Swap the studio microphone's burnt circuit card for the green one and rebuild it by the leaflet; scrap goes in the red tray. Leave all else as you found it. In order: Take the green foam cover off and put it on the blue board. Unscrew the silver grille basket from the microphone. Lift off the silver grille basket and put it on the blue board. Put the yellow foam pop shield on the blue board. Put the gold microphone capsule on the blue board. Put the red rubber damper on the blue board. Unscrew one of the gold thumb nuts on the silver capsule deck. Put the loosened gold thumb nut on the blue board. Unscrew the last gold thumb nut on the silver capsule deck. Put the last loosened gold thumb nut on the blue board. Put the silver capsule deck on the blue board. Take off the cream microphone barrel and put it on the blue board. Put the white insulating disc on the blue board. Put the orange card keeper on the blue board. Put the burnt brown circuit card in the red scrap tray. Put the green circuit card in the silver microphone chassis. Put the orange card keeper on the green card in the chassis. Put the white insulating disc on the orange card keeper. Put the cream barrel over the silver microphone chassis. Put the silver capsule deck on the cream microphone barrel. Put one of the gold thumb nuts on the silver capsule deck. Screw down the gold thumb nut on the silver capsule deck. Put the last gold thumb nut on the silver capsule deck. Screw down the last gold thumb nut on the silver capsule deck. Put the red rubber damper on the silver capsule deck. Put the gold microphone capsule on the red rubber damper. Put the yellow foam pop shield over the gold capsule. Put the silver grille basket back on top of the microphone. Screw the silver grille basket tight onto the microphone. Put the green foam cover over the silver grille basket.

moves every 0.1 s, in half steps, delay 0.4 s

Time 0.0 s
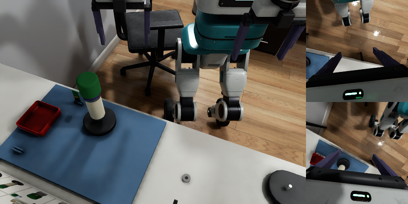C552 R482619402500600500600500502128e449585461 L583615382500600500600500502128e655562395

hold
R500496500 L500496500
R500484500e500484500 L500484500e500484500
R500468500e500470500 L500468500e500466500
R500456500e500454500 L500456500e500456500
R500446500e502442502 L500448500e498454502
R500450500e502448502 L500452500e498456502
R500460500e500458500 L500460502e500460500
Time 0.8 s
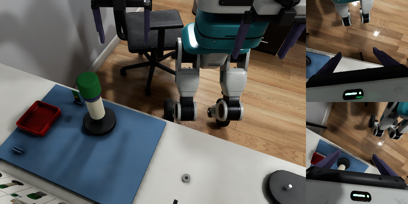C552 R482617402500600500600500502128e449583461 L583614382500600500600500502128e655561395

R500462498e500462500 L500460500e500460498
R500460498e500460498 L500458500e500458500
R502458500e500458500 L500458500e500460500
R500458500e500460500 L500460500e500460500
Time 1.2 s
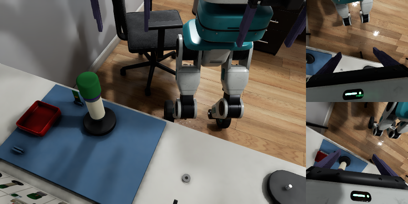C552 R482606402500600500600500502128e449572461 L583603382500600500600500502128e655551395

R500464500e500466498 L500466500e500462500
R500476500e498480496 L500476500e502468498
Le502482498
R500498500
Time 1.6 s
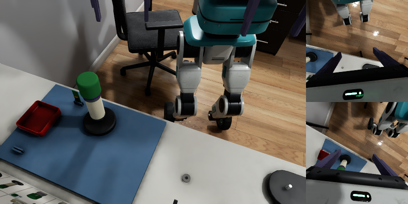C552 R482596402500600500600500502128e449563461 L583593383500600500600500502128e655542395

hold
hold
hold
B501500499
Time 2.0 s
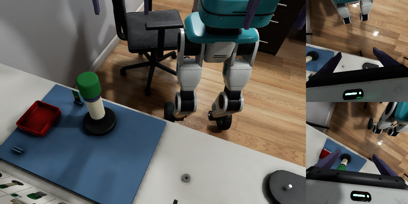C552 R482592402500600500600500502128e449558461 L583589383500600500600500502128e655536395

B508500491
B520500477
L498500496 B533499461
R498502496 B545498448
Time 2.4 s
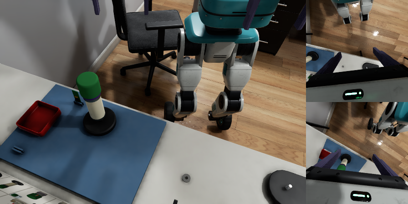C552 R482592402500600500600500502128e449558461 L583589383500600500600500502128e655536395

B553497439
R498502500e500498504 B558496433
L498502500 B561496430
R498500502 B560496430
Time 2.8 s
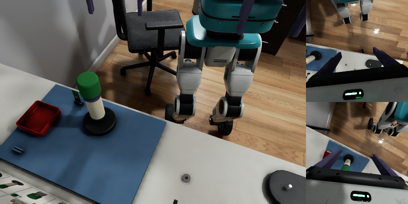C552 R476592401500600500600500494128e448558462 L575589373500600499600500493128e650536383

B555497435
B548497444
B538498455
L502498502 B526499469
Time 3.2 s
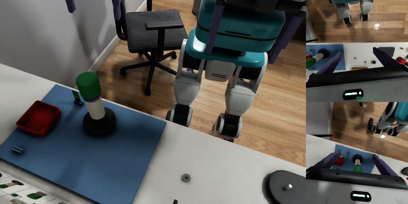C552 R461592400500600500596500473128e446558465 L551589352500600500596500473128e628536347

R502500502 B513500484
R504498500 L504496502
hold
hold
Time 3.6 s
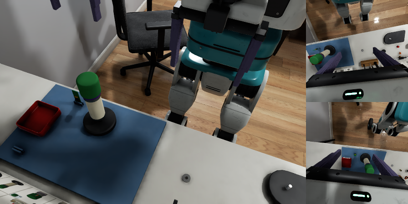C552 R449592401500600500591500458128e445558468 L531589339500600500591500458128e604536320

R498500500
hold
hold
hold
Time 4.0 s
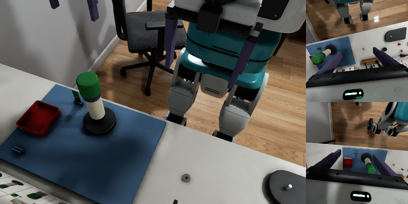C552 R448592401500600500590500457128e445558468 L529589338500600500590500457128e600536317

hold
R500504498500504498500
R500508494498512496500
R501512488496520494500e496516494
R501516482495526492500e493520490
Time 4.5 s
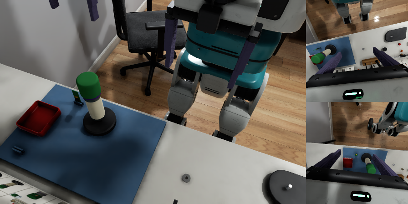C552 R448592401500600500590500457128e445558468 L529589338500600500590500457128e600536317

R502520478497530490500e489528485
R506524472497536488500e486530479
R509526463499540486500e488536475
R511526457499544486500e486536467
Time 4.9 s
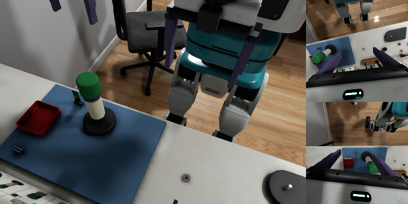C552 R448594399503600498585496447128e445560468 L529589338500600500590500457128e600536316

R513524451501546488500e485528461 Le500500500
R518524447505546488500e483522455
R520520440507548489500e484518443
R522518438508548493500e486508443
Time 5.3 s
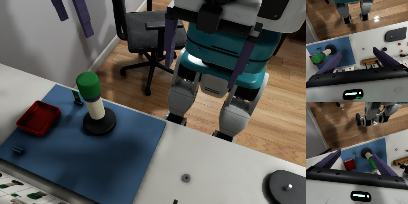C552 R449599394511599495569489429128e442567463 L529589338500600500590500457128e600536316

R524514440510546495500e488500445
R522508444510544499500e490492445
R520506446510544503500e492484444
R516502449511542507500e494480444
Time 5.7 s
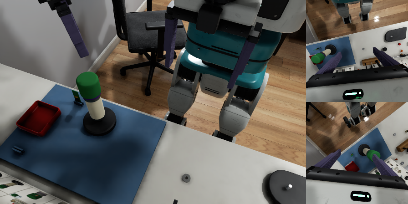C552 R453604380518598493535488407128e439573453 L529589338500600500590500457128e600536317

R513500455509540509500e498474450 Le502498500
R509498461507536512500e501470460
R504496468505532512500e503470462
R502494474505528512500e504472468
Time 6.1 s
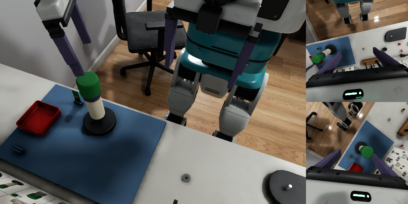C552 R458606370516599496506495400128e437571440 L529589338500600500590500457128e600536317

R501496480503524510500e504476476
R499496486501518508500e503480488
R497496490500512506500e502486494
R500498494500506504500
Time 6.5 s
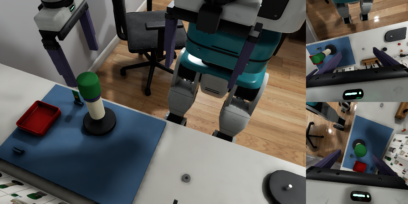C552 R460605360506600499476501403128e437565429 L529589338500600500590500457128e600535317

R500500498
hold
hold
hold
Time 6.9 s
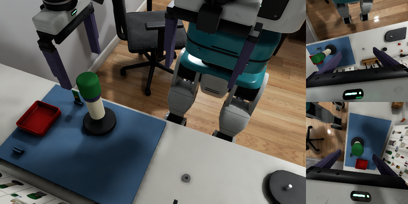C552 R459604357500600500464500407128e437560425 L529589338500600500590500457128e600535317

R502508500500500500460 L512500499
R502518500500500500460 L526500498
R504532498500500500460 L546500497
R504546496 L562500496
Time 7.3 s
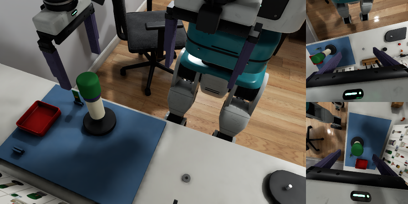C552 R459605357500600500464500407128e437560425 L529589338500600500590500457128e600535317

R504554498500500500473 L574500493
R502552500 L578500492
R500548500 L574500495
R500542500 L568500495
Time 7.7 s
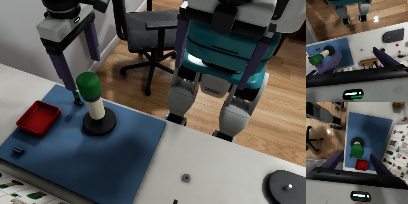C552 R460610357500600500464500407096e437562425 L536589338499600500590500457128e605536315

R500530500 L552500496
R500516500 L534498498
L516500499
R500502500 L504500500
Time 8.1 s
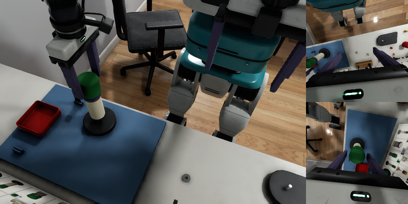C552 R460620357500600500464500407080e437566427 L551589336499600500590501457128e620538312

hold
R500500500500500500473
R500500500
hold
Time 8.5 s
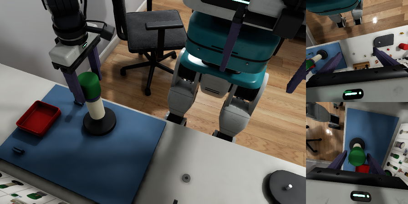C552 R460624357500600500464500407080e437567427 L559589336499600500590501457128e628539311

hold
hold
hold
hold
hold
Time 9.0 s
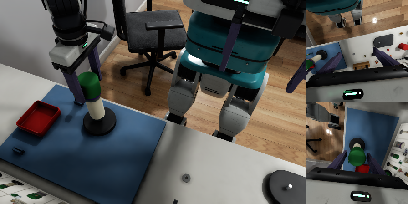C552 R460624357500600500464500407080e437567427 L559589336500600500590500457128e628539311

hold
hold
R500492500
R500482500
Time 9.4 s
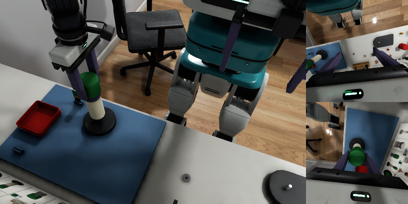C552 R460624357500600500464500407059e437567427 L559589336500600500590500457128e628539311

R500466500
R500456500
R500450498
R498450496
R489448483
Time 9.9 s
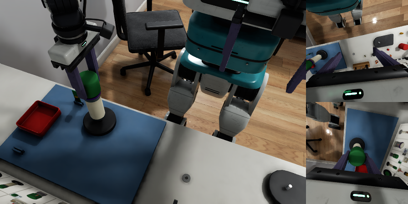C552 R460622357500600500464500407059e437567427 L559589336500600500590500457128e628539311

R480454467e506478472
R466478450e509482459
R459506437e511494453
R457540433 L500500500
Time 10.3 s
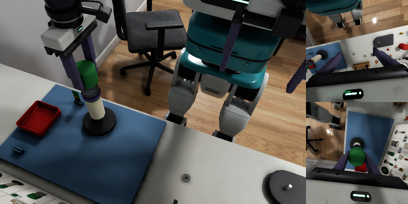C552 R460613356500600500464500407059e437564425 L559589336500600500590500457128e628539311

R457568435
R464586444
R471596456
R477604466
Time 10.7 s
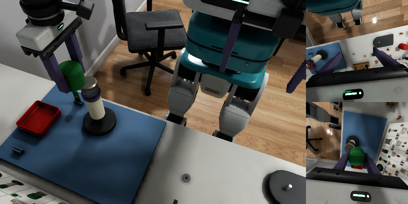C552 R453607346501600501464501407059e439560416 L559589336500600500590500457128e628539311

R482608473
R487610481
R491610487
R493606492
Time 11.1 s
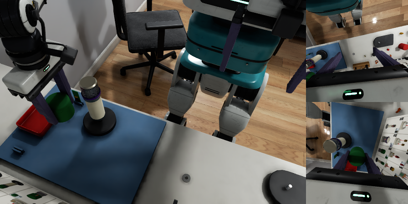C552 R446624334500600501464501407059e441566408 L559589336500600500590500457128e628539311

R496596494
R498574496
R500552500
R500530500
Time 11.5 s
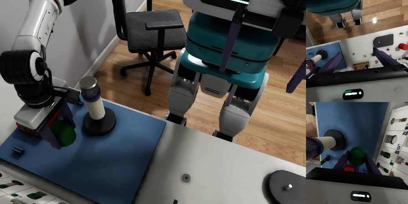C552 R443647330500600501464501407059e443576404 L559589336500600500590500457128e628539311

R500516500500500500521
R500506500
hold
hold
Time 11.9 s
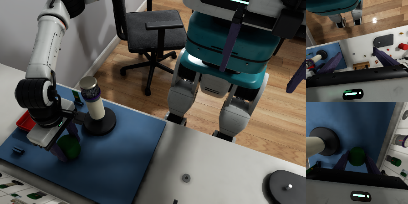C552 R442664329500600500464500407059e445583403 L559589336500600500590500457128e628539311

R500500500
hold
hold
hold
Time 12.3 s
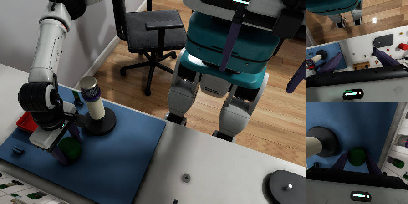C552 R442666329500600500464500407076e445583402 L559589336500600500590500457128e628539311

R500492500
R500482500
R500460500
R500438500500500500486
R502418502e491458511
R502406504500502500500
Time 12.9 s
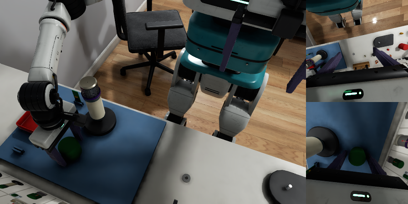C552 R442665329500600500464500407080e445583402 L559589336500600500590500457128e628539311

R505402508500510500500
R509408511500522498500
R509424515502548500500
R509440515502572500500
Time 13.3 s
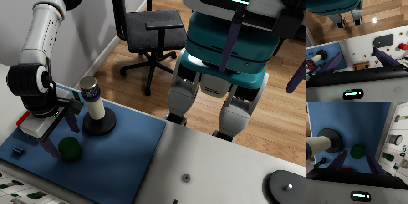C552 R442653329500600500464500407080e443577404 L559589336500600500590500457128e628539311

R509454513500584500500
R511460515500588498500
R511462517500588498500
R513464519502588500500
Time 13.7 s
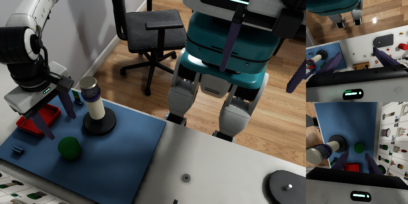C552 R444633331500600500446500416066e442570407 L559589336500600500590500457128e628539311

R514464521502588500500
R518464527500586500500
R525462538500572500500e492482531
R532462552500554500500
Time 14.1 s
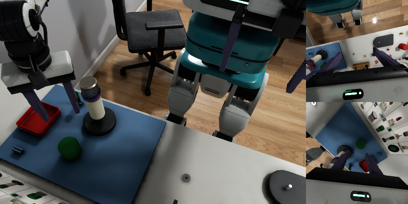C552 R446623335500600500404500473066e441567409 L559589336500600500590500457128e628539311

R541470563500530498500
R545482569502510498500
R538498555
R525510536
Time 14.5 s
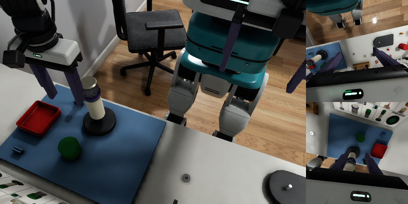C552 R451614342499600499405500531066e439563414 L559589336500600500590500457128e628539311

R511514517
R504512506
R500508500
hold
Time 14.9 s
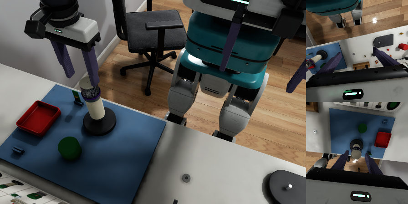C552 R459611354499600499408500539066e437563424 L559589336500600500590500457128e628539311

hold
hold
R502506500
R502514500
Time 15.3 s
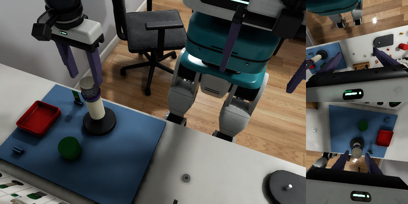C552 R460614356500600500408500539066e437564426 L559589336500600500590500457128e628539311

R500526500
R500538500
R500540500500502500500
R498532500
R500520500
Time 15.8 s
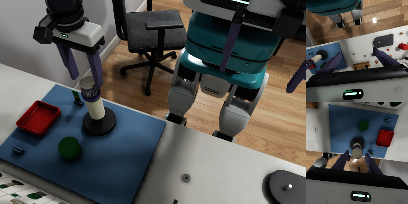C552 R460616356500600500408500539066e437564426 L559589336500600500590500457128e628539311

R500512500
hold
hold
R500500500500500500475
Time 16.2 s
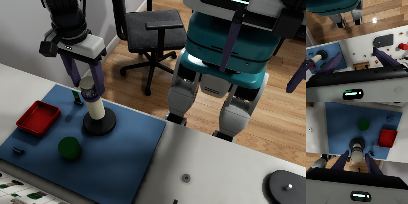C552 R460623356500600500408500540066e437567427 L559589336500600500590500457128e628539311

hold
hold
hold
hold
hold
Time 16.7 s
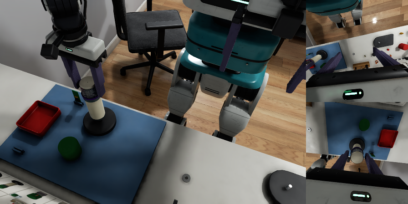C552 R460624356500600500408500540066e437567427 L559589336500600500590500457128e628539311

R500500500500500500493
R500500500500500500504
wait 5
R500500500500452500500
R500500500500404500500e500494502
R500500500500384500500
R500500500500384500500
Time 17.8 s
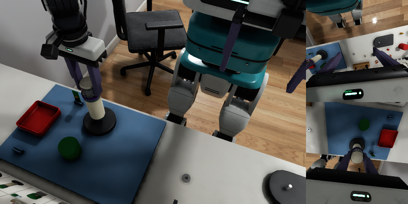C552 R460624356500600500408500540047e437567427 L559589336500600500590500457128e628539311

R500500500500386500500
R500500500500386500500
R500500500500384500500
R500500500500384500500e500498502
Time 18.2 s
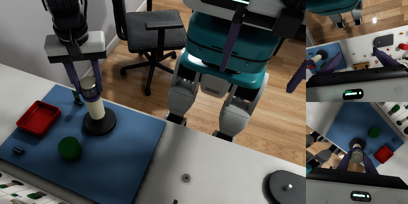C552 R460624356500600500404500473047e437567427 L559589336500600500590500457128e628539311

R500500500500386500500
R500500500500386500500
R500500500500386500500
R500500500500386500500
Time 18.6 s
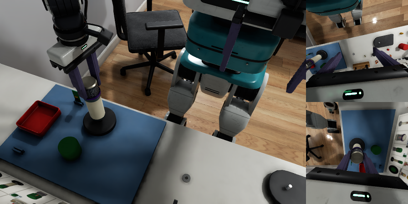C552 R460624356500600500458500409047e437568427 L559589336500600500590500457128e628539311

R500500500500386500500e502496498
R500500500500384500500
R500500500500384500500
R500500500500394500514
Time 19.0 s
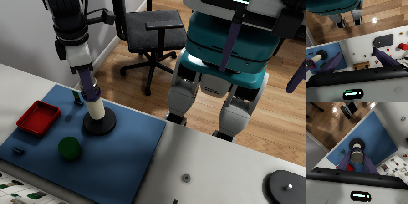C552 R460624357500600500531500405047e437568427 L559589336500600500590500457128e628539311

R500500498500434500508
R500500498500476500500
hold
hold
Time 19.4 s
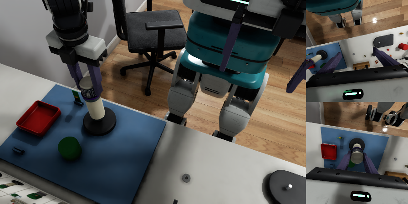C552 R460624357500600500593500463047e437568427 L559589336500600500590500457128e628539311

hold
R500500502500508500500
R500500502500550500500
R500500500500594500500e502492498
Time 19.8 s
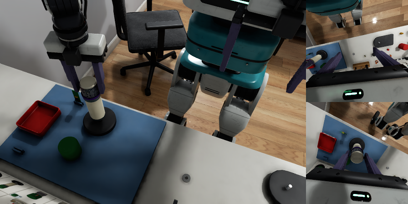C552 R460624356500600500600500491055e437569427 L559589336500600500590500457128e628539311

R500500500500614500500
R500500500500618500500
R500500500500618500500
R500500498500618500500
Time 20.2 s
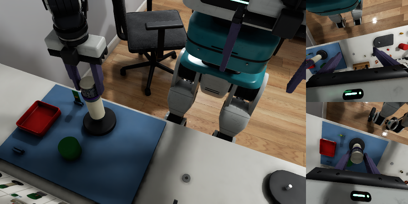C552 R460624357500600500594500466055e437569427 L559589336500600500590500457128e628539311

R500500500500618500500
R500500500500618500500e500494502
R500500500500618500500
R500500500500618500500
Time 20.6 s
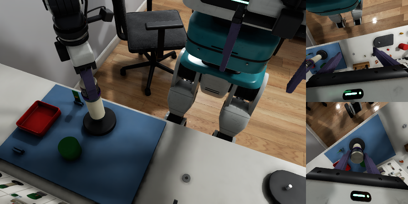C552 R460624356499600500534500406055e437568427 L559589336500600500590500457128e628539311

R500500500498616500500
R500500500498618500500
R500500500500618500500e500494502
R500500500500618500500
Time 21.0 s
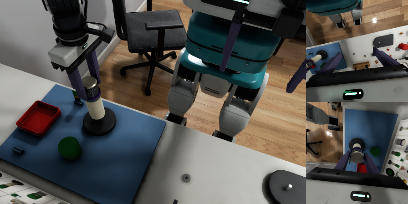C552 R460624356500600501448500415055e437567427 L559589336500600500590500457128e628539311

R500498500500618500500
R500500500500618500500
R500500500500618500500
R500500500500616500500e500496502
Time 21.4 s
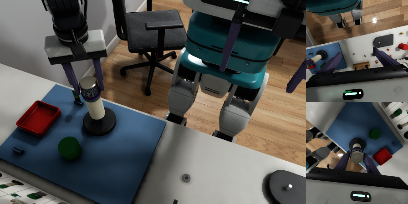C552 R460624356500600500401500487055e437567427 L559589336500600500590500457128e628539311

R500500500500616500500
R500500500500618500500
R500500500500618502500
R500500500500618502500e500492502
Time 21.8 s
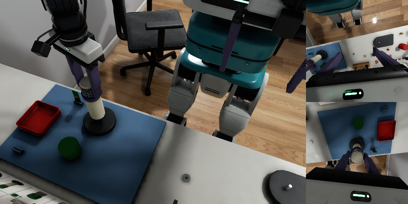C552 R460624356500600500427500569055e437567427 L559589336500600500590500457128e628539311

R502500500500618500500
R500500500500610500486
R500500500500568500500
R500500500500524500500
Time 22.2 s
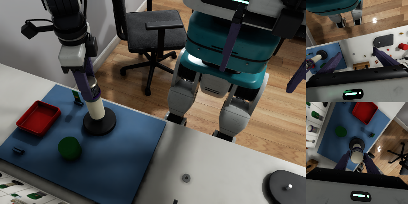C552 R460624356500600500507500600055e437567427 L559589336500600500590500457128e628539311

hold
hold
R500500500500500500494
hold
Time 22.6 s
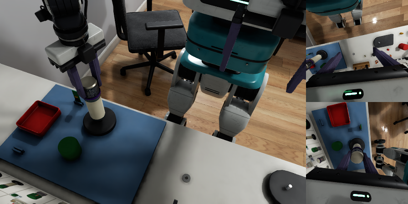C552 R460624356500600500565500576047e437566427 L559589336500600500590500457128e628539311

hold
R500500500500450500500
R500500500500400500500
R500500500500384500500
R500500500500382500500e500500500
R500500500500382500500
R500500500500382500500
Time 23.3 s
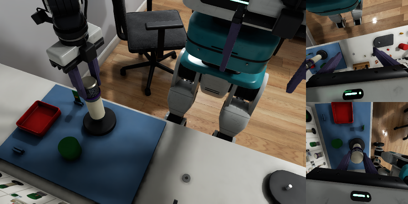C552 R460624356500600500544500590047e437566427 L559589336500600500590500457128e628539311

R500500500500382500500
R500500500500382500500e500496500 Le500502500
R500500500500382500500
R500500500500382500500
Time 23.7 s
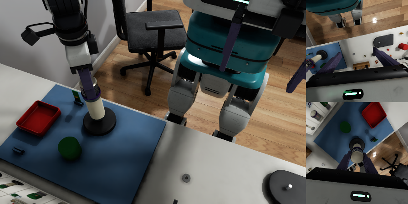C552 R460624356500600500459500591047e437567427 L559589336500600500590500457128e628539311

R500500500500382500500
R500500500500382500500
R500500500500382500500e502496496
R500500500500382500500
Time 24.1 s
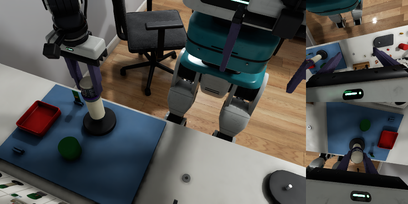C552 R460624357500600500403500525047e437567427 L559589336500600500590500457128e628539311

R500500500500382500500
R500500500500382500500
R500500500500382500500
R500500500500382500500
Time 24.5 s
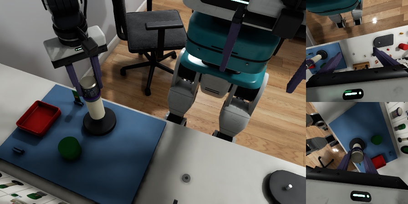C552 R460624357500600500419500441047e437567427 L559589336500600500590500457128e628539311

R500500500500382500500e502496496
R500500500500382500500
R500500500500382500500
R500500500500382500500
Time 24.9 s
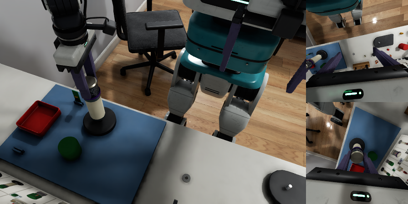C552 R460624356500600500495500400047e437568427 L559589336500600500590500457128e628539311

R500500500500382500500
R500500500500390500514e502496500
R500500500500432500508
R500500500500476500500
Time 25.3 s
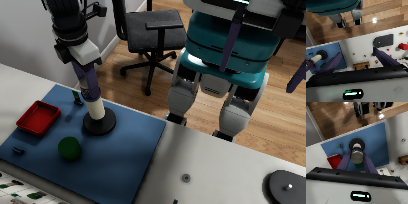C552 R460624356500600500575500434047e437568427 L559589336500600500590500457128e628539311

hold
hold
hold
R500500500500508500500
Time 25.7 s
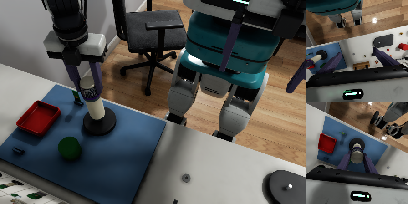C552 R460624356500600500600500491047e437568427 L559589336500600500590500457128e628539311

R500500500500550500500
R500500500500594500500
R500500500500614500500
R500500500500618500500
R500500500500618500500e500496502
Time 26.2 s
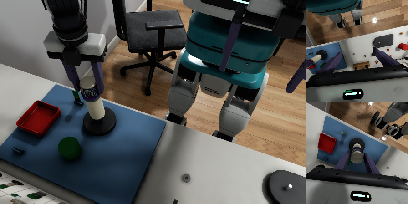C552 R460624356500600500599500489055e437568427 L559589336500600500590500457128e628539311

R500500500500618500500
R500500500500618500500
R500500500500618500500
R500500500500618500500e500496502
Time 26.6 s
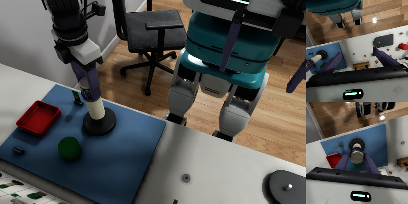C552 R460624356500600500563500422055e437568427 L559589336500600500590500457128e628539311

R500500500500618500500
R500500500498618500500
R500500500500618500500
R500500500500618500500e500494502
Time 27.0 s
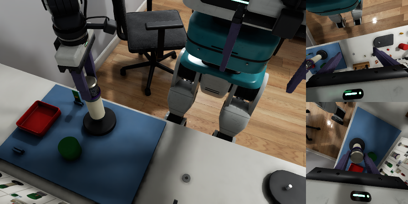C552 R460624356500600500479500402055e437568427 L559589336500600500590500457128e628539311

R502500500500616500500
R500500500500616500500
R500500500500618500500
R500500500500618500500
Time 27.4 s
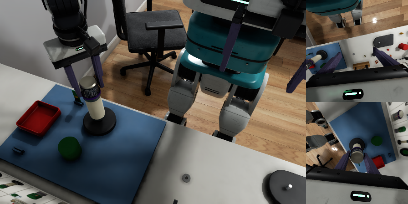C552 R460624357500600500411500455055e437568427 L559589336500600500590500457128e628539311

R500500500500618502500e500496500
R500500500500618502500
R500500500500618500500
R500500500500618500500
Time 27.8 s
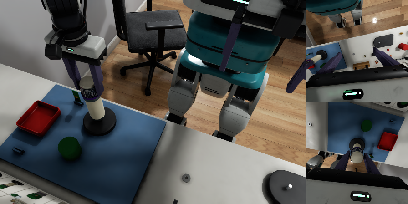C552 R460624356500600500409500541055e437567427 L559589336500600500590500457128e628539311

R500500500500618500500e500494502
R500500500500618500500
R500498500500610500486
R500500500500568500500
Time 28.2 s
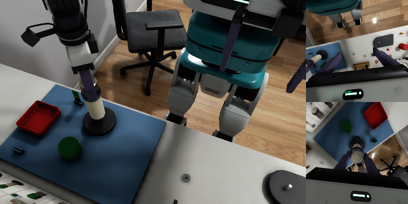C552 R460624356500600500474500597055e437567427 L559589336500600500590500457128e628539311

R500502500500524500500
hold
hold
hold
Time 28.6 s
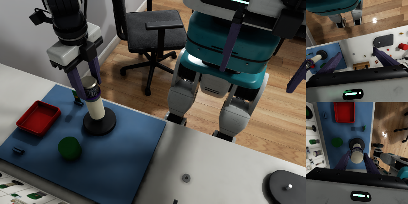C552 R460624356500600500557500582055e437566427 L559589336500600500590500457128e628539311

R500500500500450500500
R500500500500400500500
R500500500500382500500e500496502
R500500500500382500500
R500500500500382500500
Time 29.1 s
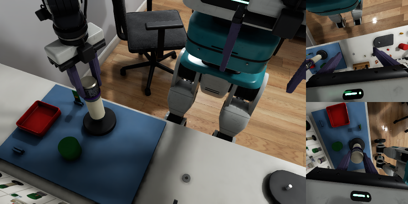C552 R460624356500600500566500575047e437566427 L559589336500600500590500457128e628539311

R500500500500382500500
R500500500500382500500
R500500500500382500500
R500500500500382500500e500498500
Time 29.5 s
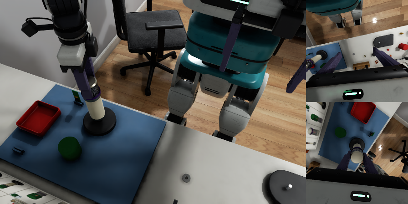C552 R460624356500600500491500600047e437566427 L559589336500600500590500457128e628539311

R500500500500382500500
R500500500500382500500
R500500500500382500500
R500500500500382500500
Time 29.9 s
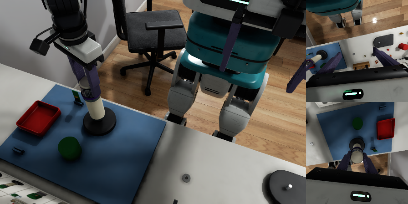C552 R460624356500600500417500555047e437567427 L559589336500600500590500457128e628539311

R500500500500382500500e502496498
R500500500500382500500 Le502496504
R500500500500382500500
R500500500500382500500
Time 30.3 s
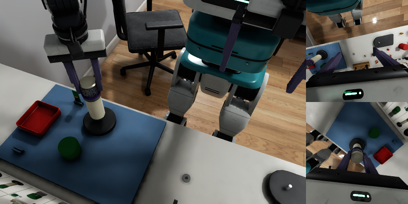C552 R460624357500600500405500470047e437567427 L559589336500600500590500457128e628539311

R500500500500382500500
R500500500500382500500
R500500500500382500500e500496502
R500500500500382500500
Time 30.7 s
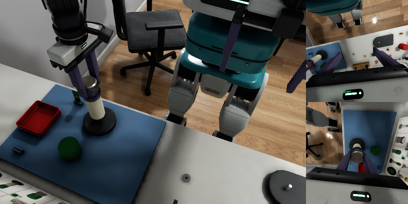C552 R460624357500600500463500407047e437567427 L559589336500600500590500457128e628538312

R500500500500382500500
R500500500500382500500
R500500500500390500514
R500500500500432500508
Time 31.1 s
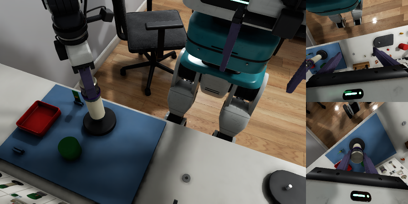C552 R460624356500600500539500408047e437568427 L559589336500600500590500457128e628538312

R500500500500476500500
hold
hold
hold
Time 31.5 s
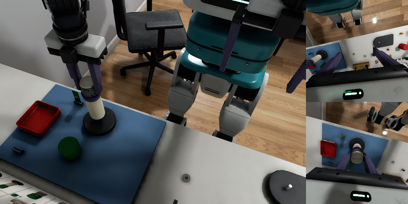C552 R460624356500600500598500481047e437568427 L559589336500600500590500457128e628538312

R500500500500508500500
R500500500500550500500
R500500500500594500500e500494502
R500500500500614500500
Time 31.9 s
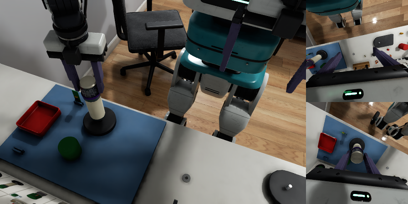C552 R460624356500600500600500492055e437568427 L559589336500600500590500457128e628538312

R500500500500618500500
R500502500500618500500
R500500500500618500500
R500500500500618500500e500494502 Le500500502
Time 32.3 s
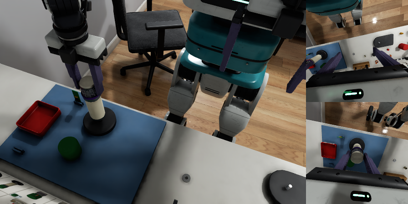C552 R460624356500600500590500457055e437568427 L559589336500600500590500457128e628538311

R500500500500618500500
R500500500500618500500
R500500500498618500500
R500500500498618500500
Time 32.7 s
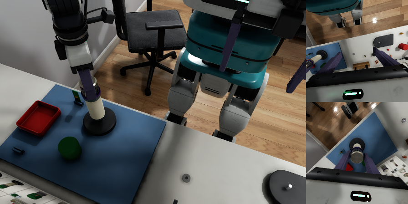C552 R460624356500600500523500403055e437568427 L559589336500600500590500457128e628538311

R500500500500618500500e500494502
R500500500500618500500
R502500500500618500500
R500500500500618500500
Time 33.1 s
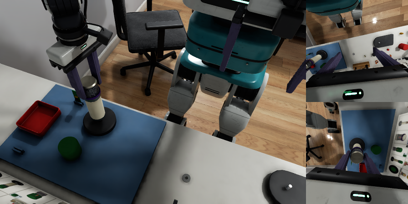C552 R460624356500600500439500421055e437568427 L559589336500600500590500457128e628538312

R500500500500616500500
R500500500500616500500e500494502
R500500500500618500500
R500500500500618500500
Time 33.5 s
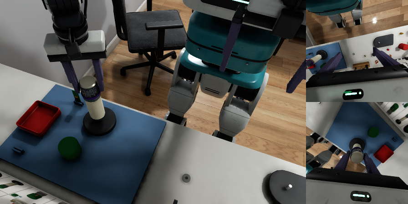C552 R460624356500600500400500498055e437567427 L559589336500600500590500457128e628538312

R500500500500618500500
R500500500500618502500
R500500500500618502500e500492502
R500500500500618500500
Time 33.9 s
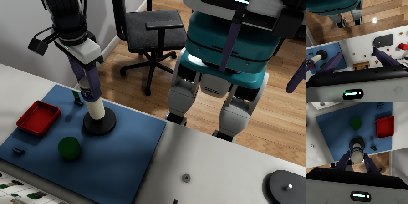C552 R460624356500600500435500576055e437566427 L559589336500600500590500457128e628538312

R500498500500610500486
R500500500500568500500
R500500500500524500500
hold
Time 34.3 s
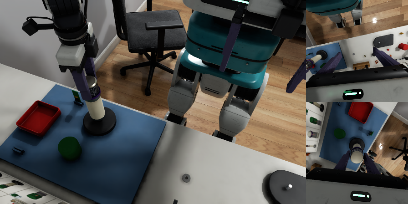C552 R460624356500600500518500598055e437566427 L559589336500600500590500457128e628538312

R500500500
hold
hold
R500500500500452500500
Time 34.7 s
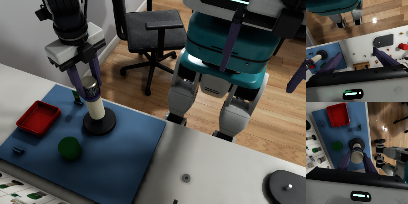C552 R460624356500600500566500575047e437566427 L559589336500600500590500457128e628538312

R500500500500404500500
R500500500500388500500
R500500500500386500500
R500500500500386500500e500494502
R500500500500386500500
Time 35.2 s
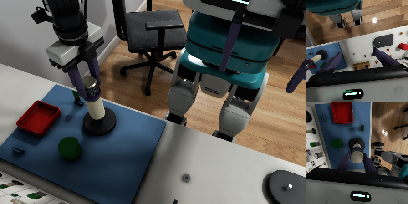C552 R460624356500600500545500589046e437566427 L559589336500600500590500457128e628538312

R500500500500386500500
R500500500500386500500
R500500500500386500500
R500500500500386500500
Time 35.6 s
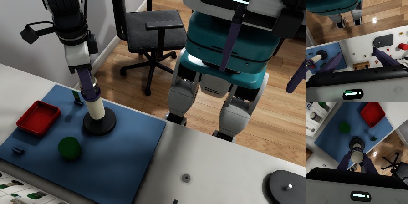C552 R460624356500600500462500593046e437566427 L559589336500600500590500457128e628538312

R500500500500386500500
R500500500500386500500e502496496
R500500500500386500500
R500500500500386500500
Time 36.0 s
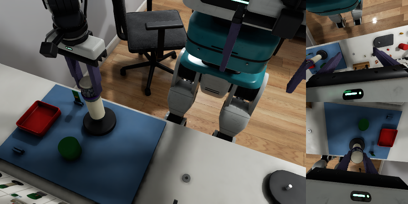C552 R460624357500600500405500532046e437567427 L559589336500600500590500457128e628538312

R500500500500386500500
R500500500500386500500
R500500500500386500500e502496496
R500500500500386500500
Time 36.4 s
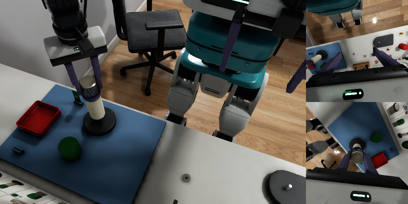C552 R460624357500600500409500459046e437567427 L559589336500600500590500457128e628538312

R500500500500386500500
R500500500500386500500
R500500500500386500500
R500500500500386500500
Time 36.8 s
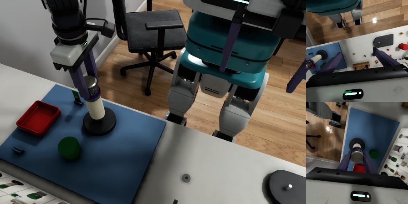C552 R460624356500600500472500404046e437567427 L559589336500600500590500457128e628538312

R500500500500386500500e502494500
R500500500500394500500
R500498500500434500500
R500494500500476500500
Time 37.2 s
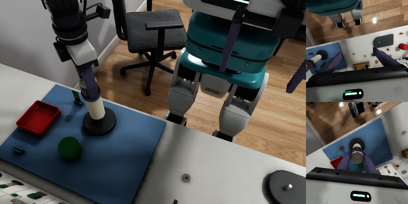C552 R460624356500600500555500416046e437568427 L559589336500600500590500457128e628538312

hold
hold
hold
R500494500
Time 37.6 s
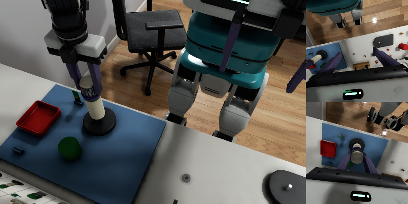C552 R460623356500600500596500473046e437568427 L559589336500600500590500457128e628538312

R500484500
R500470500
R500458500
R500454500
R500452498
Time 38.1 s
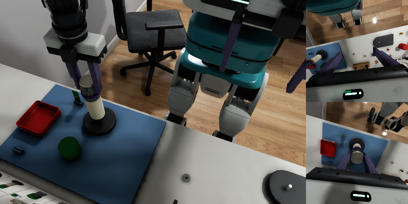C552 R460623356500600500597500474046e437567427 L559589336500600500590500457128e628538312

R504450494500504500500
R509450485500508500500
R516468469500516500500e509476461
R525492452500524500500e513472453
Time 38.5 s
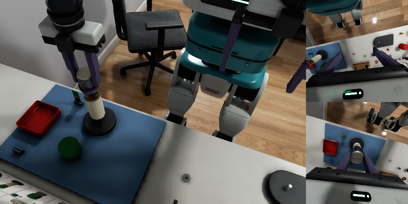C552 R460614356500600500596500474046e437565426 L559589336500600500590500457128e628538312

R528518444500538500500e514482449
R528538444500550500500e514498449
R525552450498558500500
R521556456498562500500
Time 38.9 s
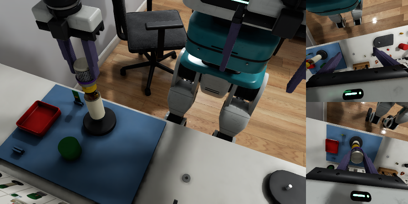C552 R462605353500600500594500467046e438561420 L559589336500600500590500457128e628538312

R519560463498566500500
R518562467498568500500
R514564473498568500500
R510566477500566500500
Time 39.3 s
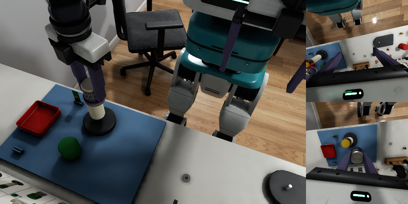C552 R468612341500600501577501436046e441559409 L559589336500600500590500457128e628538312

R511568481500566500500
R509570481498564500500
R507574485498560500500
R505578488500556500500
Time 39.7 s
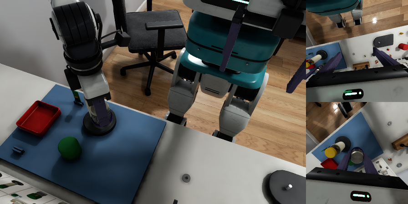C552 R472626334500600500536500407046e443564403 L559589336500600500590500457128e628538312

R505580490500544500500
R504576494498532500500
R502562498498518500500
R500544500498508500500
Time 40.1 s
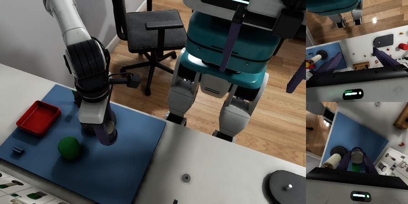C552 R474639330500600500495500400046e445571399 L559589336500600500590500457128e628538312

R500524500
R500512500500500500520
R500504500
hold
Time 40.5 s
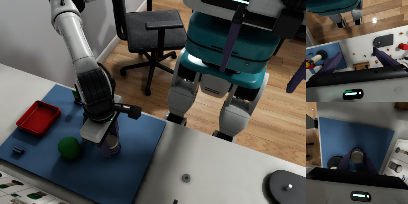C552 R474658328500600501464501407046e447579397 L559589336500600500590500457128e628538312

hold
R500500500
hold
hold
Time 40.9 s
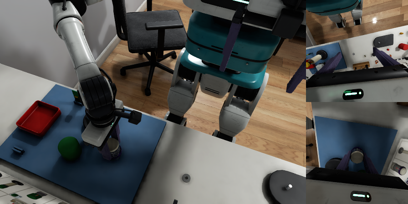C552 R474661328500600500463500407047e447580397 L559589336500600500590500457128e628538312

R500492500
R500482500
R500462500
R500442500500500500490
R498420502
R497406508
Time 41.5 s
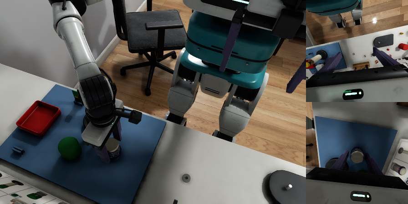C552 R475660328500600500463500407066e447580397 L559589336500600500590500457128e628538312

R491400517
R486400527
R483406537
R477414548
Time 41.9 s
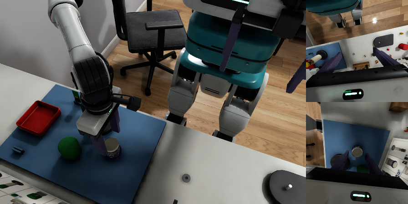C552 R474646329500600500463500407057e446575398 L559589336500600500590500457128e628538312

R470424560
R465436569
R461458575
R463482573
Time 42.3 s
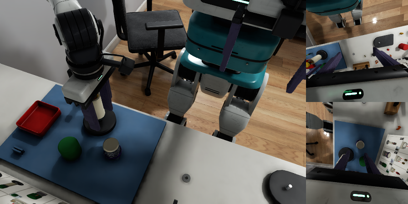C552 R471625335500600499463499407056e443566404 L559589336500600500590500457128e628538312

R474504552
R484520529
R493522513
R498514504
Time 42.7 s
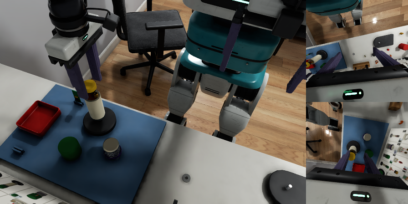C552 R463613351500600499463499407056e438562418 L559589336500600500590500457128e628538312

hold
hold
hold
R500508498
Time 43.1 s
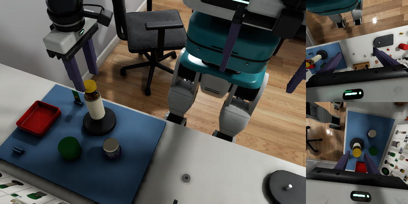C552 R460616357500600500464500407056e437564426 L559589336500600500590500457128e628538312

R500514498
R500524500
R500528500
R500522500e500502502
R500514500e500498502
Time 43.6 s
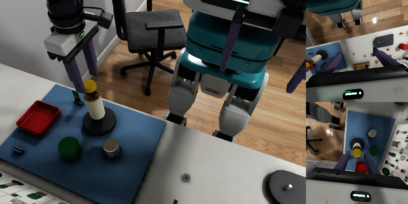C552 R460617356500600500463500407056e437564426 L559589336500600500590500457128e628538312

Re500496502
hold
hold
R502500500500500500475
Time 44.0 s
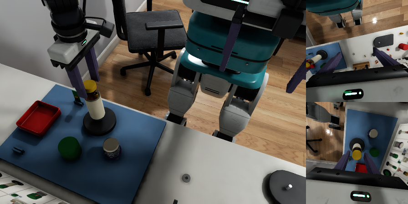C552 R460622356500600500463500407056e437566427 L559589336500600500590500457128e628538312

hold
R500500500
hold
hold
hold
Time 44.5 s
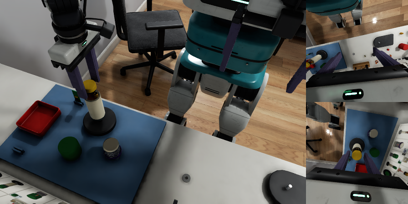C552 R460623356500600500463500407056e437565427 L559589336500600500590500457128e628538312

hold
hold
R500492500500500500492
R500482500
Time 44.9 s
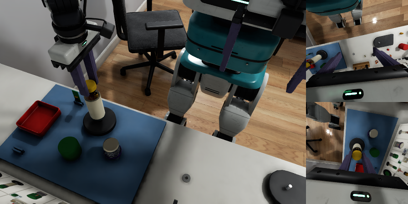C552 R460623356500600500463500407038e437565427 L559589336500600500590500457128e628538312

R502464500
R504446500
R512438495
R521444490
R533472488
R543504485
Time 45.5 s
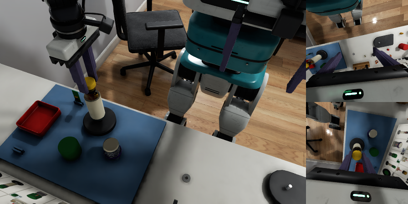C552 R461618356500600500463500407038e437564427 L559589336500600500590500457128e628538312

R549544482
R549576480
R543592483
R535598485e503530482
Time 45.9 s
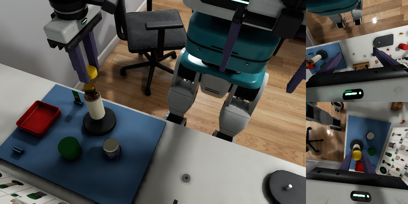C552 R465608355500600500463500407038e438560422 L559589336500600500590500457128e628538312

R529602488
R523602490
R520604493
R514604495
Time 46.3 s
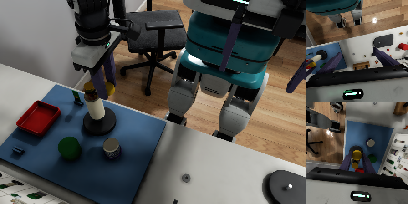C552 R475622351500600501463501407038e439565415 L559589336500600500590500457128e628538312

R510600497
R506590498
R502570498
R502548500
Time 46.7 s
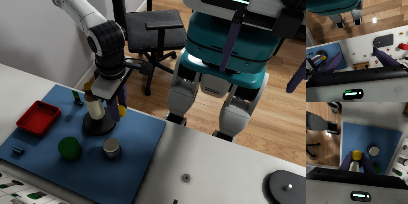C552 R481644348500600501463501407038e440573411 L559589336500600500590500457128e628538312

R502528500
R500514500500500500518
hold
hold
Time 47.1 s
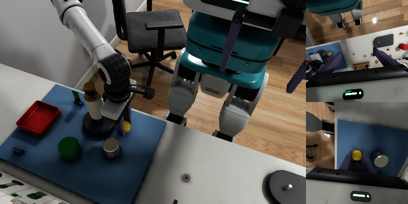C552 R482664348500600501463500407038e442582409 L559589336500600500590500457128e628538312

hold
hold
R498506498
hold
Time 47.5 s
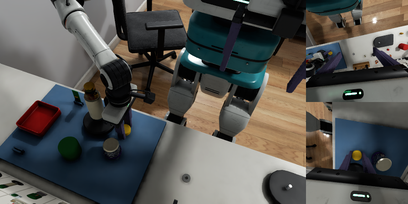C552 R482667348500600500463500407038e442583409 L559589336500600500590500457128e628538312

hold
R498500498
R498490498500500500490e498486498
R500468500
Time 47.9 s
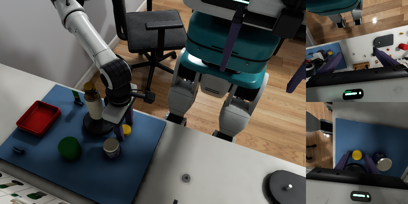C552 R482667348500600500463500407056e442583409 L559589336500600500590500457128e628538312

R500446502
R498424502
R494410502
R488402503
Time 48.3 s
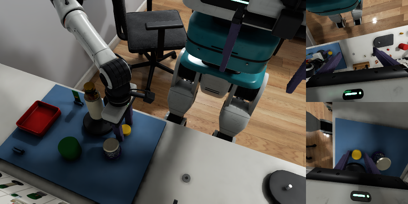C552 R482666348500600500464500407056e442582409 L559589336500600500590500457128e628538312

R484402505
R477404510
R471408512
R459414515
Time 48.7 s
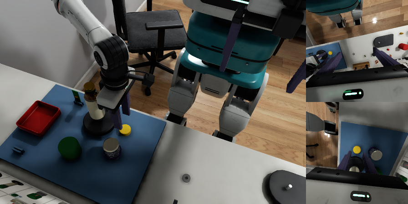C552 R482651348500600500463500407046e440576411 L559589336500600500590500457128e628538312

R449422520
R441438522
R441458522
R453484517
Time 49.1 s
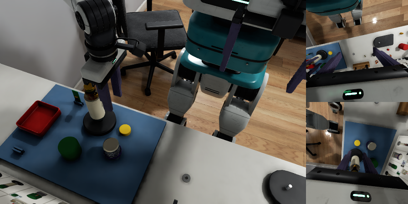C552 R476628351500600499464499407046e439568415 L559589336500600500590500457128e628538312

R469504512e498496522
R482512505
R494508500
R500506500
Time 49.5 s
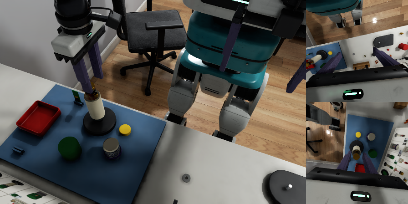C552 R463616355500600500464500407046e437564423 L559589336500600500590500457128e628538312

hold
hold
hold
R500506500
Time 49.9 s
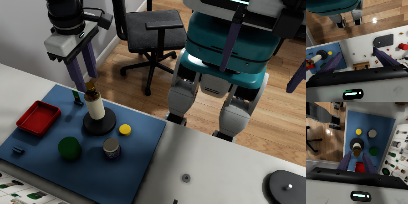C552 R460617356500600500464500407046e437564427 L559589336500600500590500457128e628538312

R500514500
R500524500
R500530500
R500524502
R500514500
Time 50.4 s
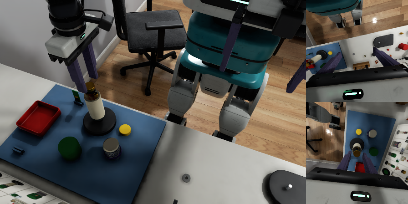C552 R460618356500600500464500407046e437564426 L559589336500600500590500457128e628538312

hold
hold
R500500500500500500478
hold
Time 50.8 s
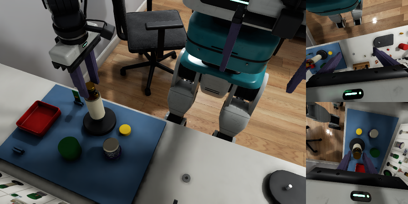C552 R461624357500600500463500407046e437566427 L559589336500600500590500457128e628538312

hold
hold
hold
hold
R500500500500500500493
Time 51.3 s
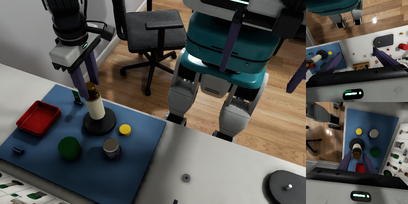C552 R460624356500600500463500407033e437566427 L559589336500600500590500457128e628538312

R500500500500500500504
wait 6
R500494500
R500486500
R500482500
R498480498
R485482491
R469486482
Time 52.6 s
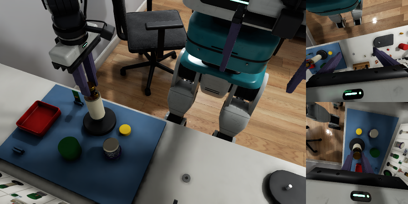C552 R460623356500600500463500407029e437566427 L559589336500600500590500457128e628538312

R448494470
R429502459
R421520456
R421538458
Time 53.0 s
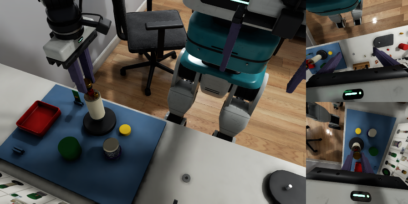C552 R458619355500600500464500407029e437565426 L559589336500600500590500457128e628538312

R429556461
R439572466
R452584473
R462592479e505524484
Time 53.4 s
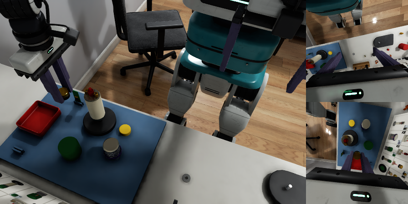C552 R445620348501600501463501407029e438565421 L559589336500600500590500457128e628538312

R473596484
R481596487
R487592493
R492582497
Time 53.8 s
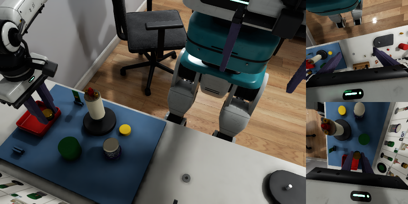C552 R432635341501600501463501407029e439570415 L559589336500600500590500457128e628538312

R498562498
R500544500
R500526500
R500514500500500500517
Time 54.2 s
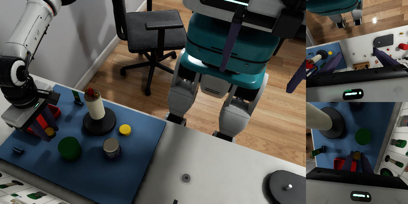C552 R427658338500600501463501407029e440577411 L559589336500600500590500457128e628539312

hold
hold
hold
hold
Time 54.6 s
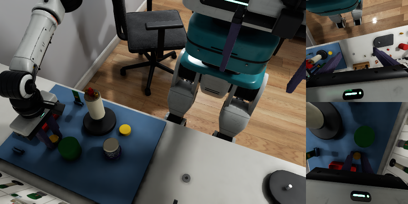C552 R427667338500600500463500407029e441581409 L559589336500600500590500457128e628539312

hold
R500492500
R500482500500500500485
R500460500
R504438502
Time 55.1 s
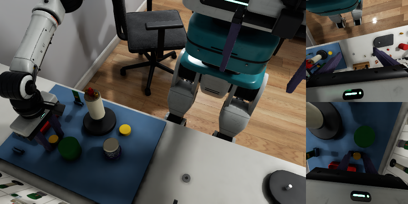C552 R427667338500600500463500407046e442582409 L559589336500600500590500457128e628539312

R511416507
R519404513
R531400518
R542404523
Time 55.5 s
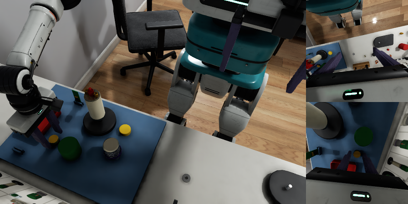C552 R427661338500600500463500407046e441580410 L559589336500600500590500457128e628539312

R552412528
R561420534
R569428537
R573438541
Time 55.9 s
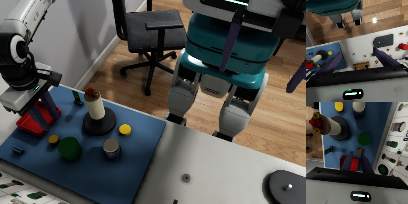C552 R432640341500600500463500407031e439572415 L559589336500600500590500457128e628539312

R575454543
R573470541e498486522
R556494532
R535512520
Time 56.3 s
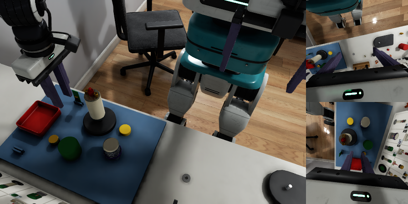C552 R446623348499600499464499407031e438567422 L559589336500600500590500457128e628539312

R517518509
R506514502
hold
R500502500
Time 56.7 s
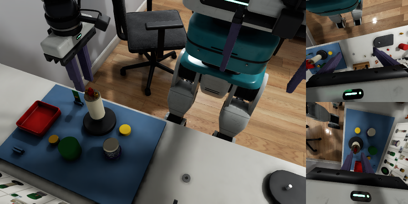C552 R458617355499600499464499407031e437564426 L559589336500600500590500457128e628539312

hold
hold
R500504500500502500500
R500510500
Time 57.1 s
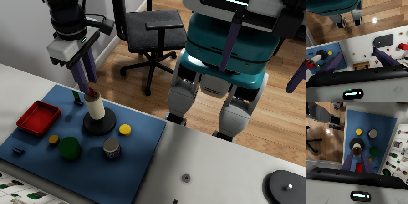C552 R461620356500600500463500407031e437565426 L559589336500600500590500457128e628539312

R500520500
R500530500500502500500
R500530500
R500524500
R500516500
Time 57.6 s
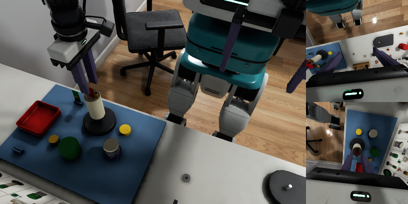C552 R461622356500600500463500407031e437565427 L559589336500600500590500457128e628539312

R500510500
hold
hold
R500500500500500500479
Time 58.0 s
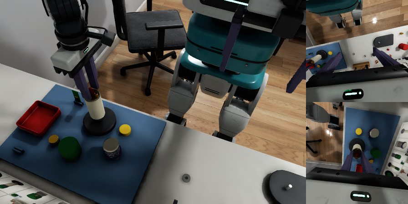C552 R460627356500600500462500408031e437567427 L559589336500600500590500457128e628539312

hold
hold
hold
hold
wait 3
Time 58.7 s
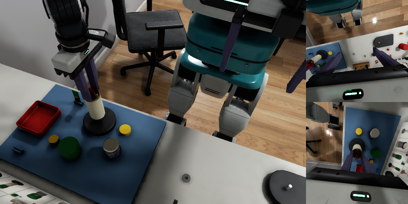C552 R460629356500600500462500408031e437568427 L559589336500600500590500457128e628539312

R500492500500500500495
R502484500500500500504
R502470500
R506458498
R517460489
R533476480
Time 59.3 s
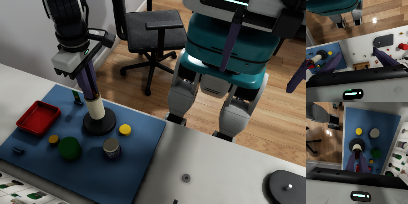C552 R460628356500600500462500408015e437568427 L559589336500600500590500457128e628539312

R552504468
R569530459e512500441
R573552457e516506437
R567566459498498500500
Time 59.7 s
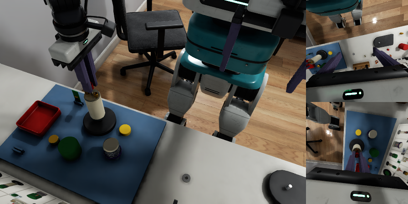C552 R462620355500600500462500408015e437565425 L559589336500600500590500457128e628539312

R560578464
R552586468
R544592473
R536594477
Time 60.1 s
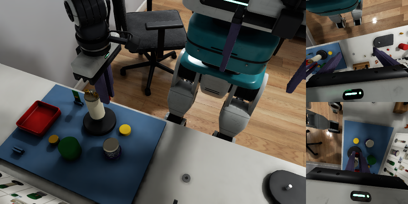C552 R476626347499600501462501408015e440565412 L559589336500600500590500457128e628539312

R525594484
R515588491
R508568495
R504548498
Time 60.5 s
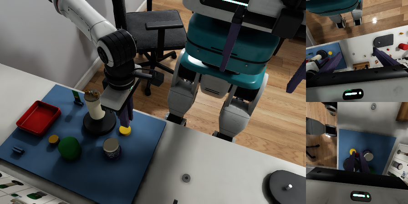C552 R486641341500600501463500407015e444573401 L559589336500600500590500457128e628539312

R500528500
R500514500500498500516
R498504500
hold
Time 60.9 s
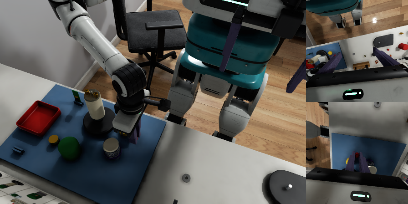C552 R491662338500600500463500407015e447582397 L559589336500600500590500457128e628539312

hold
R500500500
hold
hold
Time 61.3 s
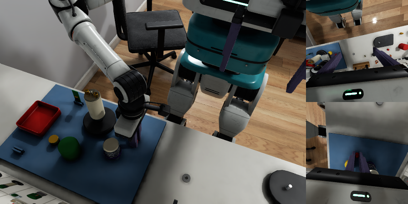C552 R492666338500600500463500407015e448584397 L559589336500600500590500457128e628539312

hold
R500494500
R500482500
R500460500500502500500
R498440500500506500494
R492422505500518500500e489458511
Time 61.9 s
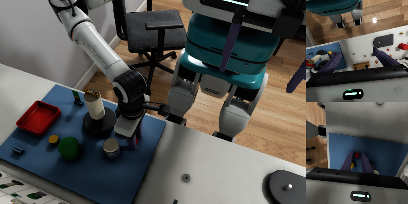C552 R491666338500600500463500407031e448584397 L559589336500600500590500457128e628539312

R485412509500530500500
R477414514500542500504
R471420518502550500500
R463426521502556500500
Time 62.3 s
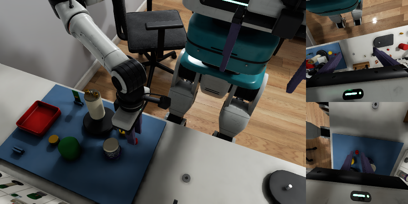C552 R491656338500600500460500408031e447580397 L559589336500600500590500457128e628539312

R458432523502558500500
R450440528500556500500
R442446532500552500500
R438456536502542500500
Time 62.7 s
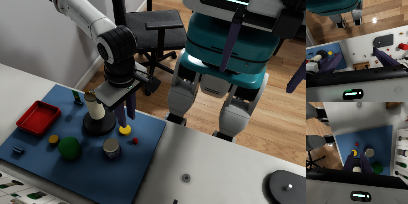C552 R486640340500600499436499423025e443572402 L559589336500600500590500457128e628539312

R438468534502530500500
R452488527500518500500
R467502518500508500500
R485508509
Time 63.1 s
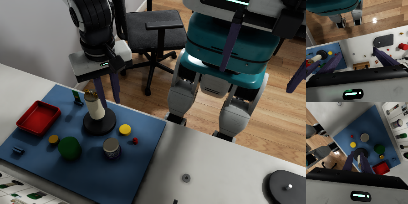C552 R476626347500600499410499456025e440566412 L559589336500600500590500457128e628539312

R494510502
hold
hold
hold
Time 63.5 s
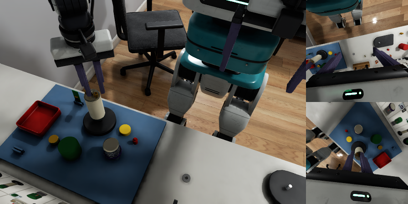C552 R465623353500600500404500471025e437566422 L559589336500600500590500457128e628539312

R500506500
R500512500
R500520500
R500524500
R500520500
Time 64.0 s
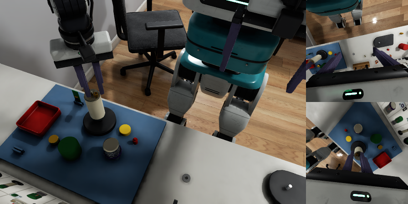C552 R464624353500600500404500471025e437566423 L559589336500600500590500457128e628539312

R500512500
hold
R500502500
R500500500500500500475
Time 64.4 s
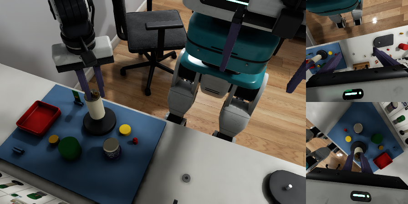C552 R464627353500600500404500471025e437568423 L559589336500600500590500457128e628539312

hold
hold
hold
hold
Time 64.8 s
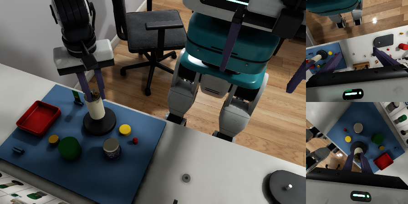C552 R465629353500600500404500471025e437568423 L559589336500600500590500457128e628539312

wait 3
R504500502500452500500e502492498
R506500504500402500500
R506500506500384500500
R504500506500382500500
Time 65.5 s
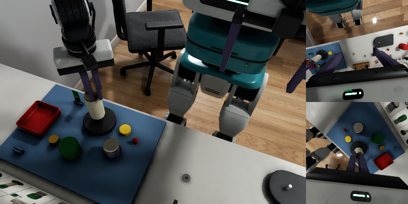C552 R464629353500600500404500471011e437568423 L559589336500600500590500457128e628539312

R504500506500382500500
R503500508500382500500e499498508
R501500508500382500500e499498508
R498500506500390500514e499500508
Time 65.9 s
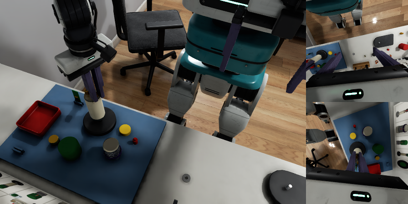C552 R465629354500600500428500431011e437568423 L559589336500600500590500457128e628539312

R498500504500432500506
R500500500500476500500
hold
hold
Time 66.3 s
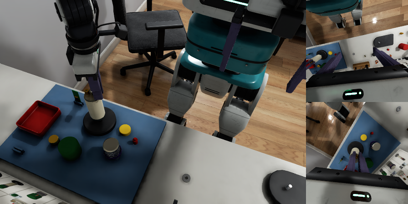C552 R466629355500600500519500402011e437568425 L559589336500600500590500457128e628539312

hold
R500500500500508500500
R500500498500550500500
R502500494500594500500
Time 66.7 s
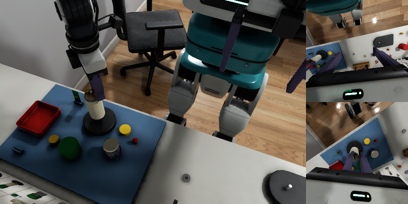C552 R466629356500600500548500412024e437568425 L559589336500600500590500457128e628539312

R501500492500614500500
R499500492500616500500e502492494
R495500492500618500500
R495500492500618500500
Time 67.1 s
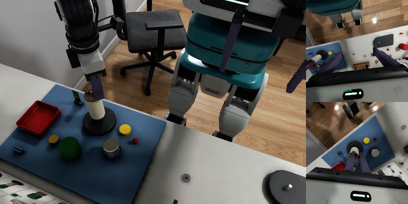C552 R466629356500600500533500406017e437568425 L559589336500600500590500457128e628539312

R496500494500618500500
R494500496500610500483
R496500498500568500500
R498500500500524500500
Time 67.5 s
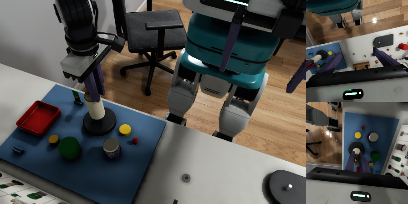C552 R466629354500600500450500414017e437568423 L559589336500600500590500457128e628539312

hold
hold
hold
R502500500500492500500
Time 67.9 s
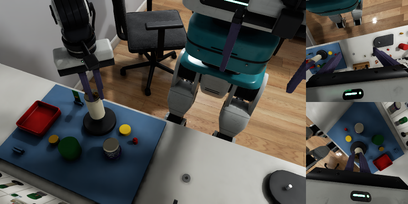C552 R465629353500600500405500470017e437568423 L559589336500600500590500457128e628539312

R504500502500450500500
R506500504500406500500e500492502
R506500506500386500500
R504500506500384500500
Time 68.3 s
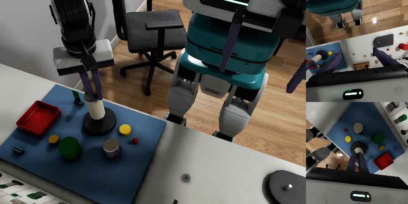C552 R464629353500600500404500471011e437568423 L559589336500600500590500457128e628539312

R503500508500382500500
R501500508500382500500
R499500508500382500500
R498500506500390500514
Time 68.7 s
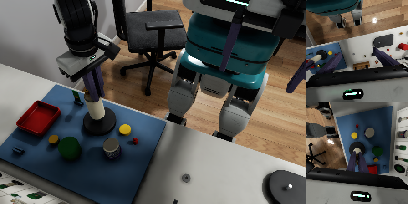C552 R466629354500600500436500423011e437567423 L559589336500600500590500457128e628539312

R498500502500432500507
R500500500500476500500
hold
hold
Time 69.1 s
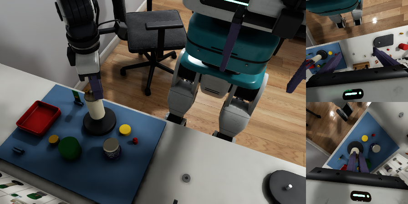C552 R466629356500600500529500404011e437569425 L559589336500600500590500457128e628539312

hold
R500500500500508500500e500490502
R500500496500550500500
R502500494500594500500
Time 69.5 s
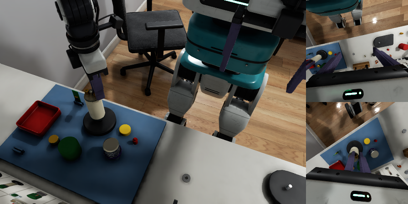C552 R466629356500600500548500412018e437569425 L559589336500600500590500457128e628539312

R501500492500614498500
R499500492500618500500
R498500494500618500500
R496500494500618500500e500494500
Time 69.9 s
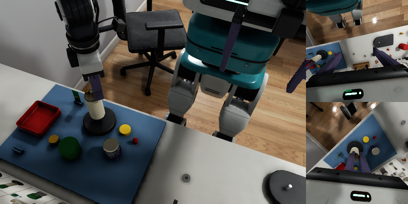C552 R466629356499600500534500406018e437568425 L559589336500600500590500457128e628539312

R494500494500618500500
R494500494500610500491
R496500496500568500500
R498500500498524500500
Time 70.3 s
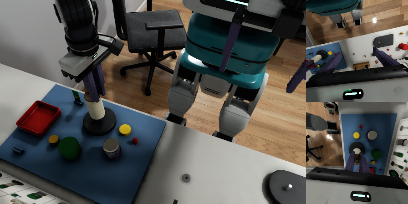C552 R466629354500600500440500420018e437568423 L559589336500600500590500457128e628539312

hold
R500500500500500500500
hold
R502500500500492500500
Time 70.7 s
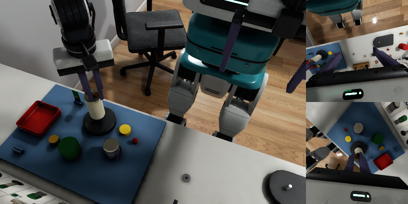C552 R464629353500600500404500471018e437568422 L559589336500600500590500457128e628539312

R504500502500450500497
R506500504500406500500
R506500506500386500500e500498502
R505500508500382500500
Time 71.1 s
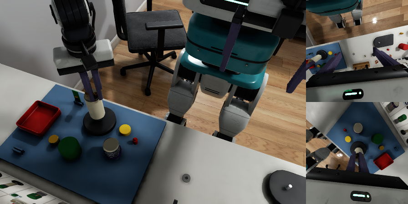C552 R464629353500600500404500471011e437568423 L559589336500600500590500457128e628539312

R503500508500382500500
R501500508500382500500
R499500508502382500500
R498500506502390500506e500498502
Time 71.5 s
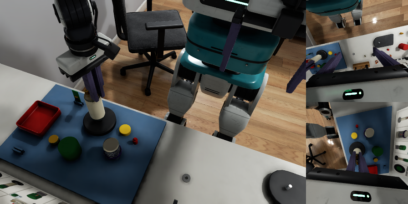C552 R466629354500600500445500417011e437568423 L559589336500600500590500457128e628539312

R498500502500432500500
R498500500500476500500
hold
R502500500500508500500
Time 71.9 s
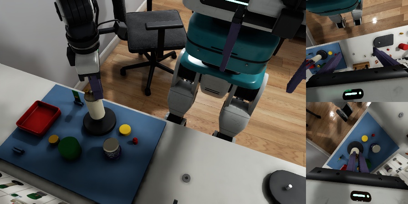C552 R466629356500600500529500404011e437569425 L559589336500600500590500457128e628539312

R502500496500550500500
R502500494500594500500
R501500492500614500500e502492494
R499500492500618500500
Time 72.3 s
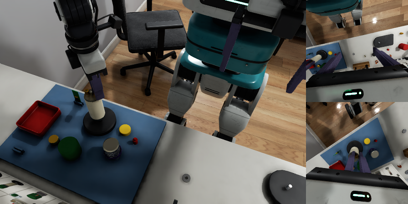C552 R466629356500600500547500412017e437568425 L559589336500600500590500457128e628539312

R497500492500618500500
R496500494500618500500
R494500494500618500500
R494500496500610500491
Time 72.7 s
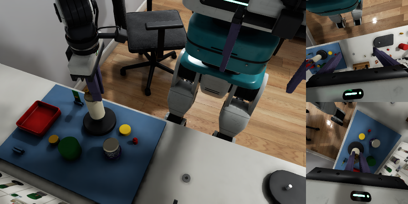C552 R466629354500600500481500402017e437568424 L559589336500600500590500457128e628539312

R498500498500568500500
R500500500500524502500
R500500500
R500500500500500500500
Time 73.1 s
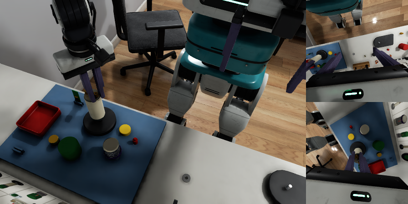C552 R465629353500600500417500444017e437568423 L559589336500600500590500457128e628539312

hold
hold
hold
R504500502500450500500e500496500
R506500504500400500500
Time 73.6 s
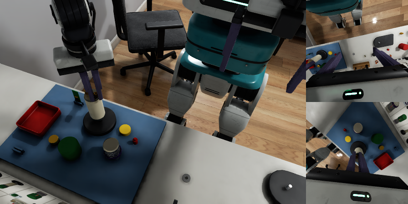C552 R464629353500600500404500472011e437568423 L559589336500600500590500457128e628539312

R506500506500384500500
R504500506500384500500
R503500508500382500500e500496506
R501500508500382500500
R499500508500382500500
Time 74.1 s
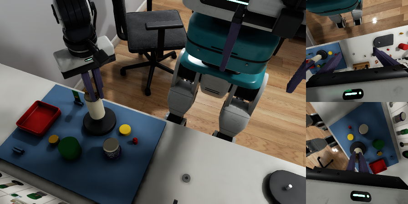C552 R465629353500600500421500439011e437568423 L559589336500600500590500457128e628538312

R498500506502390500515
R498500502502432500506
R500500500500476500500
hold
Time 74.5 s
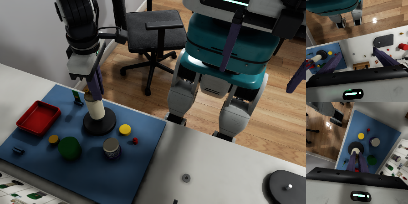C552 R466629355500600500497500400011e437568424 L559589336500600500590500457128e628539312

hold
hold
R500500500500508500500
R500500496500550500500
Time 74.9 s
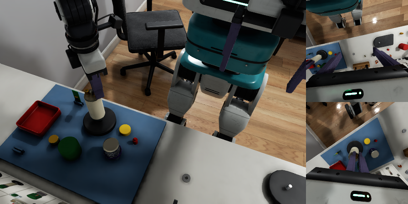C552 R466629356500600500547500412011e437569425 L559589336500600500590500457128e628539312

R502500494500594500500e501496492
R501500492500614500500
R499500492500618500500
R498500494500618500500e502496494
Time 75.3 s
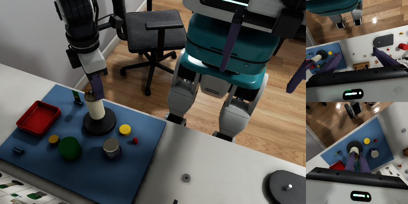C552 R466629356500600500546500411017e437569425 L559589336500600500590500457128e628539312

R496500494500618500500
R494500494500618500500
R494500494500610500491
R496500496498568500500
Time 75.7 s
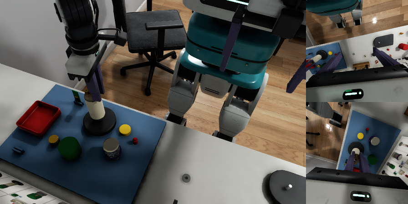C552 R466629354500600500469500405017e437568423 L559589336500600500590500457128e628539312

hold
R500500500500502500500
R500500502500492500500
R504500502500450500500e500494502
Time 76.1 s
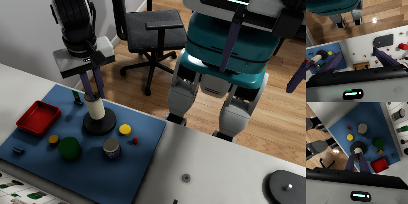C552 R465629353500600500408500462017e437568423 L559589336500600500590500457128e628538312

R506500504500406500500
R506500506500386500500
R505500508500384500500
R503500508500382500500
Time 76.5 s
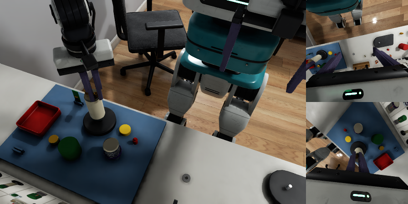C552 R465629353500600500404500471012e437568423 L559589336500600500590500457128e628538312

R501500508500382500500e500496504
R499500508500382500500
R496500506500390500514
R498500502500432502506
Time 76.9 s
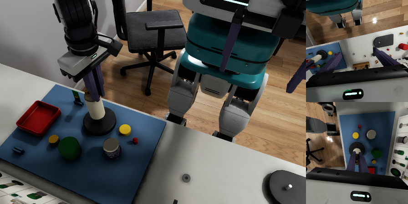C552 R466629354500600500454500411012e437568423 L559589336500600500590500457128e628539312

R498500500500476502500
hold
hold
hold
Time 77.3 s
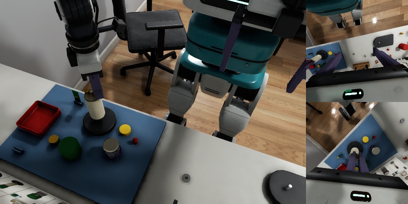C552 R466629356500600500538500408012e437568425 L559589336500600500590500457128e628538312

R500500498500508500500
R502500496500550500500
R502500494500594500500
R501500492500614500500e501496492
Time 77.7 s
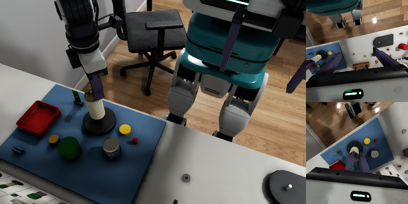C552 R466629356500600500548500412018e437568425 L559589336500600500590500457128e628538312

R499500492500618500500e502490494
R497500492500618500500
R496500494500618500500
R496500494498618500500
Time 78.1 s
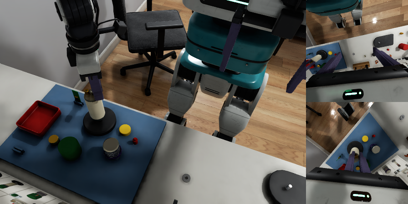C552 R466629355500600500514500401018e437569424 L559589336500600500590500457128e628538312

R494500496498610500491
R496500498500568500500
R498500500500524500500
hold
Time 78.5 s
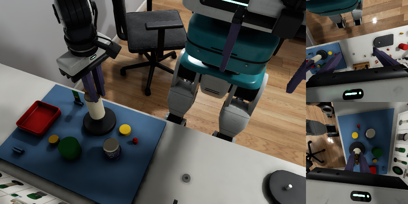C552 R465629354500600501432500427018e437568423 L559589336500600500590500457128e628539312

hold
hold
R502500500500492500497
R504500502500450500497
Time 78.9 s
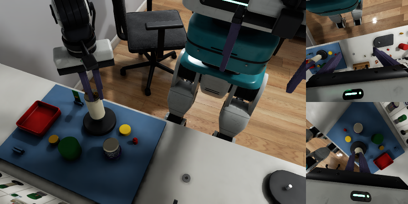C552 R464629353500600500404500472012e437568423 L559589336500600500590500457128e628539312

R506500504500406500497e500494502
R506500506500386500497
R504500506500382500497
R503500508500382500497
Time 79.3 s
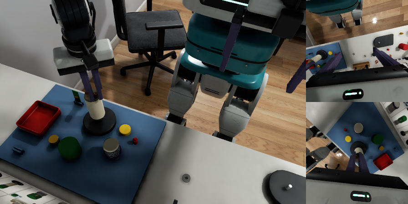C552 R465629353500600500406500465012e437568423 L559589336500600500590500457128e628539312

R501500508500382500497
R499500508502382500504
R498500506502390500515e500496502
R498500502500432500506
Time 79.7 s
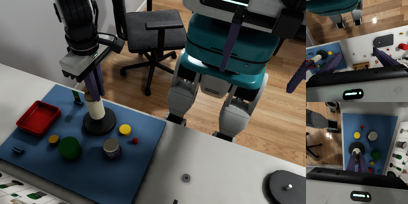C552 R466629354500600500454500411012e437568423 L559589336500600500590500457128e628539312

R500500500500476500500
hold
R500500500
hold
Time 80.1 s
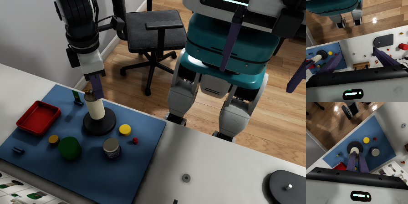C552 R466629356500600500538500408011e437568425 L559589336500600500590500457128e628539312

R500500500500508500500
R502500496500550500500
R502500494500594500500
R499500492500614500500
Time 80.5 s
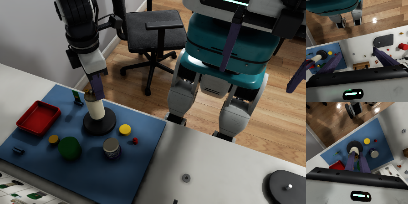C552 R466629356500600500548500412017e437568425 L559589336500600500590500457128e628539312

R499500492500618500500
R498500494500618500500e502496494
R496500494500618500500
R494500494500618500500
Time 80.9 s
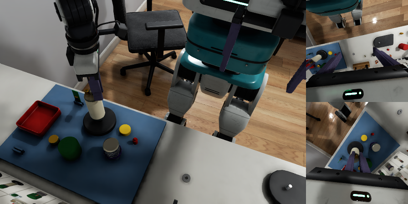C552 R466629355500600500503500400017e437568424 L559589336500600500590500457128e628539312

R494500494500610500491
R496500496500568500500
R500500500500524500500
hold
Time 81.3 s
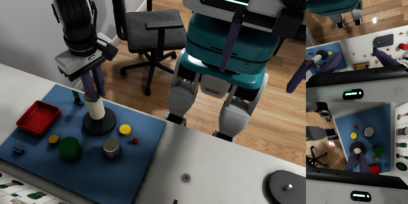C552 R465629353500600500424500435017e437568423 L559589336500600500590500457128e628539312

hold
hold
hold
hold
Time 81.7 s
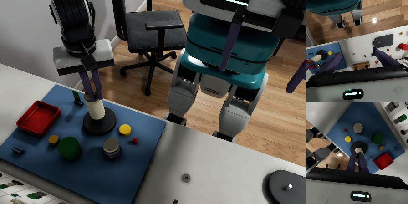C552 R464629353500600500404500472011e437568423 L559589336500600500590500457128e628539312

R504500502500450500500e500490502
R506500504500400500500
R506500506500384500500
R505500508500384500500
R503500508500382500500
R501500508500382500500
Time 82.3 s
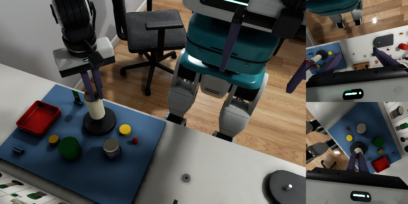C552 R465629353500600500414500448011e437567423 L559589336500600500590500457128e628539312

R499500508500382500500e499496510
R496500506500390500506
R498500502500432500500
R498500500500476500500
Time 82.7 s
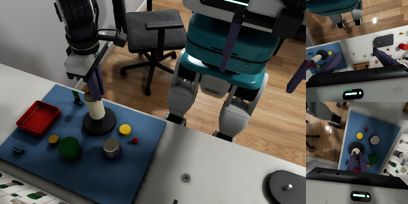C552 R466629355500600500486500401011e437568424 L559589336500600500590500457128e628539312

hold
hold
hold
R500500500500508500500
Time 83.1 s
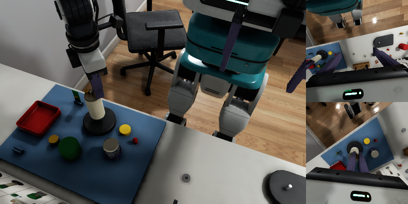C552 R466629356500600500547500412011e437568425 L559589336500600500590500457128e628539312

R502500496500550500500
R502500494500594500500
R501500492500614500500
R499500492500618500500
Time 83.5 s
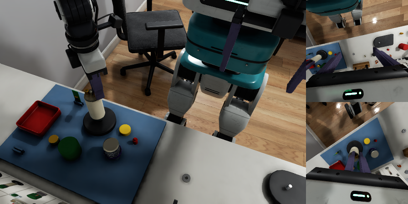C552 R466629356500600500547500412017e437568425 L559589336500600500590500457128e628539312

R497500492500618500500e502492494
R495500492500618500500
R494500494500618500500
R494500496500610500491
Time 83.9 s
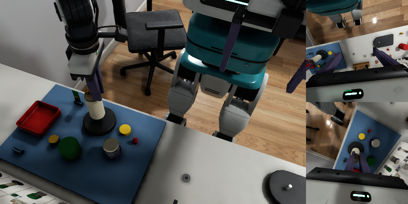C552 R466629355500600500480500402017e437568424 L559589336500600500590500457128e628539312

R496500498500568500500
hold
hold
R500500500500500500500
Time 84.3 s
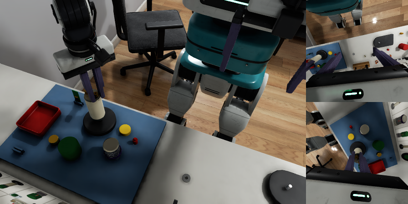C552 R465629353500600500412500453017e437568423 L559589336500600500590500457128e628539312

hold
R502500500500492500500
R504500502500450500500
R506500504500406500500
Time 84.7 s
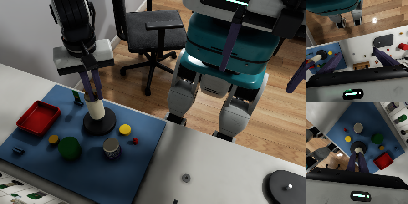C552 R464629353500600500404500471011e437568423 L559589336500600500590500457128e628539312

R506500506500386500500e500498502
R504500506500384500500
R503500508500384498500
R501500508500382500500
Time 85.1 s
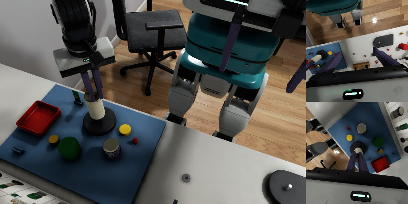C552 R465629353500600500415500448011e437568423 L559589336500600500590500457128e628539312

R499500508500382500500e500496506
R498500506502390500506
R498500504500432500500
R498500500500476500500
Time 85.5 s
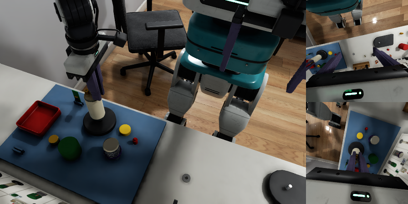C552 R466629355500600500486500401011e437568424 L559589336500600500590500457128e628539312

hold
R502500500500508500500
R502500498500550500500
R502500494500594500500
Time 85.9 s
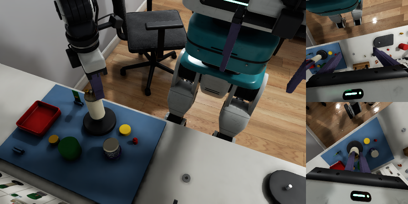C552 R466629356500600500547500412017e437568425 L559589336500600500590500457128e628539312

R501500492500614500500
R499500492500618500500e501496492
R497500492500618500500e502490494
R495500492500618500500
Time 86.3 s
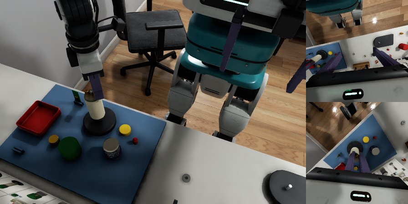C552 R466629356500600500534500406017e437568425 L559589336500600500590500457128e628539312

R494500494500618500500
R494500496500610500491
R496500498500568500500
R500500498498524500500
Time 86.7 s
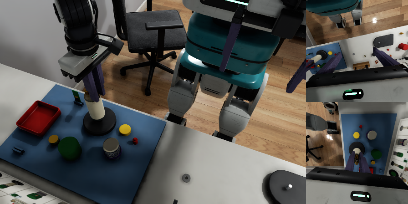C552 R466629354500600500440500420017e437567423 L559589336500600500590500457128e628539312

hold
hold
hold
R500500502500492500500
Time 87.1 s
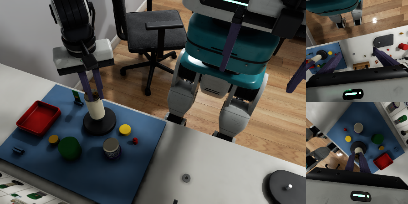C552 R464629353500600501405500470017e437568423 L559589336500600500590500457128e628539312

R504500502500450500500
R506500504502406500500
R506500506502386500500e500496500
R505500508500382500500
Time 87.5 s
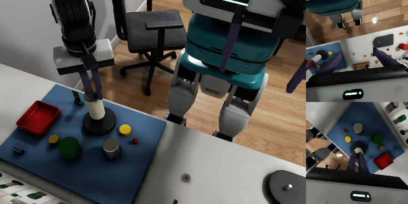C552 R465629353500600500404500471011e437568423 L559589336500600500590500457128e628539312

R503500508500382500500
R501500508500382500500
R499500508500382500500
R498500506502392500506
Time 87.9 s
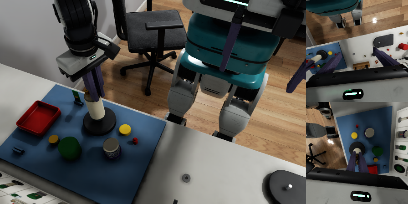C552 R466629354500600500445500417011e437568423 L559589336500600500590500457128e628539312

R498500502502432500500
R498500500500476500500
hold
hold
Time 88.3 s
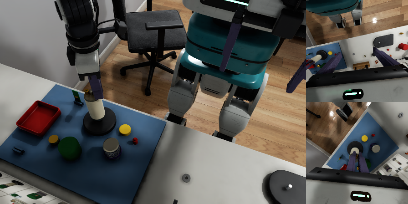C552 R466629355500600499519499402011e437569425 L559589336500600500590500457128e628539312

R500500500500500500500
R502500500500508500500e500490502
R502500496500550500500
R502500494500594500500
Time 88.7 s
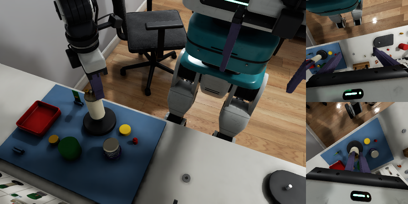C552 R466629356500600500548500412017e437569425 L559589336500600500590500457128e628539312

R501500492500614500500
R499500492500618500500
R498500494500618500500
R496500494500618500500e500492500
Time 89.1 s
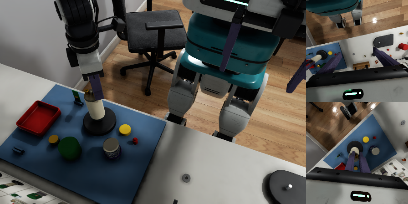C552 R466629356500600500533500406017e437568425 L559589336500600500590500457128e628539312

R494500494500618500500
R494500494500610500491
R498500498500568500500
hold
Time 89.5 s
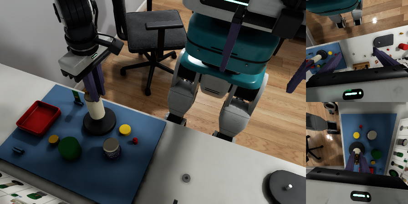C552 R466629354500600500440500420017e437568423 L559589336500600500590500457128e628539312

R500500500
R500500500500500500500
hold
hold
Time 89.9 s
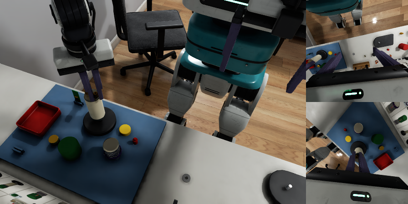C552 R464629353500600500404500471012e437567423 L559589336500600500590500457128e628539312

R504500502500450500500
R506500504500400500500
R506500506500384500500
R504500506500384500500e499496508
R503500508500382500500
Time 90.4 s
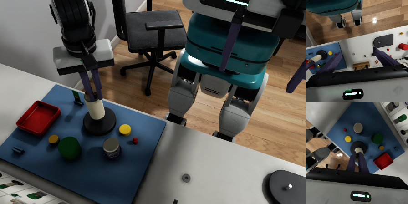C552 R465629353500600500406500467011e437567423 L559589336500600500590500457128e628539312

R501500508500382500500
R499500508500382500500
R498500506502390500515
R498500504502432500506
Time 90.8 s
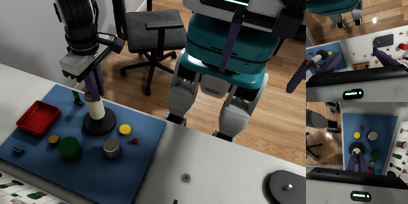C552 R466629354500600500464500407011e437568423 L559589336500600500590500457128e628539312

R500500500500476500500
hold
R500500500
hold
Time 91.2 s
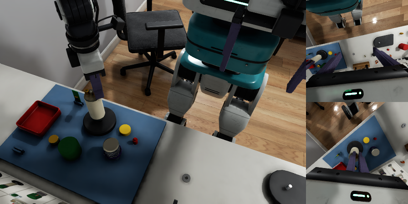C552 R466629356500600500538500408011e437569425 L559589336500600500590500457128e628539312

R500500500500508500500
R500500496500550500500
R502500494500594500500e502490494
R501500492500614500500
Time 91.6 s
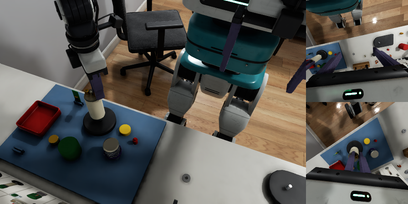C552 R466629356500600500548500412017e437569425 L559589336500600500590500457128e628539312

R499500492500618500500
R497500492500618500500
R496500494500618500500
R494500494500618500500
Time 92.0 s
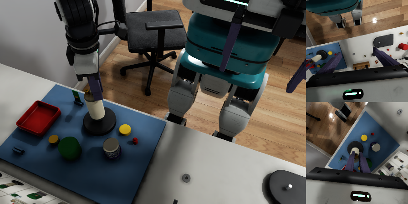C552 R466629355500600500503500400017e437568424 L559589336500600500590500457128e628539312

R494500496500610500491
R496500498498568500500e500492504
R500500500498524500500
R500500500
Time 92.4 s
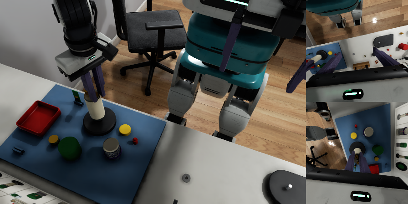C552 R465629354500600500424500435017e437568423 L559589336500600500590500457128e628539312

R502500500500490500500
R504500502500450500500
R506500504500406500500
R506500506500386500500
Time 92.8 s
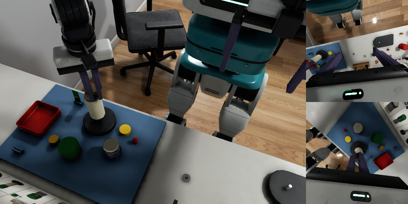C552 R464629353500600500404500472012e437567423 L559589336500600500590500457128e628539312

R504500506500382500500
R503500508500382500500
R501500508500382500500e500496504
R499500508500382500500e500494504
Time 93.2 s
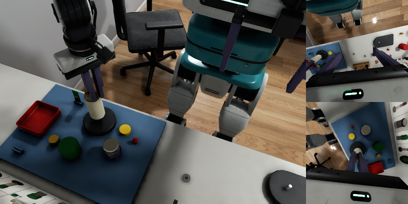C552 R465629354500600500428500431012e437568423 L559589336500600500590500457128e628539312

R498500506500392500515
R498500504500432500506
hold
hold
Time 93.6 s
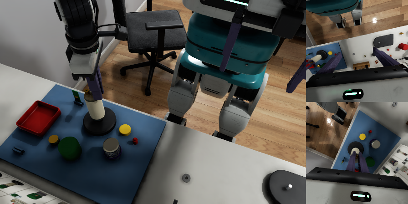C552 R466629355500600500497500400012e437568424 L559589336500600500590500457128e628539312

R500500498500500500500
hold
R500500500500508500500
R502500498500550500500
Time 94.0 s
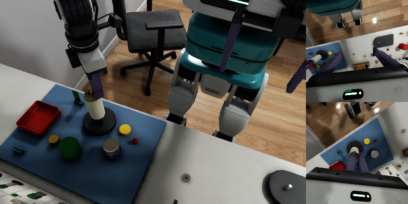C552 R466629356500600500548500412017e437568425 L559589336500600500590500457128e628538312

R502500494500594500500
R499500492502614500500
R499500492502618500500e501494492
R497500492500618500500e502492494
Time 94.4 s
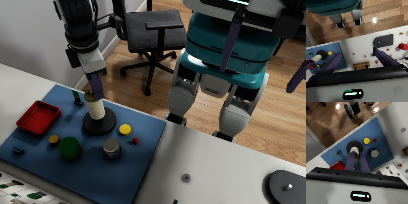C552 R466629356500600500546500411018e437568425 L559589336500600500590500457128e628538312

R495498492498618502500e500498498
R496500494500618500500e500496500
R494500496500610500491
R496500498500568500500
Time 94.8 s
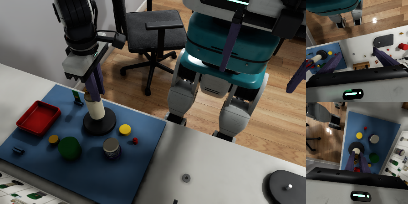C552 R466629354500600500459500409018e437568423 L559589336500600500590500457128e628538312

R500500500500524500500
hold
hold
hold
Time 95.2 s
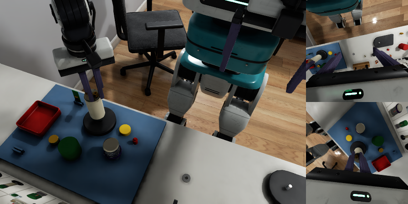C552 R464629353500600500405500467018e437567423 L559589336500600500590500457128e628539312

R502500500500492500497
R504500502500450500500
R506500504500406500500
R504500506500386500500
R504500506500382500500
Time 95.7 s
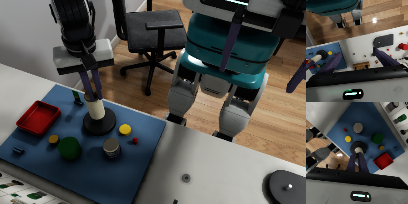C552 R464629353500600500404500472011e437567423 L559589336500600500590500457128e628539312

R503500508500382500500
R501500508500382500500e500496506
R499500508500382500500e499492510
R499500508502390500500
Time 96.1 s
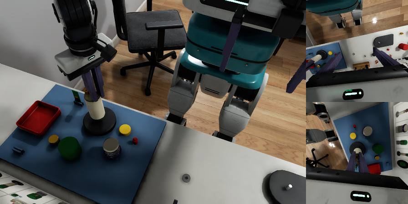C552 R466629354500600500436500423011e437568423 L559589336500600500590500457128e628539312

R498498504502432500500
R500496500500476500500
hold
hold
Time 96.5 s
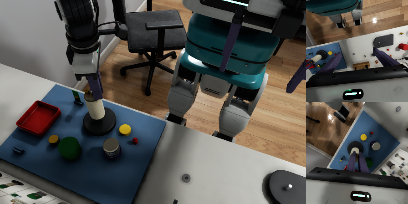C552 R466629355500600500519500402011e437568425 L559589336500600500590500457128e628539312

R500498500
hold
hold
hold
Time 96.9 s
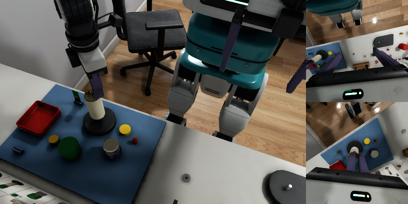C552 R466628356500600500548500412011e437568425 L559589336500600500590500457128e628539312

R500492500
R500484500
R506476502
R514476505500502500500
R537494511500510500500
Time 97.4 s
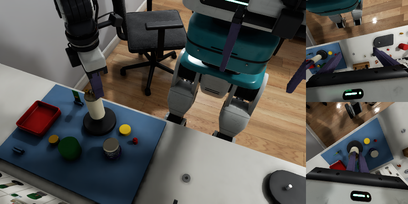C552 R466628356500600500548500412011e437568425 L559589336500600500590500457128e628539312

R558516520500520500500
R562542522502534500500
R558562520502546498500
R549574517500554498500
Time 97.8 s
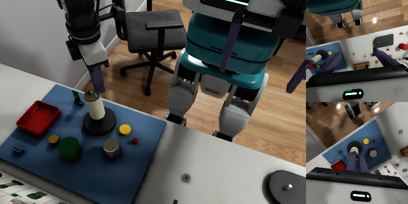C552 R467623356500600500547500412011e437566425 L559589336500600500590500457128e628539312

R539578513500558500500
R529582510500558500500
R521586507498556498500e504528494
R514588505498548498500
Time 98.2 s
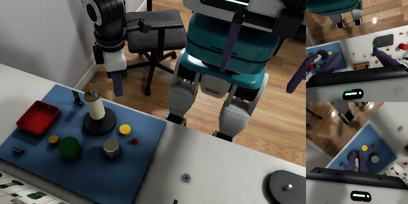C552 R481633361500600500520500402011e437569422 L559589336500600500590500457128e628539312

R508586503500538500500
R504570502500522500500
R502550500498510500500
R500530500
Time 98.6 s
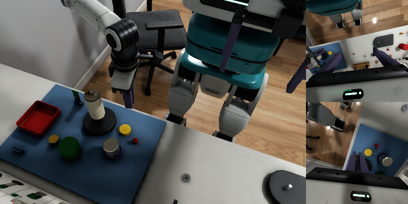C552 R486650363500600500482500402011e438576420 L559589336500600500590500457128e628539312

R500516500500500500514
hold
hold
hold
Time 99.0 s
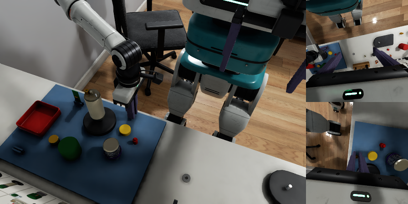C552 R488666363500600500463500407011e439582418 L559589336500600500590500457128e628539312

hold
hold
hold
hold
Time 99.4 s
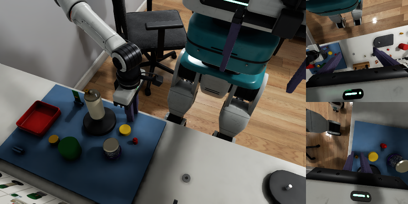C552 R488667363500600500463500407025e439583418 L559589336500600500590500457128e628539312

R500492500
R500482500
R498460500500504500500
R496438500500510500500
R494418498500522500500
R488408497500534500500
R482408497500544500500
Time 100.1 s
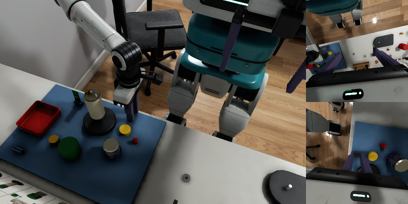C552 R488665363500600500463500407025e439582418 L559589336500600500590500457128e628539312

R474412498500550500500
R464418497502554500500e495464516
R455424493502554500500e497466518
R443434492500552500500e498472524
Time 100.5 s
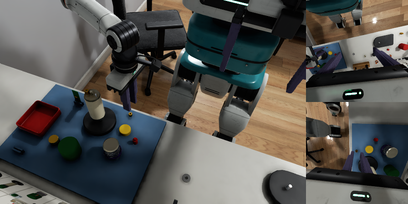C552 R486648363500600500449500414025e438576421 L559589336500600500590500457128e628539312

R431444493500548500500
R421460492500540500500
R419478490500532502500
R435498493502518502500
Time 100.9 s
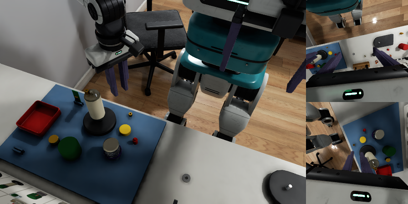C552 R480632362500600500423500436025e437569425 L559589336500600500590500457128e628538312

R456510495500508502500
R478514498
R494512498
hold
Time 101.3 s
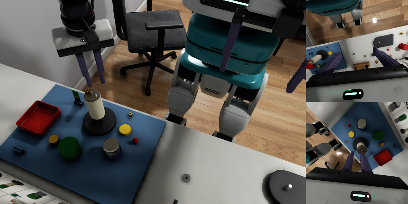C552 R465621361501600499406500466025e437566430 L559589336500600500590500457128e628539312

hold
hold
R500506500
R498512500500498500500
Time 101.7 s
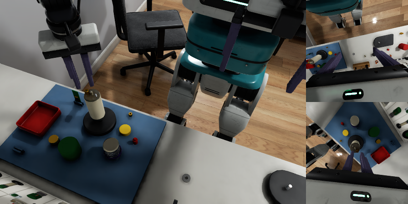C552 R456623360500600500404500472025e437567432 L559589336500600500590500457128e628539312

R498520500
R500526500
R500520500
R500512500
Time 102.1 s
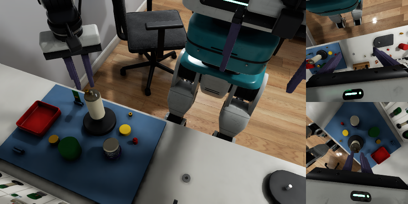C552 R457624360499600500404499471025e437567432 L559589336500600500590500457128e628539312

hold
hold
R500500500500500500475
hold
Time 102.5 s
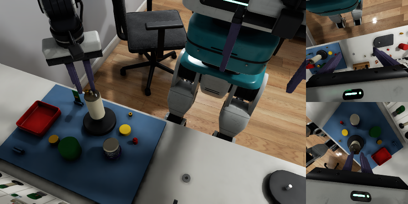C552 R456628360500600500404500471025e436569432 L559589336500600500590500457128e628539312

hold
hold
hold
hold
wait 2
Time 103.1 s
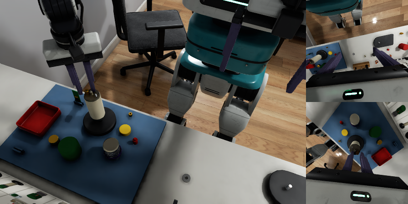C552 R456629360500600500404500471025e436569432 L559589336500600500590500457128e628539312

R498500498500450498500
R496500496502400500500
R496500494500384500500
R495500492500382500500e502496494
R497500492500382500500e500496496
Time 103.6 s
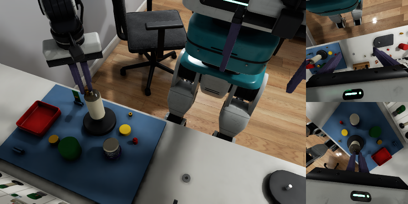C552 R456629360500600500406499467011e436569432 L559589336500600500590500457128e628539312

R499500492500382500500e501498490
R501500492500382500500e501498490
R503500492500390500514
R502500494500432500506
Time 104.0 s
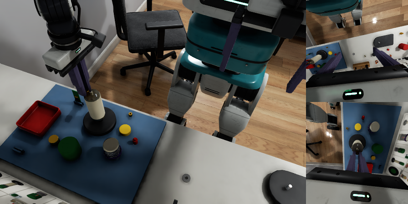C552 R455629359500600500465500406011e436569431 L559589336500600500590500457128e628539312

R502500498500476500500
hold
hold
hold
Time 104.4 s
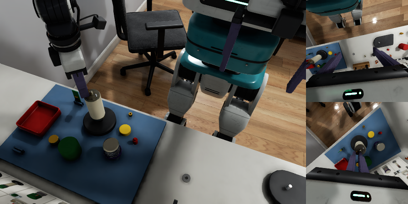C552 R455629357500600500545500411012e437569430 L559589336500600500590500457128e628539312

R500500500500508500500
R498500504500550500500
R496500506500594500500
R499500508500614500500
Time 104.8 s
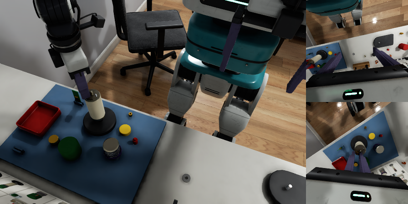C552 R455629357500600500549500413017e437569429 L559589336500600500590500457128e628539312

R503500508500618500500
R503500508500618500500e501496508
R502500506500618500500e500492506
R506498506500618500500
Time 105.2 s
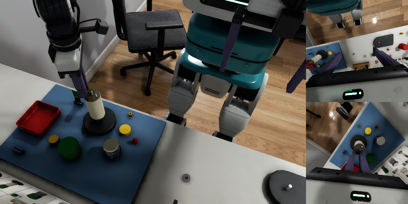C552 R455629358500600500503500400017e437569430 L559589336500600500590500457128e628539312

R506500506500610500483
R504500502500568500500
R500500500500524500500
hold
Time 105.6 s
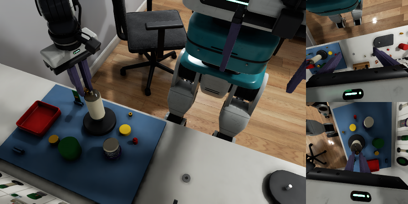C552 R456629359500600500424500435017e436569431 L559589336500600500590500457128e628539312

R500500500
hold
R500500500500492500500
R498500498500450500500
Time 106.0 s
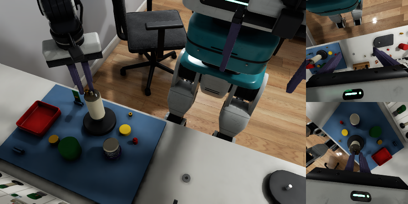C552 R456629360500600501404500471012e436569431 L559589336500600500590500457128e628539312

R496500496500406500500
R494500494500386498500
R496500494500382498500e502496498
R497500492500382500500
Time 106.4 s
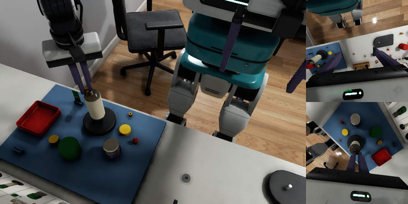C552 R456629360500600501407500464011e436569431 L559589336500600500590500457128e628539312

R497500492500382500500
R499500492500382500500
R501500492500390500514
R502500494500432500507
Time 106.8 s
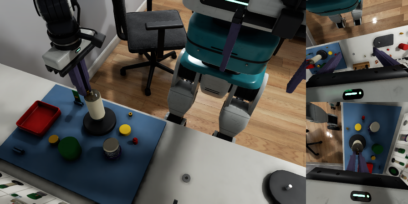C552 R455629358500600500465500406011e436569431 L559589336500600500590500457128e628539312

R500500498500476500500
hold
R500500500
hold
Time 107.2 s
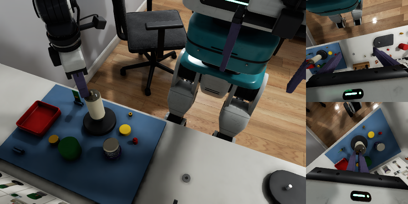C552 R455629357500600500545500411011e437570429 L559589336500600500590500457128e628539312

R500500500500508500500
R500500504500550500500e500494506
R498500506500594500500
R499500508500614500500
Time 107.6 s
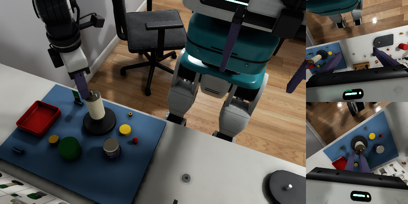C552 R455629357500600500549500413018e437570429 L559589336500600500590500457128e628539312

R501502508500618500500
R503500508500618500500
R505500508500618500500e501494508 Le500500502
R506500506500618500500e500490504
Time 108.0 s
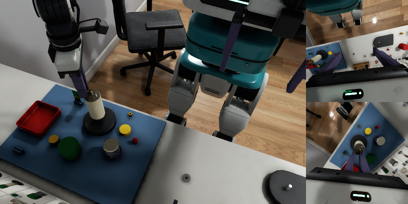C552 R455629358500600500504500400018e437569430 L559589336500600500590500457128e628538312

R506498504498610500491
R504500502500568500500
R500500502500524500500
R500500500
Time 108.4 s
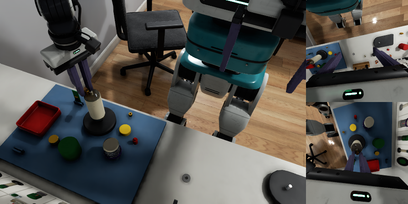C552 R456629359500600500424500434018e436569431 L559589336500600500590500457128e628538312

hold
hold
R500500500500492500500
R498500498500450500497
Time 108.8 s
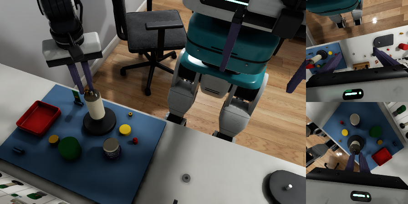C552 R456629360500600500404500471012e436569432 L559589336500600500590500457128e628538312

R496500496500406500500
R496500494500386500500
R495500492500382500500
R497500492500382500500
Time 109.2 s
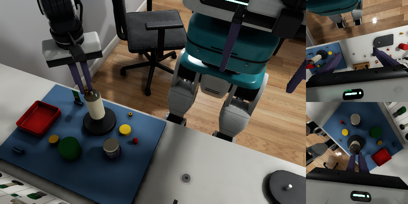C552 R456629360500600500407500464011e436569432 L559589336500600500590500457128e628538312

R499500492500382500500e502496494
R501500492500382500500e501494492
R501500492500390500506e501496490
R502500494500432500500
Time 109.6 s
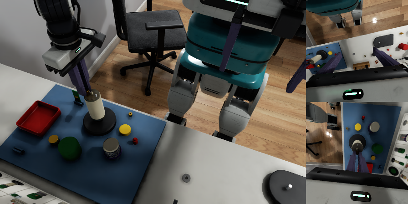C552 R455629359500600500455500411011e436569431 L559589336500600500590500457128e628538312

R502500498500476500500
hold
hold
hold
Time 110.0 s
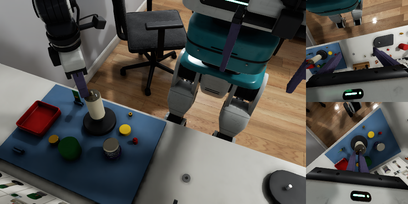C552 R455629357500600500545500411011e437569429 L559589336500600500590500457128e628538312

R498500500500508500500
R498500504500550500500
R498500506500594500500
R499500508500614500500
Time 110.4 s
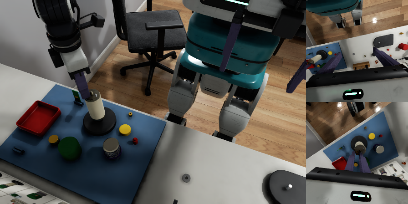C552 R455629357500600500549500413017e437569429 L559589336500600500590500457128e628538312

R501500508500618500500
R503500508500618500500
R505500508500618500500e501496508
R504500506500618500500e500492506
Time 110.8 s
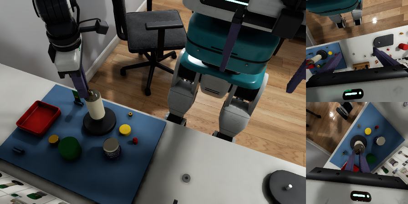C552 R455629358500600500503500400017e437569430 L559589336500600500590500457128e628538312

R506500504500610500491
R504500502500568500500
R502500500500524500500
R500500500
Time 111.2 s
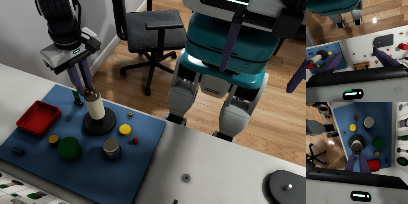C552 R456629359500600500424500434017e436569431 L559589336500600500590500457128e628538312

hold
hold
R498500498500450500500
R494500496500400500500
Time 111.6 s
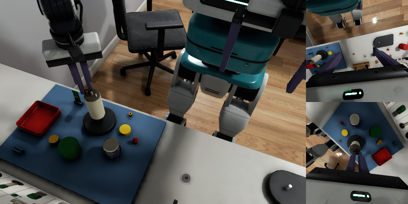C552 R456629360500600500404500471011e436569432 L559589336500600500590500457128e628538312

R494500494500384500500
R496500494500384500500
R495500492500382500500e502496496
R497500492500382500500e500496496
R499500492500382500500e501498490
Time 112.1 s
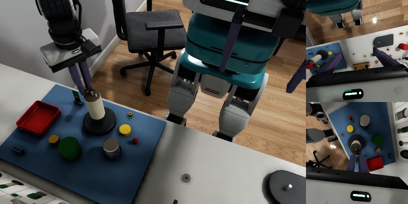C552 R456629359500600500421500438011e436569431 L559589336500600500590500457128e628538312

R501500492500390500515e501498490
R500500494500432500506
R500500496500476500500
hold
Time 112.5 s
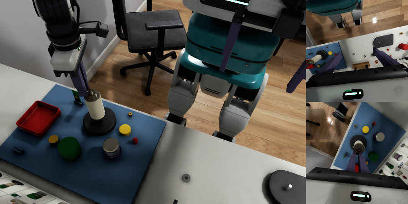C552 R455629358500600500509500400011e437569430 L559589336500600500590500457128e628538312

hold
hold
R500500502500508500500
R498500504500550500500
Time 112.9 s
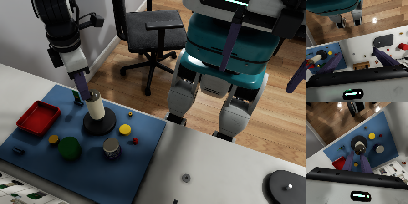C552 R455629357500600500549500413026e437569429 L559589336500600500590500457128e628538312

R498500506500594500500
R499500508500614500500
R501500508500616500500
R503500508500618500500
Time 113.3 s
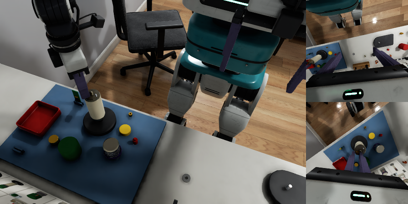C552 R455629357500600500547500412017e437569429 L559589336500600500590500457128e628538312

R505500508500618500500e501496508
R506500506500618500500e500490506
R506500504500610500491
R504500502500568500500
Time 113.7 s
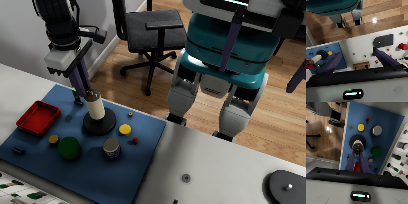C552 R455629358500600500460500408017e436569431 L559589336500600500590500457128e628538312

R502500502500524500500
R500500500
R500500500500492500500
R496500498500450500500
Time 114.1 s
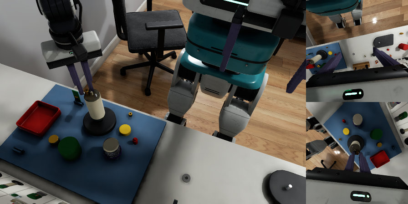C552 R456629360500600500406500466017e436568432 L559589336500600500590500457128e628539312

R494500496500406500500
R494500494500386500500
R496500494500382500500
R495500492500382500500
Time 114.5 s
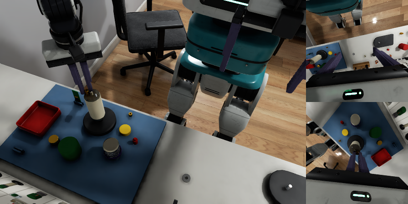C552 R456629360500600500407500464012e436569432 L559589336500600500590500457128e628538312

R497500492500382500500e502494494
R499500492500382500500
R501500492500390500514
R500500494500432500506
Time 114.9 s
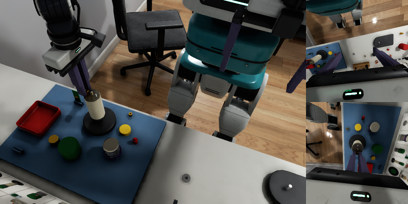C552 R455629358500600500465500406012e436569431 L559589336500600500590500457128e628538312

R500500496500476500500
hold
hold
hold
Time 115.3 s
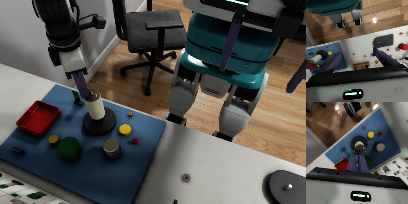C552 R455629357500600501545500411012e437569429 L559589336500600500590500457128e628538312

R500500502500510500500
R498500504500550500500
R498500506500594500500
R501500508500614500500
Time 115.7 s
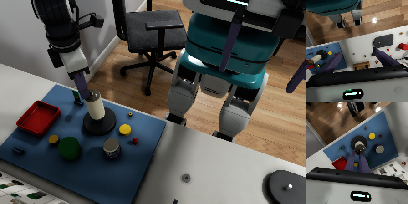C552 R455629357500600501549500413018e437569429 L559589336500600500590500457128e628538312

R501500508500618500500e501494512
R503500508500618500500
R505500508500618500500
R504500506500618500500
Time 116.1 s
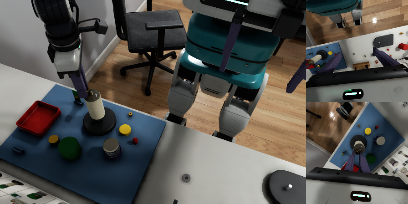C552 R455629358500600500503500400018e437569430 L559589336500600500590500457128e628538312

R506500504500610500491
R504500502500568500500
R502500502500524500500
R500500500
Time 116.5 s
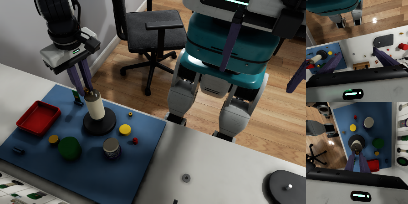C552 R456629359500600500424500435018e436569431 L559589336500600500590500457128e628538312

hold
hold
R500500500500492500500
R498500498500450500497
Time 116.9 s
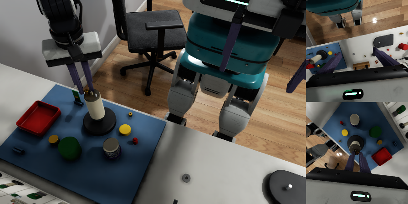C552 R456629360500600500404500471012e436569432 L559589336500600500590500457128e628538312

R494500496500406500500e502494498
R494500494500386500500
R495500492500382500500
R497500492500382500500
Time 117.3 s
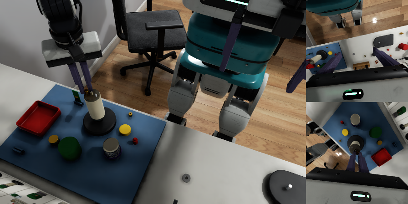C552 R456629360500600500405500469011e436569432 L559589336500600500590500457128e628538312

R497500492498382500500
R499500492498382500500
R501500492500390500506e501496492
R502500494500432500500
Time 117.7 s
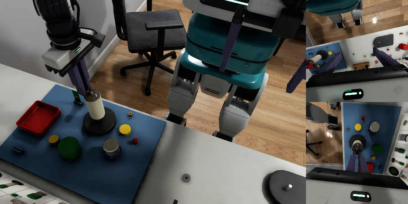C552 R455629359500600500465501406011e436569431 L559589336500600500590500457128e628538312

R500500498500476500500
R500500500
R500500500500508500500
R500500502500550500500
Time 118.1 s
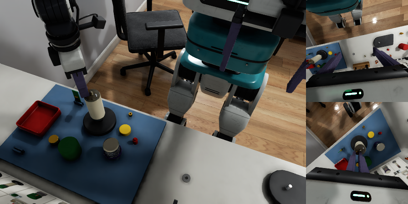C552 R455629357500600500545500411011e437569429 L559589336500600500590500457128e628538312

R498500506500594500500
R499500508500614500500
R501500510500618500500
R503500508500618500500e501494508 Le500500502
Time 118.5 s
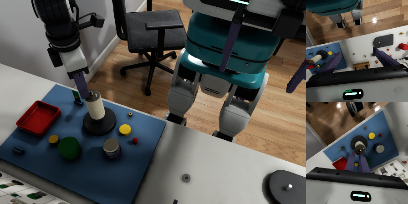C552 R455629357500600500542500409017e437569429 L559589336500600500590500457128e628538312

R504500506500618500500e500492504
R506500506500618500500
R506500506500610500491
R504500504500568500500
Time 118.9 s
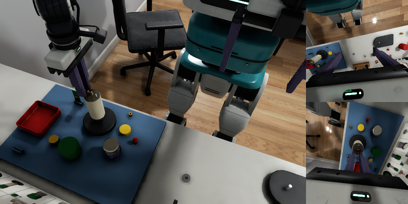C552 R455629358500600500471500404017e436570431 L559589336500600500590500457128e628538312

R500500500500524500500
hold
hold
R500500500
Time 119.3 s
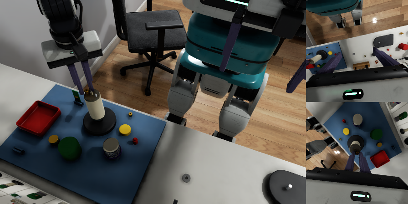C552 R456629360500600500406500466017e436569432 L559589336500600500590500457128e628538312

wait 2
R498500498500450500500
R494500496500402500500
R494500494500384500500
R495500492500382500500e502496496
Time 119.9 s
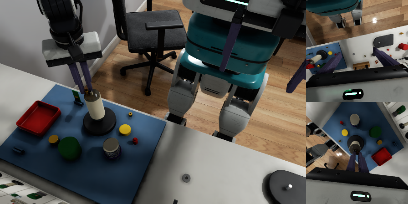C552 R456629360500600500404500471011e436569432 L559589336500600500590500457128e628538312

R497500492500382500500e500496496
R497500492500382500500e501498490
R499500492500382500500e501498490
R501500492500390500506
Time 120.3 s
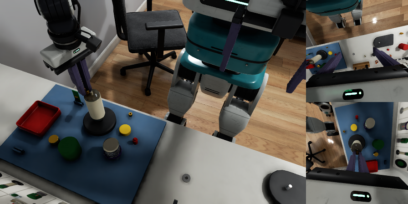C552 R455629359500600500445500416011e436570431 L559589336500600500590500457128e628538312

R502500494500432500500
R500500496500476500500
hold
R500500502500508500500
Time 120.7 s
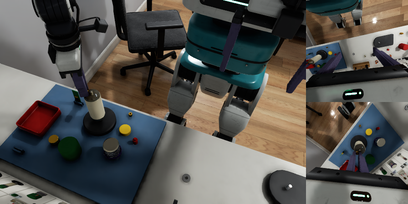C552 R455629357500600500530500405011e437569430 L559589336500600500590500457128e628538312

R498500506500550500500
R499500508500594500500
R501502508500614500500
R500500506500618500500
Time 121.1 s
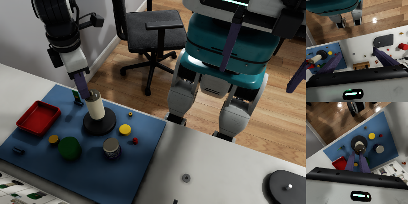C552 R455629357500600500548500412017e437569429 L559589336500600500590500457128e628538312

R502500506500618500500e501492508
R505500508500618500500
R506500506500618500500
R506500506500610500491
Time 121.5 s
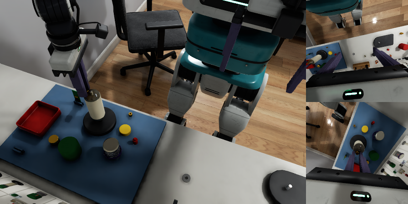C552 R455629358500600500492500400017e437569430 L559589336500600500590500457128e628538312

R504500502500568500500
R500500500500524500500
R500500500
hold
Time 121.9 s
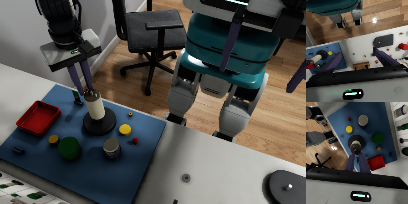C552 R456629359500600500412500452017e436569431 L559589336500600500590500457128e628538312

hold
R500500500500492500500
R496500498500450500500
R494500496500406500500
R494500494500386500500
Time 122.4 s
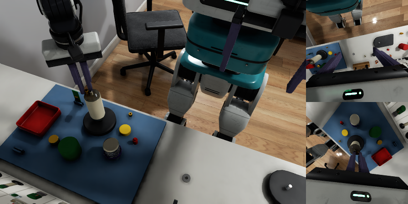C552 R456629360500600500404500471011e436569432 L559589336500600500590500457128e628538312

R495500492500384500500e502494496
R497500492500384500500
R497500492500382500500
R499500492500382500500
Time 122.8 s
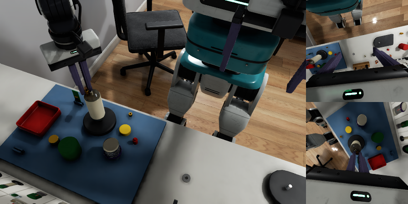C552 R456629359500600500421500438011e436569431 L559589336500600500590500457128e628538312

R501500492498390500506
R502500494498430500500
hold
hold
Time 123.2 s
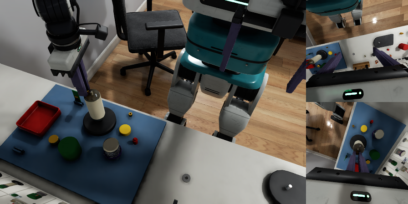C552 R455629358500600501498501400011e437569430 L559589336500600500590500457128e628538312

R500500502500508500500
R498500504500550500500
R498500506500594500500e501496508
R501500508500614500500
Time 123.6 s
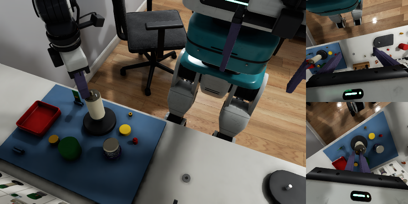C552 R455629357500600500549500413017e437570429 L559589336500600500590500457128e628538312

R501500508500618500500
R501500508500618500500
R502500506500618498500e501496508
R506500506500618498500
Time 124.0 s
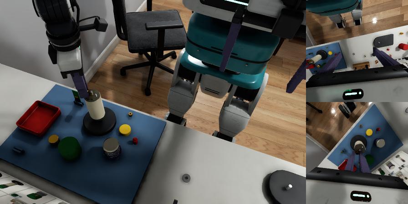C552 R455629357500600500525500403017e437569430 L559589336500600500590500457128e628538312

R506500504500610500491
R504500504500568500500
R502500502500524500500
R500500500
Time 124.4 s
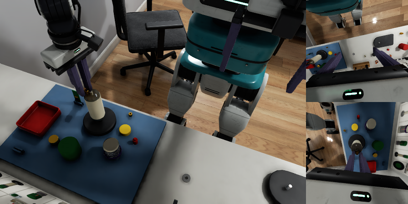C552 R455629359500600500432500426017e436569431 L559589336500600500590500457128e628538312

hold
hold
R500500500500492500500
R498500498500450500500
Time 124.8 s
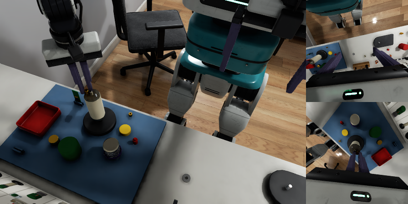C552 R456629360500600500404500471012e436569432 L559589336500600500590500457128e628538312

R496500496500406500500
R494500494500386500500e502496496
R495500492500384500500
R497500492500382500500
R497500492500382500500
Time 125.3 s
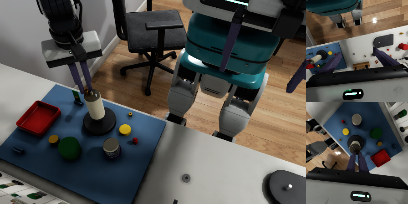C552 R456629360500600500410500456011e436569432 L559589336500600500590500457128e628538312

R499500492500382500500
R499500492500390500514e502498494
R500500494500432500506e500494498
R500500496498476500500
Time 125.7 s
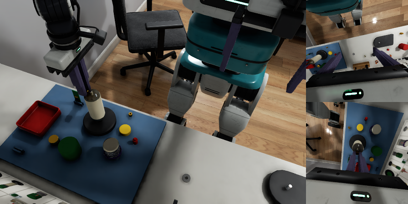C552 R455629358500600500465500406011e437569430 L559589336500600500590500457128e628538312

hold
hold
hold
R500500502500508500500
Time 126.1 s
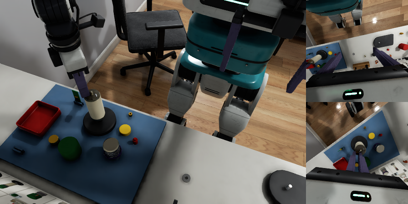C552 R455629357500600501547500412011e437569429 L559589336500600500590500457128e628538312

R498500504502550500500
R498500506502594500500
R501500508500614500500
R501500508500618502500
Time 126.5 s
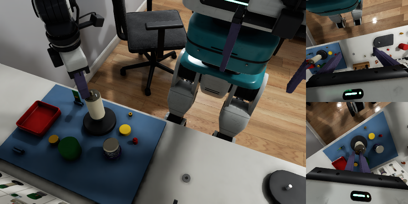C552 R455629357500600500548500412017e437569429 L559589336500600500590500457128e628538312

R503500508500618500500
R504500506500618500500e501496508
R504500506500618500500
R506500504500610500491
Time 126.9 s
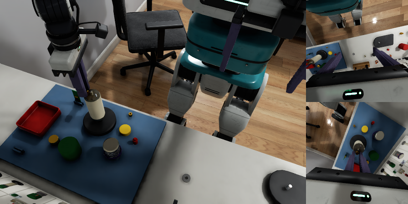C552 R455629358500600500481500402017e437569430 L559589336500600500590500457128e628538312

R504500504500568500500
R502500502500524500500
R500500500
hold
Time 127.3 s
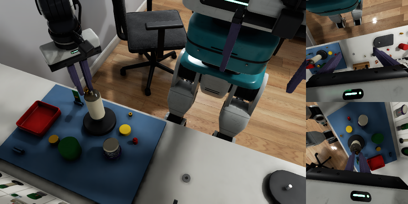C552 R456629359500600500412500452017e436569431 L559589336500600500590500457128e628538312

hold
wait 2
R498500498500450500500
R494500496500402500500e500498502
R494500494500384500500
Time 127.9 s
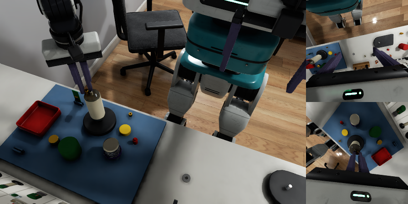C552 R456629360500600500404500471011e436569432 L559589336500600500590500457128e628538312

R495500492500382500500
R497500492500382500500
R499500492500382500500e502498494
R499500492500382500500e500496496
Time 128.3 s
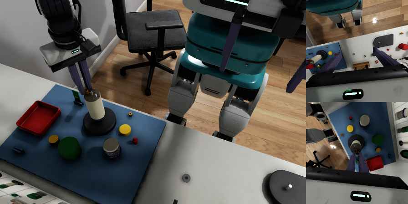C552 R456629359500600500428500430011e436569431 L559589336500600500590500457128e628538312

R501500492500390500514e501496492
R502500494500432500506
R500500498500476500500
R500500498
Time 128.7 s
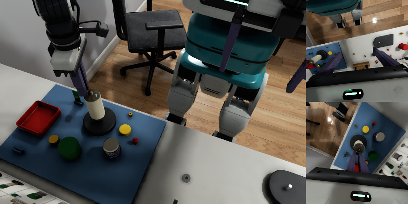C552 R455629358500600500498500400011e437569430 L559589336500600500590500457128e628538312

hold
hold
R500500502500508500500
R498500504500550500500
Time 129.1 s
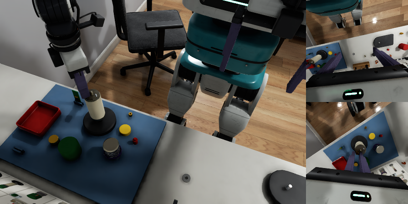C552 R455629357500600500549500413017e437569429 L559589336500600500590500457128e628538312

R498500506500594500500
R499500508500614500500
R501500508500618500500
R503500508500618500500
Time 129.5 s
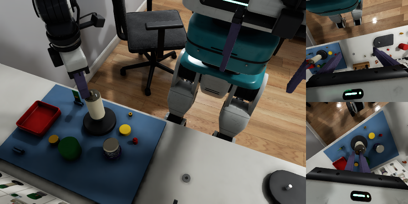C552 R455629357500600500542500409017e437569429 L559589336500600500590500457128e628538312

R505500508500618500500e501494508
R506500506500618500500e500490504
R506500504498610500491
R504500502500568500500
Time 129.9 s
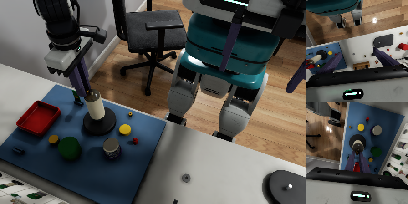C552 R455629358500600500460500408017e437569430 L559589336500600500590500457128e628538312

R500500502500524500500
R500500500
hold
hold
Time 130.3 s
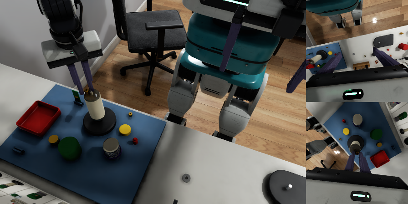C552 R456629360500600500406500467017e436568432 L559589336500600500590500457128e628538312

R500500500500492500500
R498500498500450500500
R494500496500406500500
R494500494500386500500
R495500492500384500500
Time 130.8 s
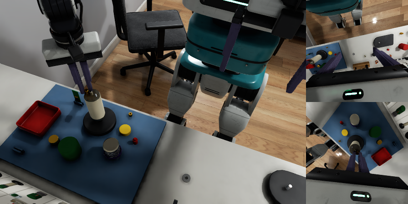C552 R456629360500600500404500471012e436569432 L559589336500600500590500457128e628538312

R497500492500382500500e501496492
R497500492500382500500e501494490
R499500492500382500500
R501500492500390500514
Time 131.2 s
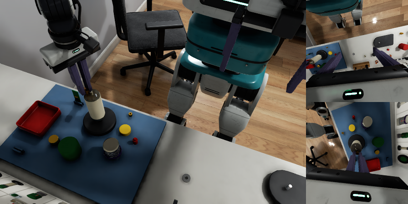C552 R455629359500600500437500423012e436569431 L559589336500600500590500457128e628538312

R502500494500432500506
R500500498500476500500
hold
R500500500500508500500
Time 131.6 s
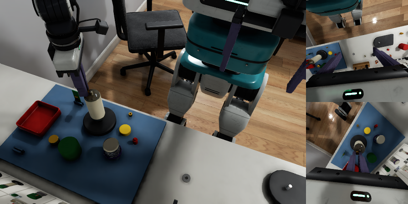C552 R455629358500600500509500400012e437569430 L559589336500600500590500457128e628538312

R500500504500550500500
R498500506500594500500
R499500508500614500500
R501502508500618500500e501496510
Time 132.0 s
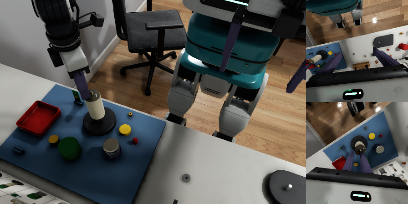C552 R455629357500600500549500413017e437569429 L559589336500600500590500457128e628538312

R503502508500618500500e500492506
R505500508500618500500
R506498506500618500500
R506500504500610500491
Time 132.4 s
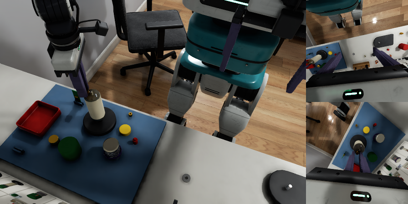C552 R455628358500600500493500400018e437570430 L559589336500600500590500457128e628538312

R504500502500568500500
R500500500500524500500
R500500500
R500500500500492500500
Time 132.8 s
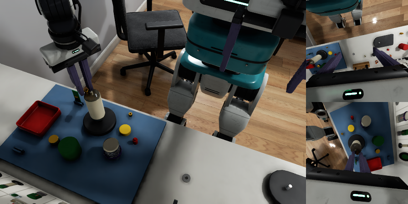C552 R456629359500600500418500443018e436569431 L559589336500600500590500457128e628538312

R498500498500450500497
R494500496500406500500
R494500494500386500500e500498500
R496500494500382500500
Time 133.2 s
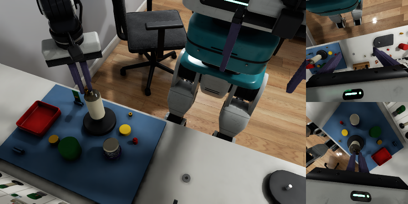C552 R456629360500600500404500471011e436569431 L559589336500600500590500457128e628538312

R497500492500382500500
R497500492500382500500
R499500492500382500500e500496494 Le500502500
R501500492500390500500e501492490
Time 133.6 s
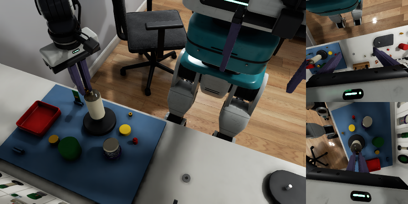C552 R456629359500600500428500430011e436569431 L559589336500600500590500457128e628538312

R502496494500432500500
R500494498500476500500
hold
hold
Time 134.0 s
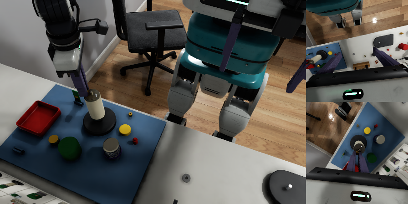C552 R455629357500600500520500402011e437569430 L559589336500600500590500457128e628538312

hold
R500492500
R500484498
R504476496
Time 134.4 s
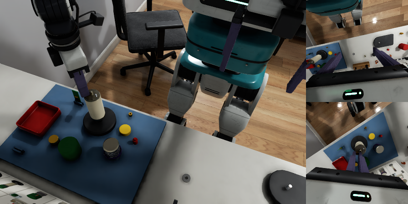C552 R455628357500600500549500413011e437569429 L559589336500600500590500457128e628538312

R510472493500502500500
R526476476500506500500
R545486457500512500500
R560504444500520500500
R566520439500530500500
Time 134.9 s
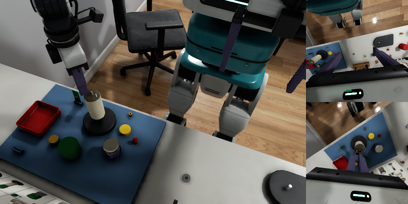C552 R455625356500600500549500413011e437568428 L559589336500600500590500457128e628538312

R564534443500536500500
R558542446500540500500
R555550450498544500500
R549558454498546500500
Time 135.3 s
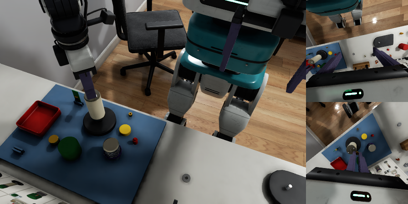C552 R464622348500600500540500408011e438566417 L559589336500600500590500457128e628538312

R543566459498544500500
R537572463498542500500e523526460
R532580470498540500500e520532471
R524584476498536500500e518536477
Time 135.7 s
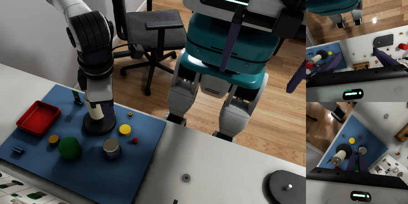C552 R477631336500600501511501401011e443570402 L559589336500600500590500457128e628538312

R517584485498528498500
R511580489498518498500
R506564496498510500500
R502544498
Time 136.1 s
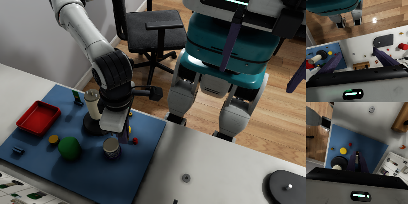C552 R486647328499600501479501402011e449576393 L559589336500600500590500457128e628538312

R502524498
R500512500500500500514
hold
hold
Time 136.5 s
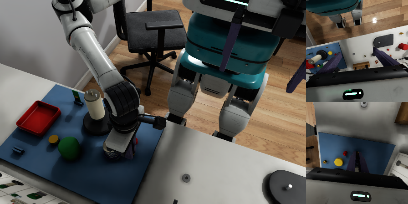C552 R488664326500600500464500407011e452584390 L559589336500600500590500457128e628538312

hold
hold
hold
hold
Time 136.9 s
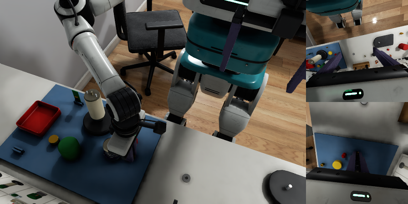C552 R489667325500600500463500407011e453585390 L559589336500600500590500457128e628538312

hold
R500494500
R500482500
R498460500
R494440504
R489420513
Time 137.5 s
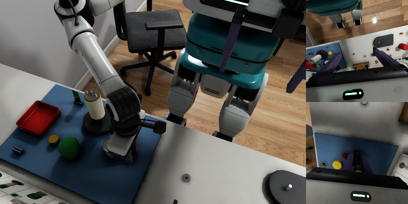C552 R489667325500600500464500407025e453586390 L559589336500600500590500457128e628538312

R481408521
R470406532
R463412541
R455422549
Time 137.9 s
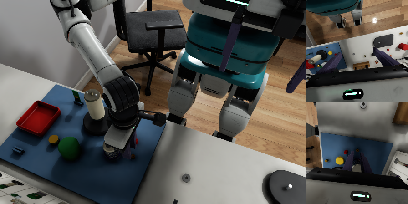C552 R488659326500600500464500407025e451582391 L559589336500600500590500457128e628538312

R448430556502502500500
R442438562
R440448564
R440462564
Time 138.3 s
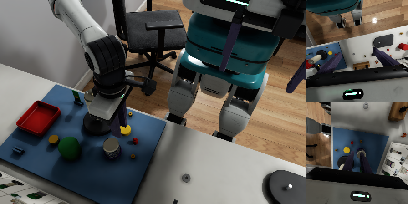C552 R481637334500600499463499407025e445573398 L559589336500600500590500457128e628538312

R444474560
R459490545
R474502528
R487510513
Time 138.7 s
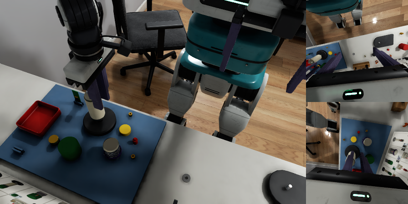C552 R468624347500600500463499407025e439568414 L559589336500600500590500457128e628538312

R494510504
hold
R500502500
hold
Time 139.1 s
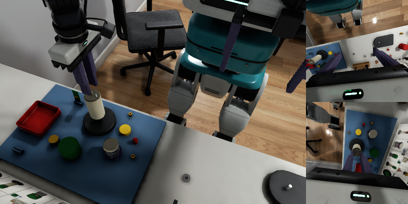C552 R461622356500600500463500407025e437568426 L559589336500600500590500457128e628538312

hold
R500506500
R500514500
R500520500e500496504
R500522500e498500506
R500518500
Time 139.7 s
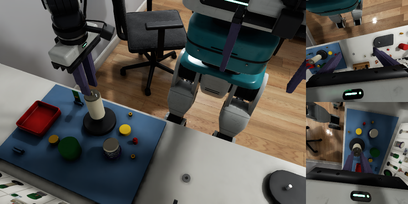C552 R460624356500600500463500407025e437568426 L559589336500600500590500457128e628538312

R500512500
R500504500
hold
R500500500498500500475
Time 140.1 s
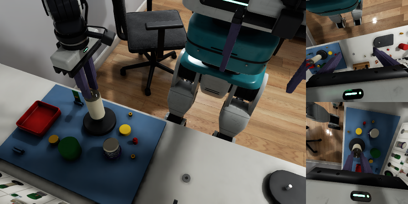C552 R460627356500600500463500407025e437568427 L559589336500600500590500457128e628538312

hold
hold
hold
hold
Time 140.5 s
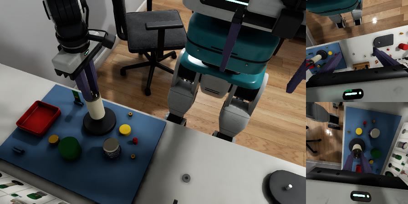C552 R460629356500600501463500407025e437569427 L559589336500600500590500457128e628538312

hold
hold
hold
R500492500
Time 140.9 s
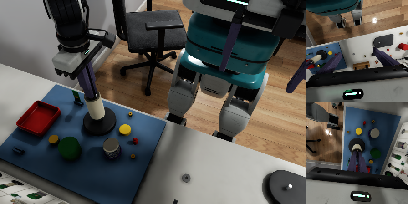C552 R460629356500600500463500407007e437569428 L559589336500600500590500457128e628538312

R500484500
R502468498
R502456494
R499458482
R498472466
R496500442
R495528424
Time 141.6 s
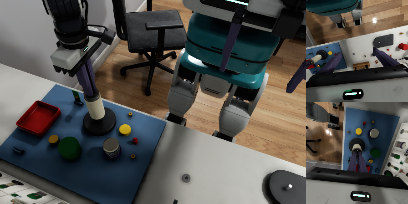C552 R460625356500600500463499407007e437568427 L559589336500600500590500457128e628538312

R494552418
R494568422
R493580430
R493584436e522528446
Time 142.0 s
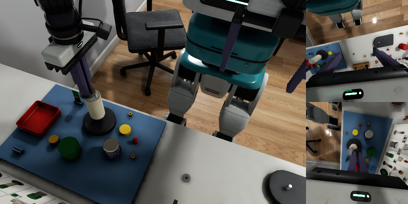C552 R460620349500600500463500407007e438566419 L559589336500600500590500457128e628538312

R496590444e523530452
R497594452498498500500e523534458
R496596466
R496590478
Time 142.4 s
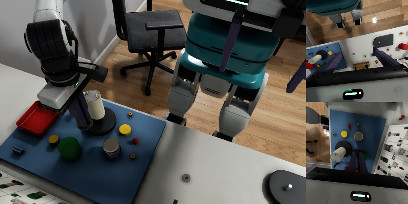C552 R459633332500600501463501407007e442571405 L559589336500600500590500457128e628538312

R499570488
R498548494
R500528498
R500516500500500500518
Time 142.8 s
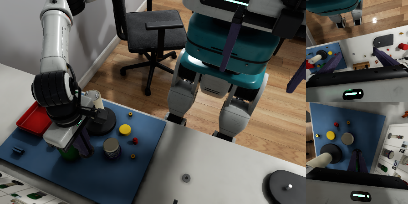C552 R458653322501600501463501407007e447578395 L559589336500600500590500457128e628538312

R500506500
hold
hold
hold
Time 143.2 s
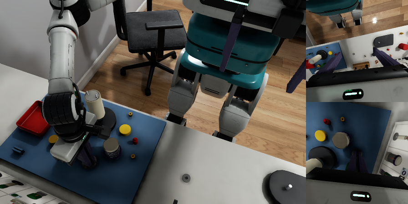C552 R458665320500600500463500407007e449584393 L559589336500600500590500457128e628538312

hold
R500494500
R500484500500500500540
R500462500500500500540
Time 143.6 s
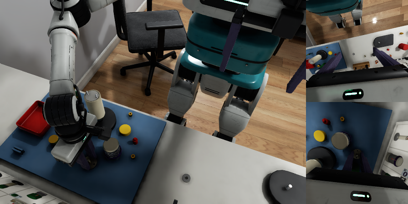C552 R458666320500600500463500407025e450584393 L559589336500600500590500457128e628538312

R500442504500500500540
R501422510500500500529
R501408518
R502404530
R503408542
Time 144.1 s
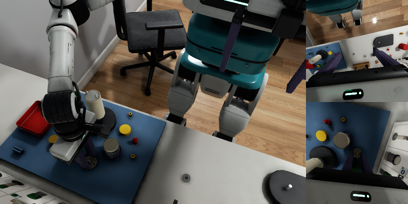C552 R458663320500600500463500407027e449582394 L559589336500600500590500457128e628538312

R504414554
R505422564502502500500
R505434576
R506448586
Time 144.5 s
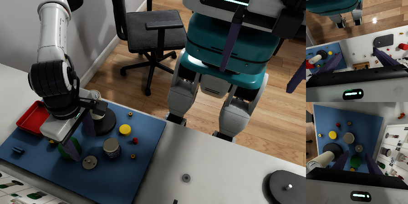C552 R458643324500600500463500407066e445574399 L559589336500600500590500457128e628538312

R506468588
R506486584
R506506562
R504520534
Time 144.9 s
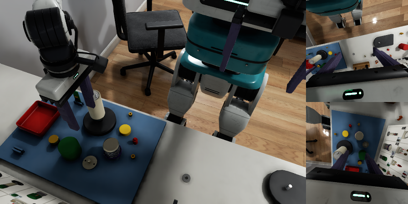C552 R459627335500600499463499407066e440568410 L559589336500600500590500457128e628538312

R501522514
R500514504
R500508502
hold
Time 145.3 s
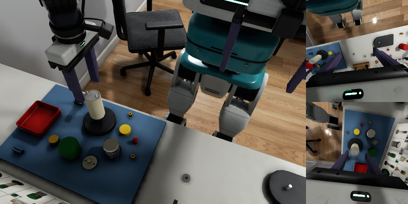C552 R460622355499600499463499407066e437567425 L559589336500600500590500457128e628538312

R500500500
hold
hold
R500504500
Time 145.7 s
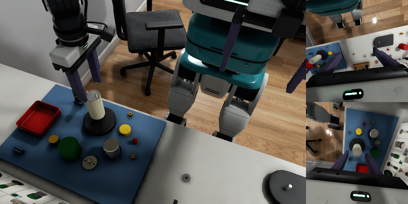C552 R460625356500600500463500407066e437568427 L559589336500600500590500457128e628538312

R500512500
R500526500
R500536500
R500542500e498508504
R500542500e498502504
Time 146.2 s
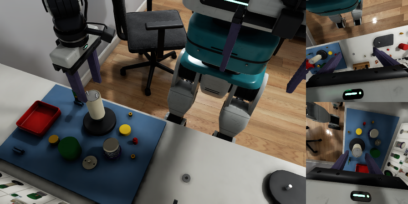C552 R460626356500600500463500407066e437569427 L559589336500600500590500457128e628538312

R500534500e500506504
R500528500
R500518500
R498510500
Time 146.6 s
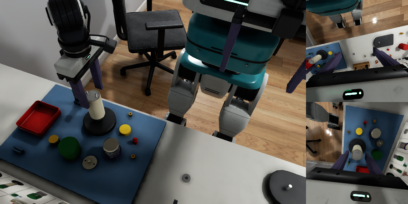C552 R461632356500600500463500407066e437570427 L559589336500600500590500457128e628538312

R500504498
hold
R500500500
R500500500500500500475
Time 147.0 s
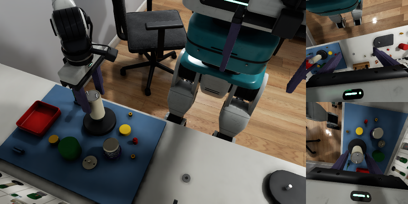C552 R460639356500600500463500407066e437572428 L559589336500600500590500457128e628538312

hold
hold
hold
hold
hold
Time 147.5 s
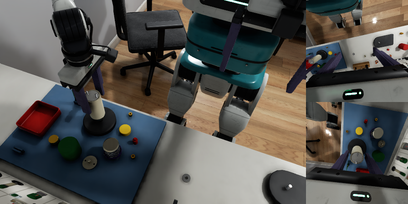C552 R460639356500600500463500407066e437572427 L559589336500600500590500457128e628538312

R500500500500500500493
R500500500500500500504
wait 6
R500492500
R500482500
R500466500
R500456500
R500450500
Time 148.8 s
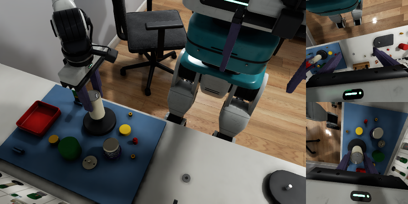C552 R460639356500600500463500407048e437572427 L559589336500600500590500457128e628538312

R500450500
R500450500
R500450500
R500450500
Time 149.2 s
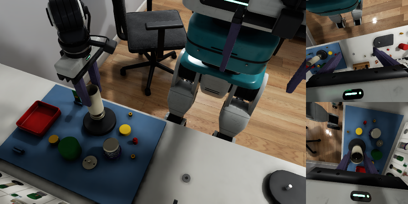C552 R460631356500600500463500407048e437570427 L559589336500600500590500457128e628538312

R500450500
R500450500
R504452500
R518458499
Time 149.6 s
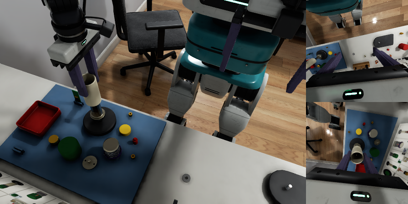C552 R460620356500600500463500407048e437567426 L559589336500600500590500457128e628538312

R536470497
R562494496e504486478
R584520494
R588544494
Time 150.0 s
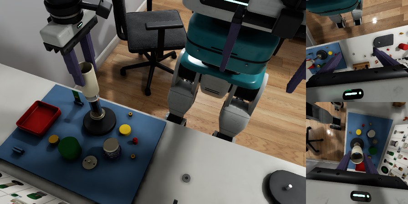C552 R461610356500600500463500407048e437564425 L559589336500600500590500457128e628538312

R584562494
R576574495
R570580495
R560588496
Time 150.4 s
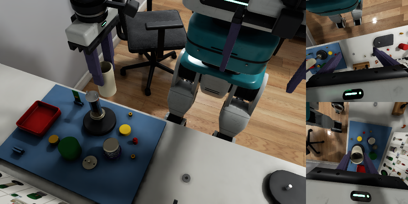C552 R476611355499600500463500407048e439561419 L559589336500600500590500457128e628538312

R550594496
R536594497498498498500e509540481
R524588498e507536487 Le500504498
R512570499e506530494
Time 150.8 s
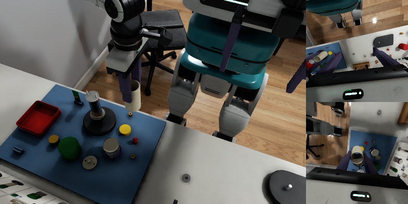C552 R492627354499600501463500407048e441566409 L559589336500600500590500457128e628538312

R504550500500500500500e504522496
R500528500
R498516502500500500519
hold
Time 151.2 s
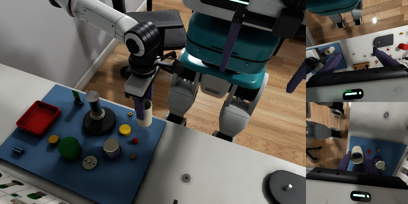C552 R499648354500600500464500407048e443575404 L559589336500600500590500457128e628538312

R500502500
hold
hold
hold
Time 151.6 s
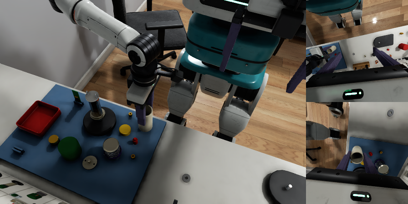C552 R499653353500600500464500407048e443578403 L559589336500600500590500457128e628539312

R500492500
R500482500
R500460500
R496440500500500500489
R480424501
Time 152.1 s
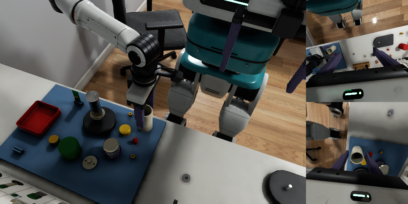C552 R499653354500600500463500407067e443579403 L559589336500600500590500457128e628539312

R462418503
R438424504
R420436506
R408450507
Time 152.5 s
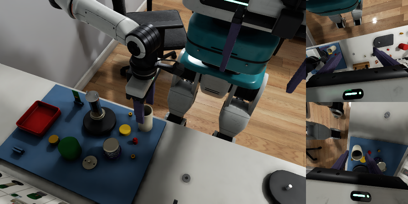C552 R499645353500600500463500407067e443575404 L559589336500600500590500457128e628539312

R404462507
R406476507500502502500
R412486506
R432498505
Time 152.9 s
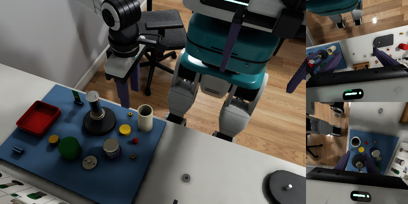C552 R486629354500600499464500407056e439568413 L559589336500600500590500457128e628539312

R456510503
R480514501
R494510500
R500506500
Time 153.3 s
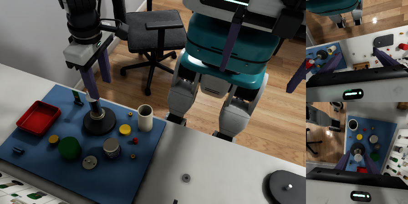C552 R466623356500600500463500407056e437567425 L559589336500600500590500457128e628539312

Re500494500
hold
hold
hold
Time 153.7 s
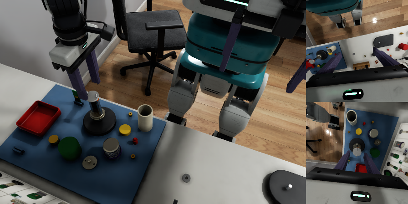C552 R460624356500600500463500407056e437568427 L559589336500600500590500457128e628539312

hold
R500506500
R500514500
R500526500
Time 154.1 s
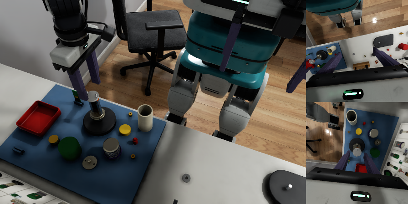C552 R460625356500600500463500407056e437568427 L559589336500600500590500457128e628538312

R500532498
R500526500
R500514500
hold
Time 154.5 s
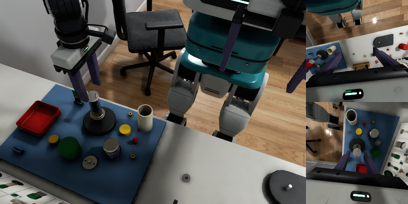C552 R460627356500600500463500407056e437568427 L559589336500600500590500457128e628538312

hold
R500500500500500498478
hold
R500500500
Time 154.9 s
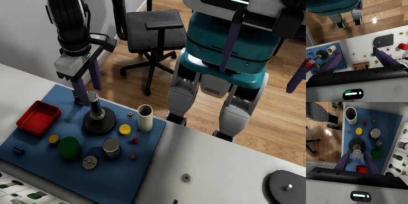C552 R460632356500600500463500407056e437570428 L559589336500600500590500457128e628538312

hold
hold
hold
R500492500500500502495
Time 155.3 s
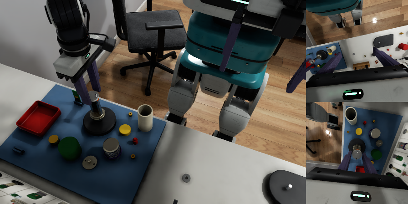C552 R460632356500600500463500407039e437570428 L559589336500600500590500457128e628538312

R500482500
R500468500500500500500
R498458502
R485452511
R469454522
R447468538
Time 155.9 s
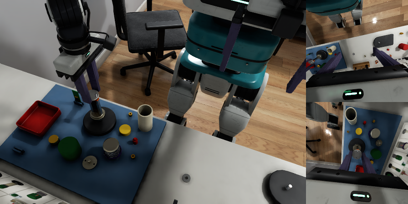C552 R460630356500600500463499407038e437569428 L559589336500600500590500457128e628538312

R427488551
R420510558
R420532558
R428554553
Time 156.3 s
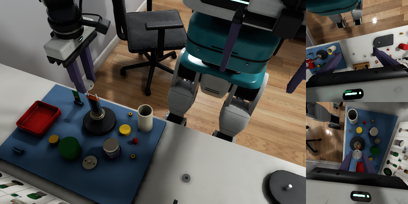C552 R458621358500600499463499407038e437567430 L559589336500600500590500457128e628538312

R435568549
R445580540
R452588533
R462594527
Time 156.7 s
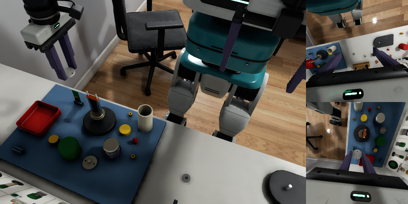C552 R441622371501600499463500407038e437568445 L559589336500600500590500457128e628538312

R473598520
R483596511
R488590507500498500500
R494570504
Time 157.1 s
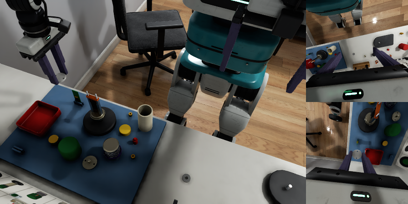C552 R429636379500600500463500407038e439571454 L559589336500600500590500457128e628538312

R498548502
R500528500
R500514498498500502517
hold
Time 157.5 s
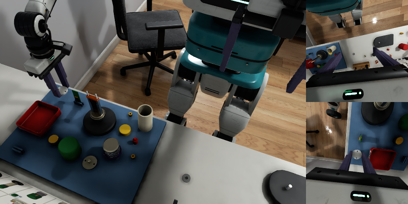C552 R424660383501600501463501407038e439573454 L559589336500600500590500457128e628538312

R500502500500500500500
hold
hold
hold
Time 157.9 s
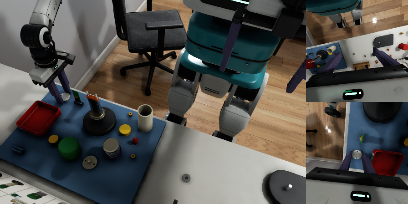C552 R423667383500600500464500407038e439575453 L559589336500600500590500457128e628538312

hold
hold
R502492500
R502480500500500500471
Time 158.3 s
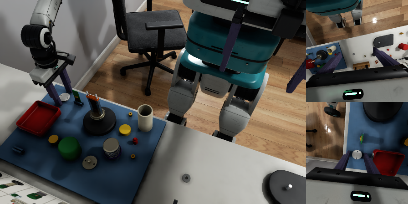C552 R423667383500600500464500407055e439575453 L559589336500600500590500457128e628538312

R504458498
R510438493
R521420484
R534410476
R546412467
R553418462
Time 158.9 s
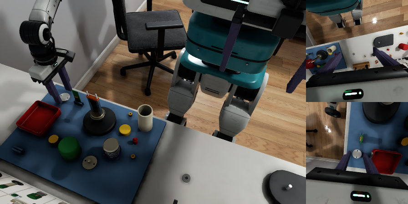C552 R424663383500600500464500407040e439574454 L559589336500600500590500457128e628538312

R559424458
R565430451
R571440449
R574448447e493488430
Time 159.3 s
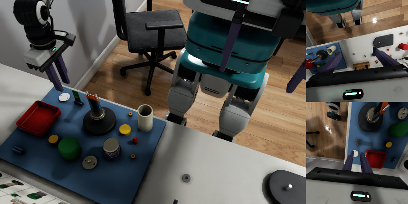C552 R431644378500600500464499407026e439572453 L559589336500600500590500457128e628538312

R573458449e497488428
R567472451e499492432
R550492464e502498450
R531508478e502500472
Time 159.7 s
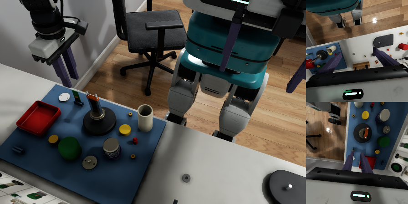C552 R445629368500600500463500407026e437571442 L559589336500600500590500457128e628538312

R515514491
R504512498
R500508500
hold
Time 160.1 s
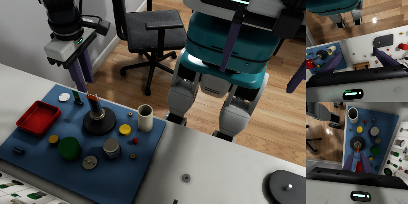C552 R459622358499600500464500407026e437569428 L559589336500600500590500457128e628538312

hold
hold
R500504498
R500510498
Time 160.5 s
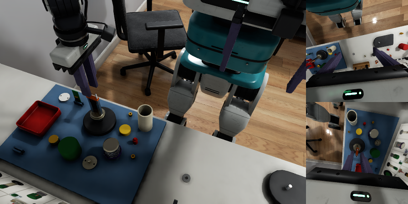C552 R461625356500600500463500407026e437570427 L559589336500600500590500457128e628538312

R500522500
R500530502
R500530500
R500524500
R500518500
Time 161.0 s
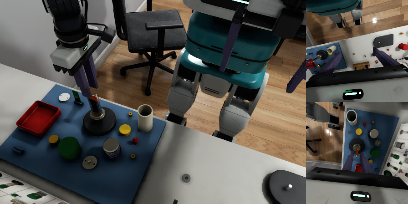C552 R461625356500600500463500407026e437570427 L559589336500600500590500457128e628538312

R500510500
hold
hold
R498500500500502500481
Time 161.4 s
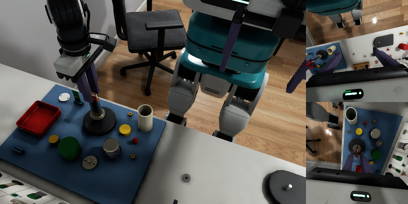C552 R461632356500600500464500407026e437572427 L559589336500600500590500457128e628538312

hold
R500500500500500500500
hold
hold
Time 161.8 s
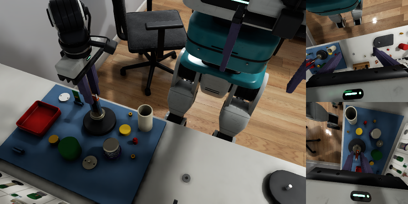C552 R461633356500600500463500407026e437573427 L559589336500600500590500457128e628538312

hold
hold
hold
R500492500
R500484500
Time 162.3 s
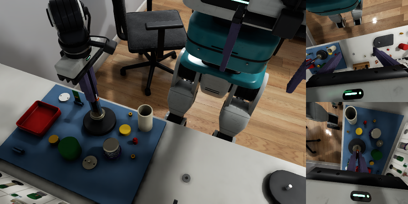C552 R460633356500600500463500407009e437573427 L559589336500600500590500457128e628538312

R500470500
R500458500
R494444498
R484438497
R468446494
R453462491
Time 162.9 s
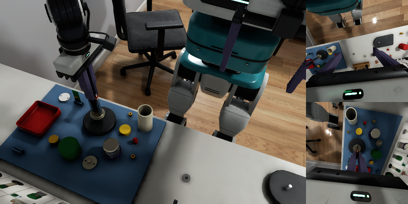C552 R460630356500600500463500407009e437572427 L559589336500600500590500457128e628538312

R443494490
R439526490
R443560492
R451584491
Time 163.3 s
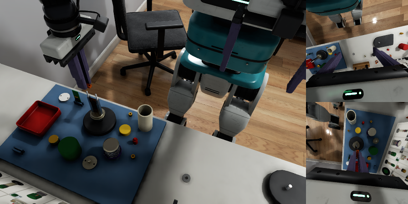C552 R457617356500600500463500407009e437568426 L559589336500600500590500457128e628538312

R464598495
R476602496
R484604497e500522506
R488604497
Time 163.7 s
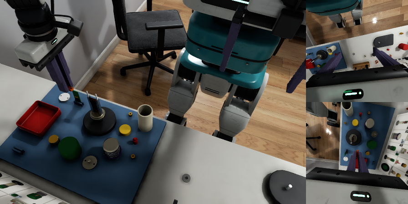C552 R444622354501600500463500407009e437570427 L559589336500600500590500457128e628538312

R492596497
R496588498
R498570500
R500548500
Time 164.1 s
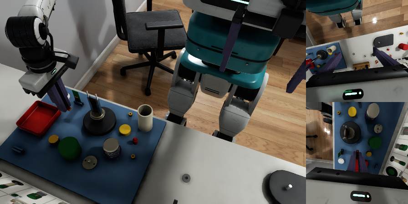C552 R438644353500600501463501407009e437576427 L559589336500600500590500457128e628538312

R500528500
R500514500500500500517
hold
hold
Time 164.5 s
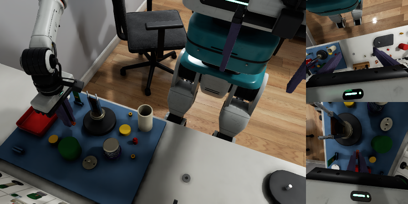C552 R437663352500600501463501407009e438581426 L559589336500600500590500457128e628539312

hold
hold
hold
R500494500
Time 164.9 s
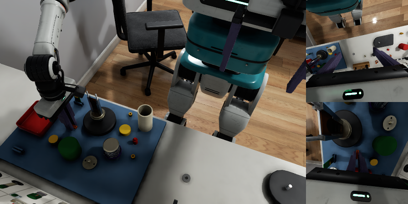C552 R437667352500600500463500407009e438583425 L559589336500600500590500457128e628539312

R500486500500500500497
R500466500500500500507
R502448500
R504426500
R508412501
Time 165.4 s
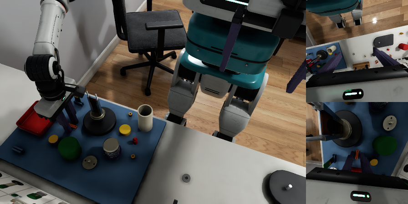C552 R437667352500600500463500407026e438583425 L559589336500600500590500457128e628539312

R512404503500500500500
R518404505
R526408504
R536414505
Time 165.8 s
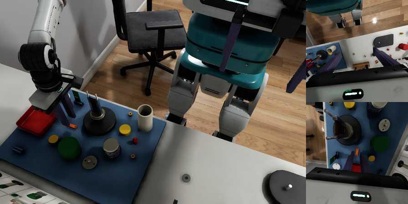C552 R437656352500600500463500407023e437579427 L559589336500600500590500457128e628539312

R551426508e500472494
R561442510
R563466512
R561490510
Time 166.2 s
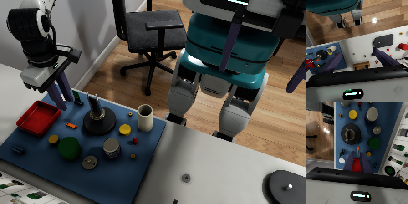C552 R440637353500600499463499407023e437574428 L559589336500600500590500457128e628539312

R547506507
R528514504
R512514503
R502510502
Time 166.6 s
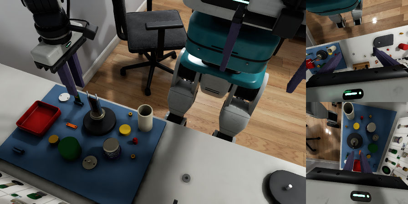C552 R454622355499600500463499407023e437569427 L559589336500600500590500457128e628538312

R498506500
hold
hold
hold
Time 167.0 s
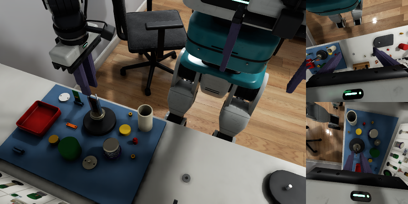C552 R461624356500600500463500407023e437570426 L559589336500600500590500457128e628538312

R500506500
R500514500
R500526500
R500538500
R500544500
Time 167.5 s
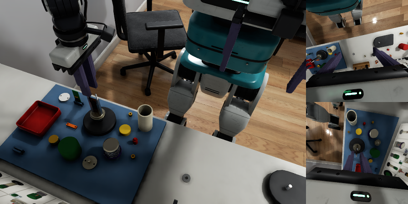C552 R460625356500600500463500407023e437570426 L559589336500600500590500457128e628538312

R502546500
R500548500
R500548502
R500540500
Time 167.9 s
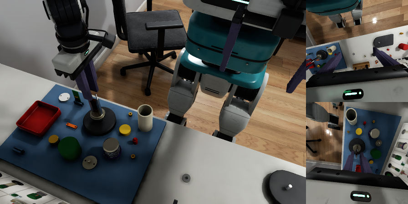C552 R460630356500600500463500407023e437572427 L559589336500600500590500457128e628538312

R500532498
R500522500
R500510500
R500504500
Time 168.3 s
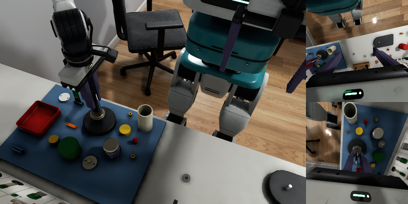C552 R460641356500600500463500407023e437575428 L559589336500600500590500457128e628538312

hold
hold
R500500500500500500484
hold
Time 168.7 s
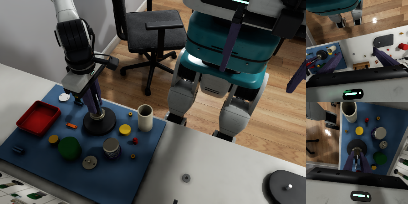C552 R461646356500600500463500407023e437577428 L559589336500600500590500457128e628538312

hold
hold
hold
hold
R500500500500500500497
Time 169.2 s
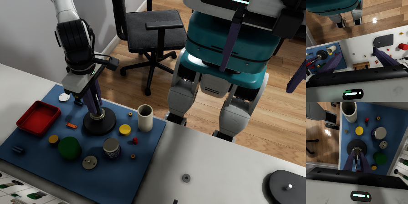C552 R461646356500600500463500407022e437577428 L559589336500600500590500457128e628538312

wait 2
R500492500
R500484500
R500470500
R500458500
R500454500
R500454500
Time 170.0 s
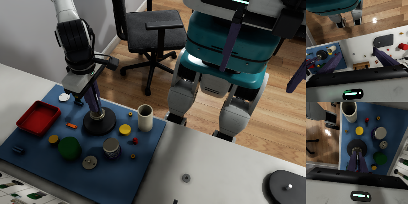C552 R461645356500600500463500407009e437577428 L559589336500600500590500457128e628538312

R500454500
R500452500e500480494
R500452500e500478494
R500454500
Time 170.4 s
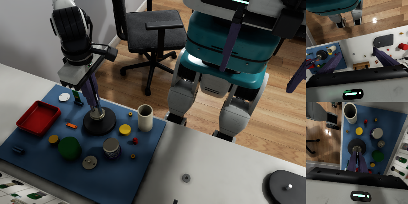C552 R461637356500600500463500407009e437575428 L559589336500600500590500457128e628538312

R500454500
R496454500
R482458501
R462466501
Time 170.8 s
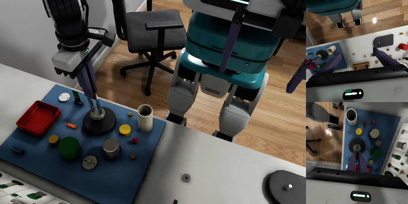C552 R460627356500600500463500407009e437571427 L559589336500600500590500457128e628538312

R434486503
R412506504
R404524503
R404536503498500502500
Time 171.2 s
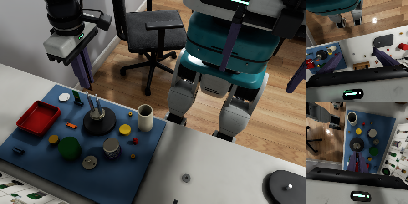C552 R460618356500600500463500407009e437568426 L559589336500600500590500457128e628538312

R408546501490500505500
R414552496479500510500
R421556494467500514500
R429558491459500517500
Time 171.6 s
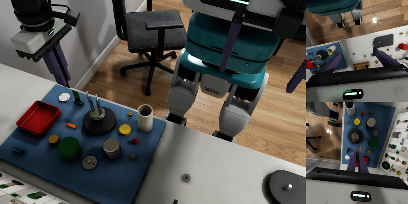C552 R444616357501600500463500407009e437568430 L559589336500600500590500457128e628538312

R435562489455500519500
R443566488453500519500
R455568491459500517500
R470566494467500512500
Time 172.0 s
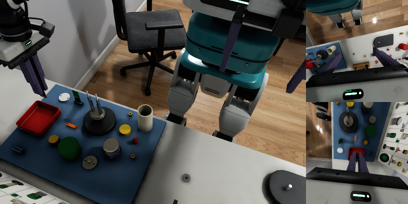C552 R423628357495599486463485408009e437571440 L559589336500600500590500457128e628538312

R484556495478500508500
R494542496488500505500
R500526498
R502514500
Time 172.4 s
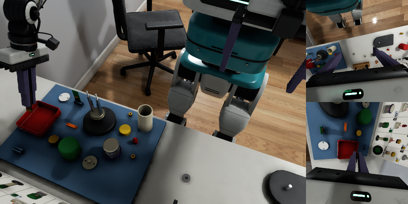C552 R410642355482588457467453418009e440573456 L559589336500600500590500457128e628538312

hold
R502502500
hold
hold
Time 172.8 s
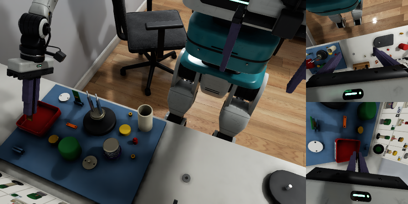C552 R407652354479583448470444423009e440573459 L559589336500600500590500457128e628538312

R500504500
R500512498
R498522498
R496530498
R498530500
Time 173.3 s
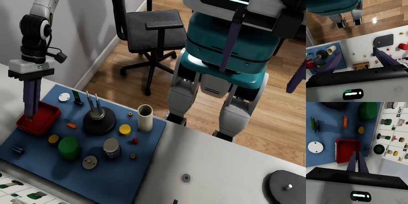C552 R408652354479583448470444423009e440573459 L559589336500600500590500457128e628538312

R500526500
R498516500
R498508500500500500509
R500504500
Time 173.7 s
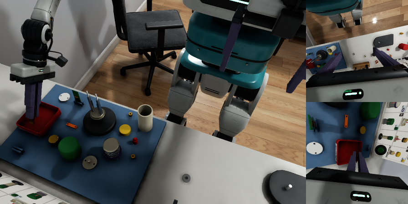C552 R407657354479583448470444423009e440575457 L559589336500600500590500457128e628538312

hold
hold
hold
hold
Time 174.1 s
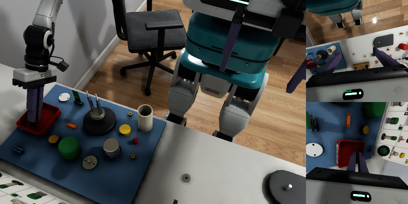C552 R407661354479583448470444423009e440576456 L559589336500600500590500457128e628538312

R502494504
R503486508
R505470518
R512456527500500498507
R519444539504500498500
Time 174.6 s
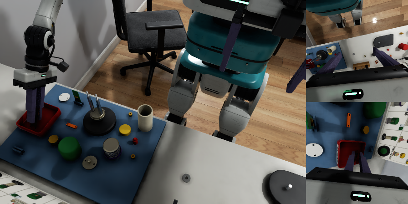C552 R407661354479583448470444423018e440576456 L559589336500600500590500457128e628538312

R525438546510500495500
R541446547523500490500
R560462548539498485500
R571478545549498480500
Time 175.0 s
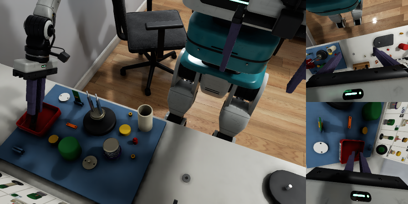C552 R409653359479583448469444423018e441573461 L559589336500600500590500457128e628538312

R577490541553500478500
R579502533547500481500e477516435
R574512525539500485500e482512441
R557518518525500490500
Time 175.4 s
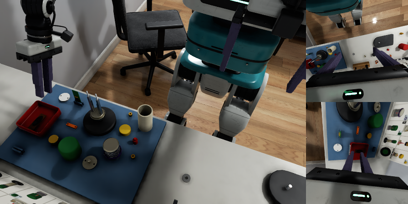C552 R419643369486593466466464413025e443569466 L559589336500600500590500457128e628538312

R535520510512500495500
R518518505
R506512500
hold
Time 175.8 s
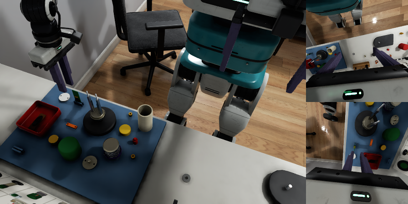C552 R434643375498600494463494407025e439572454 L559589336500600500590500457128e628538312

hold
R500500500
hold
hold
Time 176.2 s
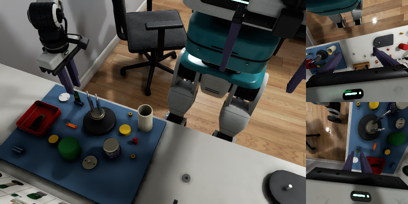C552 R439647376500600500463500407025e438573452 L559589336500600500590500457128e628538312

R500504498500498500500
R500512498
R498524498
R498534498502498500500
R500542498
R500546498
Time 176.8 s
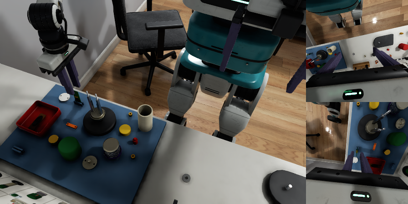C552 R439648376500600500464500407025e438573451 L559589336500600500590500457128e628538312

R500540500
R500532502
R500522500
R500512500
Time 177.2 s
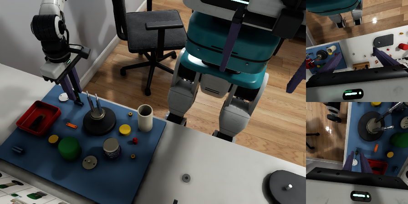C552 R439656376500600501465501406025e438575450 L559589336500600500590500457128e628538312

hold
hold
R500500500500500500484
hold
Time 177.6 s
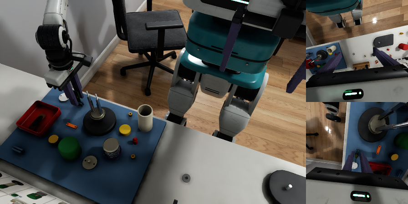C552 R438662376500600500465501406025e438577449 L559589336500600500590500457128e628538312

hold
hold
hold
hold
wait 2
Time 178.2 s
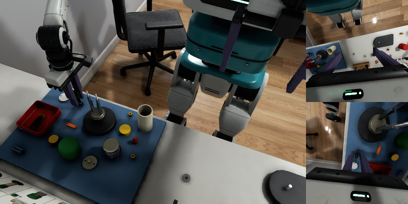C552 R438662376500600500465500406017e438577449 L559589336500600500590500457128e628538312

R500492500
R500482500
R500470500
R500458500
R502436498
R506418496
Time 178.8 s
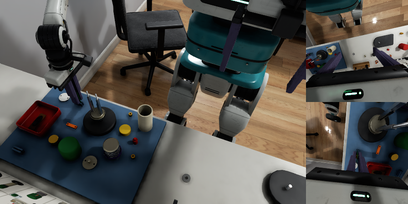C552 R439662376500600501465501406010e438577449 L559589336500600500590500457128e628538312

R513406489500502500500
R521402482
R532406472e491482465
R541412463e492484448
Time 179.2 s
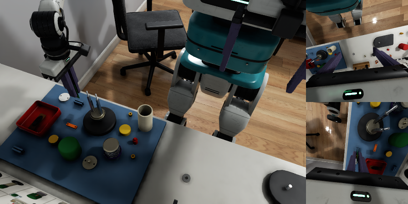C552 R439649375500600500465500406010e438575450 L559589336500600500590500457128e628538312

R553424454
R560440448
R560464446500502500500
R555486452
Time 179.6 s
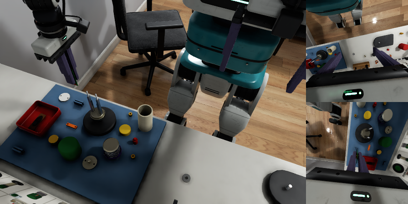C552 R443631372500600500464500407010e437572446 L559589336500600500590500457128e628538312

R536506469
R517518485
R506520496
R502514498
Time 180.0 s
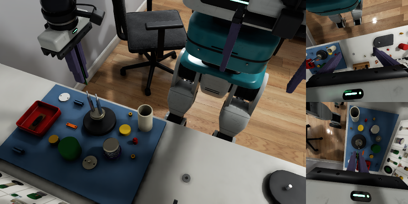C552 R455618361500600500463500407010e436570431 L559589336500600500590500457128e628538312

hold
hold
hold
hold
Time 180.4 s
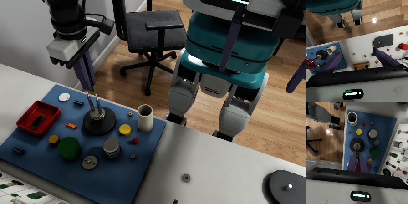C552 R461621356500600500463500407010e437571425 L559589336500600500590500457128e628538312

R500502500
R500506500
R498508502
R500510502
R500512500
R500512500
R500510500
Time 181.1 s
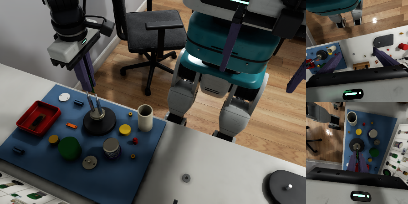C552 R461621356500600500463500407010e437571426 L559589336500600500590500457128e628538312

R500510500
R500512500
R500512500
R500510500
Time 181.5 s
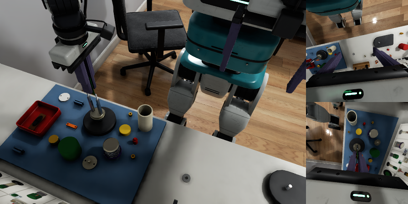C552 R460624356500600500463500407010e437572426 L559589336500600500590500457128e628538312

R500510500
R500512500
R500512500
R500510500
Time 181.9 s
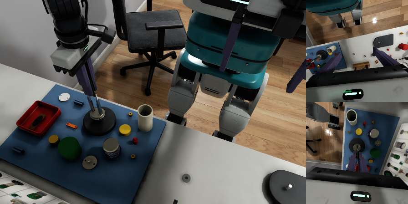C552 R461626356500600500463500407010e437573426 L559589336500600500590500457128e628538312

R500510500
R500512500
R500512500
R500512500
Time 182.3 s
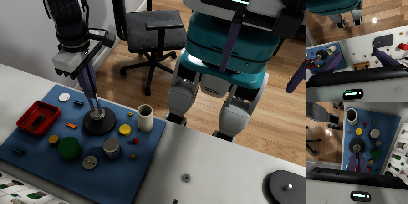C552 R460629356500600500463500407010e437574427 L559589336500600500590500457128e628538312

R500510500
R500510500
R500510500
R500512500
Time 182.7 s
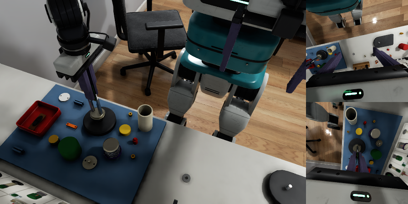C552 R460631356500600500463500407010e437574427 L559589336500600500590500457128e628538312

R500512500
R500512500
R500510500
R500510500
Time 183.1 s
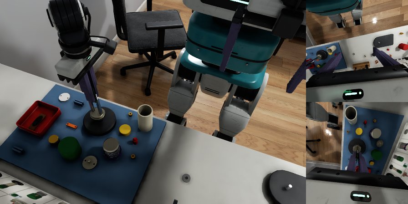C552 R460634356500600500463500407010e437575427 L559589336500600500590500457128e628538312

R500510500
R500512500
R500512500
R500512500
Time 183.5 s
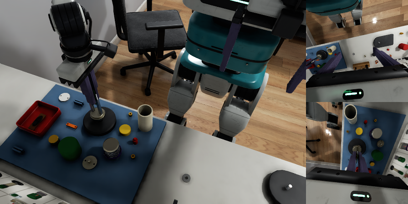C552 R460636356500600500463500407010e437576427 L559589336500600500590500457128e628538312

R500510500
R500510500
R500512500
R500512500
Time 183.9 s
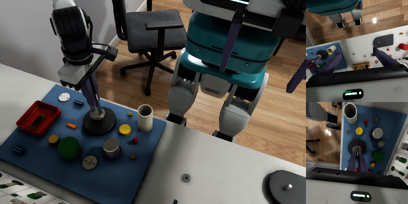C552 R460638356500600500463500407010e437577428 L559589336500600500590500457128e628538312

R500510500
R500510500
R500512500
R500512500
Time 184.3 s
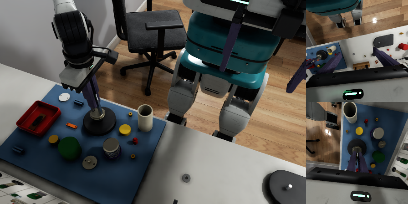C552 R460641356500600500463500407010e437578428 L559589336500600500590500457128e628538312

R500510500
R500510500
R500510500
R500512500
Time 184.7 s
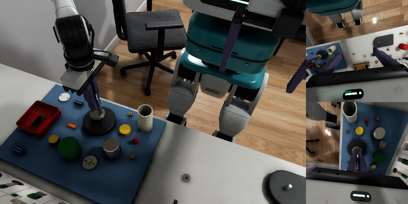C552 R460644356500600500463500407010e437578428 L559589336500600500590500457128e628538312

R500510500
hold
hold
R500502500500500500515
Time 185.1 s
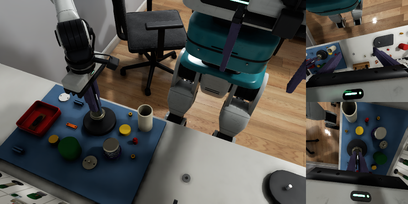C552 R460646356500600500463500407010e437579428 L559589336500600500590500457128e628538312

hold
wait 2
R500500500
hold
R500494500e498490502
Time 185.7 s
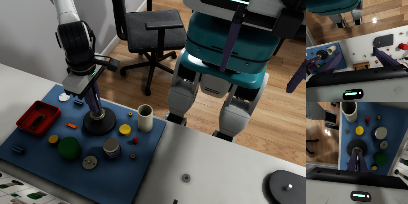C552 R460647356500600500463500407010e437579428 L559589336500600500590500457128e628538312

R500488500
R500470500
R500448500
R500430498
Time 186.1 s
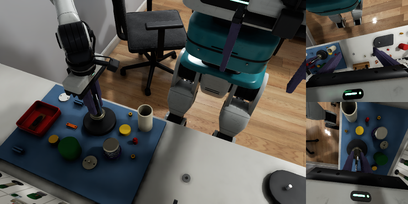C552 R460647356500600500463500407025e437580428 L559589336500600500590500457128e628538312

R500418500
R500408500500500500504
R496404500
R492414499
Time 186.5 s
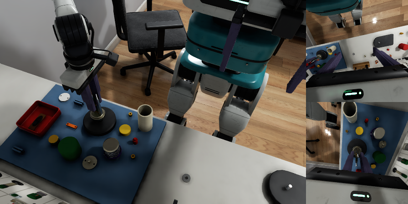C552 R460641356500600500463500407025e437577428 L559589336500600500590500457128e628538312

R486434497
R478468496
R470504494
R461540493502500500500
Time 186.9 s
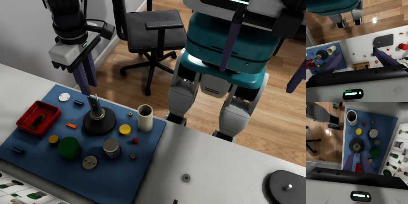C552 R460621356500600499463499407025e437571426 L559589336500600500590500457128e628538312

R457572493
R457592493500500500503
R459600493e499520516
R463600493e501524510
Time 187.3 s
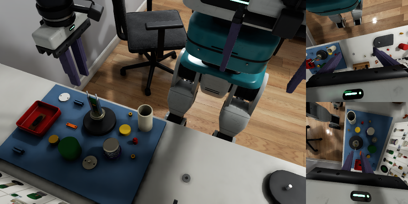C552 R455613356500600500463500407029e437569425 L559589336500600500590500457128e628538312

R465600492e502530504
R470600494498500500495e502526504
R472596494
R476582496
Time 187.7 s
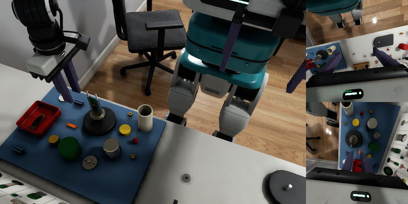C552 R446632354501600501463501407029e437574427 L559589336500600500590500457128e628538312

R484562497
R492540499
R498522498
R500510500
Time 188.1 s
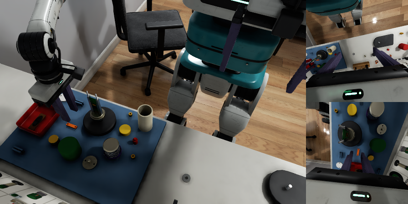C552 R440651353501600501463501407032e437580427 L559589336500600500590500457128e628538312

hold
hold
hold
R500502498
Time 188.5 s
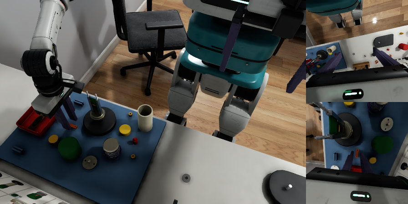C552 R437663352501600500463500407026e438583426 L559589336500600500590500457128e628538312

R500508498
R500514500
R500514500
R500510500
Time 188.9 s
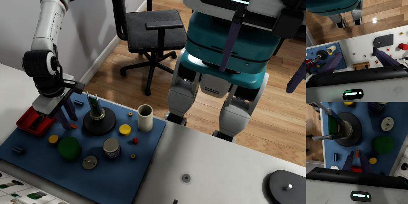C552 R437664352501600500463500407026e438583426 L559589336500600500590500457128e628538312

R500508500
hold
hold
R500500500500500502481
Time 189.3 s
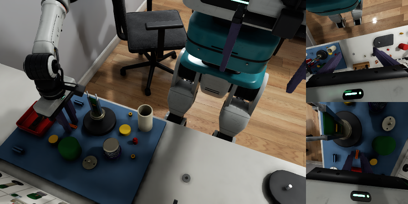C552 R437666352501600500463500407026e438584426 L559589336500600500590500457128e628538312

hold
R500500500500500500500
hold
hold
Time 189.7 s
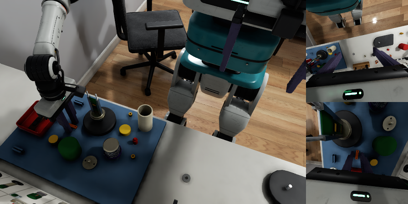C552 R437667352500600500463500407026e438584426 L559589336500600500590500457128e628538312

hold
R500500500500500500497
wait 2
R500492500
R500482500
R500464500
R502446502
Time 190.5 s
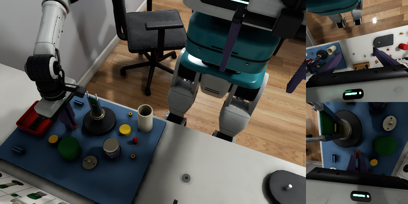C552 R437667352500600500463500407009e438584426 L559589336500600500590500457128e628538312

R506424502
R512408501
R518402503
R526404504
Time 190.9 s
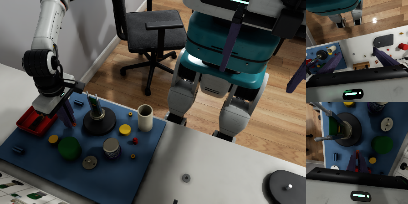C552 R437661352500600500463500407009e438583426 L559589336500600500590500457128e628538312

R537408507
R545412509
R557424510
R567440511
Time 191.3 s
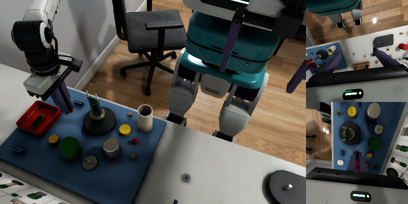C552 R440644353500600499463499407009e437577428 L559589336500600500590500457128e628538312

R561470510
R549496509
R530516506
R514526503e500504502
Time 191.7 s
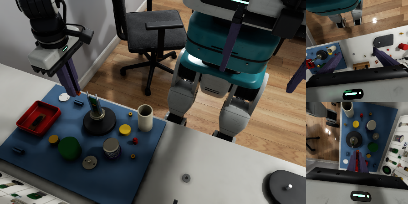C552 R449625354500600499463499407009e437572427 L559589336500600500590500457128e628538312

R504524500e500502502
R500514500e500502502
R500506500e500498500
hold
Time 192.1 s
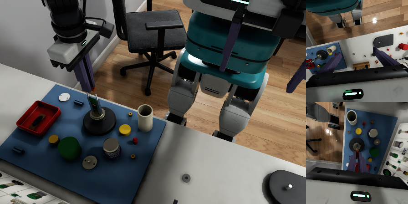C552 R460623356500600500463500407009e437572426 L559589336500600500590500457128e628538312

hold
hold
hold
R500502500
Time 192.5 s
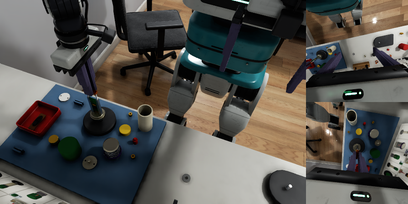C552 R461626356500600500463500407009e437572426 L559589336500600500590500457128e628538312

R500504500
R500506500
R500508500
R500510500
R500512500
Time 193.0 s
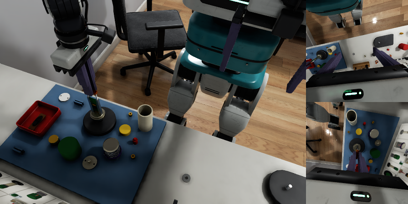C552 R461626356500600500463500407009e437572426 L559589336500600500590500457128e628538312

R500512500
R500512500
R500510500
R500510500
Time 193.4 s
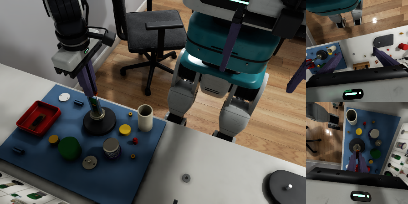C552 R461628356500600500463500407009e437573427 L559589336500600500590500457128e628538312

R500512500
R500512500
R500510500
R500510500
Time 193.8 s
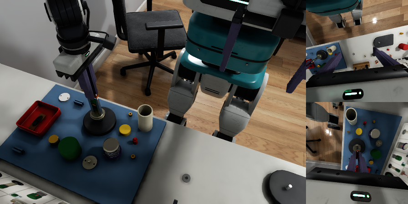C552 R461630356500600500463500407009e437573427 L559589336500600500590500457128e628538312

hold
hold
hold
R500500500500500500517
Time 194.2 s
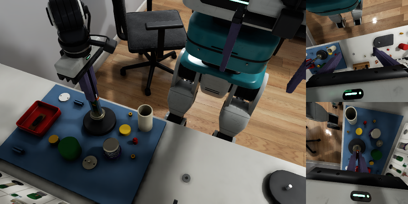C552 R461633356500600500463500407009e437574427 L559589336500600500590500457128e628538312

hold
hold
hold
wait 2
R500498500
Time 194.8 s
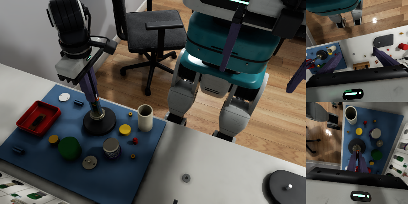C552 R461633356500600500463500407011e437574427 L559589336500600500590500457128e628538312

R500490500
R500476500
R500458500
R494446502500500500529
R487442509
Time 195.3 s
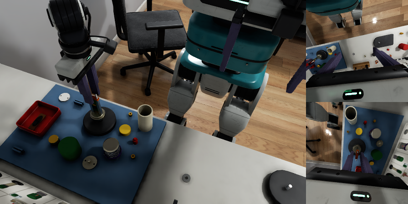C552 R461633356500600500463500407026e437574427 L559589336500600500590500457128e628538312

R473458520
R460486529
R449514538
R441540544
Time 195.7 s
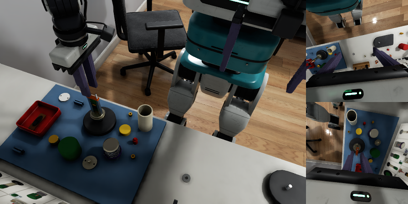C552 R460623357500600500463500407026e437572427 L559589336500600500590500457128e628538312

R437558545
R439566542
R443570540
R445574540500498500500
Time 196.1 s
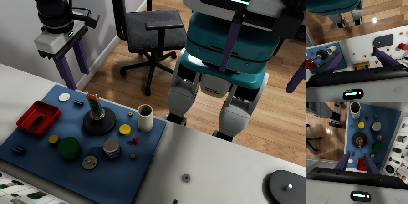C552 R450622364500600500463500407055e436571434 L559589336500600500590500457128e628538312

R447576538
R450578536
R454578533
R460574529
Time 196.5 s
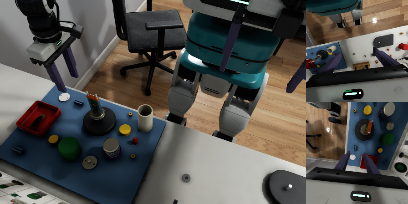C552 R437637373500600500464500407055e437573447 L559589336500600500590500457128e628538312

R469562522
R483546513
R492530507
R498516500
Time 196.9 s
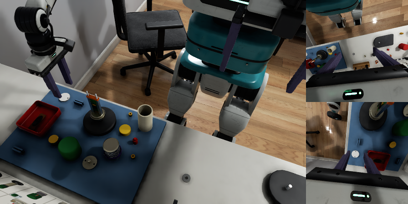C552 R427654381501600500464501407055e439574453 L559589336500600500590500457128e628538312

R500508500
hold
hold
hold
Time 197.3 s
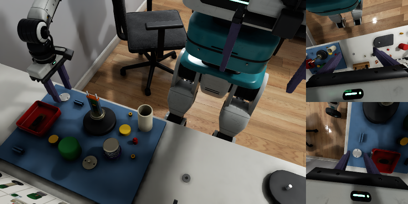C552 R424663383501600500464500407055e439575454 L559589336500600500590500457128e628538312

R500504500
R500508500
R500512500
R500514500
R500510500
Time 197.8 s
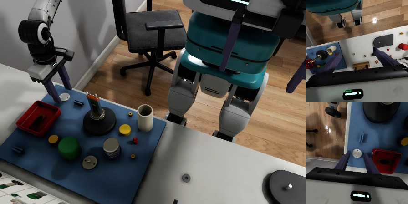C552 R424664383500600500464500407055e439576454 L559589336500600500590500457128e628538312

R500506500
R500504500
hold
hold
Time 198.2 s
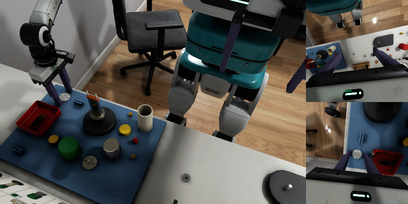C552 R423666383500600500464500407055e439576453 L559589336500600500590500457128e628538312

R500500500500502500478
hold
hold
hold
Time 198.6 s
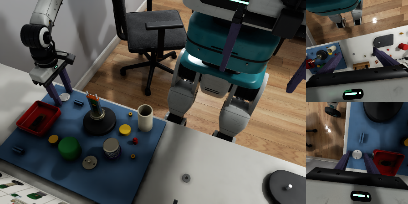C552 R423667383500600500464500407055e439576453 L559589336500600500590500457128e628538312

hold
hold
hold
hold
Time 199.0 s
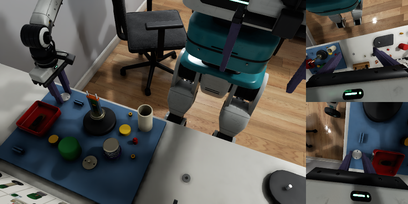C552 R423667383500600500463500407038e439576453 L559589336500600500590500457128e628538312

R500492500
R500484500
R504466498
R508446493
R515426487
R529416480
R538414473
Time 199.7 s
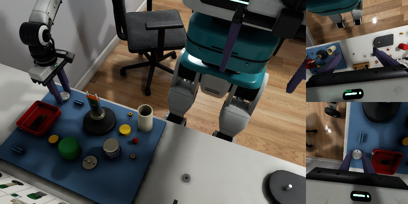C552 R424665383500600500463500407038e439576454 L559589336500600500590500457128e628538312

R546418467e492490476
R553426462e491490465
R559432458
R565440453
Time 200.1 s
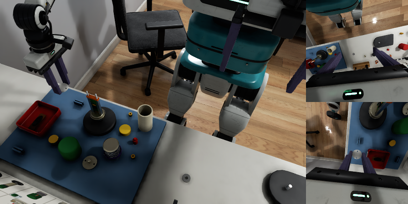C552 R428648380500600500463500407038e439574454 L559589336500600500590500457128e628538312

R567444451500502500500
R571452449
R571462449
R561478458
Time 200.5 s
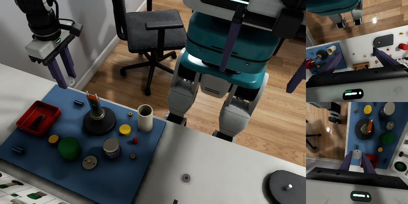C552 R440632371500600500463500407038e438572448 L559589336500600500590500457128e628538312

R548494467
R529510478
R513520491
R504520498
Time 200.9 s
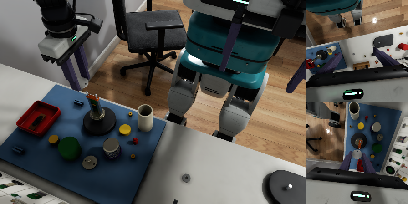C552 R455622360500600500462500407038e436572433 L559589336500600500590500457128e628538312

R500512500
R498506500
hold
hold
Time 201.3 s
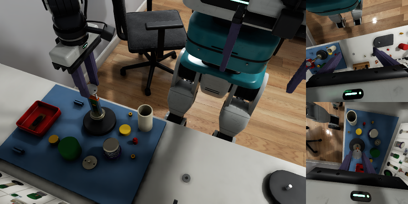C552 R461625356500600500462500407038e437573426 L559589336500600500590500457128e628538312

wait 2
R500502500
R500504500
R500508500
R500510500
R500510500
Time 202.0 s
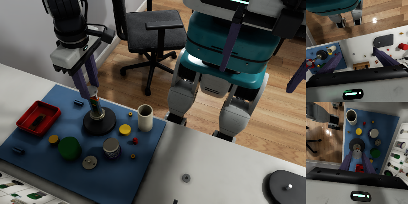C552 R460626356500600500462500407038e437573426 L559589336500600500590500457128e628538312

R500510500
R500510500
R500512500
R500510500e500494500
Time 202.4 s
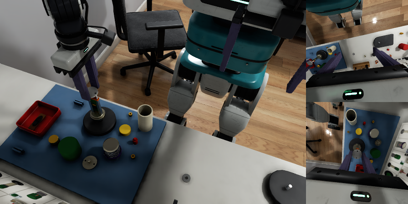C552 R460627356500600500462500407038e437574427 L559589336500600500590500457128e628538312

R500510500
R500510500
R500508500
R500504500
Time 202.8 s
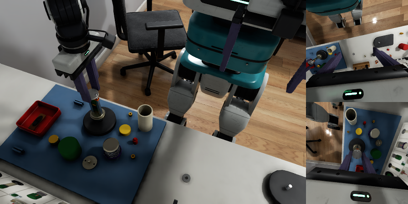C552 R460630356500600500463500407038e437574427 L559589336500600500590500457128e628538312

hold
hold
R500500500500500500517
hold
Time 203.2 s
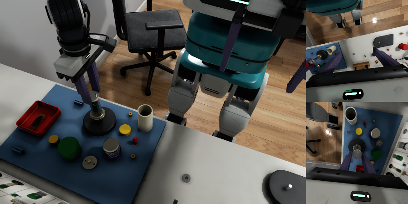C552 R460632356500600500462500407038e437574427 L559589336500600500590500457128e628538312

hold
hold
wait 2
R500496500
R500490500
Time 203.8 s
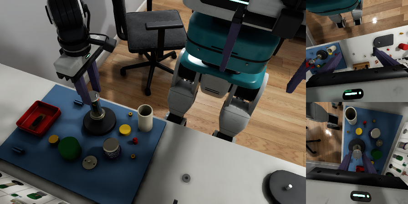C552 R460632356500600500462500407053e437574427 L559589336500600500590500457128e628538312

R502480500500500500511
R504468500
R522464498
R550472496
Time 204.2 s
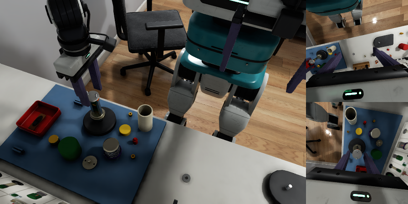C552 R460631356500600500462500407055e437574427 L559589336500600500590500457128e628538312

R576486495
R594502493
R600518493
R600534493
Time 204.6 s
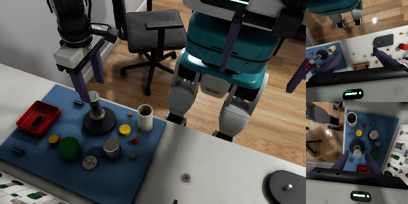C552 R464625356500600500462500407066e437572426 L559589336500600500590500457128e628538312

R590546494500498498500
R576556495
R554558498
R528550498
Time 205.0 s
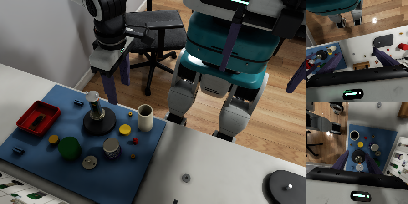C552 R484626355499600500462500407066e439573415 L559589336500600500590500457128e628538312

R512536499
R502520500
R500510500
hold
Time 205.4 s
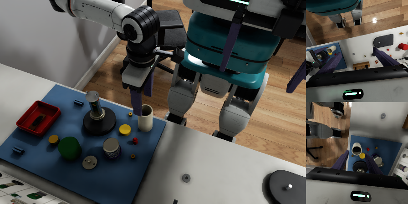C552 R498638354500600500463500407066e443579404 L559589336500600500590500457128e628538312

hold
hold
R500504500
R500512500
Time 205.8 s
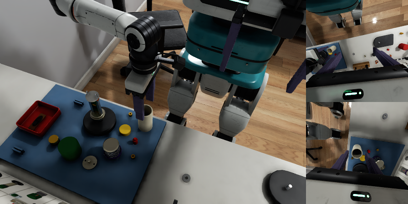C552 R499642354500600500463500407066e444582404 L559589336500600500590500457128e628538312

R500528500
R498538500
R500538500e502508502
R500530500
R500520498
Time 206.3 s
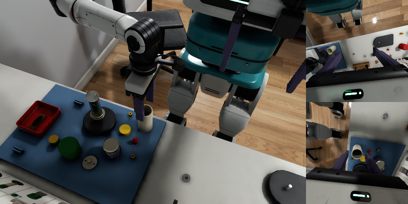C552 R499644354500600500463500407066e444582404 L559589336500600500590500457128e628538312

R500512500
hold
hold
R500500500500500500475
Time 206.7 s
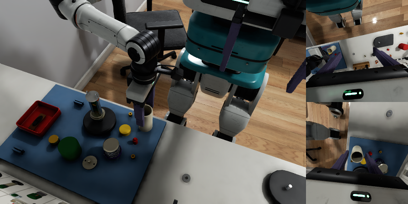C552 R499652354500600500463500407066e444584405 L559589336500600500590500457128e628538312

hold
hold
hold
hold
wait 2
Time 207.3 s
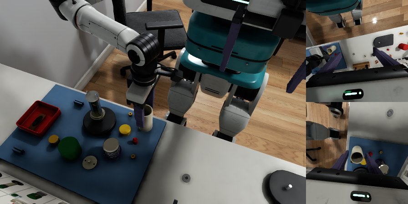C552 R499653354500600500463500407066e444585405 L559589336500600500590500457128e628538312

R500500500500500500493
R500500500500500500504
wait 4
R500492500
R500480500
R498456500
R494434500
R484414501
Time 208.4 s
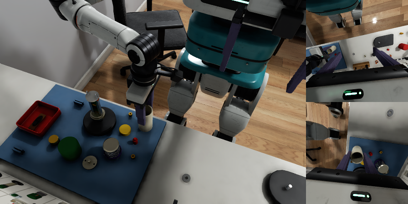C552 R499653354500600500463500407048e444585405 L559589336500600500590500457128e628538312

R476400502
R462400503
R450406502
R436416503e486450533 Le500502500
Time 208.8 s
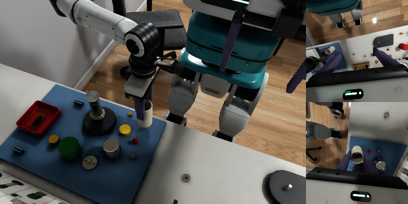C552 R499644354500600499463500407048e443581405 L559589336500600500590500457128e628538312

R424426505e487450543
R412438506e487464549
R404454507e490466553
R410476506e493476545
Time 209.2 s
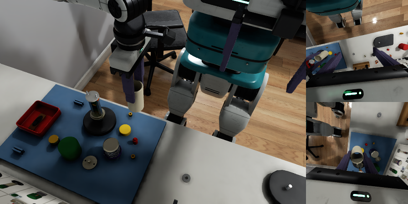C552 R492625354500600499463500407048e441572409 L559589336500600500590500457128e628538312

R426492505
R452508503
R476518502
R490518501
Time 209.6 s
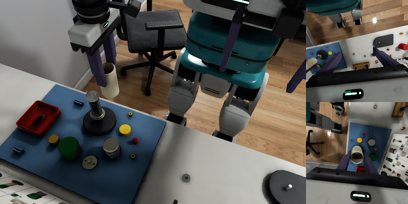C552 R475610355501600500463500407048e438563419 L559589336500600500590500457128e628538312

R498512500
hold
hold
hold
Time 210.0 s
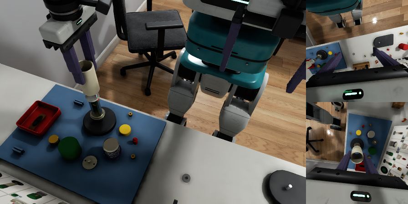C552 R461610356501600500463500407048e437563425 L559589336500600500590500457128e628538312

hold
R500502498
R500504498
R500508500
R500510502
R500512502
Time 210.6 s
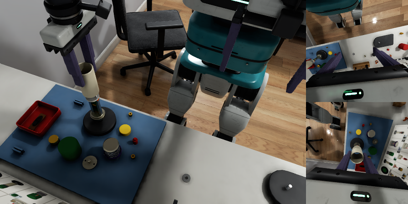C552 R460612356500600500463500407048e437564425 L559589336500600500590500457128e628538312

R500512500
R500510500
R502510500
R502510500
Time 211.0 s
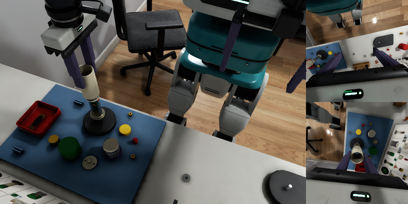C552 R460613356500600500463500407048e437564425 L559589336500600500590500457128e628538312

R500510500
R498510500
R498512500
R500512500
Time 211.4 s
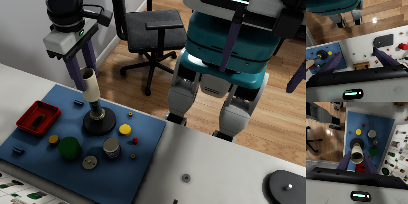C552 R461616356500600500463500407048e437565426 L559589336500600500590500457128e628538312

R502510500
R500510500
R500510500
R500510500
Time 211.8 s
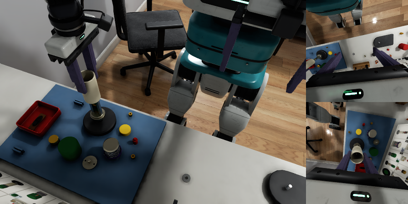C552 R460618356500600500463500407048e437566426 L559589336500600500590500457128e628538312

R500510500
R500510500
R500510500
R500510500
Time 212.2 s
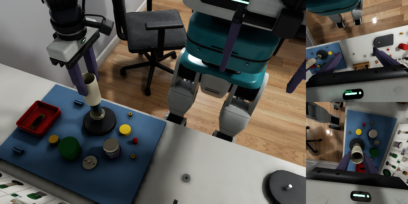C552 R461621356500600500463500407048e437567426 L559589336500600500590500457128e628538312

R500510500
R500512500
R500512500
R500510500
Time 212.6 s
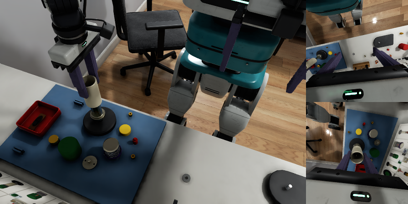C552 R460623356500600500463500407048e437568427 L559589336500600500590500457128e628538312

R500510500
R500510500
R500510500
R500510500
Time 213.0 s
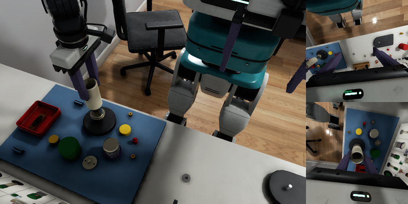C552 R460626356500600500463500407048e437569427 L559589336500600500590500457128e628538312

R502510502
R502510500
R500510500
R500510500
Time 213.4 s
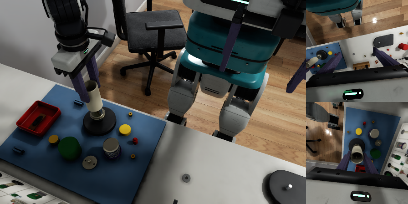C552 R460628356500600500463500407048e437569427 L559589336500600500590500457128e628538312

R500510500
R500512500
R500512500
R500510500
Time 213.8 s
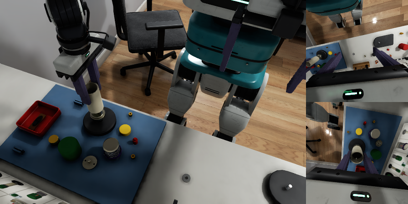C552 R461631356500600500463500407048e437570427 L559589336500600500590500457128e628538312

R500510500
R500510500
R500510500
R500510500
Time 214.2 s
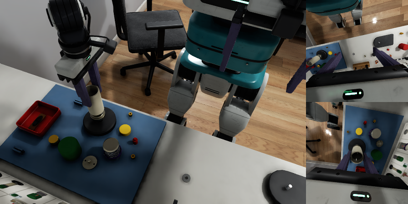C552 R461633356500600500463500407048e437571428 L559589336500600500590500457128e628538312

R500512500
R500512500
R500510500
R500510500
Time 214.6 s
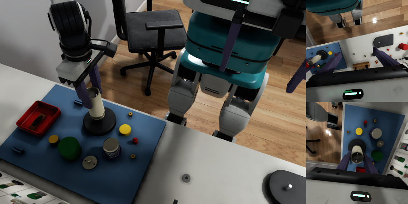C552 R461636356500600500463500407048e437572428 L559589336500600500590500457128e628538312

R500508500
hold
hold
R500502500500500500519
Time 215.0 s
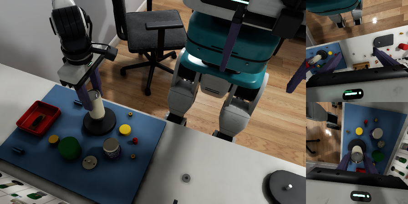C552 R461638356500600500463500407048e437573428 L559589336500600500590500457128e628538312

hold
hold
hold
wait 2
R500494500
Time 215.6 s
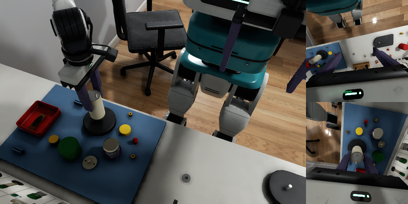C552 R461639356500600500463500407048e437573428 L559589336500600500590500457128e628538312

R500488500
R500472500
R500450500
R500438496500500500460
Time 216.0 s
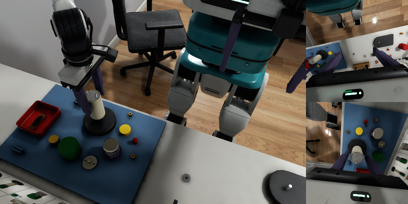C552 R461639356500600500463500407067e437573428 L559589336500600500590500457128e628538312

R499436490500500500460e501474484 Le502500500
R498448472502500500460
R496468448502500500467
R495496426
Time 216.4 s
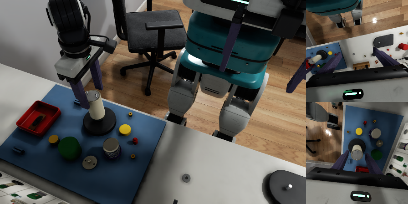C552 R461633356500600500463500407067e437571428 L559589336500600500590500457128e628538312

R494524412
R494548412
R494564418
R495578428
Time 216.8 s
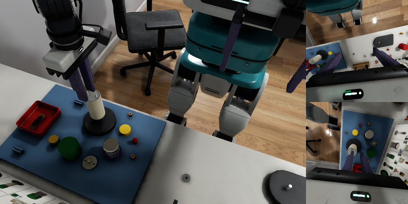C552 R460622348501600500463501407027e438567421 L559589336500600500590500457128e628538312

R496588440
R495594452
R496594466
R497582482
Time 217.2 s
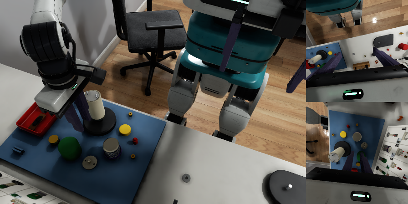C552 R459630332501600501463502407025e443570404 L559589336500600500590500457128e628538312

R499562492
R500540496
R500524498
R498512500
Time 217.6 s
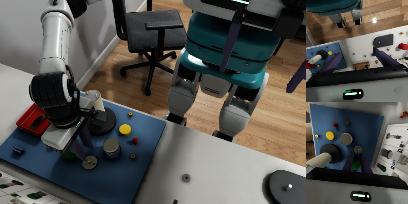C552 R458652321501600501463502407025e448578395 L559589336500600500590500457128e628538312

hold
hold
hold
R502506500
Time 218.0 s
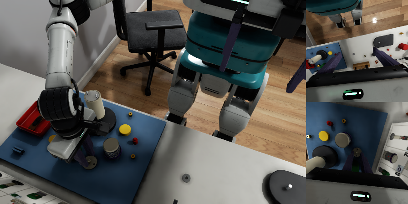C552 R458660320500600501463501407025e449583394 L559589336500600500590500457128e628538312

R502512500
R500518502
R498522502
R500518500
R500510498
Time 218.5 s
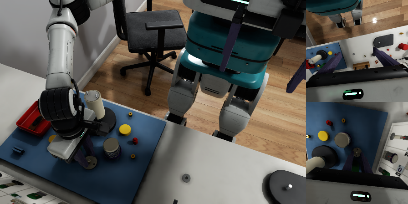C552 R458661320500600500463500407025e449583394 L559589336500600500590500457128e628538312

R500504500
R500502500
R500502500500500500475
R500500500
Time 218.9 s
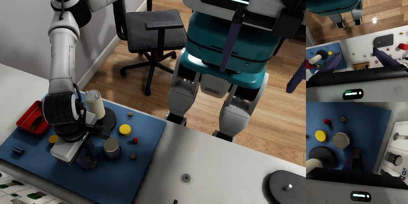C552 R458665320500600500463501407025e450585394 L559589336500600500590500457128e628538312

hold
hold
hold
hold
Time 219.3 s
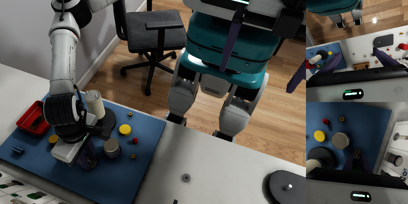C552 R458665320500600500463500407025e450585394 L559589336500600500590500457128e628538312

hold
hold
R500492500
R500482500
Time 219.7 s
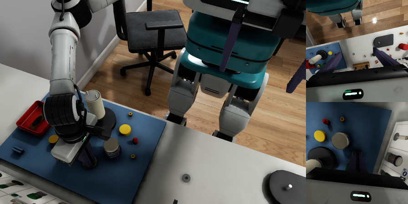C552 R458665320500600500463500407007e450585394 L559589336500600500590500457128e628538312

R500460504
R501440508
R501418520
R502408532e476452532
R503406546500500500500
R504412556
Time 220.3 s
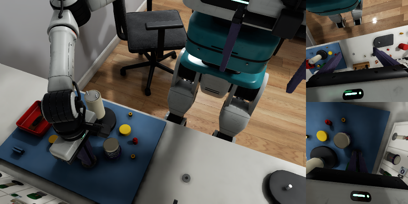C552 R458661320500600500463500407007e449583394 L559589336500600500590500457128e628538312

R505418566
R505424572
R508432580
R508442584
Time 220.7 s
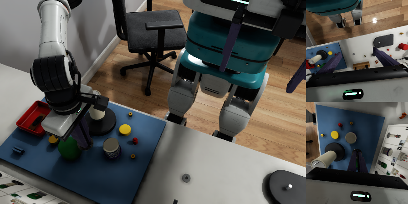C552 R458645325500600499463499407007e444574401 L559589336500600500590500457128e628538312

R505464576
R504484562
R503504540
R501518518
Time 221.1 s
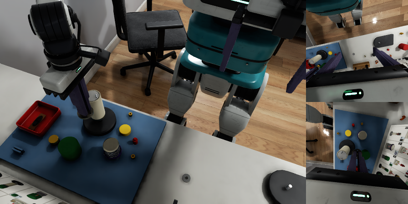C552 R459625342500600499463499407007e439568415 L559589336500600500590500457128e628538312

R500520506
R500514502
hold
hold
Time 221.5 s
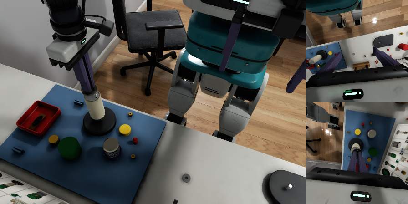C552 R460620355500600499463499407007e437567426 L559589336500600500590500457128e628538312

hold
hold
R500502500
R500506500
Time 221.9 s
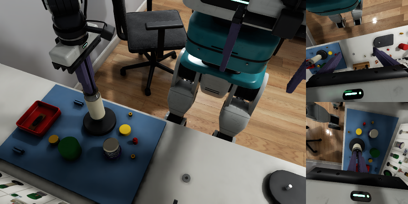C552 R460624356500600500463500407007e437568427 L559589336500600500590500457128e628538312

R500508500
R500508500
R500510500
R500510500
R500510500
R500510500
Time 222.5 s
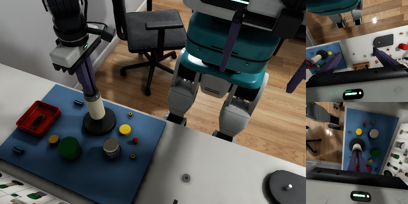C552 R461625356500600500463500407007e437569427 L559589336500600500590500457128e628538312

R500510500
R500508500
hold
hold
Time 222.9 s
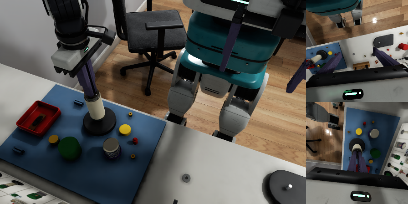C552 R461627356500600500463500407007e437569427 L559589336500600500590500457128e628538312

R500502500500500500518
hold
hold
hold
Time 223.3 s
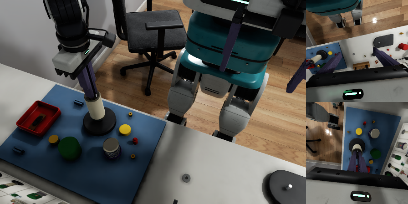C552 R460629356500600500463500407007e437570427 L559589336500600500590500457128e628538312

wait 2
R500494500
R500488500
R500472498
R502448498
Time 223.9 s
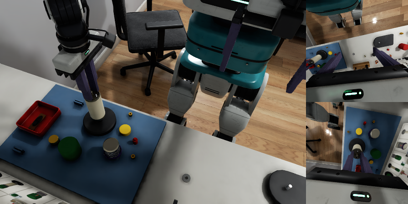C552 R460629356500600500463500407025e437570427 L559589336500600500590500457128e628538312

R508428493
R513418485e506466470
R522432474
R532464466
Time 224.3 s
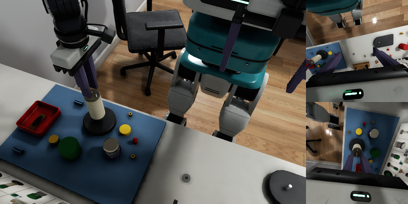C552 R461625356500600500463500407025e437569427 L559589336500600500590500457128e628538312

R541504455
R548538446
R552564444
R548578446
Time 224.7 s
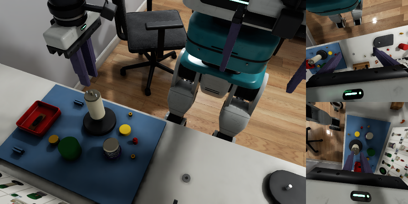C552 R463610353500600500463500407025e438563421 L559589336500600500590500457128e628538312

R543586453
R539592457
R537594459
R535596461
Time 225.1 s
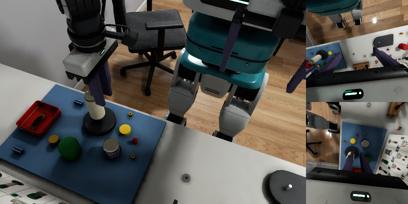C552 R475619341500600501463500407025e441565408 L559589336500600500590500457128e628538312

R532596466e522536468
R526594470
R517582479
R509562489
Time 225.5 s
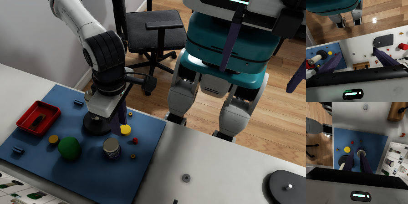C552 R482636332500600501463501407025e446573397 L559589336500600500590500457128e628538312

R504540496
R502522498
R500510498
hold
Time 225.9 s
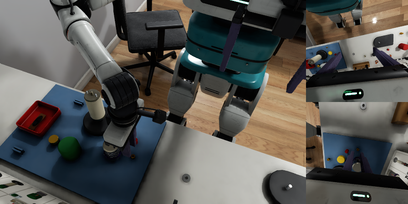C552 R488658326500600501463501407025e451581391 L559589336500600500590500457128e628538312

hold
hold
R500506500
R500512500
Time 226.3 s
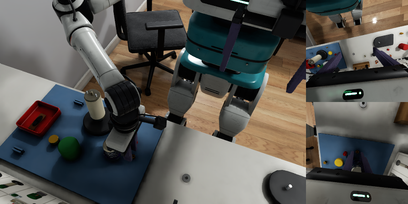C552 R489662325500600500463500407025e452584390 L559589336500600500590500457128e628538312

R500518500
R500520500
R500516500
R500510500
hold
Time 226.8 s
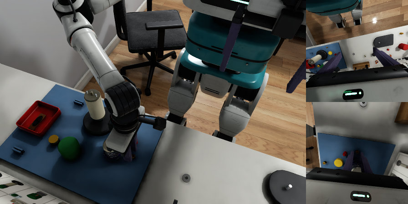C552 R489663325500600500463500407025e452584390 L559589336500600500590500457128e628538312

hold
R500500500500500500484
hold
hold
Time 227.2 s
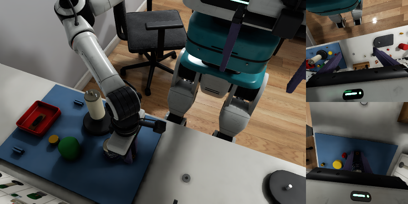C552 R489667325500600500463500407025e453586390 L559589336500600500590500457128e628538312

hold
hold
hold
R500492500500500500497
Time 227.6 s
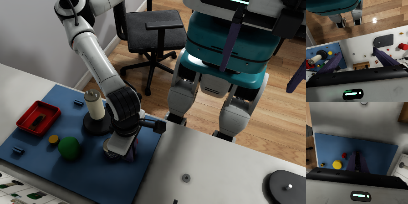C552 R489667325500600500463500407012e453586390 L559589336500600500590500457128e628538312

R500480500
R496460502500496500500
R492438505500492500500
R487420513500482500500
R479412522502474500500
R470412528502466500500
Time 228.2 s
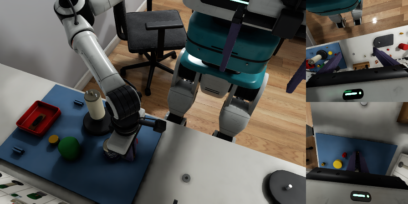C552 R489665325500600500463500407011e452585390 L559589336500600500590500457128e628538312

R462418535500460500500
R457426541500458500500
R453432545502458500500
R447438548502458500500
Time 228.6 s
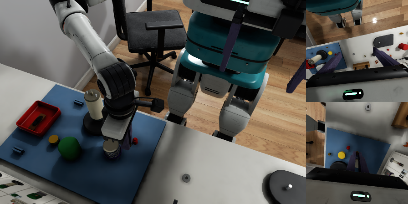C552 R486649328500600500475500403011e449578394 L559589336500600500590500457128e628538312

R444446552502458500500
R438454559502462500500
R434462561502468500500
R438476557502476500500
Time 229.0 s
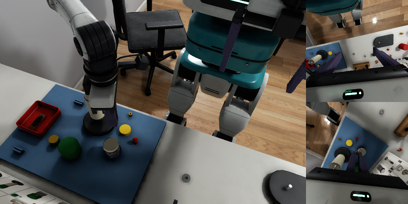C552 R478634336500600499502499400011e443570404 L559589336500600500590500457128e628538312

R447494550502486500500
R466510532502494502500
R485522515
R494520504500498500500
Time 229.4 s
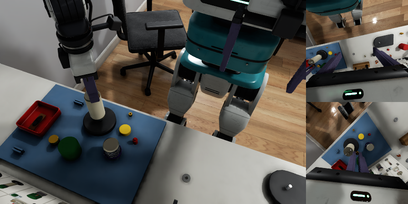C552 R463621349500600499534499406011e438567419 L559589336500600500590500457128e628538312

R498512500500500500500
R500506500
hold
hold
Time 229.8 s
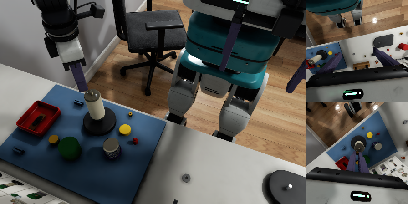C552 R456623357500600500541500409011e437568428 L559589336500600500590500457128e628538312

hold
hold
R500502500
R500504500
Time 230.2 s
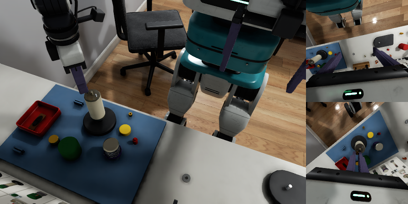C552 R455624357500600500541500409011e437569429 L559589336500600500590500457128e628538312

R500508500
R500510500
R500510500e502496504
R500510500
R500508500
R500510500
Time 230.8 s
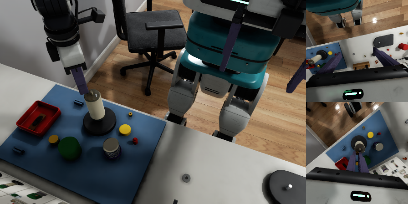C552 R455625357500600500541500409011e437569429 L559589336500600500590500457128e628538312

R500510500
R500508500
hold
hold
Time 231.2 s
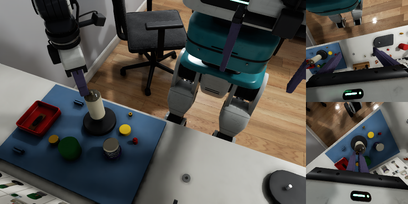C552 R455627357500600500541500409011e437569429 L559589336500600500590500457128e628538312

R500502502500546500500
R498502504500594500500
R500502506500610500500
R500502506500612500500
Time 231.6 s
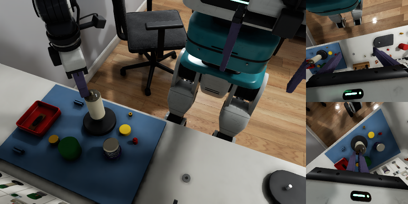C552 R455629357500600500541500409011e437569429 L559589336500600500590500457128e628538312

R502502506500614500500e499498508
R504502506500614500500
R506502506500612500500
R506502504500604500506
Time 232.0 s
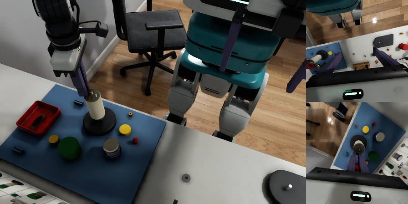C552 R455629358500600500487500401011e437569430 L559589336500600500590500457128e628538312

R504502502500564500500
R502502500500522500500
hold
R500500500500492500500
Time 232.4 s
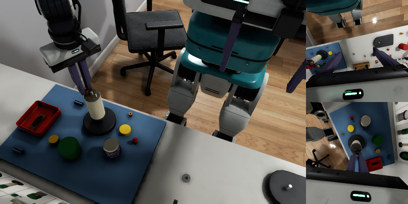C552 R456629359500600500417500444011e436569431 L559589336500600500590500457128e628538312

R498500498500450500500e498494500
R494498496500406500500
R494498494500386500500
R496500494500382500500
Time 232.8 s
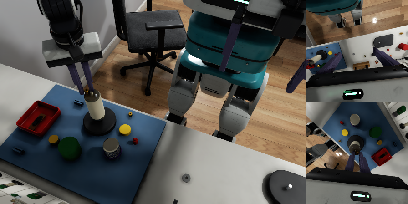C552 R456629360500600500405500470017e436570431 L559589336500600500590500457128e628538312

R497500492500382500500
R497498492500382500500e499496492
R499498492500382500500e498496494
R502498494500390500492e500498494
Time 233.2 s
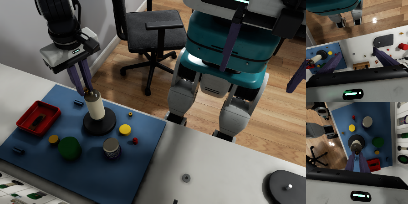C552 R455629359500600500437500422017e436569431 L559589336500600500590500457128e628538312

R502500496500432500500
R500500498500476500500
hold
R500502500500508500500
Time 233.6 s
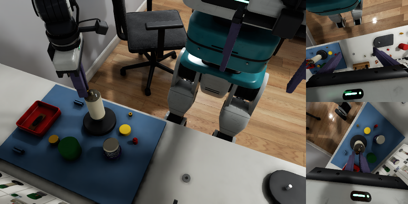C552 R455629357500600500510500400017e437569430 L559589336500600500590500457128e628538312

R500502502500550500497
R498502506500594500500
R500502506500614500500
R503502508500618500500
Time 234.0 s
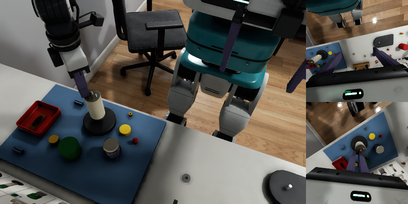C552 R455628357500600500549500413011e437569429 L559589336500600500590500457128e628538312

R505500508500618500500e498496506
R504500506500618500500e498494506
R506500506500618500500
R508502503500610500506
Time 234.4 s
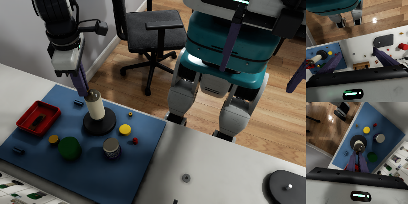C552 R455628358500600500493500400011e437569430 L559589336500600500590500457128e628538312

R506500502500568500500
R502500500500524500500
hold
R498500500500492500500
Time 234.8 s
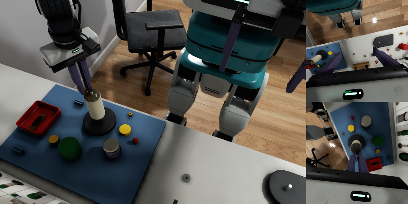C552 R456629359500600500418500443011e436569431 L559589336500600500590500457128e628538312

R496500498500450500500
R494500496500406500500
R496500494500386500500e500494498 Le500500502
R496500494500382500500
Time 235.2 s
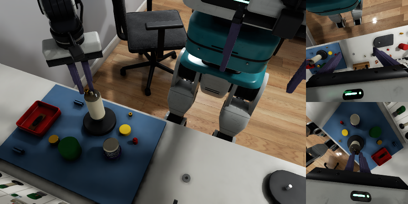C552 R456629360500600500405500470017e436569431 L559589336500600500590500457128e628538312

R497500492500382500500
R497500492500382500500
R499500492500382500500
R502500494500390500491
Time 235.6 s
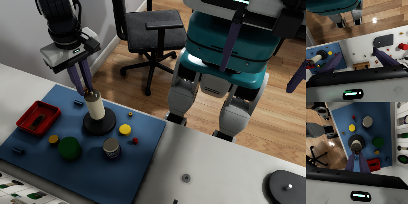C552 R456629359500600500437500422017e436569431 L559589336500600500590500457128e628538312

R502500496500432500500
R500500498500476500500
hold
hold
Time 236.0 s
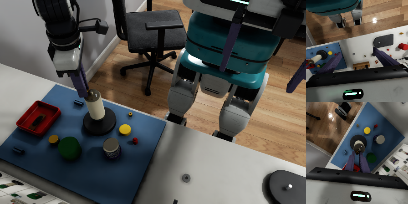C552 R455629357500600500521500402017e437569430 L559589336500600500590500457128e628538312

hold
R502502500500508500500
R500502502500550500500e498494502
R500502506500594500500
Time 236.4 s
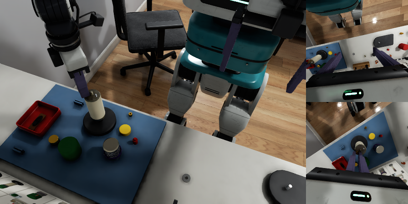C552 R455629357500600500549500413012e437570429 L559589336500600500590500457128e628538312

R501502508500614500500
R503502508500618500500
R502502506500618498500
R504502506500618498500e498496504
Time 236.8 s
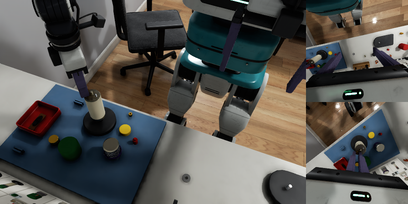C552 R455629357500600500535500406011e437569429 L559589336500600500590500457128e628538312

R506502506500618500500
R506502504500610500506
R504500502500568500500
R502500502500524500500
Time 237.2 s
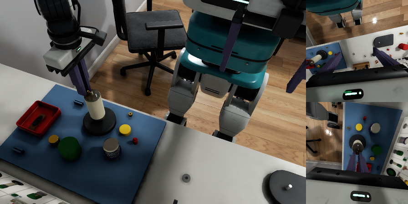C552 R455629359500600500451500413011e436570431 L559589336500600500590500457128e628538312

hold
R500500500500492500500
R496500498500450500500
R494500494500406500500
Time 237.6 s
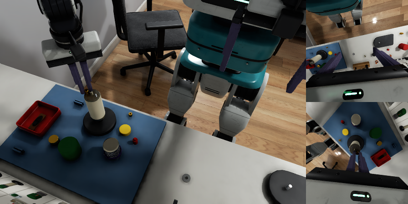C552 R456629360500600500405500469011e436569432 L559589336500600500590500457128e628538312

R494500494500386500500e500496494
R496500494500382500500
R497500492500382500500
R497502492500382500500
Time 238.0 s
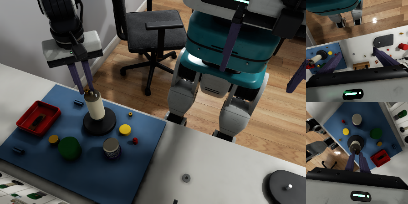C552 R456629360500600500410500456017e436569432 L559589336500600500590500457128e628538312

R499500492500382500500
R502500494500390500491e499496490
R502500496500432500500
R500498498500476500500
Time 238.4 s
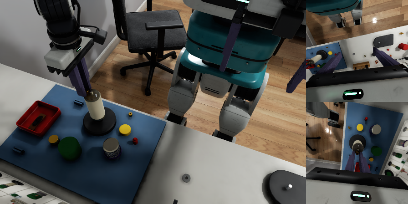C552 R455629358500600500476500403017e437569431 L559589336500600500590500457128e628537312

R500500500
hold
hold
hold
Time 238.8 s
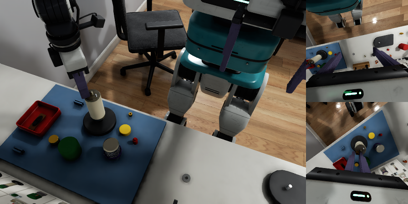C552 R455629357500600500548500412017e437569429 L559589336500600500590500457128e628538312

hold
R500500502500550500500
R498500506500598500500
R501500508500616500500
R503500508500618500500
R505500508500618500500e498496506
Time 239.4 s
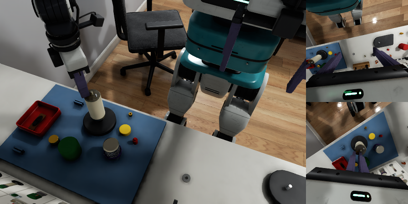C552 R455629357500600500549500413011e437569429 L559589336500600500590500457128e628538312

R504500506500618500500e498494506
R504500506500618500500
R506500506500610500514
R504500504500568500506
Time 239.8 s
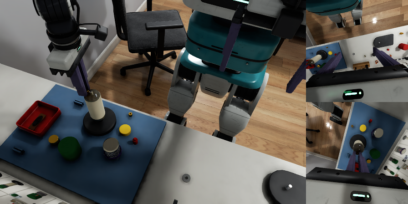C552 R455629358500600500471500404011e436570431 L559589336500600500590500457128e628538312

R502500502500524500500
hold
hold
hold
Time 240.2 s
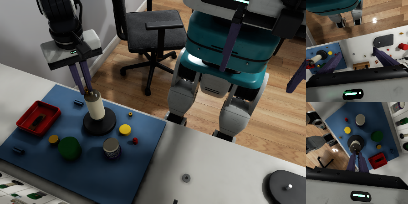C552 R456629359500600500408500460011e436569432 L559589336500600500590500457128e628538312

R500500498500492500500
R496500498500450500500
R494500496500406500500
R494500494500386500500e500496498 Le500500502
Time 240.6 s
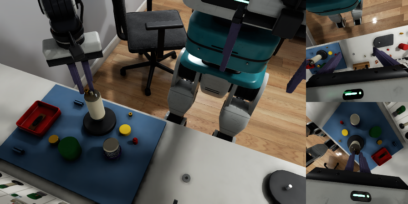C552 R456629360500600500405500470017e436569432 L559589336500600500590500457128e628538312

R496500494500382500500
R497500492500382500500
R499500492502382500500
R499500492502382500500
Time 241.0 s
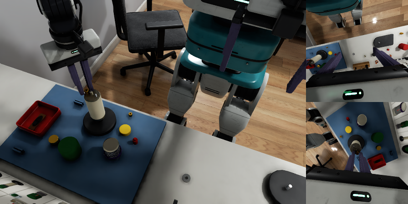C552 R456629359500600500421500438017e436570432 L559589336500600500590500457128e628538312

R501500492500390500491e498498494
R502500496500432500500e500496498
R500500500500476500500
hold
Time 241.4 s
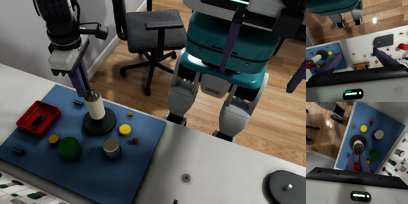C552 R455629358500600500498500400017e437569430 L559589336500600500590500457128e628538312

hold
hold
R500500500500508500500
R500500502500550500500
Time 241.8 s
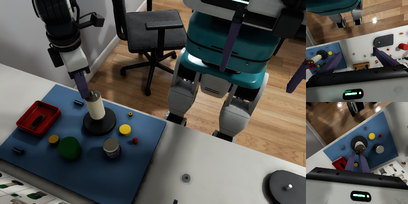C552 R455629357500600500549500413017e437569429 L559589336500600500590500457128e628537312

R498500506500594500500
R501500508500614500500
R503500508500616500500e499496508
R505500508500618500500e499496508
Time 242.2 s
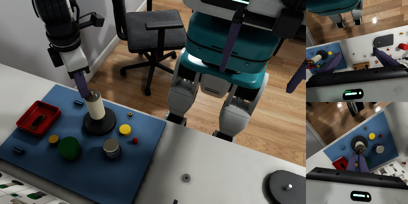C552 R455629357500600500547500412011e437569429 L559589336500600500590500457128e628538312

R504500506500618500500e498498506
R504500506500618500500
R506500506500610500514
R504500504500568500506
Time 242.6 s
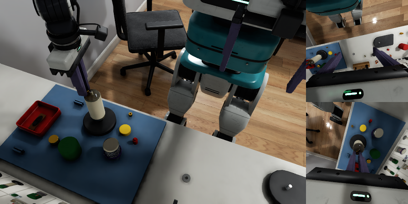C552 R455629358500600500471500404011e436569431 L559589336500600500590500457128e628537312

R502500502500524500500
hold
hold
hold
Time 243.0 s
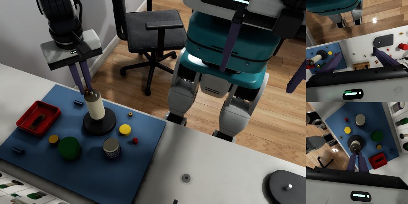C552 R456629359500600500408500460011e436569432 L559589336500600500590500457128e628537312

R500500500500492500500
R496500498500450500500
R494500496500406500500e500496496
R494500494500386500500
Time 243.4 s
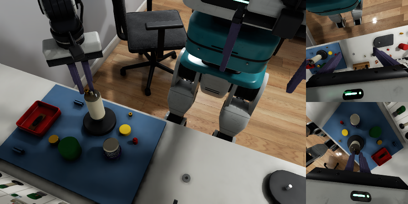C552 R456629360500600500405500470017e436569432 L559589336500600500590500457128e628537312

R495500492500382500500
R497502492500382500500
R497500492500382500500
R499500492500382500500e499496490
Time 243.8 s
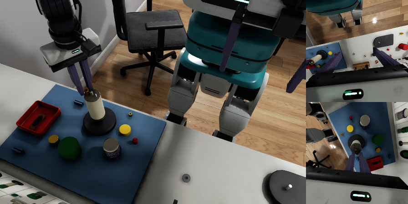C552 R456629359500600500429500430017e436569432 L559589336500600500590500457128e628537312

R502500494500390500491e499496492
R502500496500432500500
R502500500500476500500
hold
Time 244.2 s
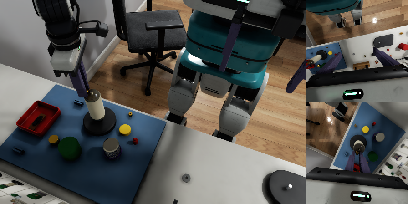C552 R455629358500600500499500400017e437570430 L559589336500600500590500457128e628537312

hold
hold
R500500500500508500500
R500500502500550500500
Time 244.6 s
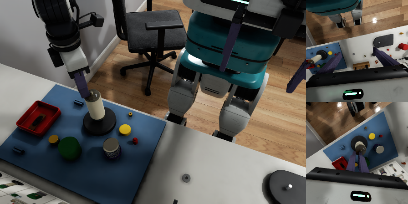C552 R455629357500600500549500413011e437569429 L559589336500600500590500457128e628538312

R498500506500594500500
R501500508500614500500
R503500508500618500500e498496506
R505500508500618500500e498494506
R504500506500618500500e498498506
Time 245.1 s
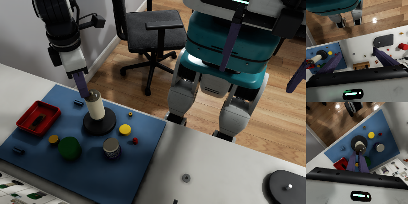C552 R455629357500600500535500406011e437569430 L559589336500600500590500457128e628537312

R504500506500618498500
R506500506500610498506
R504500504500568500500
R502500502500524500500
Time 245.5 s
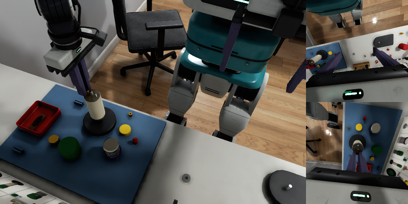C552 R455629359499600500460500408011e436569431 L559589336500600500590500457128e628537312

hold
R500498500500492500500
R496500498500450500500
R494500494500406500500e500496494
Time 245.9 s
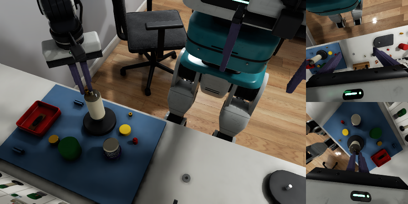C552 R456629359500600500405500469011e436569432 L559589336500600500590500457128e628537312

R494500494500386500500
R495500492500382500500
R498500494500382500500
R497500492500382500500
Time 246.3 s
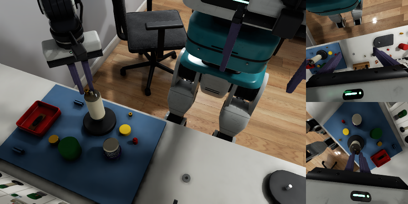C552 R456629360500600500410500456017e436569432 L559589336500600500590500457128e628537312

R499500492500382500500e499496490
R501500492500390500491e499496492
R502500496500430500500e498498496
hold
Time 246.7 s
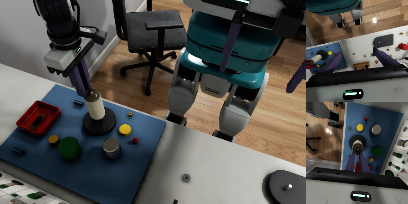C552 R455629358500600500476500403017e436569431 L559589336500600500590500457128e628537312

R500500500
hold
hold
hold
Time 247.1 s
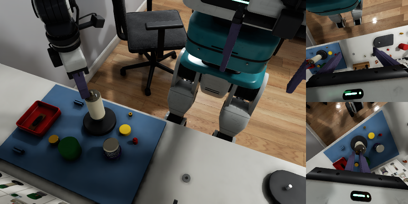C552 R455629357500600500548500412017e437569429 L559589336500600500590500457128e628538312

hold
R500500502500548500500
R498500506500598502500
R501500508500616500500
R501500508500618500500
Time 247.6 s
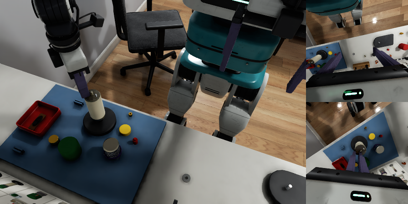C552 R455629357500600500549500413011e437569429 L559589336500600500590500457128e628537312

R503500508500618500500e498496506
R504500506500618500500e498496506
R506500506500618500500
R506500504500610500514
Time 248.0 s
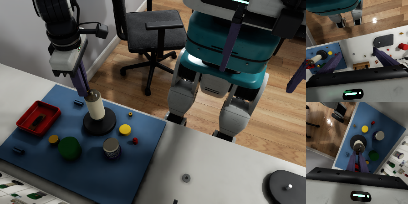C552 R455629358500600500482500402011e437569430 L559589336500600500590500457128e628537312

R504500502500568500506
R502500500500524500500
hold
hold
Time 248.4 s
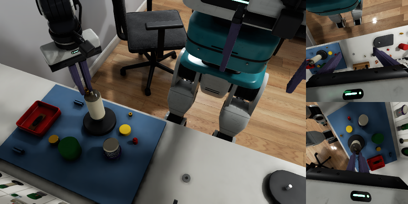C552 R456629359500600500418500443011e436569431 L559589336500600500590500457128e628538312

hold
R500500500500492500500
R498500498500452500500
R494500496500406500500e500496498
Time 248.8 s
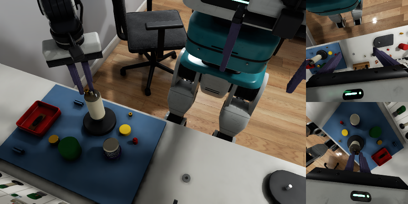C552 R456629360500600500405500470017e436569431 L559589336500600500590500457128e628537312

R494500496500386500500 Le498506498
R496498494500382500500
R497500492500382500500e498498494
R497500492500382500500e500494494
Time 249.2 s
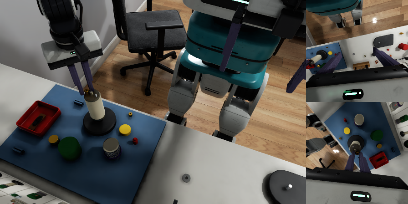C552 R456629359500600500415500447017e436570431 L559589336500600500590500457128e628537312

R499500492500382500500e499498492
R502500494500390500491e501502492
R502500496500432500500
R502500498500476500500
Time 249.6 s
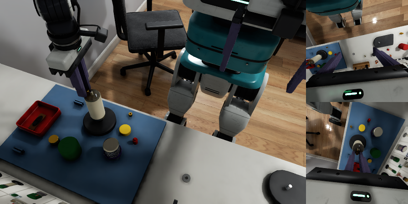C552 R455629358500600500487500401017e436569431 L559589336500600500590500457128e628538312

hold
R500500500500508500500
R500500502500550500500
R498500506500594500500
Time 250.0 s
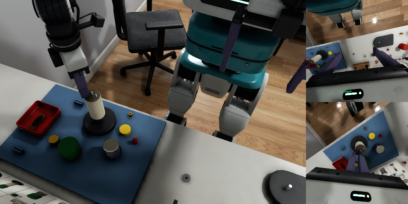C552 R455629357500600500549500413012e437569429 L559589336500600500590500457128e628538312

R501500508500614500500
R501500508500618500500e499496508
R503500508500618500500e498494506
R504500506500618500500e498498506
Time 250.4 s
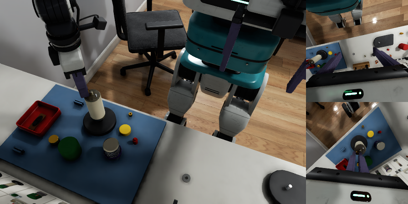C552 R455629357500600500525500403012e437569429 L559589336500600500590500457128e628538312

R506500506500618500500
R506500504500610500514
R504500502500568500506
R502500500500524500500
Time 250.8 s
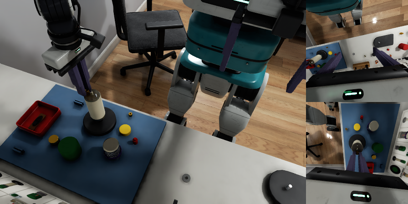C552 R455629359500600500441500419012e436569431 L559589336500600500590500457128e628538312

hold
hold
hold
R500500500500492500500
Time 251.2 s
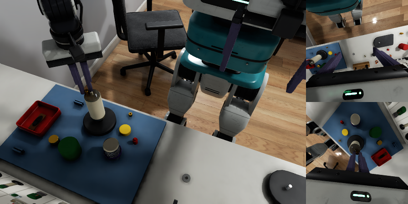C552 R456629360500600500405500470012e436569432 L559589336500600500590500457128e628538312

R498500498500450500500
R494500496500406500500e498496500
R494500496500386500500
R496500494500382500500
R497500492500382500500
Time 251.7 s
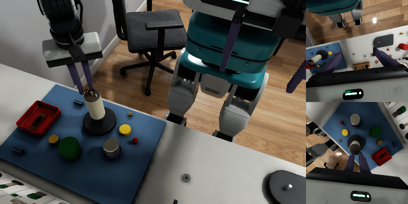C552 R456629360500600500405500470018e436569431 L559589336500600500590500457128e628538312

R497500492500382500500
R499500492500382500500e499496492
R501500492500390500491e499496492
R502498496500432500500e500498494
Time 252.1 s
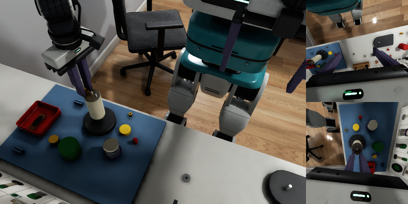C552 R455629359500600500456500410018e436569431 L559589336500600500590500457128e628538312

R500500500500476500500
hold
R500500500500508500500
R500500502500550500497
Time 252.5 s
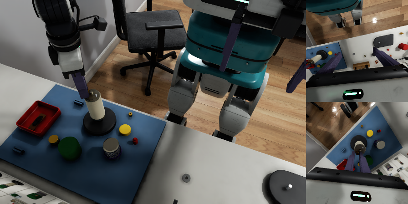C552 R455629357500600500540500408018e437569429 L559589336500600500590500457128e628538312

R498500506500594500500
R500500506500614500500
R501500508500618500500
R503500508500618500500e498496506
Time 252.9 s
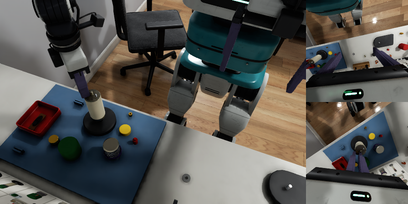C552 R455629357500600500549500413011e437569429 L559589336500600500590500457128e628538312

R504500506500618500500e498494506
R506500506500618500500
R506500504500610500506
R504500502500570500500
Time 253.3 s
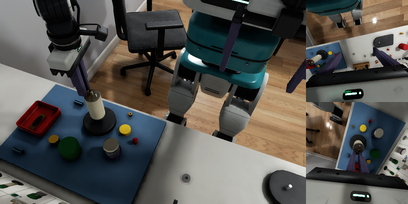C552 R455629358500600500471500404011e436570431 L559589336500600500590500457128e628538312

hold
hold
R500500500500492500500
R498500498500450500500
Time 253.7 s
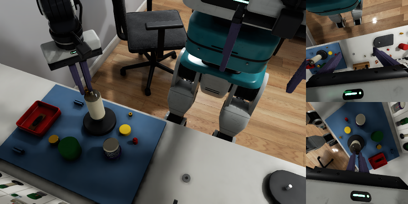C552 R456629360500600500408500460011e436569432 L559589336500600500590500457128e628538312

R494500496500406500500
R494500494500386500500e500496496
R496500494500382500500
R497500492500382500500
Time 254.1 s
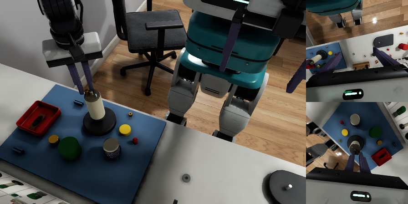C552 R456629360500600500405500468017e436569432 L559589336500600500590500457128e628538312

R497500492500382500500
R499500492500382500500
R502500494500390500491e499496490
R502500496500432500500
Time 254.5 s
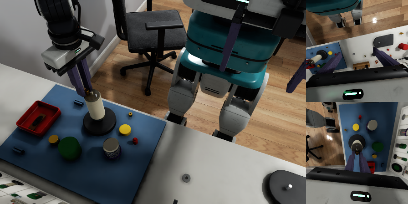C552 R455629359500600500456500410017e436569431 L559589336500600500590500457128e628538312

R500500498500476500500
R500500500
hold
hold
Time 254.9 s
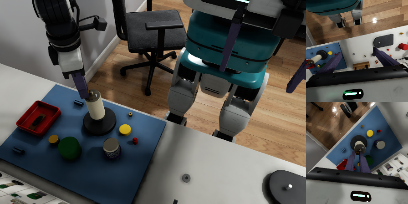C552 R455629357500600500539500408017e437569429 L559589336500600500590500457128e628538312

R500500504500550500500
R498500506500600500500
R501500508500616500500
R503500508500616500500
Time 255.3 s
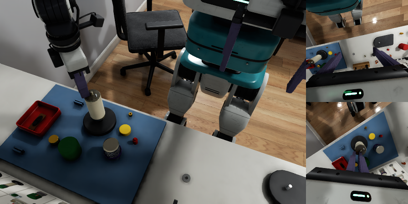C552 R455629357500600500549500413011e437569429 L559589336500600500590500457128e628538312

R505500508500618500500e498496504
R506500506500618500500e498494506
R506500506500618500500
R508500503500610500506
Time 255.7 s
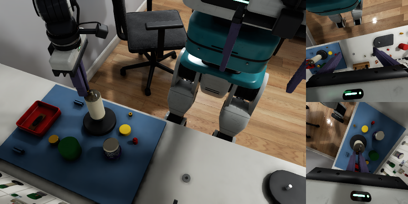C552 R455629358500600500493500400011e437570430 L559589336500600500590500457128e628538312

R506500502500570500500
hold
hold
hold
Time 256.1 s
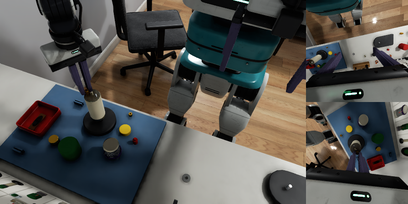C552 R456629360500600500413500451011e436569431 L559589336500600500590500457128e628538312

hold
R498500500500492498500
R496500498500452498500
R494500496500406500500
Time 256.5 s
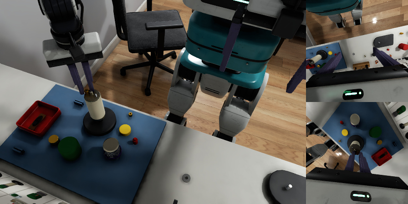C552 R457629360500600500405500470017e436569431 L559589336500600500590500457128e628538312

R494500494500386500500e500494496 Le500502500
R496500494500382500500
R497500492500382500500
R497500492500382500500
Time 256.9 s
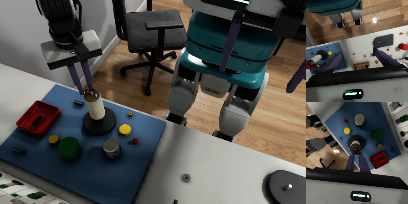C552 R456629359500600500415500447017e436569432 L559589336500600500590500457128e628538312

R499500492500382500500
R502500494500390500491
R502500496500432500500
R500500498500476500500
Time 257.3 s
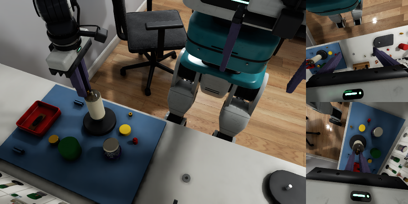C552 R455629358500600500476500403017e437569430 L559589336500600500590500457128e628538312

R500500500
hold
hold
R500500500500508500500
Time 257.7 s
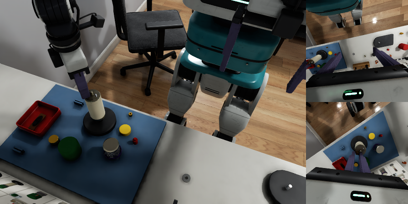C552 R455629357500600500549500413017e437570429 L559589336500600500590500457128e628538312

R500500502500550500500e498494504
R498500506500594500500
R501500508498614500500
R503500508500616500500
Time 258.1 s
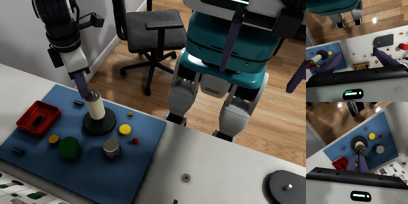C552 R455629357500600500548500412011e437570429 L559589336500600500590500457128e628538312

R505500508500618500500
R504500506500618500500e498496504
R506500506500618500500
R506500504500610500506
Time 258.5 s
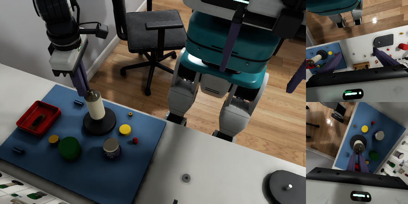C552 R455629358500600500482500402011e437569430 L559589336500600500590500457128e628538312

R504500502500568498500
R502500502500524498500
R502500500500504500500
hold
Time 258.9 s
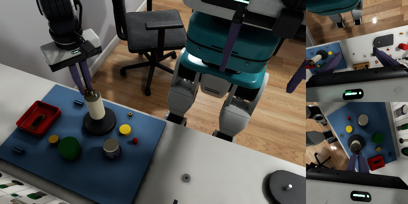C552 R456629359499600500412500452011e436569431 L559589336500600500590500457128e628538312

hold
R498500500500492500500
R496500498500450500500
R494500496500406500500e500496500 Le500502500
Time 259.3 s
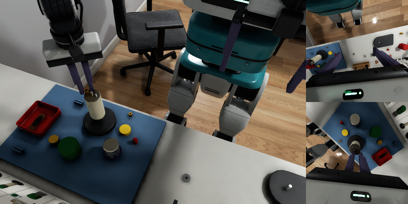C552 R456629360500600500404500471017e436569432 L559589336500600500590500457128e628538312

R494500494500386500500
R496500494500382500500
R498500494500382500500
R497500492500382500500
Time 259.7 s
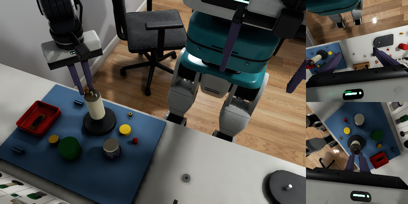C552 R456629359500600500415500447017e436570432 L559589336500600500590500457128e628538312

R499500492500382500500e499496490
R501500492500390500483e499496492
R502500496500432500500e500498494
R502500500500476500500
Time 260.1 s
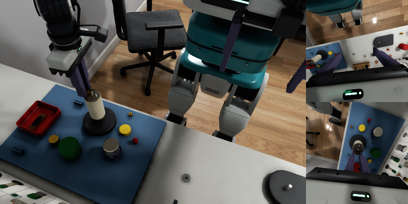C552 R455629358500600500487500401017e436570431 L559589336500600500590500457128e628538312

R500500500
R500500500500500500500
hold
R500500500500508500500
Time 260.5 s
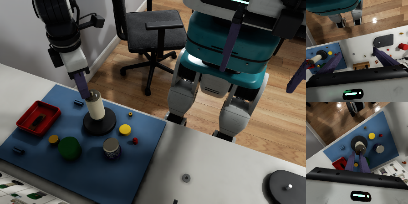C552 R455629357500600500549500413017e437569429 L559589336500600500590500457128e628538312

R500500502500550500500
R498500506500594500500
R501500508500614500500
R501500508500618500500
R503500508500618500500e498496506
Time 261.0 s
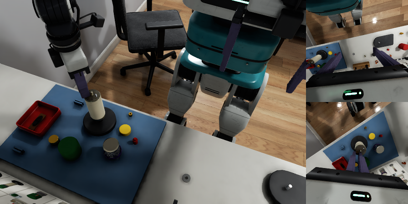C552 R455629357500600500547500412011e437569429 L559589336500600500590500457128e628538312

R503500508500618500500e498494506
R504500506500618500500e500498504
R506500506500610500514
R504500504500570500507
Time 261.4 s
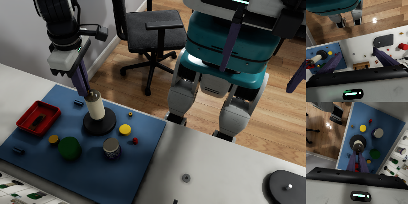C552 R455629358500600500471500404011e436570431 L559589336500600500590500457128e628538312

R502500502
R502500500500506500500
R500500500500494500500
R496500498500450500500
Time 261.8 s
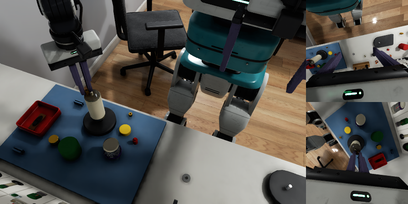C552 R456629359500600500409499459011e436569432 L559589336500600500590500457128e628538312

R494500496500406500500
R494500494500386500500e500496494
R495500492500382500500
R497500492500382500500
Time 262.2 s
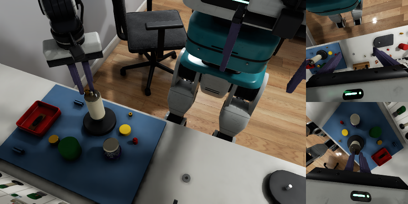C552 R456629360500600500405500468018e436569432 L559589336500600500590500457128e628538312

R499500492500382500500
R499500492500382500500
R501500492500390500482e499496490
R502500496500432500500
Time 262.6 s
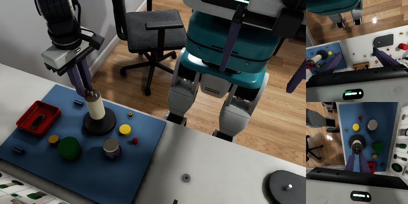C552 R455629359500600500446500416018e436569431 L559589336500600500590500457128e628538312

R500498498500476500500
hold
hold
hold
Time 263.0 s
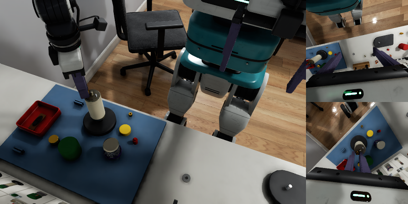C552 R455629357500600500540500408018e437569429 L559589336500600500590500457128e628538311

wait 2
R500500502500550500500
R498500506500598500500
R501500508500618500500
R501500508500620500500
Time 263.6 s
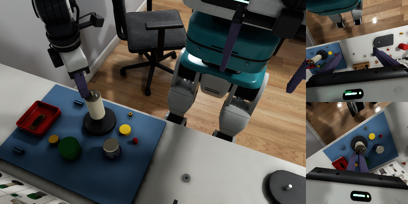C552 R455629357500600500549500413011e437569429 L559589336500600500590500457128e628538311

R503500508500620500500e498496506
R503502508500618500500e498496506
R504502506500620500500e498498504
R506502506500612500514
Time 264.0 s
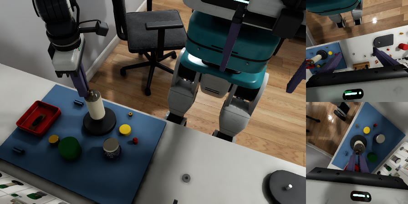C552 R455629358500600500493500400012e437570430 L559589336500600500590500457128e628538311

R504500504500570500508
R502500502
hold
hold
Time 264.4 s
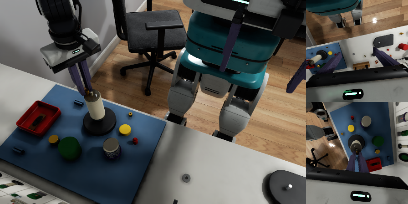C552 R456629359500600500418500443012e436569432 L559589336500600500590500457128e628538312

hold
hold
hold
R500494500
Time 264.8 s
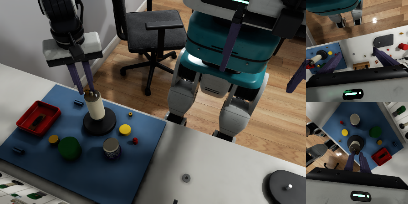C552 R456629360500600500405500470020e436569432 L559589336500600500590500457128e628538312

R500484500500500500506
R502466500
R504448500500498500500
R512440501500492500500
R524446504502486500500
R540470505502482500500
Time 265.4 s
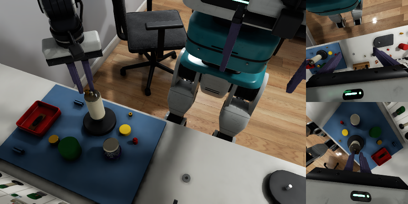C552 R456628360500600500405500470020e436569432 L559589336500600500590500457128e628538312

R553500506500478500500
R561530508500470500500e501504488
R563552508500462500500e501510486
R559564506500456498500e501518486
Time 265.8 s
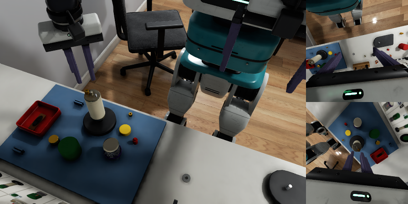C552 R459616360500600500407500464026e437566430 L559589336500600500590500457128e628538312

R551570506502454498500e501520484
R545576507502454498500
R540578505500454498500
R534582504498458500500
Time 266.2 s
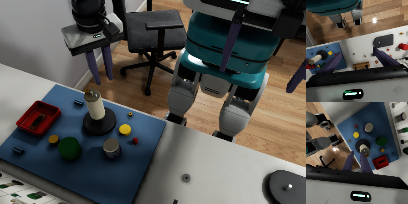C552 R472621361499600500417499445026e437566427 L559589336500600500590500457128e628538312

R530584502498462500500
R524584502500470498500
R516578503500478498500
R508562501498488500500
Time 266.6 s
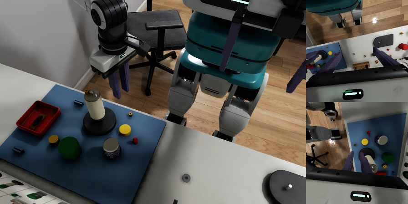C552 R481635363500600501437501422026e437572423 L559589336500600500590500457128e628538312

R502544500498496500500
R500526500
R500512500500500500500
hold
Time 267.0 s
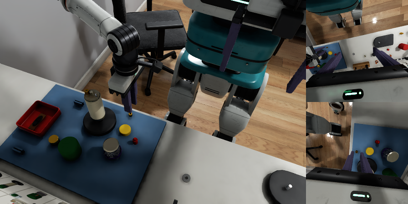C552 R487655363500600501462501408026e439580420 L559589336500600500590500457128e628538312

hold
R500500500
hold
hold
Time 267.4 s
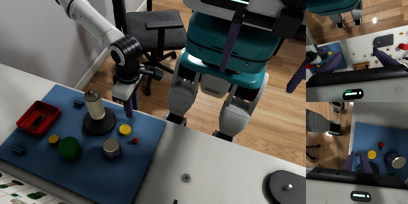C552 R488662363500600500463500407026e439582419 L559589336500600500590500457128e628538312

R500506500
R500512500
R500518500
R500520500
R500516500
R500510500
hold
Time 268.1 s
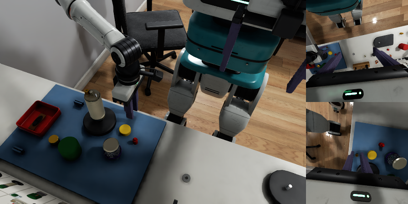C552 R488663363500600500463500407026e439583419 L559589336500600500590500457128e628538312

hold
R500500500500500500483
hold
hold
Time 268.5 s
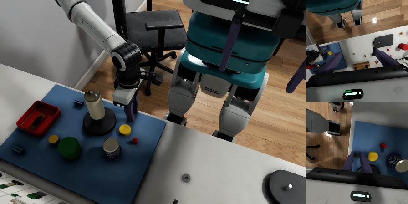C552 R488667363500600500463500407026e440584419 L559589336500600500590500457128e628538312

hold
hold
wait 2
R500500500500500500497
hold
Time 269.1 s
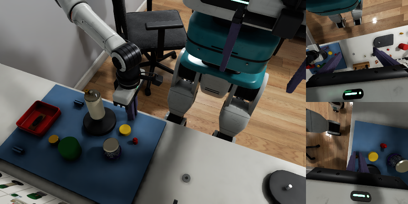C552 R488667363500600500463500407011e440585419 L559589336500600500590500457128e628538312

hold
R500492500
R500482500
R498462500500494500500e496476500
R496442498500488500500
R492424497500476500500
R488416495500464500500
R479414493500454500500
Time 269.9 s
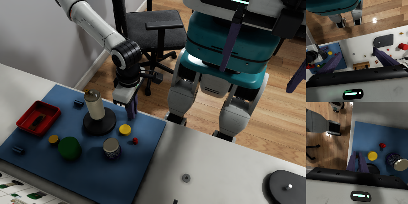C552 R488665363500600500464500407011e439584419 L559589336500600500590500457128e628538312

R473416492502448500500
R467422488502448500500
R461426485500450500500
R453430483500452500500
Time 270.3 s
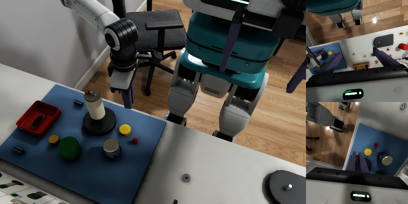C552 R485647362500600499485499401011e438576421 L559589336500600500590500457128e628538312

R445436482502460502500
R447454482500472502500
R455474483500484500500
R469498490
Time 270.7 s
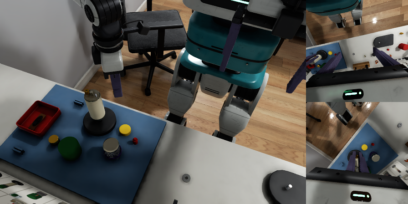C552 R478630360500600499523499403011e437570423 L559589336500600500590500457128e628538312

R484514495
R494518498500500502500
R498512498
hold
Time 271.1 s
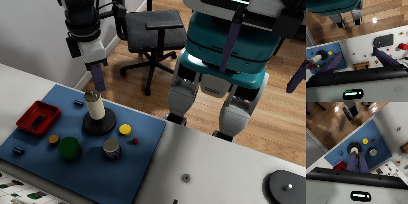C552 R467621356501600500541500409011e437567424 L559589336500600500590500457128e628538312

hold
hold
R502500500
R502502500
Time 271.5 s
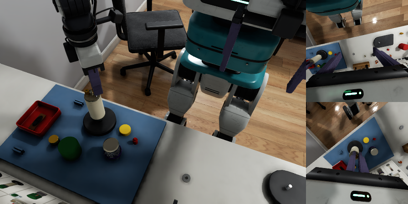C552 R466624356500600500541500409011e437568424 L559589336500600500590500457128e628538312

R500506500
R500508500
R500508500
R500510500
R500510502
R500510502e500496504
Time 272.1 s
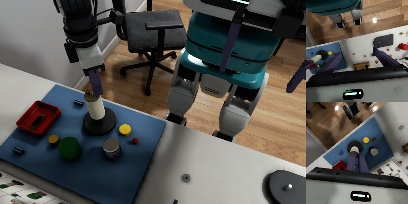C552 R466625356500600500541500409011e437568424 L559589336500600500590500457128e628538312

R500512500
R500510498
R500506500
hold
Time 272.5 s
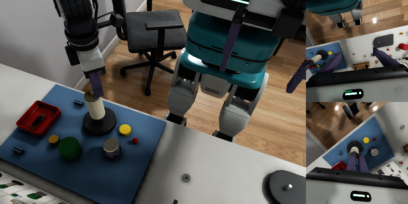C552 R466627356500600500541500409011e437569424 L559589336500600500590500457128e628538312

hold
R502502496500546500500
R501502492500594500500
R499502492500612500500
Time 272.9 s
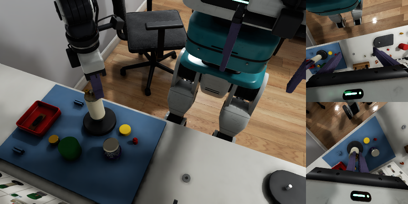C552 R466629356500600500541500409011e437568425 L559589336500600500590500457128e628538312

R499502492500612500500
R497502492500612500500e502496498
R495502492498614500500e502494496
R494502494498614500500e500496502
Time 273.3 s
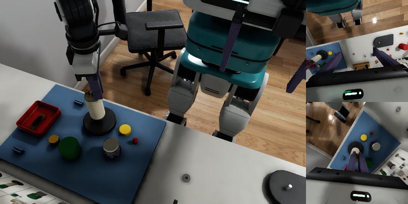C552 R466629355500600500498500400011e437569424 L559589336500600500590500457128e628538312

R494502496500604500506
R496502498500564500500
R500502500500522500500
hold
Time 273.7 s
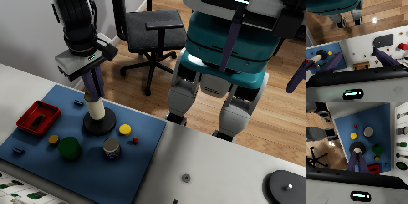C552 R465629353500600500423500436011e437568423 L559589336500600500590500457128e628538312

R500502500500492500500
R502500502500450500500
R504498504500406500500
R506498506500386500500
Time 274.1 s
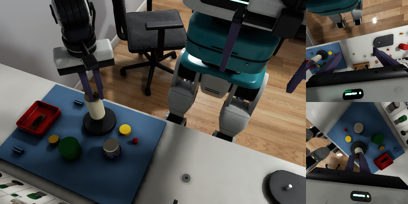C552 R465629353500600500405500470017e437568423 L559589336500600500590500457128e628538312

R504498506500382500500
R502500506500382500500e500494506
R503500508500382500500
R501498508500382500500
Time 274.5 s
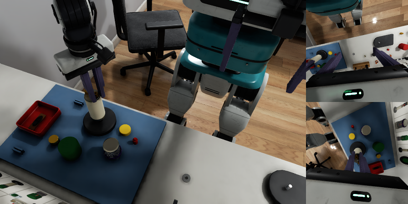C552 R465629353500600500421500438017e437568423 L559589336500600500590500457128e628538312

R499498508500390500491
R498500504500432500500
R498500502500476500500
hold
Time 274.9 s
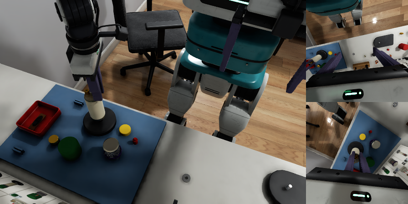C552 R466629355500600500510500400017e437568424 L559589336500600500590500457128e628538312

R500500500
hold
R502500498500508500500
R502500496500550500500
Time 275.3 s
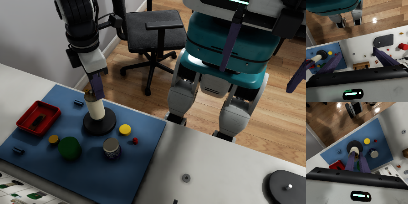C552 R466629356500600500549500413012e437569425 L559589336500600500590500457128e628538312

R501500492500594500500
R501500492500614500500e502492494
R499500492500616500500
R497500492498618500500
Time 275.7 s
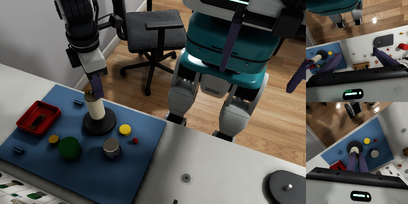C552 R466629356500600500543500410011e437569425 L559589336500600500590500457128e628538312

R495500492498618500500
R496500494500618500500
R494500494500610500506
R496500498500568500500
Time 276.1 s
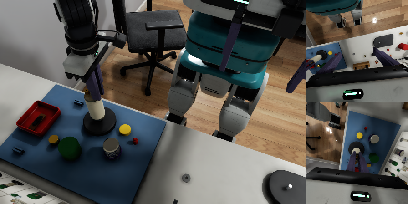C552 R466629354500600500461500408011e437568423 L559589336500600500590500457128e628538312

R500500498498524500500
hold
R500500500500492500500
R502500504500450500500e500494504
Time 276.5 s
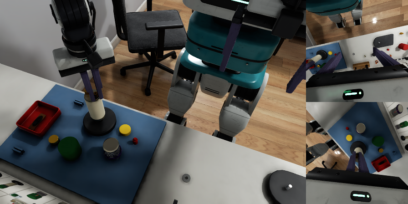C552 R465629353500600501408500460011e437569422 L559589336500600500590500457128e628538312

R506500504500406500500
R506500506500386500500
R504500506500382500500
R503500508500382500500
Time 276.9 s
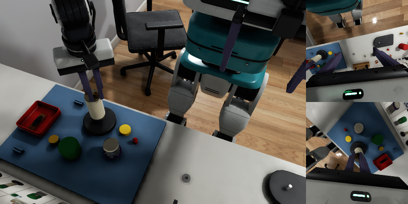C552 R465629353500600500405500468017e437569423 L559589336500600500590500457128e628538312

R501500508500382500500e500498506
R499500508500382500500e499494510
R499500508500390500491
R498500504500432500500
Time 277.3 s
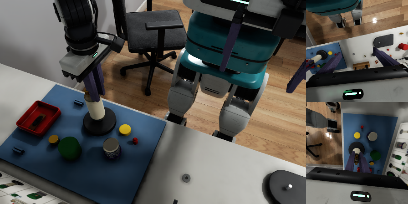C552 R466629354500600500466500406017e437569423 L559589336500600500590500457128e628538312

R500500502500476500500
R500500500
hold
R502500500500500500500
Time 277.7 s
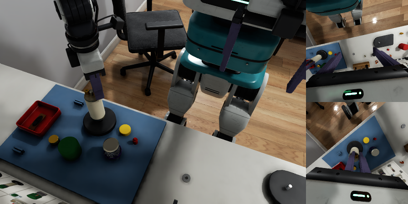C552 R466629356500600500539500408017e437568425 L559589336500600500590500457128e628538312

R502500498500508500500
R502500496500550500500
R504500494500594500500
R501500492500614500500
R499500492500616500500e502492496
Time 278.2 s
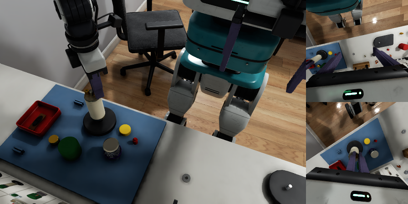C552 R466629356500600500549500413011e437568425 L559589336500600500590500457128e628538312

R497500492500618500500
R495500492500618500500
R494500494500618500500
R494502496498610500514
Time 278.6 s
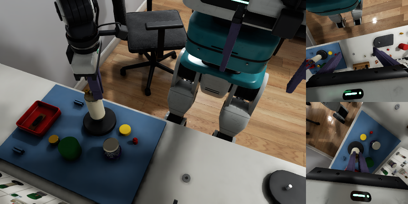C552 R466629355500600500504500400011e437569424 L559589336500600500590500457128e628538312

R496500498498568500506
R498500500500524500500
hold
hold
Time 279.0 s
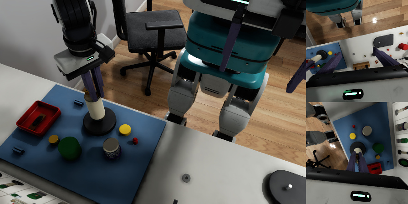C552 R465629353500600501425500434011e437568423 L559589336500600500590500457128e628538312

hold
R502500500500492500500
R504500502500450500500
R506500504500406500500
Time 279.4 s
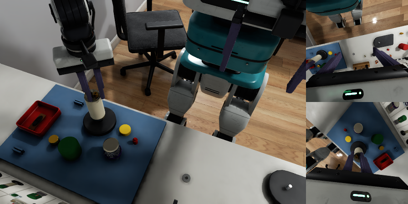C552 R464629353500600500404500471017e437568423 L559589336500600500590500457128e628538312

R504500506500386500500e502496500
R504500506500382500500
R502500506500382500500
R501500508500382500500
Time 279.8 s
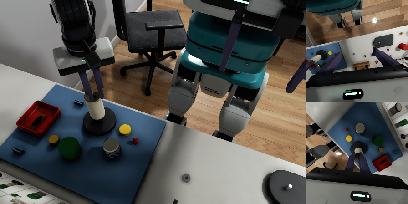C552 R465629353500600500407500464017e437568423 L559589336500600500590500457128e628538312

R501500508500382500500
R499500508500390500491e501496510
R498500504500432500500
R500500500500476500500
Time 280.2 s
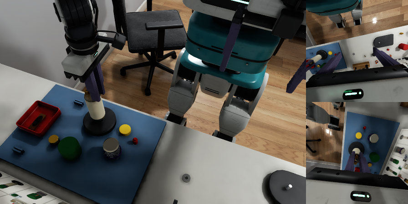C552 R466629354500600500476500403017e437568423 L559589336500600500590500457128e628538312

hold
hold
hold
hold
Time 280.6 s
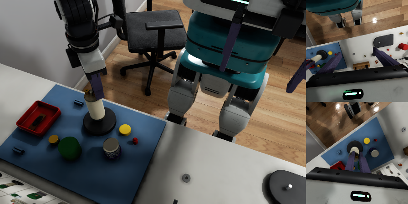C552 R466629356500600500545500411017e437568425 L559589336500600500590500457128e628538312

hold
R502502496500550500500
R501502492500598500500
R501502492500616500500
R499502492500618500500
R497502492498618500500e502496498
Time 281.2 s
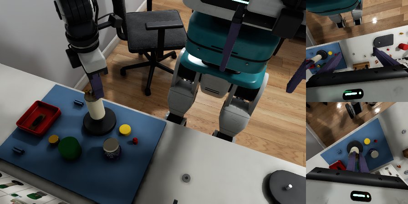C552 R466629356500600500545500411011e437568425 L559589336500600500590500457128e628538312

R495502492498618500500e502492496
R496502494500618500500
R494502494500610500514
R496500498500568500506
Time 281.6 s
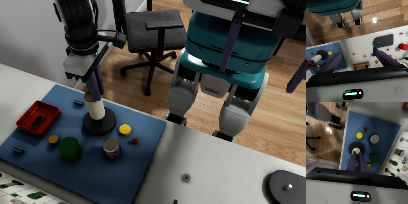C552 R466629354500600501461500408011e437569423 L559589336500600500590500457128e628538312

R500500500498524500500
R500500500
R500500500500500500500
hold
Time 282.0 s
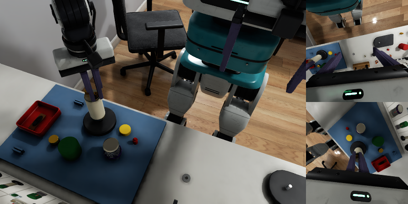C552 R465629353500600501406500466012e437568422 L559589336500600500590500457128e628538312

R500500500500492500500
R502500502500450500500
R504500504500406500500
R506500506500386500500e500500502
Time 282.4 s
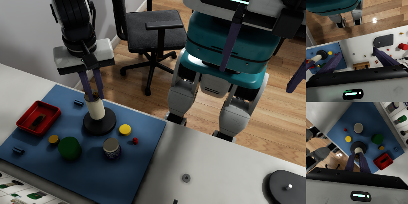C552 R465629353500600500404500470017e437568423 L559589336500600500590500457128e628538312

R504500506500382500500
R503500508500382500500
R501502508500382500500e500500506
R501500508500382500500e499498508
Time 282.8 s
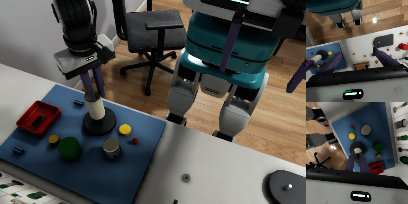C552 R465629354500600500429500430017e437569423 L559589336500600500590500457128e628538312

R499500508500390500491e500496506
R498500504502432500500
R500500500500476500500
R500500500500496500500
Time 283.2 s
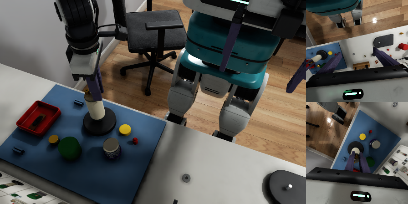C552 R466629355500600500498500400017e437569424 L559589336500600500590500457128e628538312

R500500498500508500500
R502500496500550500500
R501500492500594500500
R501500492500614500500
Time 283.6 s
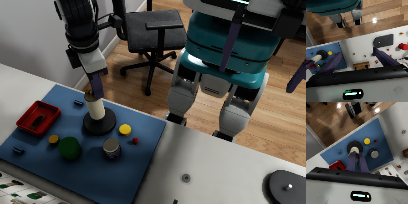C552 R466629356500600500549500413012e437568425 L559589336500600500590500457128e628538312

R499500492500618500500
R497500492500618500500e502494496
R495500492500618500500
R496500494500618500500
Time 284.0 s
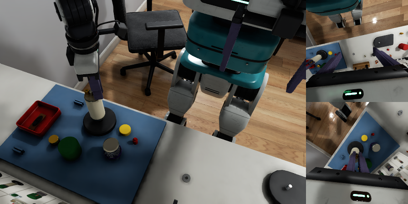C552 R466629355500600500504500400012e437568424 L559589336500600500590500457128e628538312

R494500494500610500514
R496500498500568502506
R500500498500524502500
R500500500
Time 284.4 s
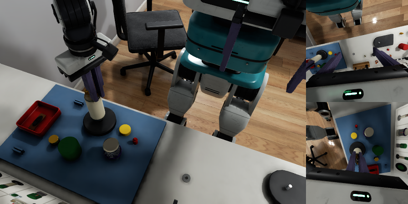C552 R465629353500600500425501434012e437568423 L559589336500600500590500457128e628538312

hold
hold
R502500500500492500500
R504500502500450500500
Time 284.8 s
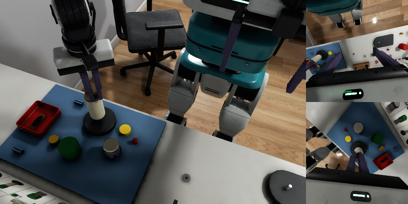C552 R465629353500600501404500471015e437568422 L559589336500600500590500457128e628538312

R506500504500406500500
R504500506500386500500e500496506
R504500506500382498500
R503500508500382498500
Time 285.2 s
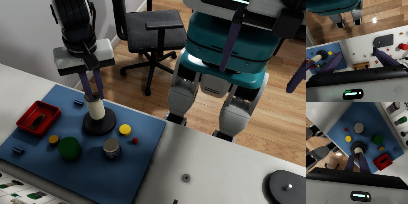C552 R465629353500600500405500468018e437568422 L559589336500600500590500457128e628538312

R501500508500382500500
R499500508500382500500
R499500508500390500491e501496508
R498500504500432500500
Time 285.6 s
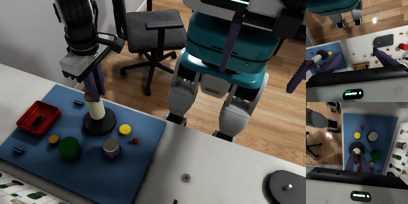C552 R466629354500600500466500406018e437568423 L559589336500600500590500457128e628538312

R500500500500476500500
hold
R500500500
hold
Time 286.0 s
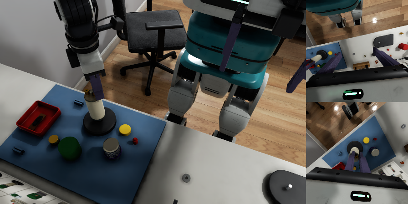C552 R466629356500600500545500411018e437569425 L559589336500600500590500457128e628538312

R500500498500508500500
R502500496500550500497
R502500494500594500497
R501500492500614500497
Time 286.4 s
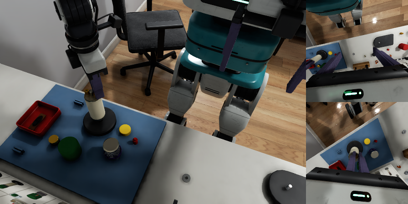C552 R466629356500600500549500413012e437568425 L559589336500600500590500457128e628538312

R499500492500618500497
R497500492500618500504e502494494 Le500502500
R495500492500618500500e500494498
R496500494500618500500e500496500
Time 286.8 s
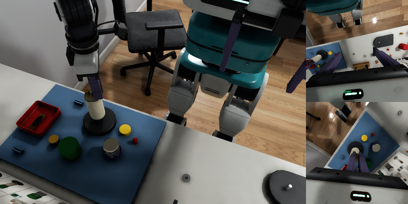C552 R466629355500600500504500400012e437569424 L559589336500600500590500457128e628538312

R494500494500610500514
R496500498500568500506
R500500498500524502500
hold
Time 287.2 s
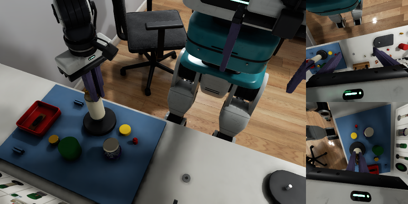C552 R465629353500600500425500434011e437568423 L559589336500600500590500457128e628538312

R500500500500492500500
R502500504500450500500
R504500504500406500500
R506500506500386500500
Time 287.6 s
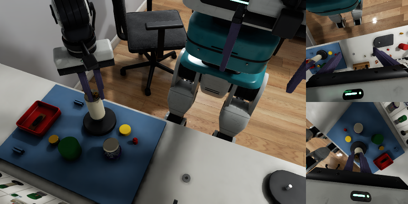C552 R465629353500600500404500470017e437568423 L559589336500600500590500457128e628538312

R505500508500382500500
R503500508500382500500e500496506
R503500508500382500500e499496508
R501500508500382500500e500496506
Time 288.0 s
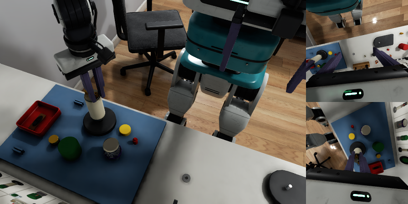C552 R465629353500600500428500430017e437568423 L559589336500600500590500457128e628538312

R499500508502390500491
R498500504502432500500
R498500500500476500500
hold
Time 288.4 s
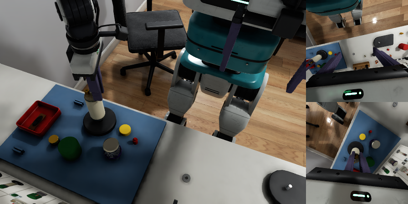C552 R466629355500600499509499400017e437568424 L559589336500600500590500457128e628538312

R500500498500500500500
hold
hold
R500500496500550500500
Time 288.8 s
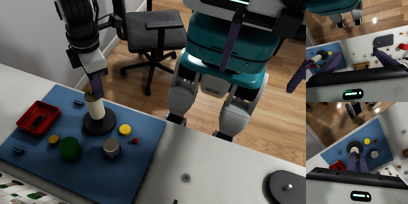C552 R466629356500600500549500413011e437568425 L559589336500600500590500457128e628539312

R501500492500600500500
R499500490500616500500
R499500492500618500500
R497500492500618500500e502492496
R495500492500618500500
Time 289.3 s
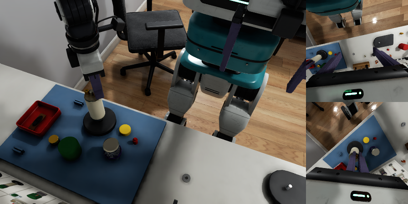C552 R466629356500600500526500403011e437568425 L559589336500600500590500457128e628539312

R494500494500618502500
R494500496500610502506
R496500498500568500500
R498500500498524500500
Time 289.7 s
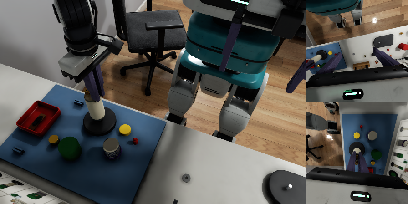C552 R466629354500600500441501419011e437568423 L559589336500600500590500457128e628539312

hold
hold
hold
R502500500500492500500
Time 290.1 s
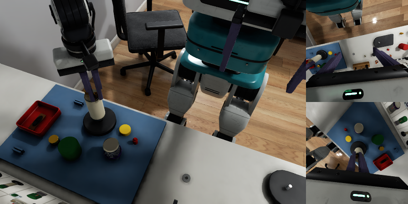C552 R465629353500600500405500470011e437568423 L559589336500600500590500457128e628539312

R504500502500450500500
R506500504500406500500
R504500506500386500500
R505500508502382500500e500496502
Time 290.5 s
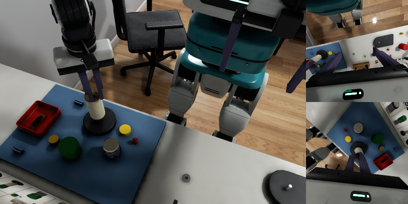C552 R465629353500600500405500470017e437568423 L559589336500600500590500457128e628539312

R503500508500382500500e500494504
R502500506500382500500
R501500508500382500500
R499500508500390500491
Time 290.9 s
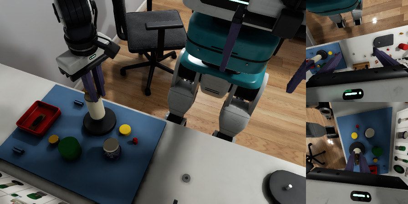C552 R466629354500600500446500416017e437569423 L559589336500600500590500457128e628539312

R498500504500432500500
R498500500500476500500
hold
R500500498500510500500
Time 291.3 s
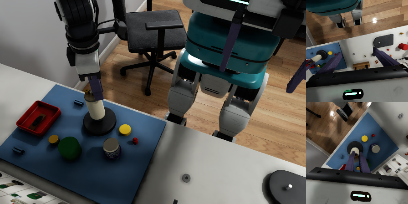C552 R466629356500600500531500405017e437569424 L559589336500600500590500457128e628539312

R502500496500550500500
R502500494500594500500e503492492
R501500492500614500500
R499500492500616500500
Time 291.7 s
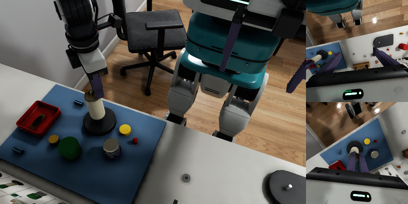C552 R466629356500600500549500413011e437569425 L559589336500600500590500457128e628539312

R497500492500618500500
R495500492500618500500
R496500494500618500500
R494500496500610500506e500496502
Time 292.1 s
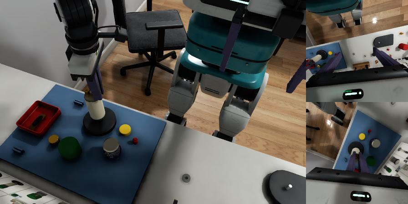C552 R466629355500600500493500400011e437568424 L559589336500600500590500457128e628538312

R496500498500568500500
R500500498500524502500
R500500500
hold
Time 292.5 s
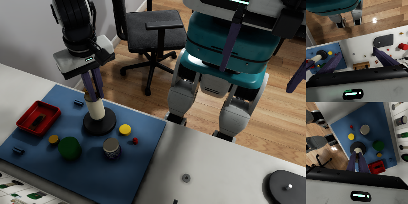C552 R465629353500600500412500452011e437569423 L559589336500600500590500457128e628538312

R500500500
R500500500500492500500
R504500502500450500500
R506500504500406500500
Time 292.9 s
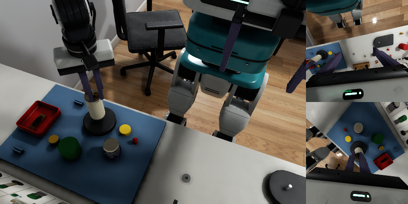C552 R465629353500600500405500470017e437568422 L559589336500600500590500457128e628538312

R506500506500386500500
R505500508500382498500e500498506
R503500508500382498500e500496504
R501500508500382500500e499500508
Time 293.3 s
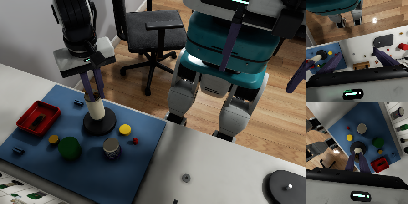C552 R465629353500600500415500447017e437568423 L559589336500600500590500457128e628538312

R499500508500382500500e500500504
R498500506500392500491e499500508
R498500504500432500500
hold
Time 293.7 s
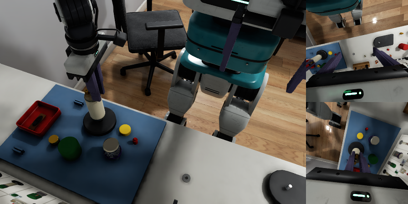C552 R466629355500600500488500401017e437568424 L559589336500600500590500457128e628538312

hold
R500500500500500500500
hold
R502500498500508500500
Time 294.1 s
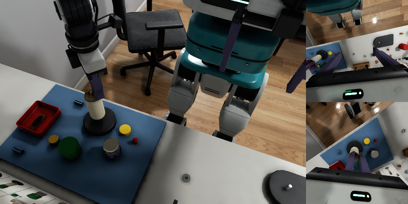C552 R466629356500600500549500413017e437568425 L559589336500600500590500457128e628538312

R502500496500550500500
R502500494500594500500
R501500492500614500500
R499500492500616500500
R497500492500616500500e502496496
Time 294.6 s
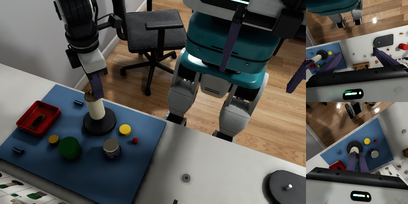C552 R466629356500600500547500412011e437568425 L559589336500600500590500457128e628538312

R495500492500618500500e502492494
R496500494500618500500e500494500
R494500494500610500515
R496500498500568500506
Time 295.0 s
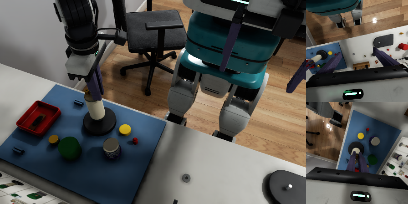C552 R466629355500600500482500402011e437569423 L559589336500600500590500457128e628538312

R500500498500524502500
hold
R500500500500500500500
hold
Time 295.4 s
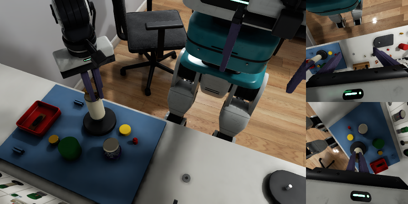C552 R465629353500600500408501460011e437568423 L559589336500600500590500457128e628538312

R500500500498492500500
R502500502498450500500
R506500504500406500500
R506500506502386500500
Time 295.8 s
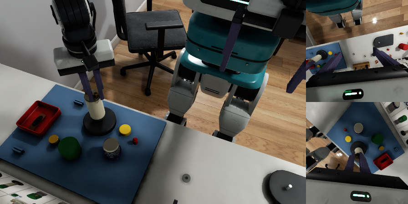C552 R465629353500600501405500470017e437568422 L559589336500600500590500457128e628538312

R505500508500382500500
R503500508500382500500e499498510
R501500508500382500500e500492506
R501500508500382500500
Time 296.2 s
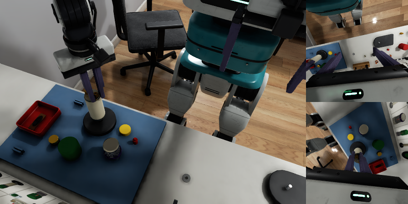C552 R465629353500600500421500438017e437568423 L559589336500600500590500457128e628538312

R498502506500390500491
R498500504500432500500
R500500502502476500500
hold
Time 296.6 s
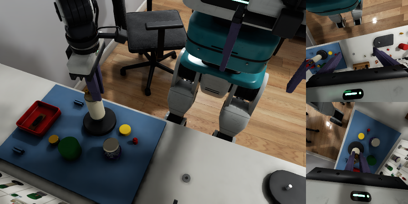C552 R466629355500600500499500400017e437568424 L559589336500600500590500457128e628538312

hold
hold
R502500496500550500500
R504500494500598500500
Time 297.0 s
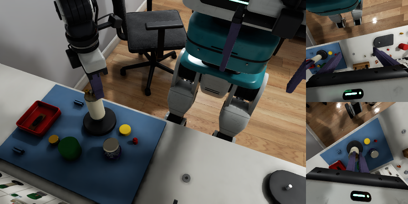C552 R466629356500600500549500413012e437569425 L559589336500600500590500457128e628539312

R501500492500616500500
R499500492500618500500e502494494
R497500492500618500500
R497500492500618500500
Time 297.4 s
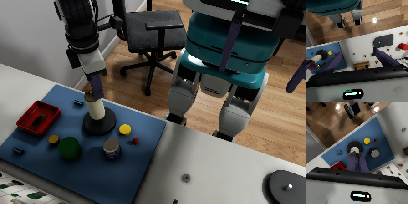C552 R466629356500600500545500411012e437569425 L559589336500600500590500457128e628539312

R496500494500618500500
R494500496500610500515
R496500498500568500506
R500500500500524500500
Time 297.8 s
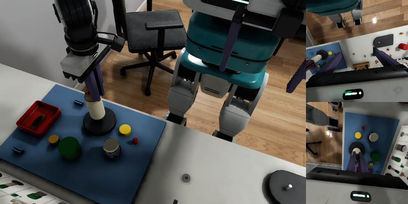C552 R466629354500600500461500408012e437568423 L559589336500600500590500457128e628538312

R500500500
hold
hold
R500500500500492502500
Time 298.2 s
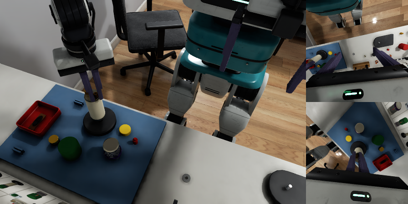C552 R465629353500600500405500469012e437569423 L559589336500600500590500457128e628538312

R504500502500450500500
R506500504500406500500e500496504
R506500506500386500500
R504500506500382500500
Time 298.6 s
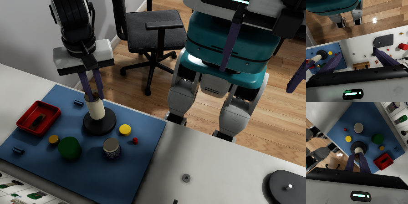C552 R465629353500600500405500470018e437569423 L559589336500600500590500457128e628538312

R503500508500382500500
R501500508500382500500
R499500508500382500500e499496508 Le500500502
R498500506500392500491e499494508
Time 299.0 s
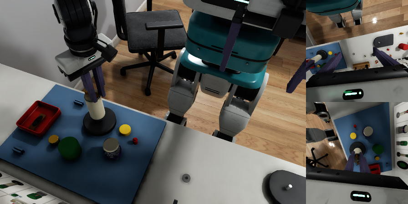C552 R466629354500600500437500422018e437568423 L559589336500600500590500457128e628538311

R498498504500432500500
R500500502
R500502500502496500500
hold
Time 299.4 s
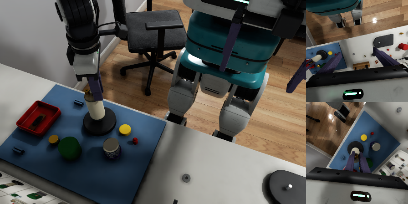C552 R466629355500600500521500402018e437569425 L559589336500600500590500457128e628538312

hold
R500500500500508500497
R502500496500550500500
R502500494500594500500
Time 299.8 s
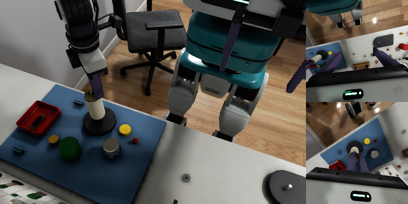C552 R466629356500600500549500413011e437568425 L559589336500600500590500457128e628538312

R501500492500614500500
R499502492498618500500
R497500492498618500500e500494498 Le500502500
R495500492500618500500e500492498
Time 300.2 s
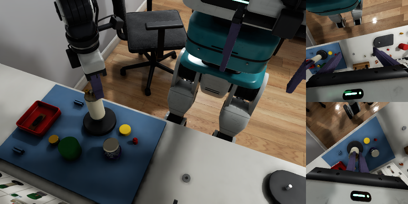C552 R466629356500600500535500406011e437568425 L559589336500600500590500457128e628538312

R496500494500618500500e500498498
R494500496500610500506
R496500498500568500500
R500500500500524500500
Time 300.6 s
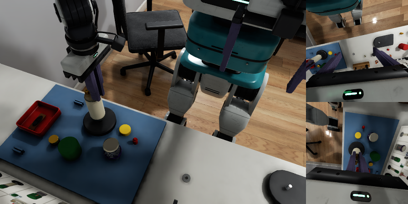C552 R466629354500600500451500413011e437568423 L559589336500600500590500457128e628538312

R500500500
R500500500500492500500
R502502502500450500500
R506502504500406500500
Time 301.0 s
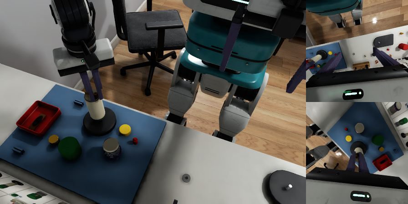C552 R465629353500600500406500466011e437568423 L559589336500600500590500457128e628538312

R506500506500386500500e500498504
R504498506500384500500
R502498506500382500500
R501502508500382500500
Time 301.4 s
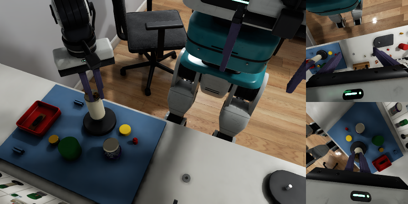C552 R465629353500600500410500456017e437569423 L559589336500600500590500457128e628538312

R501500508500382500500
R499500508500390500483e499496508
R498500504500432500500
R500500502500476500500
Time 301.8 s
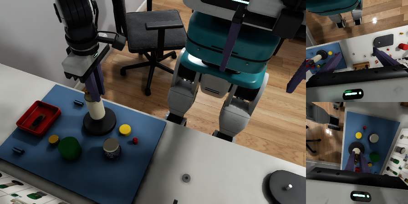C552 R466629354500600500476500403017e437569423 L559589336500600500590500457128e628538312

hold
R500500500
hold
R500500498500508500500
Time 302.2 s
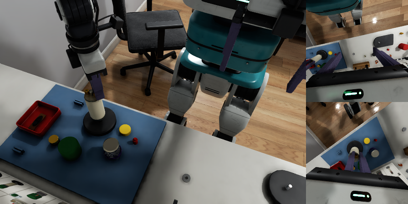C552 R466629356500600500548500412017e437568425 L559589336500600500590500457128e628538311

R500500496500550500500
R501500492500594500500
R499500492500614500500
R499500492500618500500e502494494 Le500500502
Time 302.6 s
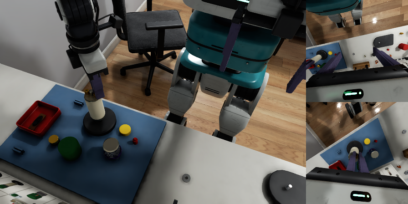C552 R466629356500600500549500413011e437569425 L559589336500600500590500457128e628538311

R497500492500620500500
R495500492500620500500
R494500494498620500500
R494500496498610500514
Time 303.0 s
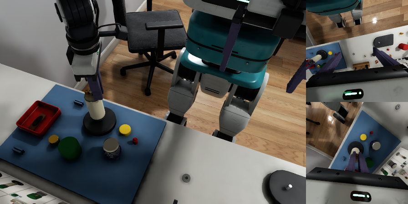C552 R466629355500600500493500400011e437569424 L559589336500600500590500457128e628538311

R496500498500568500506
R500500500500526500500
hold
R500500500
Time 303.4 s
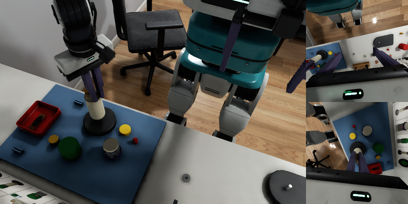C552 R465629353500600500418500443011e437569423 L559589336500600500590500457128e628538312

hold
R500500500500492500500
R502500502500450500500e502494500
R506500504500406500500
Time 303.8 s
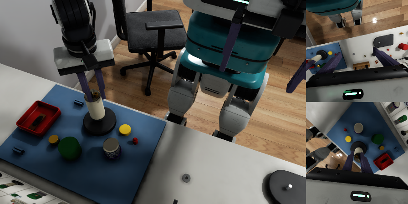C552 R465629353500600500404500470026e437569423 L559589336500600500590500457128e628538312

R506500506500386500500
R504500506500382500500
R502500506500382500500
R501500508500382500500e498496506 Le500500502
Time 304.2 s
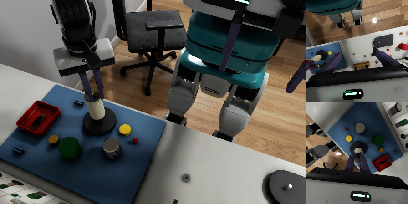C552 R465629353500600500410500456017e437568423 L559589336500600500590500457128e628538312

R501500510500382500500
R499498508500390500483
R498500504500432500500
R498502500500476500500
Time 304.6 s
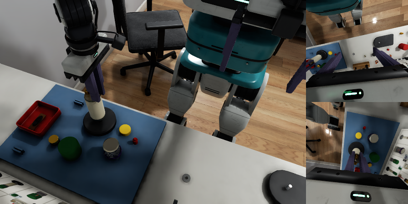C552 R466629354500600500476500403017e437569424 L559589336500600500590500457128e628538312

R500500500
hold
hold
R502500496500550500500
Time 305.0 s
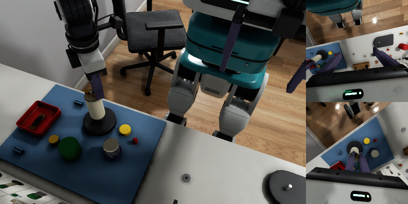C552 R466629356500600500545500411017e437569425 L559589336500600500590500457128e628538312

R501500492500598500500
R501500492500618500500e503494492
R499500492500620500500
R497500492500618500500
R495500492500618500500
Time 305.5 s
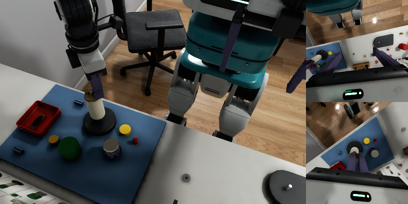C552 R466629356500600500536500407011e437569425 L559589336500600500590500457128e628538312

R494502494500620500500
R494502496500612500514e500496500 Le500502500
R496500498500570500508
hold
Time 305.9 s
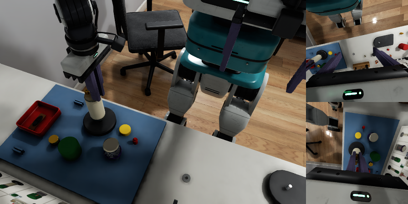C552 R466629354500600500451500413011e437568423 L559589336500600500590500457128e628537312

hold
hold
hold
hold
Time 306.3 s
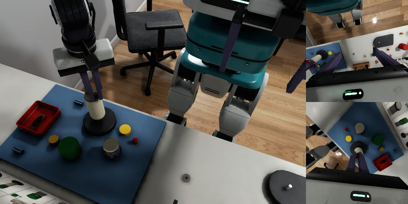C552 R465629353500600500405500468011e437568423 L559589336500600500590500457128e628538312

hold
R500494500
R500482500500500500512
R502460498
R506446498
R514450493
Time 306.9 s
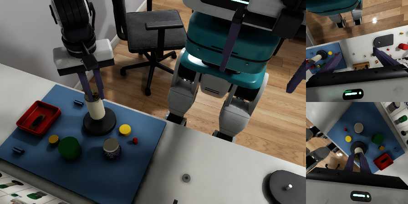C552 R465629353500600500405500470019e437568423 L559589336500600500590500457128e628538312

R523468486
R536504477
R548536473
R554564470500492500500
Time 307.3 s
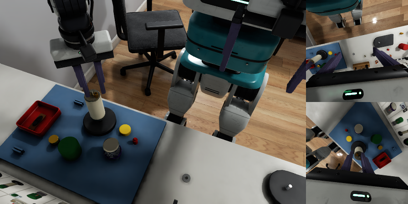C552 R465621353500600500405500470031e438566422 L559589336500600500590500457128e628538312

R554576470498480500500
R546576475498460500500e513524461
R539570479500440500500
R533564480500430500500
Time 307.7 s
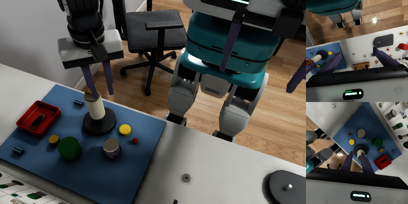C552 R473621348500600500405500470031e439565414 L559589336500600500590500457128e628538312

R531562482498428498500
R529564484498432498500
R527564484498440500500
R523556486500460500500
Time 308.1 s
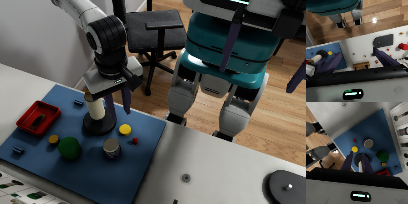C552 R483637343500600501417500444031e442571405 L559589336500600500590500457128e628538312

R517542491500480500500
R508526495
R502514500
R500506500
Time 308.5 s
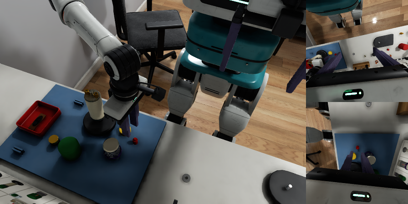C552 R488650339500600500451500413031e445577399 L559589336500600500590500457128e628538312

hold
hold
hold
R500504500
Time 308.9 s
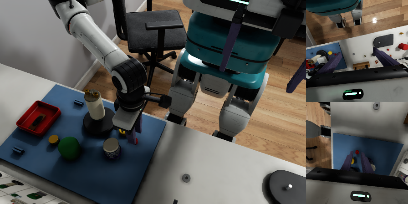C552 R492658338500600500463500407031e447580397 L559589336500600500590500457128e628538312

R500510500
R500520500
R500530500
R500530500
R500524500
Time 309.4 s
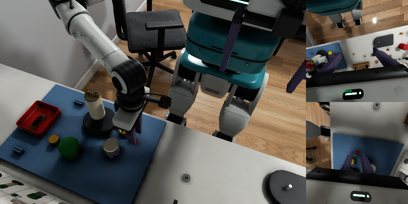C552 R492659338500600500463500407031e447581397 L559589336500600500590500457128e628538312

R500516500
R500510500
hold
hold
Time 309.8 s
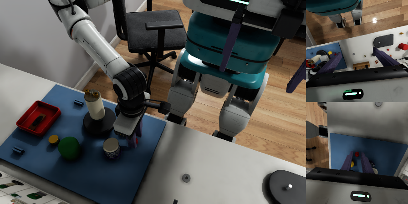C552 R491664338500600500463500407031e447583397 L559589336500600500590500457128e628538312

R500500500500498500479
hold
hold
hold
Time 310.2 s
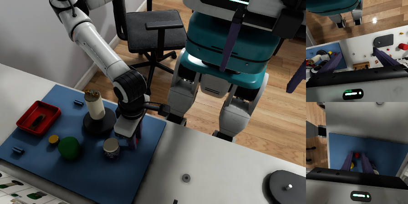C552 R491666338500600500463500407031e448584397 L559589336500600500590500457128e628538312

hold
hold
hold
R500500500500500500495
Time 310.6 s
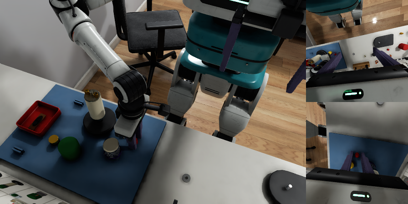C552 R491666338500600500464500407025e448584397 L559589336500600500590500457128e628538312

R500498500500500500504
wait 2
R500494500
R500482500
R498460502
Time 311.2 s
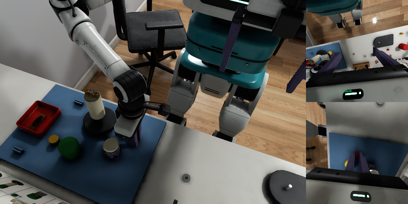C552 R491666338500600500464500407015e448584397 L559589336500600500590500457128e628538312

R492440505e489464509
R481420509
R471408518
R462406525
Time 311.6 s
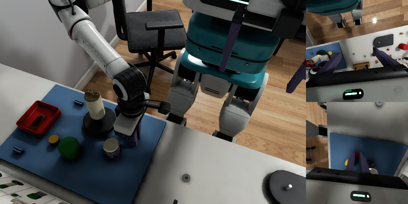C552 R491664338500600500464500407015e447584397 L559589336500600500590500457128e628538312

R454410527
R446416532502502500500
R438424536
R433432541
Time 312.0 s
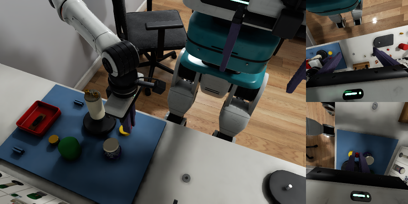C552 R487645341500600499464499407015e444575401 L559589336500600500590500457128e628538312

R431442543
R437460539
R448480530
R467504518
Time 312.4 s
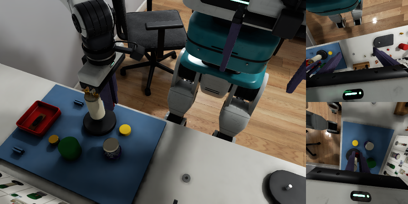C552 R474627348500600500463500407015e440568413 L559589336500600500590500457128e628538312

R483520509
R494520504
R498512500
R500506498
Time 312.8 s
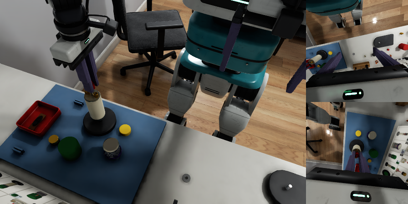C552 R462620356500600500463500407015e437565425 L559589336500600500590500457128e628538312

hold
hold
hold
R500500500
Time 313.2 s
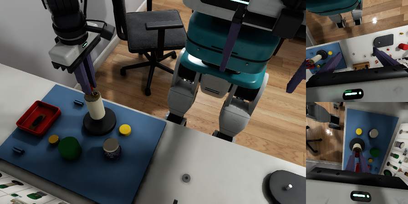C552 R460624356500600500463500407015e437567427 L559589336500600500590500457128e628538312

R500502500
R500504500
R500508500
R500510500
R500510502
R500510502
R500510500
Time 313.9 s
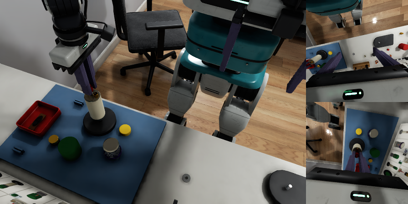C552 R461624356500600500463500407015e437567427 L559589336500600500590500457128e628538312

R500512500
R500512500
R500508500
hold
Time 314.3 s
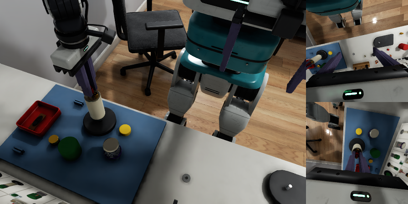C552 R461626356500600500463500407015e437568427 L559589336500600500590500457128e628538312

hold
hold
R500500500500500500516
hold
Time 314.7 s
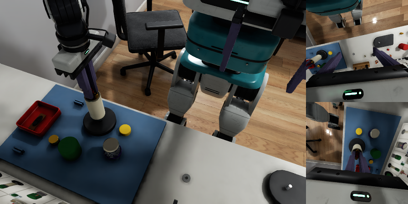C552 R461629356500600500463500407015e437568427 L559589336500600500590500457128e628538312

hold
hold
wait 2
R500496500
R500488500
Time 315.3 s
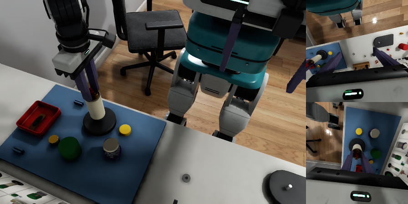C552 R461629356500600500463500407031e437568427 L559589336500600500590500457128e628538312

R500472500e500484502
R500452498
R494444496500500500515
R485448491
R471472484
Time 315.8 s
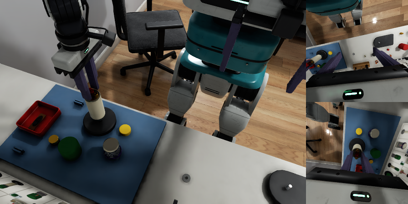C552 R460628356500600500463500407031e437568427 L559589336500600500590500457128e628538312

R454506475
R444540468
R439562466
R439576466
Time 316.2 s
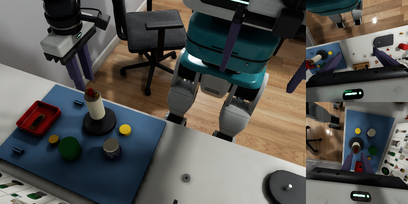C552 R458616355500600500463500407035e437564426 L559589336500600500590500457128e628538312

R442584468
R444588468
R446590470
R450588471
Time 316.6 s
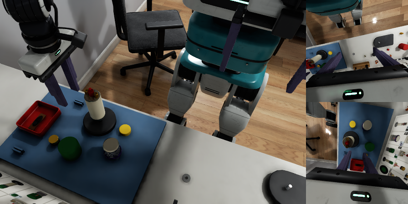C552 R446625348500600501463501407046e437566423 L559589336500600500590500457128e628538312

R456584475
R464572478e510522471
R475554486e507512483
R485536491
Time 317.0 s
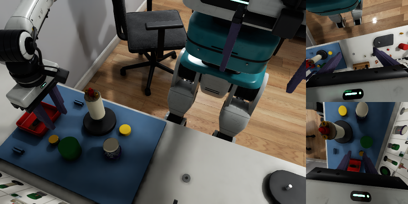C552 R435642342500600501463501407046e438573417 L559589336500600500590500457128e628538312

R496520496
R500510500
hold
hold
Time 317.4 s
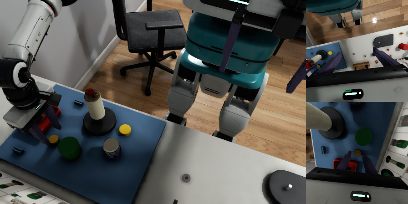C552 R427658338500600501463501407046e441578411 L559589336500600500590500457128e628538312

hold
R500506500
R500514500500498500500
R500524500
R500528500
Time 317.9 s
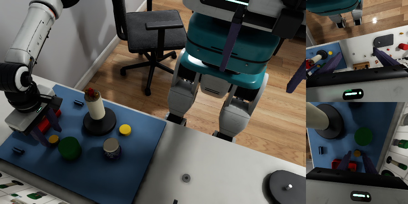C552 R427660338500600500463500407046e441579410 L559589336500600500590500457128e628538312

R500524500
R500514498
hold
hold
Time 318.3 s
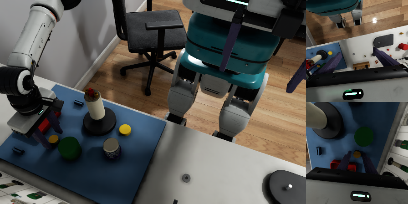C552 R427664338500600500464500407046e441580410 L559589336500600500590500457128e628538312

R500500500500500500477
hold
hold
hold
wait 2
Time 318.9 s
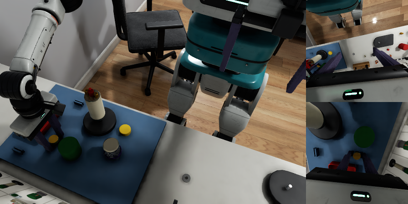C552 R427666337500600500464500407046e442581409 L559589336500600500590500457128e628538312

hold
R500500500500500500493
R500500500500500500504
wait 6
R500494500
R500484500
R500464502
R504446504
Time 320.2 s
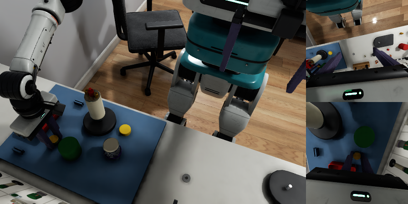C552 R427667337500600500464500407029e442581409 L559589336500600500590500457128e628538312

R510426505
R517410509
R527406514
R536410522
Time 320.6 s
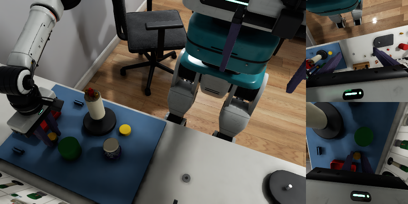C552 R427663338500600500464500407029e441580410 L559589336500600500590500457128e628538312

R544414525
R552418528
R559426534
R565434536502502498500
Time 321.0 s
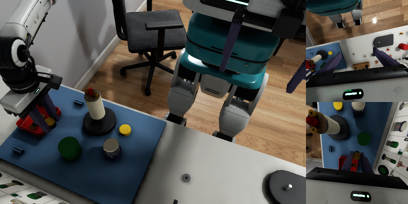C552 R432642340499600500464499407029e439573414 L559589336500600500590500457128e628538312

R569444539
R571456541
R565476536
R552494528e499490512
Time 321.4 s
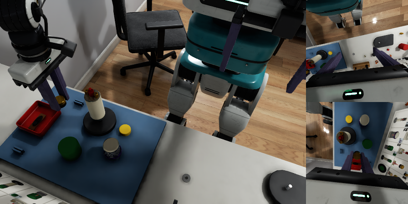C552 R443625347499600499464499407029e438567421 L559589336500600500590500457128e628538312

R533512518
R515522507
R504520502
R500512500
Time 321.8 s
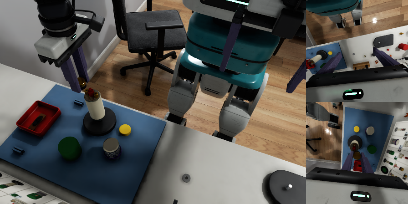C552 R456617354499600500463499407029e437565425 L559589336500600500590500457128e628538312

hold
R500502500
hold
hold
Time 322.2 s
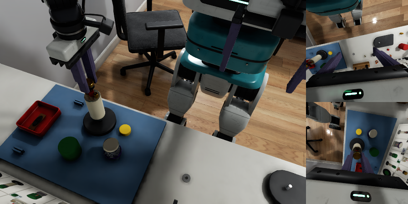C552 R461620356500600500463500407029e437565426 L559589336500600500590500457128e628538312

hold
R500502500
R500504500
R500508500
R500508500
R502508500
R500510500
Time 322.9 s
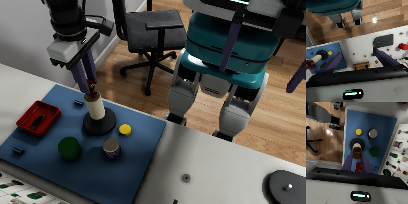C552 R461621356500600500463500407029e437565427 L559589336500600500590500457128e628538312

R500510500
R500506500
hold
hold
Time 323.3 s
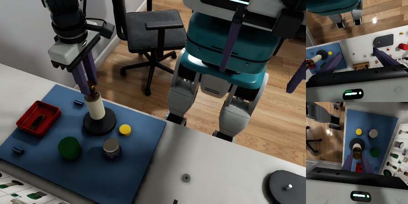C552 R461623356500600500463500407029e437566427 L559589336500600500590500457128e628538312

R500502500500500500517
hold
hold
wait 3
R500496500
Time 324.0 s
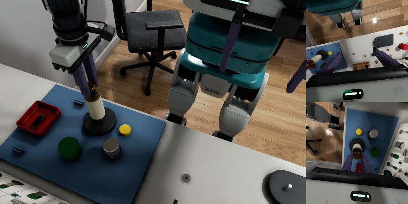C552 R461624356500600500463500407029e437566427 L559589336500600500590500457128e628538312

R500488500
R500474500498500500510
R502454498
R506446498
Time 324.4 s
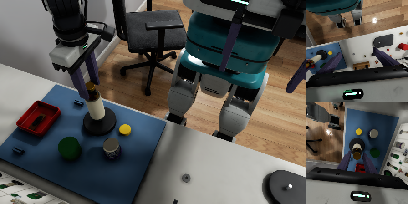C552 R461624356500600500463500407046e437566427 L559589336500600500590500457128e628538312

R514452495
R522474492502500500500
R531504488
R539538485
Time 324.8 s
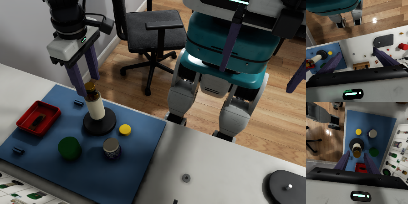C552 R461619356500600499463499407056e437564427 L559589336500600500590500457128e628538312

R545570485
R545588485
R541594485
R537596485e504530478
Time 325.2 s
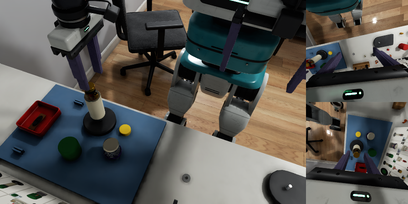C552 R464612355500600500463500407056e438562422 L559589336500600500590500457128e628538312

R533598488e506530477
R529596490
R524594492
R516580493
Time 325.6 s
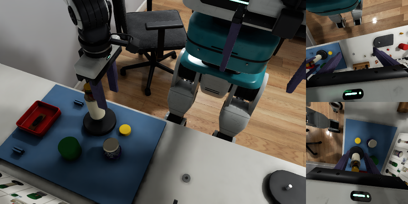C552 R475631351500600500463500407056e439569416 L559589336500600500590500457128e628538312

R508558495
R504536498
R502520500
R500508502
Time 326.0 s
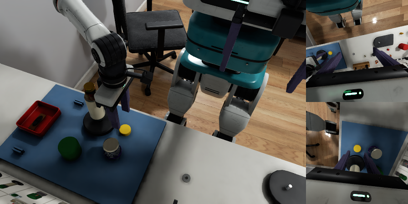C552 R481652349500600501463500407056e440576411 L559589336500600500590500457128e628538312

hold
R500500500
hold
hold
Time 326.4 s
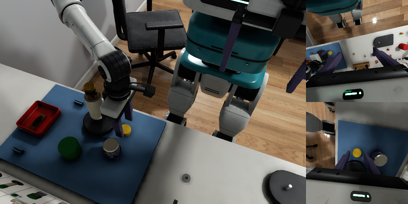C552 R482661348500600500463500407056e441580410 L559589336500600500590500457128e628538312

R500506500
R500512500
R500520500
R500524500500498500500
R500520500
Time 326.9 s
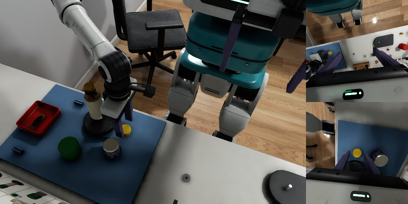C552 R482661348500600500463500407056e441581410 L559589336500600500590500457128e628538312

R500510500
R500504500
hold
R500500500500500500475
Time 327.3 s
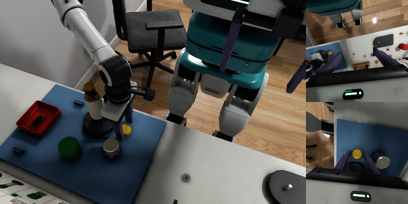C552 R482665348500600500464500407056e442582409 L559589336500600500590500457128e628538312

hold
hold
hold
hold
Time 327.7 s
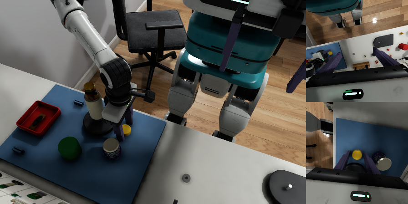C552 R482667348500600500464500407056e442583409 L559589336500600500590500457128e628538312

hold
R500500500500500500492
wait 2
R500494500
R500482500
R498458500
R498434500
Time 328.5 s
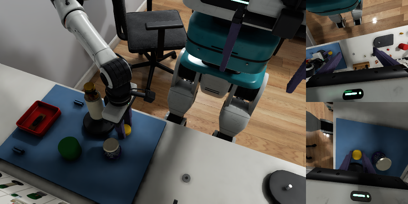C552 R482667348500600500464500407038e442583409 L559589336500600500590500457128e628538312

R496412502
R492398503e493454509
R490394505e494448506
R484394505
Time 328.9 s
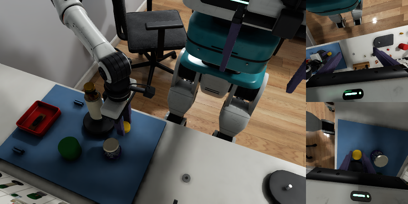C552 R482660348500600500464500407038e441581410 L559589336500600500590500457128e628538312

R477396510
R469398512
R455410517500502500500
R443426520
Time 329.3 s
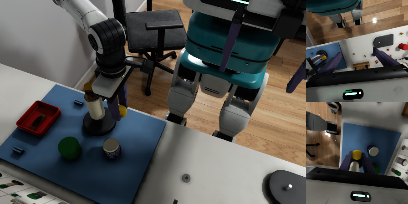C552 R480638349500600499464499407038e440572412 L559589336500600500590500457128e628538312

R437458522
R439488520
R457514515
R474526508
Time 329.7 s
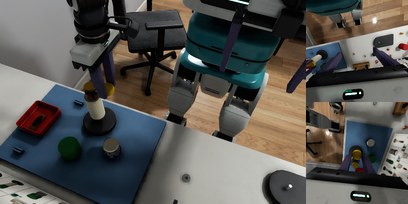C552 R472617352500600499463499407038e439564417 L559589336500600500590500457128e628538312

R490524503
R498514500
R500508500
hold
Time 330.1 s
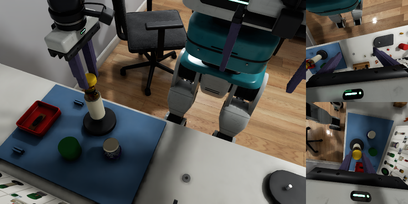C552 R461616356500600500463500407038e437564425 L559589336500600500590500457128e628538312

hold
hold
hold
R500502502
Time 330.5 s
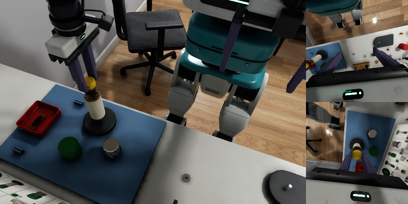C552 R461618356500600500463500407038e437565427 L559589336500600500590500457128e628538312

R500504502
R500508500
R500508500
R500508500
R500508500
R500510500
R500508500
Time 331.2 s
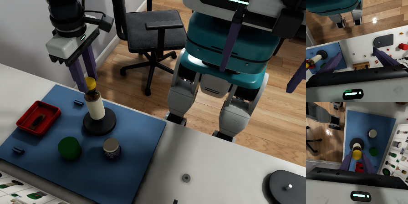C552 R460619356500600500463500407038e437565427 L559589336500600500590500457128e628538312

hold
hold
R500500500500500500518
hold
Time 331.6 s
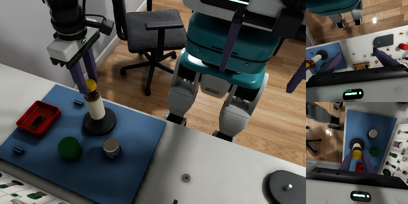C552 R460621356500600499463499407038e437566427 L559589336500600500590500457128e628538312

hold
hold
hold
R500494500
R500486500500500500510
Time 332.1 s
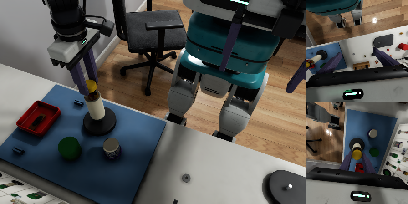C552 R460622356500600500463500407047e437566427 L559589336500600500590500457128e628538312

R502468498
R504452496e503476488
R505446488
R510454477
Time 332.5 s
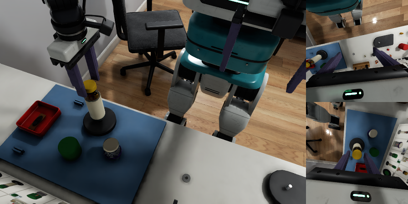C552 R460621356500600500463500407056e437566427 L559589336500600500590500457128e628538312

R518480465
R525508452
R528538444
R530560440
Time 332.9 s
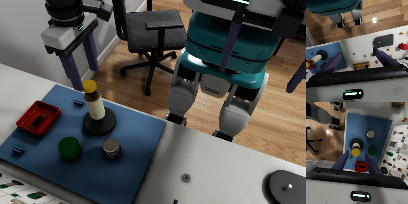C552 R461612355500600499463499407066e437562425 L559589336500600500590500457128e628538312

R528574444
R525582450
R523586454
R519586459
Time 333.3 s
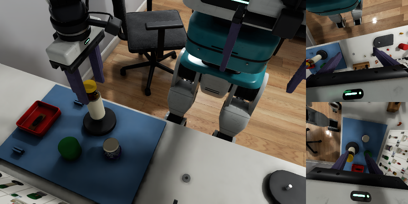C552 R466613345500600500463500407066e440562414 L559589336500600500590500457128e628538312

R516584467
R512578477
R507560487
R502542494e504508494
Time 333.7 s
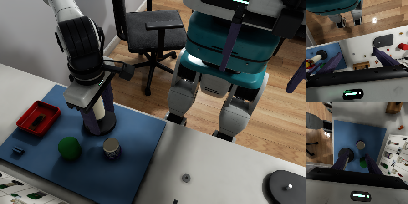C552 R472633333500600500463500407066e443568403 L559589336500600500590500457128e628538312

R500524498500498500500e502504498
R500510498e500506502
Re500502500
R500502500
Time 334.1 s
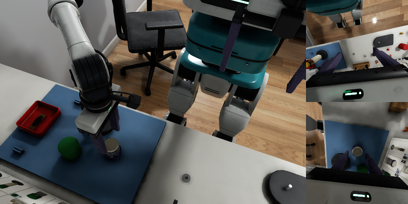C552 R474648329500600500463500407066e446575398 L559589336500600500590500457128e628538312

hold
hold
R500506500
R500514500
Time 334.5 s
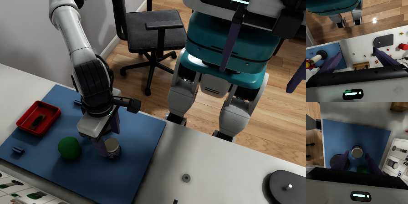C552 R474650328500600500464500407066e446576398 L559589336500600500590500457128e628538312

R500526500
R500536500
R500540502
R500534500
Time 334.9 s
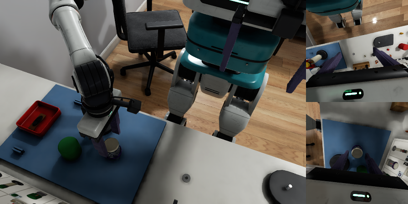C552 R474651328500600500464500407066e446576398 L559589336500600500590500457128e628538312

R500522500
R500512500
hold
hold
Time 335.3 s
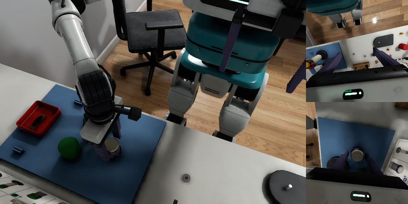C552 R474658328500600500464500407066e447579397 L559589336500600500590500457128e628538312

R500500500500502500475
hold
hold
hold
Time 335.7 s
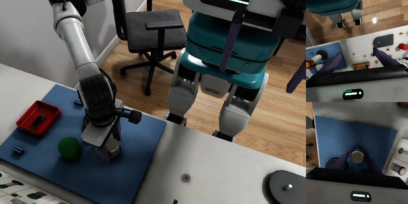C552 R474661328500600500464500407066e447581397 L559589336500600500590500457128e628538312

hold
hold
R500492500500498500494
R500480500
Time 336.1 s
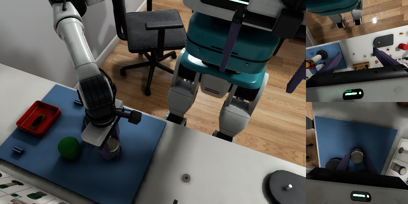C552 R474661328500600500463500407046e447581397 L559589336500600500590500457128e628538312

R500458500500492500500
R500438502500484500500
R498422504500468500500
R496412506500452500500
R495414508500442500500
R495420510502436500500
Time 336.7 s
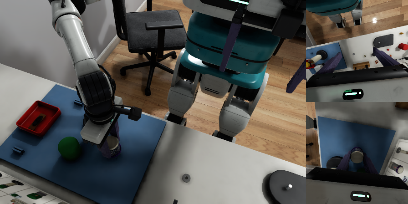C552 R474656328500600500466500406046e446579397 L559589336500600500590500457128e628538312

R493424515502432500500
R491426517500428500500
R489430521500428500500
R488432527502428500500e493466521
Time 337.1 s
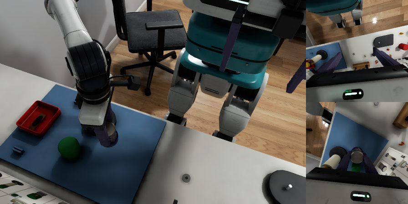C552 R474638330500600499498499400046e445571400 L559589336500600500590500457128e628538312

R484436533502428502500
R481438539500430502500
R474446552500436500500
R468458562502442500500
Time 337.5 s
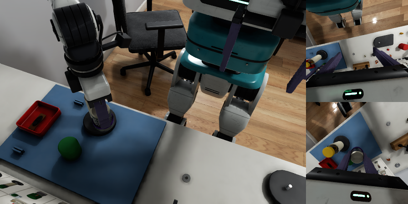C552 R472622333500600499550499413046e443565403 L559589336500600500590500457128e628538312

R465480567502454500500
R466500565502468500500
R477518546502482500500
R490526523
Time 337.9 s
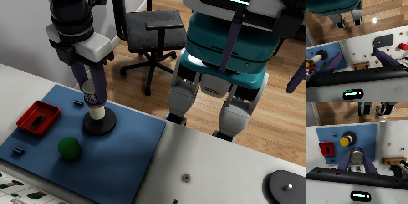C552 R468609342500600499586500450046e441560411 L559589336500600500590500457128e628538312

R497522508
R498514502500500500500
hold
hold
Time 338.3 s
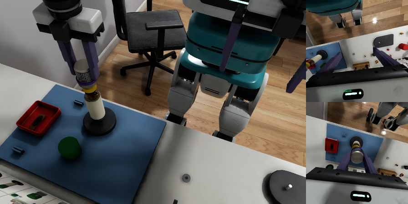C552 R461608355500600499596500474046e438562424 L559589336500600500590500457128e628538312

hold
hold
R502502500
R502504500
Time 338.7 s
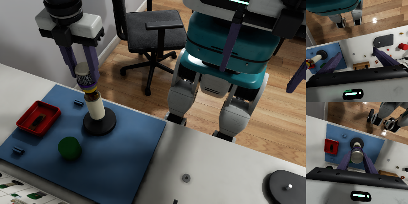C552 R460611356500600500597500474046e437563425 L559589336500600500590500457128e628538312

R500508500
R500510500
R500510500
R500510500
R500510500
R500510500
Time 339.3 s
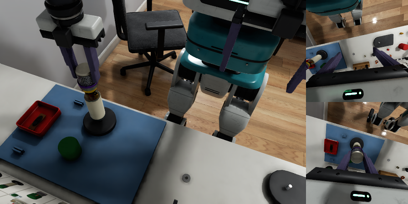C552 R461612356500600500597500474046e437563425 L559589336500600500590500457128e628538312

R500510500
R500510500
R500510500
R500510500
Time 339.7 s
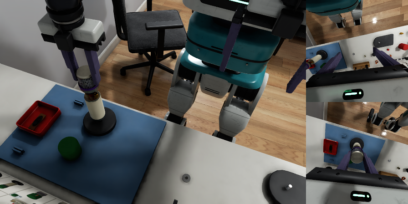C552 R461614356500600500597500474046e437564426 L559589336500600500590500457128e628538312

R500510500
R500510500
R500510500
R498510500
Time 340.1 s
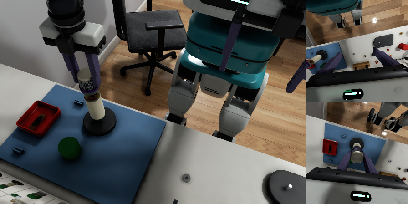C552 R461616356500600500597500474046e437565426 L559589336500600500590500457128e628538312

R498510500
R500510500
R502510500
R500510500
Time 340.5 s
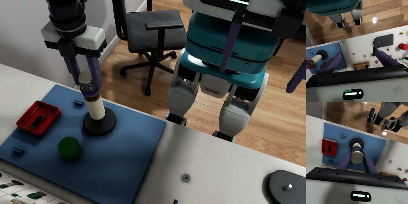C552 R461619356500600500597500474046e437566426 L559589336500600500590500457128e628538312

R500510500
R500510500
R500510500
R500508500
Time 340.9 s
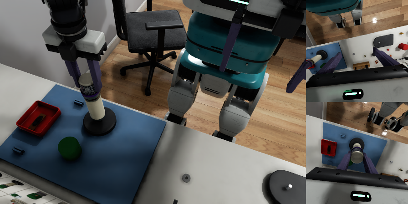C552 R461621356500600500597500474046e437567426 L559589336500600500590500457128e628538312

hold
hold
R500502502500548500500e500494502
R500502502500596500500
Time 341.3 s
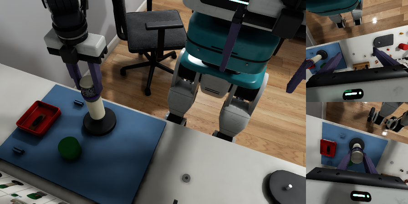C552 R461623356500600500597500474046e437567427 L559589336500600500590500457128e628538312

R500502502500612500500
R500502500500614500500
R502502500500614500500
R502502500500614500500e500494502
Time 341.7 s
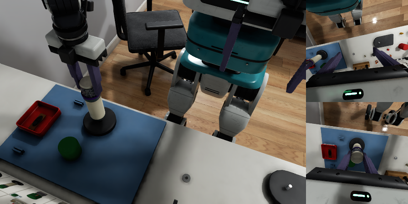C552 R460624356500600500587500451046e437567427 L559589336500600500590500457128e628538312

R502502500500614500500
R502502500500614500500
R502502500500614500500
R502502500500614500500
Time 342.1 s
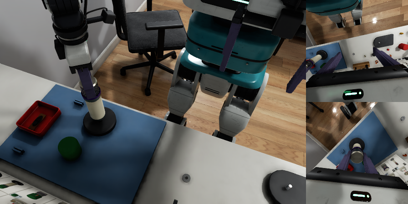C552 R460624356500600500531500405046e437567427 L559589336500600500590500457128e628538312

R502502500500612500500e500492502
R502502500500612500500
R500502500500614500500
R500502500500614500500
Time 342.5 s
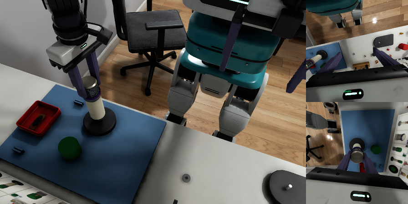C552 R460624356500600500448500415046e437566427 L559589336500600500590500457128e628538312

R500502500500614500500
R500502500500614500500
R500502500500614500500
R500502500500614500500e500494502
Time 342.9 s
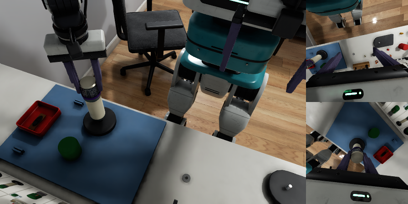C552 R461624356500600500400500494046e437565427 L559589336500600500590500457128e628538312

R500502500500614500500
R500502500500614500500
R500502500500614500500
R500502500500614500500
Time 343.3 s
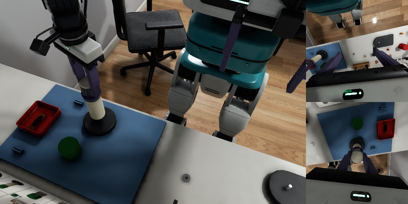C552 R461624356500600500430500572046e437566427 L559589336500600500590500457128e628538312

R500502500500614500500e500492502
R500502500500606500514
R500502500500566500509
R500502500500524500500
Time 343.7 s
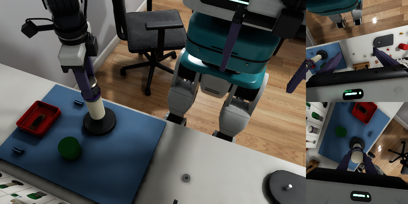C552 R461624356500600500509500600046e437565427 L559589336500600500590500457128e628538312

hold
R500502500
hold
R500500500500492500500
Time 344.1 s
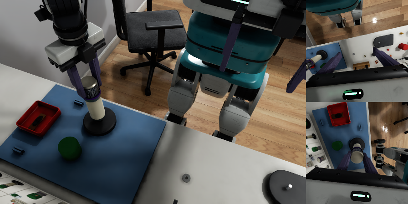C552 R461624356500600500564500577046e437564427 L559589336500600500590500457128e628538312

R500498500500450500500
R500498500500406500500
R500500500500386500500
R500500500500382500500
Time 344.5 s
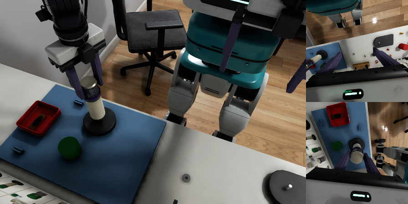C552 R461624356500600500565500576055e437564427 L559589336500600500590500457128e628538312

R500500500500382500500e500498500
R500500500500382500500
R500500500500382500500
R500500500500382500500
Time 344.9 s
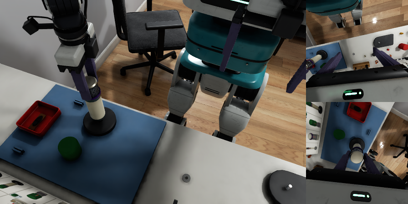C552 R461624356500600500502500600055e437565427 L559589336500600500590500457128e628538312

R498500500498382500500
R500500500498382500500e500496504
R500500500500382500500
R500498498500382500500
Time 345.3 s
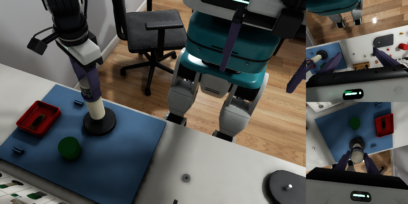C552 R461624356500600500423500564055e437565427 L559589336500600500590500457128e628538312

R500500500500384500500
R500500500500384500500
R500500500500382500500
R500500500500382500500e500494502
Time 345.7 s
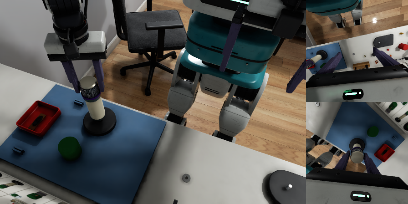C552 R461624356500600500402500480055e437565427 L559589336500600500590500457128e628538312

R500500500500382500500
R500498500500382500500
R500500500500382500500
R500500500500382500500
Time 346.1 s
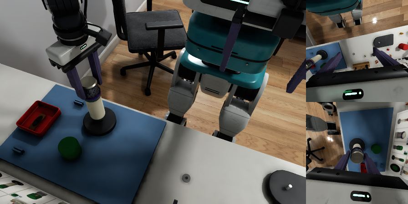C552 R461624356500600500453500412055e437567427 L559589336500600500590500457128e628538312

R500500500500382500500
R500500500500382500500
R500500500500382502500e500498500
R500500500500390502486
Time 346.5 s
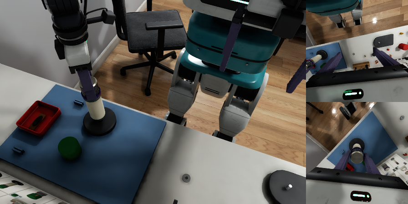C552 R461624356500600500539500408055e437567427 L559589336500600500590500457128e628538312

R500500500500432500500
R500500500500476500500
hold
hold
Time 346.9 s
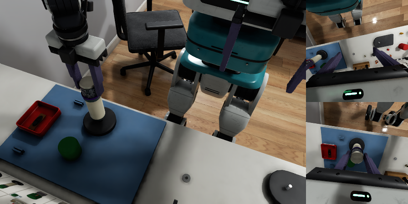C552 R461624356500600500596500472055e437567427 L559589336500600500590500457128e628538312

hold
hold
R500500500500500500493
R500500500500500500504
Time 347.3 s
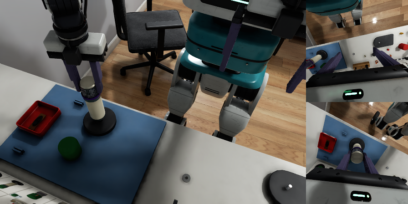C552 R461624356500600500600500492047e437567427 L559589336500600500590500457128e628538312

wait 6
R500500500500550500500
R500500500500600500500
R500500500500616500500e500494502
R500500500500616500500
R500500500500618500500
R500500500500618500500
R500500500500618500500
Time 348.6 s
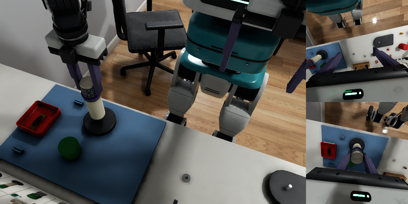C552 R461624356500600500590500457047e437567427 L559589336500600500590500457128e628538312

R500500500500618500500e500492502
R500500500500618500500
R500500500500618500500
R500500500500618500500
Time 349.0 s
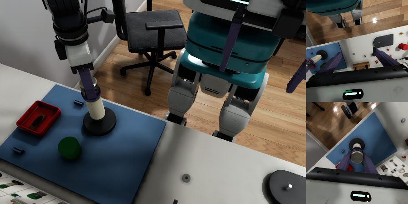C552 R461624356500600500524500403047e437567427 L559589336500600500590500457128e628538312

R500500500500618500500
R500500500500618500500
R500500500500618500500e500492502
R500500500500618500500
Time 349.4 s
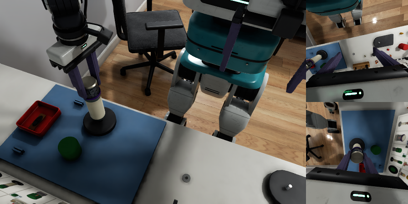C552 R461624356500600500439500420047e437566427 L559589336500600500590500457128e628538312

R500500500500618500500
R500500500500618500500
R500500500500618500500
R500500500500618500500e500494502
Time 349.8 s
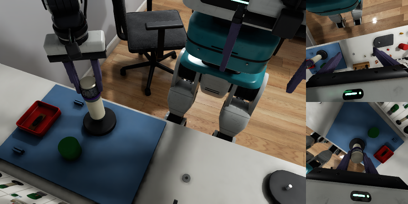C552 R461624356500600500400500497047e437566427 L559589336500600500590500457128e628538312

R500500500500618500500
R500500500500618500500
R500500500500618500500
R500500500500618500500
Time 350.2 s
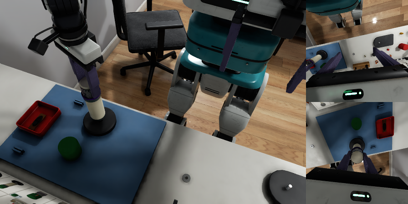C552 R460624356500600500435500576047e437566427 L559589336500600500590500457128e628538312

R500500500500610500515e500492502
R500500500500568500508
R500500500500524500500
hold
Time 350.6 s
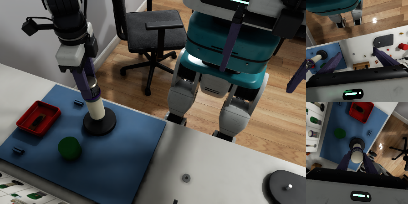C552 R460624356500600500518500598047e437565427 L559589336500600500590500457128e628538312

R500500500500500500500
hold
R502500500500492500500
R502500500500450500500
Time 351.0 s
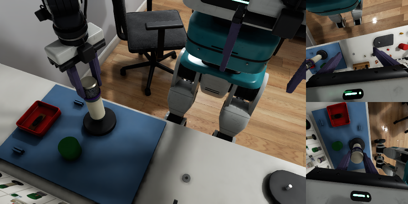C552 R460624356500600500565500576057e437564427 L559589336500600500590500457128e628538312

R500500500500406500500
R500500500500386500500
R500500500500382500500
R500500500500382500500
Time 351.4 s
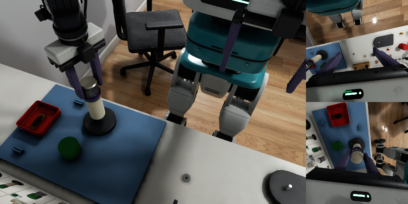C552 R461624356500600500564500577055e437564427 L559589336500600500590500457128e628538312

R500500500500382500500e500500500
R498500500500382500500
R500500500500382500500
R500500500500382500500
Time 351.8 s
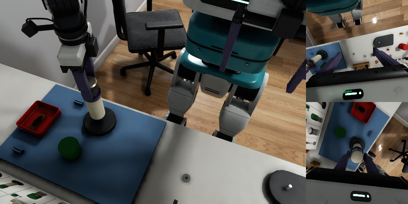C552 R461624356500600500490500600055e437565427 L559589336500600500590500457128e628538312

R500500500498382500500e500494504
R500500500498384500500
R500500500500384500500
R500500500500382500500
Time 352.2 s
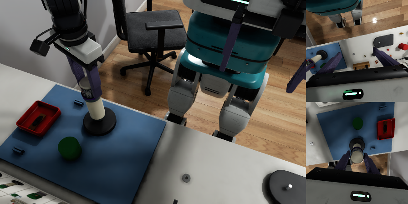C552 R461624356500600500423500564055e437566427 L559589336500600500590500457128e628538312

R500500500500382500500
R500500500500382500500
R500500500500382500500
R500500500500382500500e500494502
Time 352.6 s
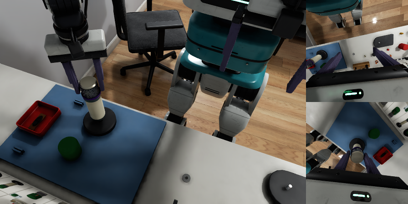C552 R461624356500600500404500470055e437566427 L559589336500600500590500457128e628538312

R500500500500382500500
R500500500500382500500
R500500500500382500500
R498500500500382502500
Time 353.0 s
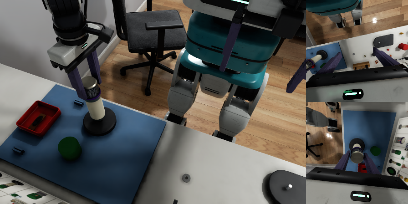C552 R461624356500600500463500407055e437567427 L559589336500600500590500457128e628538312

R500500500500382502500
R502500500500382500500
R500500500500390500486e500496502
R498500500500432500500
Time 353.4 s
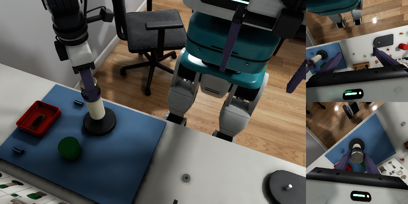C552 R461624356500600500539500408055e437567427 L559589336500600500590500457128e628538312

R500500500500476500500
hold
hold
hold
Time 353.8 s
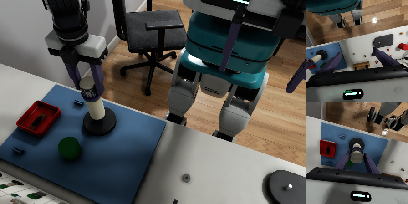C552 R461624356500600500598500481055e437567427 L559589336500600500590500457128e628538312

hold
hold
hold
R500500500500500500494
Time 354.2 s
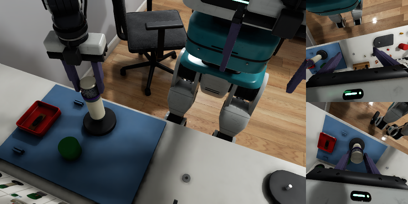C552 R461624356500600500600500492051e437567427 L559589336500600500590500457128e628538312

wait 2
R500500500500550500500
R500500500500600500500
R500500500500616500500
R500500500500616500500
R500500500500618500500e500494502
R500500500500618500500
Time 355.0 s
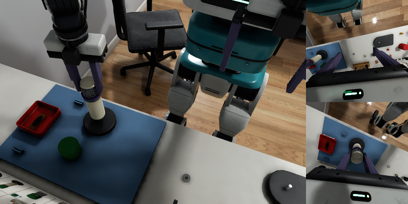C552 R461624356500600500597500477047e437567427 L559589336500600500590500457128e628538312

R500500500500618500500
R500500500500618500500
R500500500500618500500
R500500500500618500500e500492502
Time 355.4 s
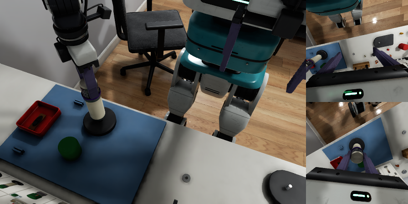C552 R461624356500600500554500416047e437567427 L559589336500600500590500457128e628538312

R500500500500618500500
R500500500500618500500
R500500500500618500500
R500500500500618500500
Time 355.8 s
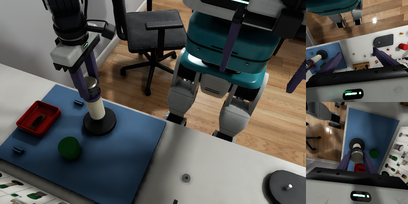C552 R461624356500600500458500409047e437567427 L559589336500600500590500457128e628538312

R500500500500618500500e500492502
R500500500500618500500
R500500500500618500500
R500500500500618500500
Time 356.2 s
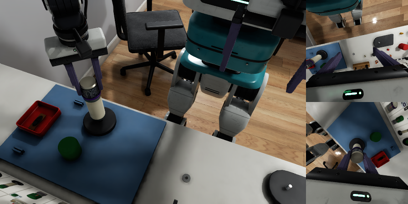C552 R461624356500600500407500464047e437566427 L559589336500600500590500457128e628538312

R500500500500618500500
R500500500500618500500
R500500500500618500500e500494502
R500500500500618500500
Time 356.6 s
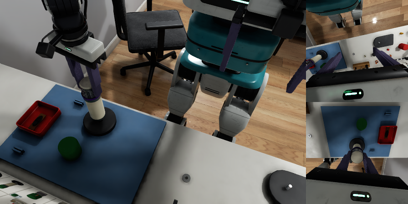C552 R460624356500600500420500560047e437565427 L559589336500600500590500457128e628538312

R500500500500618500500
R500500500500610500515
R500500500500570500508
hold
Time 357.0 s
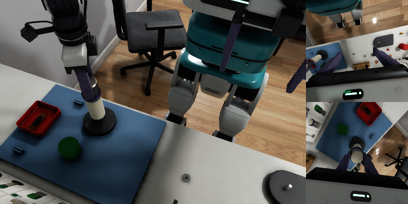C552 R460624356500600500496500600047e437565427 L559589336500600500590500457128e628538312

hold
hold
hold
hold
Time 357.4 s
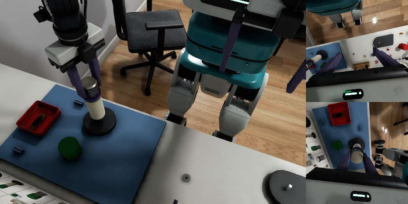C552 R460624356500600500564500577047e437565427 L559589336500600500590500457128e628538312

hold
R500500500500492500500
R502500500500454500500
R502500500500414500500e500498500
R500500500500396500500
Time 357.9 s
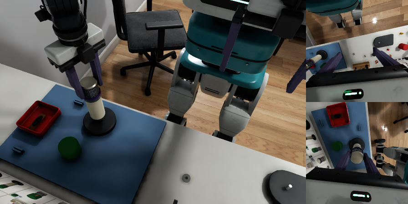C552 R460624356500600500565500576055e437565427 L559589336500600500590500457128e628538312

R500500500500392500500
R500500500500392500500
R500500500500392500500e500500500
R500500500498390500500
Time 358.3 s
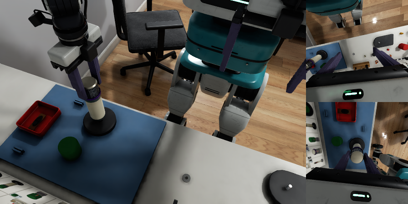C552 R461624356500600500546500589055e437565427 L559589336500600500590500457128e628538312

R500500500498390500500
R498500500500392500500
R498500500500392500500e500494502
R500500500500392500500
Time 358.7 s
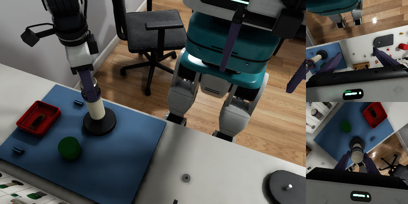C552 R461624356500600500467500594055e437565427 L559589336500600500590500457128e628538312

R500498500500392500500
R500500500500390500500
R500502500500390500500
R500500500500392500500
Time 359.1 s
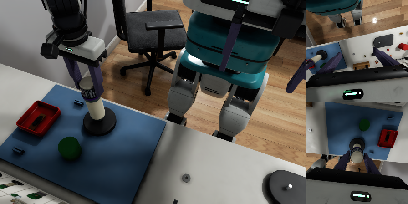C552 R460624356500600500405500530055e437565427 L559589336500600500590500457128e628538312

R500500500500392500500
R500500500500392500500e500494502
R500500500500392500500
R500500500500390500500
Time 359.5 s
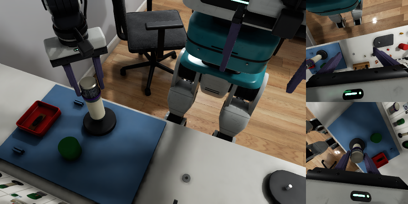C552 R461624356500600500413500450055e437566427 L559589336500600500590500457128e628538312

R500500500500398500486
R500500500500438500500
R500500500500478500500
hold
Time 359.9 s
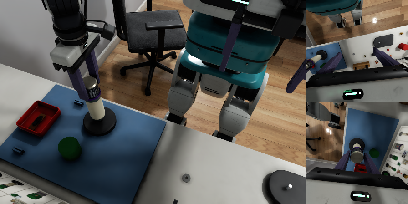C552 R461624356500600500477500403055e437566427 L559589336500600500590500457128e628538312

hold
hold
hold
hold
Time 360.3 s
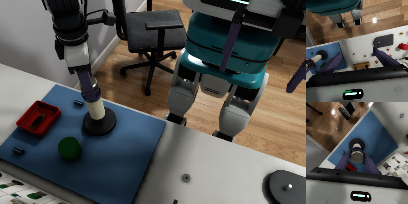C552 R461624356500600500525500403048e437567427 L559589336500600500590500457128e628538312

R500500500500548500500
R500500500500596500500
R500500500500612500500
R500500500500614500500e500494502
R500500500500614500500
R500500500500614500500
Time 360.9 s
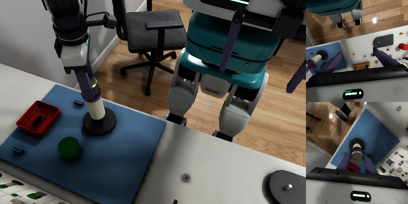C552 R461624356500600500501500400047e437567427 L559589336500600500590500457128e628538312

R500500500500614500500
R500500500500614500500
R500500500500614500500e500492502
R500500500500614500500
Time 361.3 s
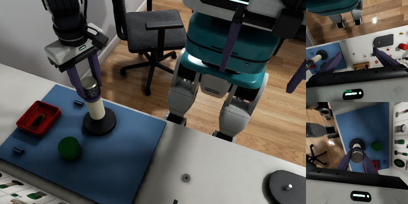C552 R461624356500600500425500434047e437566427 L559589336500600500590500457128e628538312

R500500500500614500500
R500500500500614500500
R500500500500614500500
R500500500500608500500
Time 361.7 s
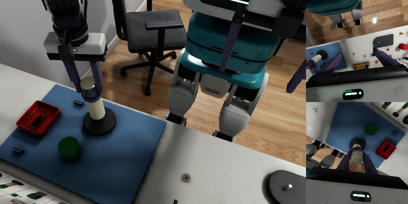C552 R461624356500600500401500513047e437566427 L559589336500600500590500457128e628538312

R500500500500582500500
R500500500500556500500e500492502
R500500500500544500500
R500500500500540500500
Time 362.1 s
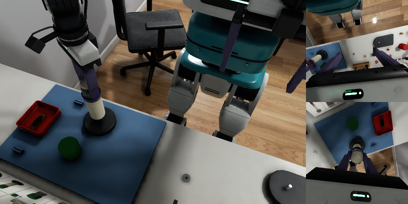C552 R460624356500600500445500583047e437566427 L559589336500600500590500457128e628538312

R500500500500526500500
hold
hold
R500500500500504500520
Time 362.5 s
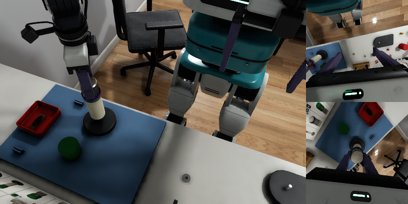C552 R460624356500600500483500599047e437565427 L559589336500600500590500457128e628538312

hold
hold
hold
R500498500
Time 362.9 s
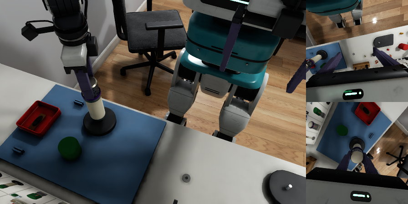C552 R461624356500600500489500599047e437565427 L559589336500600500590500457128e628538312

R500492500
R500482500
R502462500
R500440500500498500514
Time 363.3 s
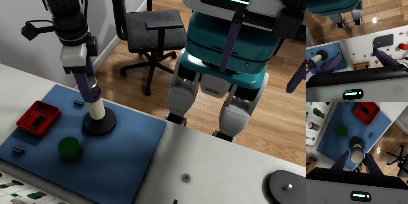C552 R460624356500600500491500600067e437565427 L559589336500600500590500457128e628538312

R498420498500488500500
R496408494500474500500
R493410486502458500500e508462475
R488420479502446500500e512450475
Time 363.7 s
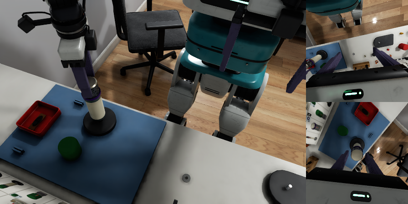C552 R461618356500600500491500600067e437564427 L559589336500600500590500457128e628538312

R480440469500440500500e514450475
R473464462500440500500e516456473
R471496454500436500500e514474471
R469522452498430500500e508498469
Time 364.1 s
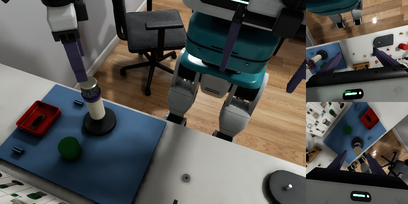C552 R460601355500600500472500596081e438557423 L559589336500600500590500457128e628538312

R471540458498426500500e502516474
R475548464498424502500e501520480
R480554467498422502500
R482556471498422500500
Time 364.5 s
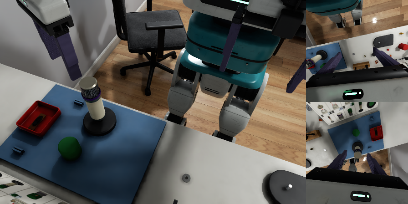C552 R454593347500600501432500574081e441548417 L559589336500600500590500457128e628538312

R484558475498422500500
R484558479498422500500
R487560481500422502500
R487562481500424502500
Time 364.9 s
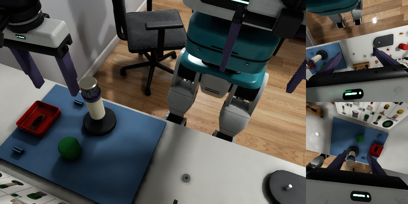C552 R448604338500600500402500518081e442552411 L559589336500600500590500457128e628538312

R491566483498426500500
R491570485498428500500
R491574489500432500500
R491580489500438500500
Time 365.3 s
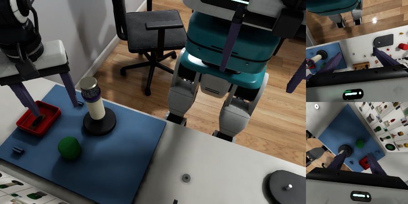C552 R445617333500600501408500460081e442558408 L559589336500600500590500457128e628538312

R493582490498450500500
R496580494498462500500
R498566498500476500500
R500548498500488500500
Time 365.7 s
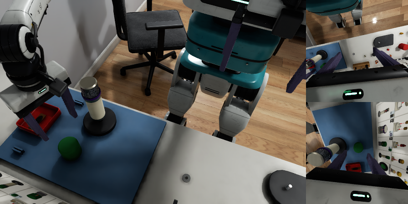C552 R443633330500600501441501419081e442565405 L559589336500600500590500457128e628538312

R500528498
R500514500
hold
hold
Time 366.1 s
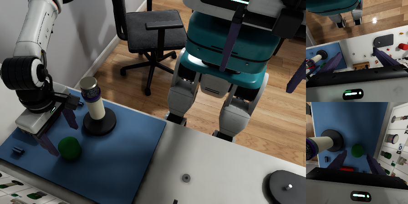C552 R442648329500600500462500407081e443572403 L559589336500600500590500457128e628538312

hold
R500508500
R500518500
R500534500
R500544500
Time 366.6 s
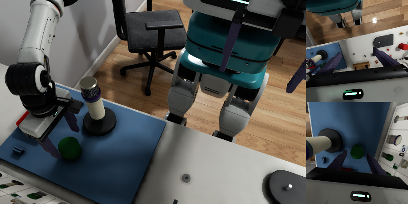C552 R442652329500600500464500407081e443574403 L559589336500600500590500457128e628538312

R500546500
R498540500
R500528500
R500516500
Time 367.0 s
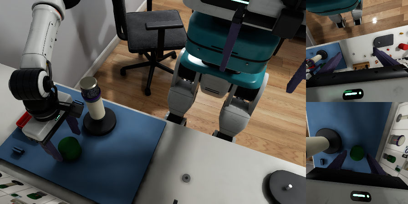C552 R442657329500600500464500407081e443575403 L559589336500600500590500457128e628538312

hold
R500502500
R500500500500500500473
R500500500
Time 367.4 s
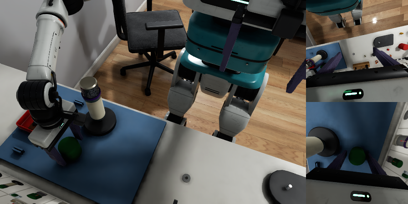C552 R442665329500600500464500407081e444579402 L559589336500600500590500457128e628538312

hold
hold
hold
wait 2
R500500500500500500494
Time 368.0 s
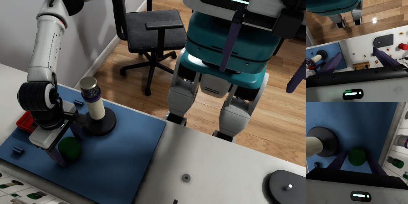C552 R442665329500600500464500407079e444580402 L559589336500600500590500457128e628538312

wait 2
R500492500
R500480500
R500458500
R502436502
R504412504
R505400508
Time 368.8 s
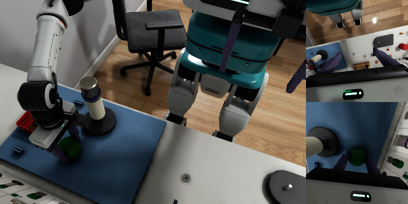C552 R442665329500600500464500407059e444579402 L559589336500600500590500457128e628538312

R507394512
R511394517e495452514
R514396521
R518398529
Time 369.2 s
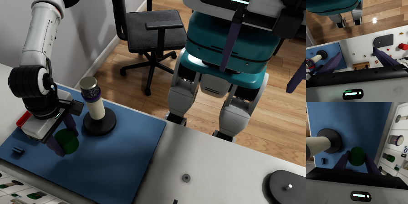C552 R443651329500600500464500407059e443574404 L559589336500600500590500457128e628538312

R525404538
R533412548
R540428561
R545448569502502500500
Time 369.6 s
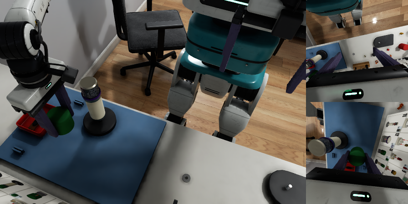C552 R445628333500600500464500407059e441564408 L559589336500600500590500457128e628538312

R545480569
R540510561
R527528540e492506535
R513534519
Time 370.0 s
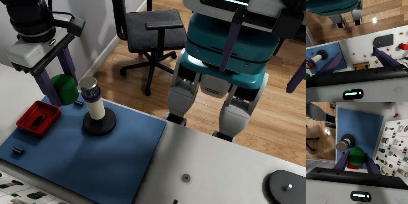C552 R452609343500600499464499407059e440558416 L559589336500600500590500457128e628538312

R504528506
R502518502
hold
R500502500
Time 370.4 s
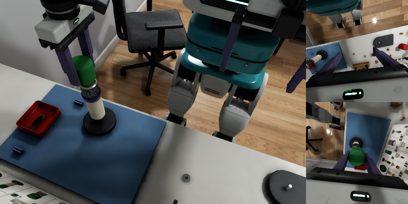C552 R460609355499600500463499407059e438558425 L559589336500600500590500457128e628538312

hold
hold
hold
hold
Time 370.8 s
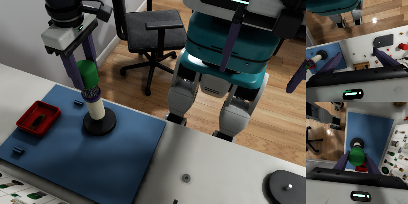C552 R461613356500600500463500407059e437559426 L559589336500600500590500457128e628538312

R500502498
R500506498
R500510500
R500512500
R500512500
R500510500
R500510500
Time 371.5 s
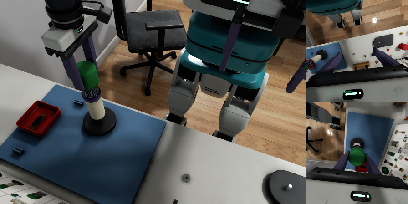C552 R461613356500600500463500407059e437560426 L559589336500600500590500457128e628538312

R500510500
R500510500
R500510500
R500512500
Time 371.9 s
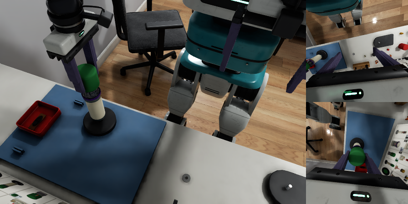C552 R461616356500600500463500407059e437560426 L559589336500600500590500457128e628538312

R500512500
R500510500
R500510500
R500510500
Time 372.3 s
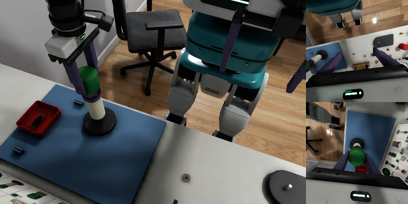C552 R461618356500600500463500407059e437561427 L559589336500600500590500457128e628538312

R500510500
R500510500
R500510500
R500510500
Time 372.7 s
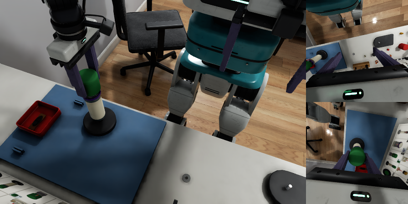C552 R461621356500600500463500407059e437562427 L559589336500600500590500457128e628538312

R500512500
R500510500
R500508500
hold
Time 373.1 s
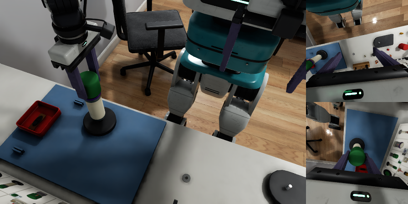C552 R461623356500600500463500407059e437563427 L559589336500600500590500457128e628538312

hold
R500500500
hold
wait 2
R500500498500500500521
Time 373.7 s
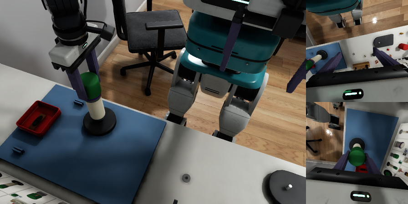C552 R460624356500600500463500407059e437563427 L559589336500600500590500457128e628538312

hold
hold
hold
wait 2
R500498502
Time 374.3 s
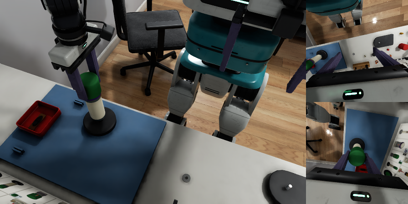C552 R460624356500600500463500407059e437563427 L559589336500600500590500457128e628538312

R500494502
R502480500
R502456500
R500432500500500500520
R500410502
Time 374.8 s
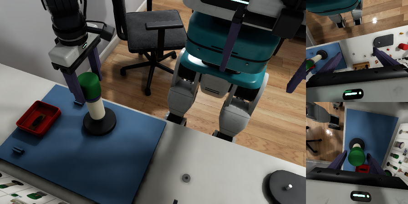C552 R460624356500600500463500407080e437563427 L559589336500600500590500457128e628538312

R503398508
R507396516e508460493
R512404527e509452507
R515426541e508452528
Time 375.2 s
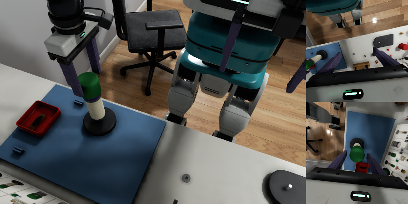C552 R461615356500600500463500407080e437561426 L559589336500600500590500457128e628538312

R520456553e505468540
R525494564e498498550
R527528570
R525554566
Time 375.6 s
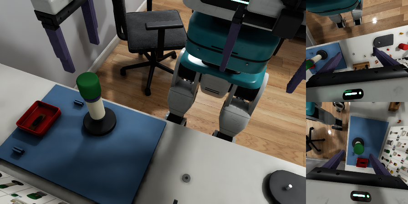C552 R462593360500600500463500407100e439552426 L559589336500600500590500457128e628538312

R522566555
R515558537
R507542520
R503526508
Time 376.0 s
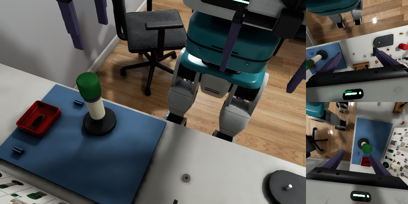C552 R466589371500600500463500407100e439550437 L559589336500600500590500457128e628538312

R500512502
hold
R500502500
hold
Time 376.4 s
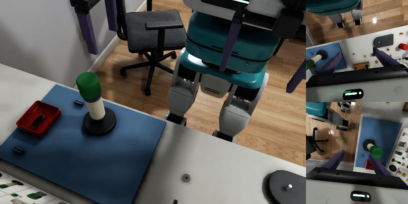C552 R470601381500600500463500407100e438557445 L559589336500600500590500457128e628538312

hold
hold
hold
hold
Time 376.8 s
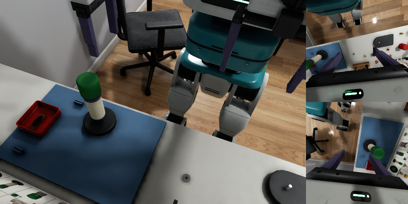C552 R471603382500600500463500407100e438558446 L559589336500600500590500457128e628538312

hold
hold
hold
hold
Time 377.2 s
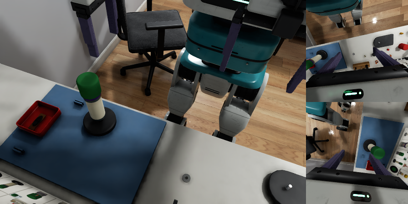C552 R471604382500600500463500407100e438558446 L559589336500600500590500457128e628538312

hold
hold
hold
hold
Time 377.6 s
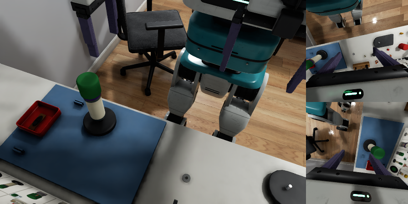C552 R471604382500600500463500407100e438558446 L559589336500600500590500457128e628538312

done
